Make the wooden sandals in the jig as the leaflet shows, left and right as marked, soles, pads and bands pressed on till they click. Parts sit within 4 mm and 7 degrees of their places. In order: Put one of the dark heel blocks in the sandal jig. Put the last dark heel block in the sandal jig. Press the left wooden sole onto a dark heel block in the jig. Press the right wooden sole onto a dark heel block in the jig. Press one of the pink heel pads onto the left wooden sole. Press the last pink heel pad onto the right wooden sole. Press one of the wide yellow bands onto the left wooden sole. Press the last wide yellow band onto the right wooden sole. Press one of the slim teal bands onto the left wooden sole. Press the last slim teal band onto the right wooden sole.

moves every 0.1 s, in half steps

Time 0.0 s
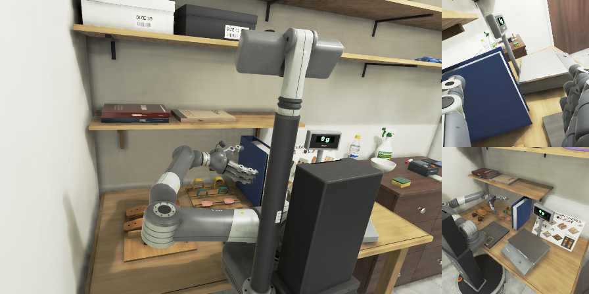C519 R535614520595511531524539411152t500408676i530590678m500590678r470590678e468616401

hold
Rt500509504i500495502m500495502r500495502
Rt500540512i500476509m500476509r500476509
Rt500581510i500449512m500449512r500449512
Rt500611490i500436509m500436509r500436509
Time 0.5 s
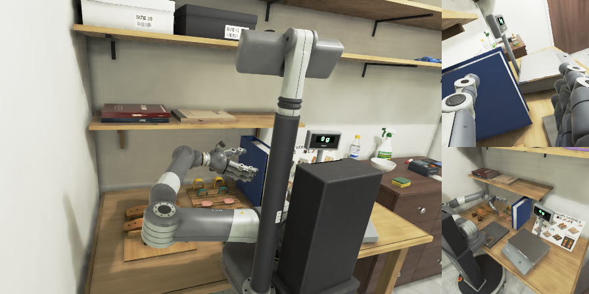C519 R535614520594511531524539411103t500441687i530568687m500568687r470568687e468616401

Rt500602474i500443502m500443502r500443502
Ri500466498m500466498r500466498
Ri500489499m500494500r500489499
Rt500520488i500481495m500472495r500481494
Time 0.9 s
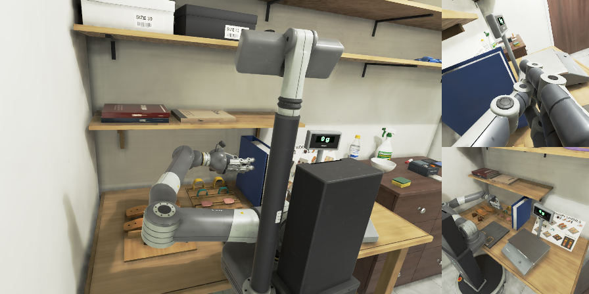C519 R535614520594511531524539411000t500520676i530514689m500535692r470514689e468616401

Rt500515488i500434451m500415452r500434452
Rt500500492i500430378m500404377r500430376
Rt500493489i500494349m500451336r500496346
Rt500497488i500536389m500467336r500539385
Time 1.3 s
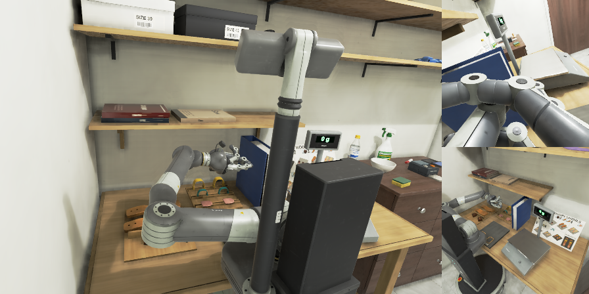C519 R535614520594511531524539411000t500504678i530443573m500516688r470442571e468616400

Rt500502490r500545453
Rt500509491
Rt500508494
Rt500507497i500535472m500479346r500542470
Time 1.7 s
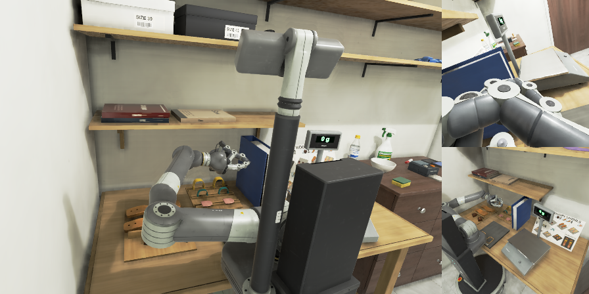C519 R535614520594511531524539411000t500489673i530451556m500502682r470450554e468616400

Rt500487503i500496508m500446385
Rt500487503m500452450
Rt500487503i500497508m500506500
Rt500486503i500497509m500506501
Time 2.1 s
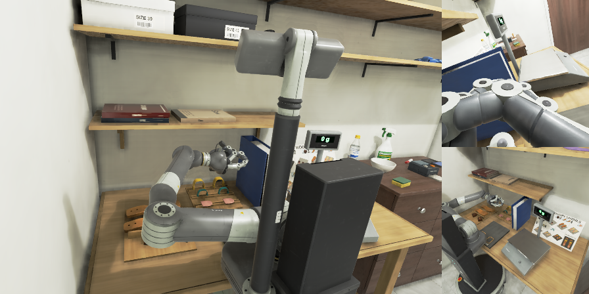C519 R535614520594511531524539411000t500473673i530447563m500491675r470450553e468616401

Rt500486502i500498509m500505500
Rt500486501i500498510m500505500
Rt500486501i500498510m500505500
Rt500486500i500499510m500505500
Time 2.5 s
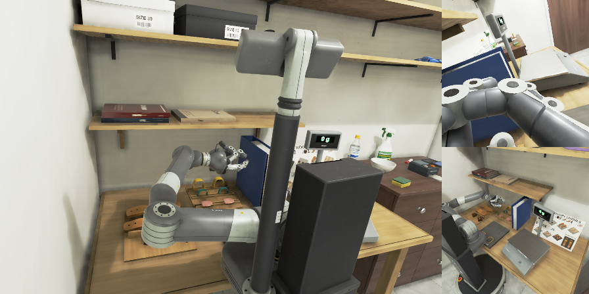C519 R535614520594511531524539411015t500460675i530445573m500498676r470450553e468616401

Rt500486500i500499510m500505500
Rt500487499i500499510m500505500
Rt500488498i500500510m500505500
Rt500489498i500500510m500505500
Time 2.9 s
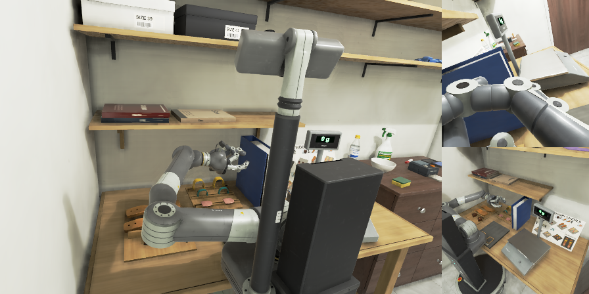C519 R535614520594511531524539411038t500443675i530443587m500504677r470450553e468616401

Ri500500510m500505500
R500498500i500501511m500505499
R500492500i500501511m500505499e500494500
R500486500i500502511m500506500e500486500
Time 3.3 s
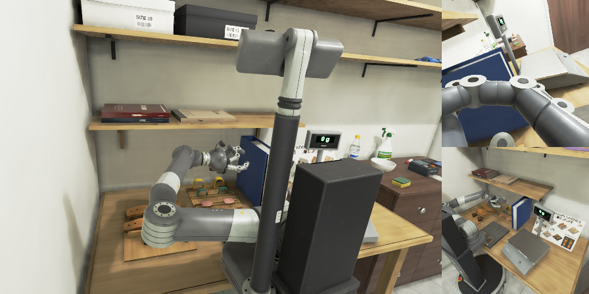C519 R535613520594511531524539411051t500436673i530443600m500510676r470450553e468616401

R500480500t500499500i500502511m500507501e500478500
R500474500i500502511m500508501e500472500
R500468500i500503511m500508501e500466500
R503460501i500503511m500508501e500462500
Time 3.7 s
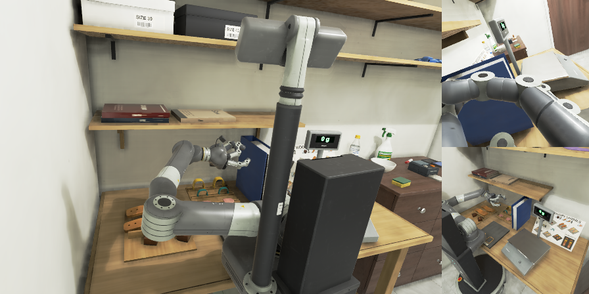C519 R535608520595511531524539411059t500435673i530445611m500518677r470450553e468610401

R503454501i500504511m500509501e500458500
R500450500i500504510m500509501e500456500
R500450500i500505510m500509501e500456500
R500458500i500505510m500509501e500458500
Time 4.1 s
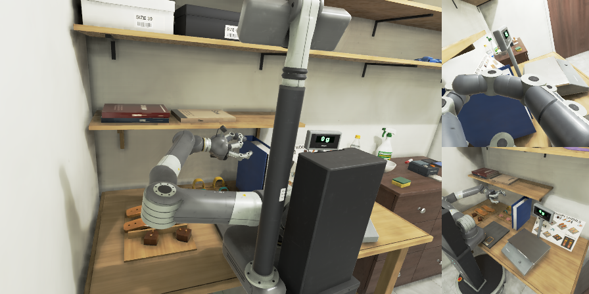C519 R535596520594512531524539411071t500435673i530451626m500529678r470450553e468600401

R500460500i500505510m500509500e500458500
R500460500i500506510m500508500e500458500
R500456500i500506510m500506500e500458500
R500458500i500507510e500460500
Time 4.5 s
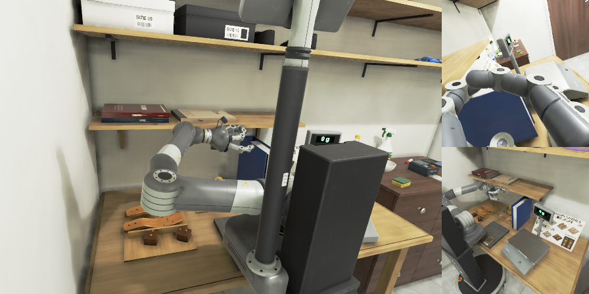C519 R535587520594511531524539411080t500435673i530457638m500539678r470450553e468590401

R500460500i500507510e500460500
R501458502i500507509e500460500
R501462502i500508509e500464500
R500468500i500508509e500468500
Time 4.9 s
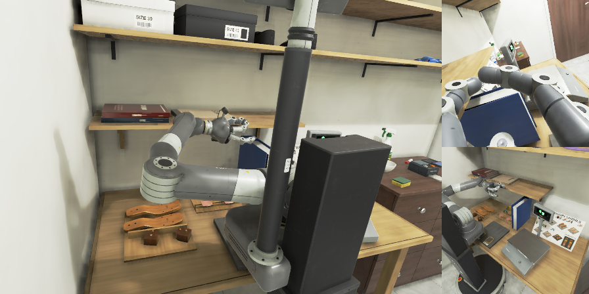C519 R535578520594512531524539411082t500435673i530466650m500540678r470450553e468582401

R500468500i500508509e500468500
R502468499i500509508e500468500
R502464499i500509508e500466500
R500466500i500509508e500466500
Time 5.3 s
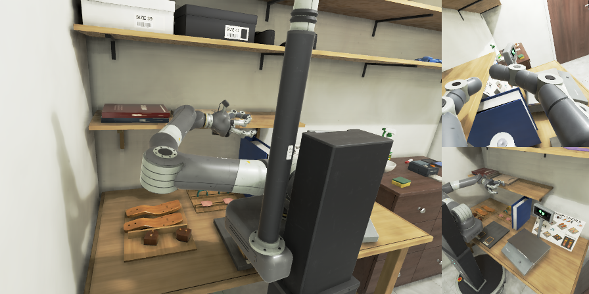C519 R535571520595511531524539411082t500435673i530476660m500540678r470450553e468574401

R500468500i500510507e500466500
R500466500i500509505e500466500
R500464500i500508504e500464500
R500462500i500508504e500462500
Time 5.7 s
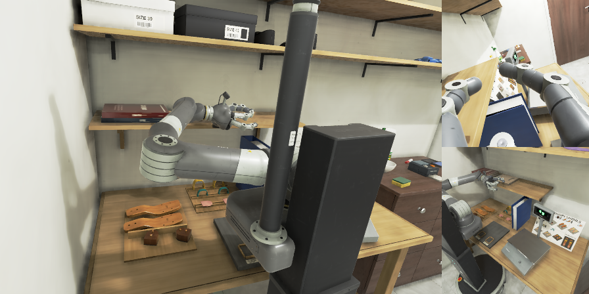C519 R535563520594511531524539411082t500435673i530487668m500540678r470450553e468566401

R501462502i500509504e500462500
R501466502i500508504e500466500
R500470500i500508503e500470500
R500470500i500508503e500470500
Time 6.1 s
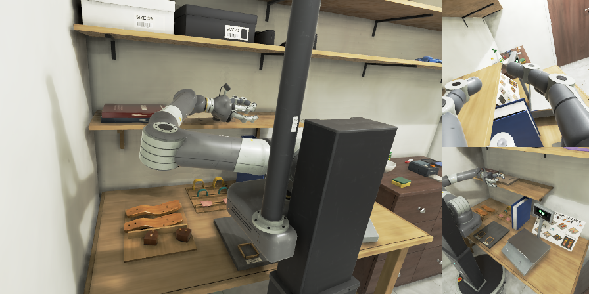C519 R535555520594512531524539411082t500435673i530497673m500540678r470450553e468559401

R500470500i500508503e500470500
R502468499i500508502e500470500
R502466499i500508502e500468500
R500464500i500508502e500466500
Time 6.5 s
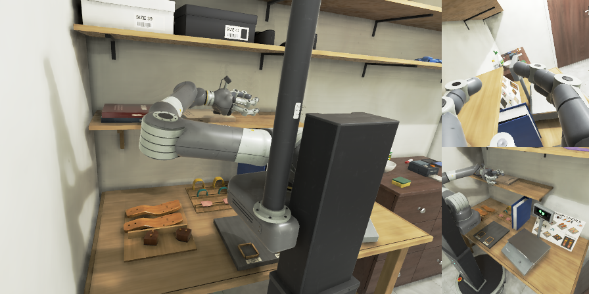C519 R535548520595511531524539411082t500435673i530506675m500540678r470450553e468552401

R501468502i500509502e499466503
R501468502i500509502e500466500
R500470500i500509502e500470500
R500470500i500509501e500470500
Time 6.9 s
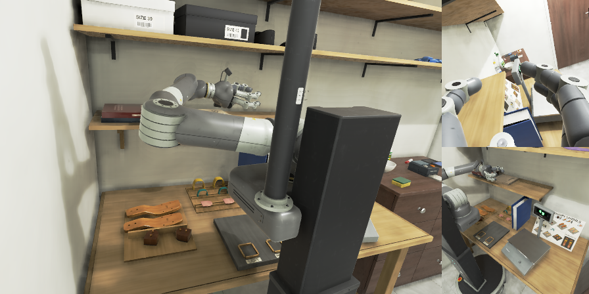C519 R535542520594512531524539411082t500435673i530515678m500540678r470450553e468544401

R500468500i500508501e500468500
R500466500i500508501e500468500
R502468499i500509501e500470500
R502468499i500509501e500468500
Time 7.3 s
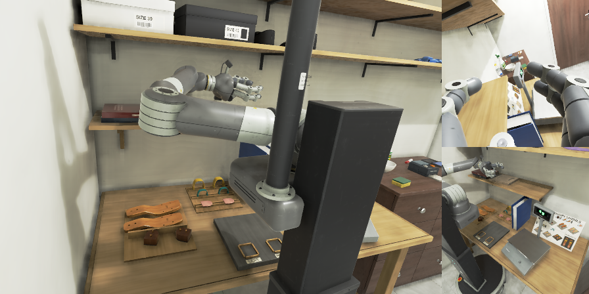C519 R535534520594512531524539411082t500435673i530525679m500540678r470450553e468537401

R500466500i500509500e500466500
R500466500i500508500e500466500
R501466502i500508500e500466500
R501468502i500509500e500468500
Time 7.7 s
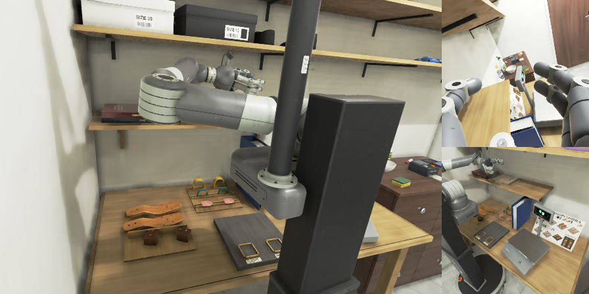C519 R535526520594512531524539411082t500435673i530537679m500540678r470450553e468529401

R500472500i500509500e500472500
R500478500i500509499e499474498
R500484500i500508499e499478498
R500490500i500508499
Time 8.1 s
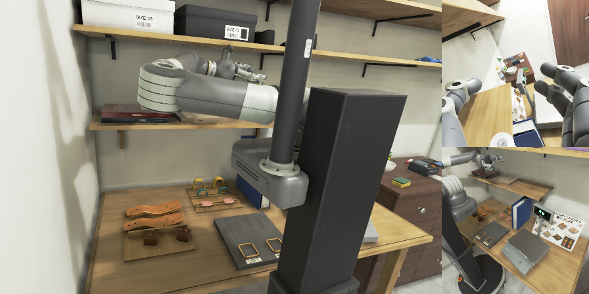C519 R535521520595511531524539411082t500435673i530548679m500540678r470450553e468524401

Ri500507499
hold
hold
Ri500501500
hold
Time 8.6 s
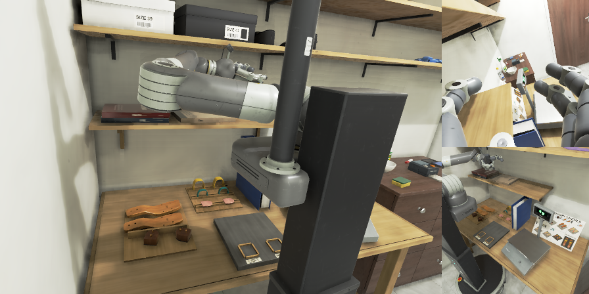C519 R535521520594511531524539411082t500435673i530554678m500540678r470450553e468523401

B497500500
B485500500
R503500498 B470500500
B457500500
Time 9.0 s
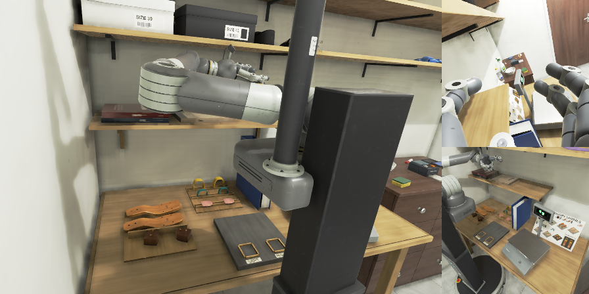C519 R537521515595511530524539411082t500435673i530554678m500540678r470450553e471523395

B450500500
B450500500
B457500500
B469500500
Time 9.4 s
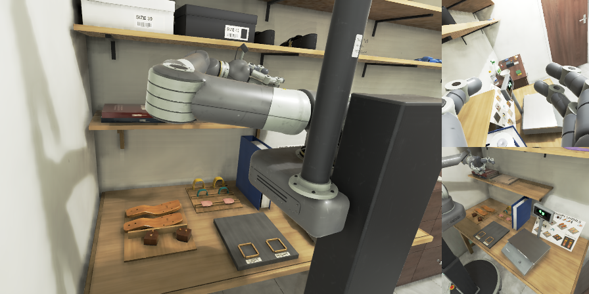C519 R547521494594511531524540411082t500435673i530554678m500540678r470450553e480523375

B485500500
hold
hold
hold
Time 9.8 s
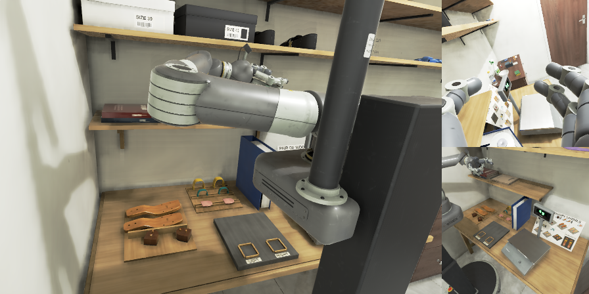C519 R548521492594511531524539411082t500435673i530554678m500540678r470450553e481523372

hold
hold
hold
hold
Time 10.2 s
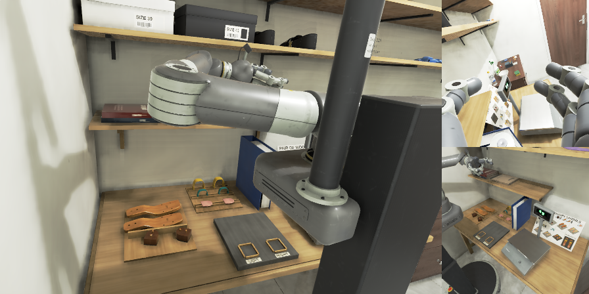C519 R548521491594511531524539411082t500435673i530554678m500540678r470450553e481523372

hold
R497510507489496498500e499504506
R493522514475494495500e496516508
R489530519464492493500e494520513
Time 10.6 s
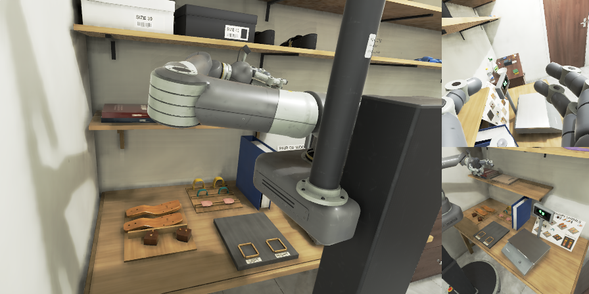C519 R548523493594513532527530409082t500435673i530554678m500540678r470450553e481525373

R488536522458490491500e494518513
R486546526450486490500e497500509
R483554528440482489500e500464512
R482560531436480487500e503444515
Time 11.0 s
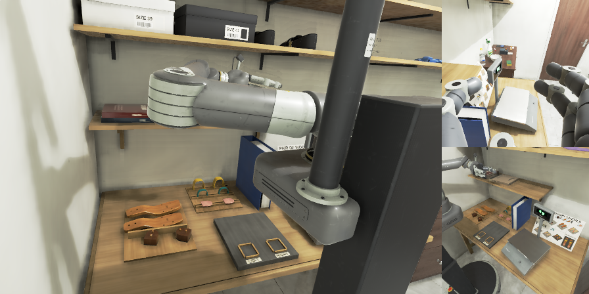C519 R544534499592519535537491408082t500435673i530554678m500540678r470450553e480524376

R479562530436478487500
R478566529435476488500
R477568527435476488500
R478568524435474485500
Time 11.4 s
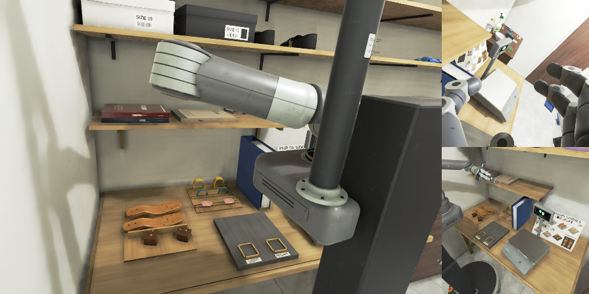C519 R540549505588528538547444432082t500435673i530554678m500540678r470450553e481511382

R477570523436472487500
R475572521436472487500
R476572518439470487500
R475574516439468487500
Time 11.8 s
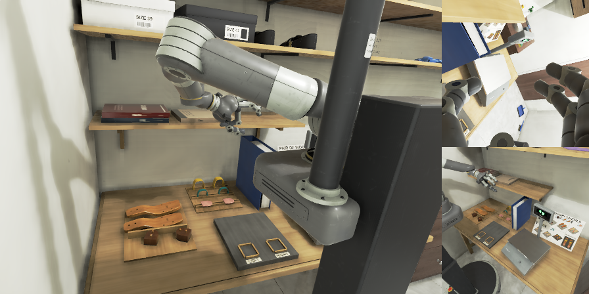C519 R535563510584537540549418472082t500435673i530554678m500540678r470450553e483502391

R473576513439466487500
R472578511440466489500
R472578509440464489500
R470578505441462491500
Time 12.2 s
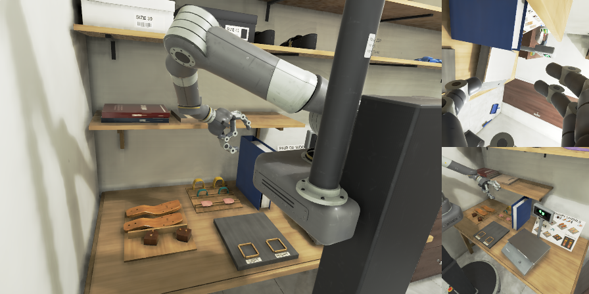C519 R528581513578548540541412526082t500435673i530554678m500540678r470450553e485496402

R468580502441462491500
R467580498442460492500
R465580497443458494500
R463582491443456494500
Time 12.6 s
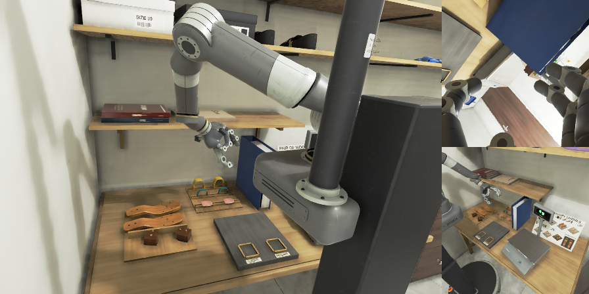C519 R521599513570560538519433571082t500435673i530554678m500540678r470450553e487493414

R461582487446456495500
R457582485447454496500
R454582480447452499500
R452580474448450501500
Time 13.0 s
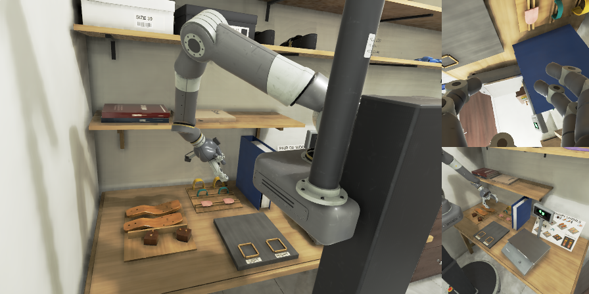C519 R510621509559574532482473595082t500435673i530554678m500540678r470450553e490493427

R448580472452450503500
R444580465453448505500
R439578461452446507500
R434574457454446511500
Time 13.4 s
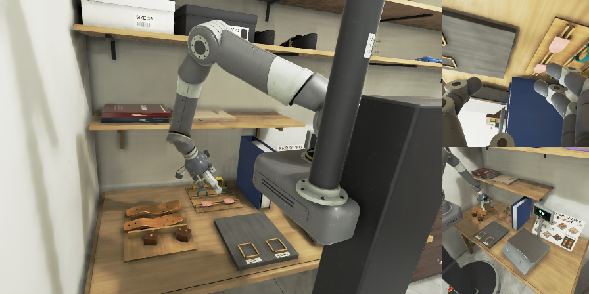C519 R496639502546586523445507583082t500435673i530554678m500540678r470450553e493497439

R428570452457446514500
R419566446459444517500
R413560440460444519500
R404554434463444524500
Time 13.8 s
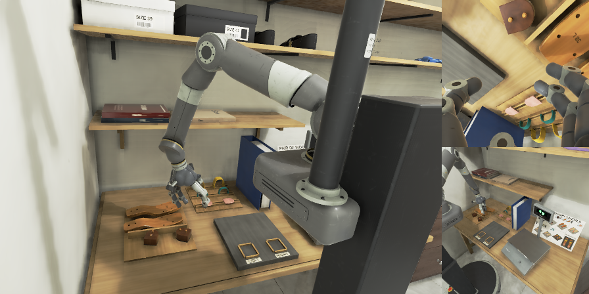C519 R480652492530595512417519553082t500435673i530555678m500540678r470450553e498503451

R397544431467446526500
R398532433471452529500
R402520438476460530500
R418508448481468526500
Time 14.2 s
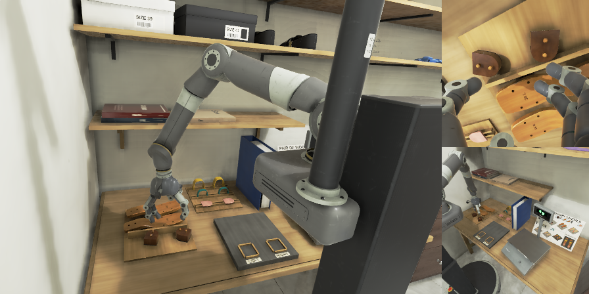C519 R454661475507600496401507509082t500435673i530555678m500540678r470450553e501510460

R434502457485476522500
R448498467489484517500
R463498476492488513500
R481498489
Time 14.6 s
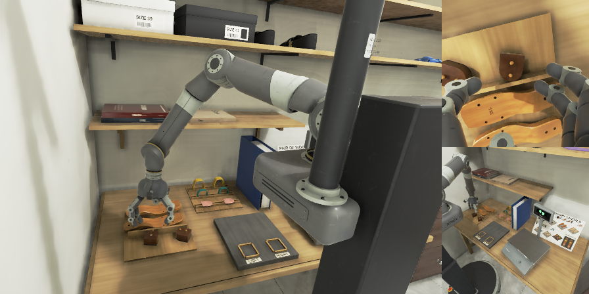C519 R442661468496599489400496495082t500435673i530555678m500540678r470450553e503514464

R495500496
hold
hold
hold
hold
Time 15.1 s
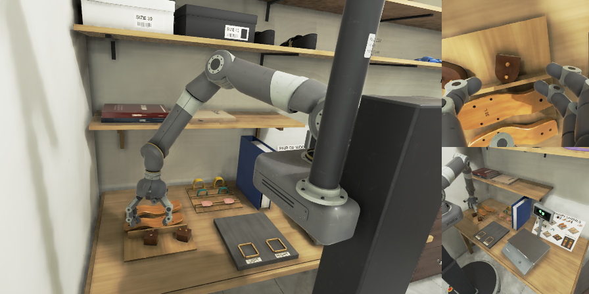C519 R441661467494599487400493493082t500435673i530555678m500540678r470450553e504514464

R502510496500498500500
R503524493500494500500
R502536492500492500500
R501540490501490502500
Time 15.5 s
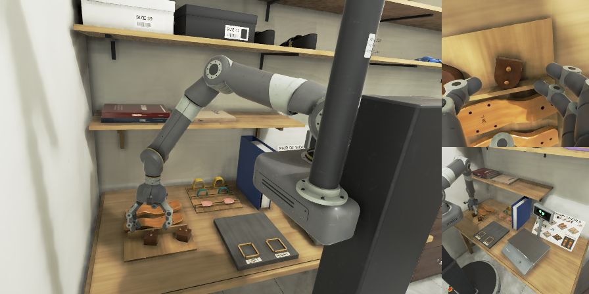C519 R441667466495599487401493489082t500435673i530555678m500540678r470450553e503518464

R501540490501490502500
R500538493500492500500
R501534497500494500500
R502526499
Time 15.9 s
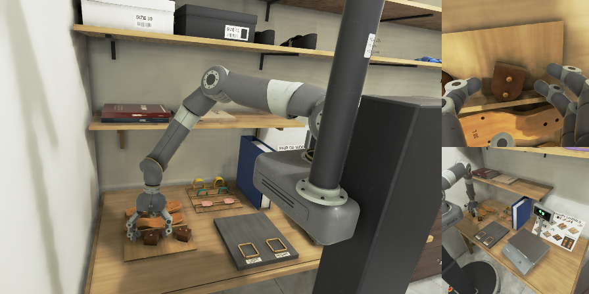C519 R441675465496599487402493483082t500435673i530554678m500540678r470450553e501526464

R500514500
hold
hold
hold
Rt500509501m500494502
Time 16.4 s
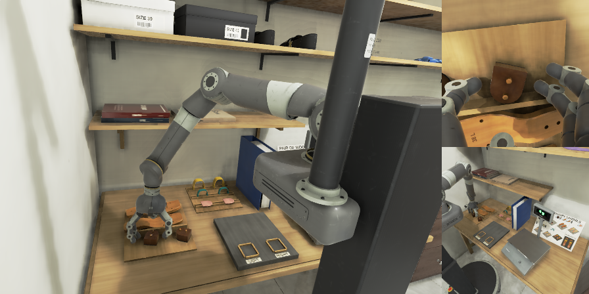C519 R441676464495599487402493483082t500435673i530555678m500540678r470450553e501527464

Rt500519502m500488498
Rt500519502m500488498
Rt500518501m500488497
Rt500512500m500488497
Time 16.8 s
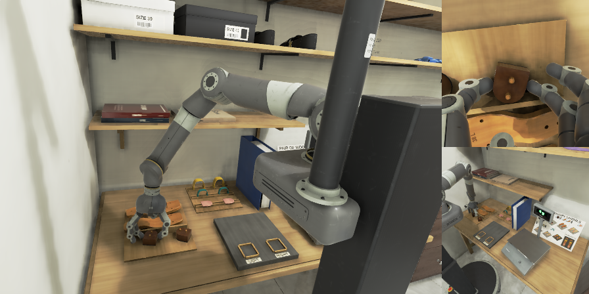C519 R441676464495599487402493483048t500455675i530555678m500527677r470450553e501527464

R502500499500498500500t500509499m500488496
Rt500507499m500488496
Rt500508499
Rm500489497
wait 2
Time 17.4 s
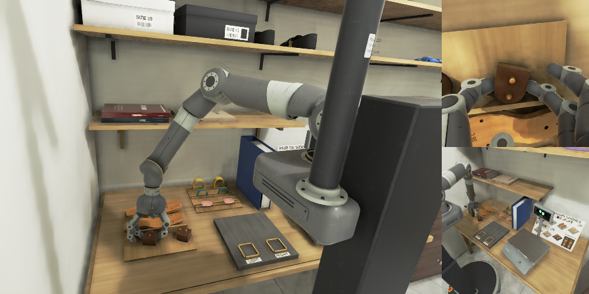C519 R441676464495599487402493482046t500456676i530554678m500526676r470450553e501527464

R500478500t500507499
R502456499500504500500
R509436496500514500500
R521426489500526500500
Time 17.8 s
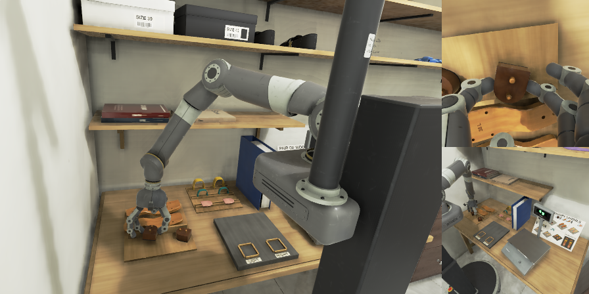C519 R442668464495599487401493487046t500456676i530554678m500526676r470450553e502518463

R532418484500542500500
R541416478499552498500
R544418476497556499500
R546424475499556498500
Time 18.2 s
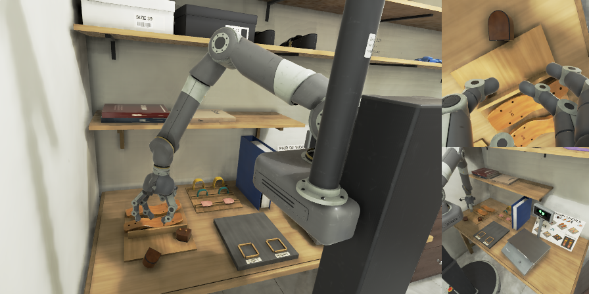C519 R449652460490599490402492519030t500462675i530555678m500516673r470450553e506495458

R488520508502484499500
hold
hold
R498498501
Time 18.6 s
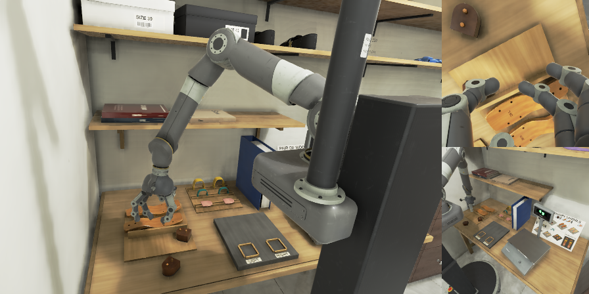C519 R448652461491599490402493518029t500463675i530555678m500515673r470450553e505498459

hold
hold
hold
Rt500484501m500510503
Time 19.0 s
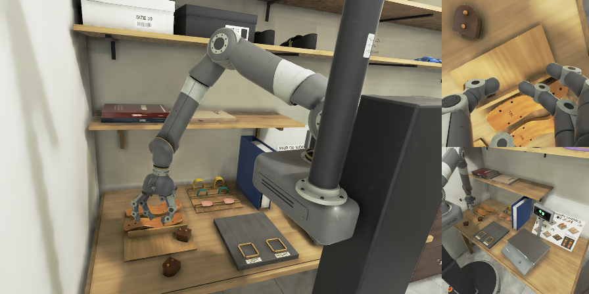C519 R448652460491599490402493518029t500463675i530555678m500515673r470450553e505499459

Rm500511504
Rt500485500m500512503
Rt500487499m500511502
Rt500488498m500510501
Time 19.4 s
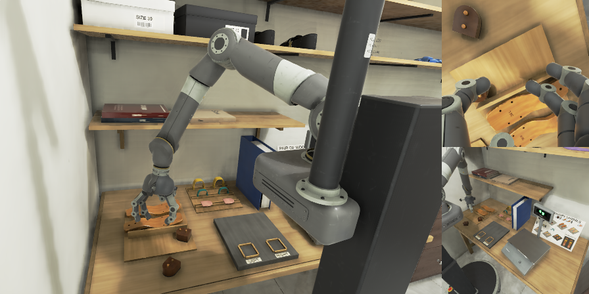C519 R449652460491599490402493518055t500448675i530555678m500526677r470450553e505499459

Rt500488498m500510501
Rm500509501
hold
hold
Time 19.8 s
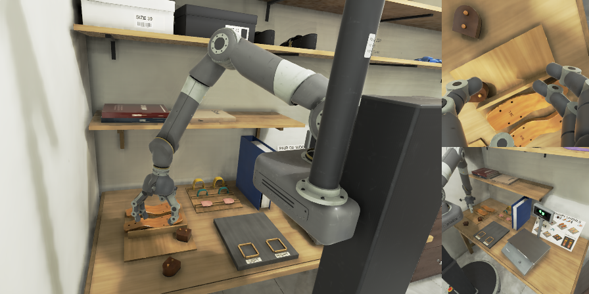C519 R449652460491599490402493518080t500436674i530555678m500539678r470450553e505499459

R497506481498506501500
R491514458498512504500
R487522437496516505500
R487526422494522506500
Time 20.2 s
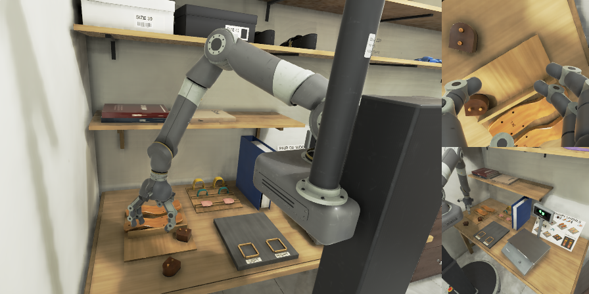C519 R446655452488599489404491526082t500435673i530555678m500540678r470450553e502500455

R492534405494530509500
R496538392492540510500
R504540390492548510500
R514538397490552511500
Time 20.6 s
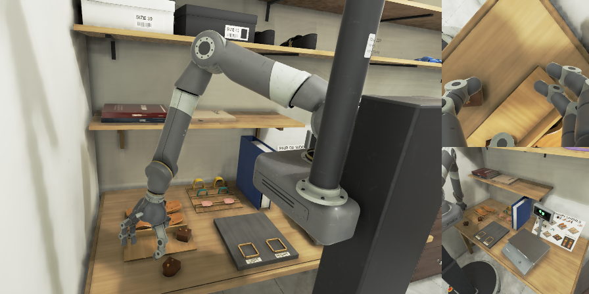C519 R445663429478597489416487553082t500435673i530555678m500540678r470450553e493503443

R526534416490554511500
R535528436490556511500
R538522456492556513500
R542518473492556513500
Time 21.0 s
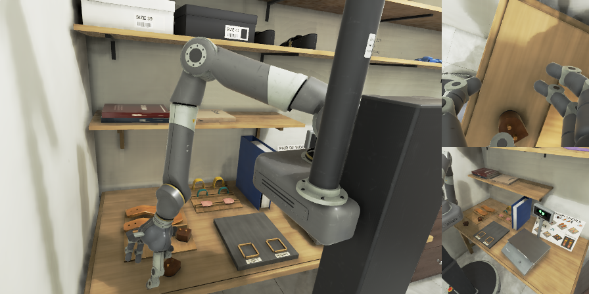C519 R451670414466594494448486584082t500435673i530555678m500540678r470450553e488509437

R544512490493556514500
R545506504494554516500
R550500518494554516500
R550494529495554518500
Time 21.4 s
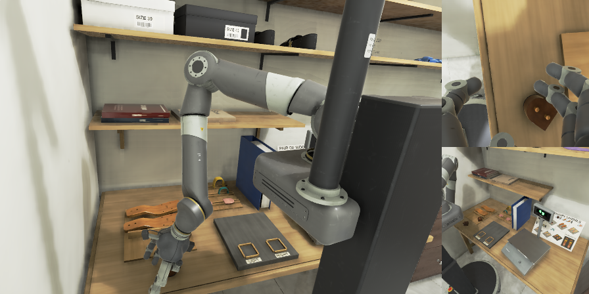C519 R461671415456590507490488599082t500435673i530555678m500540678r470450553e490517447

R550486539497552521500
R550482546498548523500
R546480544497542521500
R539478541498534518500e533530547
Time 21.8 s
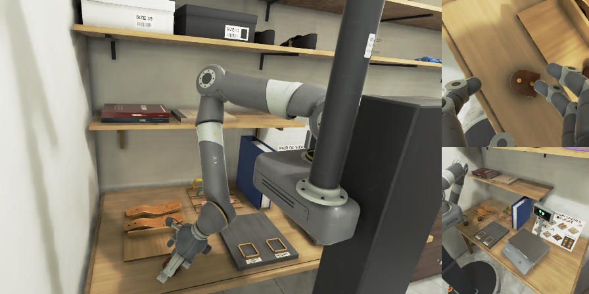C519 R472667424449583523529492595082t500435673i530555678m500540678r470450553e499526461

R529482534500526514500
R521486525500518512500
R510492512
R503498505502502503500
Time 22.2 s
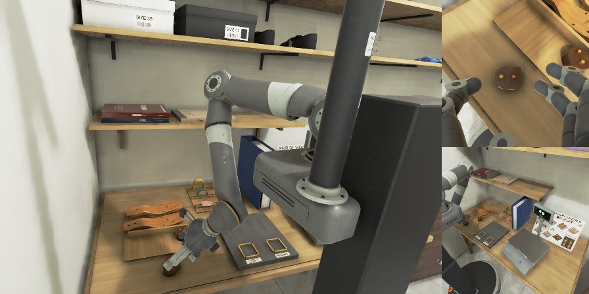C519 R477664429446579530543495590082t500435673i530555678m500540678r470450553e503530467

hold
hold
R492510503
R486522504500502500500
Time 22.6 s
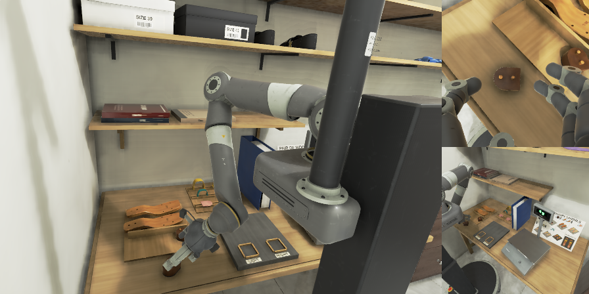C519 R477665430445578531543495590082t500435673i530555678m500540678r470450553e503531466

R483532507
R480538506500504500500
R480540506500504500500
R486540504499504498500
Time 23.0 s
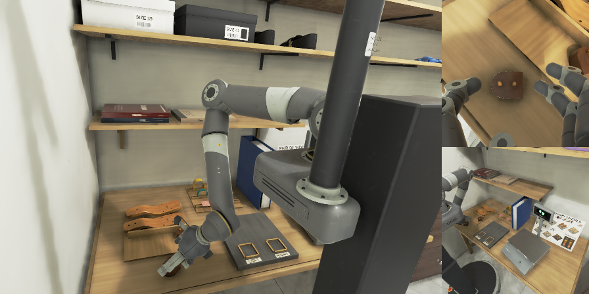C519 R472673431446578532546495589082t500435673i530555678m500540678r470450553e502538465

R492534503
R498526501
R500514500
hold
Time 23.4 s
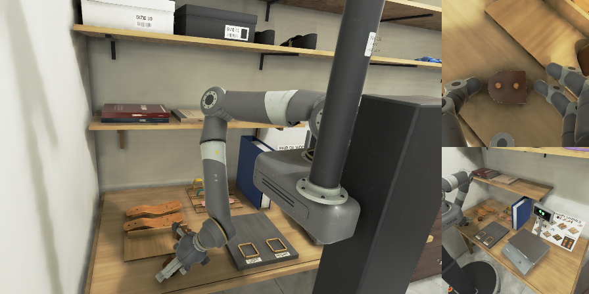C519 R471679432447578532547495588082t500435673i530555678m500540678r470450553e501542464

R500500500
hold
Rt500504500m500491500
Rt500519502
Rm500488498
Rt500517501m500488497
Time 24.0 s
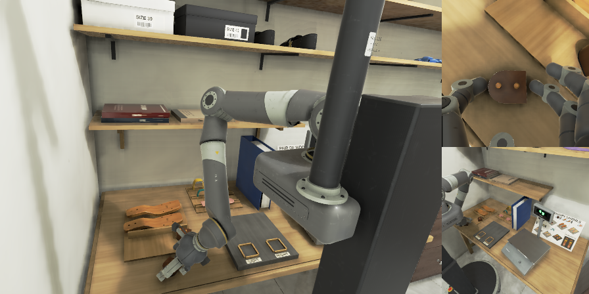C519 R471679432447578532546495588066t500444674i530555678m500533678r470450553e501542464

Rt500511500m500488497
Rt500509499m500488497
Rt500509499
hold
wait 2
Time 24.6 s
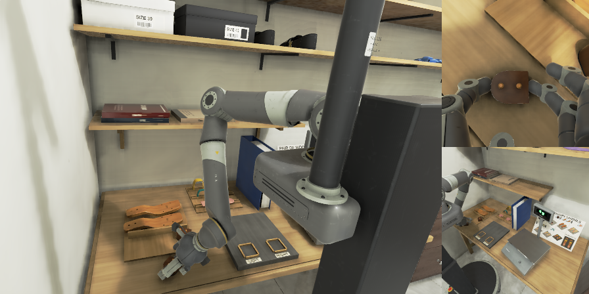C519 R471679432447578532546495588053t500452675i530555678m500528677r470450553e501542464

R501480502
R504458502
R522444507500492500500
R543440518500482500500
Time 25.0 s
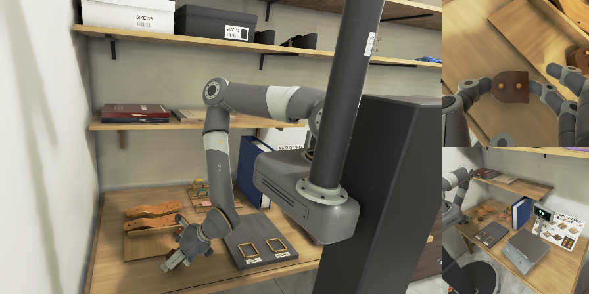C519 R473671432446579531544495590053t500452675i530555678m500528677r470450553e503535466

R569452532501474502500e534444533
R589470537501468502500
R595484538500464500500
R595492538500462500500e547476539
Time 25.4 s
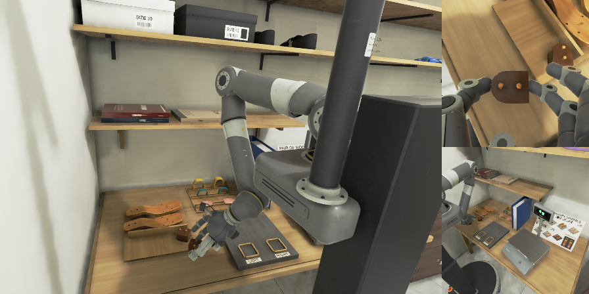C519 R494663440440578516518494598053t500452675i530555678m500528677r470450553e512525474

R593494540500462500500e540482529
R593496540498464501500e533484524
R593496540500464500500e530490521
R593498540500464500500e526498519
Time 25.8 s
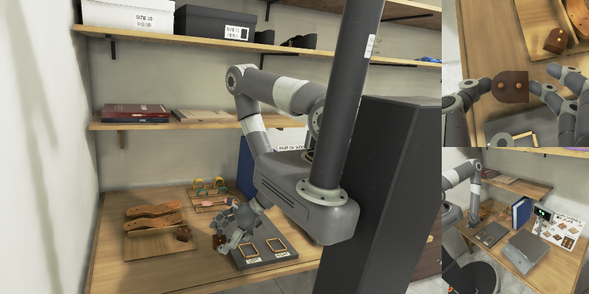C519 R515662448437578498490494599053t500452675i530555678m500528677r470450553e520522480

R586498537499468498500
R576498532499474498500
R557500525500482500500
R538500518500488500500e505510504
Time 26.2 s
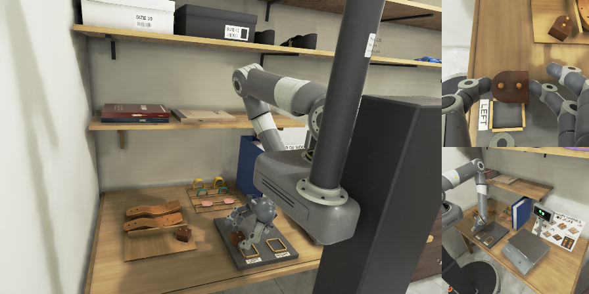C519 R530661453439578487473494596053t500452675i530555678m500528677r470450553e526522484

R518500510e497502499
R504500502
hold
hold
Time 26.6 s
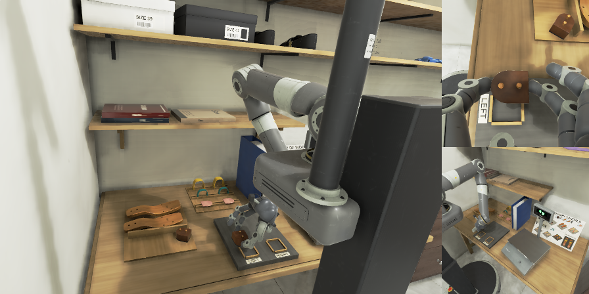C519 R532661454439578486471495596053t500452675i530555678m500528677r470450553e526523484

R508502504498500494500
R516506506497500488500
R522508507495500484500
R525510510494500480500
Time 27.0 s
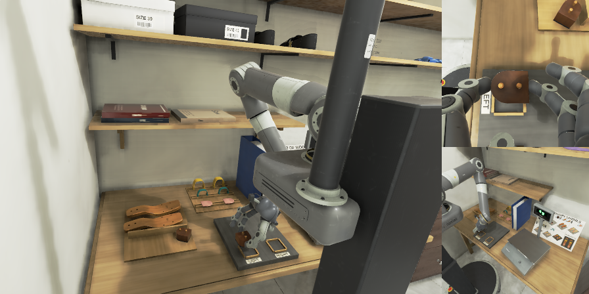C519 R535662455445582484471499596053t500452675i530555678m500528677r470450553e524521482

R524514511493500478500
R519518507494500480500
R512520504496500486500e475512483
R506520501497500492500e481516489
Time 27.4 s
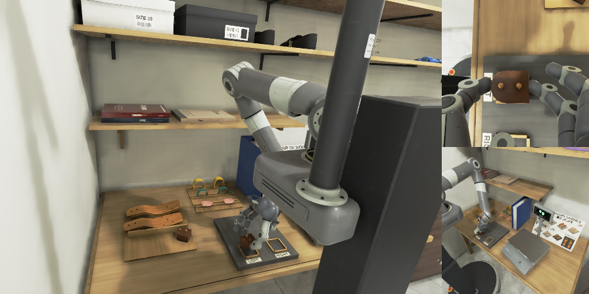C519 R539667457457588480472508596053t500452675i530555678m500528677r470450553e518522478

R502518499
R500516500
R498512501
R498508501
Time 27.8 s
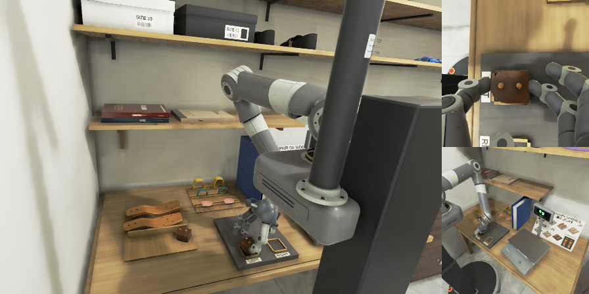C519 R539670457458588479472509595053t500452675i530555678m500528677r470450553e517525478

R495506503501500502500
R493506504503500505500
R498506501504500514500
R504510499506500524500
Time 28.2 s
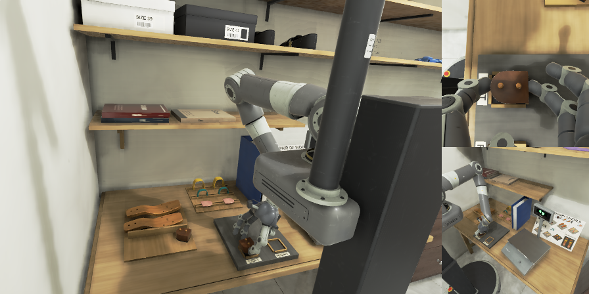C519 R539671457454587481471505596053t500452675i530555678m500528677r470450553e520527480

R509514499509500528500
R511512498508500526500
R508508497504500517500
Re511518505
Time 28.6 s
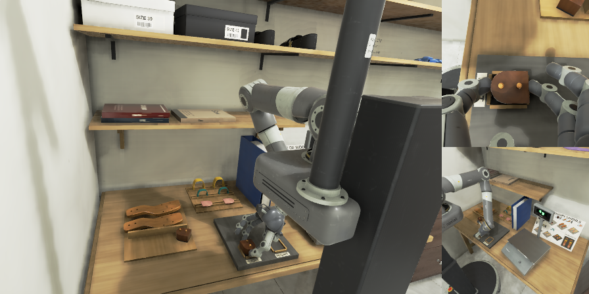C519 R540673456439577485471496596053t500453675i530555678m500528677r470450553e534536488

hold
R500500500500500500500
hold
hold
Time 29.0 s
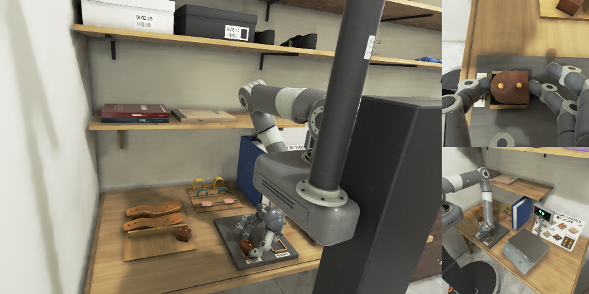C519 R540673457438577484471497596053t500453675i530555678m500528677r470450553e534536488

hold
hold
Rt500485499m500508500r500509487
Rt500486499r500500499
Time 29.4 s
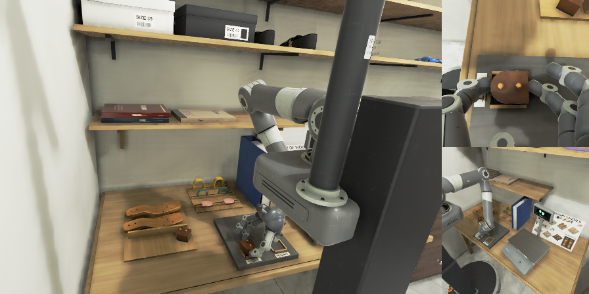C519 R540673457439577484471496596060t500448675i530555678m500531677r470449555e534536488

hold
Rt500488498m500509500
Rt500492498m500506500
Rt500495499
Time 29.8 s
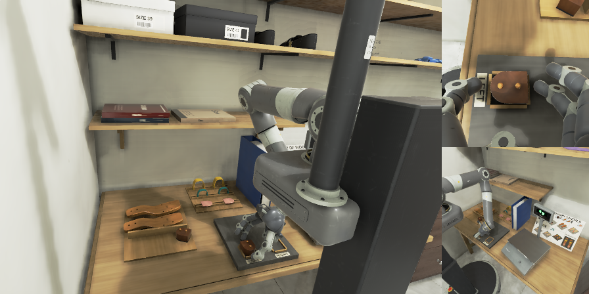C519 R540673456438577485471496596082t500435673i530555678m500540677r470447557e534536488

Rt500499500
Rm500500501
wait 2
R498480501500502500500
R494460502500506500500
R481454510500520500500
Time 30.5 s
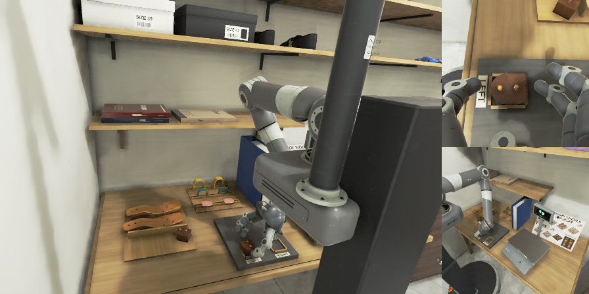C519 R540668457438577486473496596083t500434673i530555678m500541678r470447557e534532488

R465456520500536500500
R451468527500546500500
R441482534502552499500e516460502
R436490534503556501500e508474502
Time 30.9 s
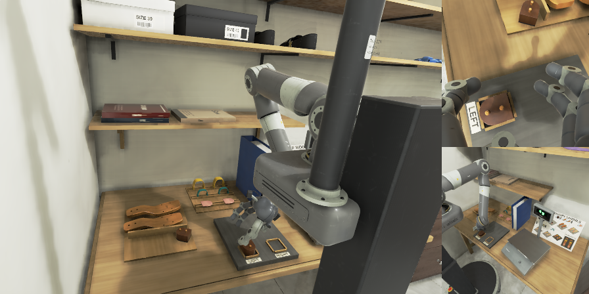C519 R529661463438578507507496600083t500435673i530555678m500540678r470447557e537520489

R438494533503558501500e508486502
R440498532503560501500e504492502
R440500529500558500500e493496497
R439500521500556500500e480504492
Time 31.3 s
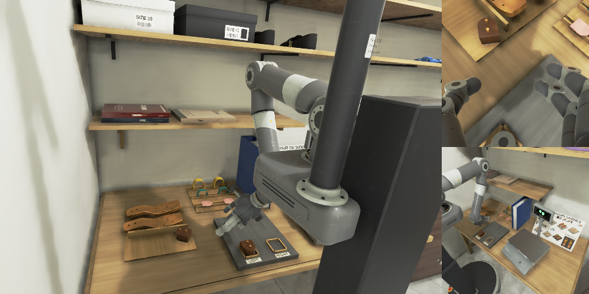C519 R516661472447578534549496587083t500435673i530555678m500540678r470447557e537518488

R436500516502556499500e471508488
R436502508502556499500e460514483
R438502500502554499500
R435502492502554499500
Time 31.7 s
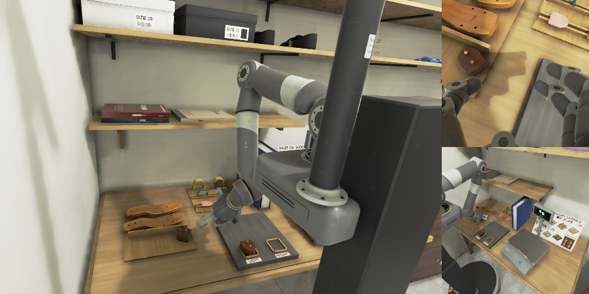C519 R505661474464578551578495563083t500435673i530555678m500540678r470447557e529520485

R432502487502556499500
R430504481502556499500
R430504474502554499500
R435502473502550499500
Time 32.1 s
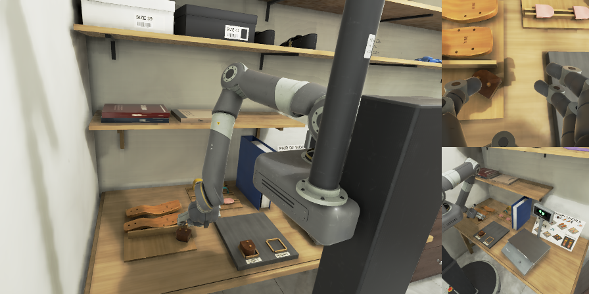C519 R490661472488578561597495525083t500435673i530555678m500540678r470447557e515523476

R442502473499542498500
R452502479499532498500
R464502485500524500500e477514479
R480502492500514500500
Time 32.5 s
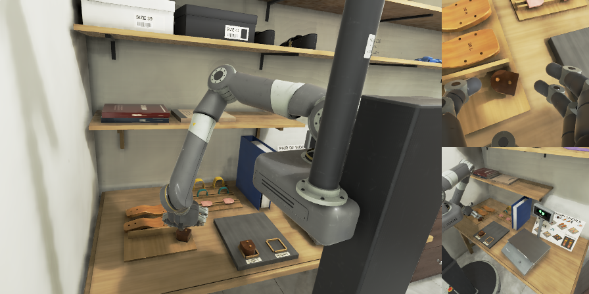C519 R478662467508578562600494494083t500435673i530555678m500540678r470447557e506526469

R493500497
hold
R500500500
hold
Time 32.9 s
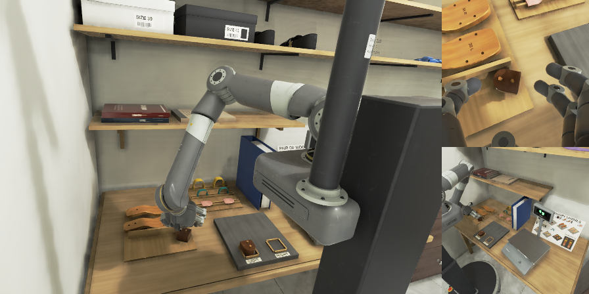C519 R477662466510578561599494492083t500435673i530555678m500540678r470447557e505526468

R501506504
R501516509
R500528514
R498536518
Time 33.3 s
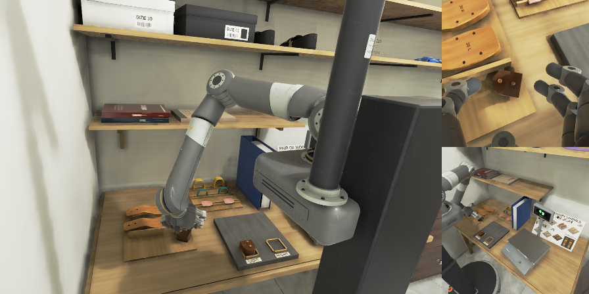C519 R477667468510578561599494492083t500435673i530555678m500540678r470447557e505529468

R499540517500498500500
R502540513
R501536509e506536506
R501530504499498503500
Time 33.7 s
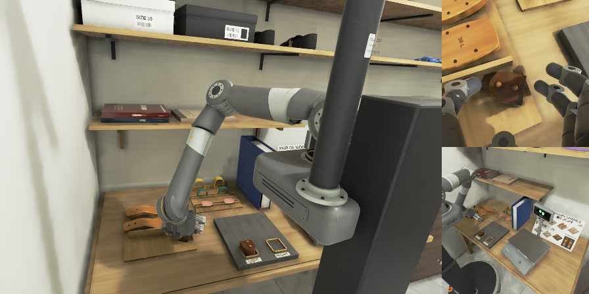C519 R477674471510578562600494492083t500435673i530555678m500540678r470447557e506537469

R501520502
R500508500500498500500
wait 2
Rt500498500m500498500
Rt500511501m500495502
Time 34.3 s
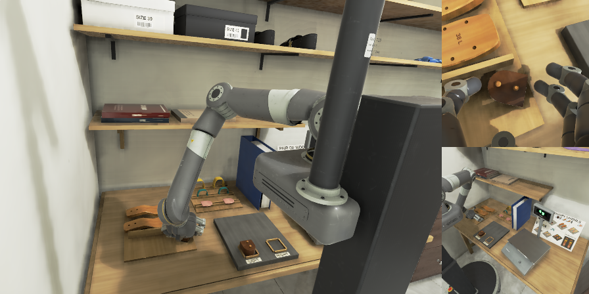C519 R477677471509578562600494494083t500434673i530555678m500540678r470447557e506539469

Rt500519502m500488498
Rt500519502m500488498
Rt500515501m500488497
Rt500510500m500488497
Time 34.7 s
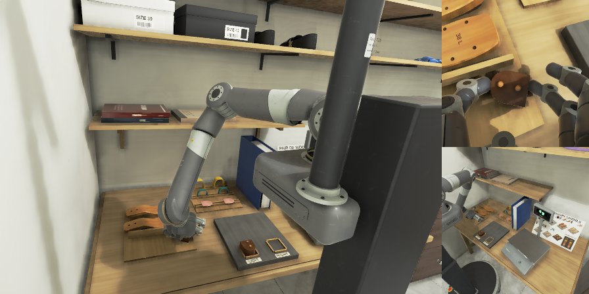C519 R477677471509578562600494494055t500451675i530555678m500530677r470447557e506539469

Rt500509499
hold
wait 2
R502480499
R504460499500498500500
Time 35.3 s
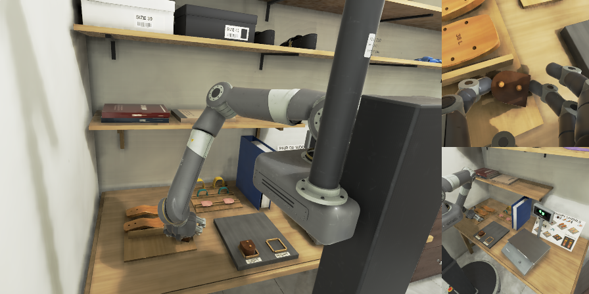C519 R477675471509578562600494494054t500453675i530555678m500530677r470447557e506538469

R513454498500486500500
R525460498500472500500e524460522
R541466497500458500500
R554474498500450500500
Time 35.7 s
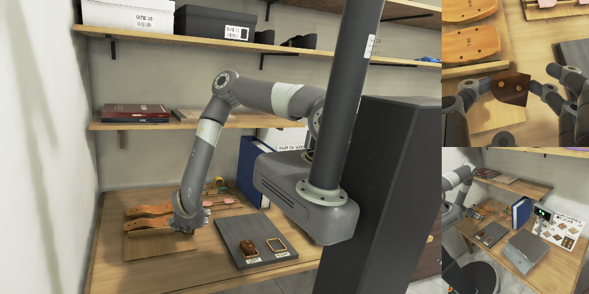C519 R481667471499578562599494509054t500453675i530555678m500530677r470447557e511528473

R557482496500446500500
R559488495502444499500
R560490497500444500500e552486535
R560492497500444500500
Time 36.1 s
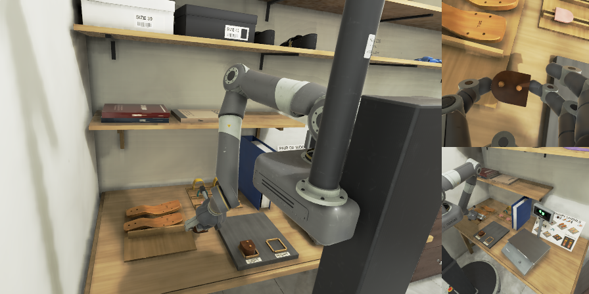C519 R495663469471578555584494554054t500453675i530555678m500530677r470447557e521523480

R560494497500446500500
R558496498500446500500
R559498499500444500500
R562500500498444501500e534484516
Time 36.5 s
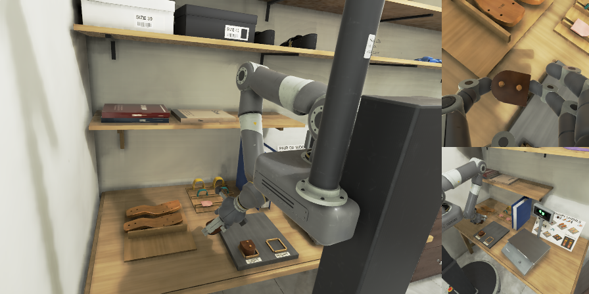C519 R506662468453578541558493581054t500453675i530555678m500530677r470447557e531520486

R562500500498444501500e523486509
R564500499500444500500e517488508
R567500499500442500500e511492505
R570500502500442500500e504498502
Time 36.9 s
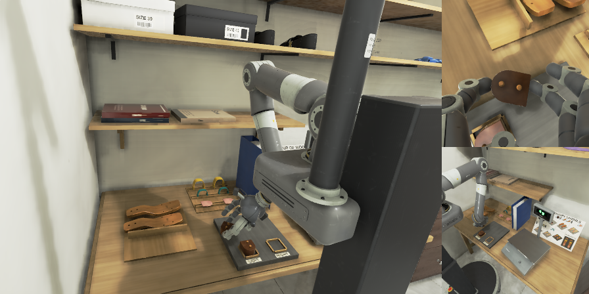C519 R520661466440578517519493598054t500453675i530555678m500530677r470447557e535518487

R579500501499444498500e501506502
R585500499499444498500e499514503
R594500498500448500500e502524506
R599500497500454500500
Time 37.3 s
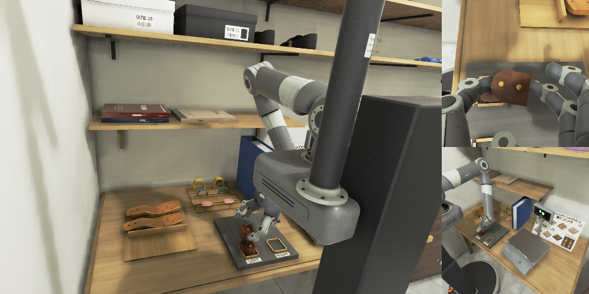C519 R538661464439578490476494597054t500453675i530555678m500530677r470447557e536521488

R592500497499466498500
R575500498499478498500
R555500497500488500500
R539500498500494500500e516520506
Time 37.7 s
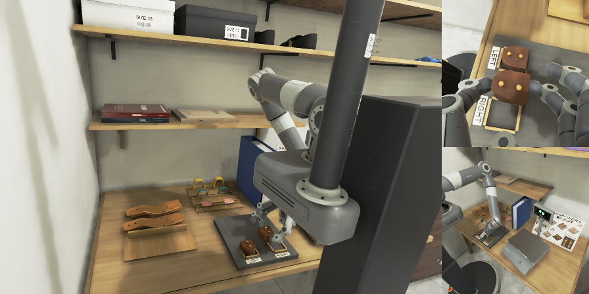C519 R558660462443578476454494589054t500453675i530555678m500530677r470447557e542526491

R522502500
hold
hold
hold
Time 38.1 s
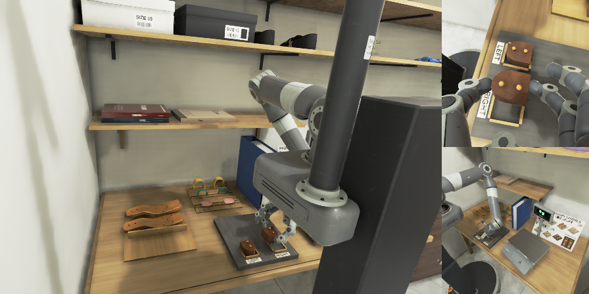C519 R561661462443578475453494588054t500453675i530555678m500530677r470447557e542527491

R508502504498500494500
R515504512497502488500
R520508516496502483500
R522510515496500479500
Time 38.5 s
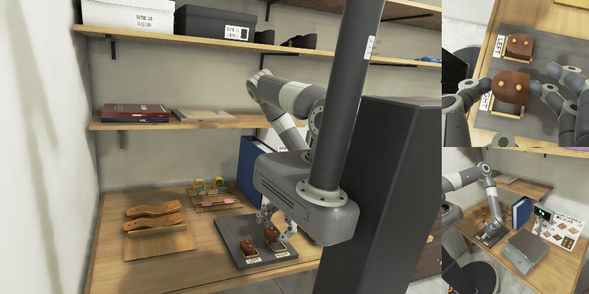C519 R564662464449582474454500589054t500453675i530555678m500530677r470447557e539527490

R520514513495500477500
R518518512494500480500
R511522510496498486500
R505522504499500491500
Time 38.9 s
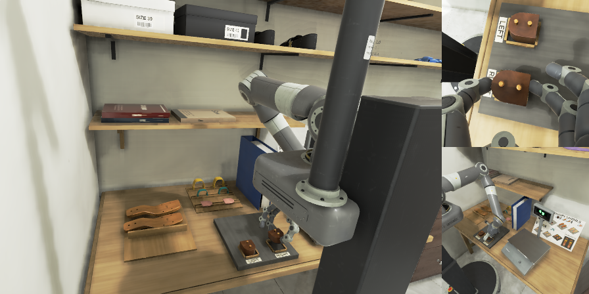C519 R568666467461587470454510588054t500453675i530555678m500530677r470447557e533529488

R502520499499500496500
R499516498e493520497
R498512501e497512499
R497510502e503510501
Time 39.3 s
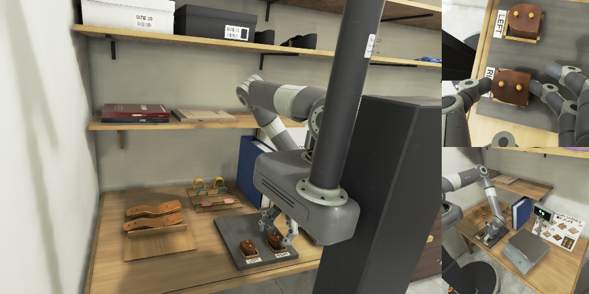C519 R568670467463588470454511588054t500453675i530555678m500530677r470447557e532532487

R495506503502500503500e504504502
R493504504503500508500
R499506503504500514500
R507510500507500522500
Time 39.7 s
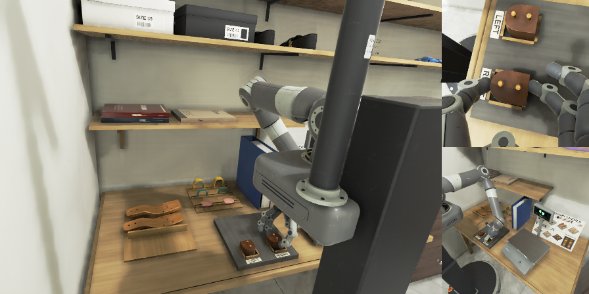C519 R568671467458586471454507588054t500452675i530555678m500529677r470447557e536534489

R509512499508500526500
R511512498508500526500
R508506497505500516500
R504506499502502506500
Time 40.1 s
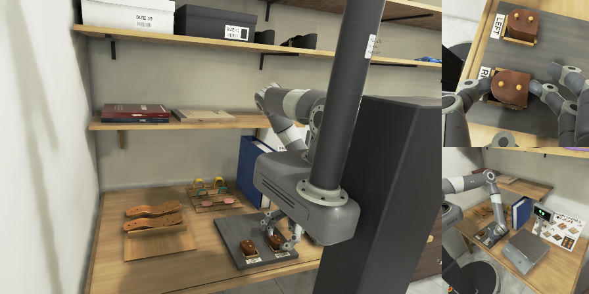C519 R569673467445579475453495588054t500453675i530555678m500529677r470447557e550538494

R502506499501500502500
R498500501502498499500
R498500501502500499500m500488497
hold
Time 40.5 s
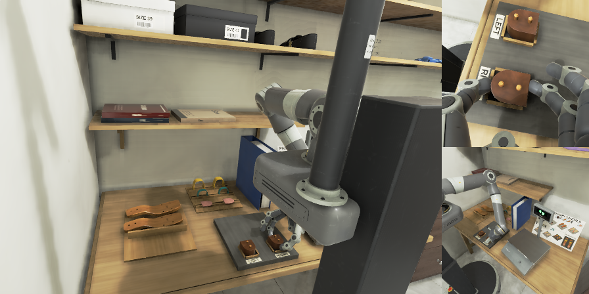C519 R569673467444579475454495589054t500453675i530555678m500529677r470447557e550538494

hold
hold
Rt500486499m500508500r500500499
hold
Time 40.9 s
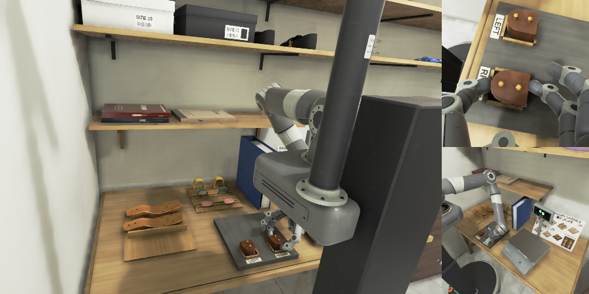C519 R569673467444579475454495589061t500448675i530555678m500532677r470447557e550538494

Rm500508500
Rt500488498m500509500r500501499
Rm500505500
Rt500495499
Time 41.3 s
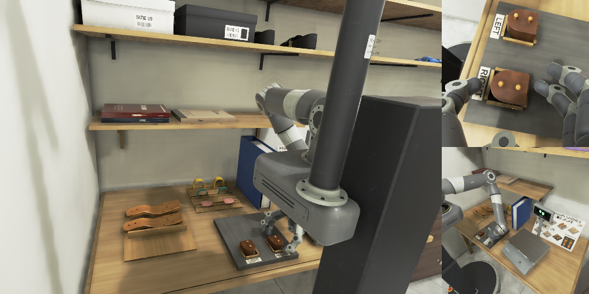C519 R569673467444579475454495589083t500435673i530555678m500541677r470446558e550538494

Rt500499500m500500501
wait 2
R497480499
R488460500
R464458504500504500500
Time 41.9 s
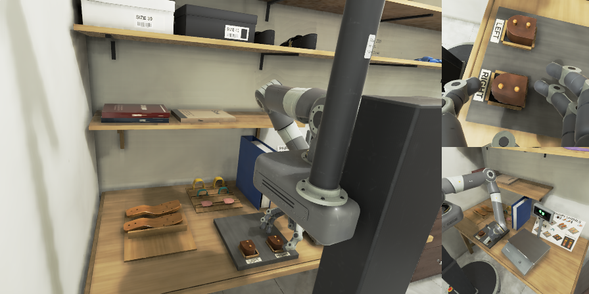C519 R568668467444579476454494589083t500435673i530555678m500541678r470446558e549534494

R438466505500510500500e462454486
R424476504500528500500e473454489
R421486504499548498500e497454495
R424492504500556500500e509462499
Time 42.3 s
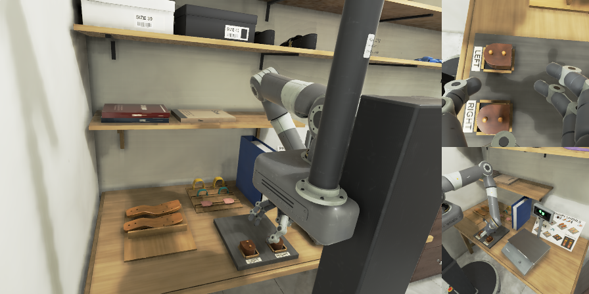C519 R554663468441579485468495595083t500435673i530555678m500541678r470446558e544524491

R425494506500558500500e509468499
R426496503500558500500e507472500
R428496504501558497500e499480496
R431496504501558497500e495482496
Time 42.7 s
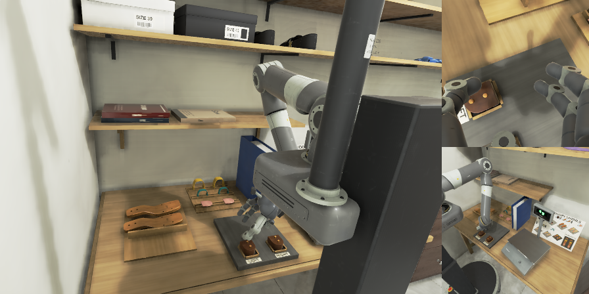C519 R538662470441580511512496599083t500435673i530555678m500540678r470446558e544517491

R432496502499558496500e485490491
R433496503499558496500e473492489
R433498503498556497500e467494486
R433498503498556497500e456492481
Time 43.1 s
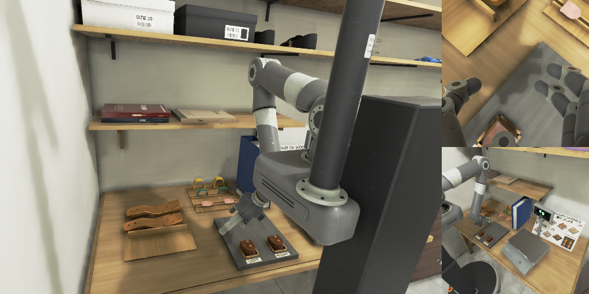C519 R521661472456582536558496581083t500435673i530555678m500540678r470446558e539515488

R433498503497556495500e443488471
R431498504495558496500e439484466
R430498506495558496500e434480457
R432498506494558494500e436476453
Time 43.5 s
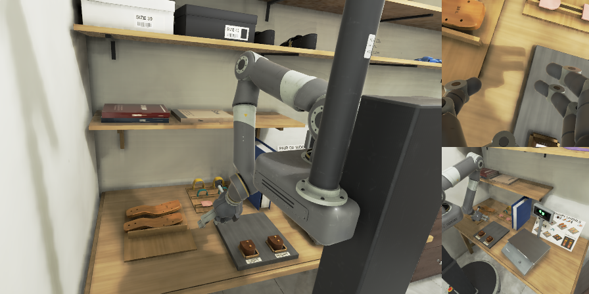C519 R506661474477585547587497549083t500435673i530555678m500540678r470446558e526512481

R431498507492556496500
R428498507491556497500
R428498507490556499500
R428498507488558500500e470496472
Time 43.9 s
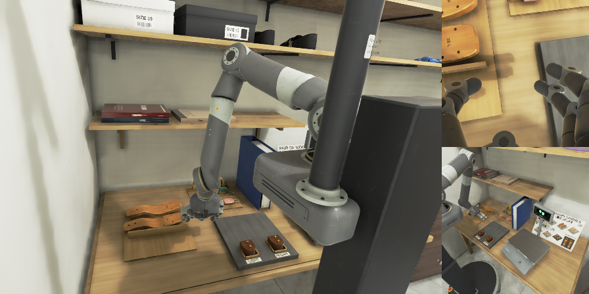C519 R492661475499589546600497507083t500435673i530555678m500540678r470446558e515507472

R429498508488558500500e480504484
R429500508487556502500e486514493
R429500508488556503500e490524499
R426500508487556506500
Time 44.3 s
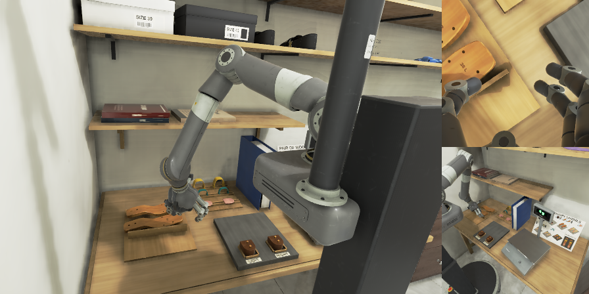C519 R476661477516593534593497464083t500435673i530555678m500540678r470446558e511511470

R424500509486554507500
R424502509487554509500
R423504510488556510500
R418504510490554514500
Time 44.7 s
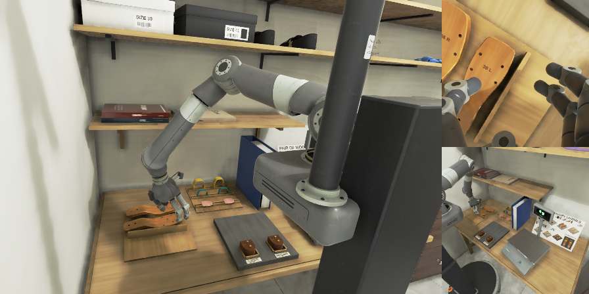C519 R461661479521596519573498432083t500435673i530555678m500540678r470446558e509520471

R418504510491550515500
R422506508491542515500
R432508509493536514500
R444508506496526512500
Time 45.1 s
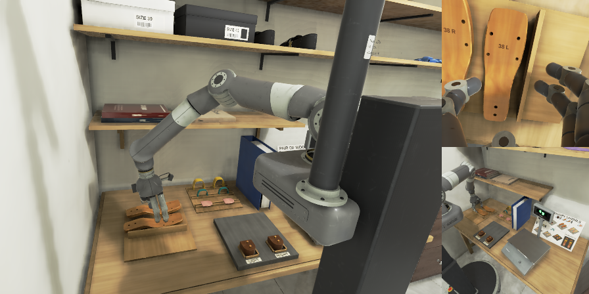C519 R443662481515599505544498410083t500435673i530555678m500540678r470446558e506530469

R459506503498516508500
R478502503499508506500
R494500502
hold
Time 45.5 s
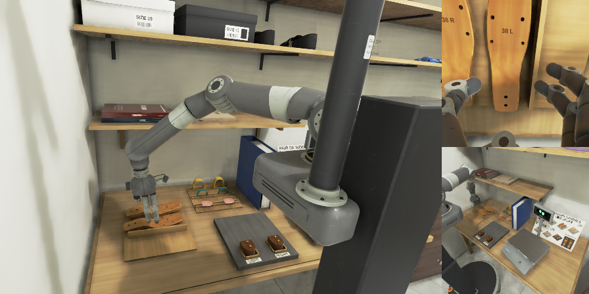C519 R435663482511599502534498406083t500435673i530555678m500540678r470446558e505534468

hold
Ri500512499
Ri500510500
Ri500512499
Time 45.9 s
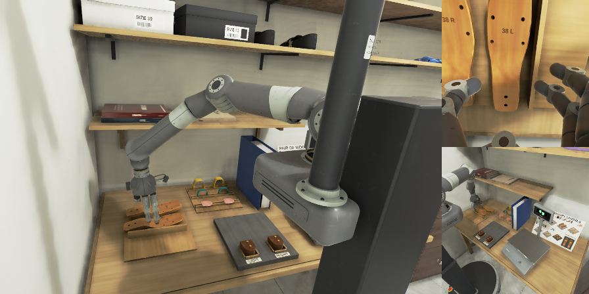C519 R435663482510599502534498406083t500435673i530562678m500540678r470446558e505533468

Ri500512498
Ri500512498
Ri500512497
Ri500510498
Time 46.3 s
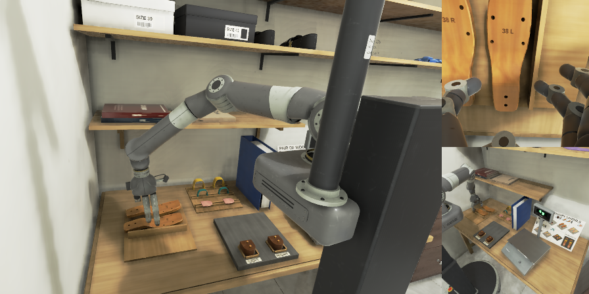C519 R435663482510599502534498406083t500435673i530576676m500540678r470446558e505533468

Ri500508499
hold
Ri500505500
Ri500505499
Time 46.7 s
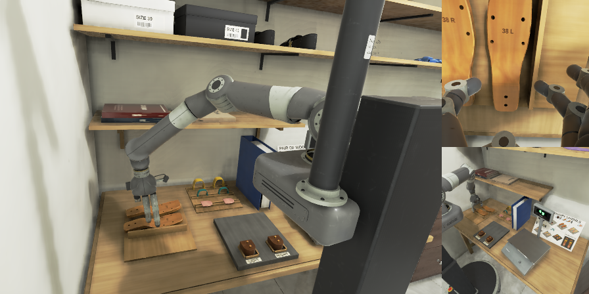C519 R435663482510599502534498406083t500435673i530586675m500540678r470446558e505533468

Ri500505499
R498502501i500505499
R493508507498502501500
R486514512497504499500i500504500
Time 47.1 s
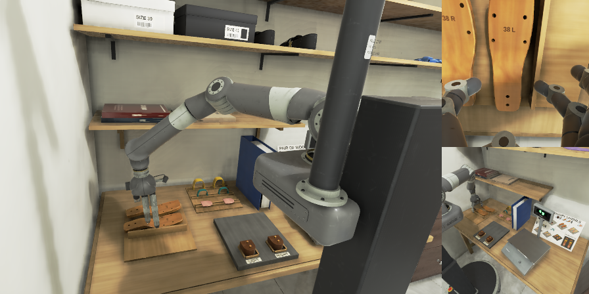C519 R434664483510599501533498406083t500435673i530591674m500540678r470446558e505535468

R484524513497506499500i500504499
R484532513497506499500i500504499e496560491
R491532508497504499500i500504499e500556493
R498528504i500504499e502538496
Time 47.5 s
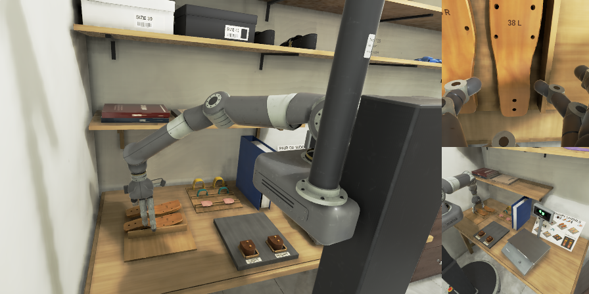C519 R432670485511599498529495405083t500435673i530596673m500540678r470446558e504547466

R500520500i500504499e502524499
R500512500i500504499
R499506503i500504499
R498506504t500501499i500504499
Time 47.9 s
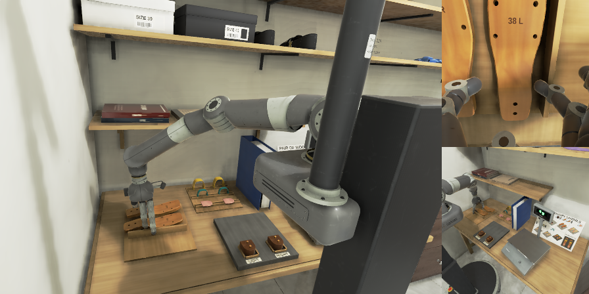C519 R431673485511599498529495404082t500435673i530601671m500540678r470446558e504550465

R497506507t500499498i500504499
R497506509t500497498i500504498
R496504512t500496498i500505498
R497504514t500497498i500505498m500500499
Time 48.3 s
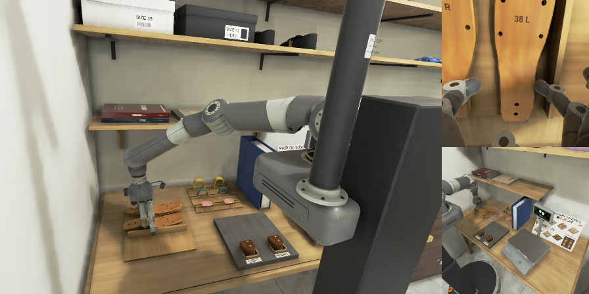C519 R431674487511599498529495405084t500434671i530608669m500541678r470446558e503553464

R497504514t500499498i500504498m500499499
R497502514t500503499i500505497m500498499
R496500512t500507501i500505497m500497500
R497500509t500509503m500497500
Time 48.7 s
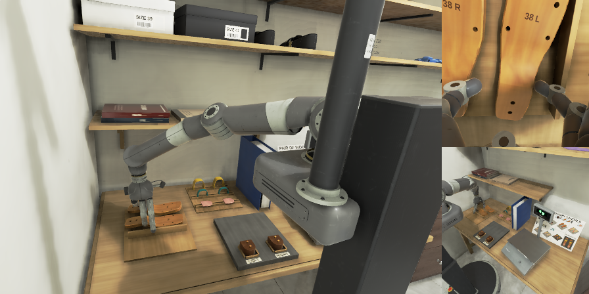C519 R430675490511599498529495404079t500438670i530614665m500540678r470446558e503556462

Rt500508504m500497501
R498498501t500505504m500499501
R501494497t500496502m500500501e503500508
R504490495500502500500t500492500m500501501e510492515
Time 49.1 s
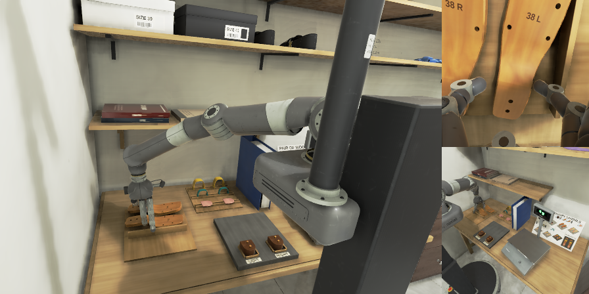C519 R430674490511599498529495404075t500441674i530615665m500539679r470446558e503556463

R510488493503510501500m500501500e513476523
R516488492504516502500t500495499
R519490490503518501500
R519492492503520501500
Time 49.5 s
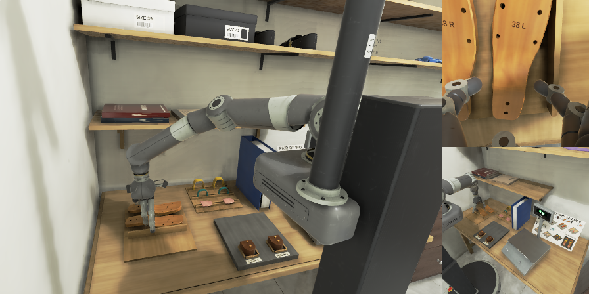C519 R433672488510599500519498402081t500435673i530615665m500540679r470446558e506550468

R511496495
hold
hold
R500498500500500500500
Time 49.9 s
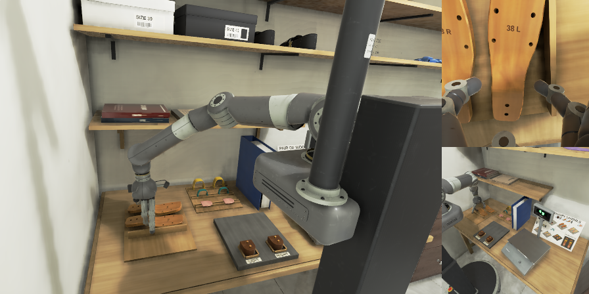C519 R434671488510600500514498401082t500435673i530615665m500540679r470446558e507547469

hold
hold
Rt500503500m500491499
hold
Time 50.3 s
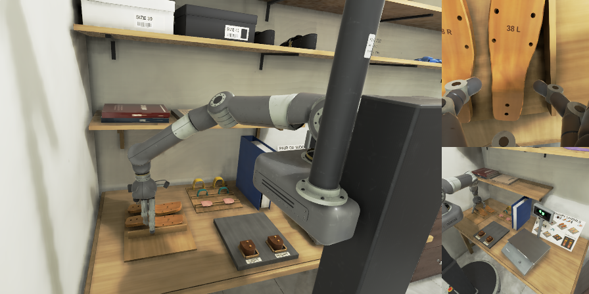C519 R434671488510600500514499401077t500436673i530615665m500536678r470446558e507547469

Rm500492500
Rt500502499
Rt500502499
Rt500502499
Rt500502499
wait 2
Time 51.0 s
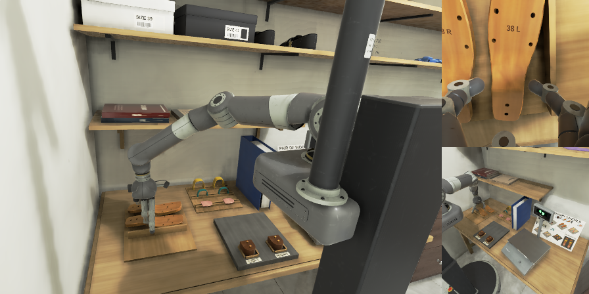C519 R434671488510600500514499401067t500440672i530615665m500531678r470446558e507547469

R503514498500504500500
R507528496500506500500
R507532496500506500500
R502528499500504500500
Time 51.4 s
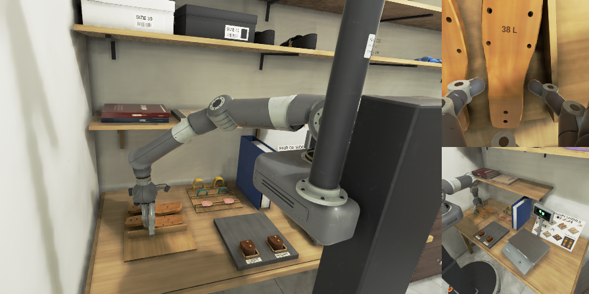C519 R435676487510600500510499401067t500441672i530615665m500531678r470446558e507550468

R502516499t500499501
R500504500
hold
Rm500502499
Rt500505500m500501499
Rt500515501m500497500
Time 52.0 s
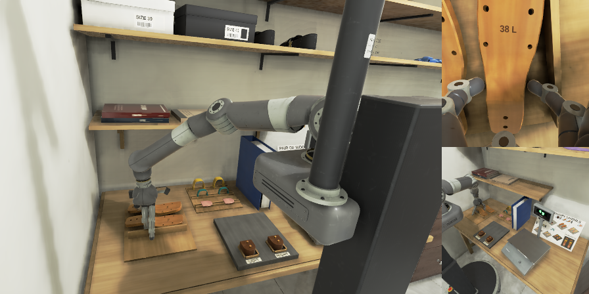C519 R435678487510600499510498401066t500440673i530615665m500529677r470446558e507552468

Rm500493500
Rt500517500
Rt500518500
Rt500519500
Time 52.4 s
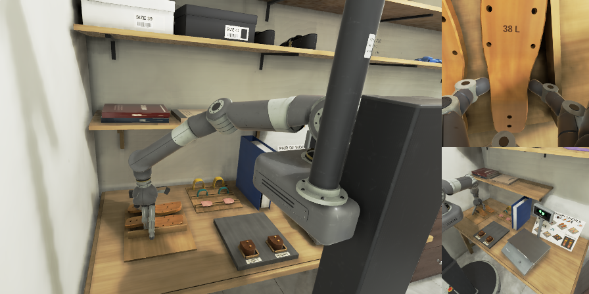C519 R435678487510600499510498401059t500449674i530615665m500531679r470446558e507552468

hold
Rt500515499
Rm500488498
Rm500487498
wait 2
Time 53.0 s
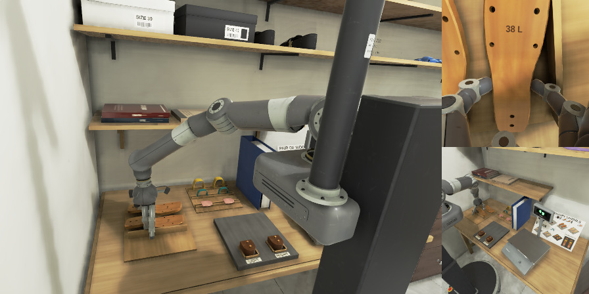C519 R435678488510600499510498401059t500453676i530615665m500535680r470446558e507552468

R502492496
R502478496
R502456499
R500438500
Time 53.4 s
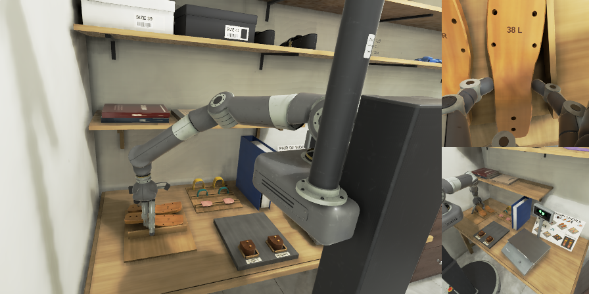C519 R435673487510600500511499401059t500454676i530615665m500536681r470446558e508547470

R500432500
R500432500
R501430502
R506436501499500498500
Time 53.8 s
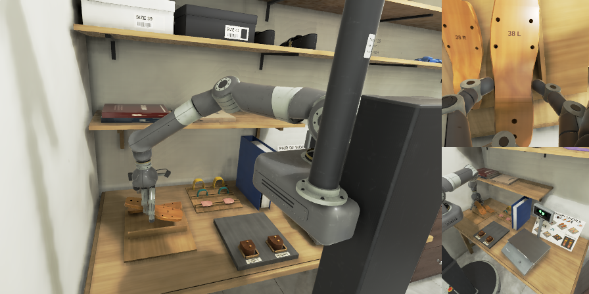C519 R435658487509600500510499401059t500455676i530615665m500537681r470446558e510534473

R525462502499492496500
R551490505500482493500
R571502506501470487500
R582500508503462483500
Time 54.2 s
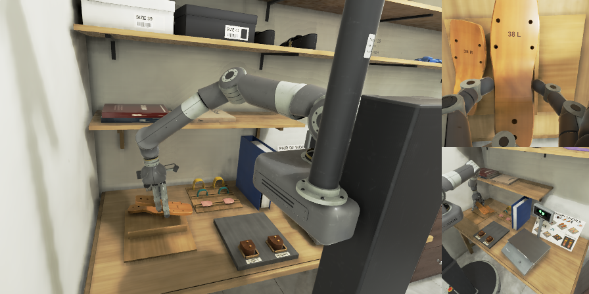C519 R445653488514599502524499403059t500455676i530615665m500537681r470446558e515527477

R587502505507454481500
R590502506510450482500e524474515
R588502502510450482500e522474512
R585502499511450483500
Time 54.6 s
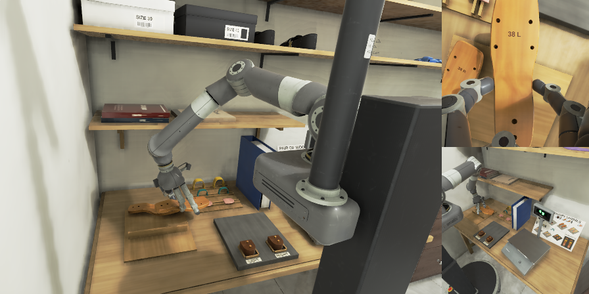C519 R465654489524596516557499418059t500455676i530615665m500537681r470446558e521520480

R584502493513448484500
R582502487516448485500
R582502480517450486500e499468491
R583502477517450489500e499474491
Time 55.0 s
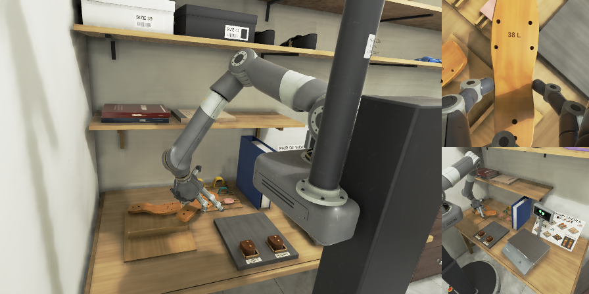C519 R486654485522590539587499452059t500455676i530615665m500537681r470446558e523512479

R581502471518450491500e492480488
R580502465521450491500e484490487
R578500458520450494500e478504485
R579502453519450497500e470518484
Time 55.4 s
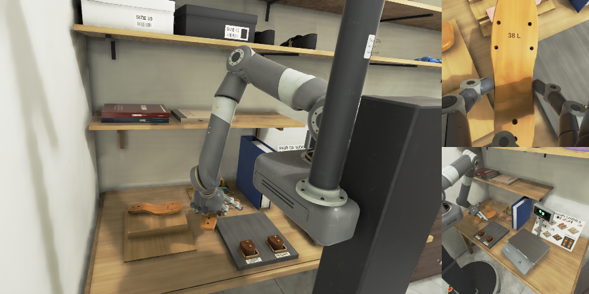C519 R503655477507582557599499489059t500455676i530615665m500537681r470446558e520509477

R579506453521450498500e465540487
R576508455519454500500e467564490
R567514461516462502500e466576489
R557516467514468503500e472584490
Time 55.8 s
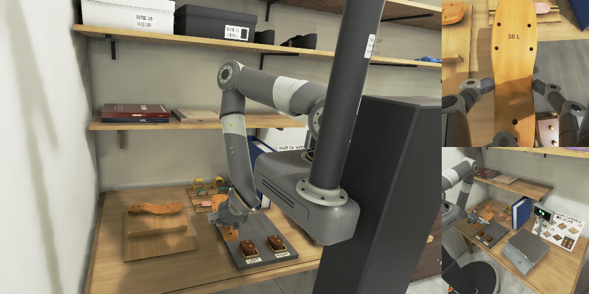C519 R517656469488575565598499519059t500455676i530615665m500537681r470446558e514521475

R545518473511476502500e476578489
R530518480507482500500e485562491
R515512490
R505504497503498501500
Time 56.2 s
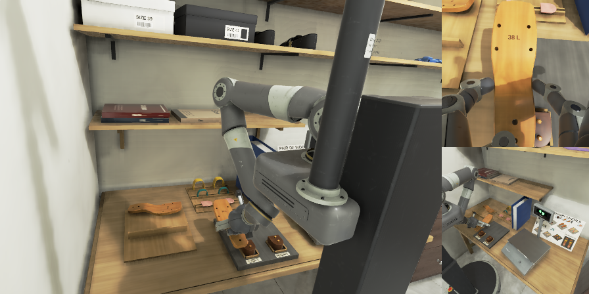C519 R524660464478571567594498533059t500455676i530615665m500537681r470446558e511534474

hold
hold
hold
hold
R501500502
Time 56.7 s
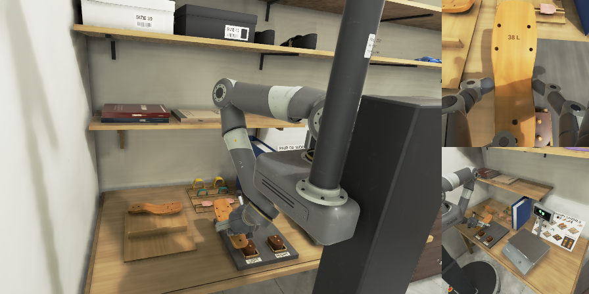C519 R524660464478571567594498533059t500455676i530615665m500537681r470446558e510535473

R499500503
hold
R501498502
hold
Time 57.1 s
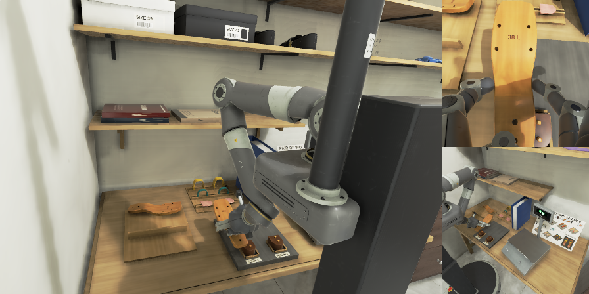C519 R524660464478570567594498533059t500455676i530615665m500537681r470446558e511534474

hold
R511502502493502497500
R524504508487504494500
R534506511480504492500
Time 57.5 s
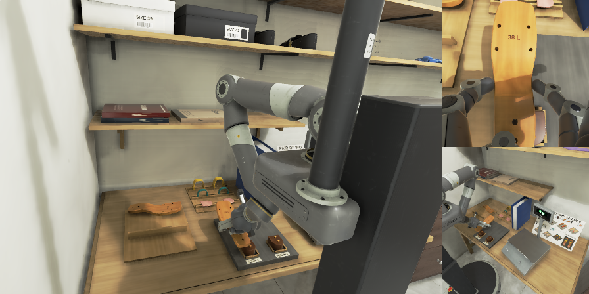C519 R528661466481575563595498531059t500455676i530615665m500537681r470446558e513531475

R537510512475504488500
R537514512472506487500
R533518510473506489500
R522522507480504492500
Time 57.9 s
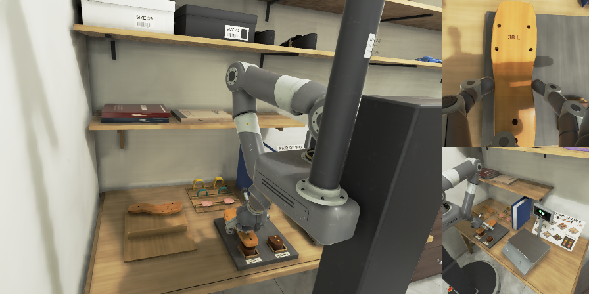C519 R535665468490587548596496528059t500455676i530615665m500537681r470446558e521520480

R508524502489502495500
R503520501
R500514500497500499500
R500512500
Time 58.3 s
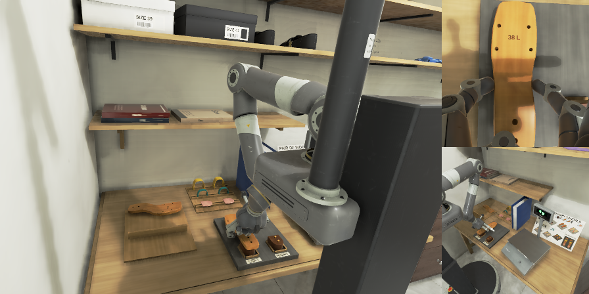C519 R536669468491589545596495528059t500455676i530615665m500537681r470446558e522521481

R500512500
R502508499
R502504499503500501500
R502502499512500504500
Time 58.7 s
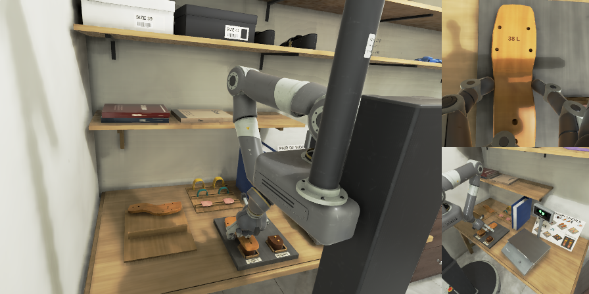C519 R536671468491588546596495528059t500455676i530615665m500537681r470446558e522524481

R501502497522500507500
R499504496525500510500
R499504496528500510500e485582491
R502502496528500510500
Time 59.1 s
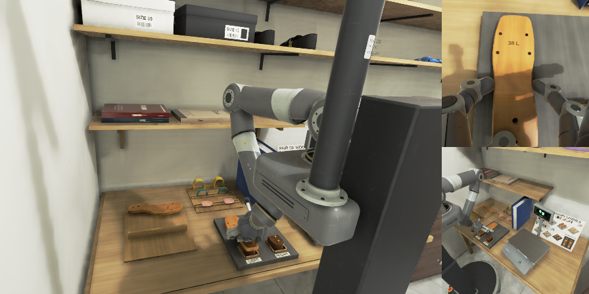C519 R536671467486579560596496527059t500455676i530615665m500537681r470446558e519538480

R501504494527500509500
R501504497518500505500
R499504498
R500506500
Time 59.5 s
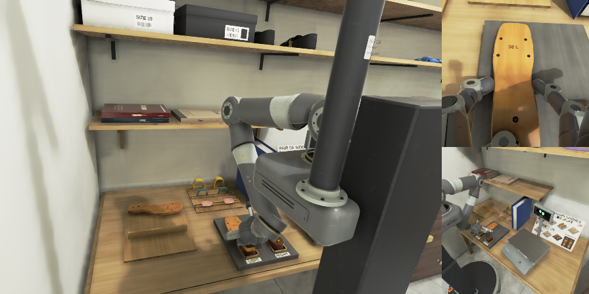C519 R536672467484570569596496527059t500455676i530615665m500537681r470446558e519549479

R500508500
Rt500512498
Rt500513499
Rt500514499
hold
Rt500489500i500493504m500503500
Rt500488499i500489507m500504500
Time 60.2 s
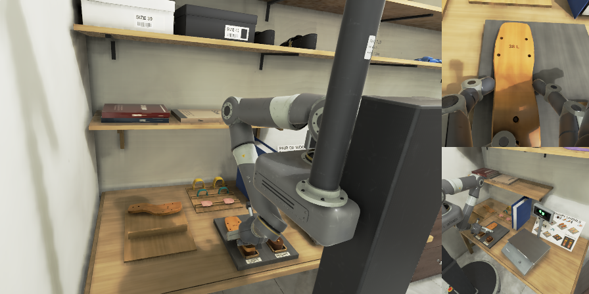C519 R536672467483570569596496527060t500455676i530613666m500538681r470446558e519550479

Rt500491498i500488507m500505500
Rt500490498i500488507m500503500
R500506500t500489498i500488506m500499500
Rt500489498i500488506
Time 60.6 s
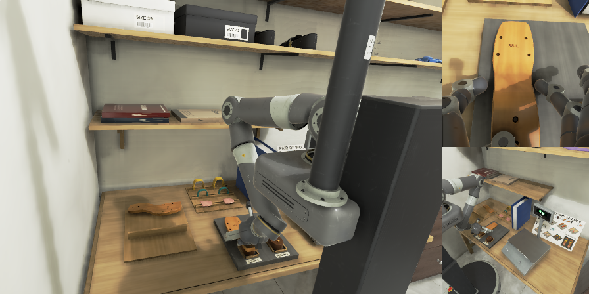C519 R536672467484571568596496527075t500444674i530600674m500542681r470446557e519549479

Ri500489505m500497500
Ri500492503
Rt500498500i500495502
Ri500496501
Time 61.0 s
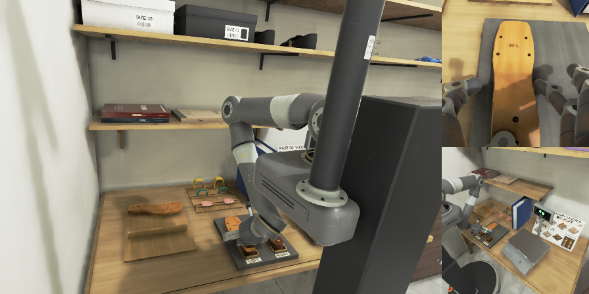C519 R536672467484571568596496527081t500435673i530586680m500540681r470446557e519549479

Ri500496501
hold
Ri500497500
R499502503i500497500
R501486504i500497500
R499468513i500496500
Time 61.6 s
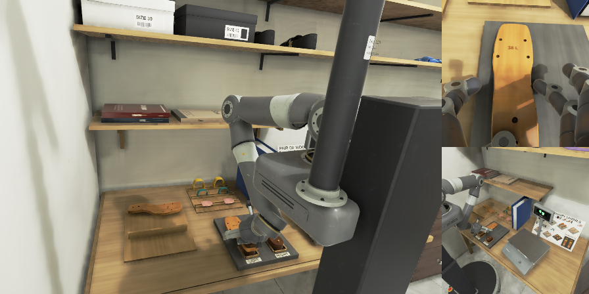C519 R536670468484571569596496527082t500435673i530580680m500539681r470446558e519548479

R497456535502498499500i500495501m500500499
R496454560501498497500i500495500m500501498
R495458580501498494500i500495500
R494460593500496493500i500496500e509400499
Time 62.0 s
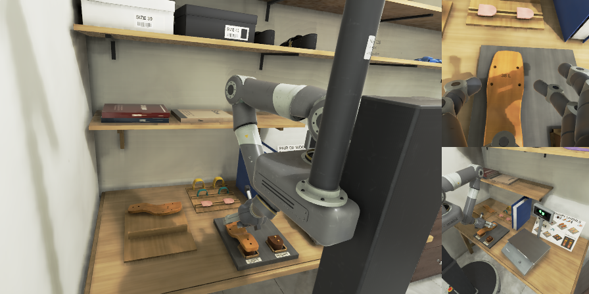C519 R535661482484571569596493529082t500435673i530574681m500540679r470446558e521531481

R493462598500496493500i500495500m500501499e512400497
R491468599498496494500i500495500e514410493
R484476596498496494500i500495500
R470482589500496493500i500495500
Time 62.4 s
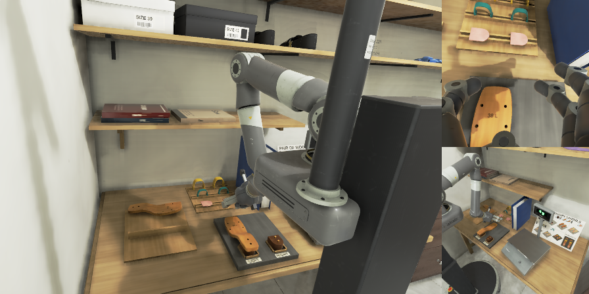C519 R533655501485572568594490532083t500435673i530569681m500540678r470446558e524512480

R442488569499496491500i500496500
R415496549499496491500i500496499
R400498534500496493500i500496499
R399498528500496493500i500496499
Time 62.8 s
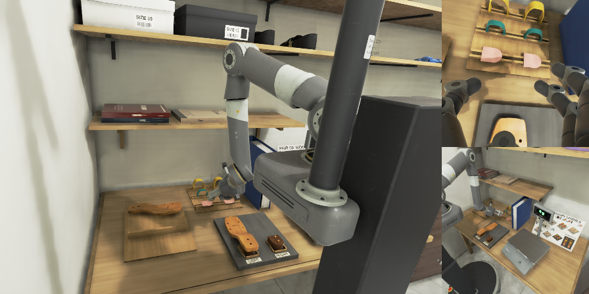C519 R514654515487573568592483535083t500435673i530562680m500541678r470446558e517505473

R398498526499496491500i500496499e442494445
R398500526499496491500i500496499e445498445
R397500525500496493500i500496499
R399500525502496492500i500496499
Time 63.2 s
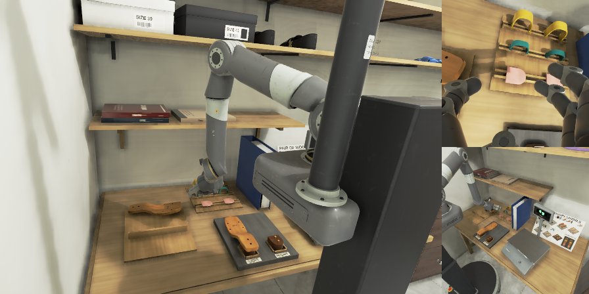C519 R491654522489573567590478538083t500435673i530557679m500541678r470446558e505505462

R400498527502496492500i500497499
R398500524500496493500
R398502524500496493500i500499500
R401502524500496493500
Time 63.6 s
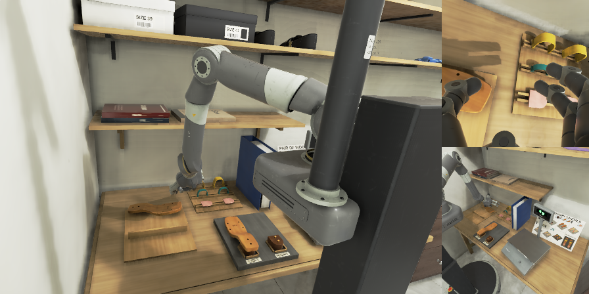C519 R472654527491574567587473541083t500435673i530555678m500541678r470446558e494510450

R407502523501498494500
R412504522501496494500e476544475
R411506520501496494500e502542521
R407510525501496494500e516548542
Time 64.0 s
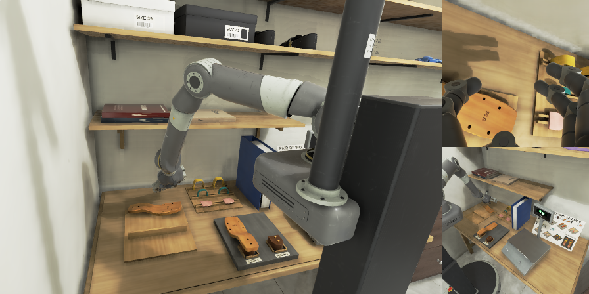C519 R448655533493574567585468543083t500435673i530555678m500541678r470446558e490520446

R412512527501496494500e516558540
R421510521
R438508514501498497500
R456506512
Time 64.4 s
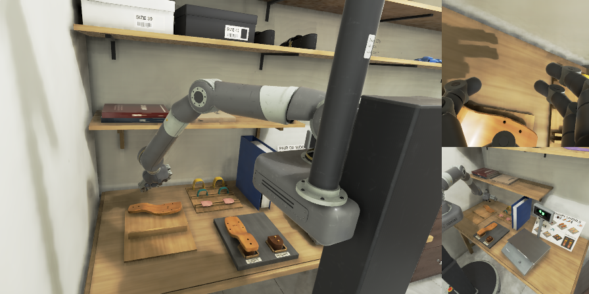C519 R433657537495574567583466544083t500435673i530555678m500541678r470446558e493534453

R473504510
R491502504
hold
hold
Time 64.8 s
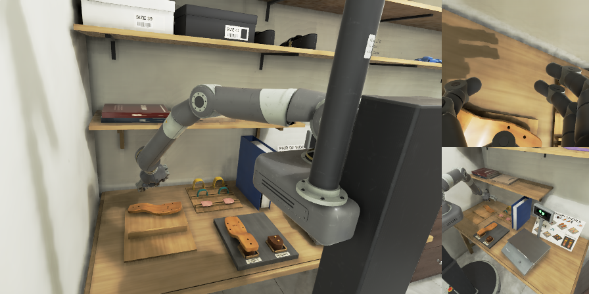C519 R430658538495574567583466544083t500435673i530555678m500541678r470446558e493538454

hold
hold
hold
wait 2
R502512499
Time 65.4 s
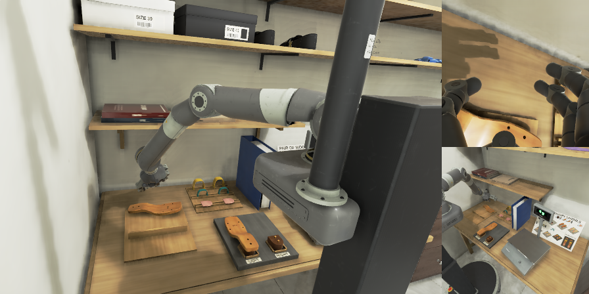C519 R430658539494574567583466544083t500435673i530555678m500541678r470446558e493538454

R502524499
R502534499
R500540500
R500544500
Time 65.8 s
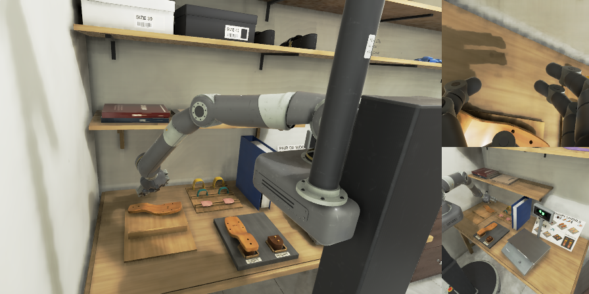C519 R430666538495574567583466544083t500435673i530555678m500541678r470446558e494545454

R502542499
R502534499
R501526497
R502514492
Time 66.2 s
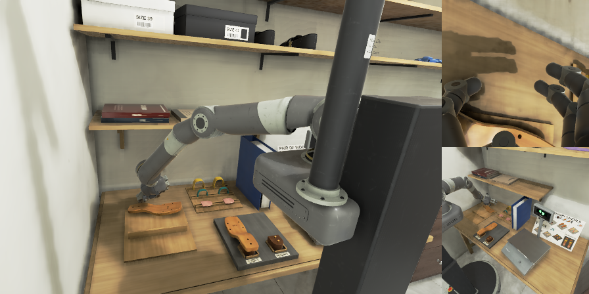C519 R430673538495574567583466544083t500435673i530555678m500541678r470446558e495554453

R500504486
R498498475
R496498464
R495498460t500501499
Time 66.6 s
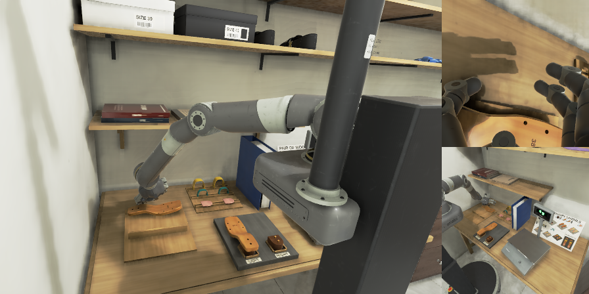C519 R429673532494574567583466545083t500435673i530555678m500541678r470446558e493551451

R498500461t500501500
R502500463t500501499
R505500461t500500499
R508500461t500501499
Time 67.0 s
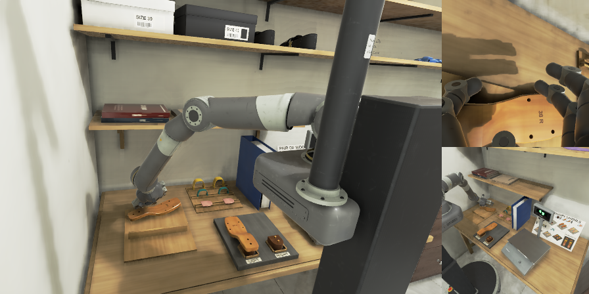C519 R430673524494574567583466545081t500436672i530555678m500541678r470446558e489547446

R511500462t500500499e483478470
R515500464
R516500463t500500501
R520500465t500499501
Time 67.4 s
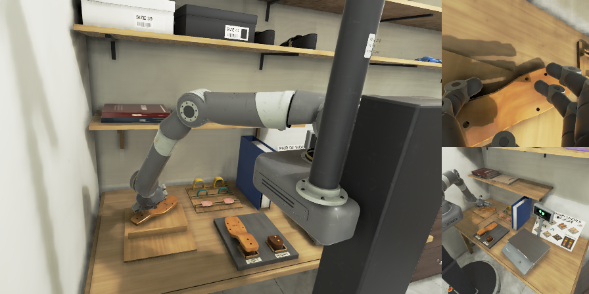C519 R433673514494574567583466545081t500436672i530555678m500541678r470446558e486541440

R522500469t500500501
R522500469
R527500468t500500501
R526500452t500501500
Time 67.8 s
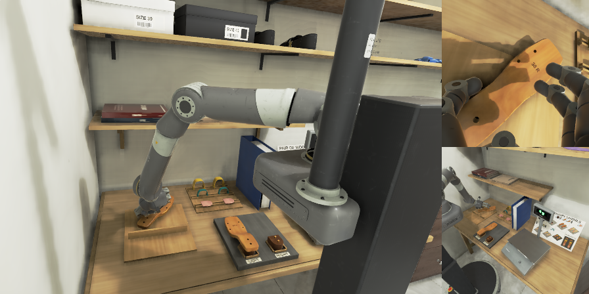C519 R438673507494574567583466545082t500436673i530555678m500541678r470446558e483537434

R522500438
R528500451
R532498472t500499500
R538500485
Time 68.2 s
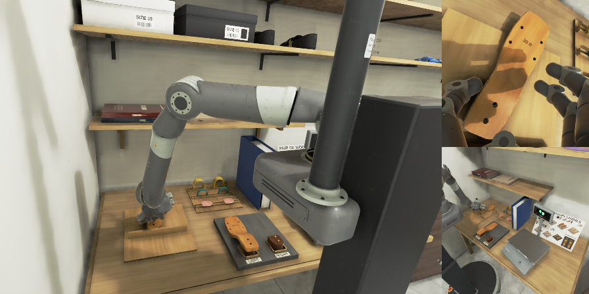C519 R444673497494574567583466545081t500436673i530555678m500541678r470446558e480532426

R534500490
R518496491
R501490497
R496476501
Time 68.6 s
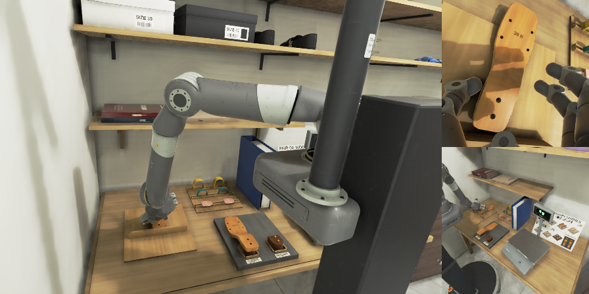C519 R447672496494574567583466545082t500436673i530555678m500541678r470446558e480530424

R500460500
R502448499
R500450500
R500468500
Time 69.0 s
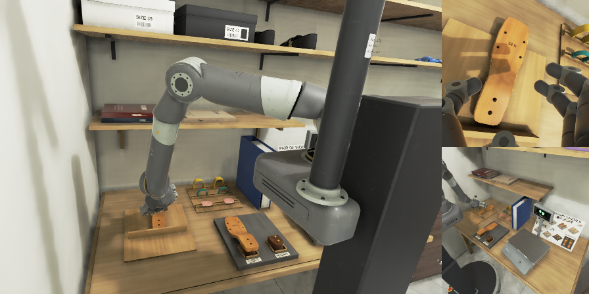C519 R447661496494574567583466545082t500435673i530555678m500541678r470446558e481520423

R501490502
hold
hold
R500484500501500502500
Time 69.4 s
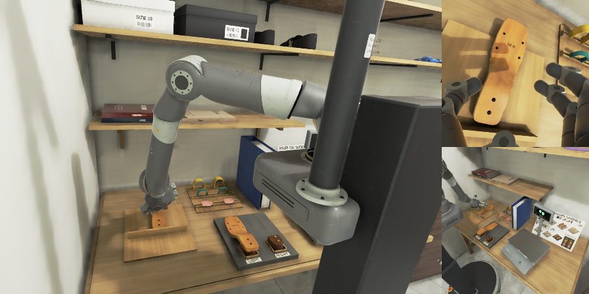C519 R447661496495574567583466544082t500435673i530555678m500541678r470446558e481519424

R500472500499502506500
R501486502497508514500
R501506504497514521500e494510480
R501518504499516527500
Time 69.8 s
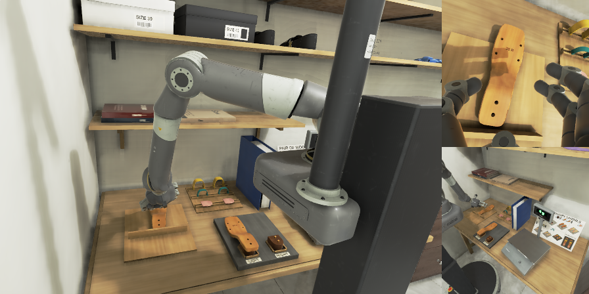C519 R447658496491574567588475540082t500435673i530555678m500541678r470446558e481517421

R499518503500516529500
R501518502500516526500
R501516504501514523500
R499514503502510518500
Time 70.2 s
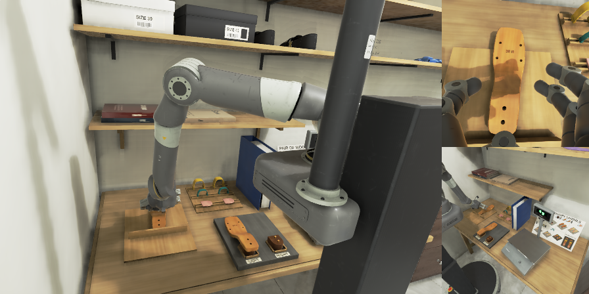C519 R447663497484571569596495527082t500435673i530555678m500541678r470446558e480521420

R500512500503508512500
R500504500502504506500
R500500500
hold
hold
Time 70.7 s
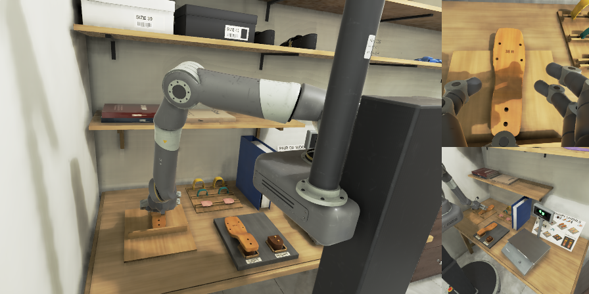C519 R447664497483569570597498525082t500435673i530555678m500541678r470446558e479523420

R499510506
R499522513
R498534518
R495538518
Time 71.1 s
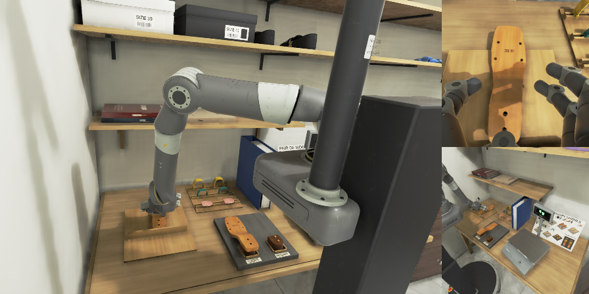C519 R446668500484569570597498525082t500435673i530555678m500541678r470446558e479528422

R497540517
R497540514
R498536508
R498528501
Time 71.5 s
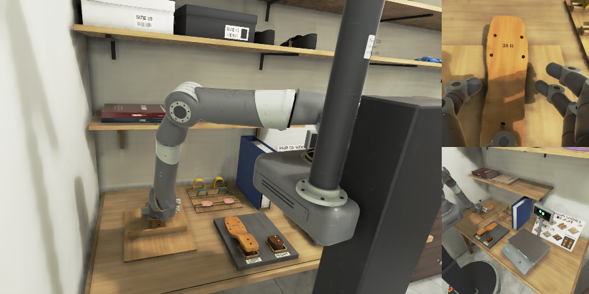C519 R446677503484569570597498525082t500435673i530555678m500541678r470446558e480538424

R499514498
R500502500
hold
hold
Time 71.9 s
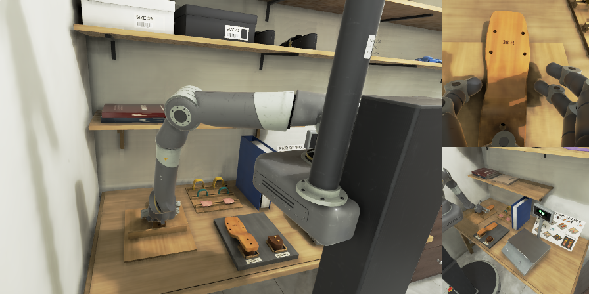C519 R446679503483569570597498525082t500435673i530555678m500541678r470446558e480539425

Rt500505500m500491500
Rt500516502m500493501
Rt500516502m500488498
Rt500513501m500488497
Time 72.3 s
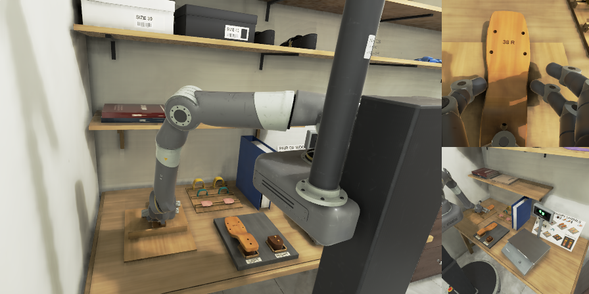C519 R446679503483569570597498525064t500446674i530555678m500533678r470446558e480539425

Rt500511500m500488497
Rt500510500m500488497
hold
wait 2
R500480500
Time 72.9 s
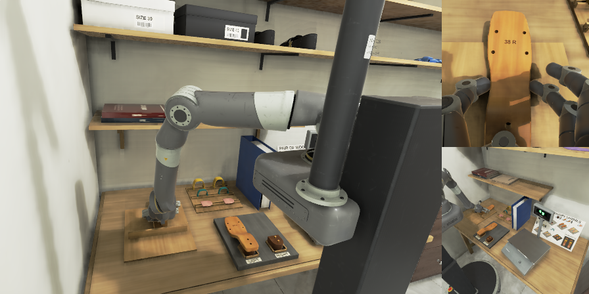C519 R446679503483570570597498525059t500449675i530555678m500532678r470446558e480539425

R504458499
R519440504
R545434506500500500500
R571446511
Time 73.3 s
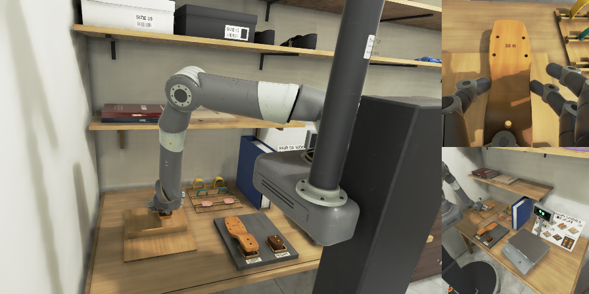C519 R452666503483570570597499525059t500449675i530555678m500532678r470446558e480526425

R594466515500500500500
R605482517500498500500
R605488515
R607494514499498498500
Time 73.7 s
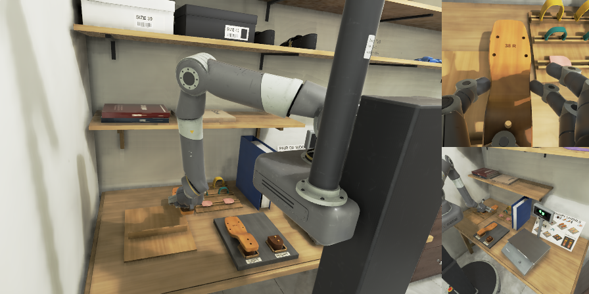C519 R473662506482570569596499526059t500449675i530555678m500532678r470446558e485517436

R607498514
R607498514
R606500509498498501500
R608500504e530504557
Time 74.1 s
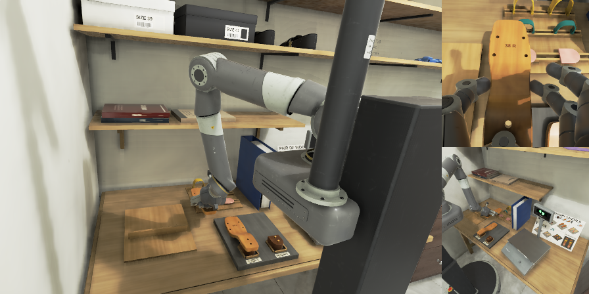C519 R499661508481571568596499528059t500449675i530555678m500532678r470446558e492516449

R609498495e526510547
R608498489499498498500e528514546
R606500483e532524549
R606500479500498500500e533528550
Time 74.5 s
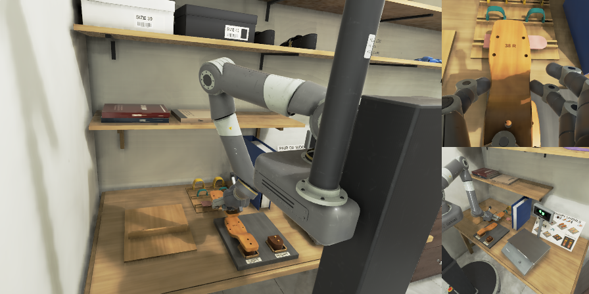C519 R520661505481571567596498529059t500449675i530555678m500532678r470446558e499519460

R606498471e533536547
R602498469500498500500e535540546
R602498466499498498500e541544547
R602498466e550550551
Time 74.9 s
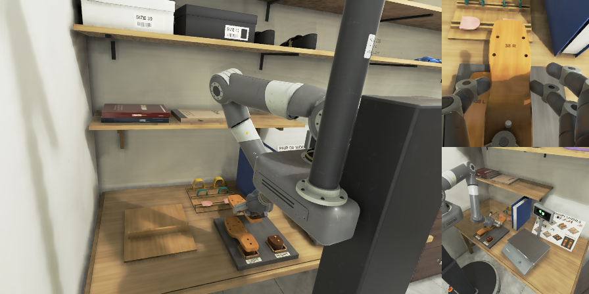C519 R543661497480572566595498531059t500449675i530555678m500532678r470446558e508527470

R602498466500498500500e556556552
R602498466498498501500e568558553
R600498466e574558552
R592500469
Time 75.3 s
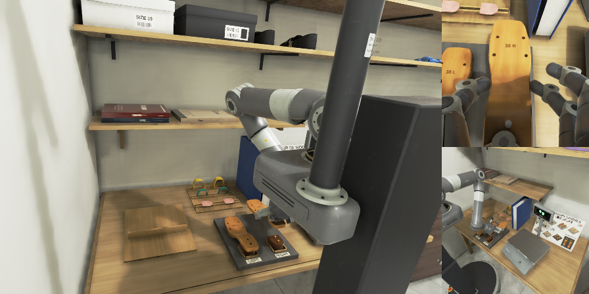C519 R568661488480573565595498532059t500449675i530555678m500532678r470446558e522539482

R576500474500498500500
R559498480e575522537
R542498487e570504533
R522500493e544500519
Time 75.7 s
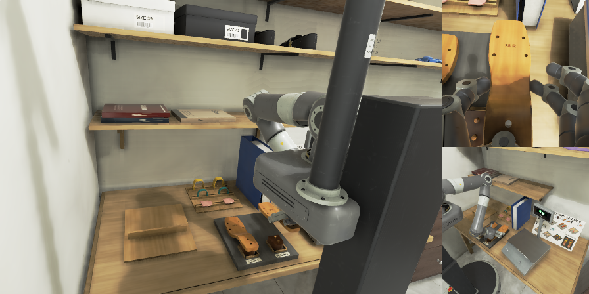C519 R579660484479573565595498532059t500449675i530555678m500532678r470446558e538545490

Re514498507
hold
R500498500
R500500500
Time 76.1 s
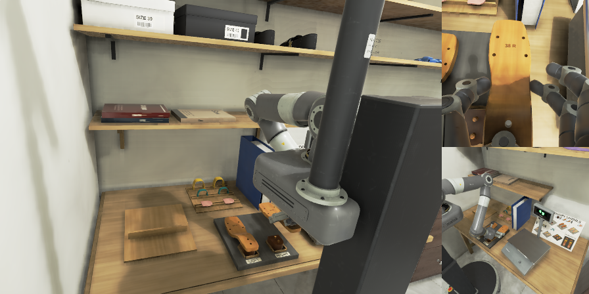C519 R580660484479573565595498532059t500449675i530555678m500532678r470446558e541545490

R489502495
R473506489500502500500
R463508484e477500491
R456510481500502500500e475504488
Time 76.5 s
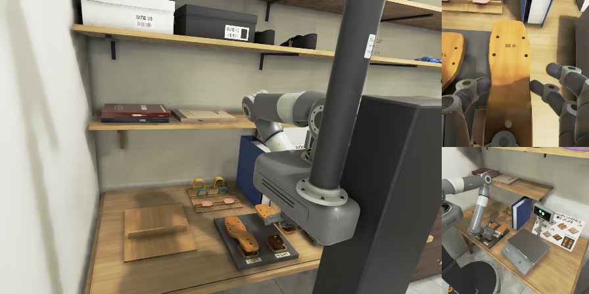C519 R574662482480573565595498531059t500449675i530555678m500532678r470446558e538545489

R456518481500504500500e481508489
R461522485501504502500e483510492
R476526489
R491526494
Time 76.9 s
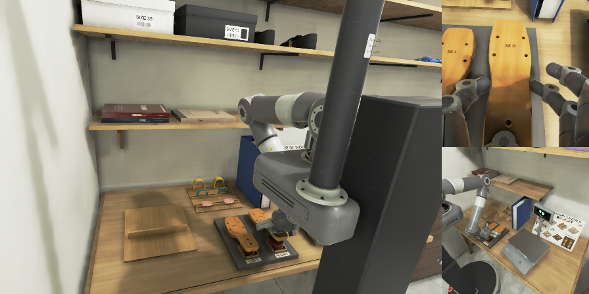C519 R567667479481573566596499529059t500449675i530555678m500532678r470446558e534548487

R497522499
R500516500
R500512500
R500510500
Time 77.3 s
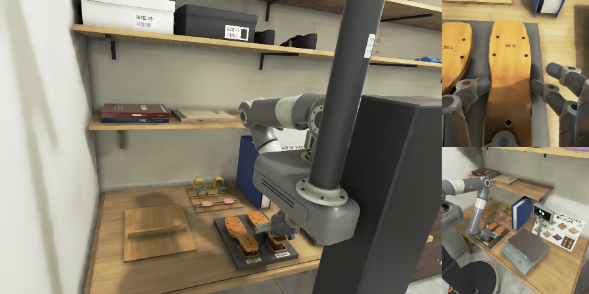C519 R567671479481573566596499529059t500449675i530555678m500532678r470446558e535551487

R500510500
R500512500
R500510500
R500506500
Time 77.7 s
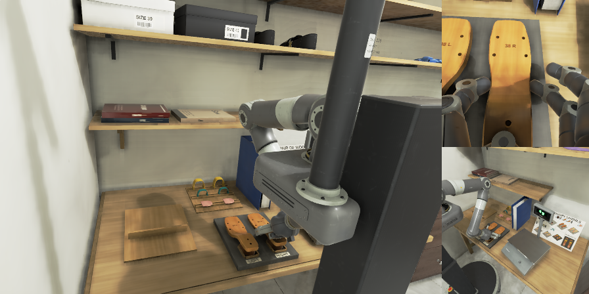C519 R567673479481573566596499529059t500449675i530555678m500532678r470446558e535552487

R500506500
hold
hold
Rt500487498m500508500
Rt500489498
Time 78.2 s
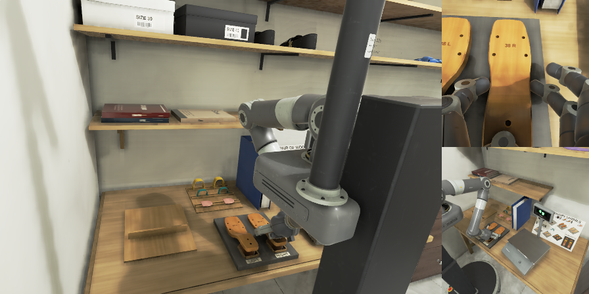C519 R567673479481574565596499529066t500445674i530555678m500534678r470446557e535552487

Rt500490498m500509500
Rt500489498m500507500
Rt500494499m500502500
Rm500499500
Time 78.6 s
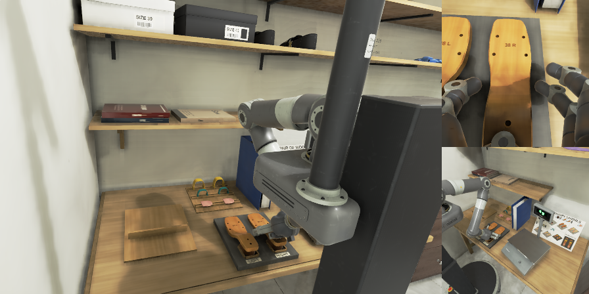C519 R567673479481574565596499529083t500435673i530555678m500541678r470446557e534552487

Rt500500501
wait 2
R498486501e498496501
R493466504
R477452515503500501500
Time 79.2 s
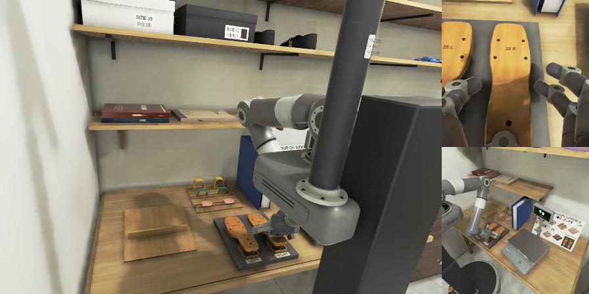C519 R566670479481573565596499529082t500435673i530555678m500540678r470446558e533549487

R458448527500500500500e452418486
R437450539497500499500m500501500
R424454548496500498500
R420458550496500498500e436390446
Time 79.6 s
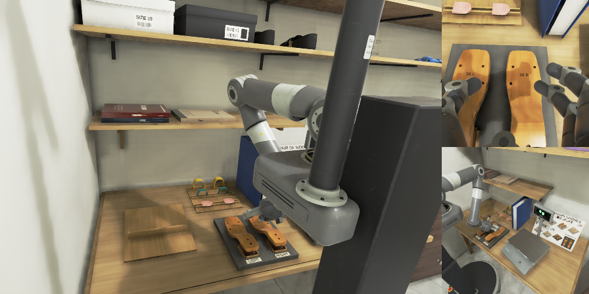C519 R553659488481574564596499529082t500435673i530555678m500540678r470446558e521528481

R420460550494500499500e448394443
R420456550494500499500e462394441
R422450549494498499500
R425444547494498499500
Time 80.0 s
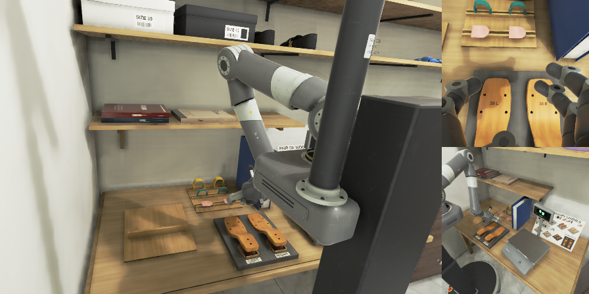C519 R538650498481576562595500530082t500435673i530555678m500541678r470446558e513505469

R430440546495500496500
R430438543495500496500
R430434543494500499500e512416445
R435434543494500499500e516424449
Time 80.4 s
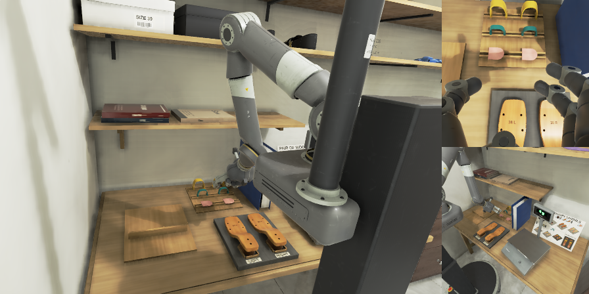C519 R520635509482579558595499531082t500435673i530555678m500541678r470446558e513484457

R436436542494500499500e518436455
R442444536
R450452530497500499500
R463464524497500499500
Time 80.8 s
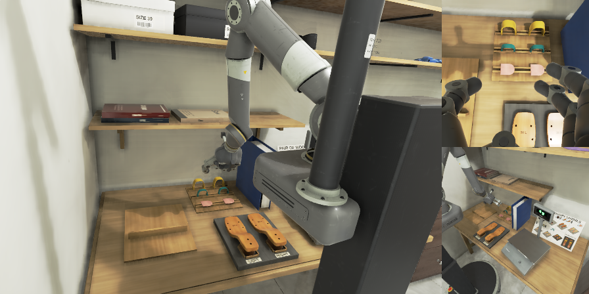C519 R507622518482581556595500531082t500435673i530555678m500541678r470446558e517472448

R474474519
R487486509
R497496502
R500500500500500500500
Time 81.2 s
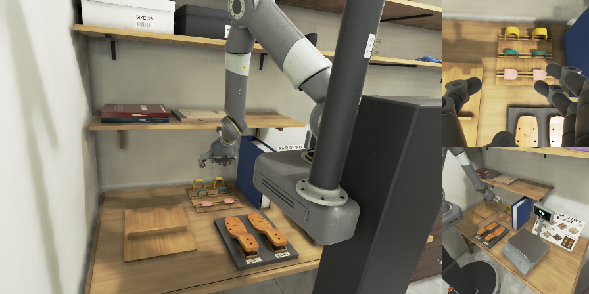C519 R504619520482582555595500531082t500435673i530555678m500541678r470446558e518470446

hold
B499500500
B491500500
B476500500
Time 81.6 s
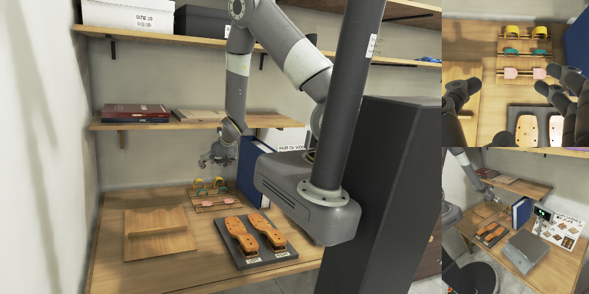C519 R505619518483582555595500531082t500435673i530555678m500541678r470446558e518470445

B462500500
B454500500
B455500500
B465500500
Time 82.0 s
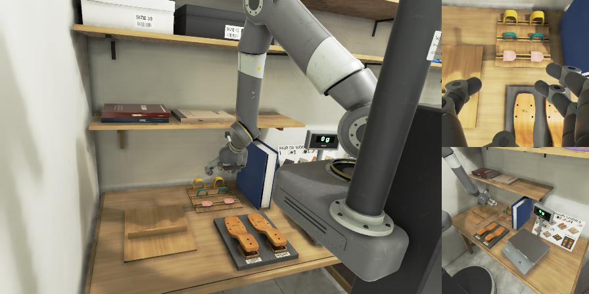C519 R513618501482581555595500531082t500435673i530555678m500541678r470446558e526470428

B480500500
hold
hold
hold
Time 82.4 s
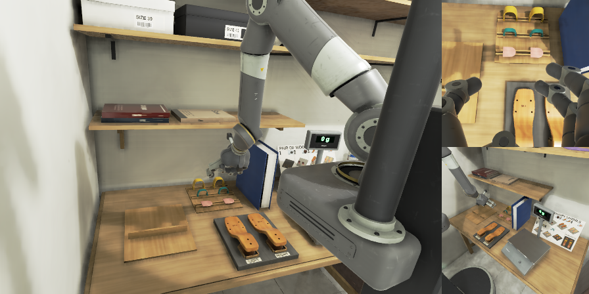C519 R514619498482582555595500531082t500435673i530555678m500541678r470446558e528470424

hold
hold
hold
hold
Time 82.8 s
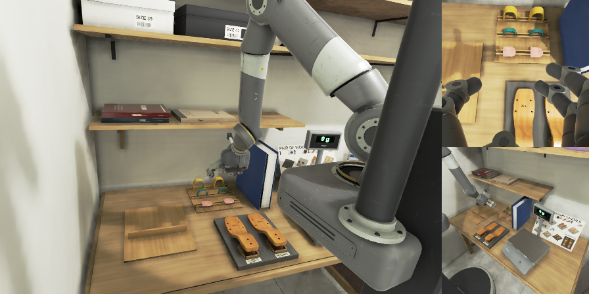C519 R515619497482582555595500531082t500435673i530555678m500541678r470446558e528470424

R500502500
R502510499e500512500
R500524500e502524499
R500536500e502536499
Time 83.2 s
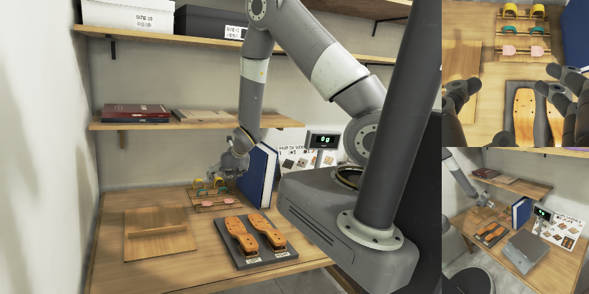C519 R515623497482582555595500531082t500435673i530555678m500541678r470446558e528473424

R500544500e498544501
R500554500e494552506
R500552500e494550506
R500540500e500540500
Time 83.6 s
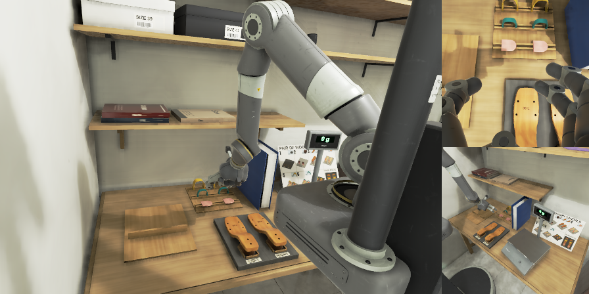C519 R515634497482582555595500531082t500435673i530555678m500541678r470446558e527484425

R500536500e502536499
R502538499e500540500
R501542502e500540500
R500540500e500540500
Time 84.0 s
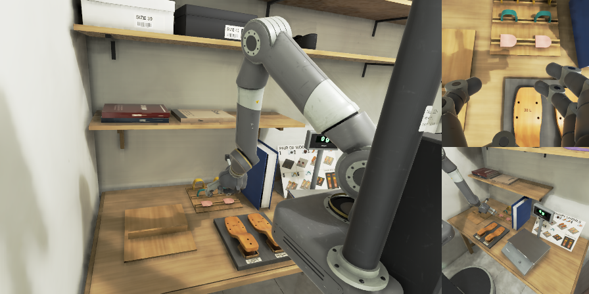C519 R515643497482582555595500531082t500435673i530555678m500541678r470446558e527493425

R500538500e500538500
R500536500e500538500
R500536500e502536499
R500538500e502538499
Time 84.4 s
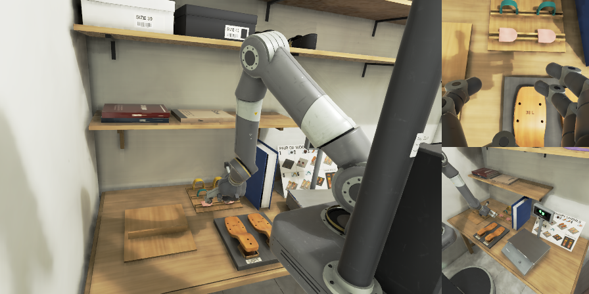C519 R515650497482582555595500531082t500435673i530555678m500541678r470446558e528501425

R502540499e502540499
R502536499e502538496
R500528500e506530494
R500516500e504520495
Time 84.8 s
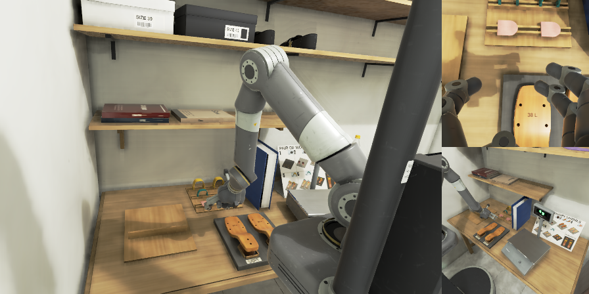C519 R515659497482582555595500531082t500435673i530555678m500541678r470446558e528509424

hold
hold
R500502500
hold
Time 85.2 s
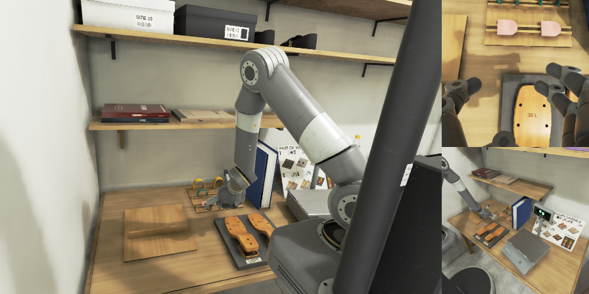C519 R515659497482582555595500531082t500435673i530555678m500541678r470446558e528510423

hold
R498502504500492493500
R497504507498482487500
R496506508498472482500
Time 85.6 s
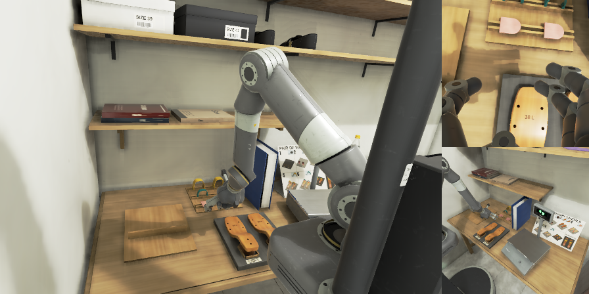C519 R514659498483583553593495537082t500435673i530555678m500541678r470446558e528510424

R496508512500466478500
R495510515500460474500
R495510518499454472500
R496508519499452472500
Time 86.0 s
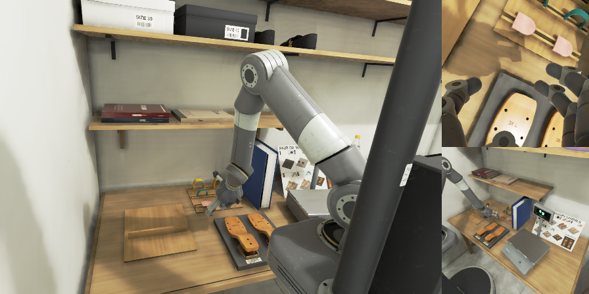C519 R513661501484586548574479564082t500435673i530555678m500541678r470446558e529512427

R499506520500450471500
R499506520500450471500
R497506521499450472500
R499504524499450472500
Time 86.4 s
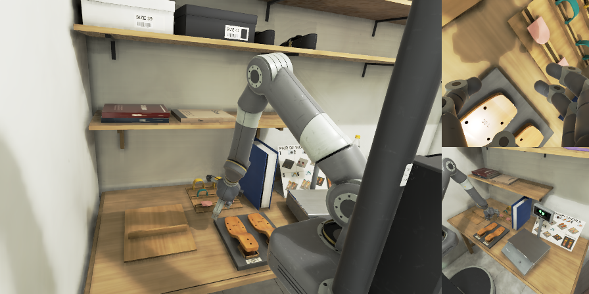C519 R513663506487591540533466588082t500435673i530555678m500541678r470446558e534513433

R499502524500450474500
R498502525500450474500
R498504525499448477500
R500504526499448477500
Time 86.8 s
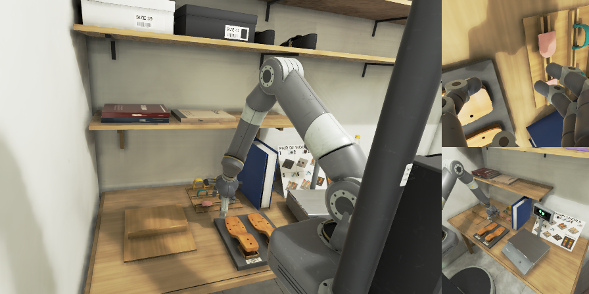C519 R512664511489593535494464593082t500435673i530555678m500541678r470446558e544514442

R501502528499448477500
R497502528499448477500e558522548
R496504531499448477500e550526544
R498504533500448478500
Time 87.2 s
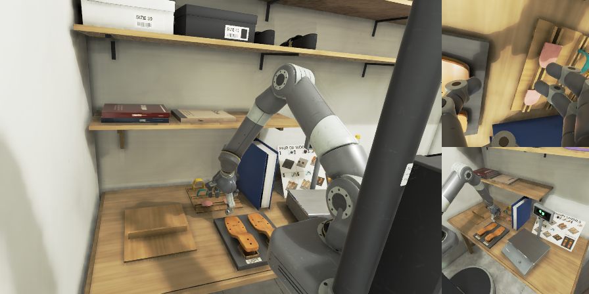C519 R513664517494595531451470582082t500435673i530555678m500541678r470446558e556519452

R495502532498446479500
R493502533498446479500
R493502536498446479500
R487504535500446481500
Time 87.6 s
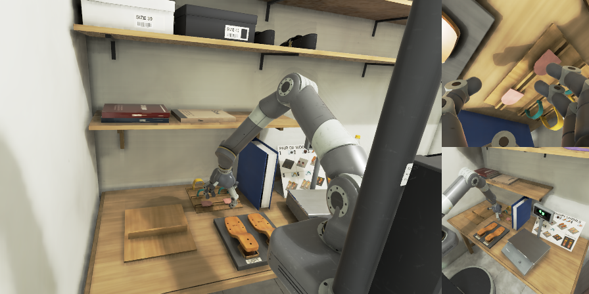C519 R511665525497596527418482554082t500435673i530555678m500541678r470446558e562526459

R484504537500446481500
R479504540501444483500
R474506541499444484500
R466508539498446487500
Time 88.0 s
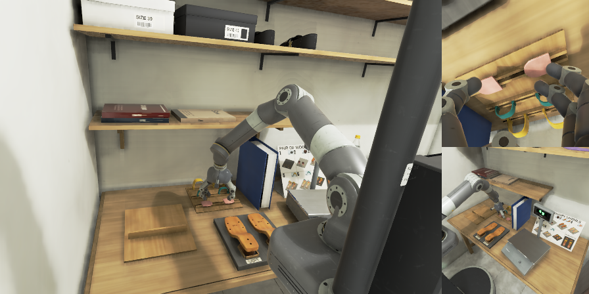C519 R506666535499597525401496510082t500435673i530555678m500541678r470446558e563536464

R459510539501448490500
R454510535500454493500
R452510529501462497500
R457510521500470500500
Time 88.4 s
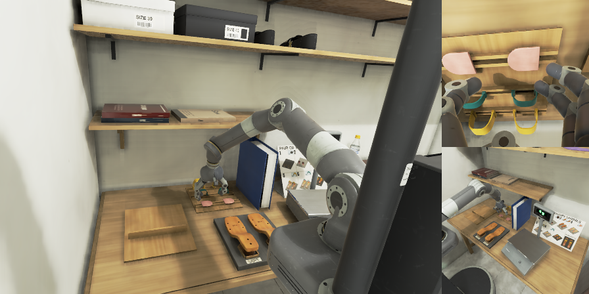C519 R496669542495597523403500477082t500435673i530555678m500541678r470446558e560548467

R466508513501480502500
R480504506501490502500
hold
hold
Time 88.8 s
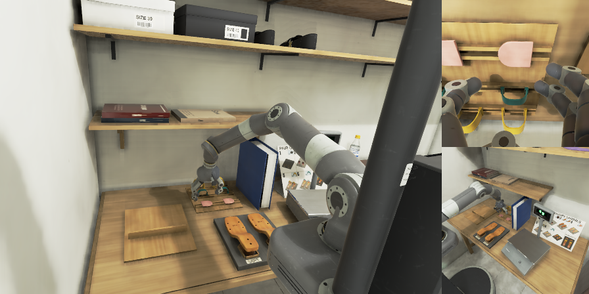C519 R492669543493597523405500470082t500435673i530555678m500541678r470446558e558552468

R501500502
hold
Rt500499500i500501500r500501500
Rt500495501i500510501m500507502r500495525
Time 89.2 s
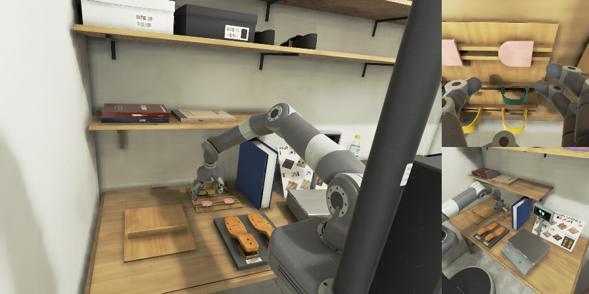C519 R492669544493597523405500470083t500435674i530555678m500541678r470446559e558552468

Rt500488503i500531499m500523504r500513584
Rt500480503i500550491m500537502r500571620
Rt500483503i500550484m500536499r500649590
Rt500486500m500526496r500662525
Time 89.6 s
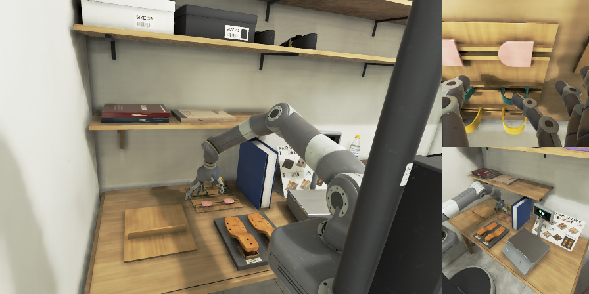C519 R492670544493597523405500470143t500414677i530609668m500580681r470539688e558552468

Rt500491499i500516489m500515497r500612483
Ri500512491
Rr500516489
Rt500504500m500496500r500512490
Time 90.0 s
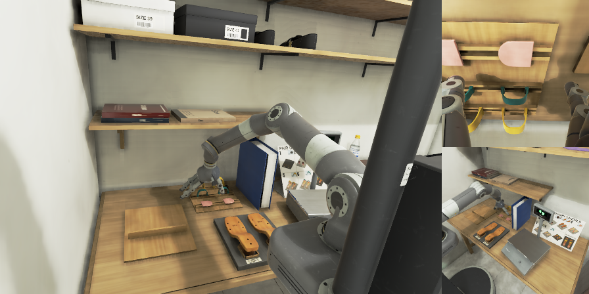C519 R492669544493597523405500470152t500407676i530624657m500590678r470617663e558552468

R502502496t500512500m500488500
R503504491m500489500r500506495
R503504491500498500500t500509499m500490499
R503502491t500508499m500490499
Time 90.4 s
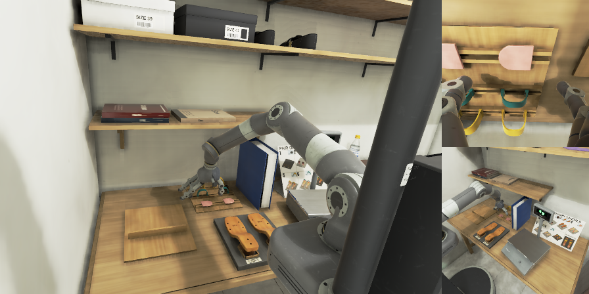C519 R493670542492597523405500470135t500419677i530625657m500577678r470625657e559551468

R503504491t500507499m500489499
R503504491500498500500t500507500m500488500
R503504491t500507499m500487500
R503504491t500507500m500487501
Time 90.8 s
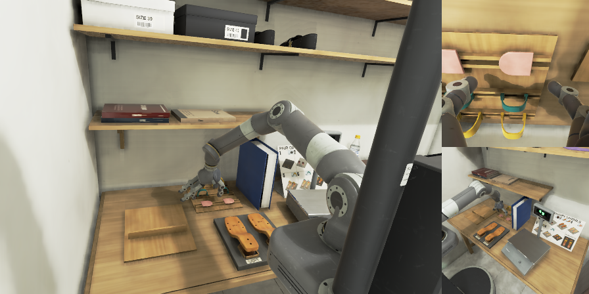C519 R494671540492597523405500468112t500428676i530625657m500563678r470625657e560550468

R503504491500498500500t500508500m500487500e508498502
R502504489t500508500m500488500e508498502
R503504491t500509500m500488494
R504502492t500510500m500489490
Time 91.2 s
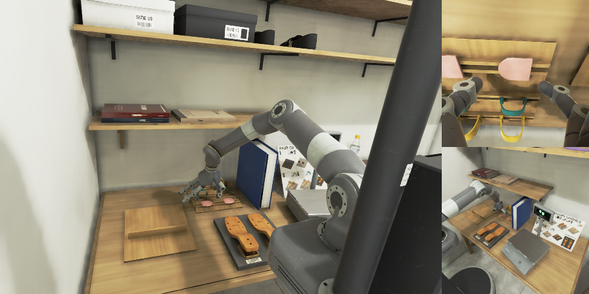C519 R494672538492597523405500467083t500438676i530625657m500544675r470625657e561549468

R503504491500498500500t500510500m500494493
R505504489t500510500m500498495
R503504491t500510499
R503504491t500511493
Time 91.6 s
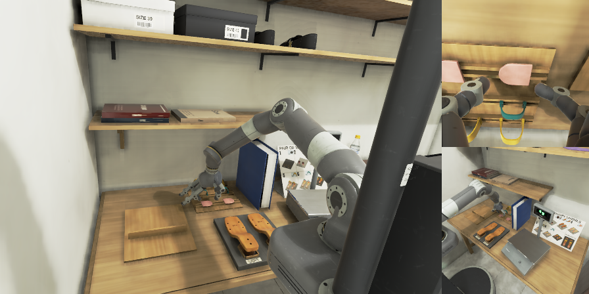C519 R495673536492597523406500467067t500449676i530625657m500540668r470625657e561548468

R501508494t500508494m500499500
R502510499t500504501i500497502m500493499r500497502
R500512500t500500499i500499500m500500501r500500501
R500514500t500503496i500501499m500499500
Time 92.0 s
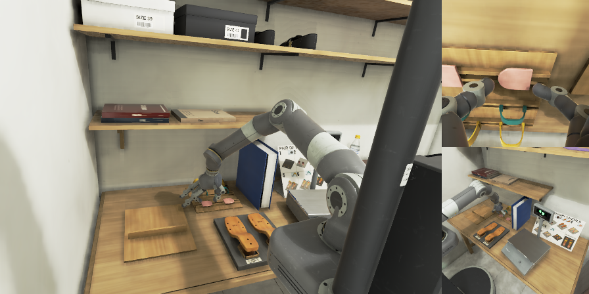C519 R495675535492597523406500467058t500455672i530623658m500537668r470623658e561549468

R500516500t500506497i500498502m500495498r500498502
R500514500t500501497i500501499m500502500r500501499
R500512500t500499498r500501499
R499512498t500499496
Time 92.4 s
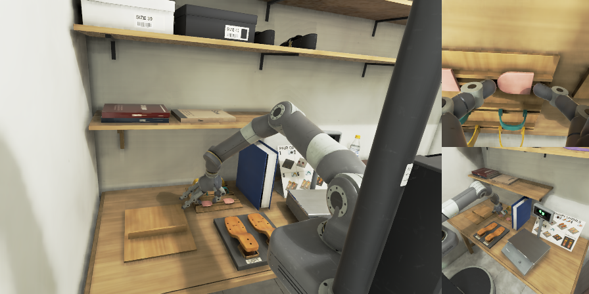C519 R495678535492597523406500467057t500458667i530624657m500538668r470624657e560551468

R501510497
R501508497t500500498
Rt500500499
hold
R501506497t500503498m500497494
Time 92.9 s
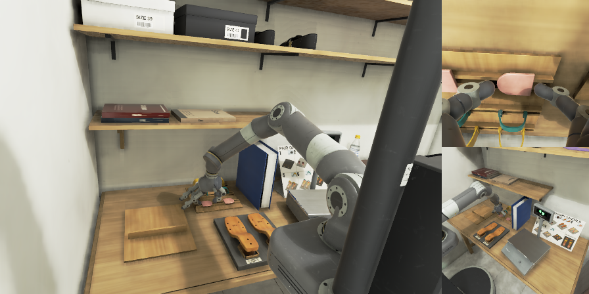C519 R495678536492597523406500466058t500457665i530624657m500539668r470624657e560551468

R501510497t500506493m500496493
R499514496m500496494
R498512497m500496497
Rm500501500
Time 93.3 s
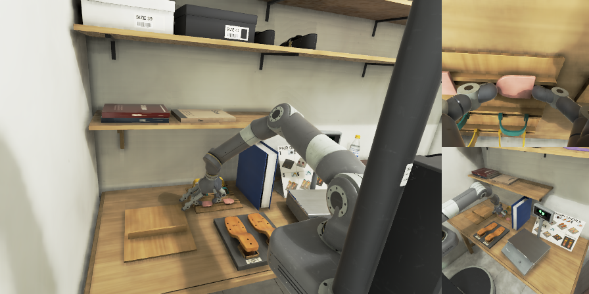C519 R495680536492597523406500466049t500462658i530624657m500534660r470624657e560553469

Rt500501503m500499500
Rt500500505i500498502m500497499r500497503
Rt500501505i500496504m500495499r500494505
Rt500502502i500494505m500494498r500493506
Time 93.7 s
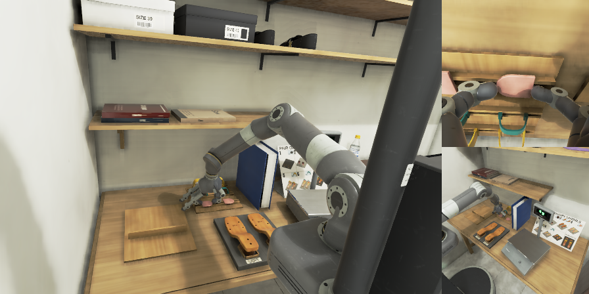C519 R495680535492597523406500467047t500462661i530622659m500533660r470620660e560552468

R501504497t500504498i500492506r500492506
R501496497t500504497i500492506m500495499r500492506
R501486497i500492505r500492506
R500474500t500504498i500493505r500492505
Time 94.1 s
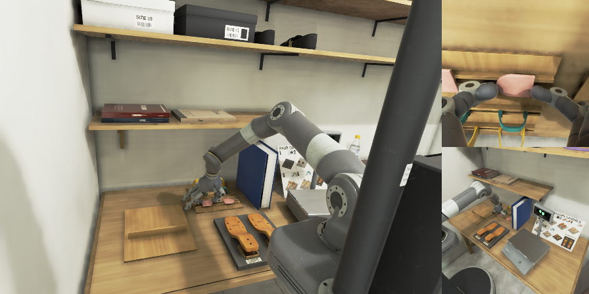C519 R495678535492597523406500467046t500463660i530612666m500532660r470611667e560551468

R500466500t500504498i500493504m500494498r500492505
R502454496500506500500i500494504r500492505
R508440490500514500500i500493504r500492505
R515428476500524500500i500494504r500493504e510434479
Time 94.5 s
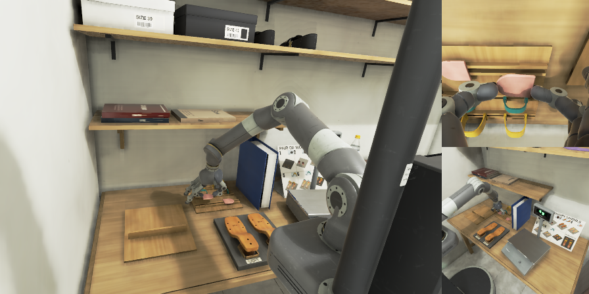C519 R496666533493597524403500474046t500463659i530604671m500532660r470601673e561543466

R524420460500534500500i500493504e511420469
R534424439499544498500i500494504r500497501
R544436421499550498500t500504498i500493504r500497501
R551458409499552498500
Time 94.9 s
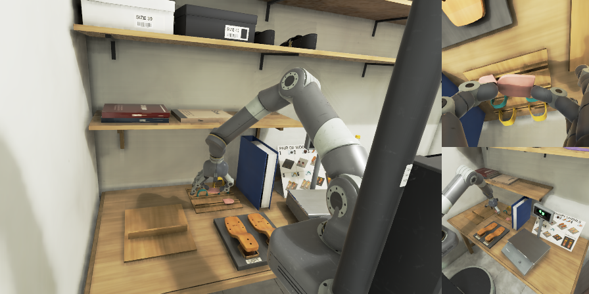C519 R503652521500597525400499503046t500463659i530598675m500532660r470597675e563523456

R556478403497554499500r500498501
R557492401497556499500
R557500401499556498500e493452457
R557502401499556498500
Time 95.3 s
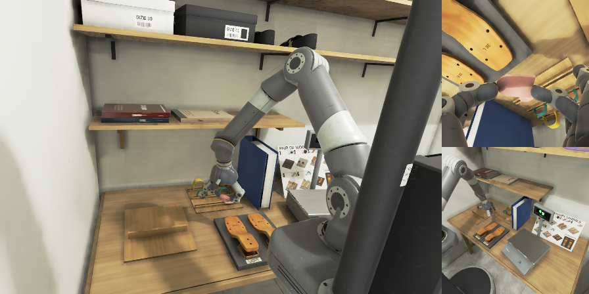C519 R517649496511597522413499549046t500463659i530595676m500532660r470595676e562508445

R560502401497556499500
R558500399496554498500
R558502399498554497500
R556504403499550498500
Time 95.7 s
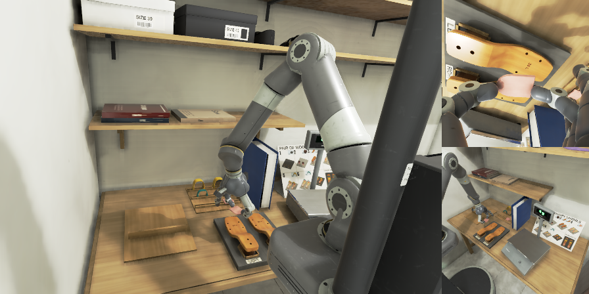C519 R528649477518597516436499577046t500463659i530595676m500532660r470595676e560500435

R554508407497546499500
R547512422497538499500
R536518438497528499500e500496493
R525520455497520499500e497502502
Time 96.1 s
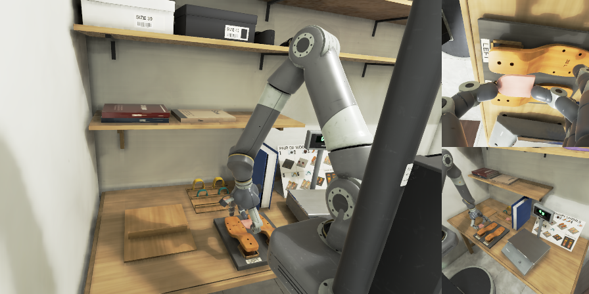C519 R539653458522597509463499593046t500463659i530595676m500532660r470595676e560496429

R519518471499514498500e493506504
R509510485
hold
hold
hold
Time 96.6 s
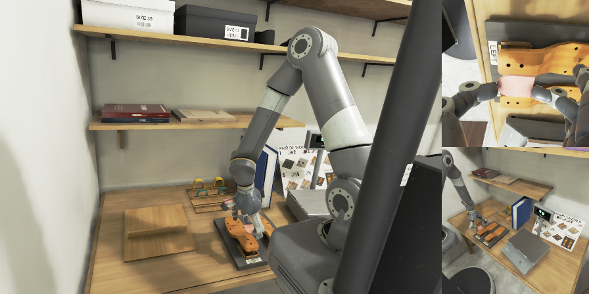C519 R540654455523597508467500594046t500463659i530595676m500532660r470595676e559497429

R497512499
R496524498
R497532499499500498500
R499532498
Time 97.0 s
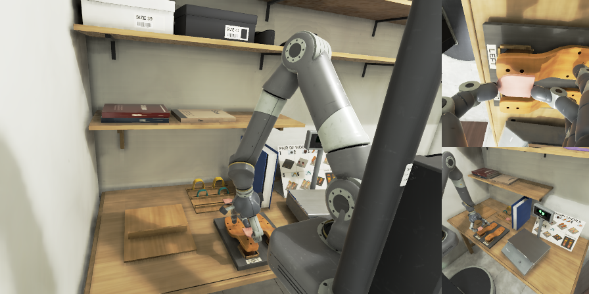C519 R540658454523597508467500594046t500463659i530595676m500532660r470595676e556500432

R499530498
R500524500502500499500
R498518501
R500514500
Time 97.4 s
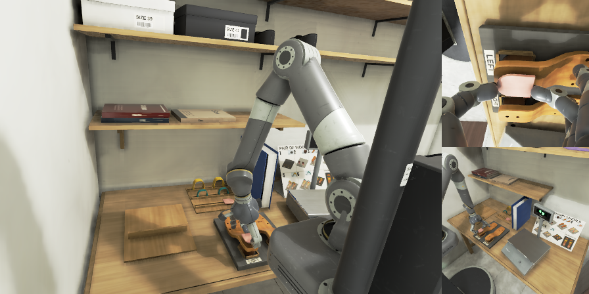C519 R540665454525597508467501594046t500463659i530595676m500532660r470595676e551504435

R500512500
R500510500
R500510500
R499510498
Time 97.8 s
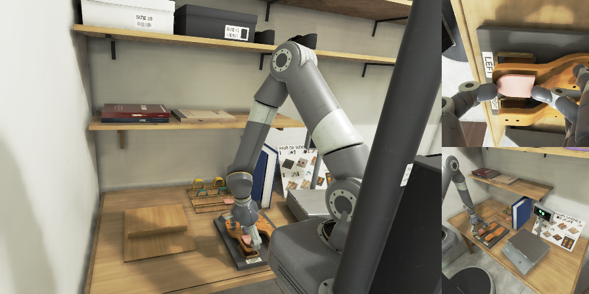C519 R540667454525597508467500595047t500463659i530595676m500533660r470595676e549505436

R499510498
hold
hold
R500498500t500503499m500496500
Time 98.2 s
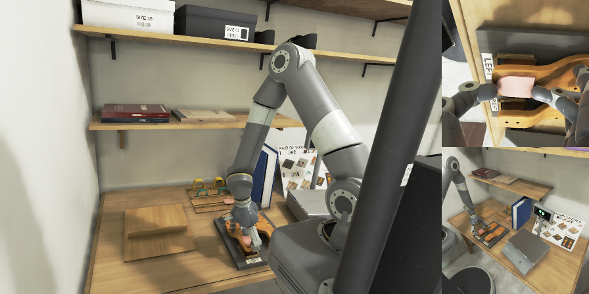C519 R540668454525597508467500594047t500463659i530595676m500533660r470595676e549506436

R500492500t500501500m500498500
R500482500t500499501m500501500
R499472503t500498504m500502500
R497466517500494500500t500496507i500507497m500508508r500507497
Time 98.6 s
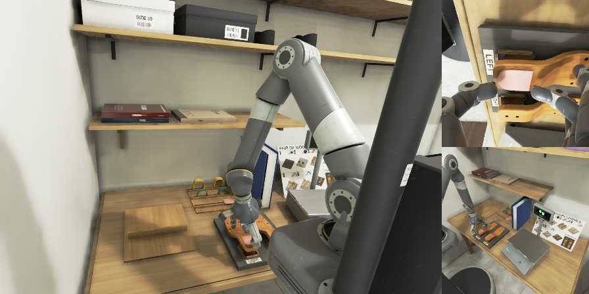C519 R540664455524597508467500594048t500462660i530595676m500533661r470595676e551504435

R493462536500486500500i500517491m500507507r500517491
R487464561500476500500t500498503i500521487r500522486
R483468583498466501500t500497502i500517488r500519487
R479476600498458501500t500499500i500513490r500512491
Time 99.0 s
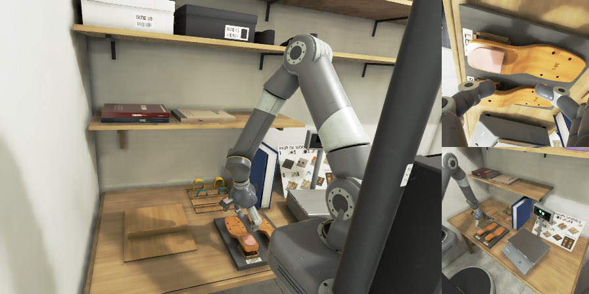C519 R537655470521597513447500585059t500457667i530617663m500540667r470619662e558500434

R479484610500452500500t500500499i500509493r500507494e529516534
R478490612502448499500r500504497e528524539
R476494614500446500500i500502498r500503497
R478500612501446502500r500503497
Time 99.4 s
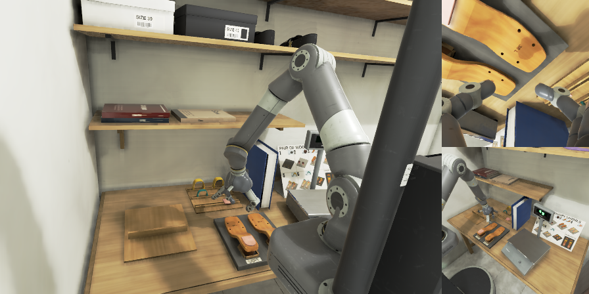C519 R532654493516597519421501561059t500458666i530623659m500540667r470623658e565506443

R480504611501444502500i500502498
R477512611501444502500i500503497
R479520610501446502500
R478528608501446502500
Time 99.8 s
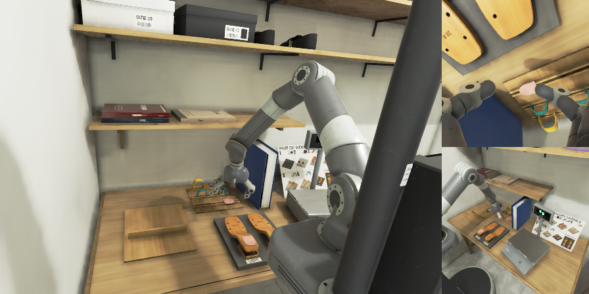C519 R527657521505597523402501518058t500458665i530622659m500540667r470625657e572517454

R478534608502446503500i500504496
R480538604502450503500
R481538599503454501500
R483534583503462501500
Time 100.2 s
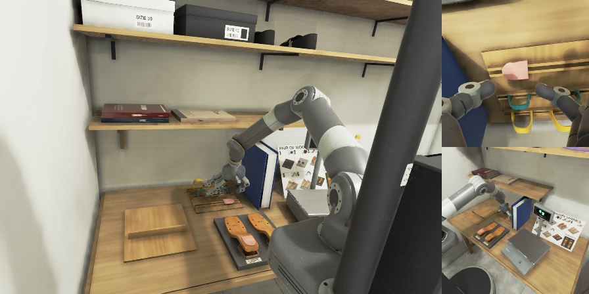C519 R523665543496597523402500481059t500458666i530622659m500540667r470625657e577536466

R483530566501472502500
R488522551502480503500e506560520
R491516537504486502500e504544514
R495508518
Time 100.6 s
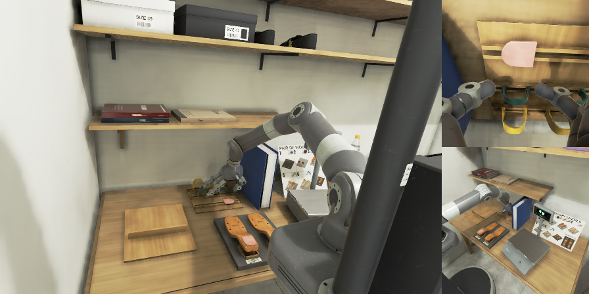C519 R521669553492597522405500468059t500458666i530622659m500540667r470625657e578550471

R498502504
hold
R500500500500500500500
hold
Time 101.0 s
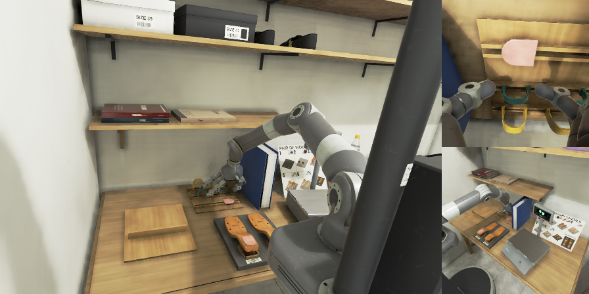C519 R521669554492597523406500467059t500458666i530622659m500540667r470625657e578551471

hold
hold
hold
R503502486
R506506472
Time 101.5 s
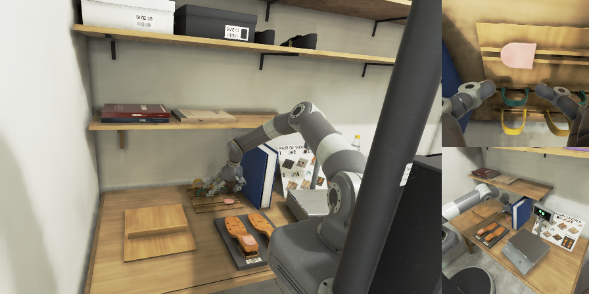C519 R521670552492597523406500467059t500458666i530622659m500540667r470625657e579550471

R509512463
R511516462
R507522471
R503524483
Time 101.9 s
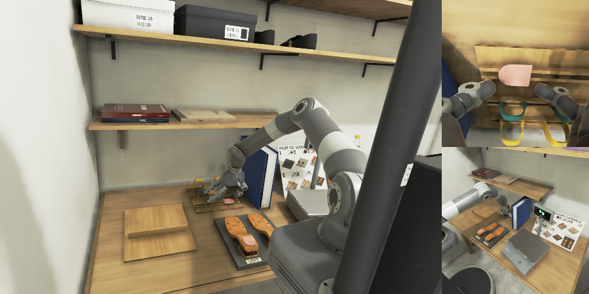C519 R523673545492597523406500467059t500458666i530622659m500540667r470625657e580546470

R501524494
R500520500
R500516500
R500514500
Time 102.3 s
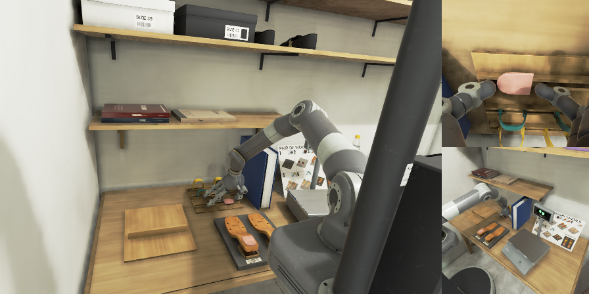C519 R523678544492597523406500467058t500459665i530622659m500540667r470625657e579549471

R499510498
Rt500499501
hold
Rt500499502
Rt500502499i500503498m500495494
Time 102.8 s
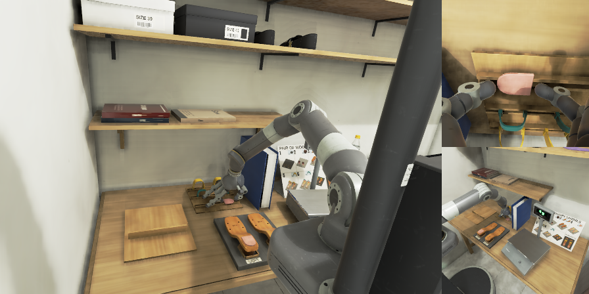C519 R523678545493597523406501467058t500459665i530622659m500540667r470625657e579549471

R499512498t500505493m500494492
R499516498m500495494
R499514498m500496498
hold
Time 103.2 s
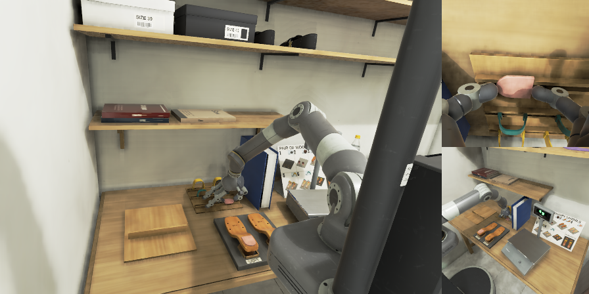C519 R523680544493597523406501467047t500463658i530624657m500533660r470625657e579550471

Rt500501500
Rt500499505m500498499
Rt500501504i500496504m500495498r500495504
Rt500502503i500493506r500493506
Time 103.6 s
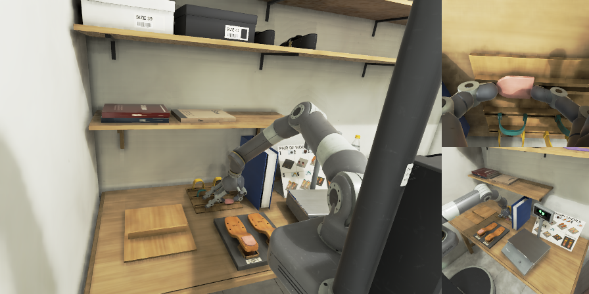C519 R523680544492597523406500467047t500462660i530624657m500532660r470624658e579550471

R499502498t500503500i500493506m500494499r500493506
R499496498t500504499i500492506m500493499r500492506
R500486500i500492506r500492506
R499472503t500505497i500492506r500492506
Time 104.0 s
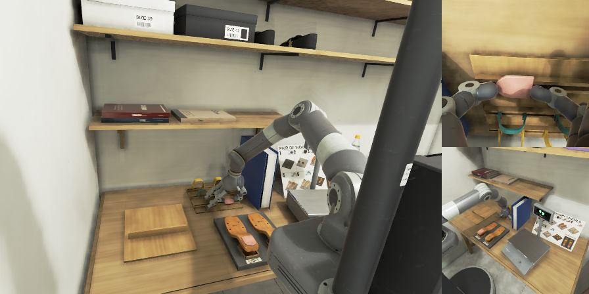C519 R523679544492597523406500467046t500462660i530616664m500532660r470615665e579549471

R500464500i500492505r500492505
R503454493500506500500i500492505r500492505
R507442488500514500500t500504498i500493504r500492505
R513430477500524500500i500493504r500492505e508436476
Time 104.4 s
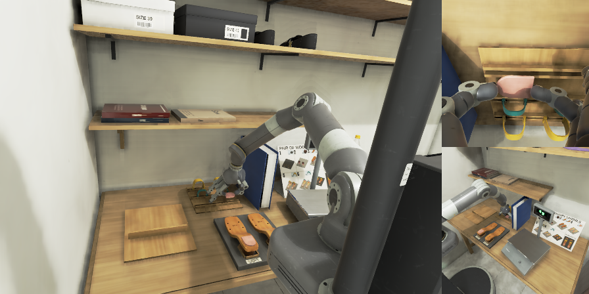C519 R524670544493597523405500470046t500463660i530606671m500532661r470606671e580540468

R522422461497534499500
R535424441497544499500i500495502r500497501
R547436422499550498500
R553460410499552498500i500496501r500499500
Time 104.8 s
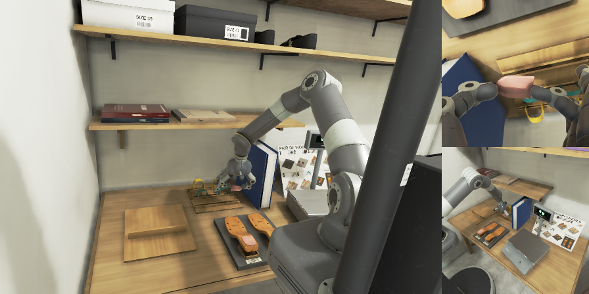C519 R531652530500597525400500504046t500463659i530598675m500532661r470599675e581520458

R557482405497554499500i500496502r500497501
R559494404497556499500
R559498404499556498500e488450453
R558500402499554498500
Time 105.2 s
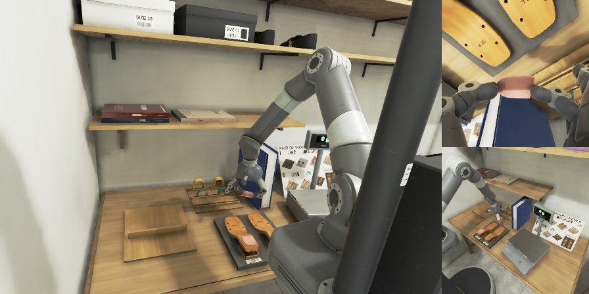C519 R544649509510597522411499545046t500463659i530595676m500532661r470596676e578506445

R561502403497554499500
R561502403497554499500
R560502401499554498500
R557504405499550498500
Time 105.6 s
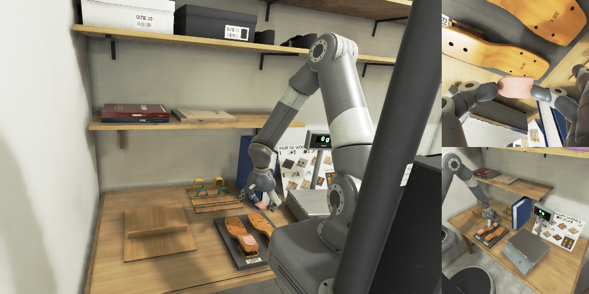C519 R557649487518597517436499577046t500463659i530594677m500532661r470596676e575497435

R554506412497546499500
R546512424497536499500e505488485
R537518440497528499500
R526520456497520499500
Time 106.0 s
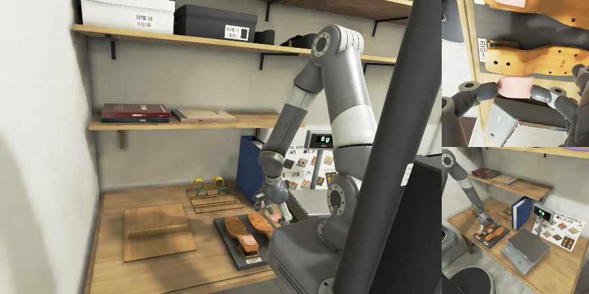C519 R566651471521597511459499591046t500463659i530594677m500532661r470596676e575494431

R519518471499514498500
R509510485
hold
R500500500
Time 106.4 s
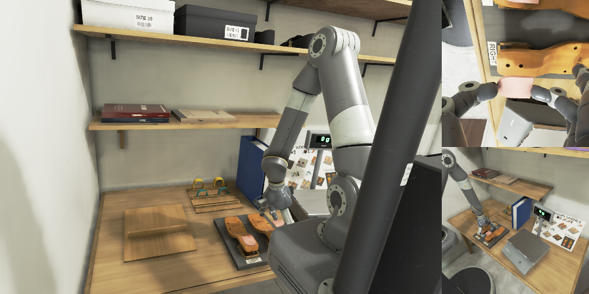C519 R569654465523597508468500595046t500463659i530594677m500532661r470596676e573494431

hold
R500502500
R497512499498500501500
R494522499
R494530499498502504500
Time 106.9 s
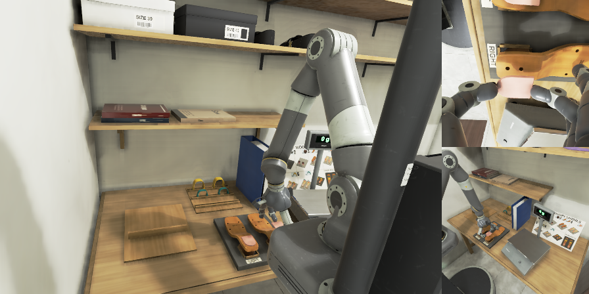C519 R569656465522597508468500595046t500463659i530594677m500532661r470596676e572496434

R496532498498502504500
R499530498
R500526500499500503500
R500518500
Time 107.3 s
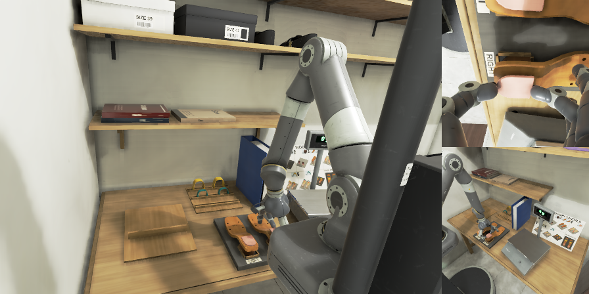C519 R568664465520598506469501595046t500463659i530594677m500532661r470596676e570501439

R500514500
R500512500
R500510500
R500510500
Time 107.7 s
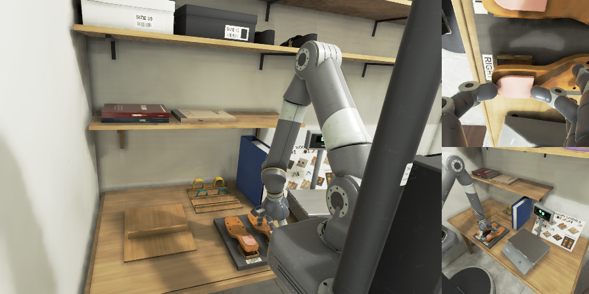C519 R568667465520598506469501595046t500462659i530594677m500532661r470596676e568503441

R500510500
R500506500
Rm500495499r500499501
hold
hold
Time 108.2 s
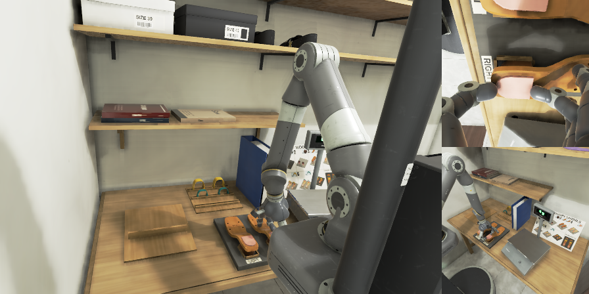C519 R568668465520598506469500595046t500462659i530594677m500532660r470595676e567504441

R499500498t500503499m500497499
R500494500t500500501m500499500r500501499
R500484500t500499502m500501500
R498472501500502500500t500496505m500503500
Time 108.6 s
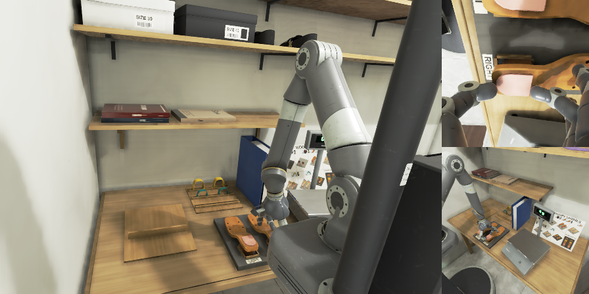C519 R568665465520598506469500595047t500461661i530594677m500532661r470596676e568502440

R490464511498504501500t500495508i500509496m500509508r500509496
R478462529498508504500t500498503i500517491r500518490
R459472551497518509500t500499501i500523486m500505505r500519489
R443486571498528516500t500501499i500519487r500515490
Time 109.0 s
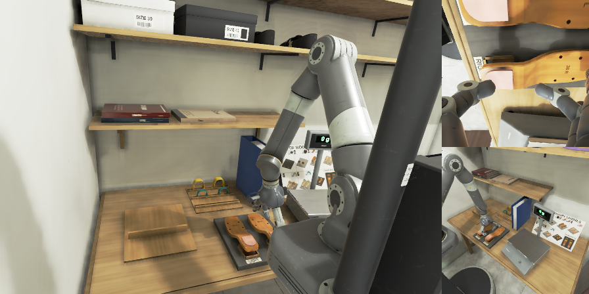C519 R561658473515599503479500598059t500458666i530614666m500540668r470614666e576499438

R432496585499534520500t500499500r500511491e541532540
R424498593498538523500t500501499i500507494
R424498593499540524500t500501499i500504496r500505496
R424498593503540527500i500503497r500503497
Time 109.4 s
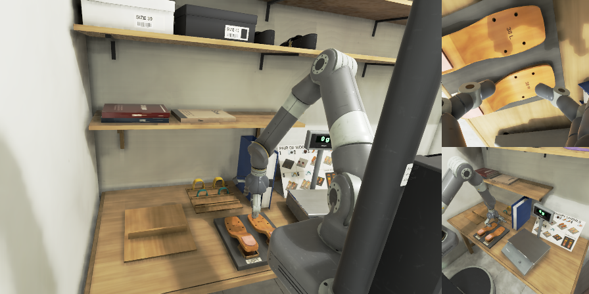C519 R545658494499600500508500600059t500458666i530622660m500540668r470619662e583507447

R424500593508542526500i500503497
R426500592509546525500i500505496r500505496
R423500591512546526500
R423500591515546526500i500503498r500507494e485532524
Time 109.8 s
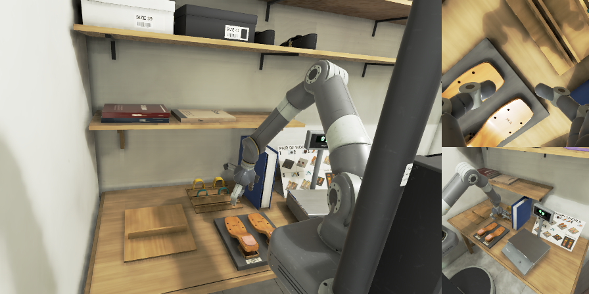C519 R528657515483598511542498591058t500459665i530625657m500540668r470621660e581515454

R425500590516544525500
R422500589518544524500
R421500590520546520500
R419500589523544516500
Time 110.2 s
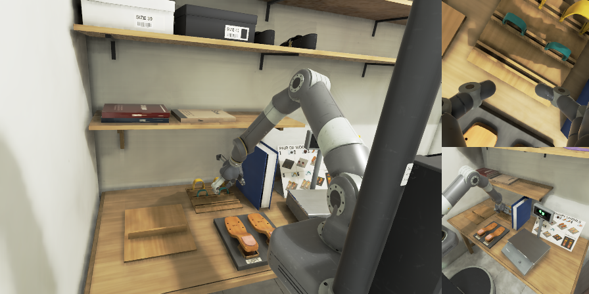C519 R513657533475593527568497573058t500459665i530624658m500540668r470625657e571522458

R419500589524542515500
R421500590524542515500
R423500586524540511500
R424498581523536506500
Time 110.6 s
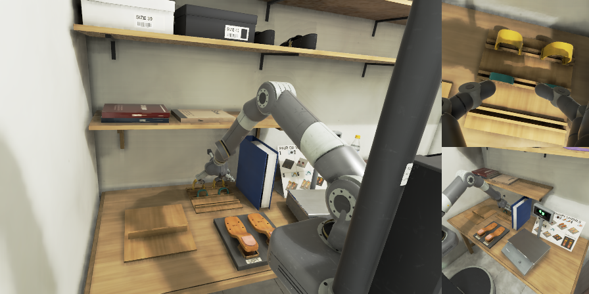C519 R495658556479584550589495544058t500459665i530624658m500540668r470625657e546532456

R432496571520528506500
R443496559518522505500
R460498545516516502500
R468498531512512500500
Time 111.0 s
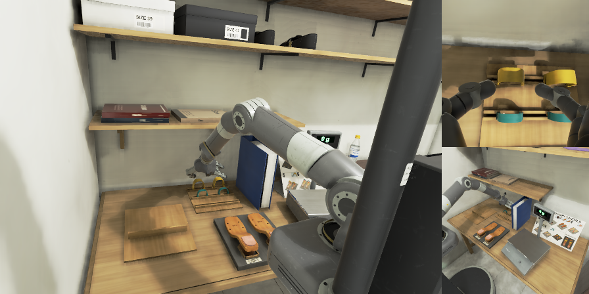C519 R484657568486578561595494529058t500459665i530624658m500540668r470625657e528547451

R484498515
R496498505
hold
hold
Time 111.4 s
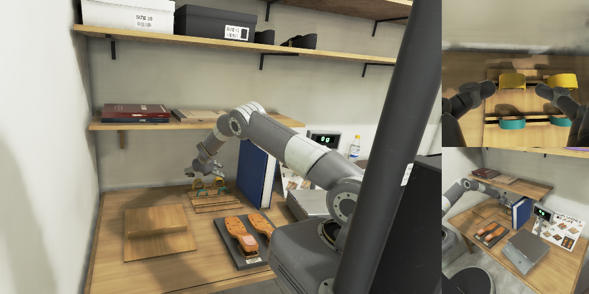C519 R483657570487577563596493528058t500459665i530624658m500540668r470625657e525550450

Rt500499501
Rt500492506i500497503m500506505r500495504
Rt500476512i500486510m500522511r500485512
Rt500465512i500474517m500539511r500474517
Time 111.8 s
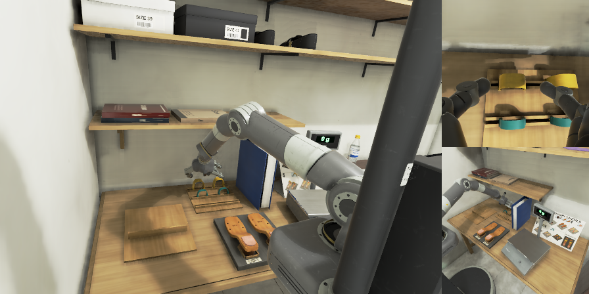C519 R483657570487577563596493528076t500449672i530619662m500549674r470619662e524550450

Rt500459505i500477515m500536506r500473516
Ri500481510r500480510
Ri500489505m500511499
Rt500494498m500507498
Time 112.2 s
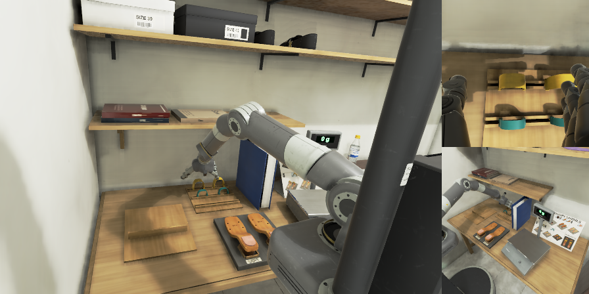C519 R483657570487577563596493528152t500410677i530592678m500587679r470592678e524550450

Rt500496499
Rt500502499i500495500m500498499r500495500
R499504506t500512500i500487500m500489500r500487500
R497510509m500488500r500488500
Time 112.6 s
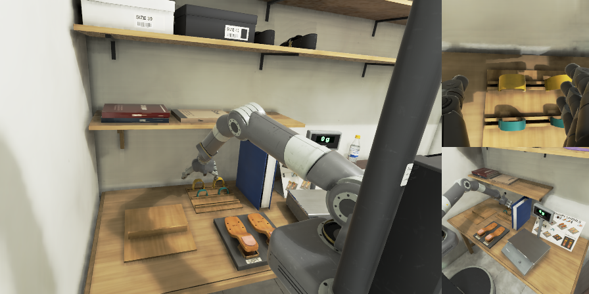C519 R482658570487576563596493528143t500416677i530581679m500582679r470581678e524551450

R496514512t500509499i500490500m500489500r500489500
R496514512t500507499i500489500m500490500r500489500
R496512512t500506500i500489500m500489500r500489500
R497514509t500507500i500489500m500489500r500489500
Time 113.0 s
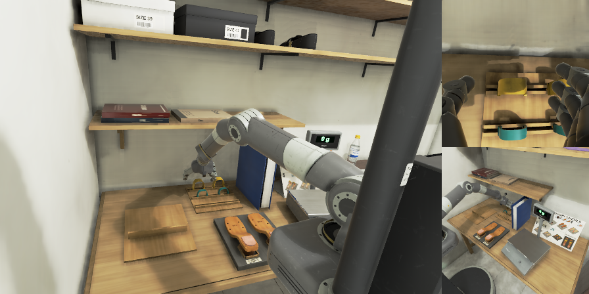C519 R482660573487577563596493528123t500423676i530570678m500570679r470569678e525556452

R497516507t500507500i500489500m500489500r500489500
R499520503t500508500i500489500m500489500r500489500
R501530502t500508500i500490500m500491500r500496500
R500534500t500509499i500496500m500496500r500495500
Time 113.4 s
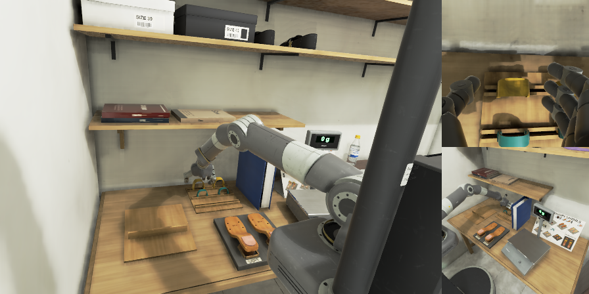C519 R481665574487577563596493528102t500432677i530557678m500557678r470558678e525561453

R502536499t500510499i500497500m500497500r500496500
R500532500t500510500
R500528500t500503500i500496500m500496500
R500522500t500501500i500499500m500499500
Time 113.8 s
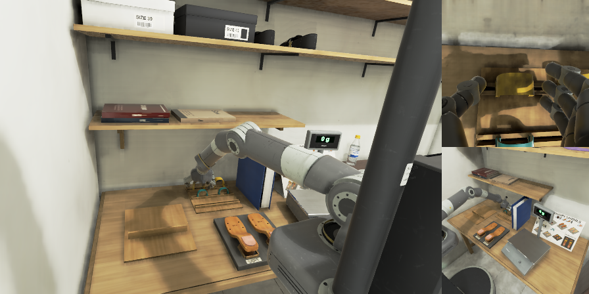C519 R481673574487577563596493528089t500441676i530553678m500553678r470554678e525568453

R500512500
Rt500508500i500496500m500496500r500495500
Rt500503500i500501500m500501500r500499500
Rt500504500i500498500m500499500r500498500
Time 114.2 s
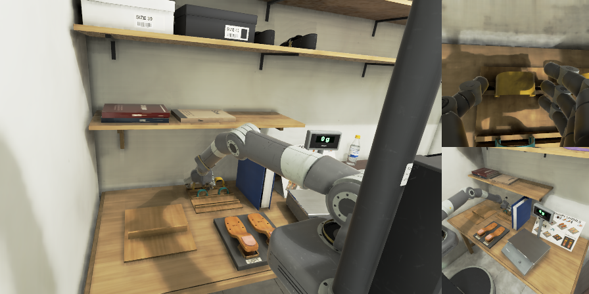C519 R481674574487576563596493528084t500445676i530552678m500552678r470552678e525569454

Rt500511500i500503500m500489500r500511500
Rt500515500m500492501
Rm500488499
Rm500488499
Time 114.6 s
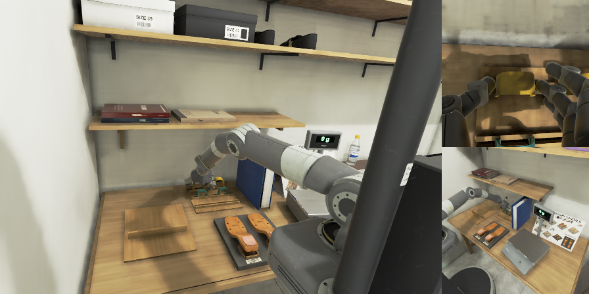C519 R481674574487576563596493528061t500457676i530554678m500541678r470562678e525569454

Rm500488498
Rm500488498
Rt500505499m500488498
Rt500507498
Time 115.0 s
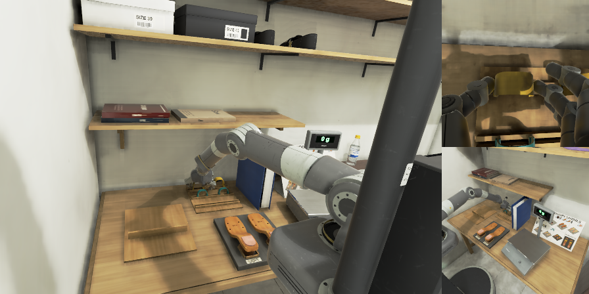C519 R481674574487576563596493528057t500456676i530554678m500537678r470562678e525569454

Rt500510498
Rt500512497
Rt500513497
hold
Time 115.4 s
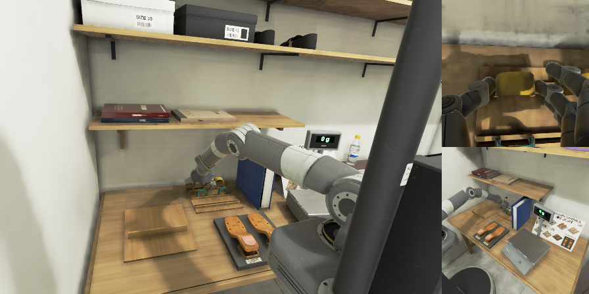C519 R481674574487577563596493528057t500458675i530554678m500538678r470562678e525569454

hold
R500488500
R500476500
R500464500e506468501
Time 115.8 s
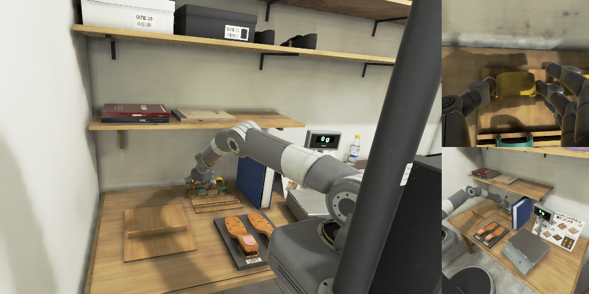C519 R481672574487576563596493528057t500459675i530554678m500539679r470562678e525567453

R501460497e507462500
R506450494
R511442483
R521438462
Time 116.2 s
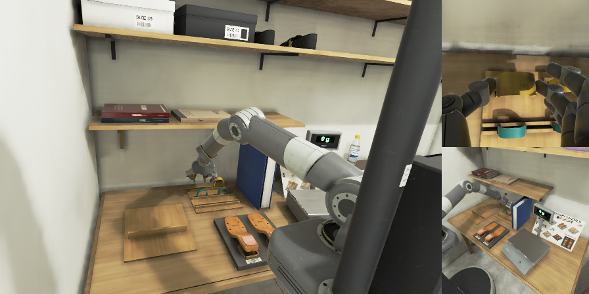C519 R482661572487576563596493528057t500460675i530554678m500539679r470562678e526555452

R534444442
R543462424
R551482414
R555494409
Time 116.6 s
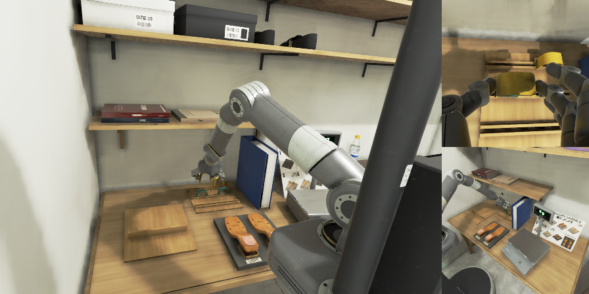C519 R493652553486576564596494528056t500460675i530554678m500539679r470562678e524534441

R555498409
R555502409
R552504408
R553502410
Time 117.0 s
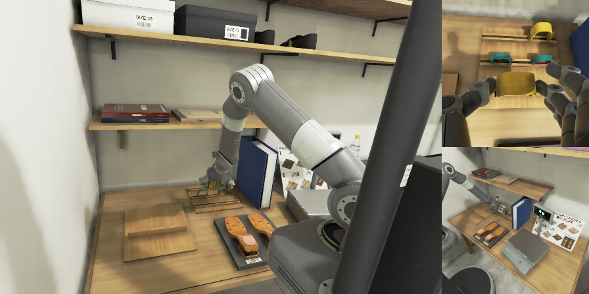C519 R504652532486576563596494528056t500460675i530554678m500539679r470562678e522522430

R555502409e494464454
R555502409e494468454
R553502410e496470457
R553504410e498474461
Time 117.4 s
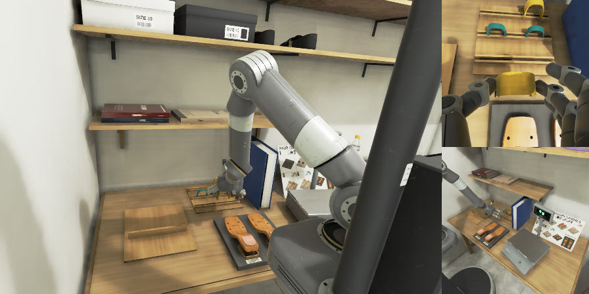C519 R514652514487576563596493528056t500460675i530554678m500539679r470562678e522514420

R553506413e496482464
R547514422e494492473
R539518436e492500484
R527520454e488508493
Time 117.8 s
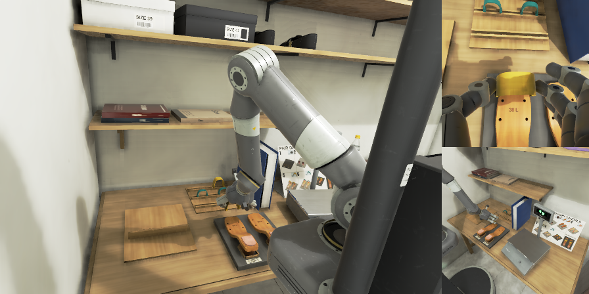C519 R524654497487576563596493528056t500460675i530554678m500539679r470562678e520511414

R518520469e488510500
R509512485e494508502
Re497504499
hold
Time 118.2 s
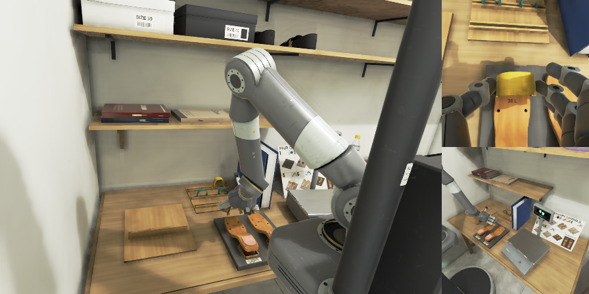C519 R527657492487576563596493528056t500460675i530554678m500539679r470562678e519513414

R500500500
R502502499t500499501
R503504491t500499502
R508506480
R510510472500502500500t500504501
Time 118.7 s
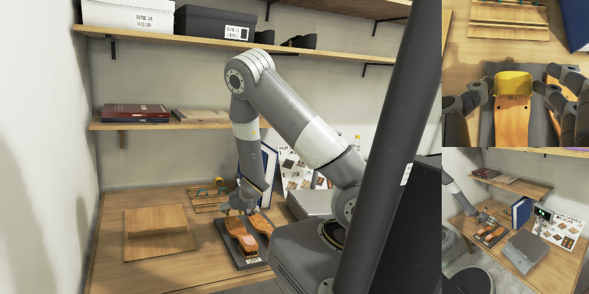C519 R527657491487577563596493528057t500455677i530554678m500536678r470562678e518513413

R513514465500504500500t500509500e481514482
R511520466499504498500t500514498
R509524473499504498500
R506524484
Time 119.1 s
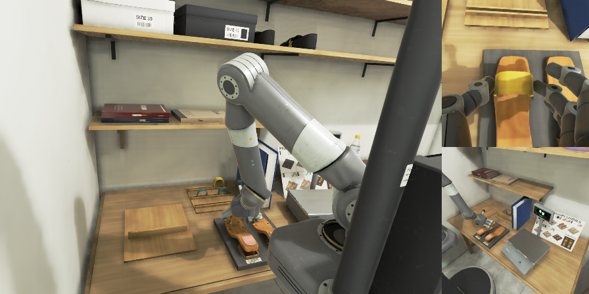C519 R530662483490577563597493525056t500458677i530554678m500537678r470562678e514517411

R501524494500502500500
R500522500t500502498
R500516500t500502497
R502514499t500504496
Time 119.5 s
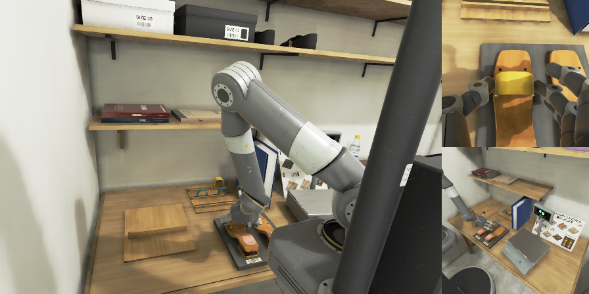C519 R530667482490577563597493524057t500456676i530554678m500537678r470562678e511522412

R500512500t500507496
R500514500t500511497
R501518497t500513499
R502518499
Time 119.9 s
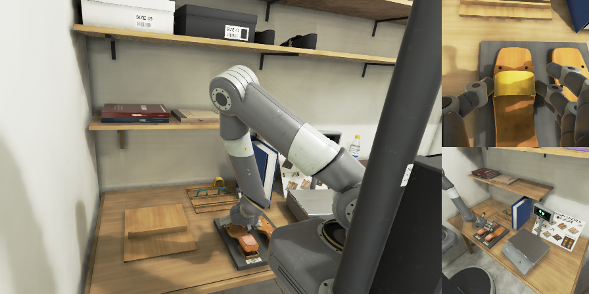C519 R530669482490577564597493524057t500458674i530554678m500538678r470562678e510524413

R503516501
hold
R506516501
R507516500499500496500
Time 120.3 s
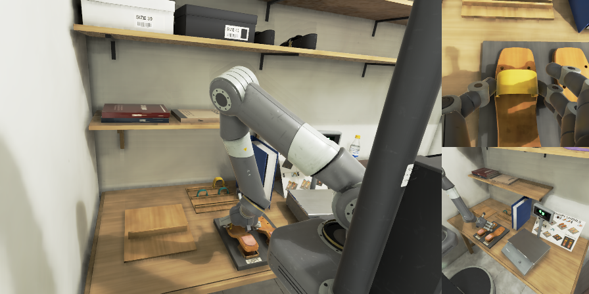C519 R529669482489576564597494524054t500460674i530554678m500538678r470562678e510524415

R507514500
hold
R506508501
R506502501
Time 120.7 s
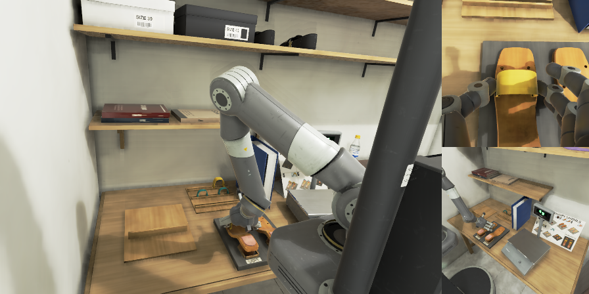C519 R529669482488576564597494524055t500460674i530554678m500538678r470562678e510524415

R506496501
R504492499e495498484
hold
hold
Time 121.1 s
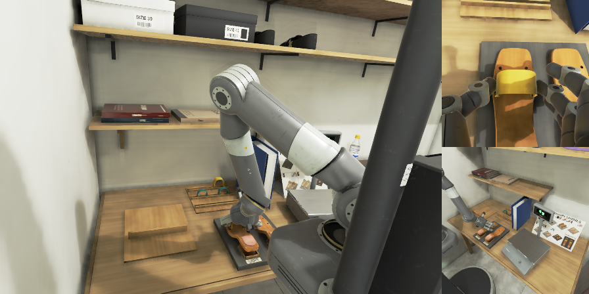C519 R530668482490577563597493524057t500460675i530554678m500539679r470562678e510523413

hold
R501500502504496502500
R500502500506494506500
R502504499
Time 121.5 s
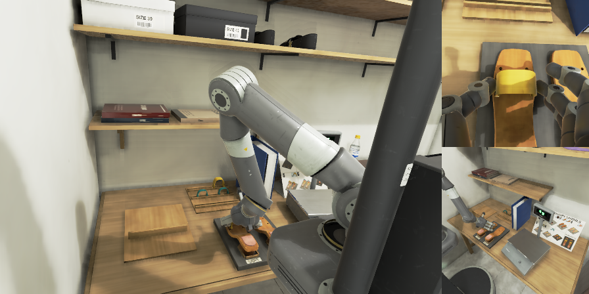C519 R530668482487575565596494526057t500459675i530554678m500540679r470562678e509525414

R500504500
R500506500
R500508500
R501508502
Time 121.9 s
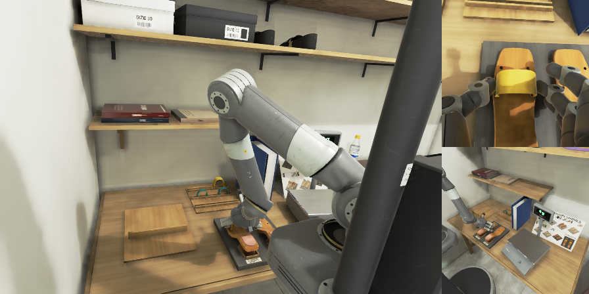C519 R530669482487575565596494527057t500459675i530554678m500540679r470562678e509526415

R501508502
R500508500
R500508500
R500508500
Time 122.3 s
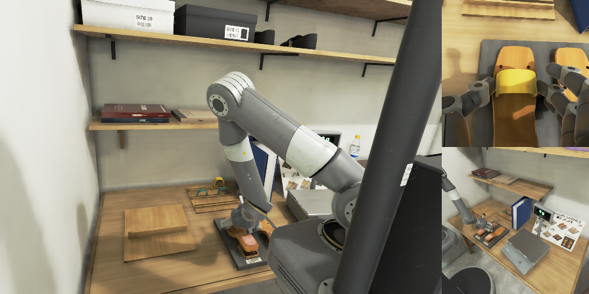C519 R530671482487575565596494527057t500459675i530554678m500540679r470562678e508528416

R500510500
hold
hold
Rt500507499m500489498
R500504500t500502500m500496500
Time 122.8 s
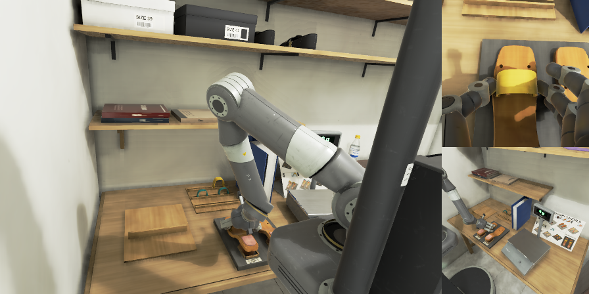C519 R530671482486574565596495526057t500460675i530554678m500541679r470563678e508528416

R500502500t500499500i500501500m500501500r500501500
R501498502t500498500i500503500m500502500r500502500
R501488502t500496500i500504500m500503500r500504500
R501476502t500495500i500505500m500504500r500505500
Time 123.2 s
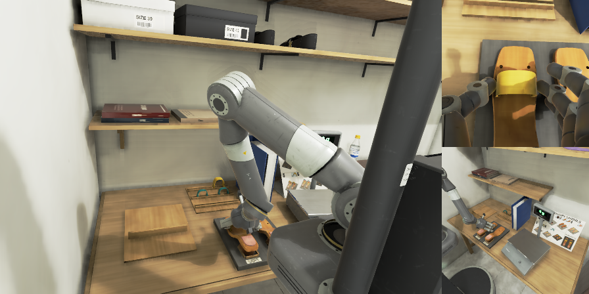C519 R530671482486575565596494527061t500458675i530556678m500543679r470564678e509527416

R497464514t500480501i500512500m500517500r500512500e518464488
R492458532t500480501m500518499r500511500e524460494
R487466561i500506500r500506500e528470513
R482480586i500499499r500499499e528486532
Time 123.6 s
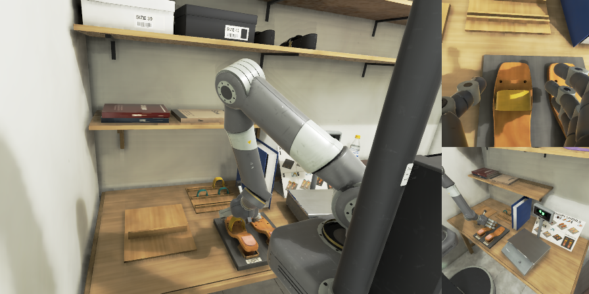C519 R529662490487575565596494527097t500440676i530567679m500560678r470576679e514519415

R479490600500498500500i500495500m500502500r500495500e526500543
R477492604t500498500i500495500r500494500e523508547
R477492604i500497500r500494500e523508547
R477494604497500499500r500493500e525512548
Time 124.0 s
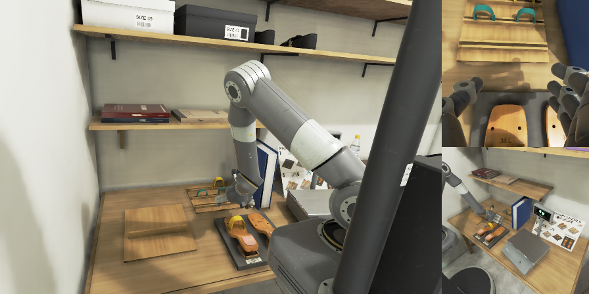C519 R524660513486575565596494527102t500437676i530562678m500562678r470569678e519521425

R478494601r500493500
R479492602
R479492602500498500500r500497500
R479494602
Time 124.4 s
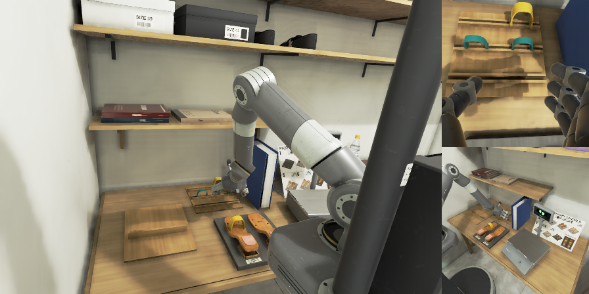C519 R519659536486576564596494528103t500436676i530562678m500562678r470563678e527524437

R476494602
R476494602500500500500
R478494601500498500500
R478494598
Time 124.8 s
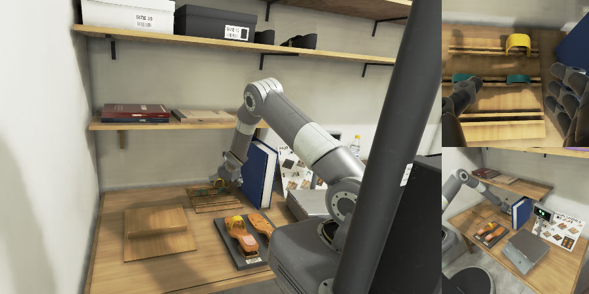C519 R515658559487576563596493528103t500436676i530562678m500562678r470562678e536532450

R482494589
R483494576500500500500
R487496556
R490496540
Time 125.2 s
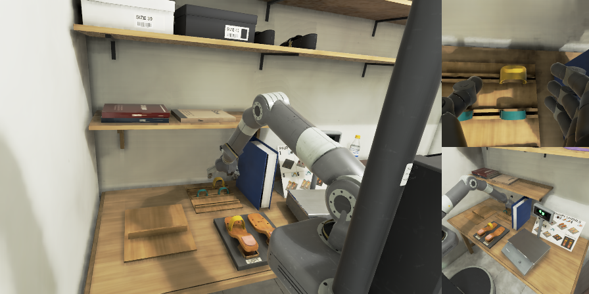C519 R512657577487577563596493528103t500436676i530562678m500562678r470562678e544542460

R494498520
hold
hold
hold
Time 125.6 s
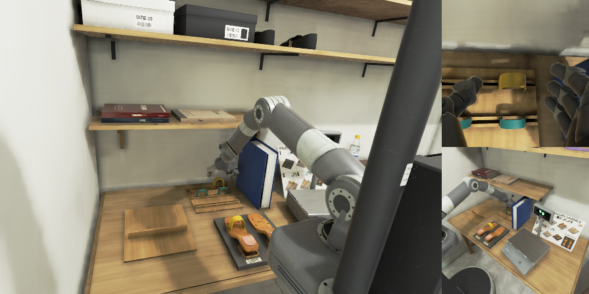C519 R511657579487576563596493528103t500436676i530562678m500562678r470562678e546544461

R498514504t500503500i500496500m500496500r500496500
R496528508t500504500i500495500r500495500
R496540512i500495500m500496500r500495500
R495544515t500503500i500495500m500495500r500495500
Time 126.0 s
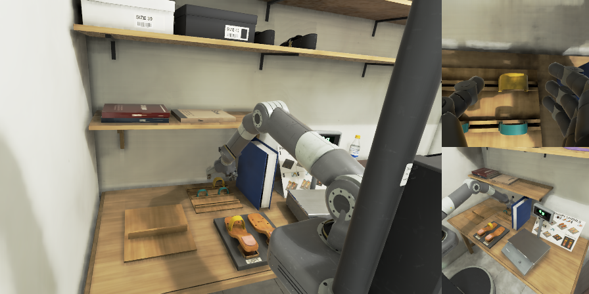C519 R510662581487576563596493529096t500439676i530558678m500559678r470558678e545550462

R494548513i500496500r500496500e505552516
R495548511t500503500m500496500r500497500e505548511
R497540507t500503500m500498500
R499528503t500499500m500500499
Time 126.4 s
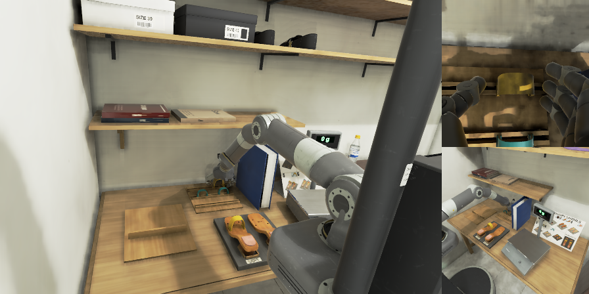C519 R509673583487576563596493529090t500441676i530554678m500554678r470554678e546561465

R500514500t500503500i500497500m500498500r500497500
Ri500499500m500499500r500499500
Rt500504500i500498500m500498500r500498500
Rt500501500i500501500m500501500r500501500
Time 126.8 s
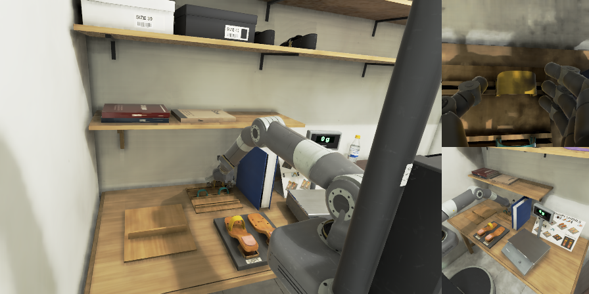C519 R509674583486576563596493529086t500444676i530553678m500553678r470553678e545562465

R500500500t500512500i500502500m500490500r500510500
Rt500515500m500492501
Rm500488499
Rm500488499
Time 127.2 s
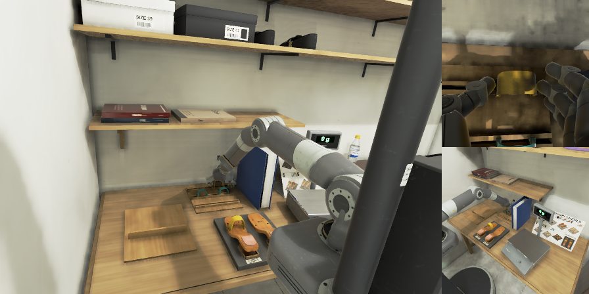C519 R509674583486576563596493529062t500457676i530554678m500542678r470562678e545562465

Rm500488498
Rt500502500m500488498
Rt500504500m500488498
Rt500507499m500488497
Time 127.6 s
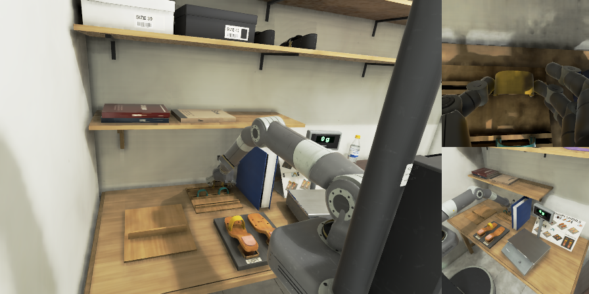C519 R509674583486576563596493529058t500456676i530554678m500537677r470562678e545562465

Rt500510499
Rt500513498m500488498
Rt500515497
Rt500516497
hold
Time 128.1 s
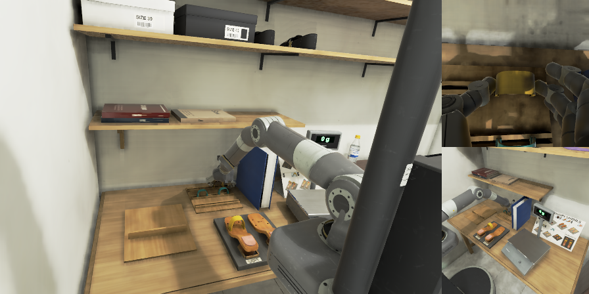C519 R509674583486576563596493529056t500459676i530554678m500539678r470563678e545562465

R500498500
R500488500
R500476500
R500466500
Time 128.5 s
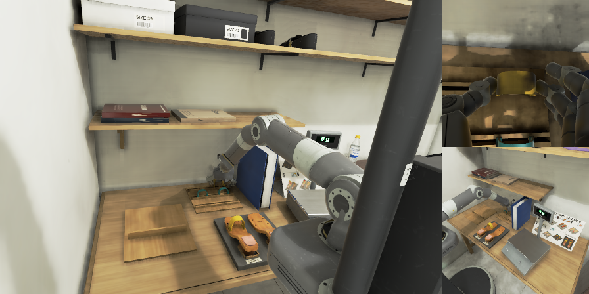C519 R509672583486576563596493529056t500460676i530554678m500540678r470563678e546560465

R501462497
R508458483
R514458462
R521458441
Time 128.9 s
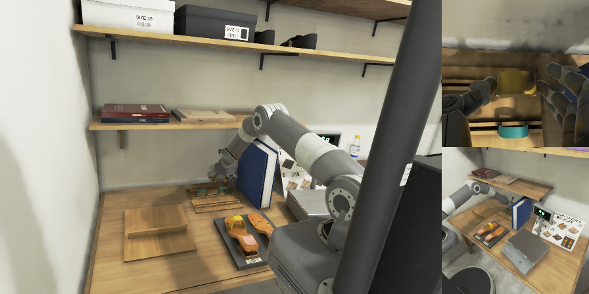C519 R511663579486576564596493529056t500460676i530554678m500540678r470563678e545549462

R531460423
R535462410
R535466408497502499500
R537472407
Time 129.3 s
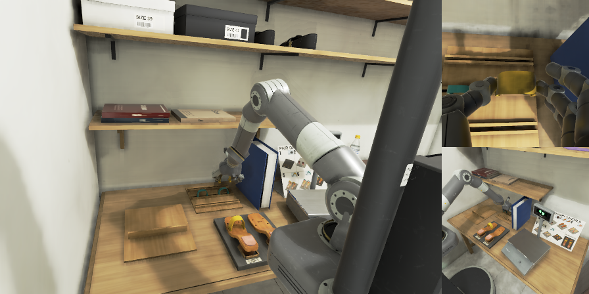C519 R517654560486576564596494528056t500461676i530554678m500540678r470563678e540529450

R537478404
R540488404e475452444
R543496405
R551502409
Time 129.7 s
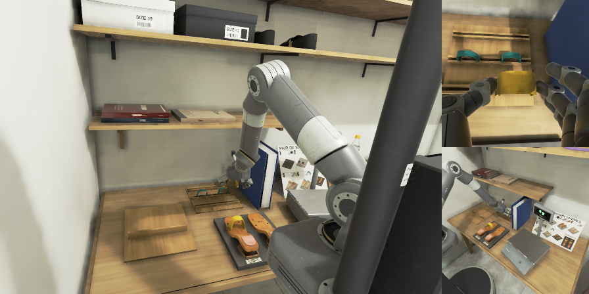C519 R526651539486576563596494528056t500461676i530554678m500540678r470563678e535517438

R561502414
R566502418
R571502422e510476482
R570504425500500500500e510482486
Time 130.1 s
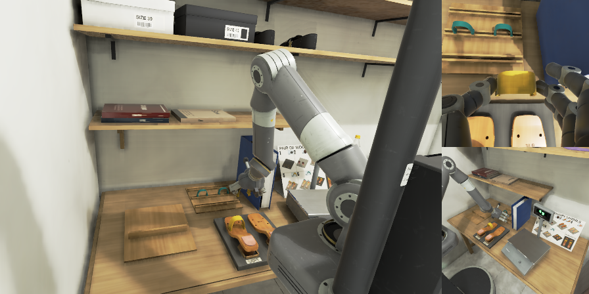C519 R540651520487576563596493528056t500461676i530554678m500540678r470563678e536510432

R570506428e514486496
R563510435e514492503
R553518446e508504512
R535526465
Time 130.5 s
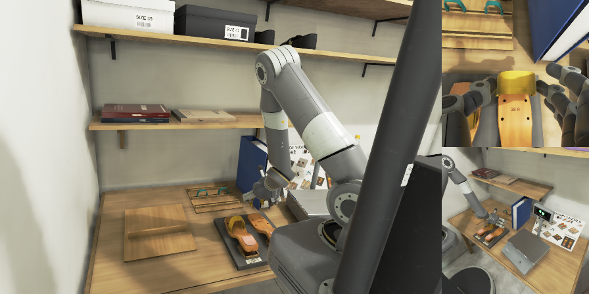C519 R554653505487576564596493528056t500461676i530554678m500540678r470563678e538509432

R520526482
R509518492
hold
hold
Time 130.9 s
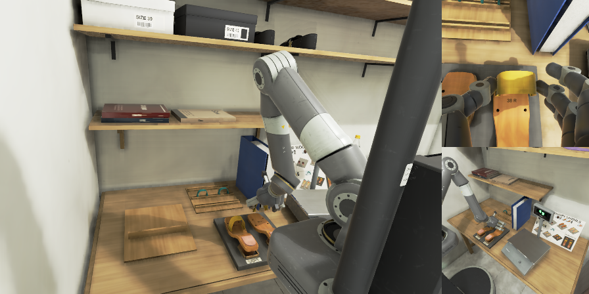C519 R556657502487576563596494528056t500461676i530554678m500540678r470563678e538512436

hold
R503502491t500498500
R506506480t500496499
R509510470t500496499
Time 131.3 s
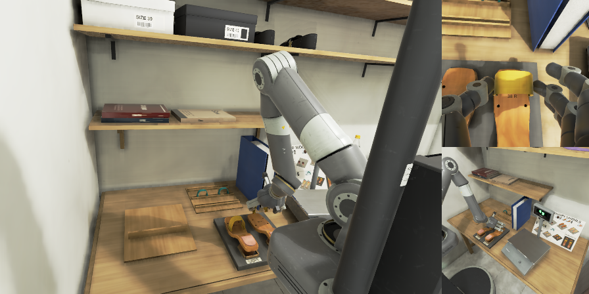C519 R557658499487576563596493528057t500454676i530554678m500535677r470563678e538512436

R510514465497502499500t500502499
R510520465t500509499e487516506
R509524470t500516498e483524511
R503524483e488526515
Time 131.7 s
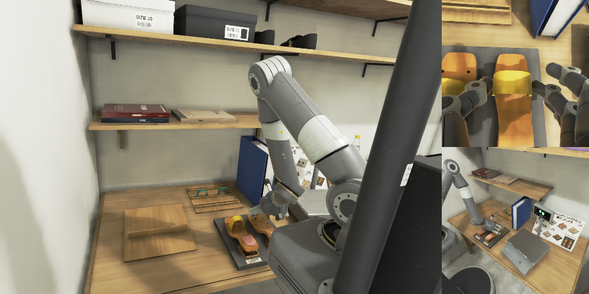C519 R559662493487577562596494527057t500454676i530554678m500534677r470563678e535516437

R501524494e491524515
R502520499t500507500e492522513
R502516499t500508500
R500514500t500510500
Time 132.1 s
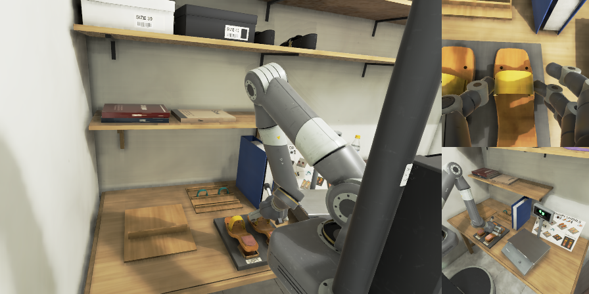C519 R559666492487577562596494527057t500456676i530554678m500537678r470563678e534521440

R500514500t500513499
R500514500t500515498
R500518500t500515497
R501520502
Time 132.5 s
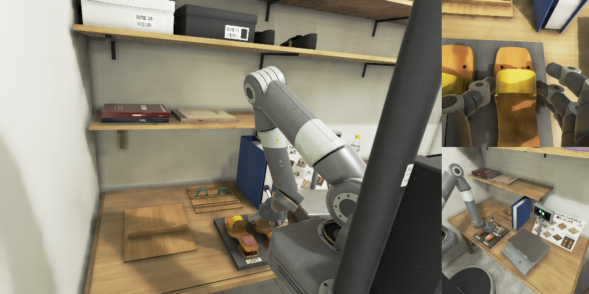C519 R558669492487577563596494527056t500460676i530554678m500539678r470563678e533523442

R503518501
R504518499t500498500
Rt500495500
Rt500495501
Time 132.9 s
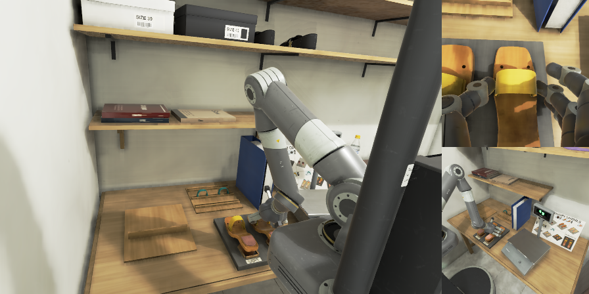C519 R559669492486577563596495527057t500457676i530554678m500538677r470563678e534524443

hold
R499504498t500506501
R497484499t500512500
R497464499e510460475
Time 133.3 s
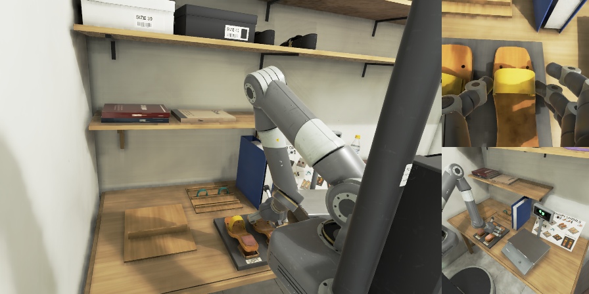C519 R559668492487577563596494527060t500454677i530554678m500537677r470563678e534523442

R500460500t500509498e510460475
R499468503t500512497e511468481
R495474515t500514496e511474483
R492476524t500517496e512478485
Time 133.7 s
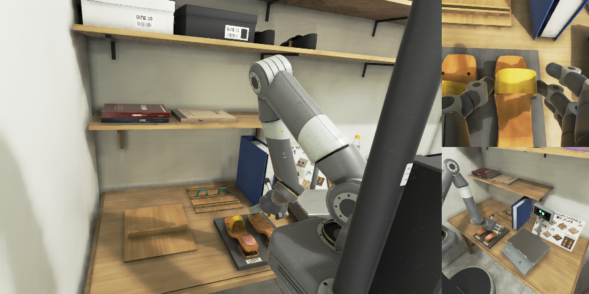C519 R558660494487577562596494527060t500456676i530554678m500539678r470563678e536515437

R489480531t500520496e510484489
R490484535503498501500t500521496
R492488532
R493492526
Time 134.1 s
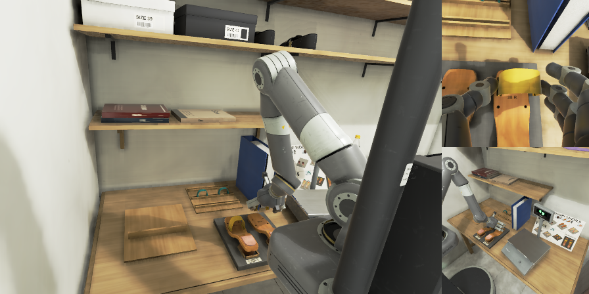C519 R556657501487576563596494528060t500461676i530554678m500544679r470563678e538512435

R496496512
R498498504
hold
hold
R502506489
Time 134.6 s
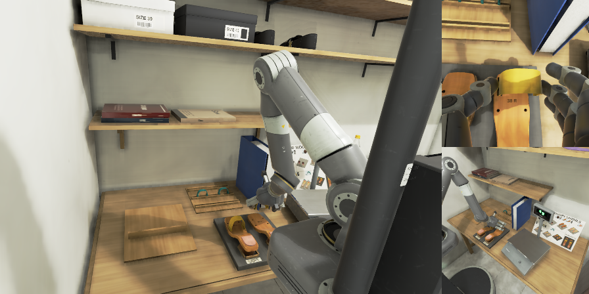C519 R556657502487576563596494528060t500462676i530554678m500545679r470563678e538512435

R505512478
R506516470500502500500
R507520464e479518502
R507526464499500498500
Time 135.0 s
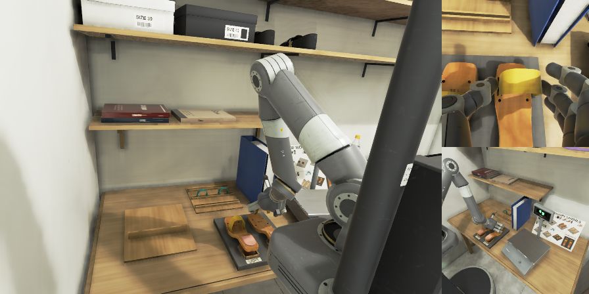C519 R557660497487576563596494527060t500462676i530554678m500545679r470563678e535515436

R505530471499500498500
R503530483
R503526493
R501522497
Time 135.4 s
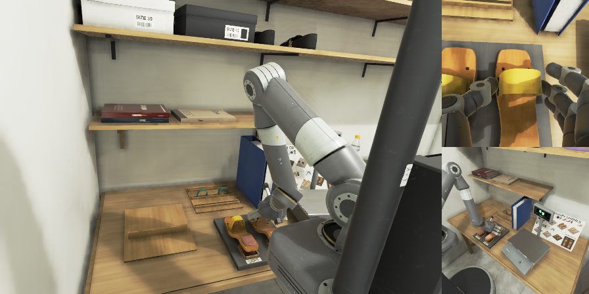C519 R558667492488577563596493527060t500462676i530554678m500545679r470563678e532521439

R499518498
R498514501
R501512502
R502514499
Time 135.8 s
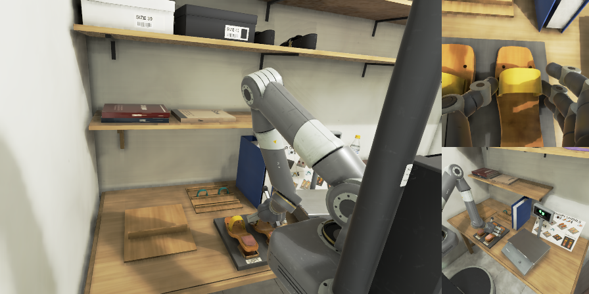C519 R558670492488577563596493527060t500462676i530554678m500545678r470563678e532524441

R500516500e490518507
R498512501
R500510500
R500510500t500494501
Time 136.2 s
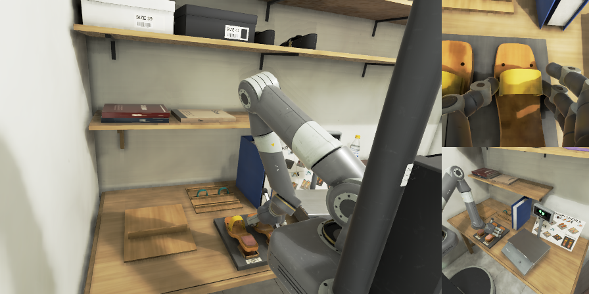C519 R558672492488577563596492527060t500462675i530554678m500545678r470563678e530527442

Rt500492501r500499501
Rt500490501
Rr500501501
Rt500497501r500504501
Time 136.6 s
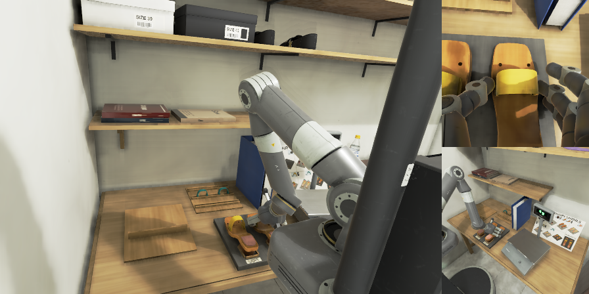C519 R559672492489577563596492527063t500454676i530554678m500541678r470560678e530527442

Rt500503500r500507500
Rt500507499m500486497
R496508498t500503500m500493499r500503500
R499504498t500499500m500499500r500499500
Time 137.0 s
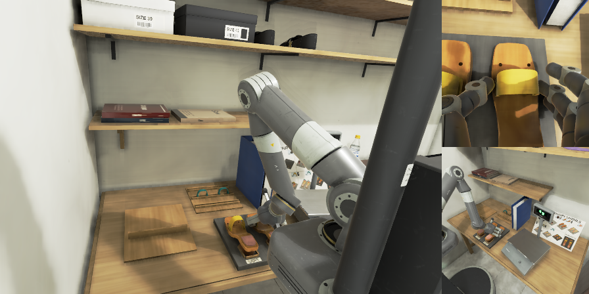C519 R558672492489577563596491527064t500454676i530554678m500542678r470561678e529527442

R502500499t500496500i500502500m500501500r500501500
R503496501t500495500i500504500m500502500r500502500
R503488501t500494500i500505500m500503500r500504500
R501476502t500487500i500509500m500514500r500509500
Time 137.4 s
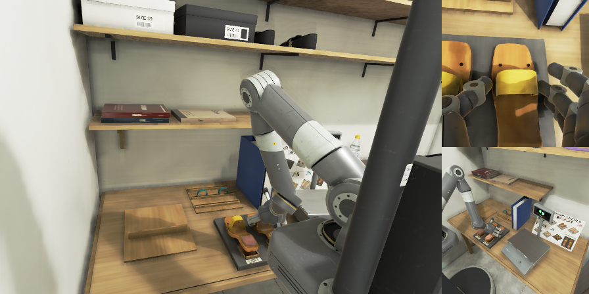C519 R559671492488577563596493527071t500450676i530558678m500544678r470563678e531526442

R497462507t500489500i500505500m500515500r500506500
R488452515i500501500r500501500e511448466
R474446529i500496500r500496500e512444456
R460442548r500494500e515442454
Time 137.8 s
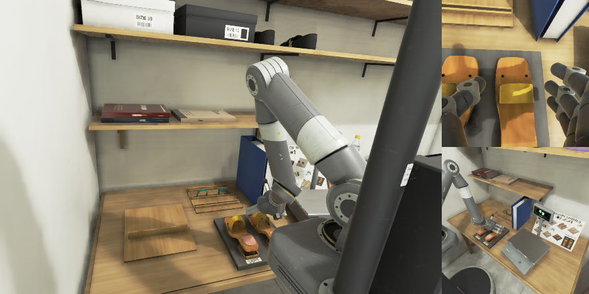C519 R556661496488577563596493527095t500440676i530561678m500558678r470567678e534515435

R449444560r500493500e516450459
R443448566r500494500e513462465
R435462569e501482480
R427482567e487504494
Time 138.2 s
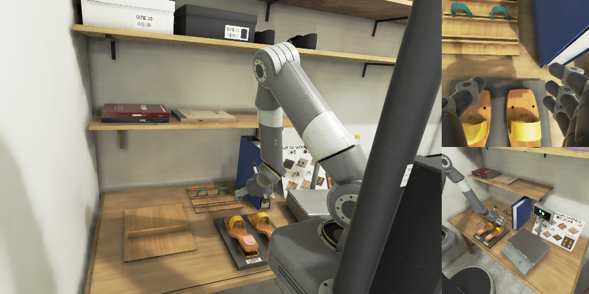C519 R545651508488577563596493527096t500440676i530559678m500558678r470560678e536507428

R420498564e475520502
R417502559e472526504
R415506556500498500500e469532508
R416510558e469538511
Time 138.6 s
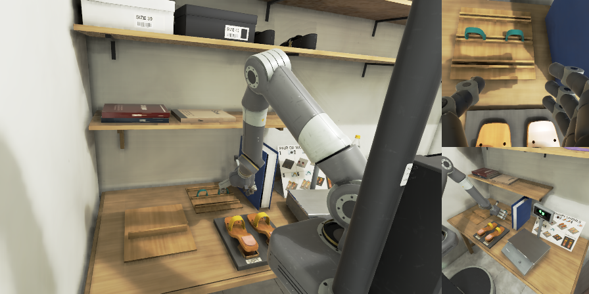C519 R525650524488577562596493528096t500439676i530559678m500558678r470559678e531512430

R416516558e469544515
R416520555e469548518
R418522554e471552521
R418522554e474556522
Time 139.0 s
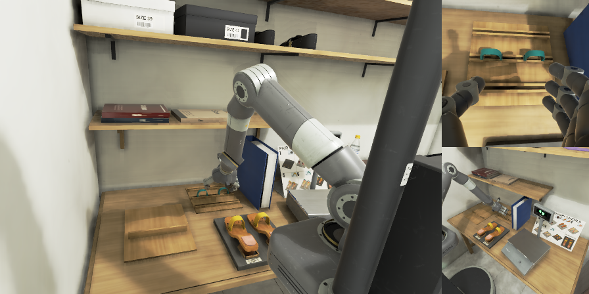C519 R509654536488577562596493528096t500439676i530559678m500558678r470559678e524523434

R428520550e478554521
R438518543e483550518
R453514533
R465510523500498500500
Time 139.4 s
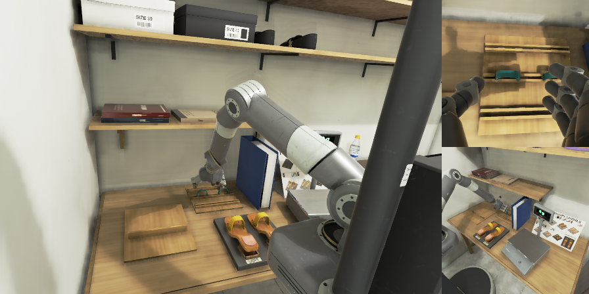C519 R494658547488577562596493528096t500439676i530559678m500558678r470559678e520535438

R480504513
R494502506
R499500503501500502500
R500500500
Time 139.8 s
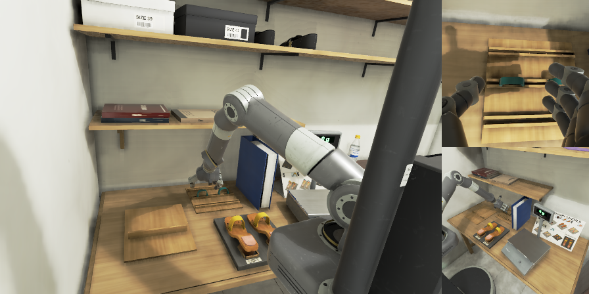C519 R490660549487577562596493528096t500439676i530559678m500558678r470559678e519537439

Ri500499500m500499500r500499500
R499508503t500508500i500490500m500491500r500490500
R498518508t500510500i500489500m500489500r500488500
R496530512t500510500i500488500m500489500r500488500
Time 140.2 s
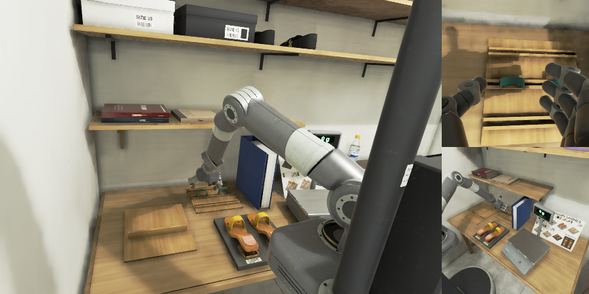C519 R490662550487577562596493528084t500444676i530552678m500552678r470552678e519539440

R495536515t500507500i500495500m500495500r500495500
R495540515t500503500i500496500m500496500r500496500
R494540513t500504500
R497536507t500502499
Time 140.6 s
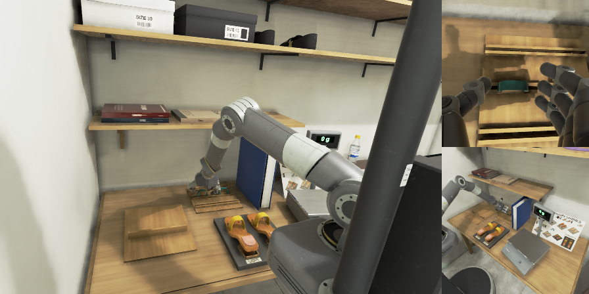C519 R489670554487578562596493528072t500450677i530545678m500546678r470545678e518547443

R499530503t500501500
R501518502t500502500
hold
hold
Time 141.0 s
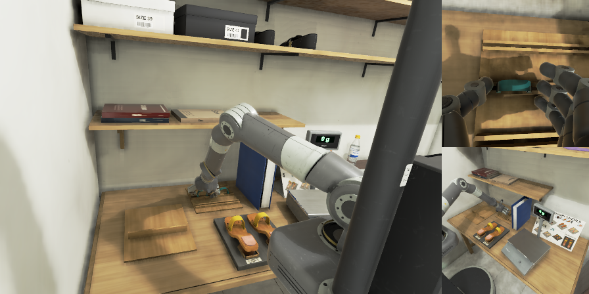C519 R489675554487577562596493528069t500453676i530545678m500545678r470544678e518551444

hold
Rt500504500i500506500m500495500r500506500
Rt500508499i500510499m500494501r500512500
Rm500488498r500512500
Rt500505500i500505500m500488498r500512500
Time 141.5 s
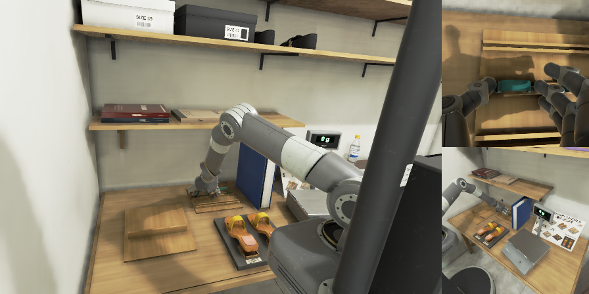C519 R489675554487577562596493528057t500459676i530553678m500539679r470554678e518551444

Rm500488497r500510499
Rm500488497r500506499
Rt500503500m500488497r500502500
Rt500505499m500488497
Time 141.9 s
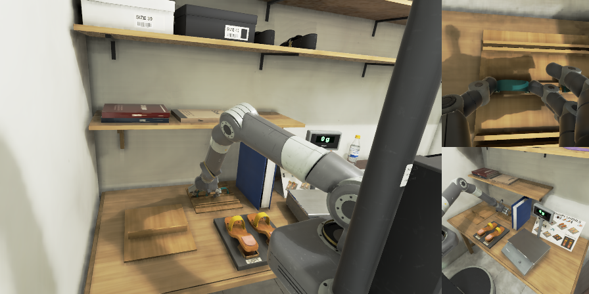C519 R489674554487577562596493528048t500459676i530555678m500530676r470563678e518551444

Rt500508499
Rt500510498
Rt500512498m500489497
Rt500513497
R500498500
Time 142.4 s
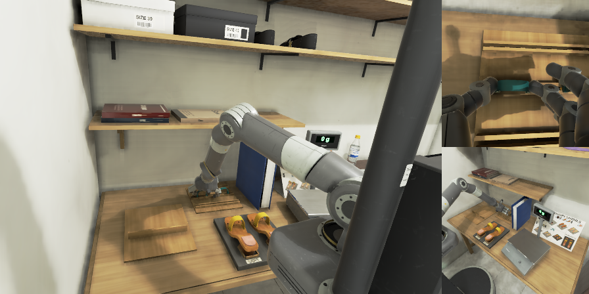C519 R488675554487577562596493528047t500461676i530555678m500531677r470562678e518551444

R500488500
R500476500
R502466499
R502460499
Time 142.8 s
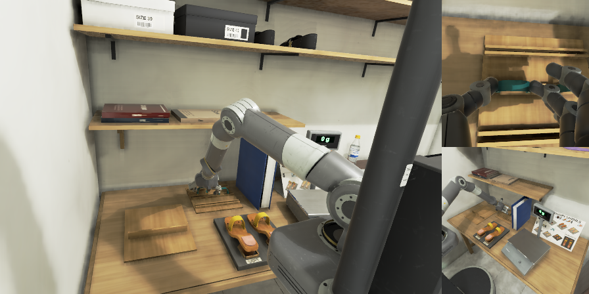C519 R489669554487577562596493528047t500461676i530555678m500531677r470562678e518547443

R504452495
R510446486
R521444470
R535448451
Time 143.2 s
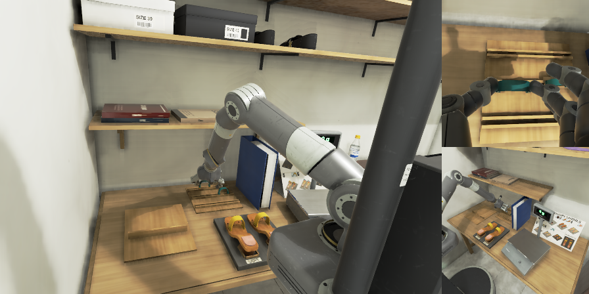C519 R492657549487577562596494528047t500461676i530555678m500531677r470562678e521536439

R547464433
R555482423
R557494419
R557500419
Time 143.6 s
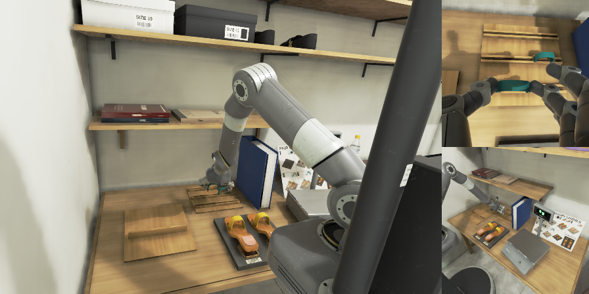C519 R504653531487577562596493529047t500461676i530555678m500531677r470562678e525521432

R557502419e509462470
R557502419e508466468
R556504421
R555506423
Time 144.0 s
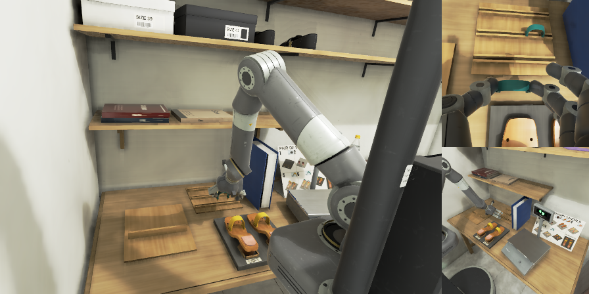C519 R514653515487577562596493529047t500461676i530555678m500531677r470562678e527513425

R549510432
R539514443
R529516460
R521514474
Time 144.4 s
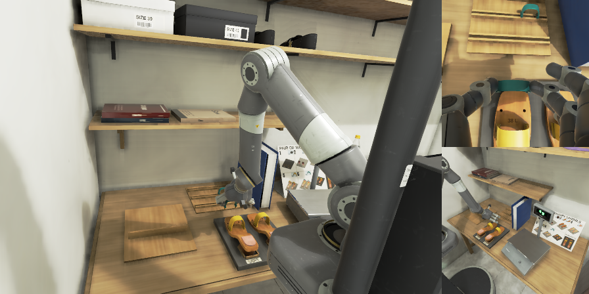C519 R524656502487577562596493528047t500461676i530555678m500531677r470562678e529510424

R511510488
R502504496498502501500
hold
hold
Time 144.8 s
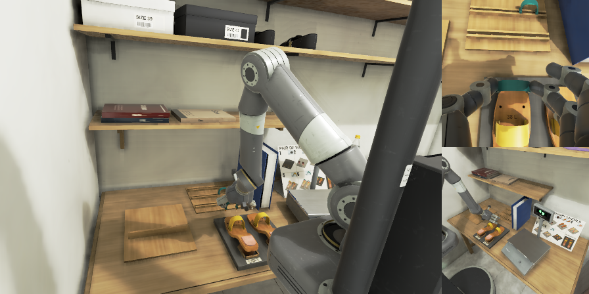C519 R524657501487577562596494528047t500461676i530555678m500531677r470562678e529510424

R506504487499500498500t500500501e490502492
R511510473e486504490
R513518465499500498500
R513526465t500504499
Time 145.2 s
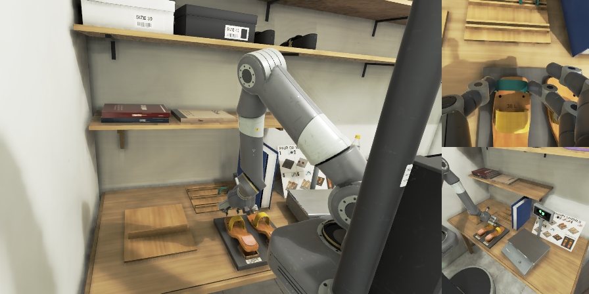C519 R527660495488578561596493528048t500457677i530555678m500528676r470562678e527511423

R509530477499500498500t500509497
R505530489t500513496
R501522497
R500514500
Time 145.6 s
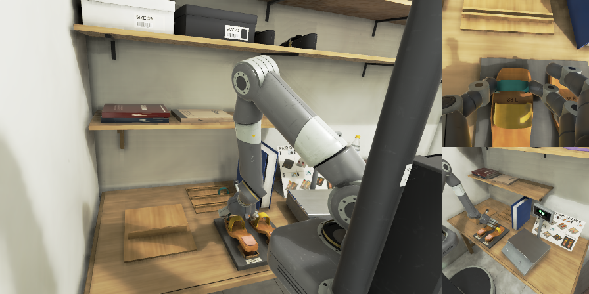C519 R527665492488578561596493528047t500460675i530555678m500530676r470562678e524516425

R502510499
R502508499t500502501
R500508500
R498508501t500504502
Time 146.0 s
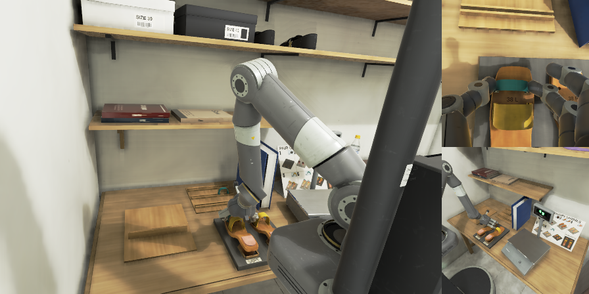C519 R528668492489578561596493527048t500458676i530555678m500529676r470562678e523518427

R500512500t500508501
R500514500t500511499
R501518497t500514497
R501522497
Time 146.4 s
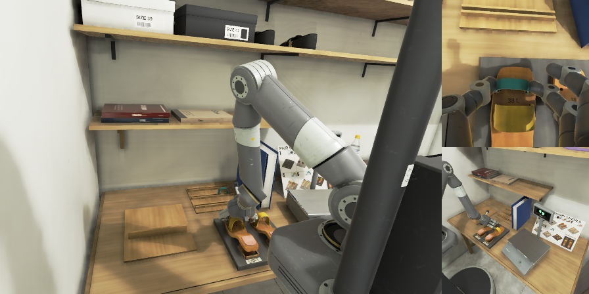C519 R527668493487578562596494528048t500460677i530555678m500531676r470562678e523519428

hold
Rt500501499
Rt500501498
hold
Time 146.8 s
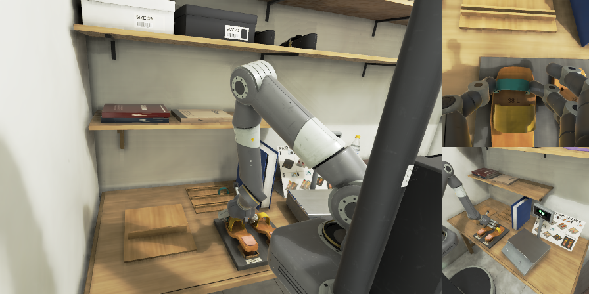C519 R527669493487578562596494527049t500459675i530555678m500530676r470562678e523519428

Rt500505499
R502510499t500508500
R501502497t500511501
R502496499
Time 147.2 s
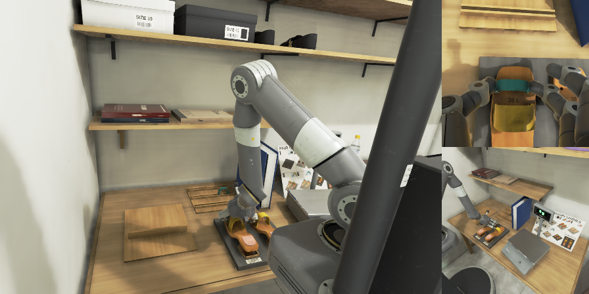C519 R527668492488578561596494527048t500459676i530555678m500530676r470562678e523519428

R502494499
R502496499
R500496500t500503498
Rt500504497
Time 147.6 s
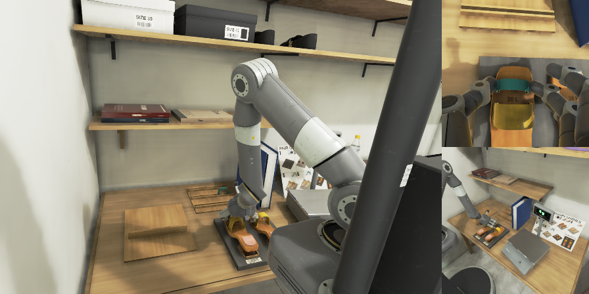C519 R527667492488579561596493528049t500459677i530555678m500530676r470562678e523518427

Rt500505496
Rt500509496
R503500501507496507500t500512496e502508513
R506500501512494514500t500515498
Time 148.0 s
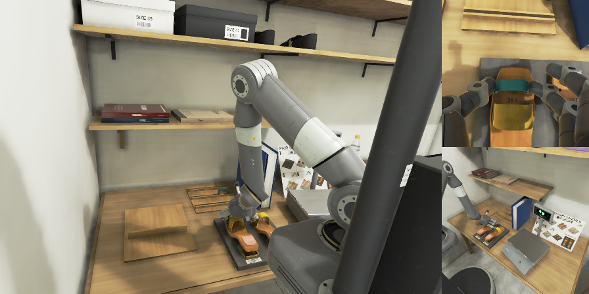C519 R528667492485576563596495529048t500459674i530555678m500530676r470562678e523518428

R506500498507496510500
R502502499502498503500
R500504500
R500506500
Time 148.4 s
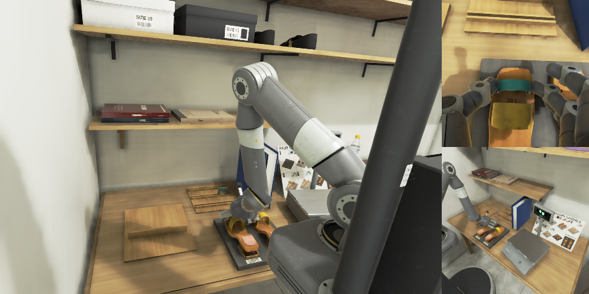C519 R528668492482574565595497530048t500461675i530555678m500532677r470562678e524520431

R501508502
R500508500
R500510500
R502512499
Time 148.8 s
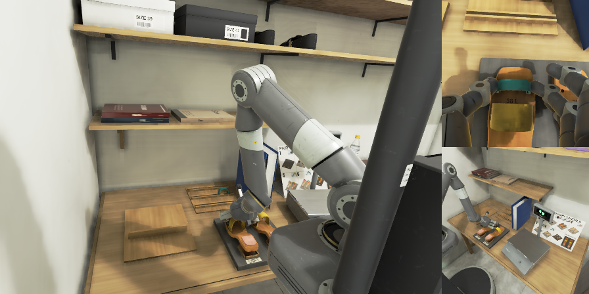C519 R528670492482574565595497530048t500461675i530555678m500532677r470562678e524522432

R502514499
R500512500t500500502
hold
Rt500501502
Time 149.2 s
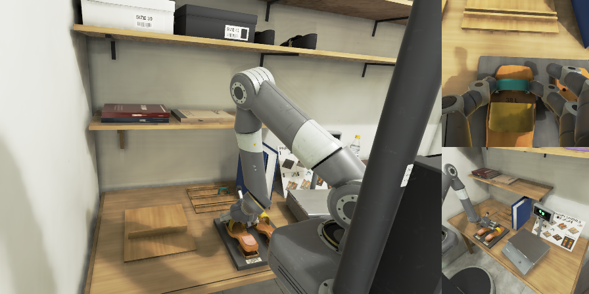C519 R528671492482574565595497530049t500458677i530555678m500530676r470562678e523523433

Rt500504501r500501500
Rt500507499r500502499
Rt500510497r500503499
R501502502500504500500
R504498502500506500500
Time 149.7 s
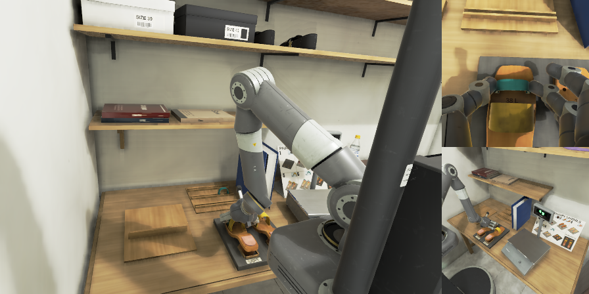C519 R528671493482574565596497529048t500459676i530555678m500530676r470563678e523523433

R507498503
R507500503
hold
R503500501t500504499r500500501
R503504501t500506499
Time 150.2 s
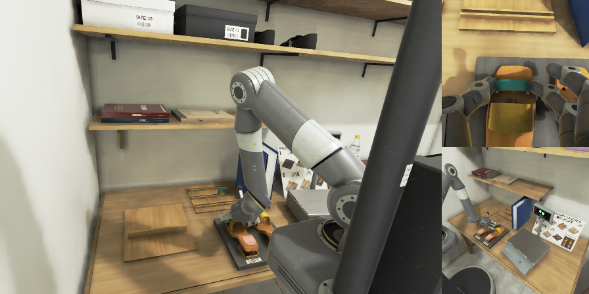C519 R529671493483574565596497528048t500459676i530555678m500530676r470563678e523523433

R500508500t500508498r500499502
Rt500512498
R500506500t500514497r500502501
Rt500517497r500503500
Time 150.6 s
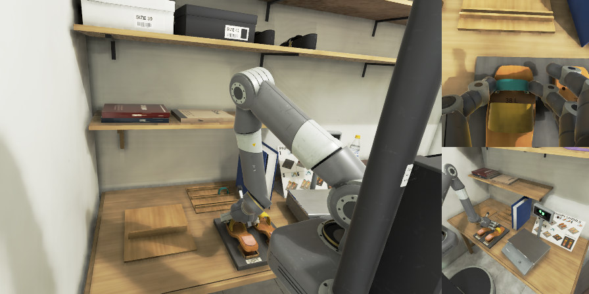C519 R529671493484574565596497528048t500459676i530555678m500530676r470561679e523524433

hold
hold
R500502500498496501500t500502500r500500499
R497498499498494501500r500502498
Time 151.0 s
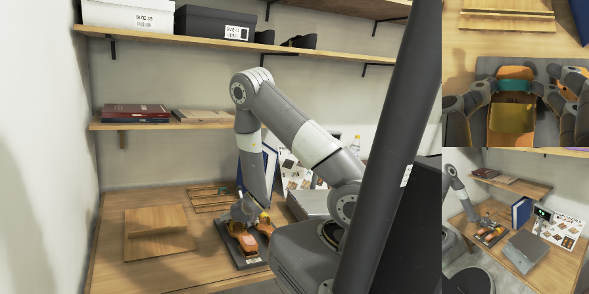C519 R529671493483574565596497529048t500460676i530555678m500531676r470563679e523523433

R494498499t500503499r500500498e499500498
R491500497501496502500t500506498r500500499
Rt500510498r500499501
Rt500513497
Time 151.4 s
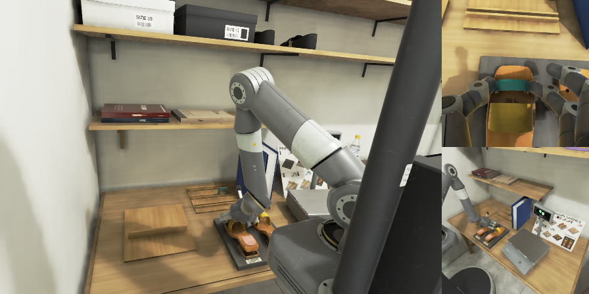C519 R528671492481574565595497531048t500458676i530555678m500529676r470563677e523523432

R500504500
R500506500
R502506499
Rt500504500
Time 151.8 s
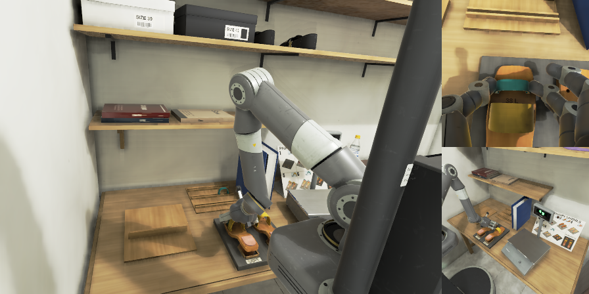C519 R528671492481574565595497531048t500459676i530555678m500530676r470563678e523524433

Rt500506500r500500499
Rt500508500
Rt500507500m500492498
Rt500503500m500497500r500500501
R500504500t500499499i500501500m500501500r500501501
R501502502t500497499i500503500m500502500r500502501
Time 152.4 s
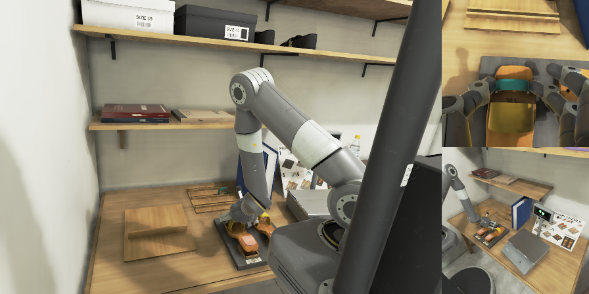C519 R528671492480574565595498531050t500458676i530555678m500531677r470563678e523524433

R501496502t500496500i500504500m500503500r500504500
R500486500t500496500i500505500m500504500r500506500
R500472500t500483500i500511500m500521501r500512500
R499454503t500481500i500512500m500527502r500513500
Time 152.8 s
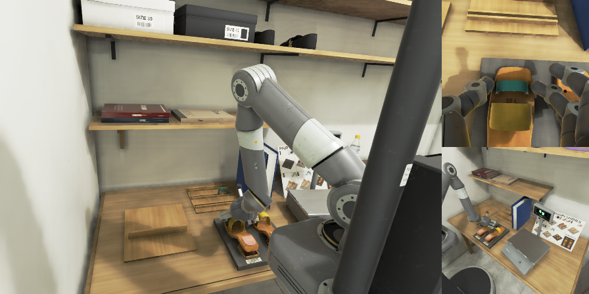C519 R528668492481574565595498531064t500452676i530561678m500539677r470569679e525520431

R499444510499502498500i500507500r500507500
R495444537i500500499m500512500r500500499
R490452564499502498500i500496500r500496500e529466490
R486470588i500494500r500494500e522488507
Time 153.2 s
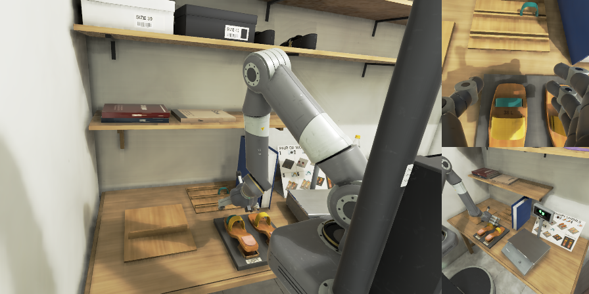C519 R527657498482574565595497530100t500437676i530567678m500560678r470575678e531510427

R485486601498502497500r500494500e515508526
R483496605r500493500e512520537
R481498603499502498500r500493500e512526540
R483500602498502497500r500493500e513530542
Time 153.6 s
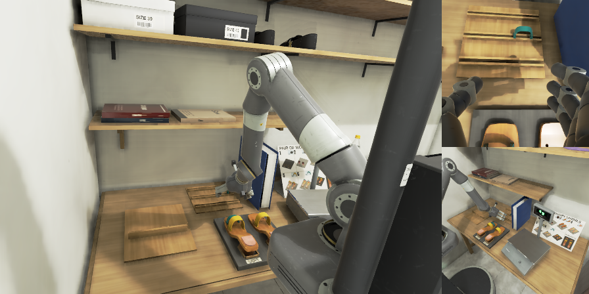C519 R523654523484576564596495529102t500436676i530562678m500561678r470567678e534514434

R484500604e515532545
R483502602499500498500e515538548
R484506599499502498500
R485512586499502498500
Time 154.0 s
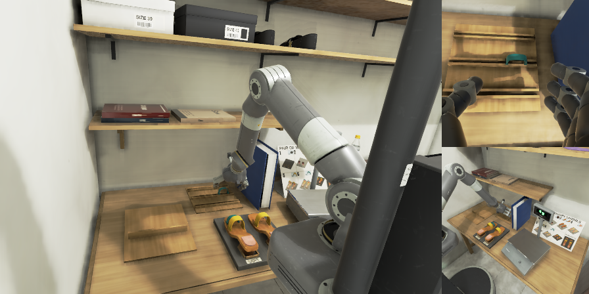C519 R520655546487577563596494528102t500436676i530562678m500561678r470562678e538522444

R487518571
R491520552500500500500
R496518534
R497510517
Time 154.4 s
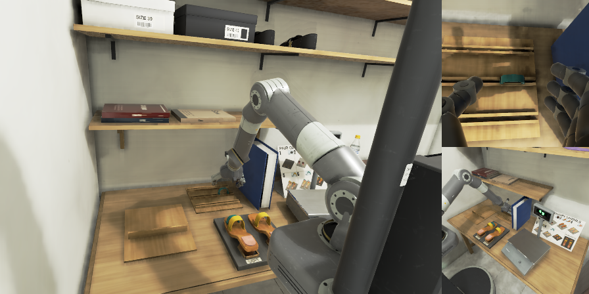C519 R518659559488578562596493527102t500436676i530562678m500561678r470562678e540531452

R498504504
hold
hold
R498510504t500503500i500496500m500496500r500496500
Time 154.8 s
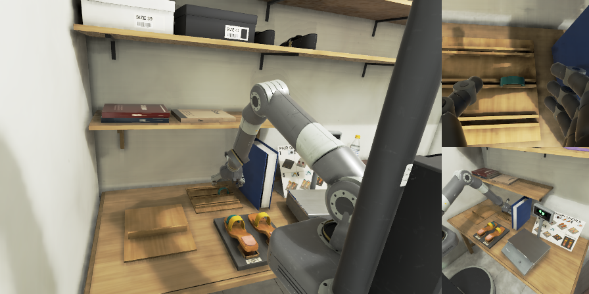C519 R518660559487577562596494527102t500436676i530562678m500561678r470562678e540532452

R497522509t500510500i500488500m500488500r500489500
R497534514t500510500i500488500m500488500r500488500
R495538515t500509500i500488500m500488500r500488500
R497540514t500506500i500495500m500495500r500495500
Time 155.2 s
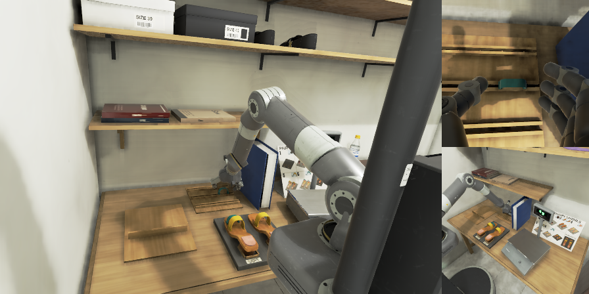C519 R517667562487577562596494527081t500445676i530550678m500549678r470550678e539539455

R498538511t500505500i500495500m500495500r500495500
R499534506r500496500
R499526503t500504500m500498500
R500514500t500500499i500499500r500499500
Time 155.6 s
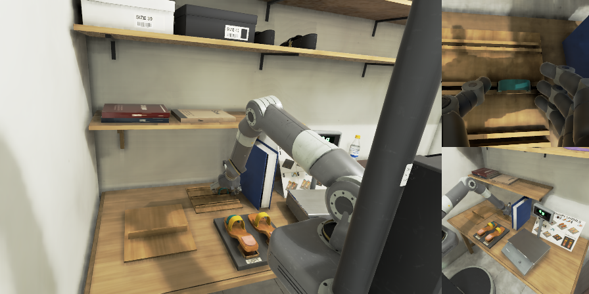C519 R517674564487577562596494527072t500450676i530545678m500545678r470545678e538546458

Rt500504500i500497500m500497500r500498500
Ri500499500m500499500r500499500
Rt500504500i500498500m500498500r500498500
Rt500509500i500511500m500491500r500511500
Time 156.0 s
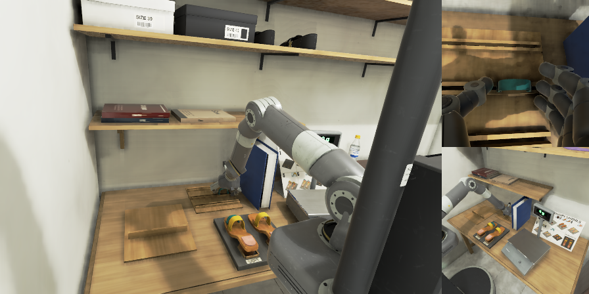C519 R517675564487577562596494527068t500452676i530544678m500544678r470544678e538546458

Rm500495502r500512500
Rt500507500m500488498r500512500
Rm500488498r500511500
Rm500488498
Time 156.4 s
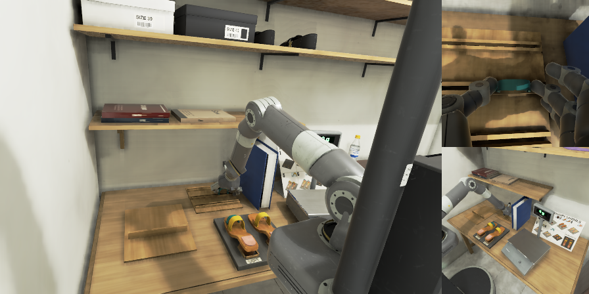C519 R517675564487577562596494527051t500460676i530554678m500534678r470556679e538546458

Rm500488497
Rt500504499m500488497
Rt500506499
Rt500509498
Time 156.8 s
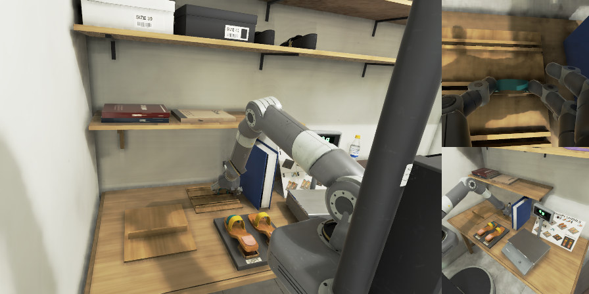C519 R517674564487577562596494527048t500458676i530554678m500530677r470562679e538546458

Rt500512497
Rt500514497
hold
hold
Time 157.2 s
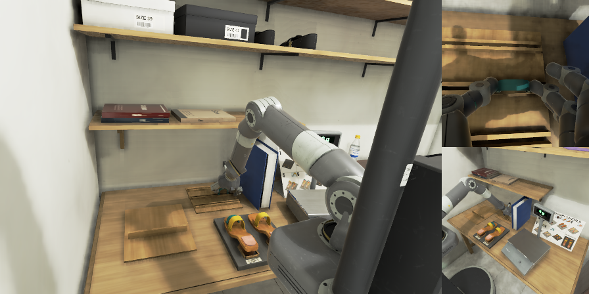C519 R517675564487577562596494527047t500461676i530554678m500531678r470562679e538546458

R500488500
R500476500
R500466500
R502460499
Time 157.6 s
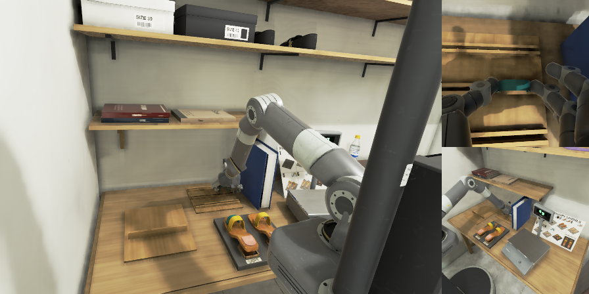C519 R517670564487577562596494528047t500462676i530554678m500532678r470562679e539542457

R502448499
R501438494
R508440468
R514448441
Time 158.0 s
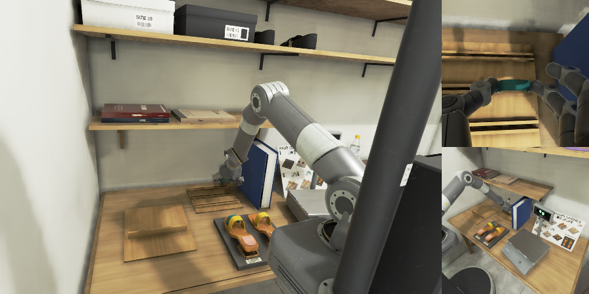C519 R518658560487577562596494528047t500462676i530554678m500532678r470562679e541531452

R519468416
R524488401e478448445
R530498397
R538502401
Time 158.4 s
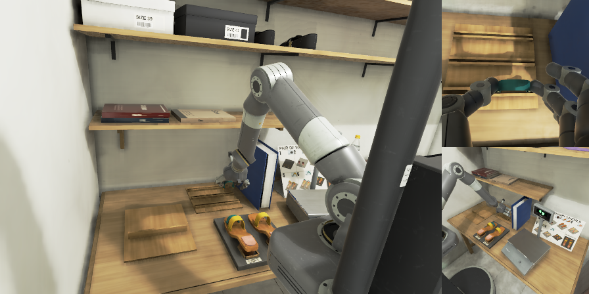C519 R523653540487577562596494528047t500462676i530555678m500532678r470562679e537518441

R555502409
R569502419
R579504431e526472492
R586506441e533478502
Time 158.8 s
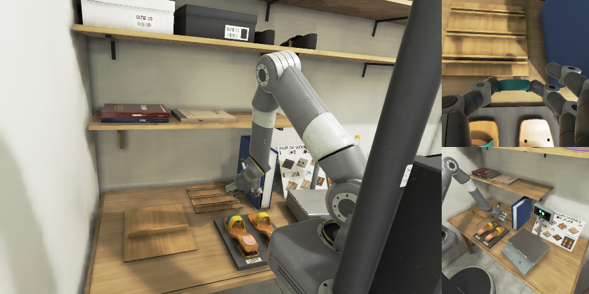C519 R537653521487577563596493528047t500462676i530555678m500532678r470562679e541511436

R581510452e534486511
R569514462
R550516470
R532516479
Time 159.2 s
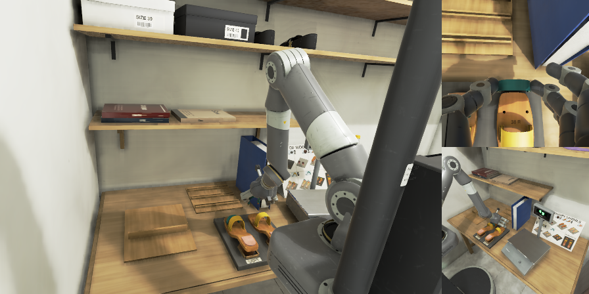C519 R552656512487577562596494528047t500462676i530555678m500532678r470562679e547509439

R518510491
hold
hold
R500500500
R501500497t500499501
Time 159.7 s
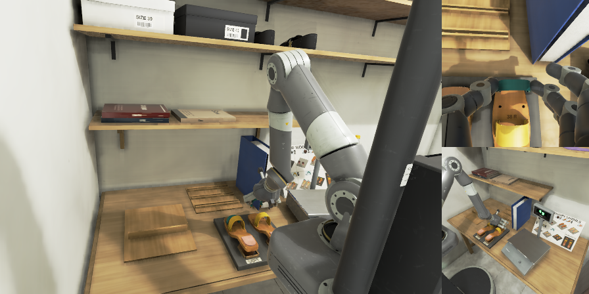C519 R554657510487577562596494528047t500462676i530555678m500532678r470562679e548510440

R506504487t500498501
R510510475500502500500t500498501
R511518466t500502500
R513526465t500507498
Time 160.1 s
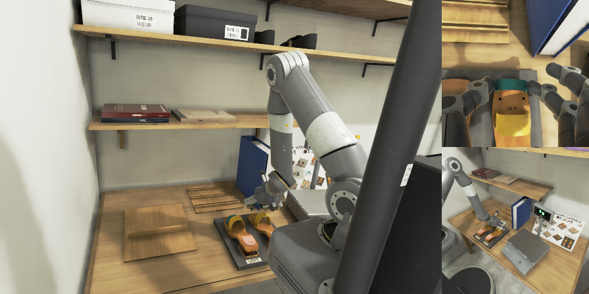C519 R555659506488577562596494527048t500456677i530555678m500528677r470562679e547511440

R509530477501500502500t500512497e485528517
R504530488
R499524496
R500516500
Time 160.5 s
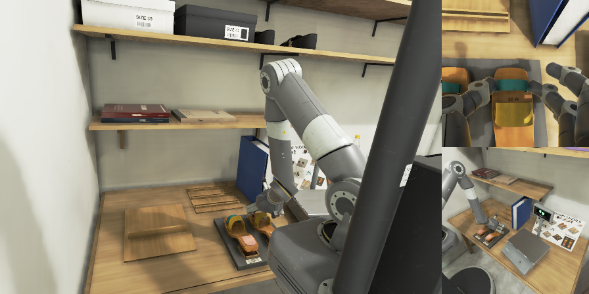C519 R557666502487577563596494527047t500459676i530555678m500530677r470562679e545517444

R500510500
R500506500
R500506500
R500508500
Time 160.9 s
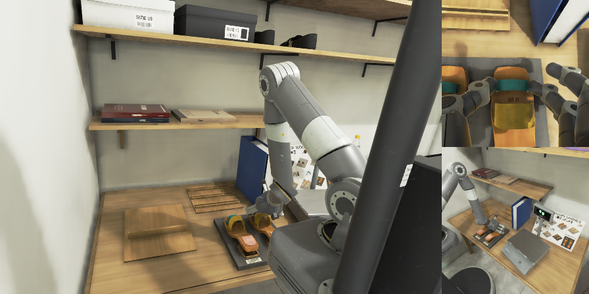C519 R557667502487577563596494527047t500459676i530555678m500530677r470562679e544519445

R500512500
R502516499t500503501
R502518499t500505501
R500520500t500506501
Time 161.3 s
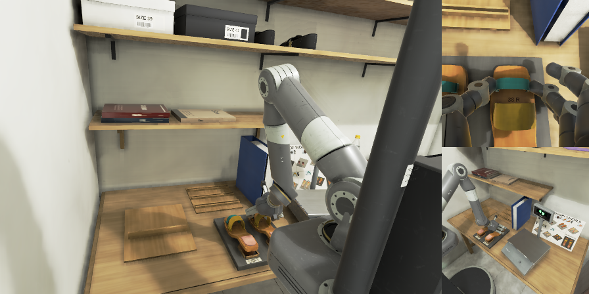C519 R557669502487577563596494527049t500458676i530555678m500531677r470562679e544520447

R500514500t500510500
Rt500513498
Rt500516497
hold
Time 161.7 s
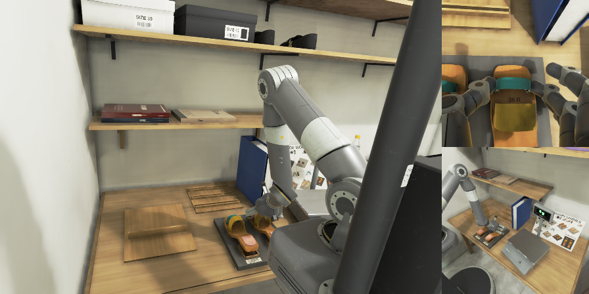C519 R556670502487576563596494527050t500458677i530555678m500532677r470562679e544521447

hold
R503506501
R503500501
R503498501t500504498
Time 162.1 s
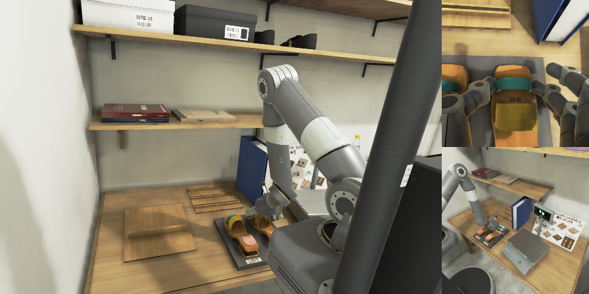C519 R556669502487577563596494527051t500459677i530555678m500534678r470562679e544520447

R503496501t500506497
R501494502t500507496
Rt500510496
Rt500514496
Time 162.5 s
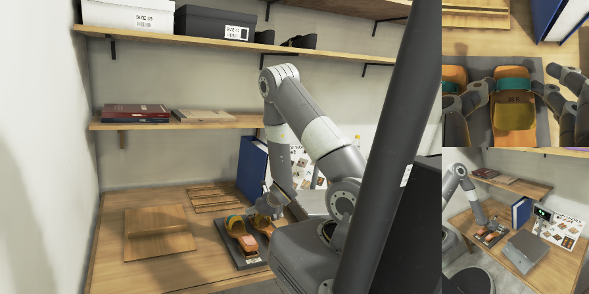C519 R557669502487577563596494527052t500458675i530555678m500533678r470562679e544520446

Rt500517497
hold
R503500501502500503500
R506500501503500508500
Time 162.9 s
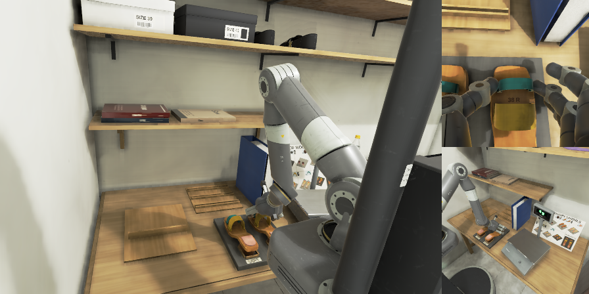C519 R557669502487576563596495527051t500462675i530555678m500536679r470562679e545520447

R504502499
R502502499499500503500
R497504499
R498506501
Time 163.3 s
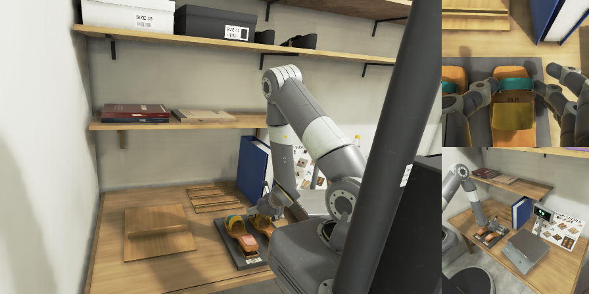C519 R557669502485576564596497526051t500462675i530555678m500537679r470562679e547520449

R500508500
R499512498
R499516498t500498502
R500520500t500498503
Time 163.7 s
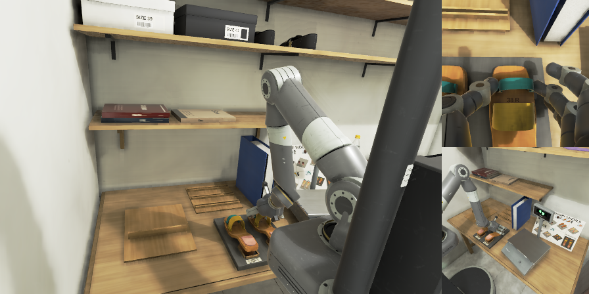C519 R557670502485575564596497526052t500461675i530555678m500536678r470562679e546521449

R500522500t500499503
R496524498t500504502
Rt500511499
Rt500516496r500500499
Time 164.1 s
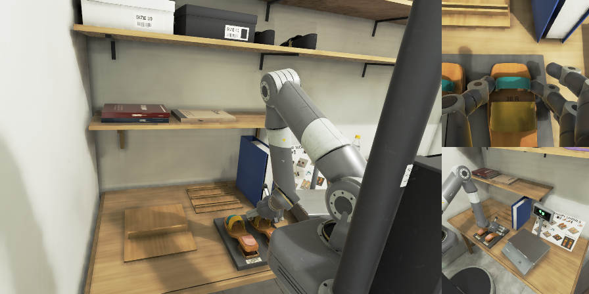C519 R557672502485576564596497527053t500456678i530555678m500532677r470563678e547523450

Rt500514496
Rt500514496r500499499
R501508502t500515496r500498500
R501510502t500516495r500498500
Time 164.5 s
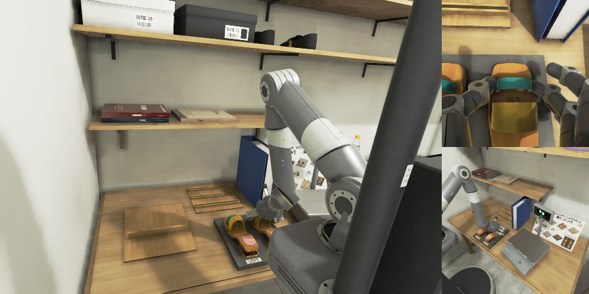C519 R557672502485575564596497527052t500458677i530555678m500533677r470563677e546523450

R501514502t500518495r500497501e492514505
Rt500520495r500497502e494514506
hold
hold
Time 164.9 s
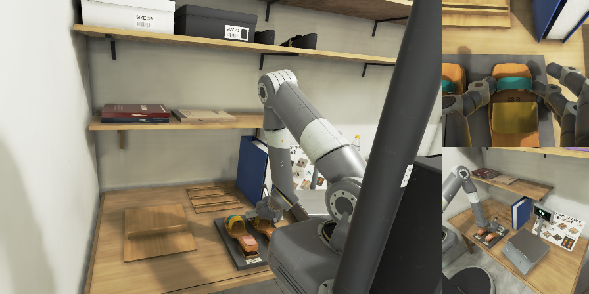C519 R557672502485575564596496526052t500459676i530555678m500534677r470563679e545524450

R503508501t500502500m500489499r500499500
R503502501t500501500m500496500r500500499
R501498502498500501500t500499500i500501500m500501500r500501500
R498494501499500498500t500499500i500503500m500502500r500503500
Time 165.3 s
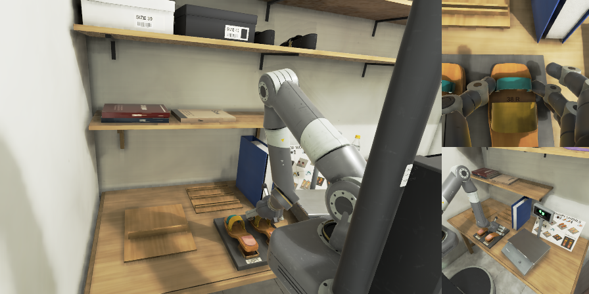C519 R557672502485576564596497526054t500457676i530555678m500535677r470563678e545523449

R497490502499500496500t500498500i500504500m500504500r500504500
R497488502499500496500t500497500i500505500m500504500r500505500
Rt500484500i500509500m500519500r500510500
Ri500506500m500519501r500506500
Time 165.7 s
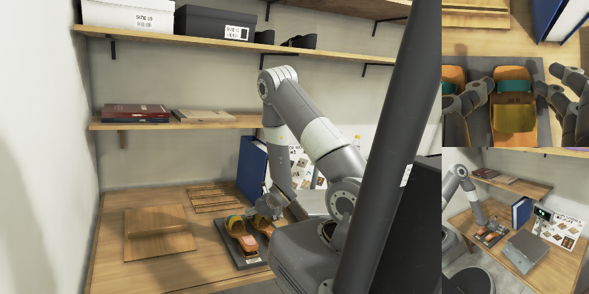C519 R556670502487576563596494526067t500452676i530561678m500542678r470569679e544521447

R500500500i500501500r500501500
Ri500496500m500506500r500496500
Rt500512500i500492500m500488500r500494500
Rt500519500i500492500m500490501r500494500
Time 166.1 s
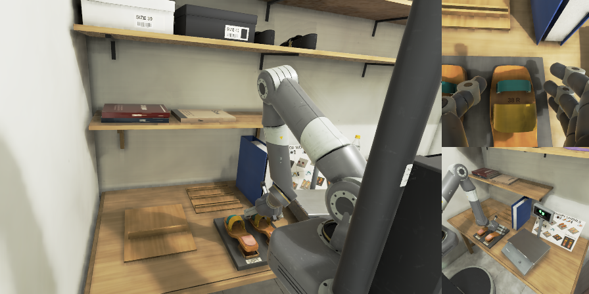C519 R556670502487576563596494526091t500442676i530561678m500556678r470570679e544521447

Rt500518500i500495500m500488500r500495500
Rm500488499r500496500
Rm500488499
Rm500488498
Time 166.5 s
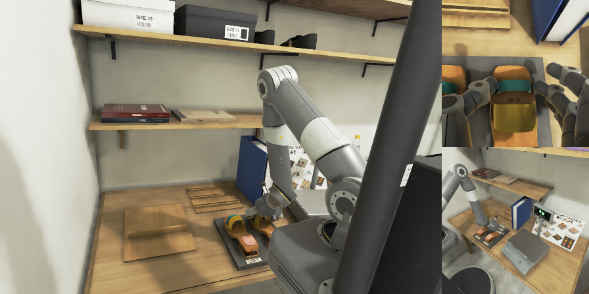C519 R556670502487576563596494526055t500460676i530555678m500538678r470564679e544521447

Rm500488498
Rm500488497
Rt500502499m500488497
Rt500504498
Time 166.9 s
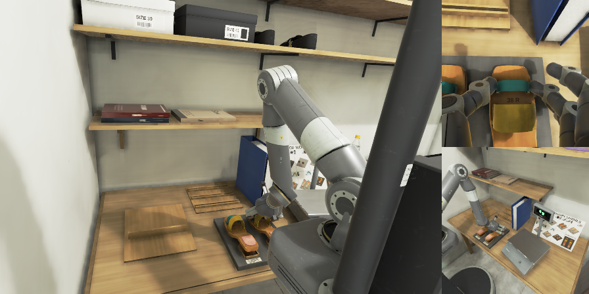C519 R557670502487576563596494526049t500459676i530555678m500531677r470563679e544521447

Rt500506498
Rt500508498
Rt500510498
Rt500512498
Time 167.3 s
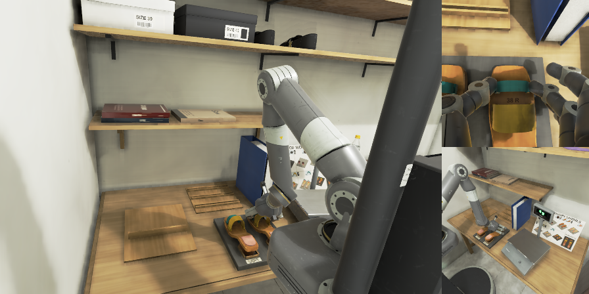C519 R556670502487576563596494526048t500460676i530555678m500531677r470563679e544521447

R500502500
R500506500
R502508499
R502508499t500500501
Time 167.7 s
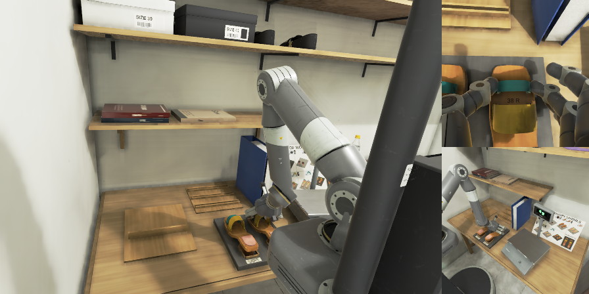C519 R556670502487576563596494526048t500461676i530555678m500532677r470563679e543522448

R503508501
hold
hold
R499506498t500505500
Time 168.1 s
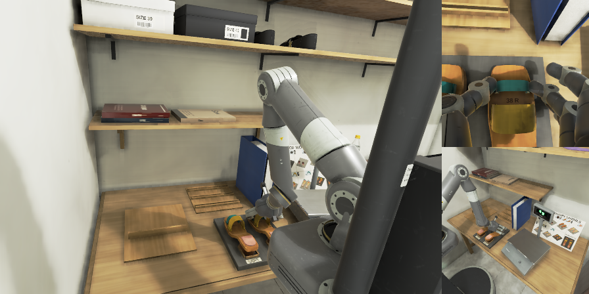C519 R557671502487576563596494527049t500459677i530555678m500531677r470563679e544522448

Rm500493499
Rt500502500m500498500
R500504500t500499500i500501500m500501500r500501500
R500502500t500497500i500503500m500502500r500503500
R500496500t500496500i500504500m500503500r500504500
R500486500501500497500t500495500i500505500m500504500r500505500
R500472500t500481500i500512500m500521501r500512500
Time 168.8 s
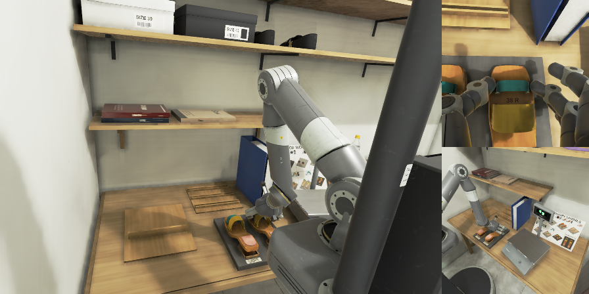C519 R557670502487576563596494526054t500456677i530558678m500534677r470566679e544520447

R496454498500500500500t500480500i500513500m500526501r500513500
R493438497499500503500t500484499i500507499r500508499e516442456
R480424494499502506500i500500499m500511500r500500499
R463418488497500507500i500496500r500496500
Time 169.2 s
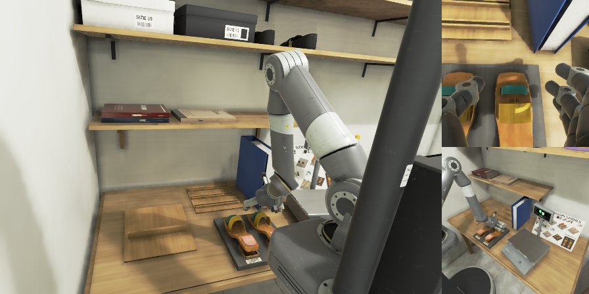C519 R554656502486576563596496526099t500437676i530569678m500560678r470577678e547508437

R454426485499500506500i500495500m500502500r500495500
R450444485498500504500t500499500i500494500r500494500
R454464487498500504500r500493500
R466478491r500493500
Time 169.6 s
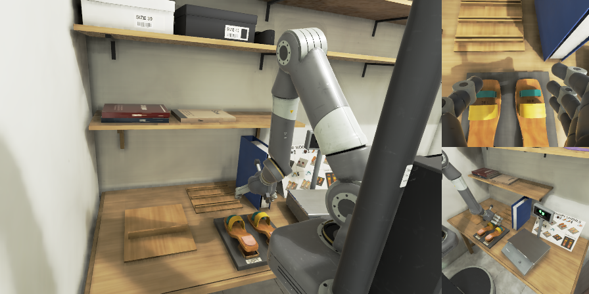C519 R545644499484576562597499526102t500436676i530563678m500561678r470572678e550497424

R482490495r500493500
Rr500493500
hold
Rr500498500
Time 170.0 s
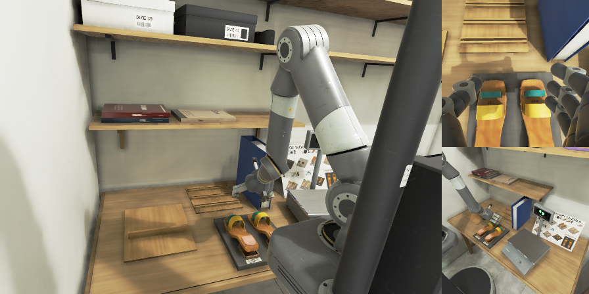C519 R541642498484577562597500526102t500436676i530562678m500561678r470563678e550496422

R500500500
hold
hold
hold
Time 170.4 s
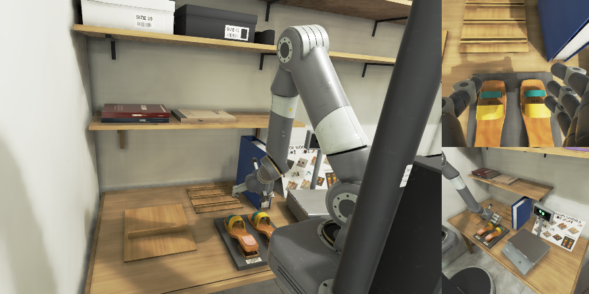C519 R541642498483577562597500526102t500436676i530562678m500561678r470562678e550496422

hold
hold
hold
hold
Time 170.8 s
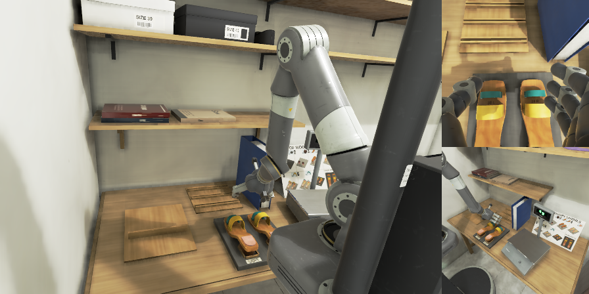C519 R541642498483577562597500526102t500436676i530562678m500561678r470562678e550496422

done
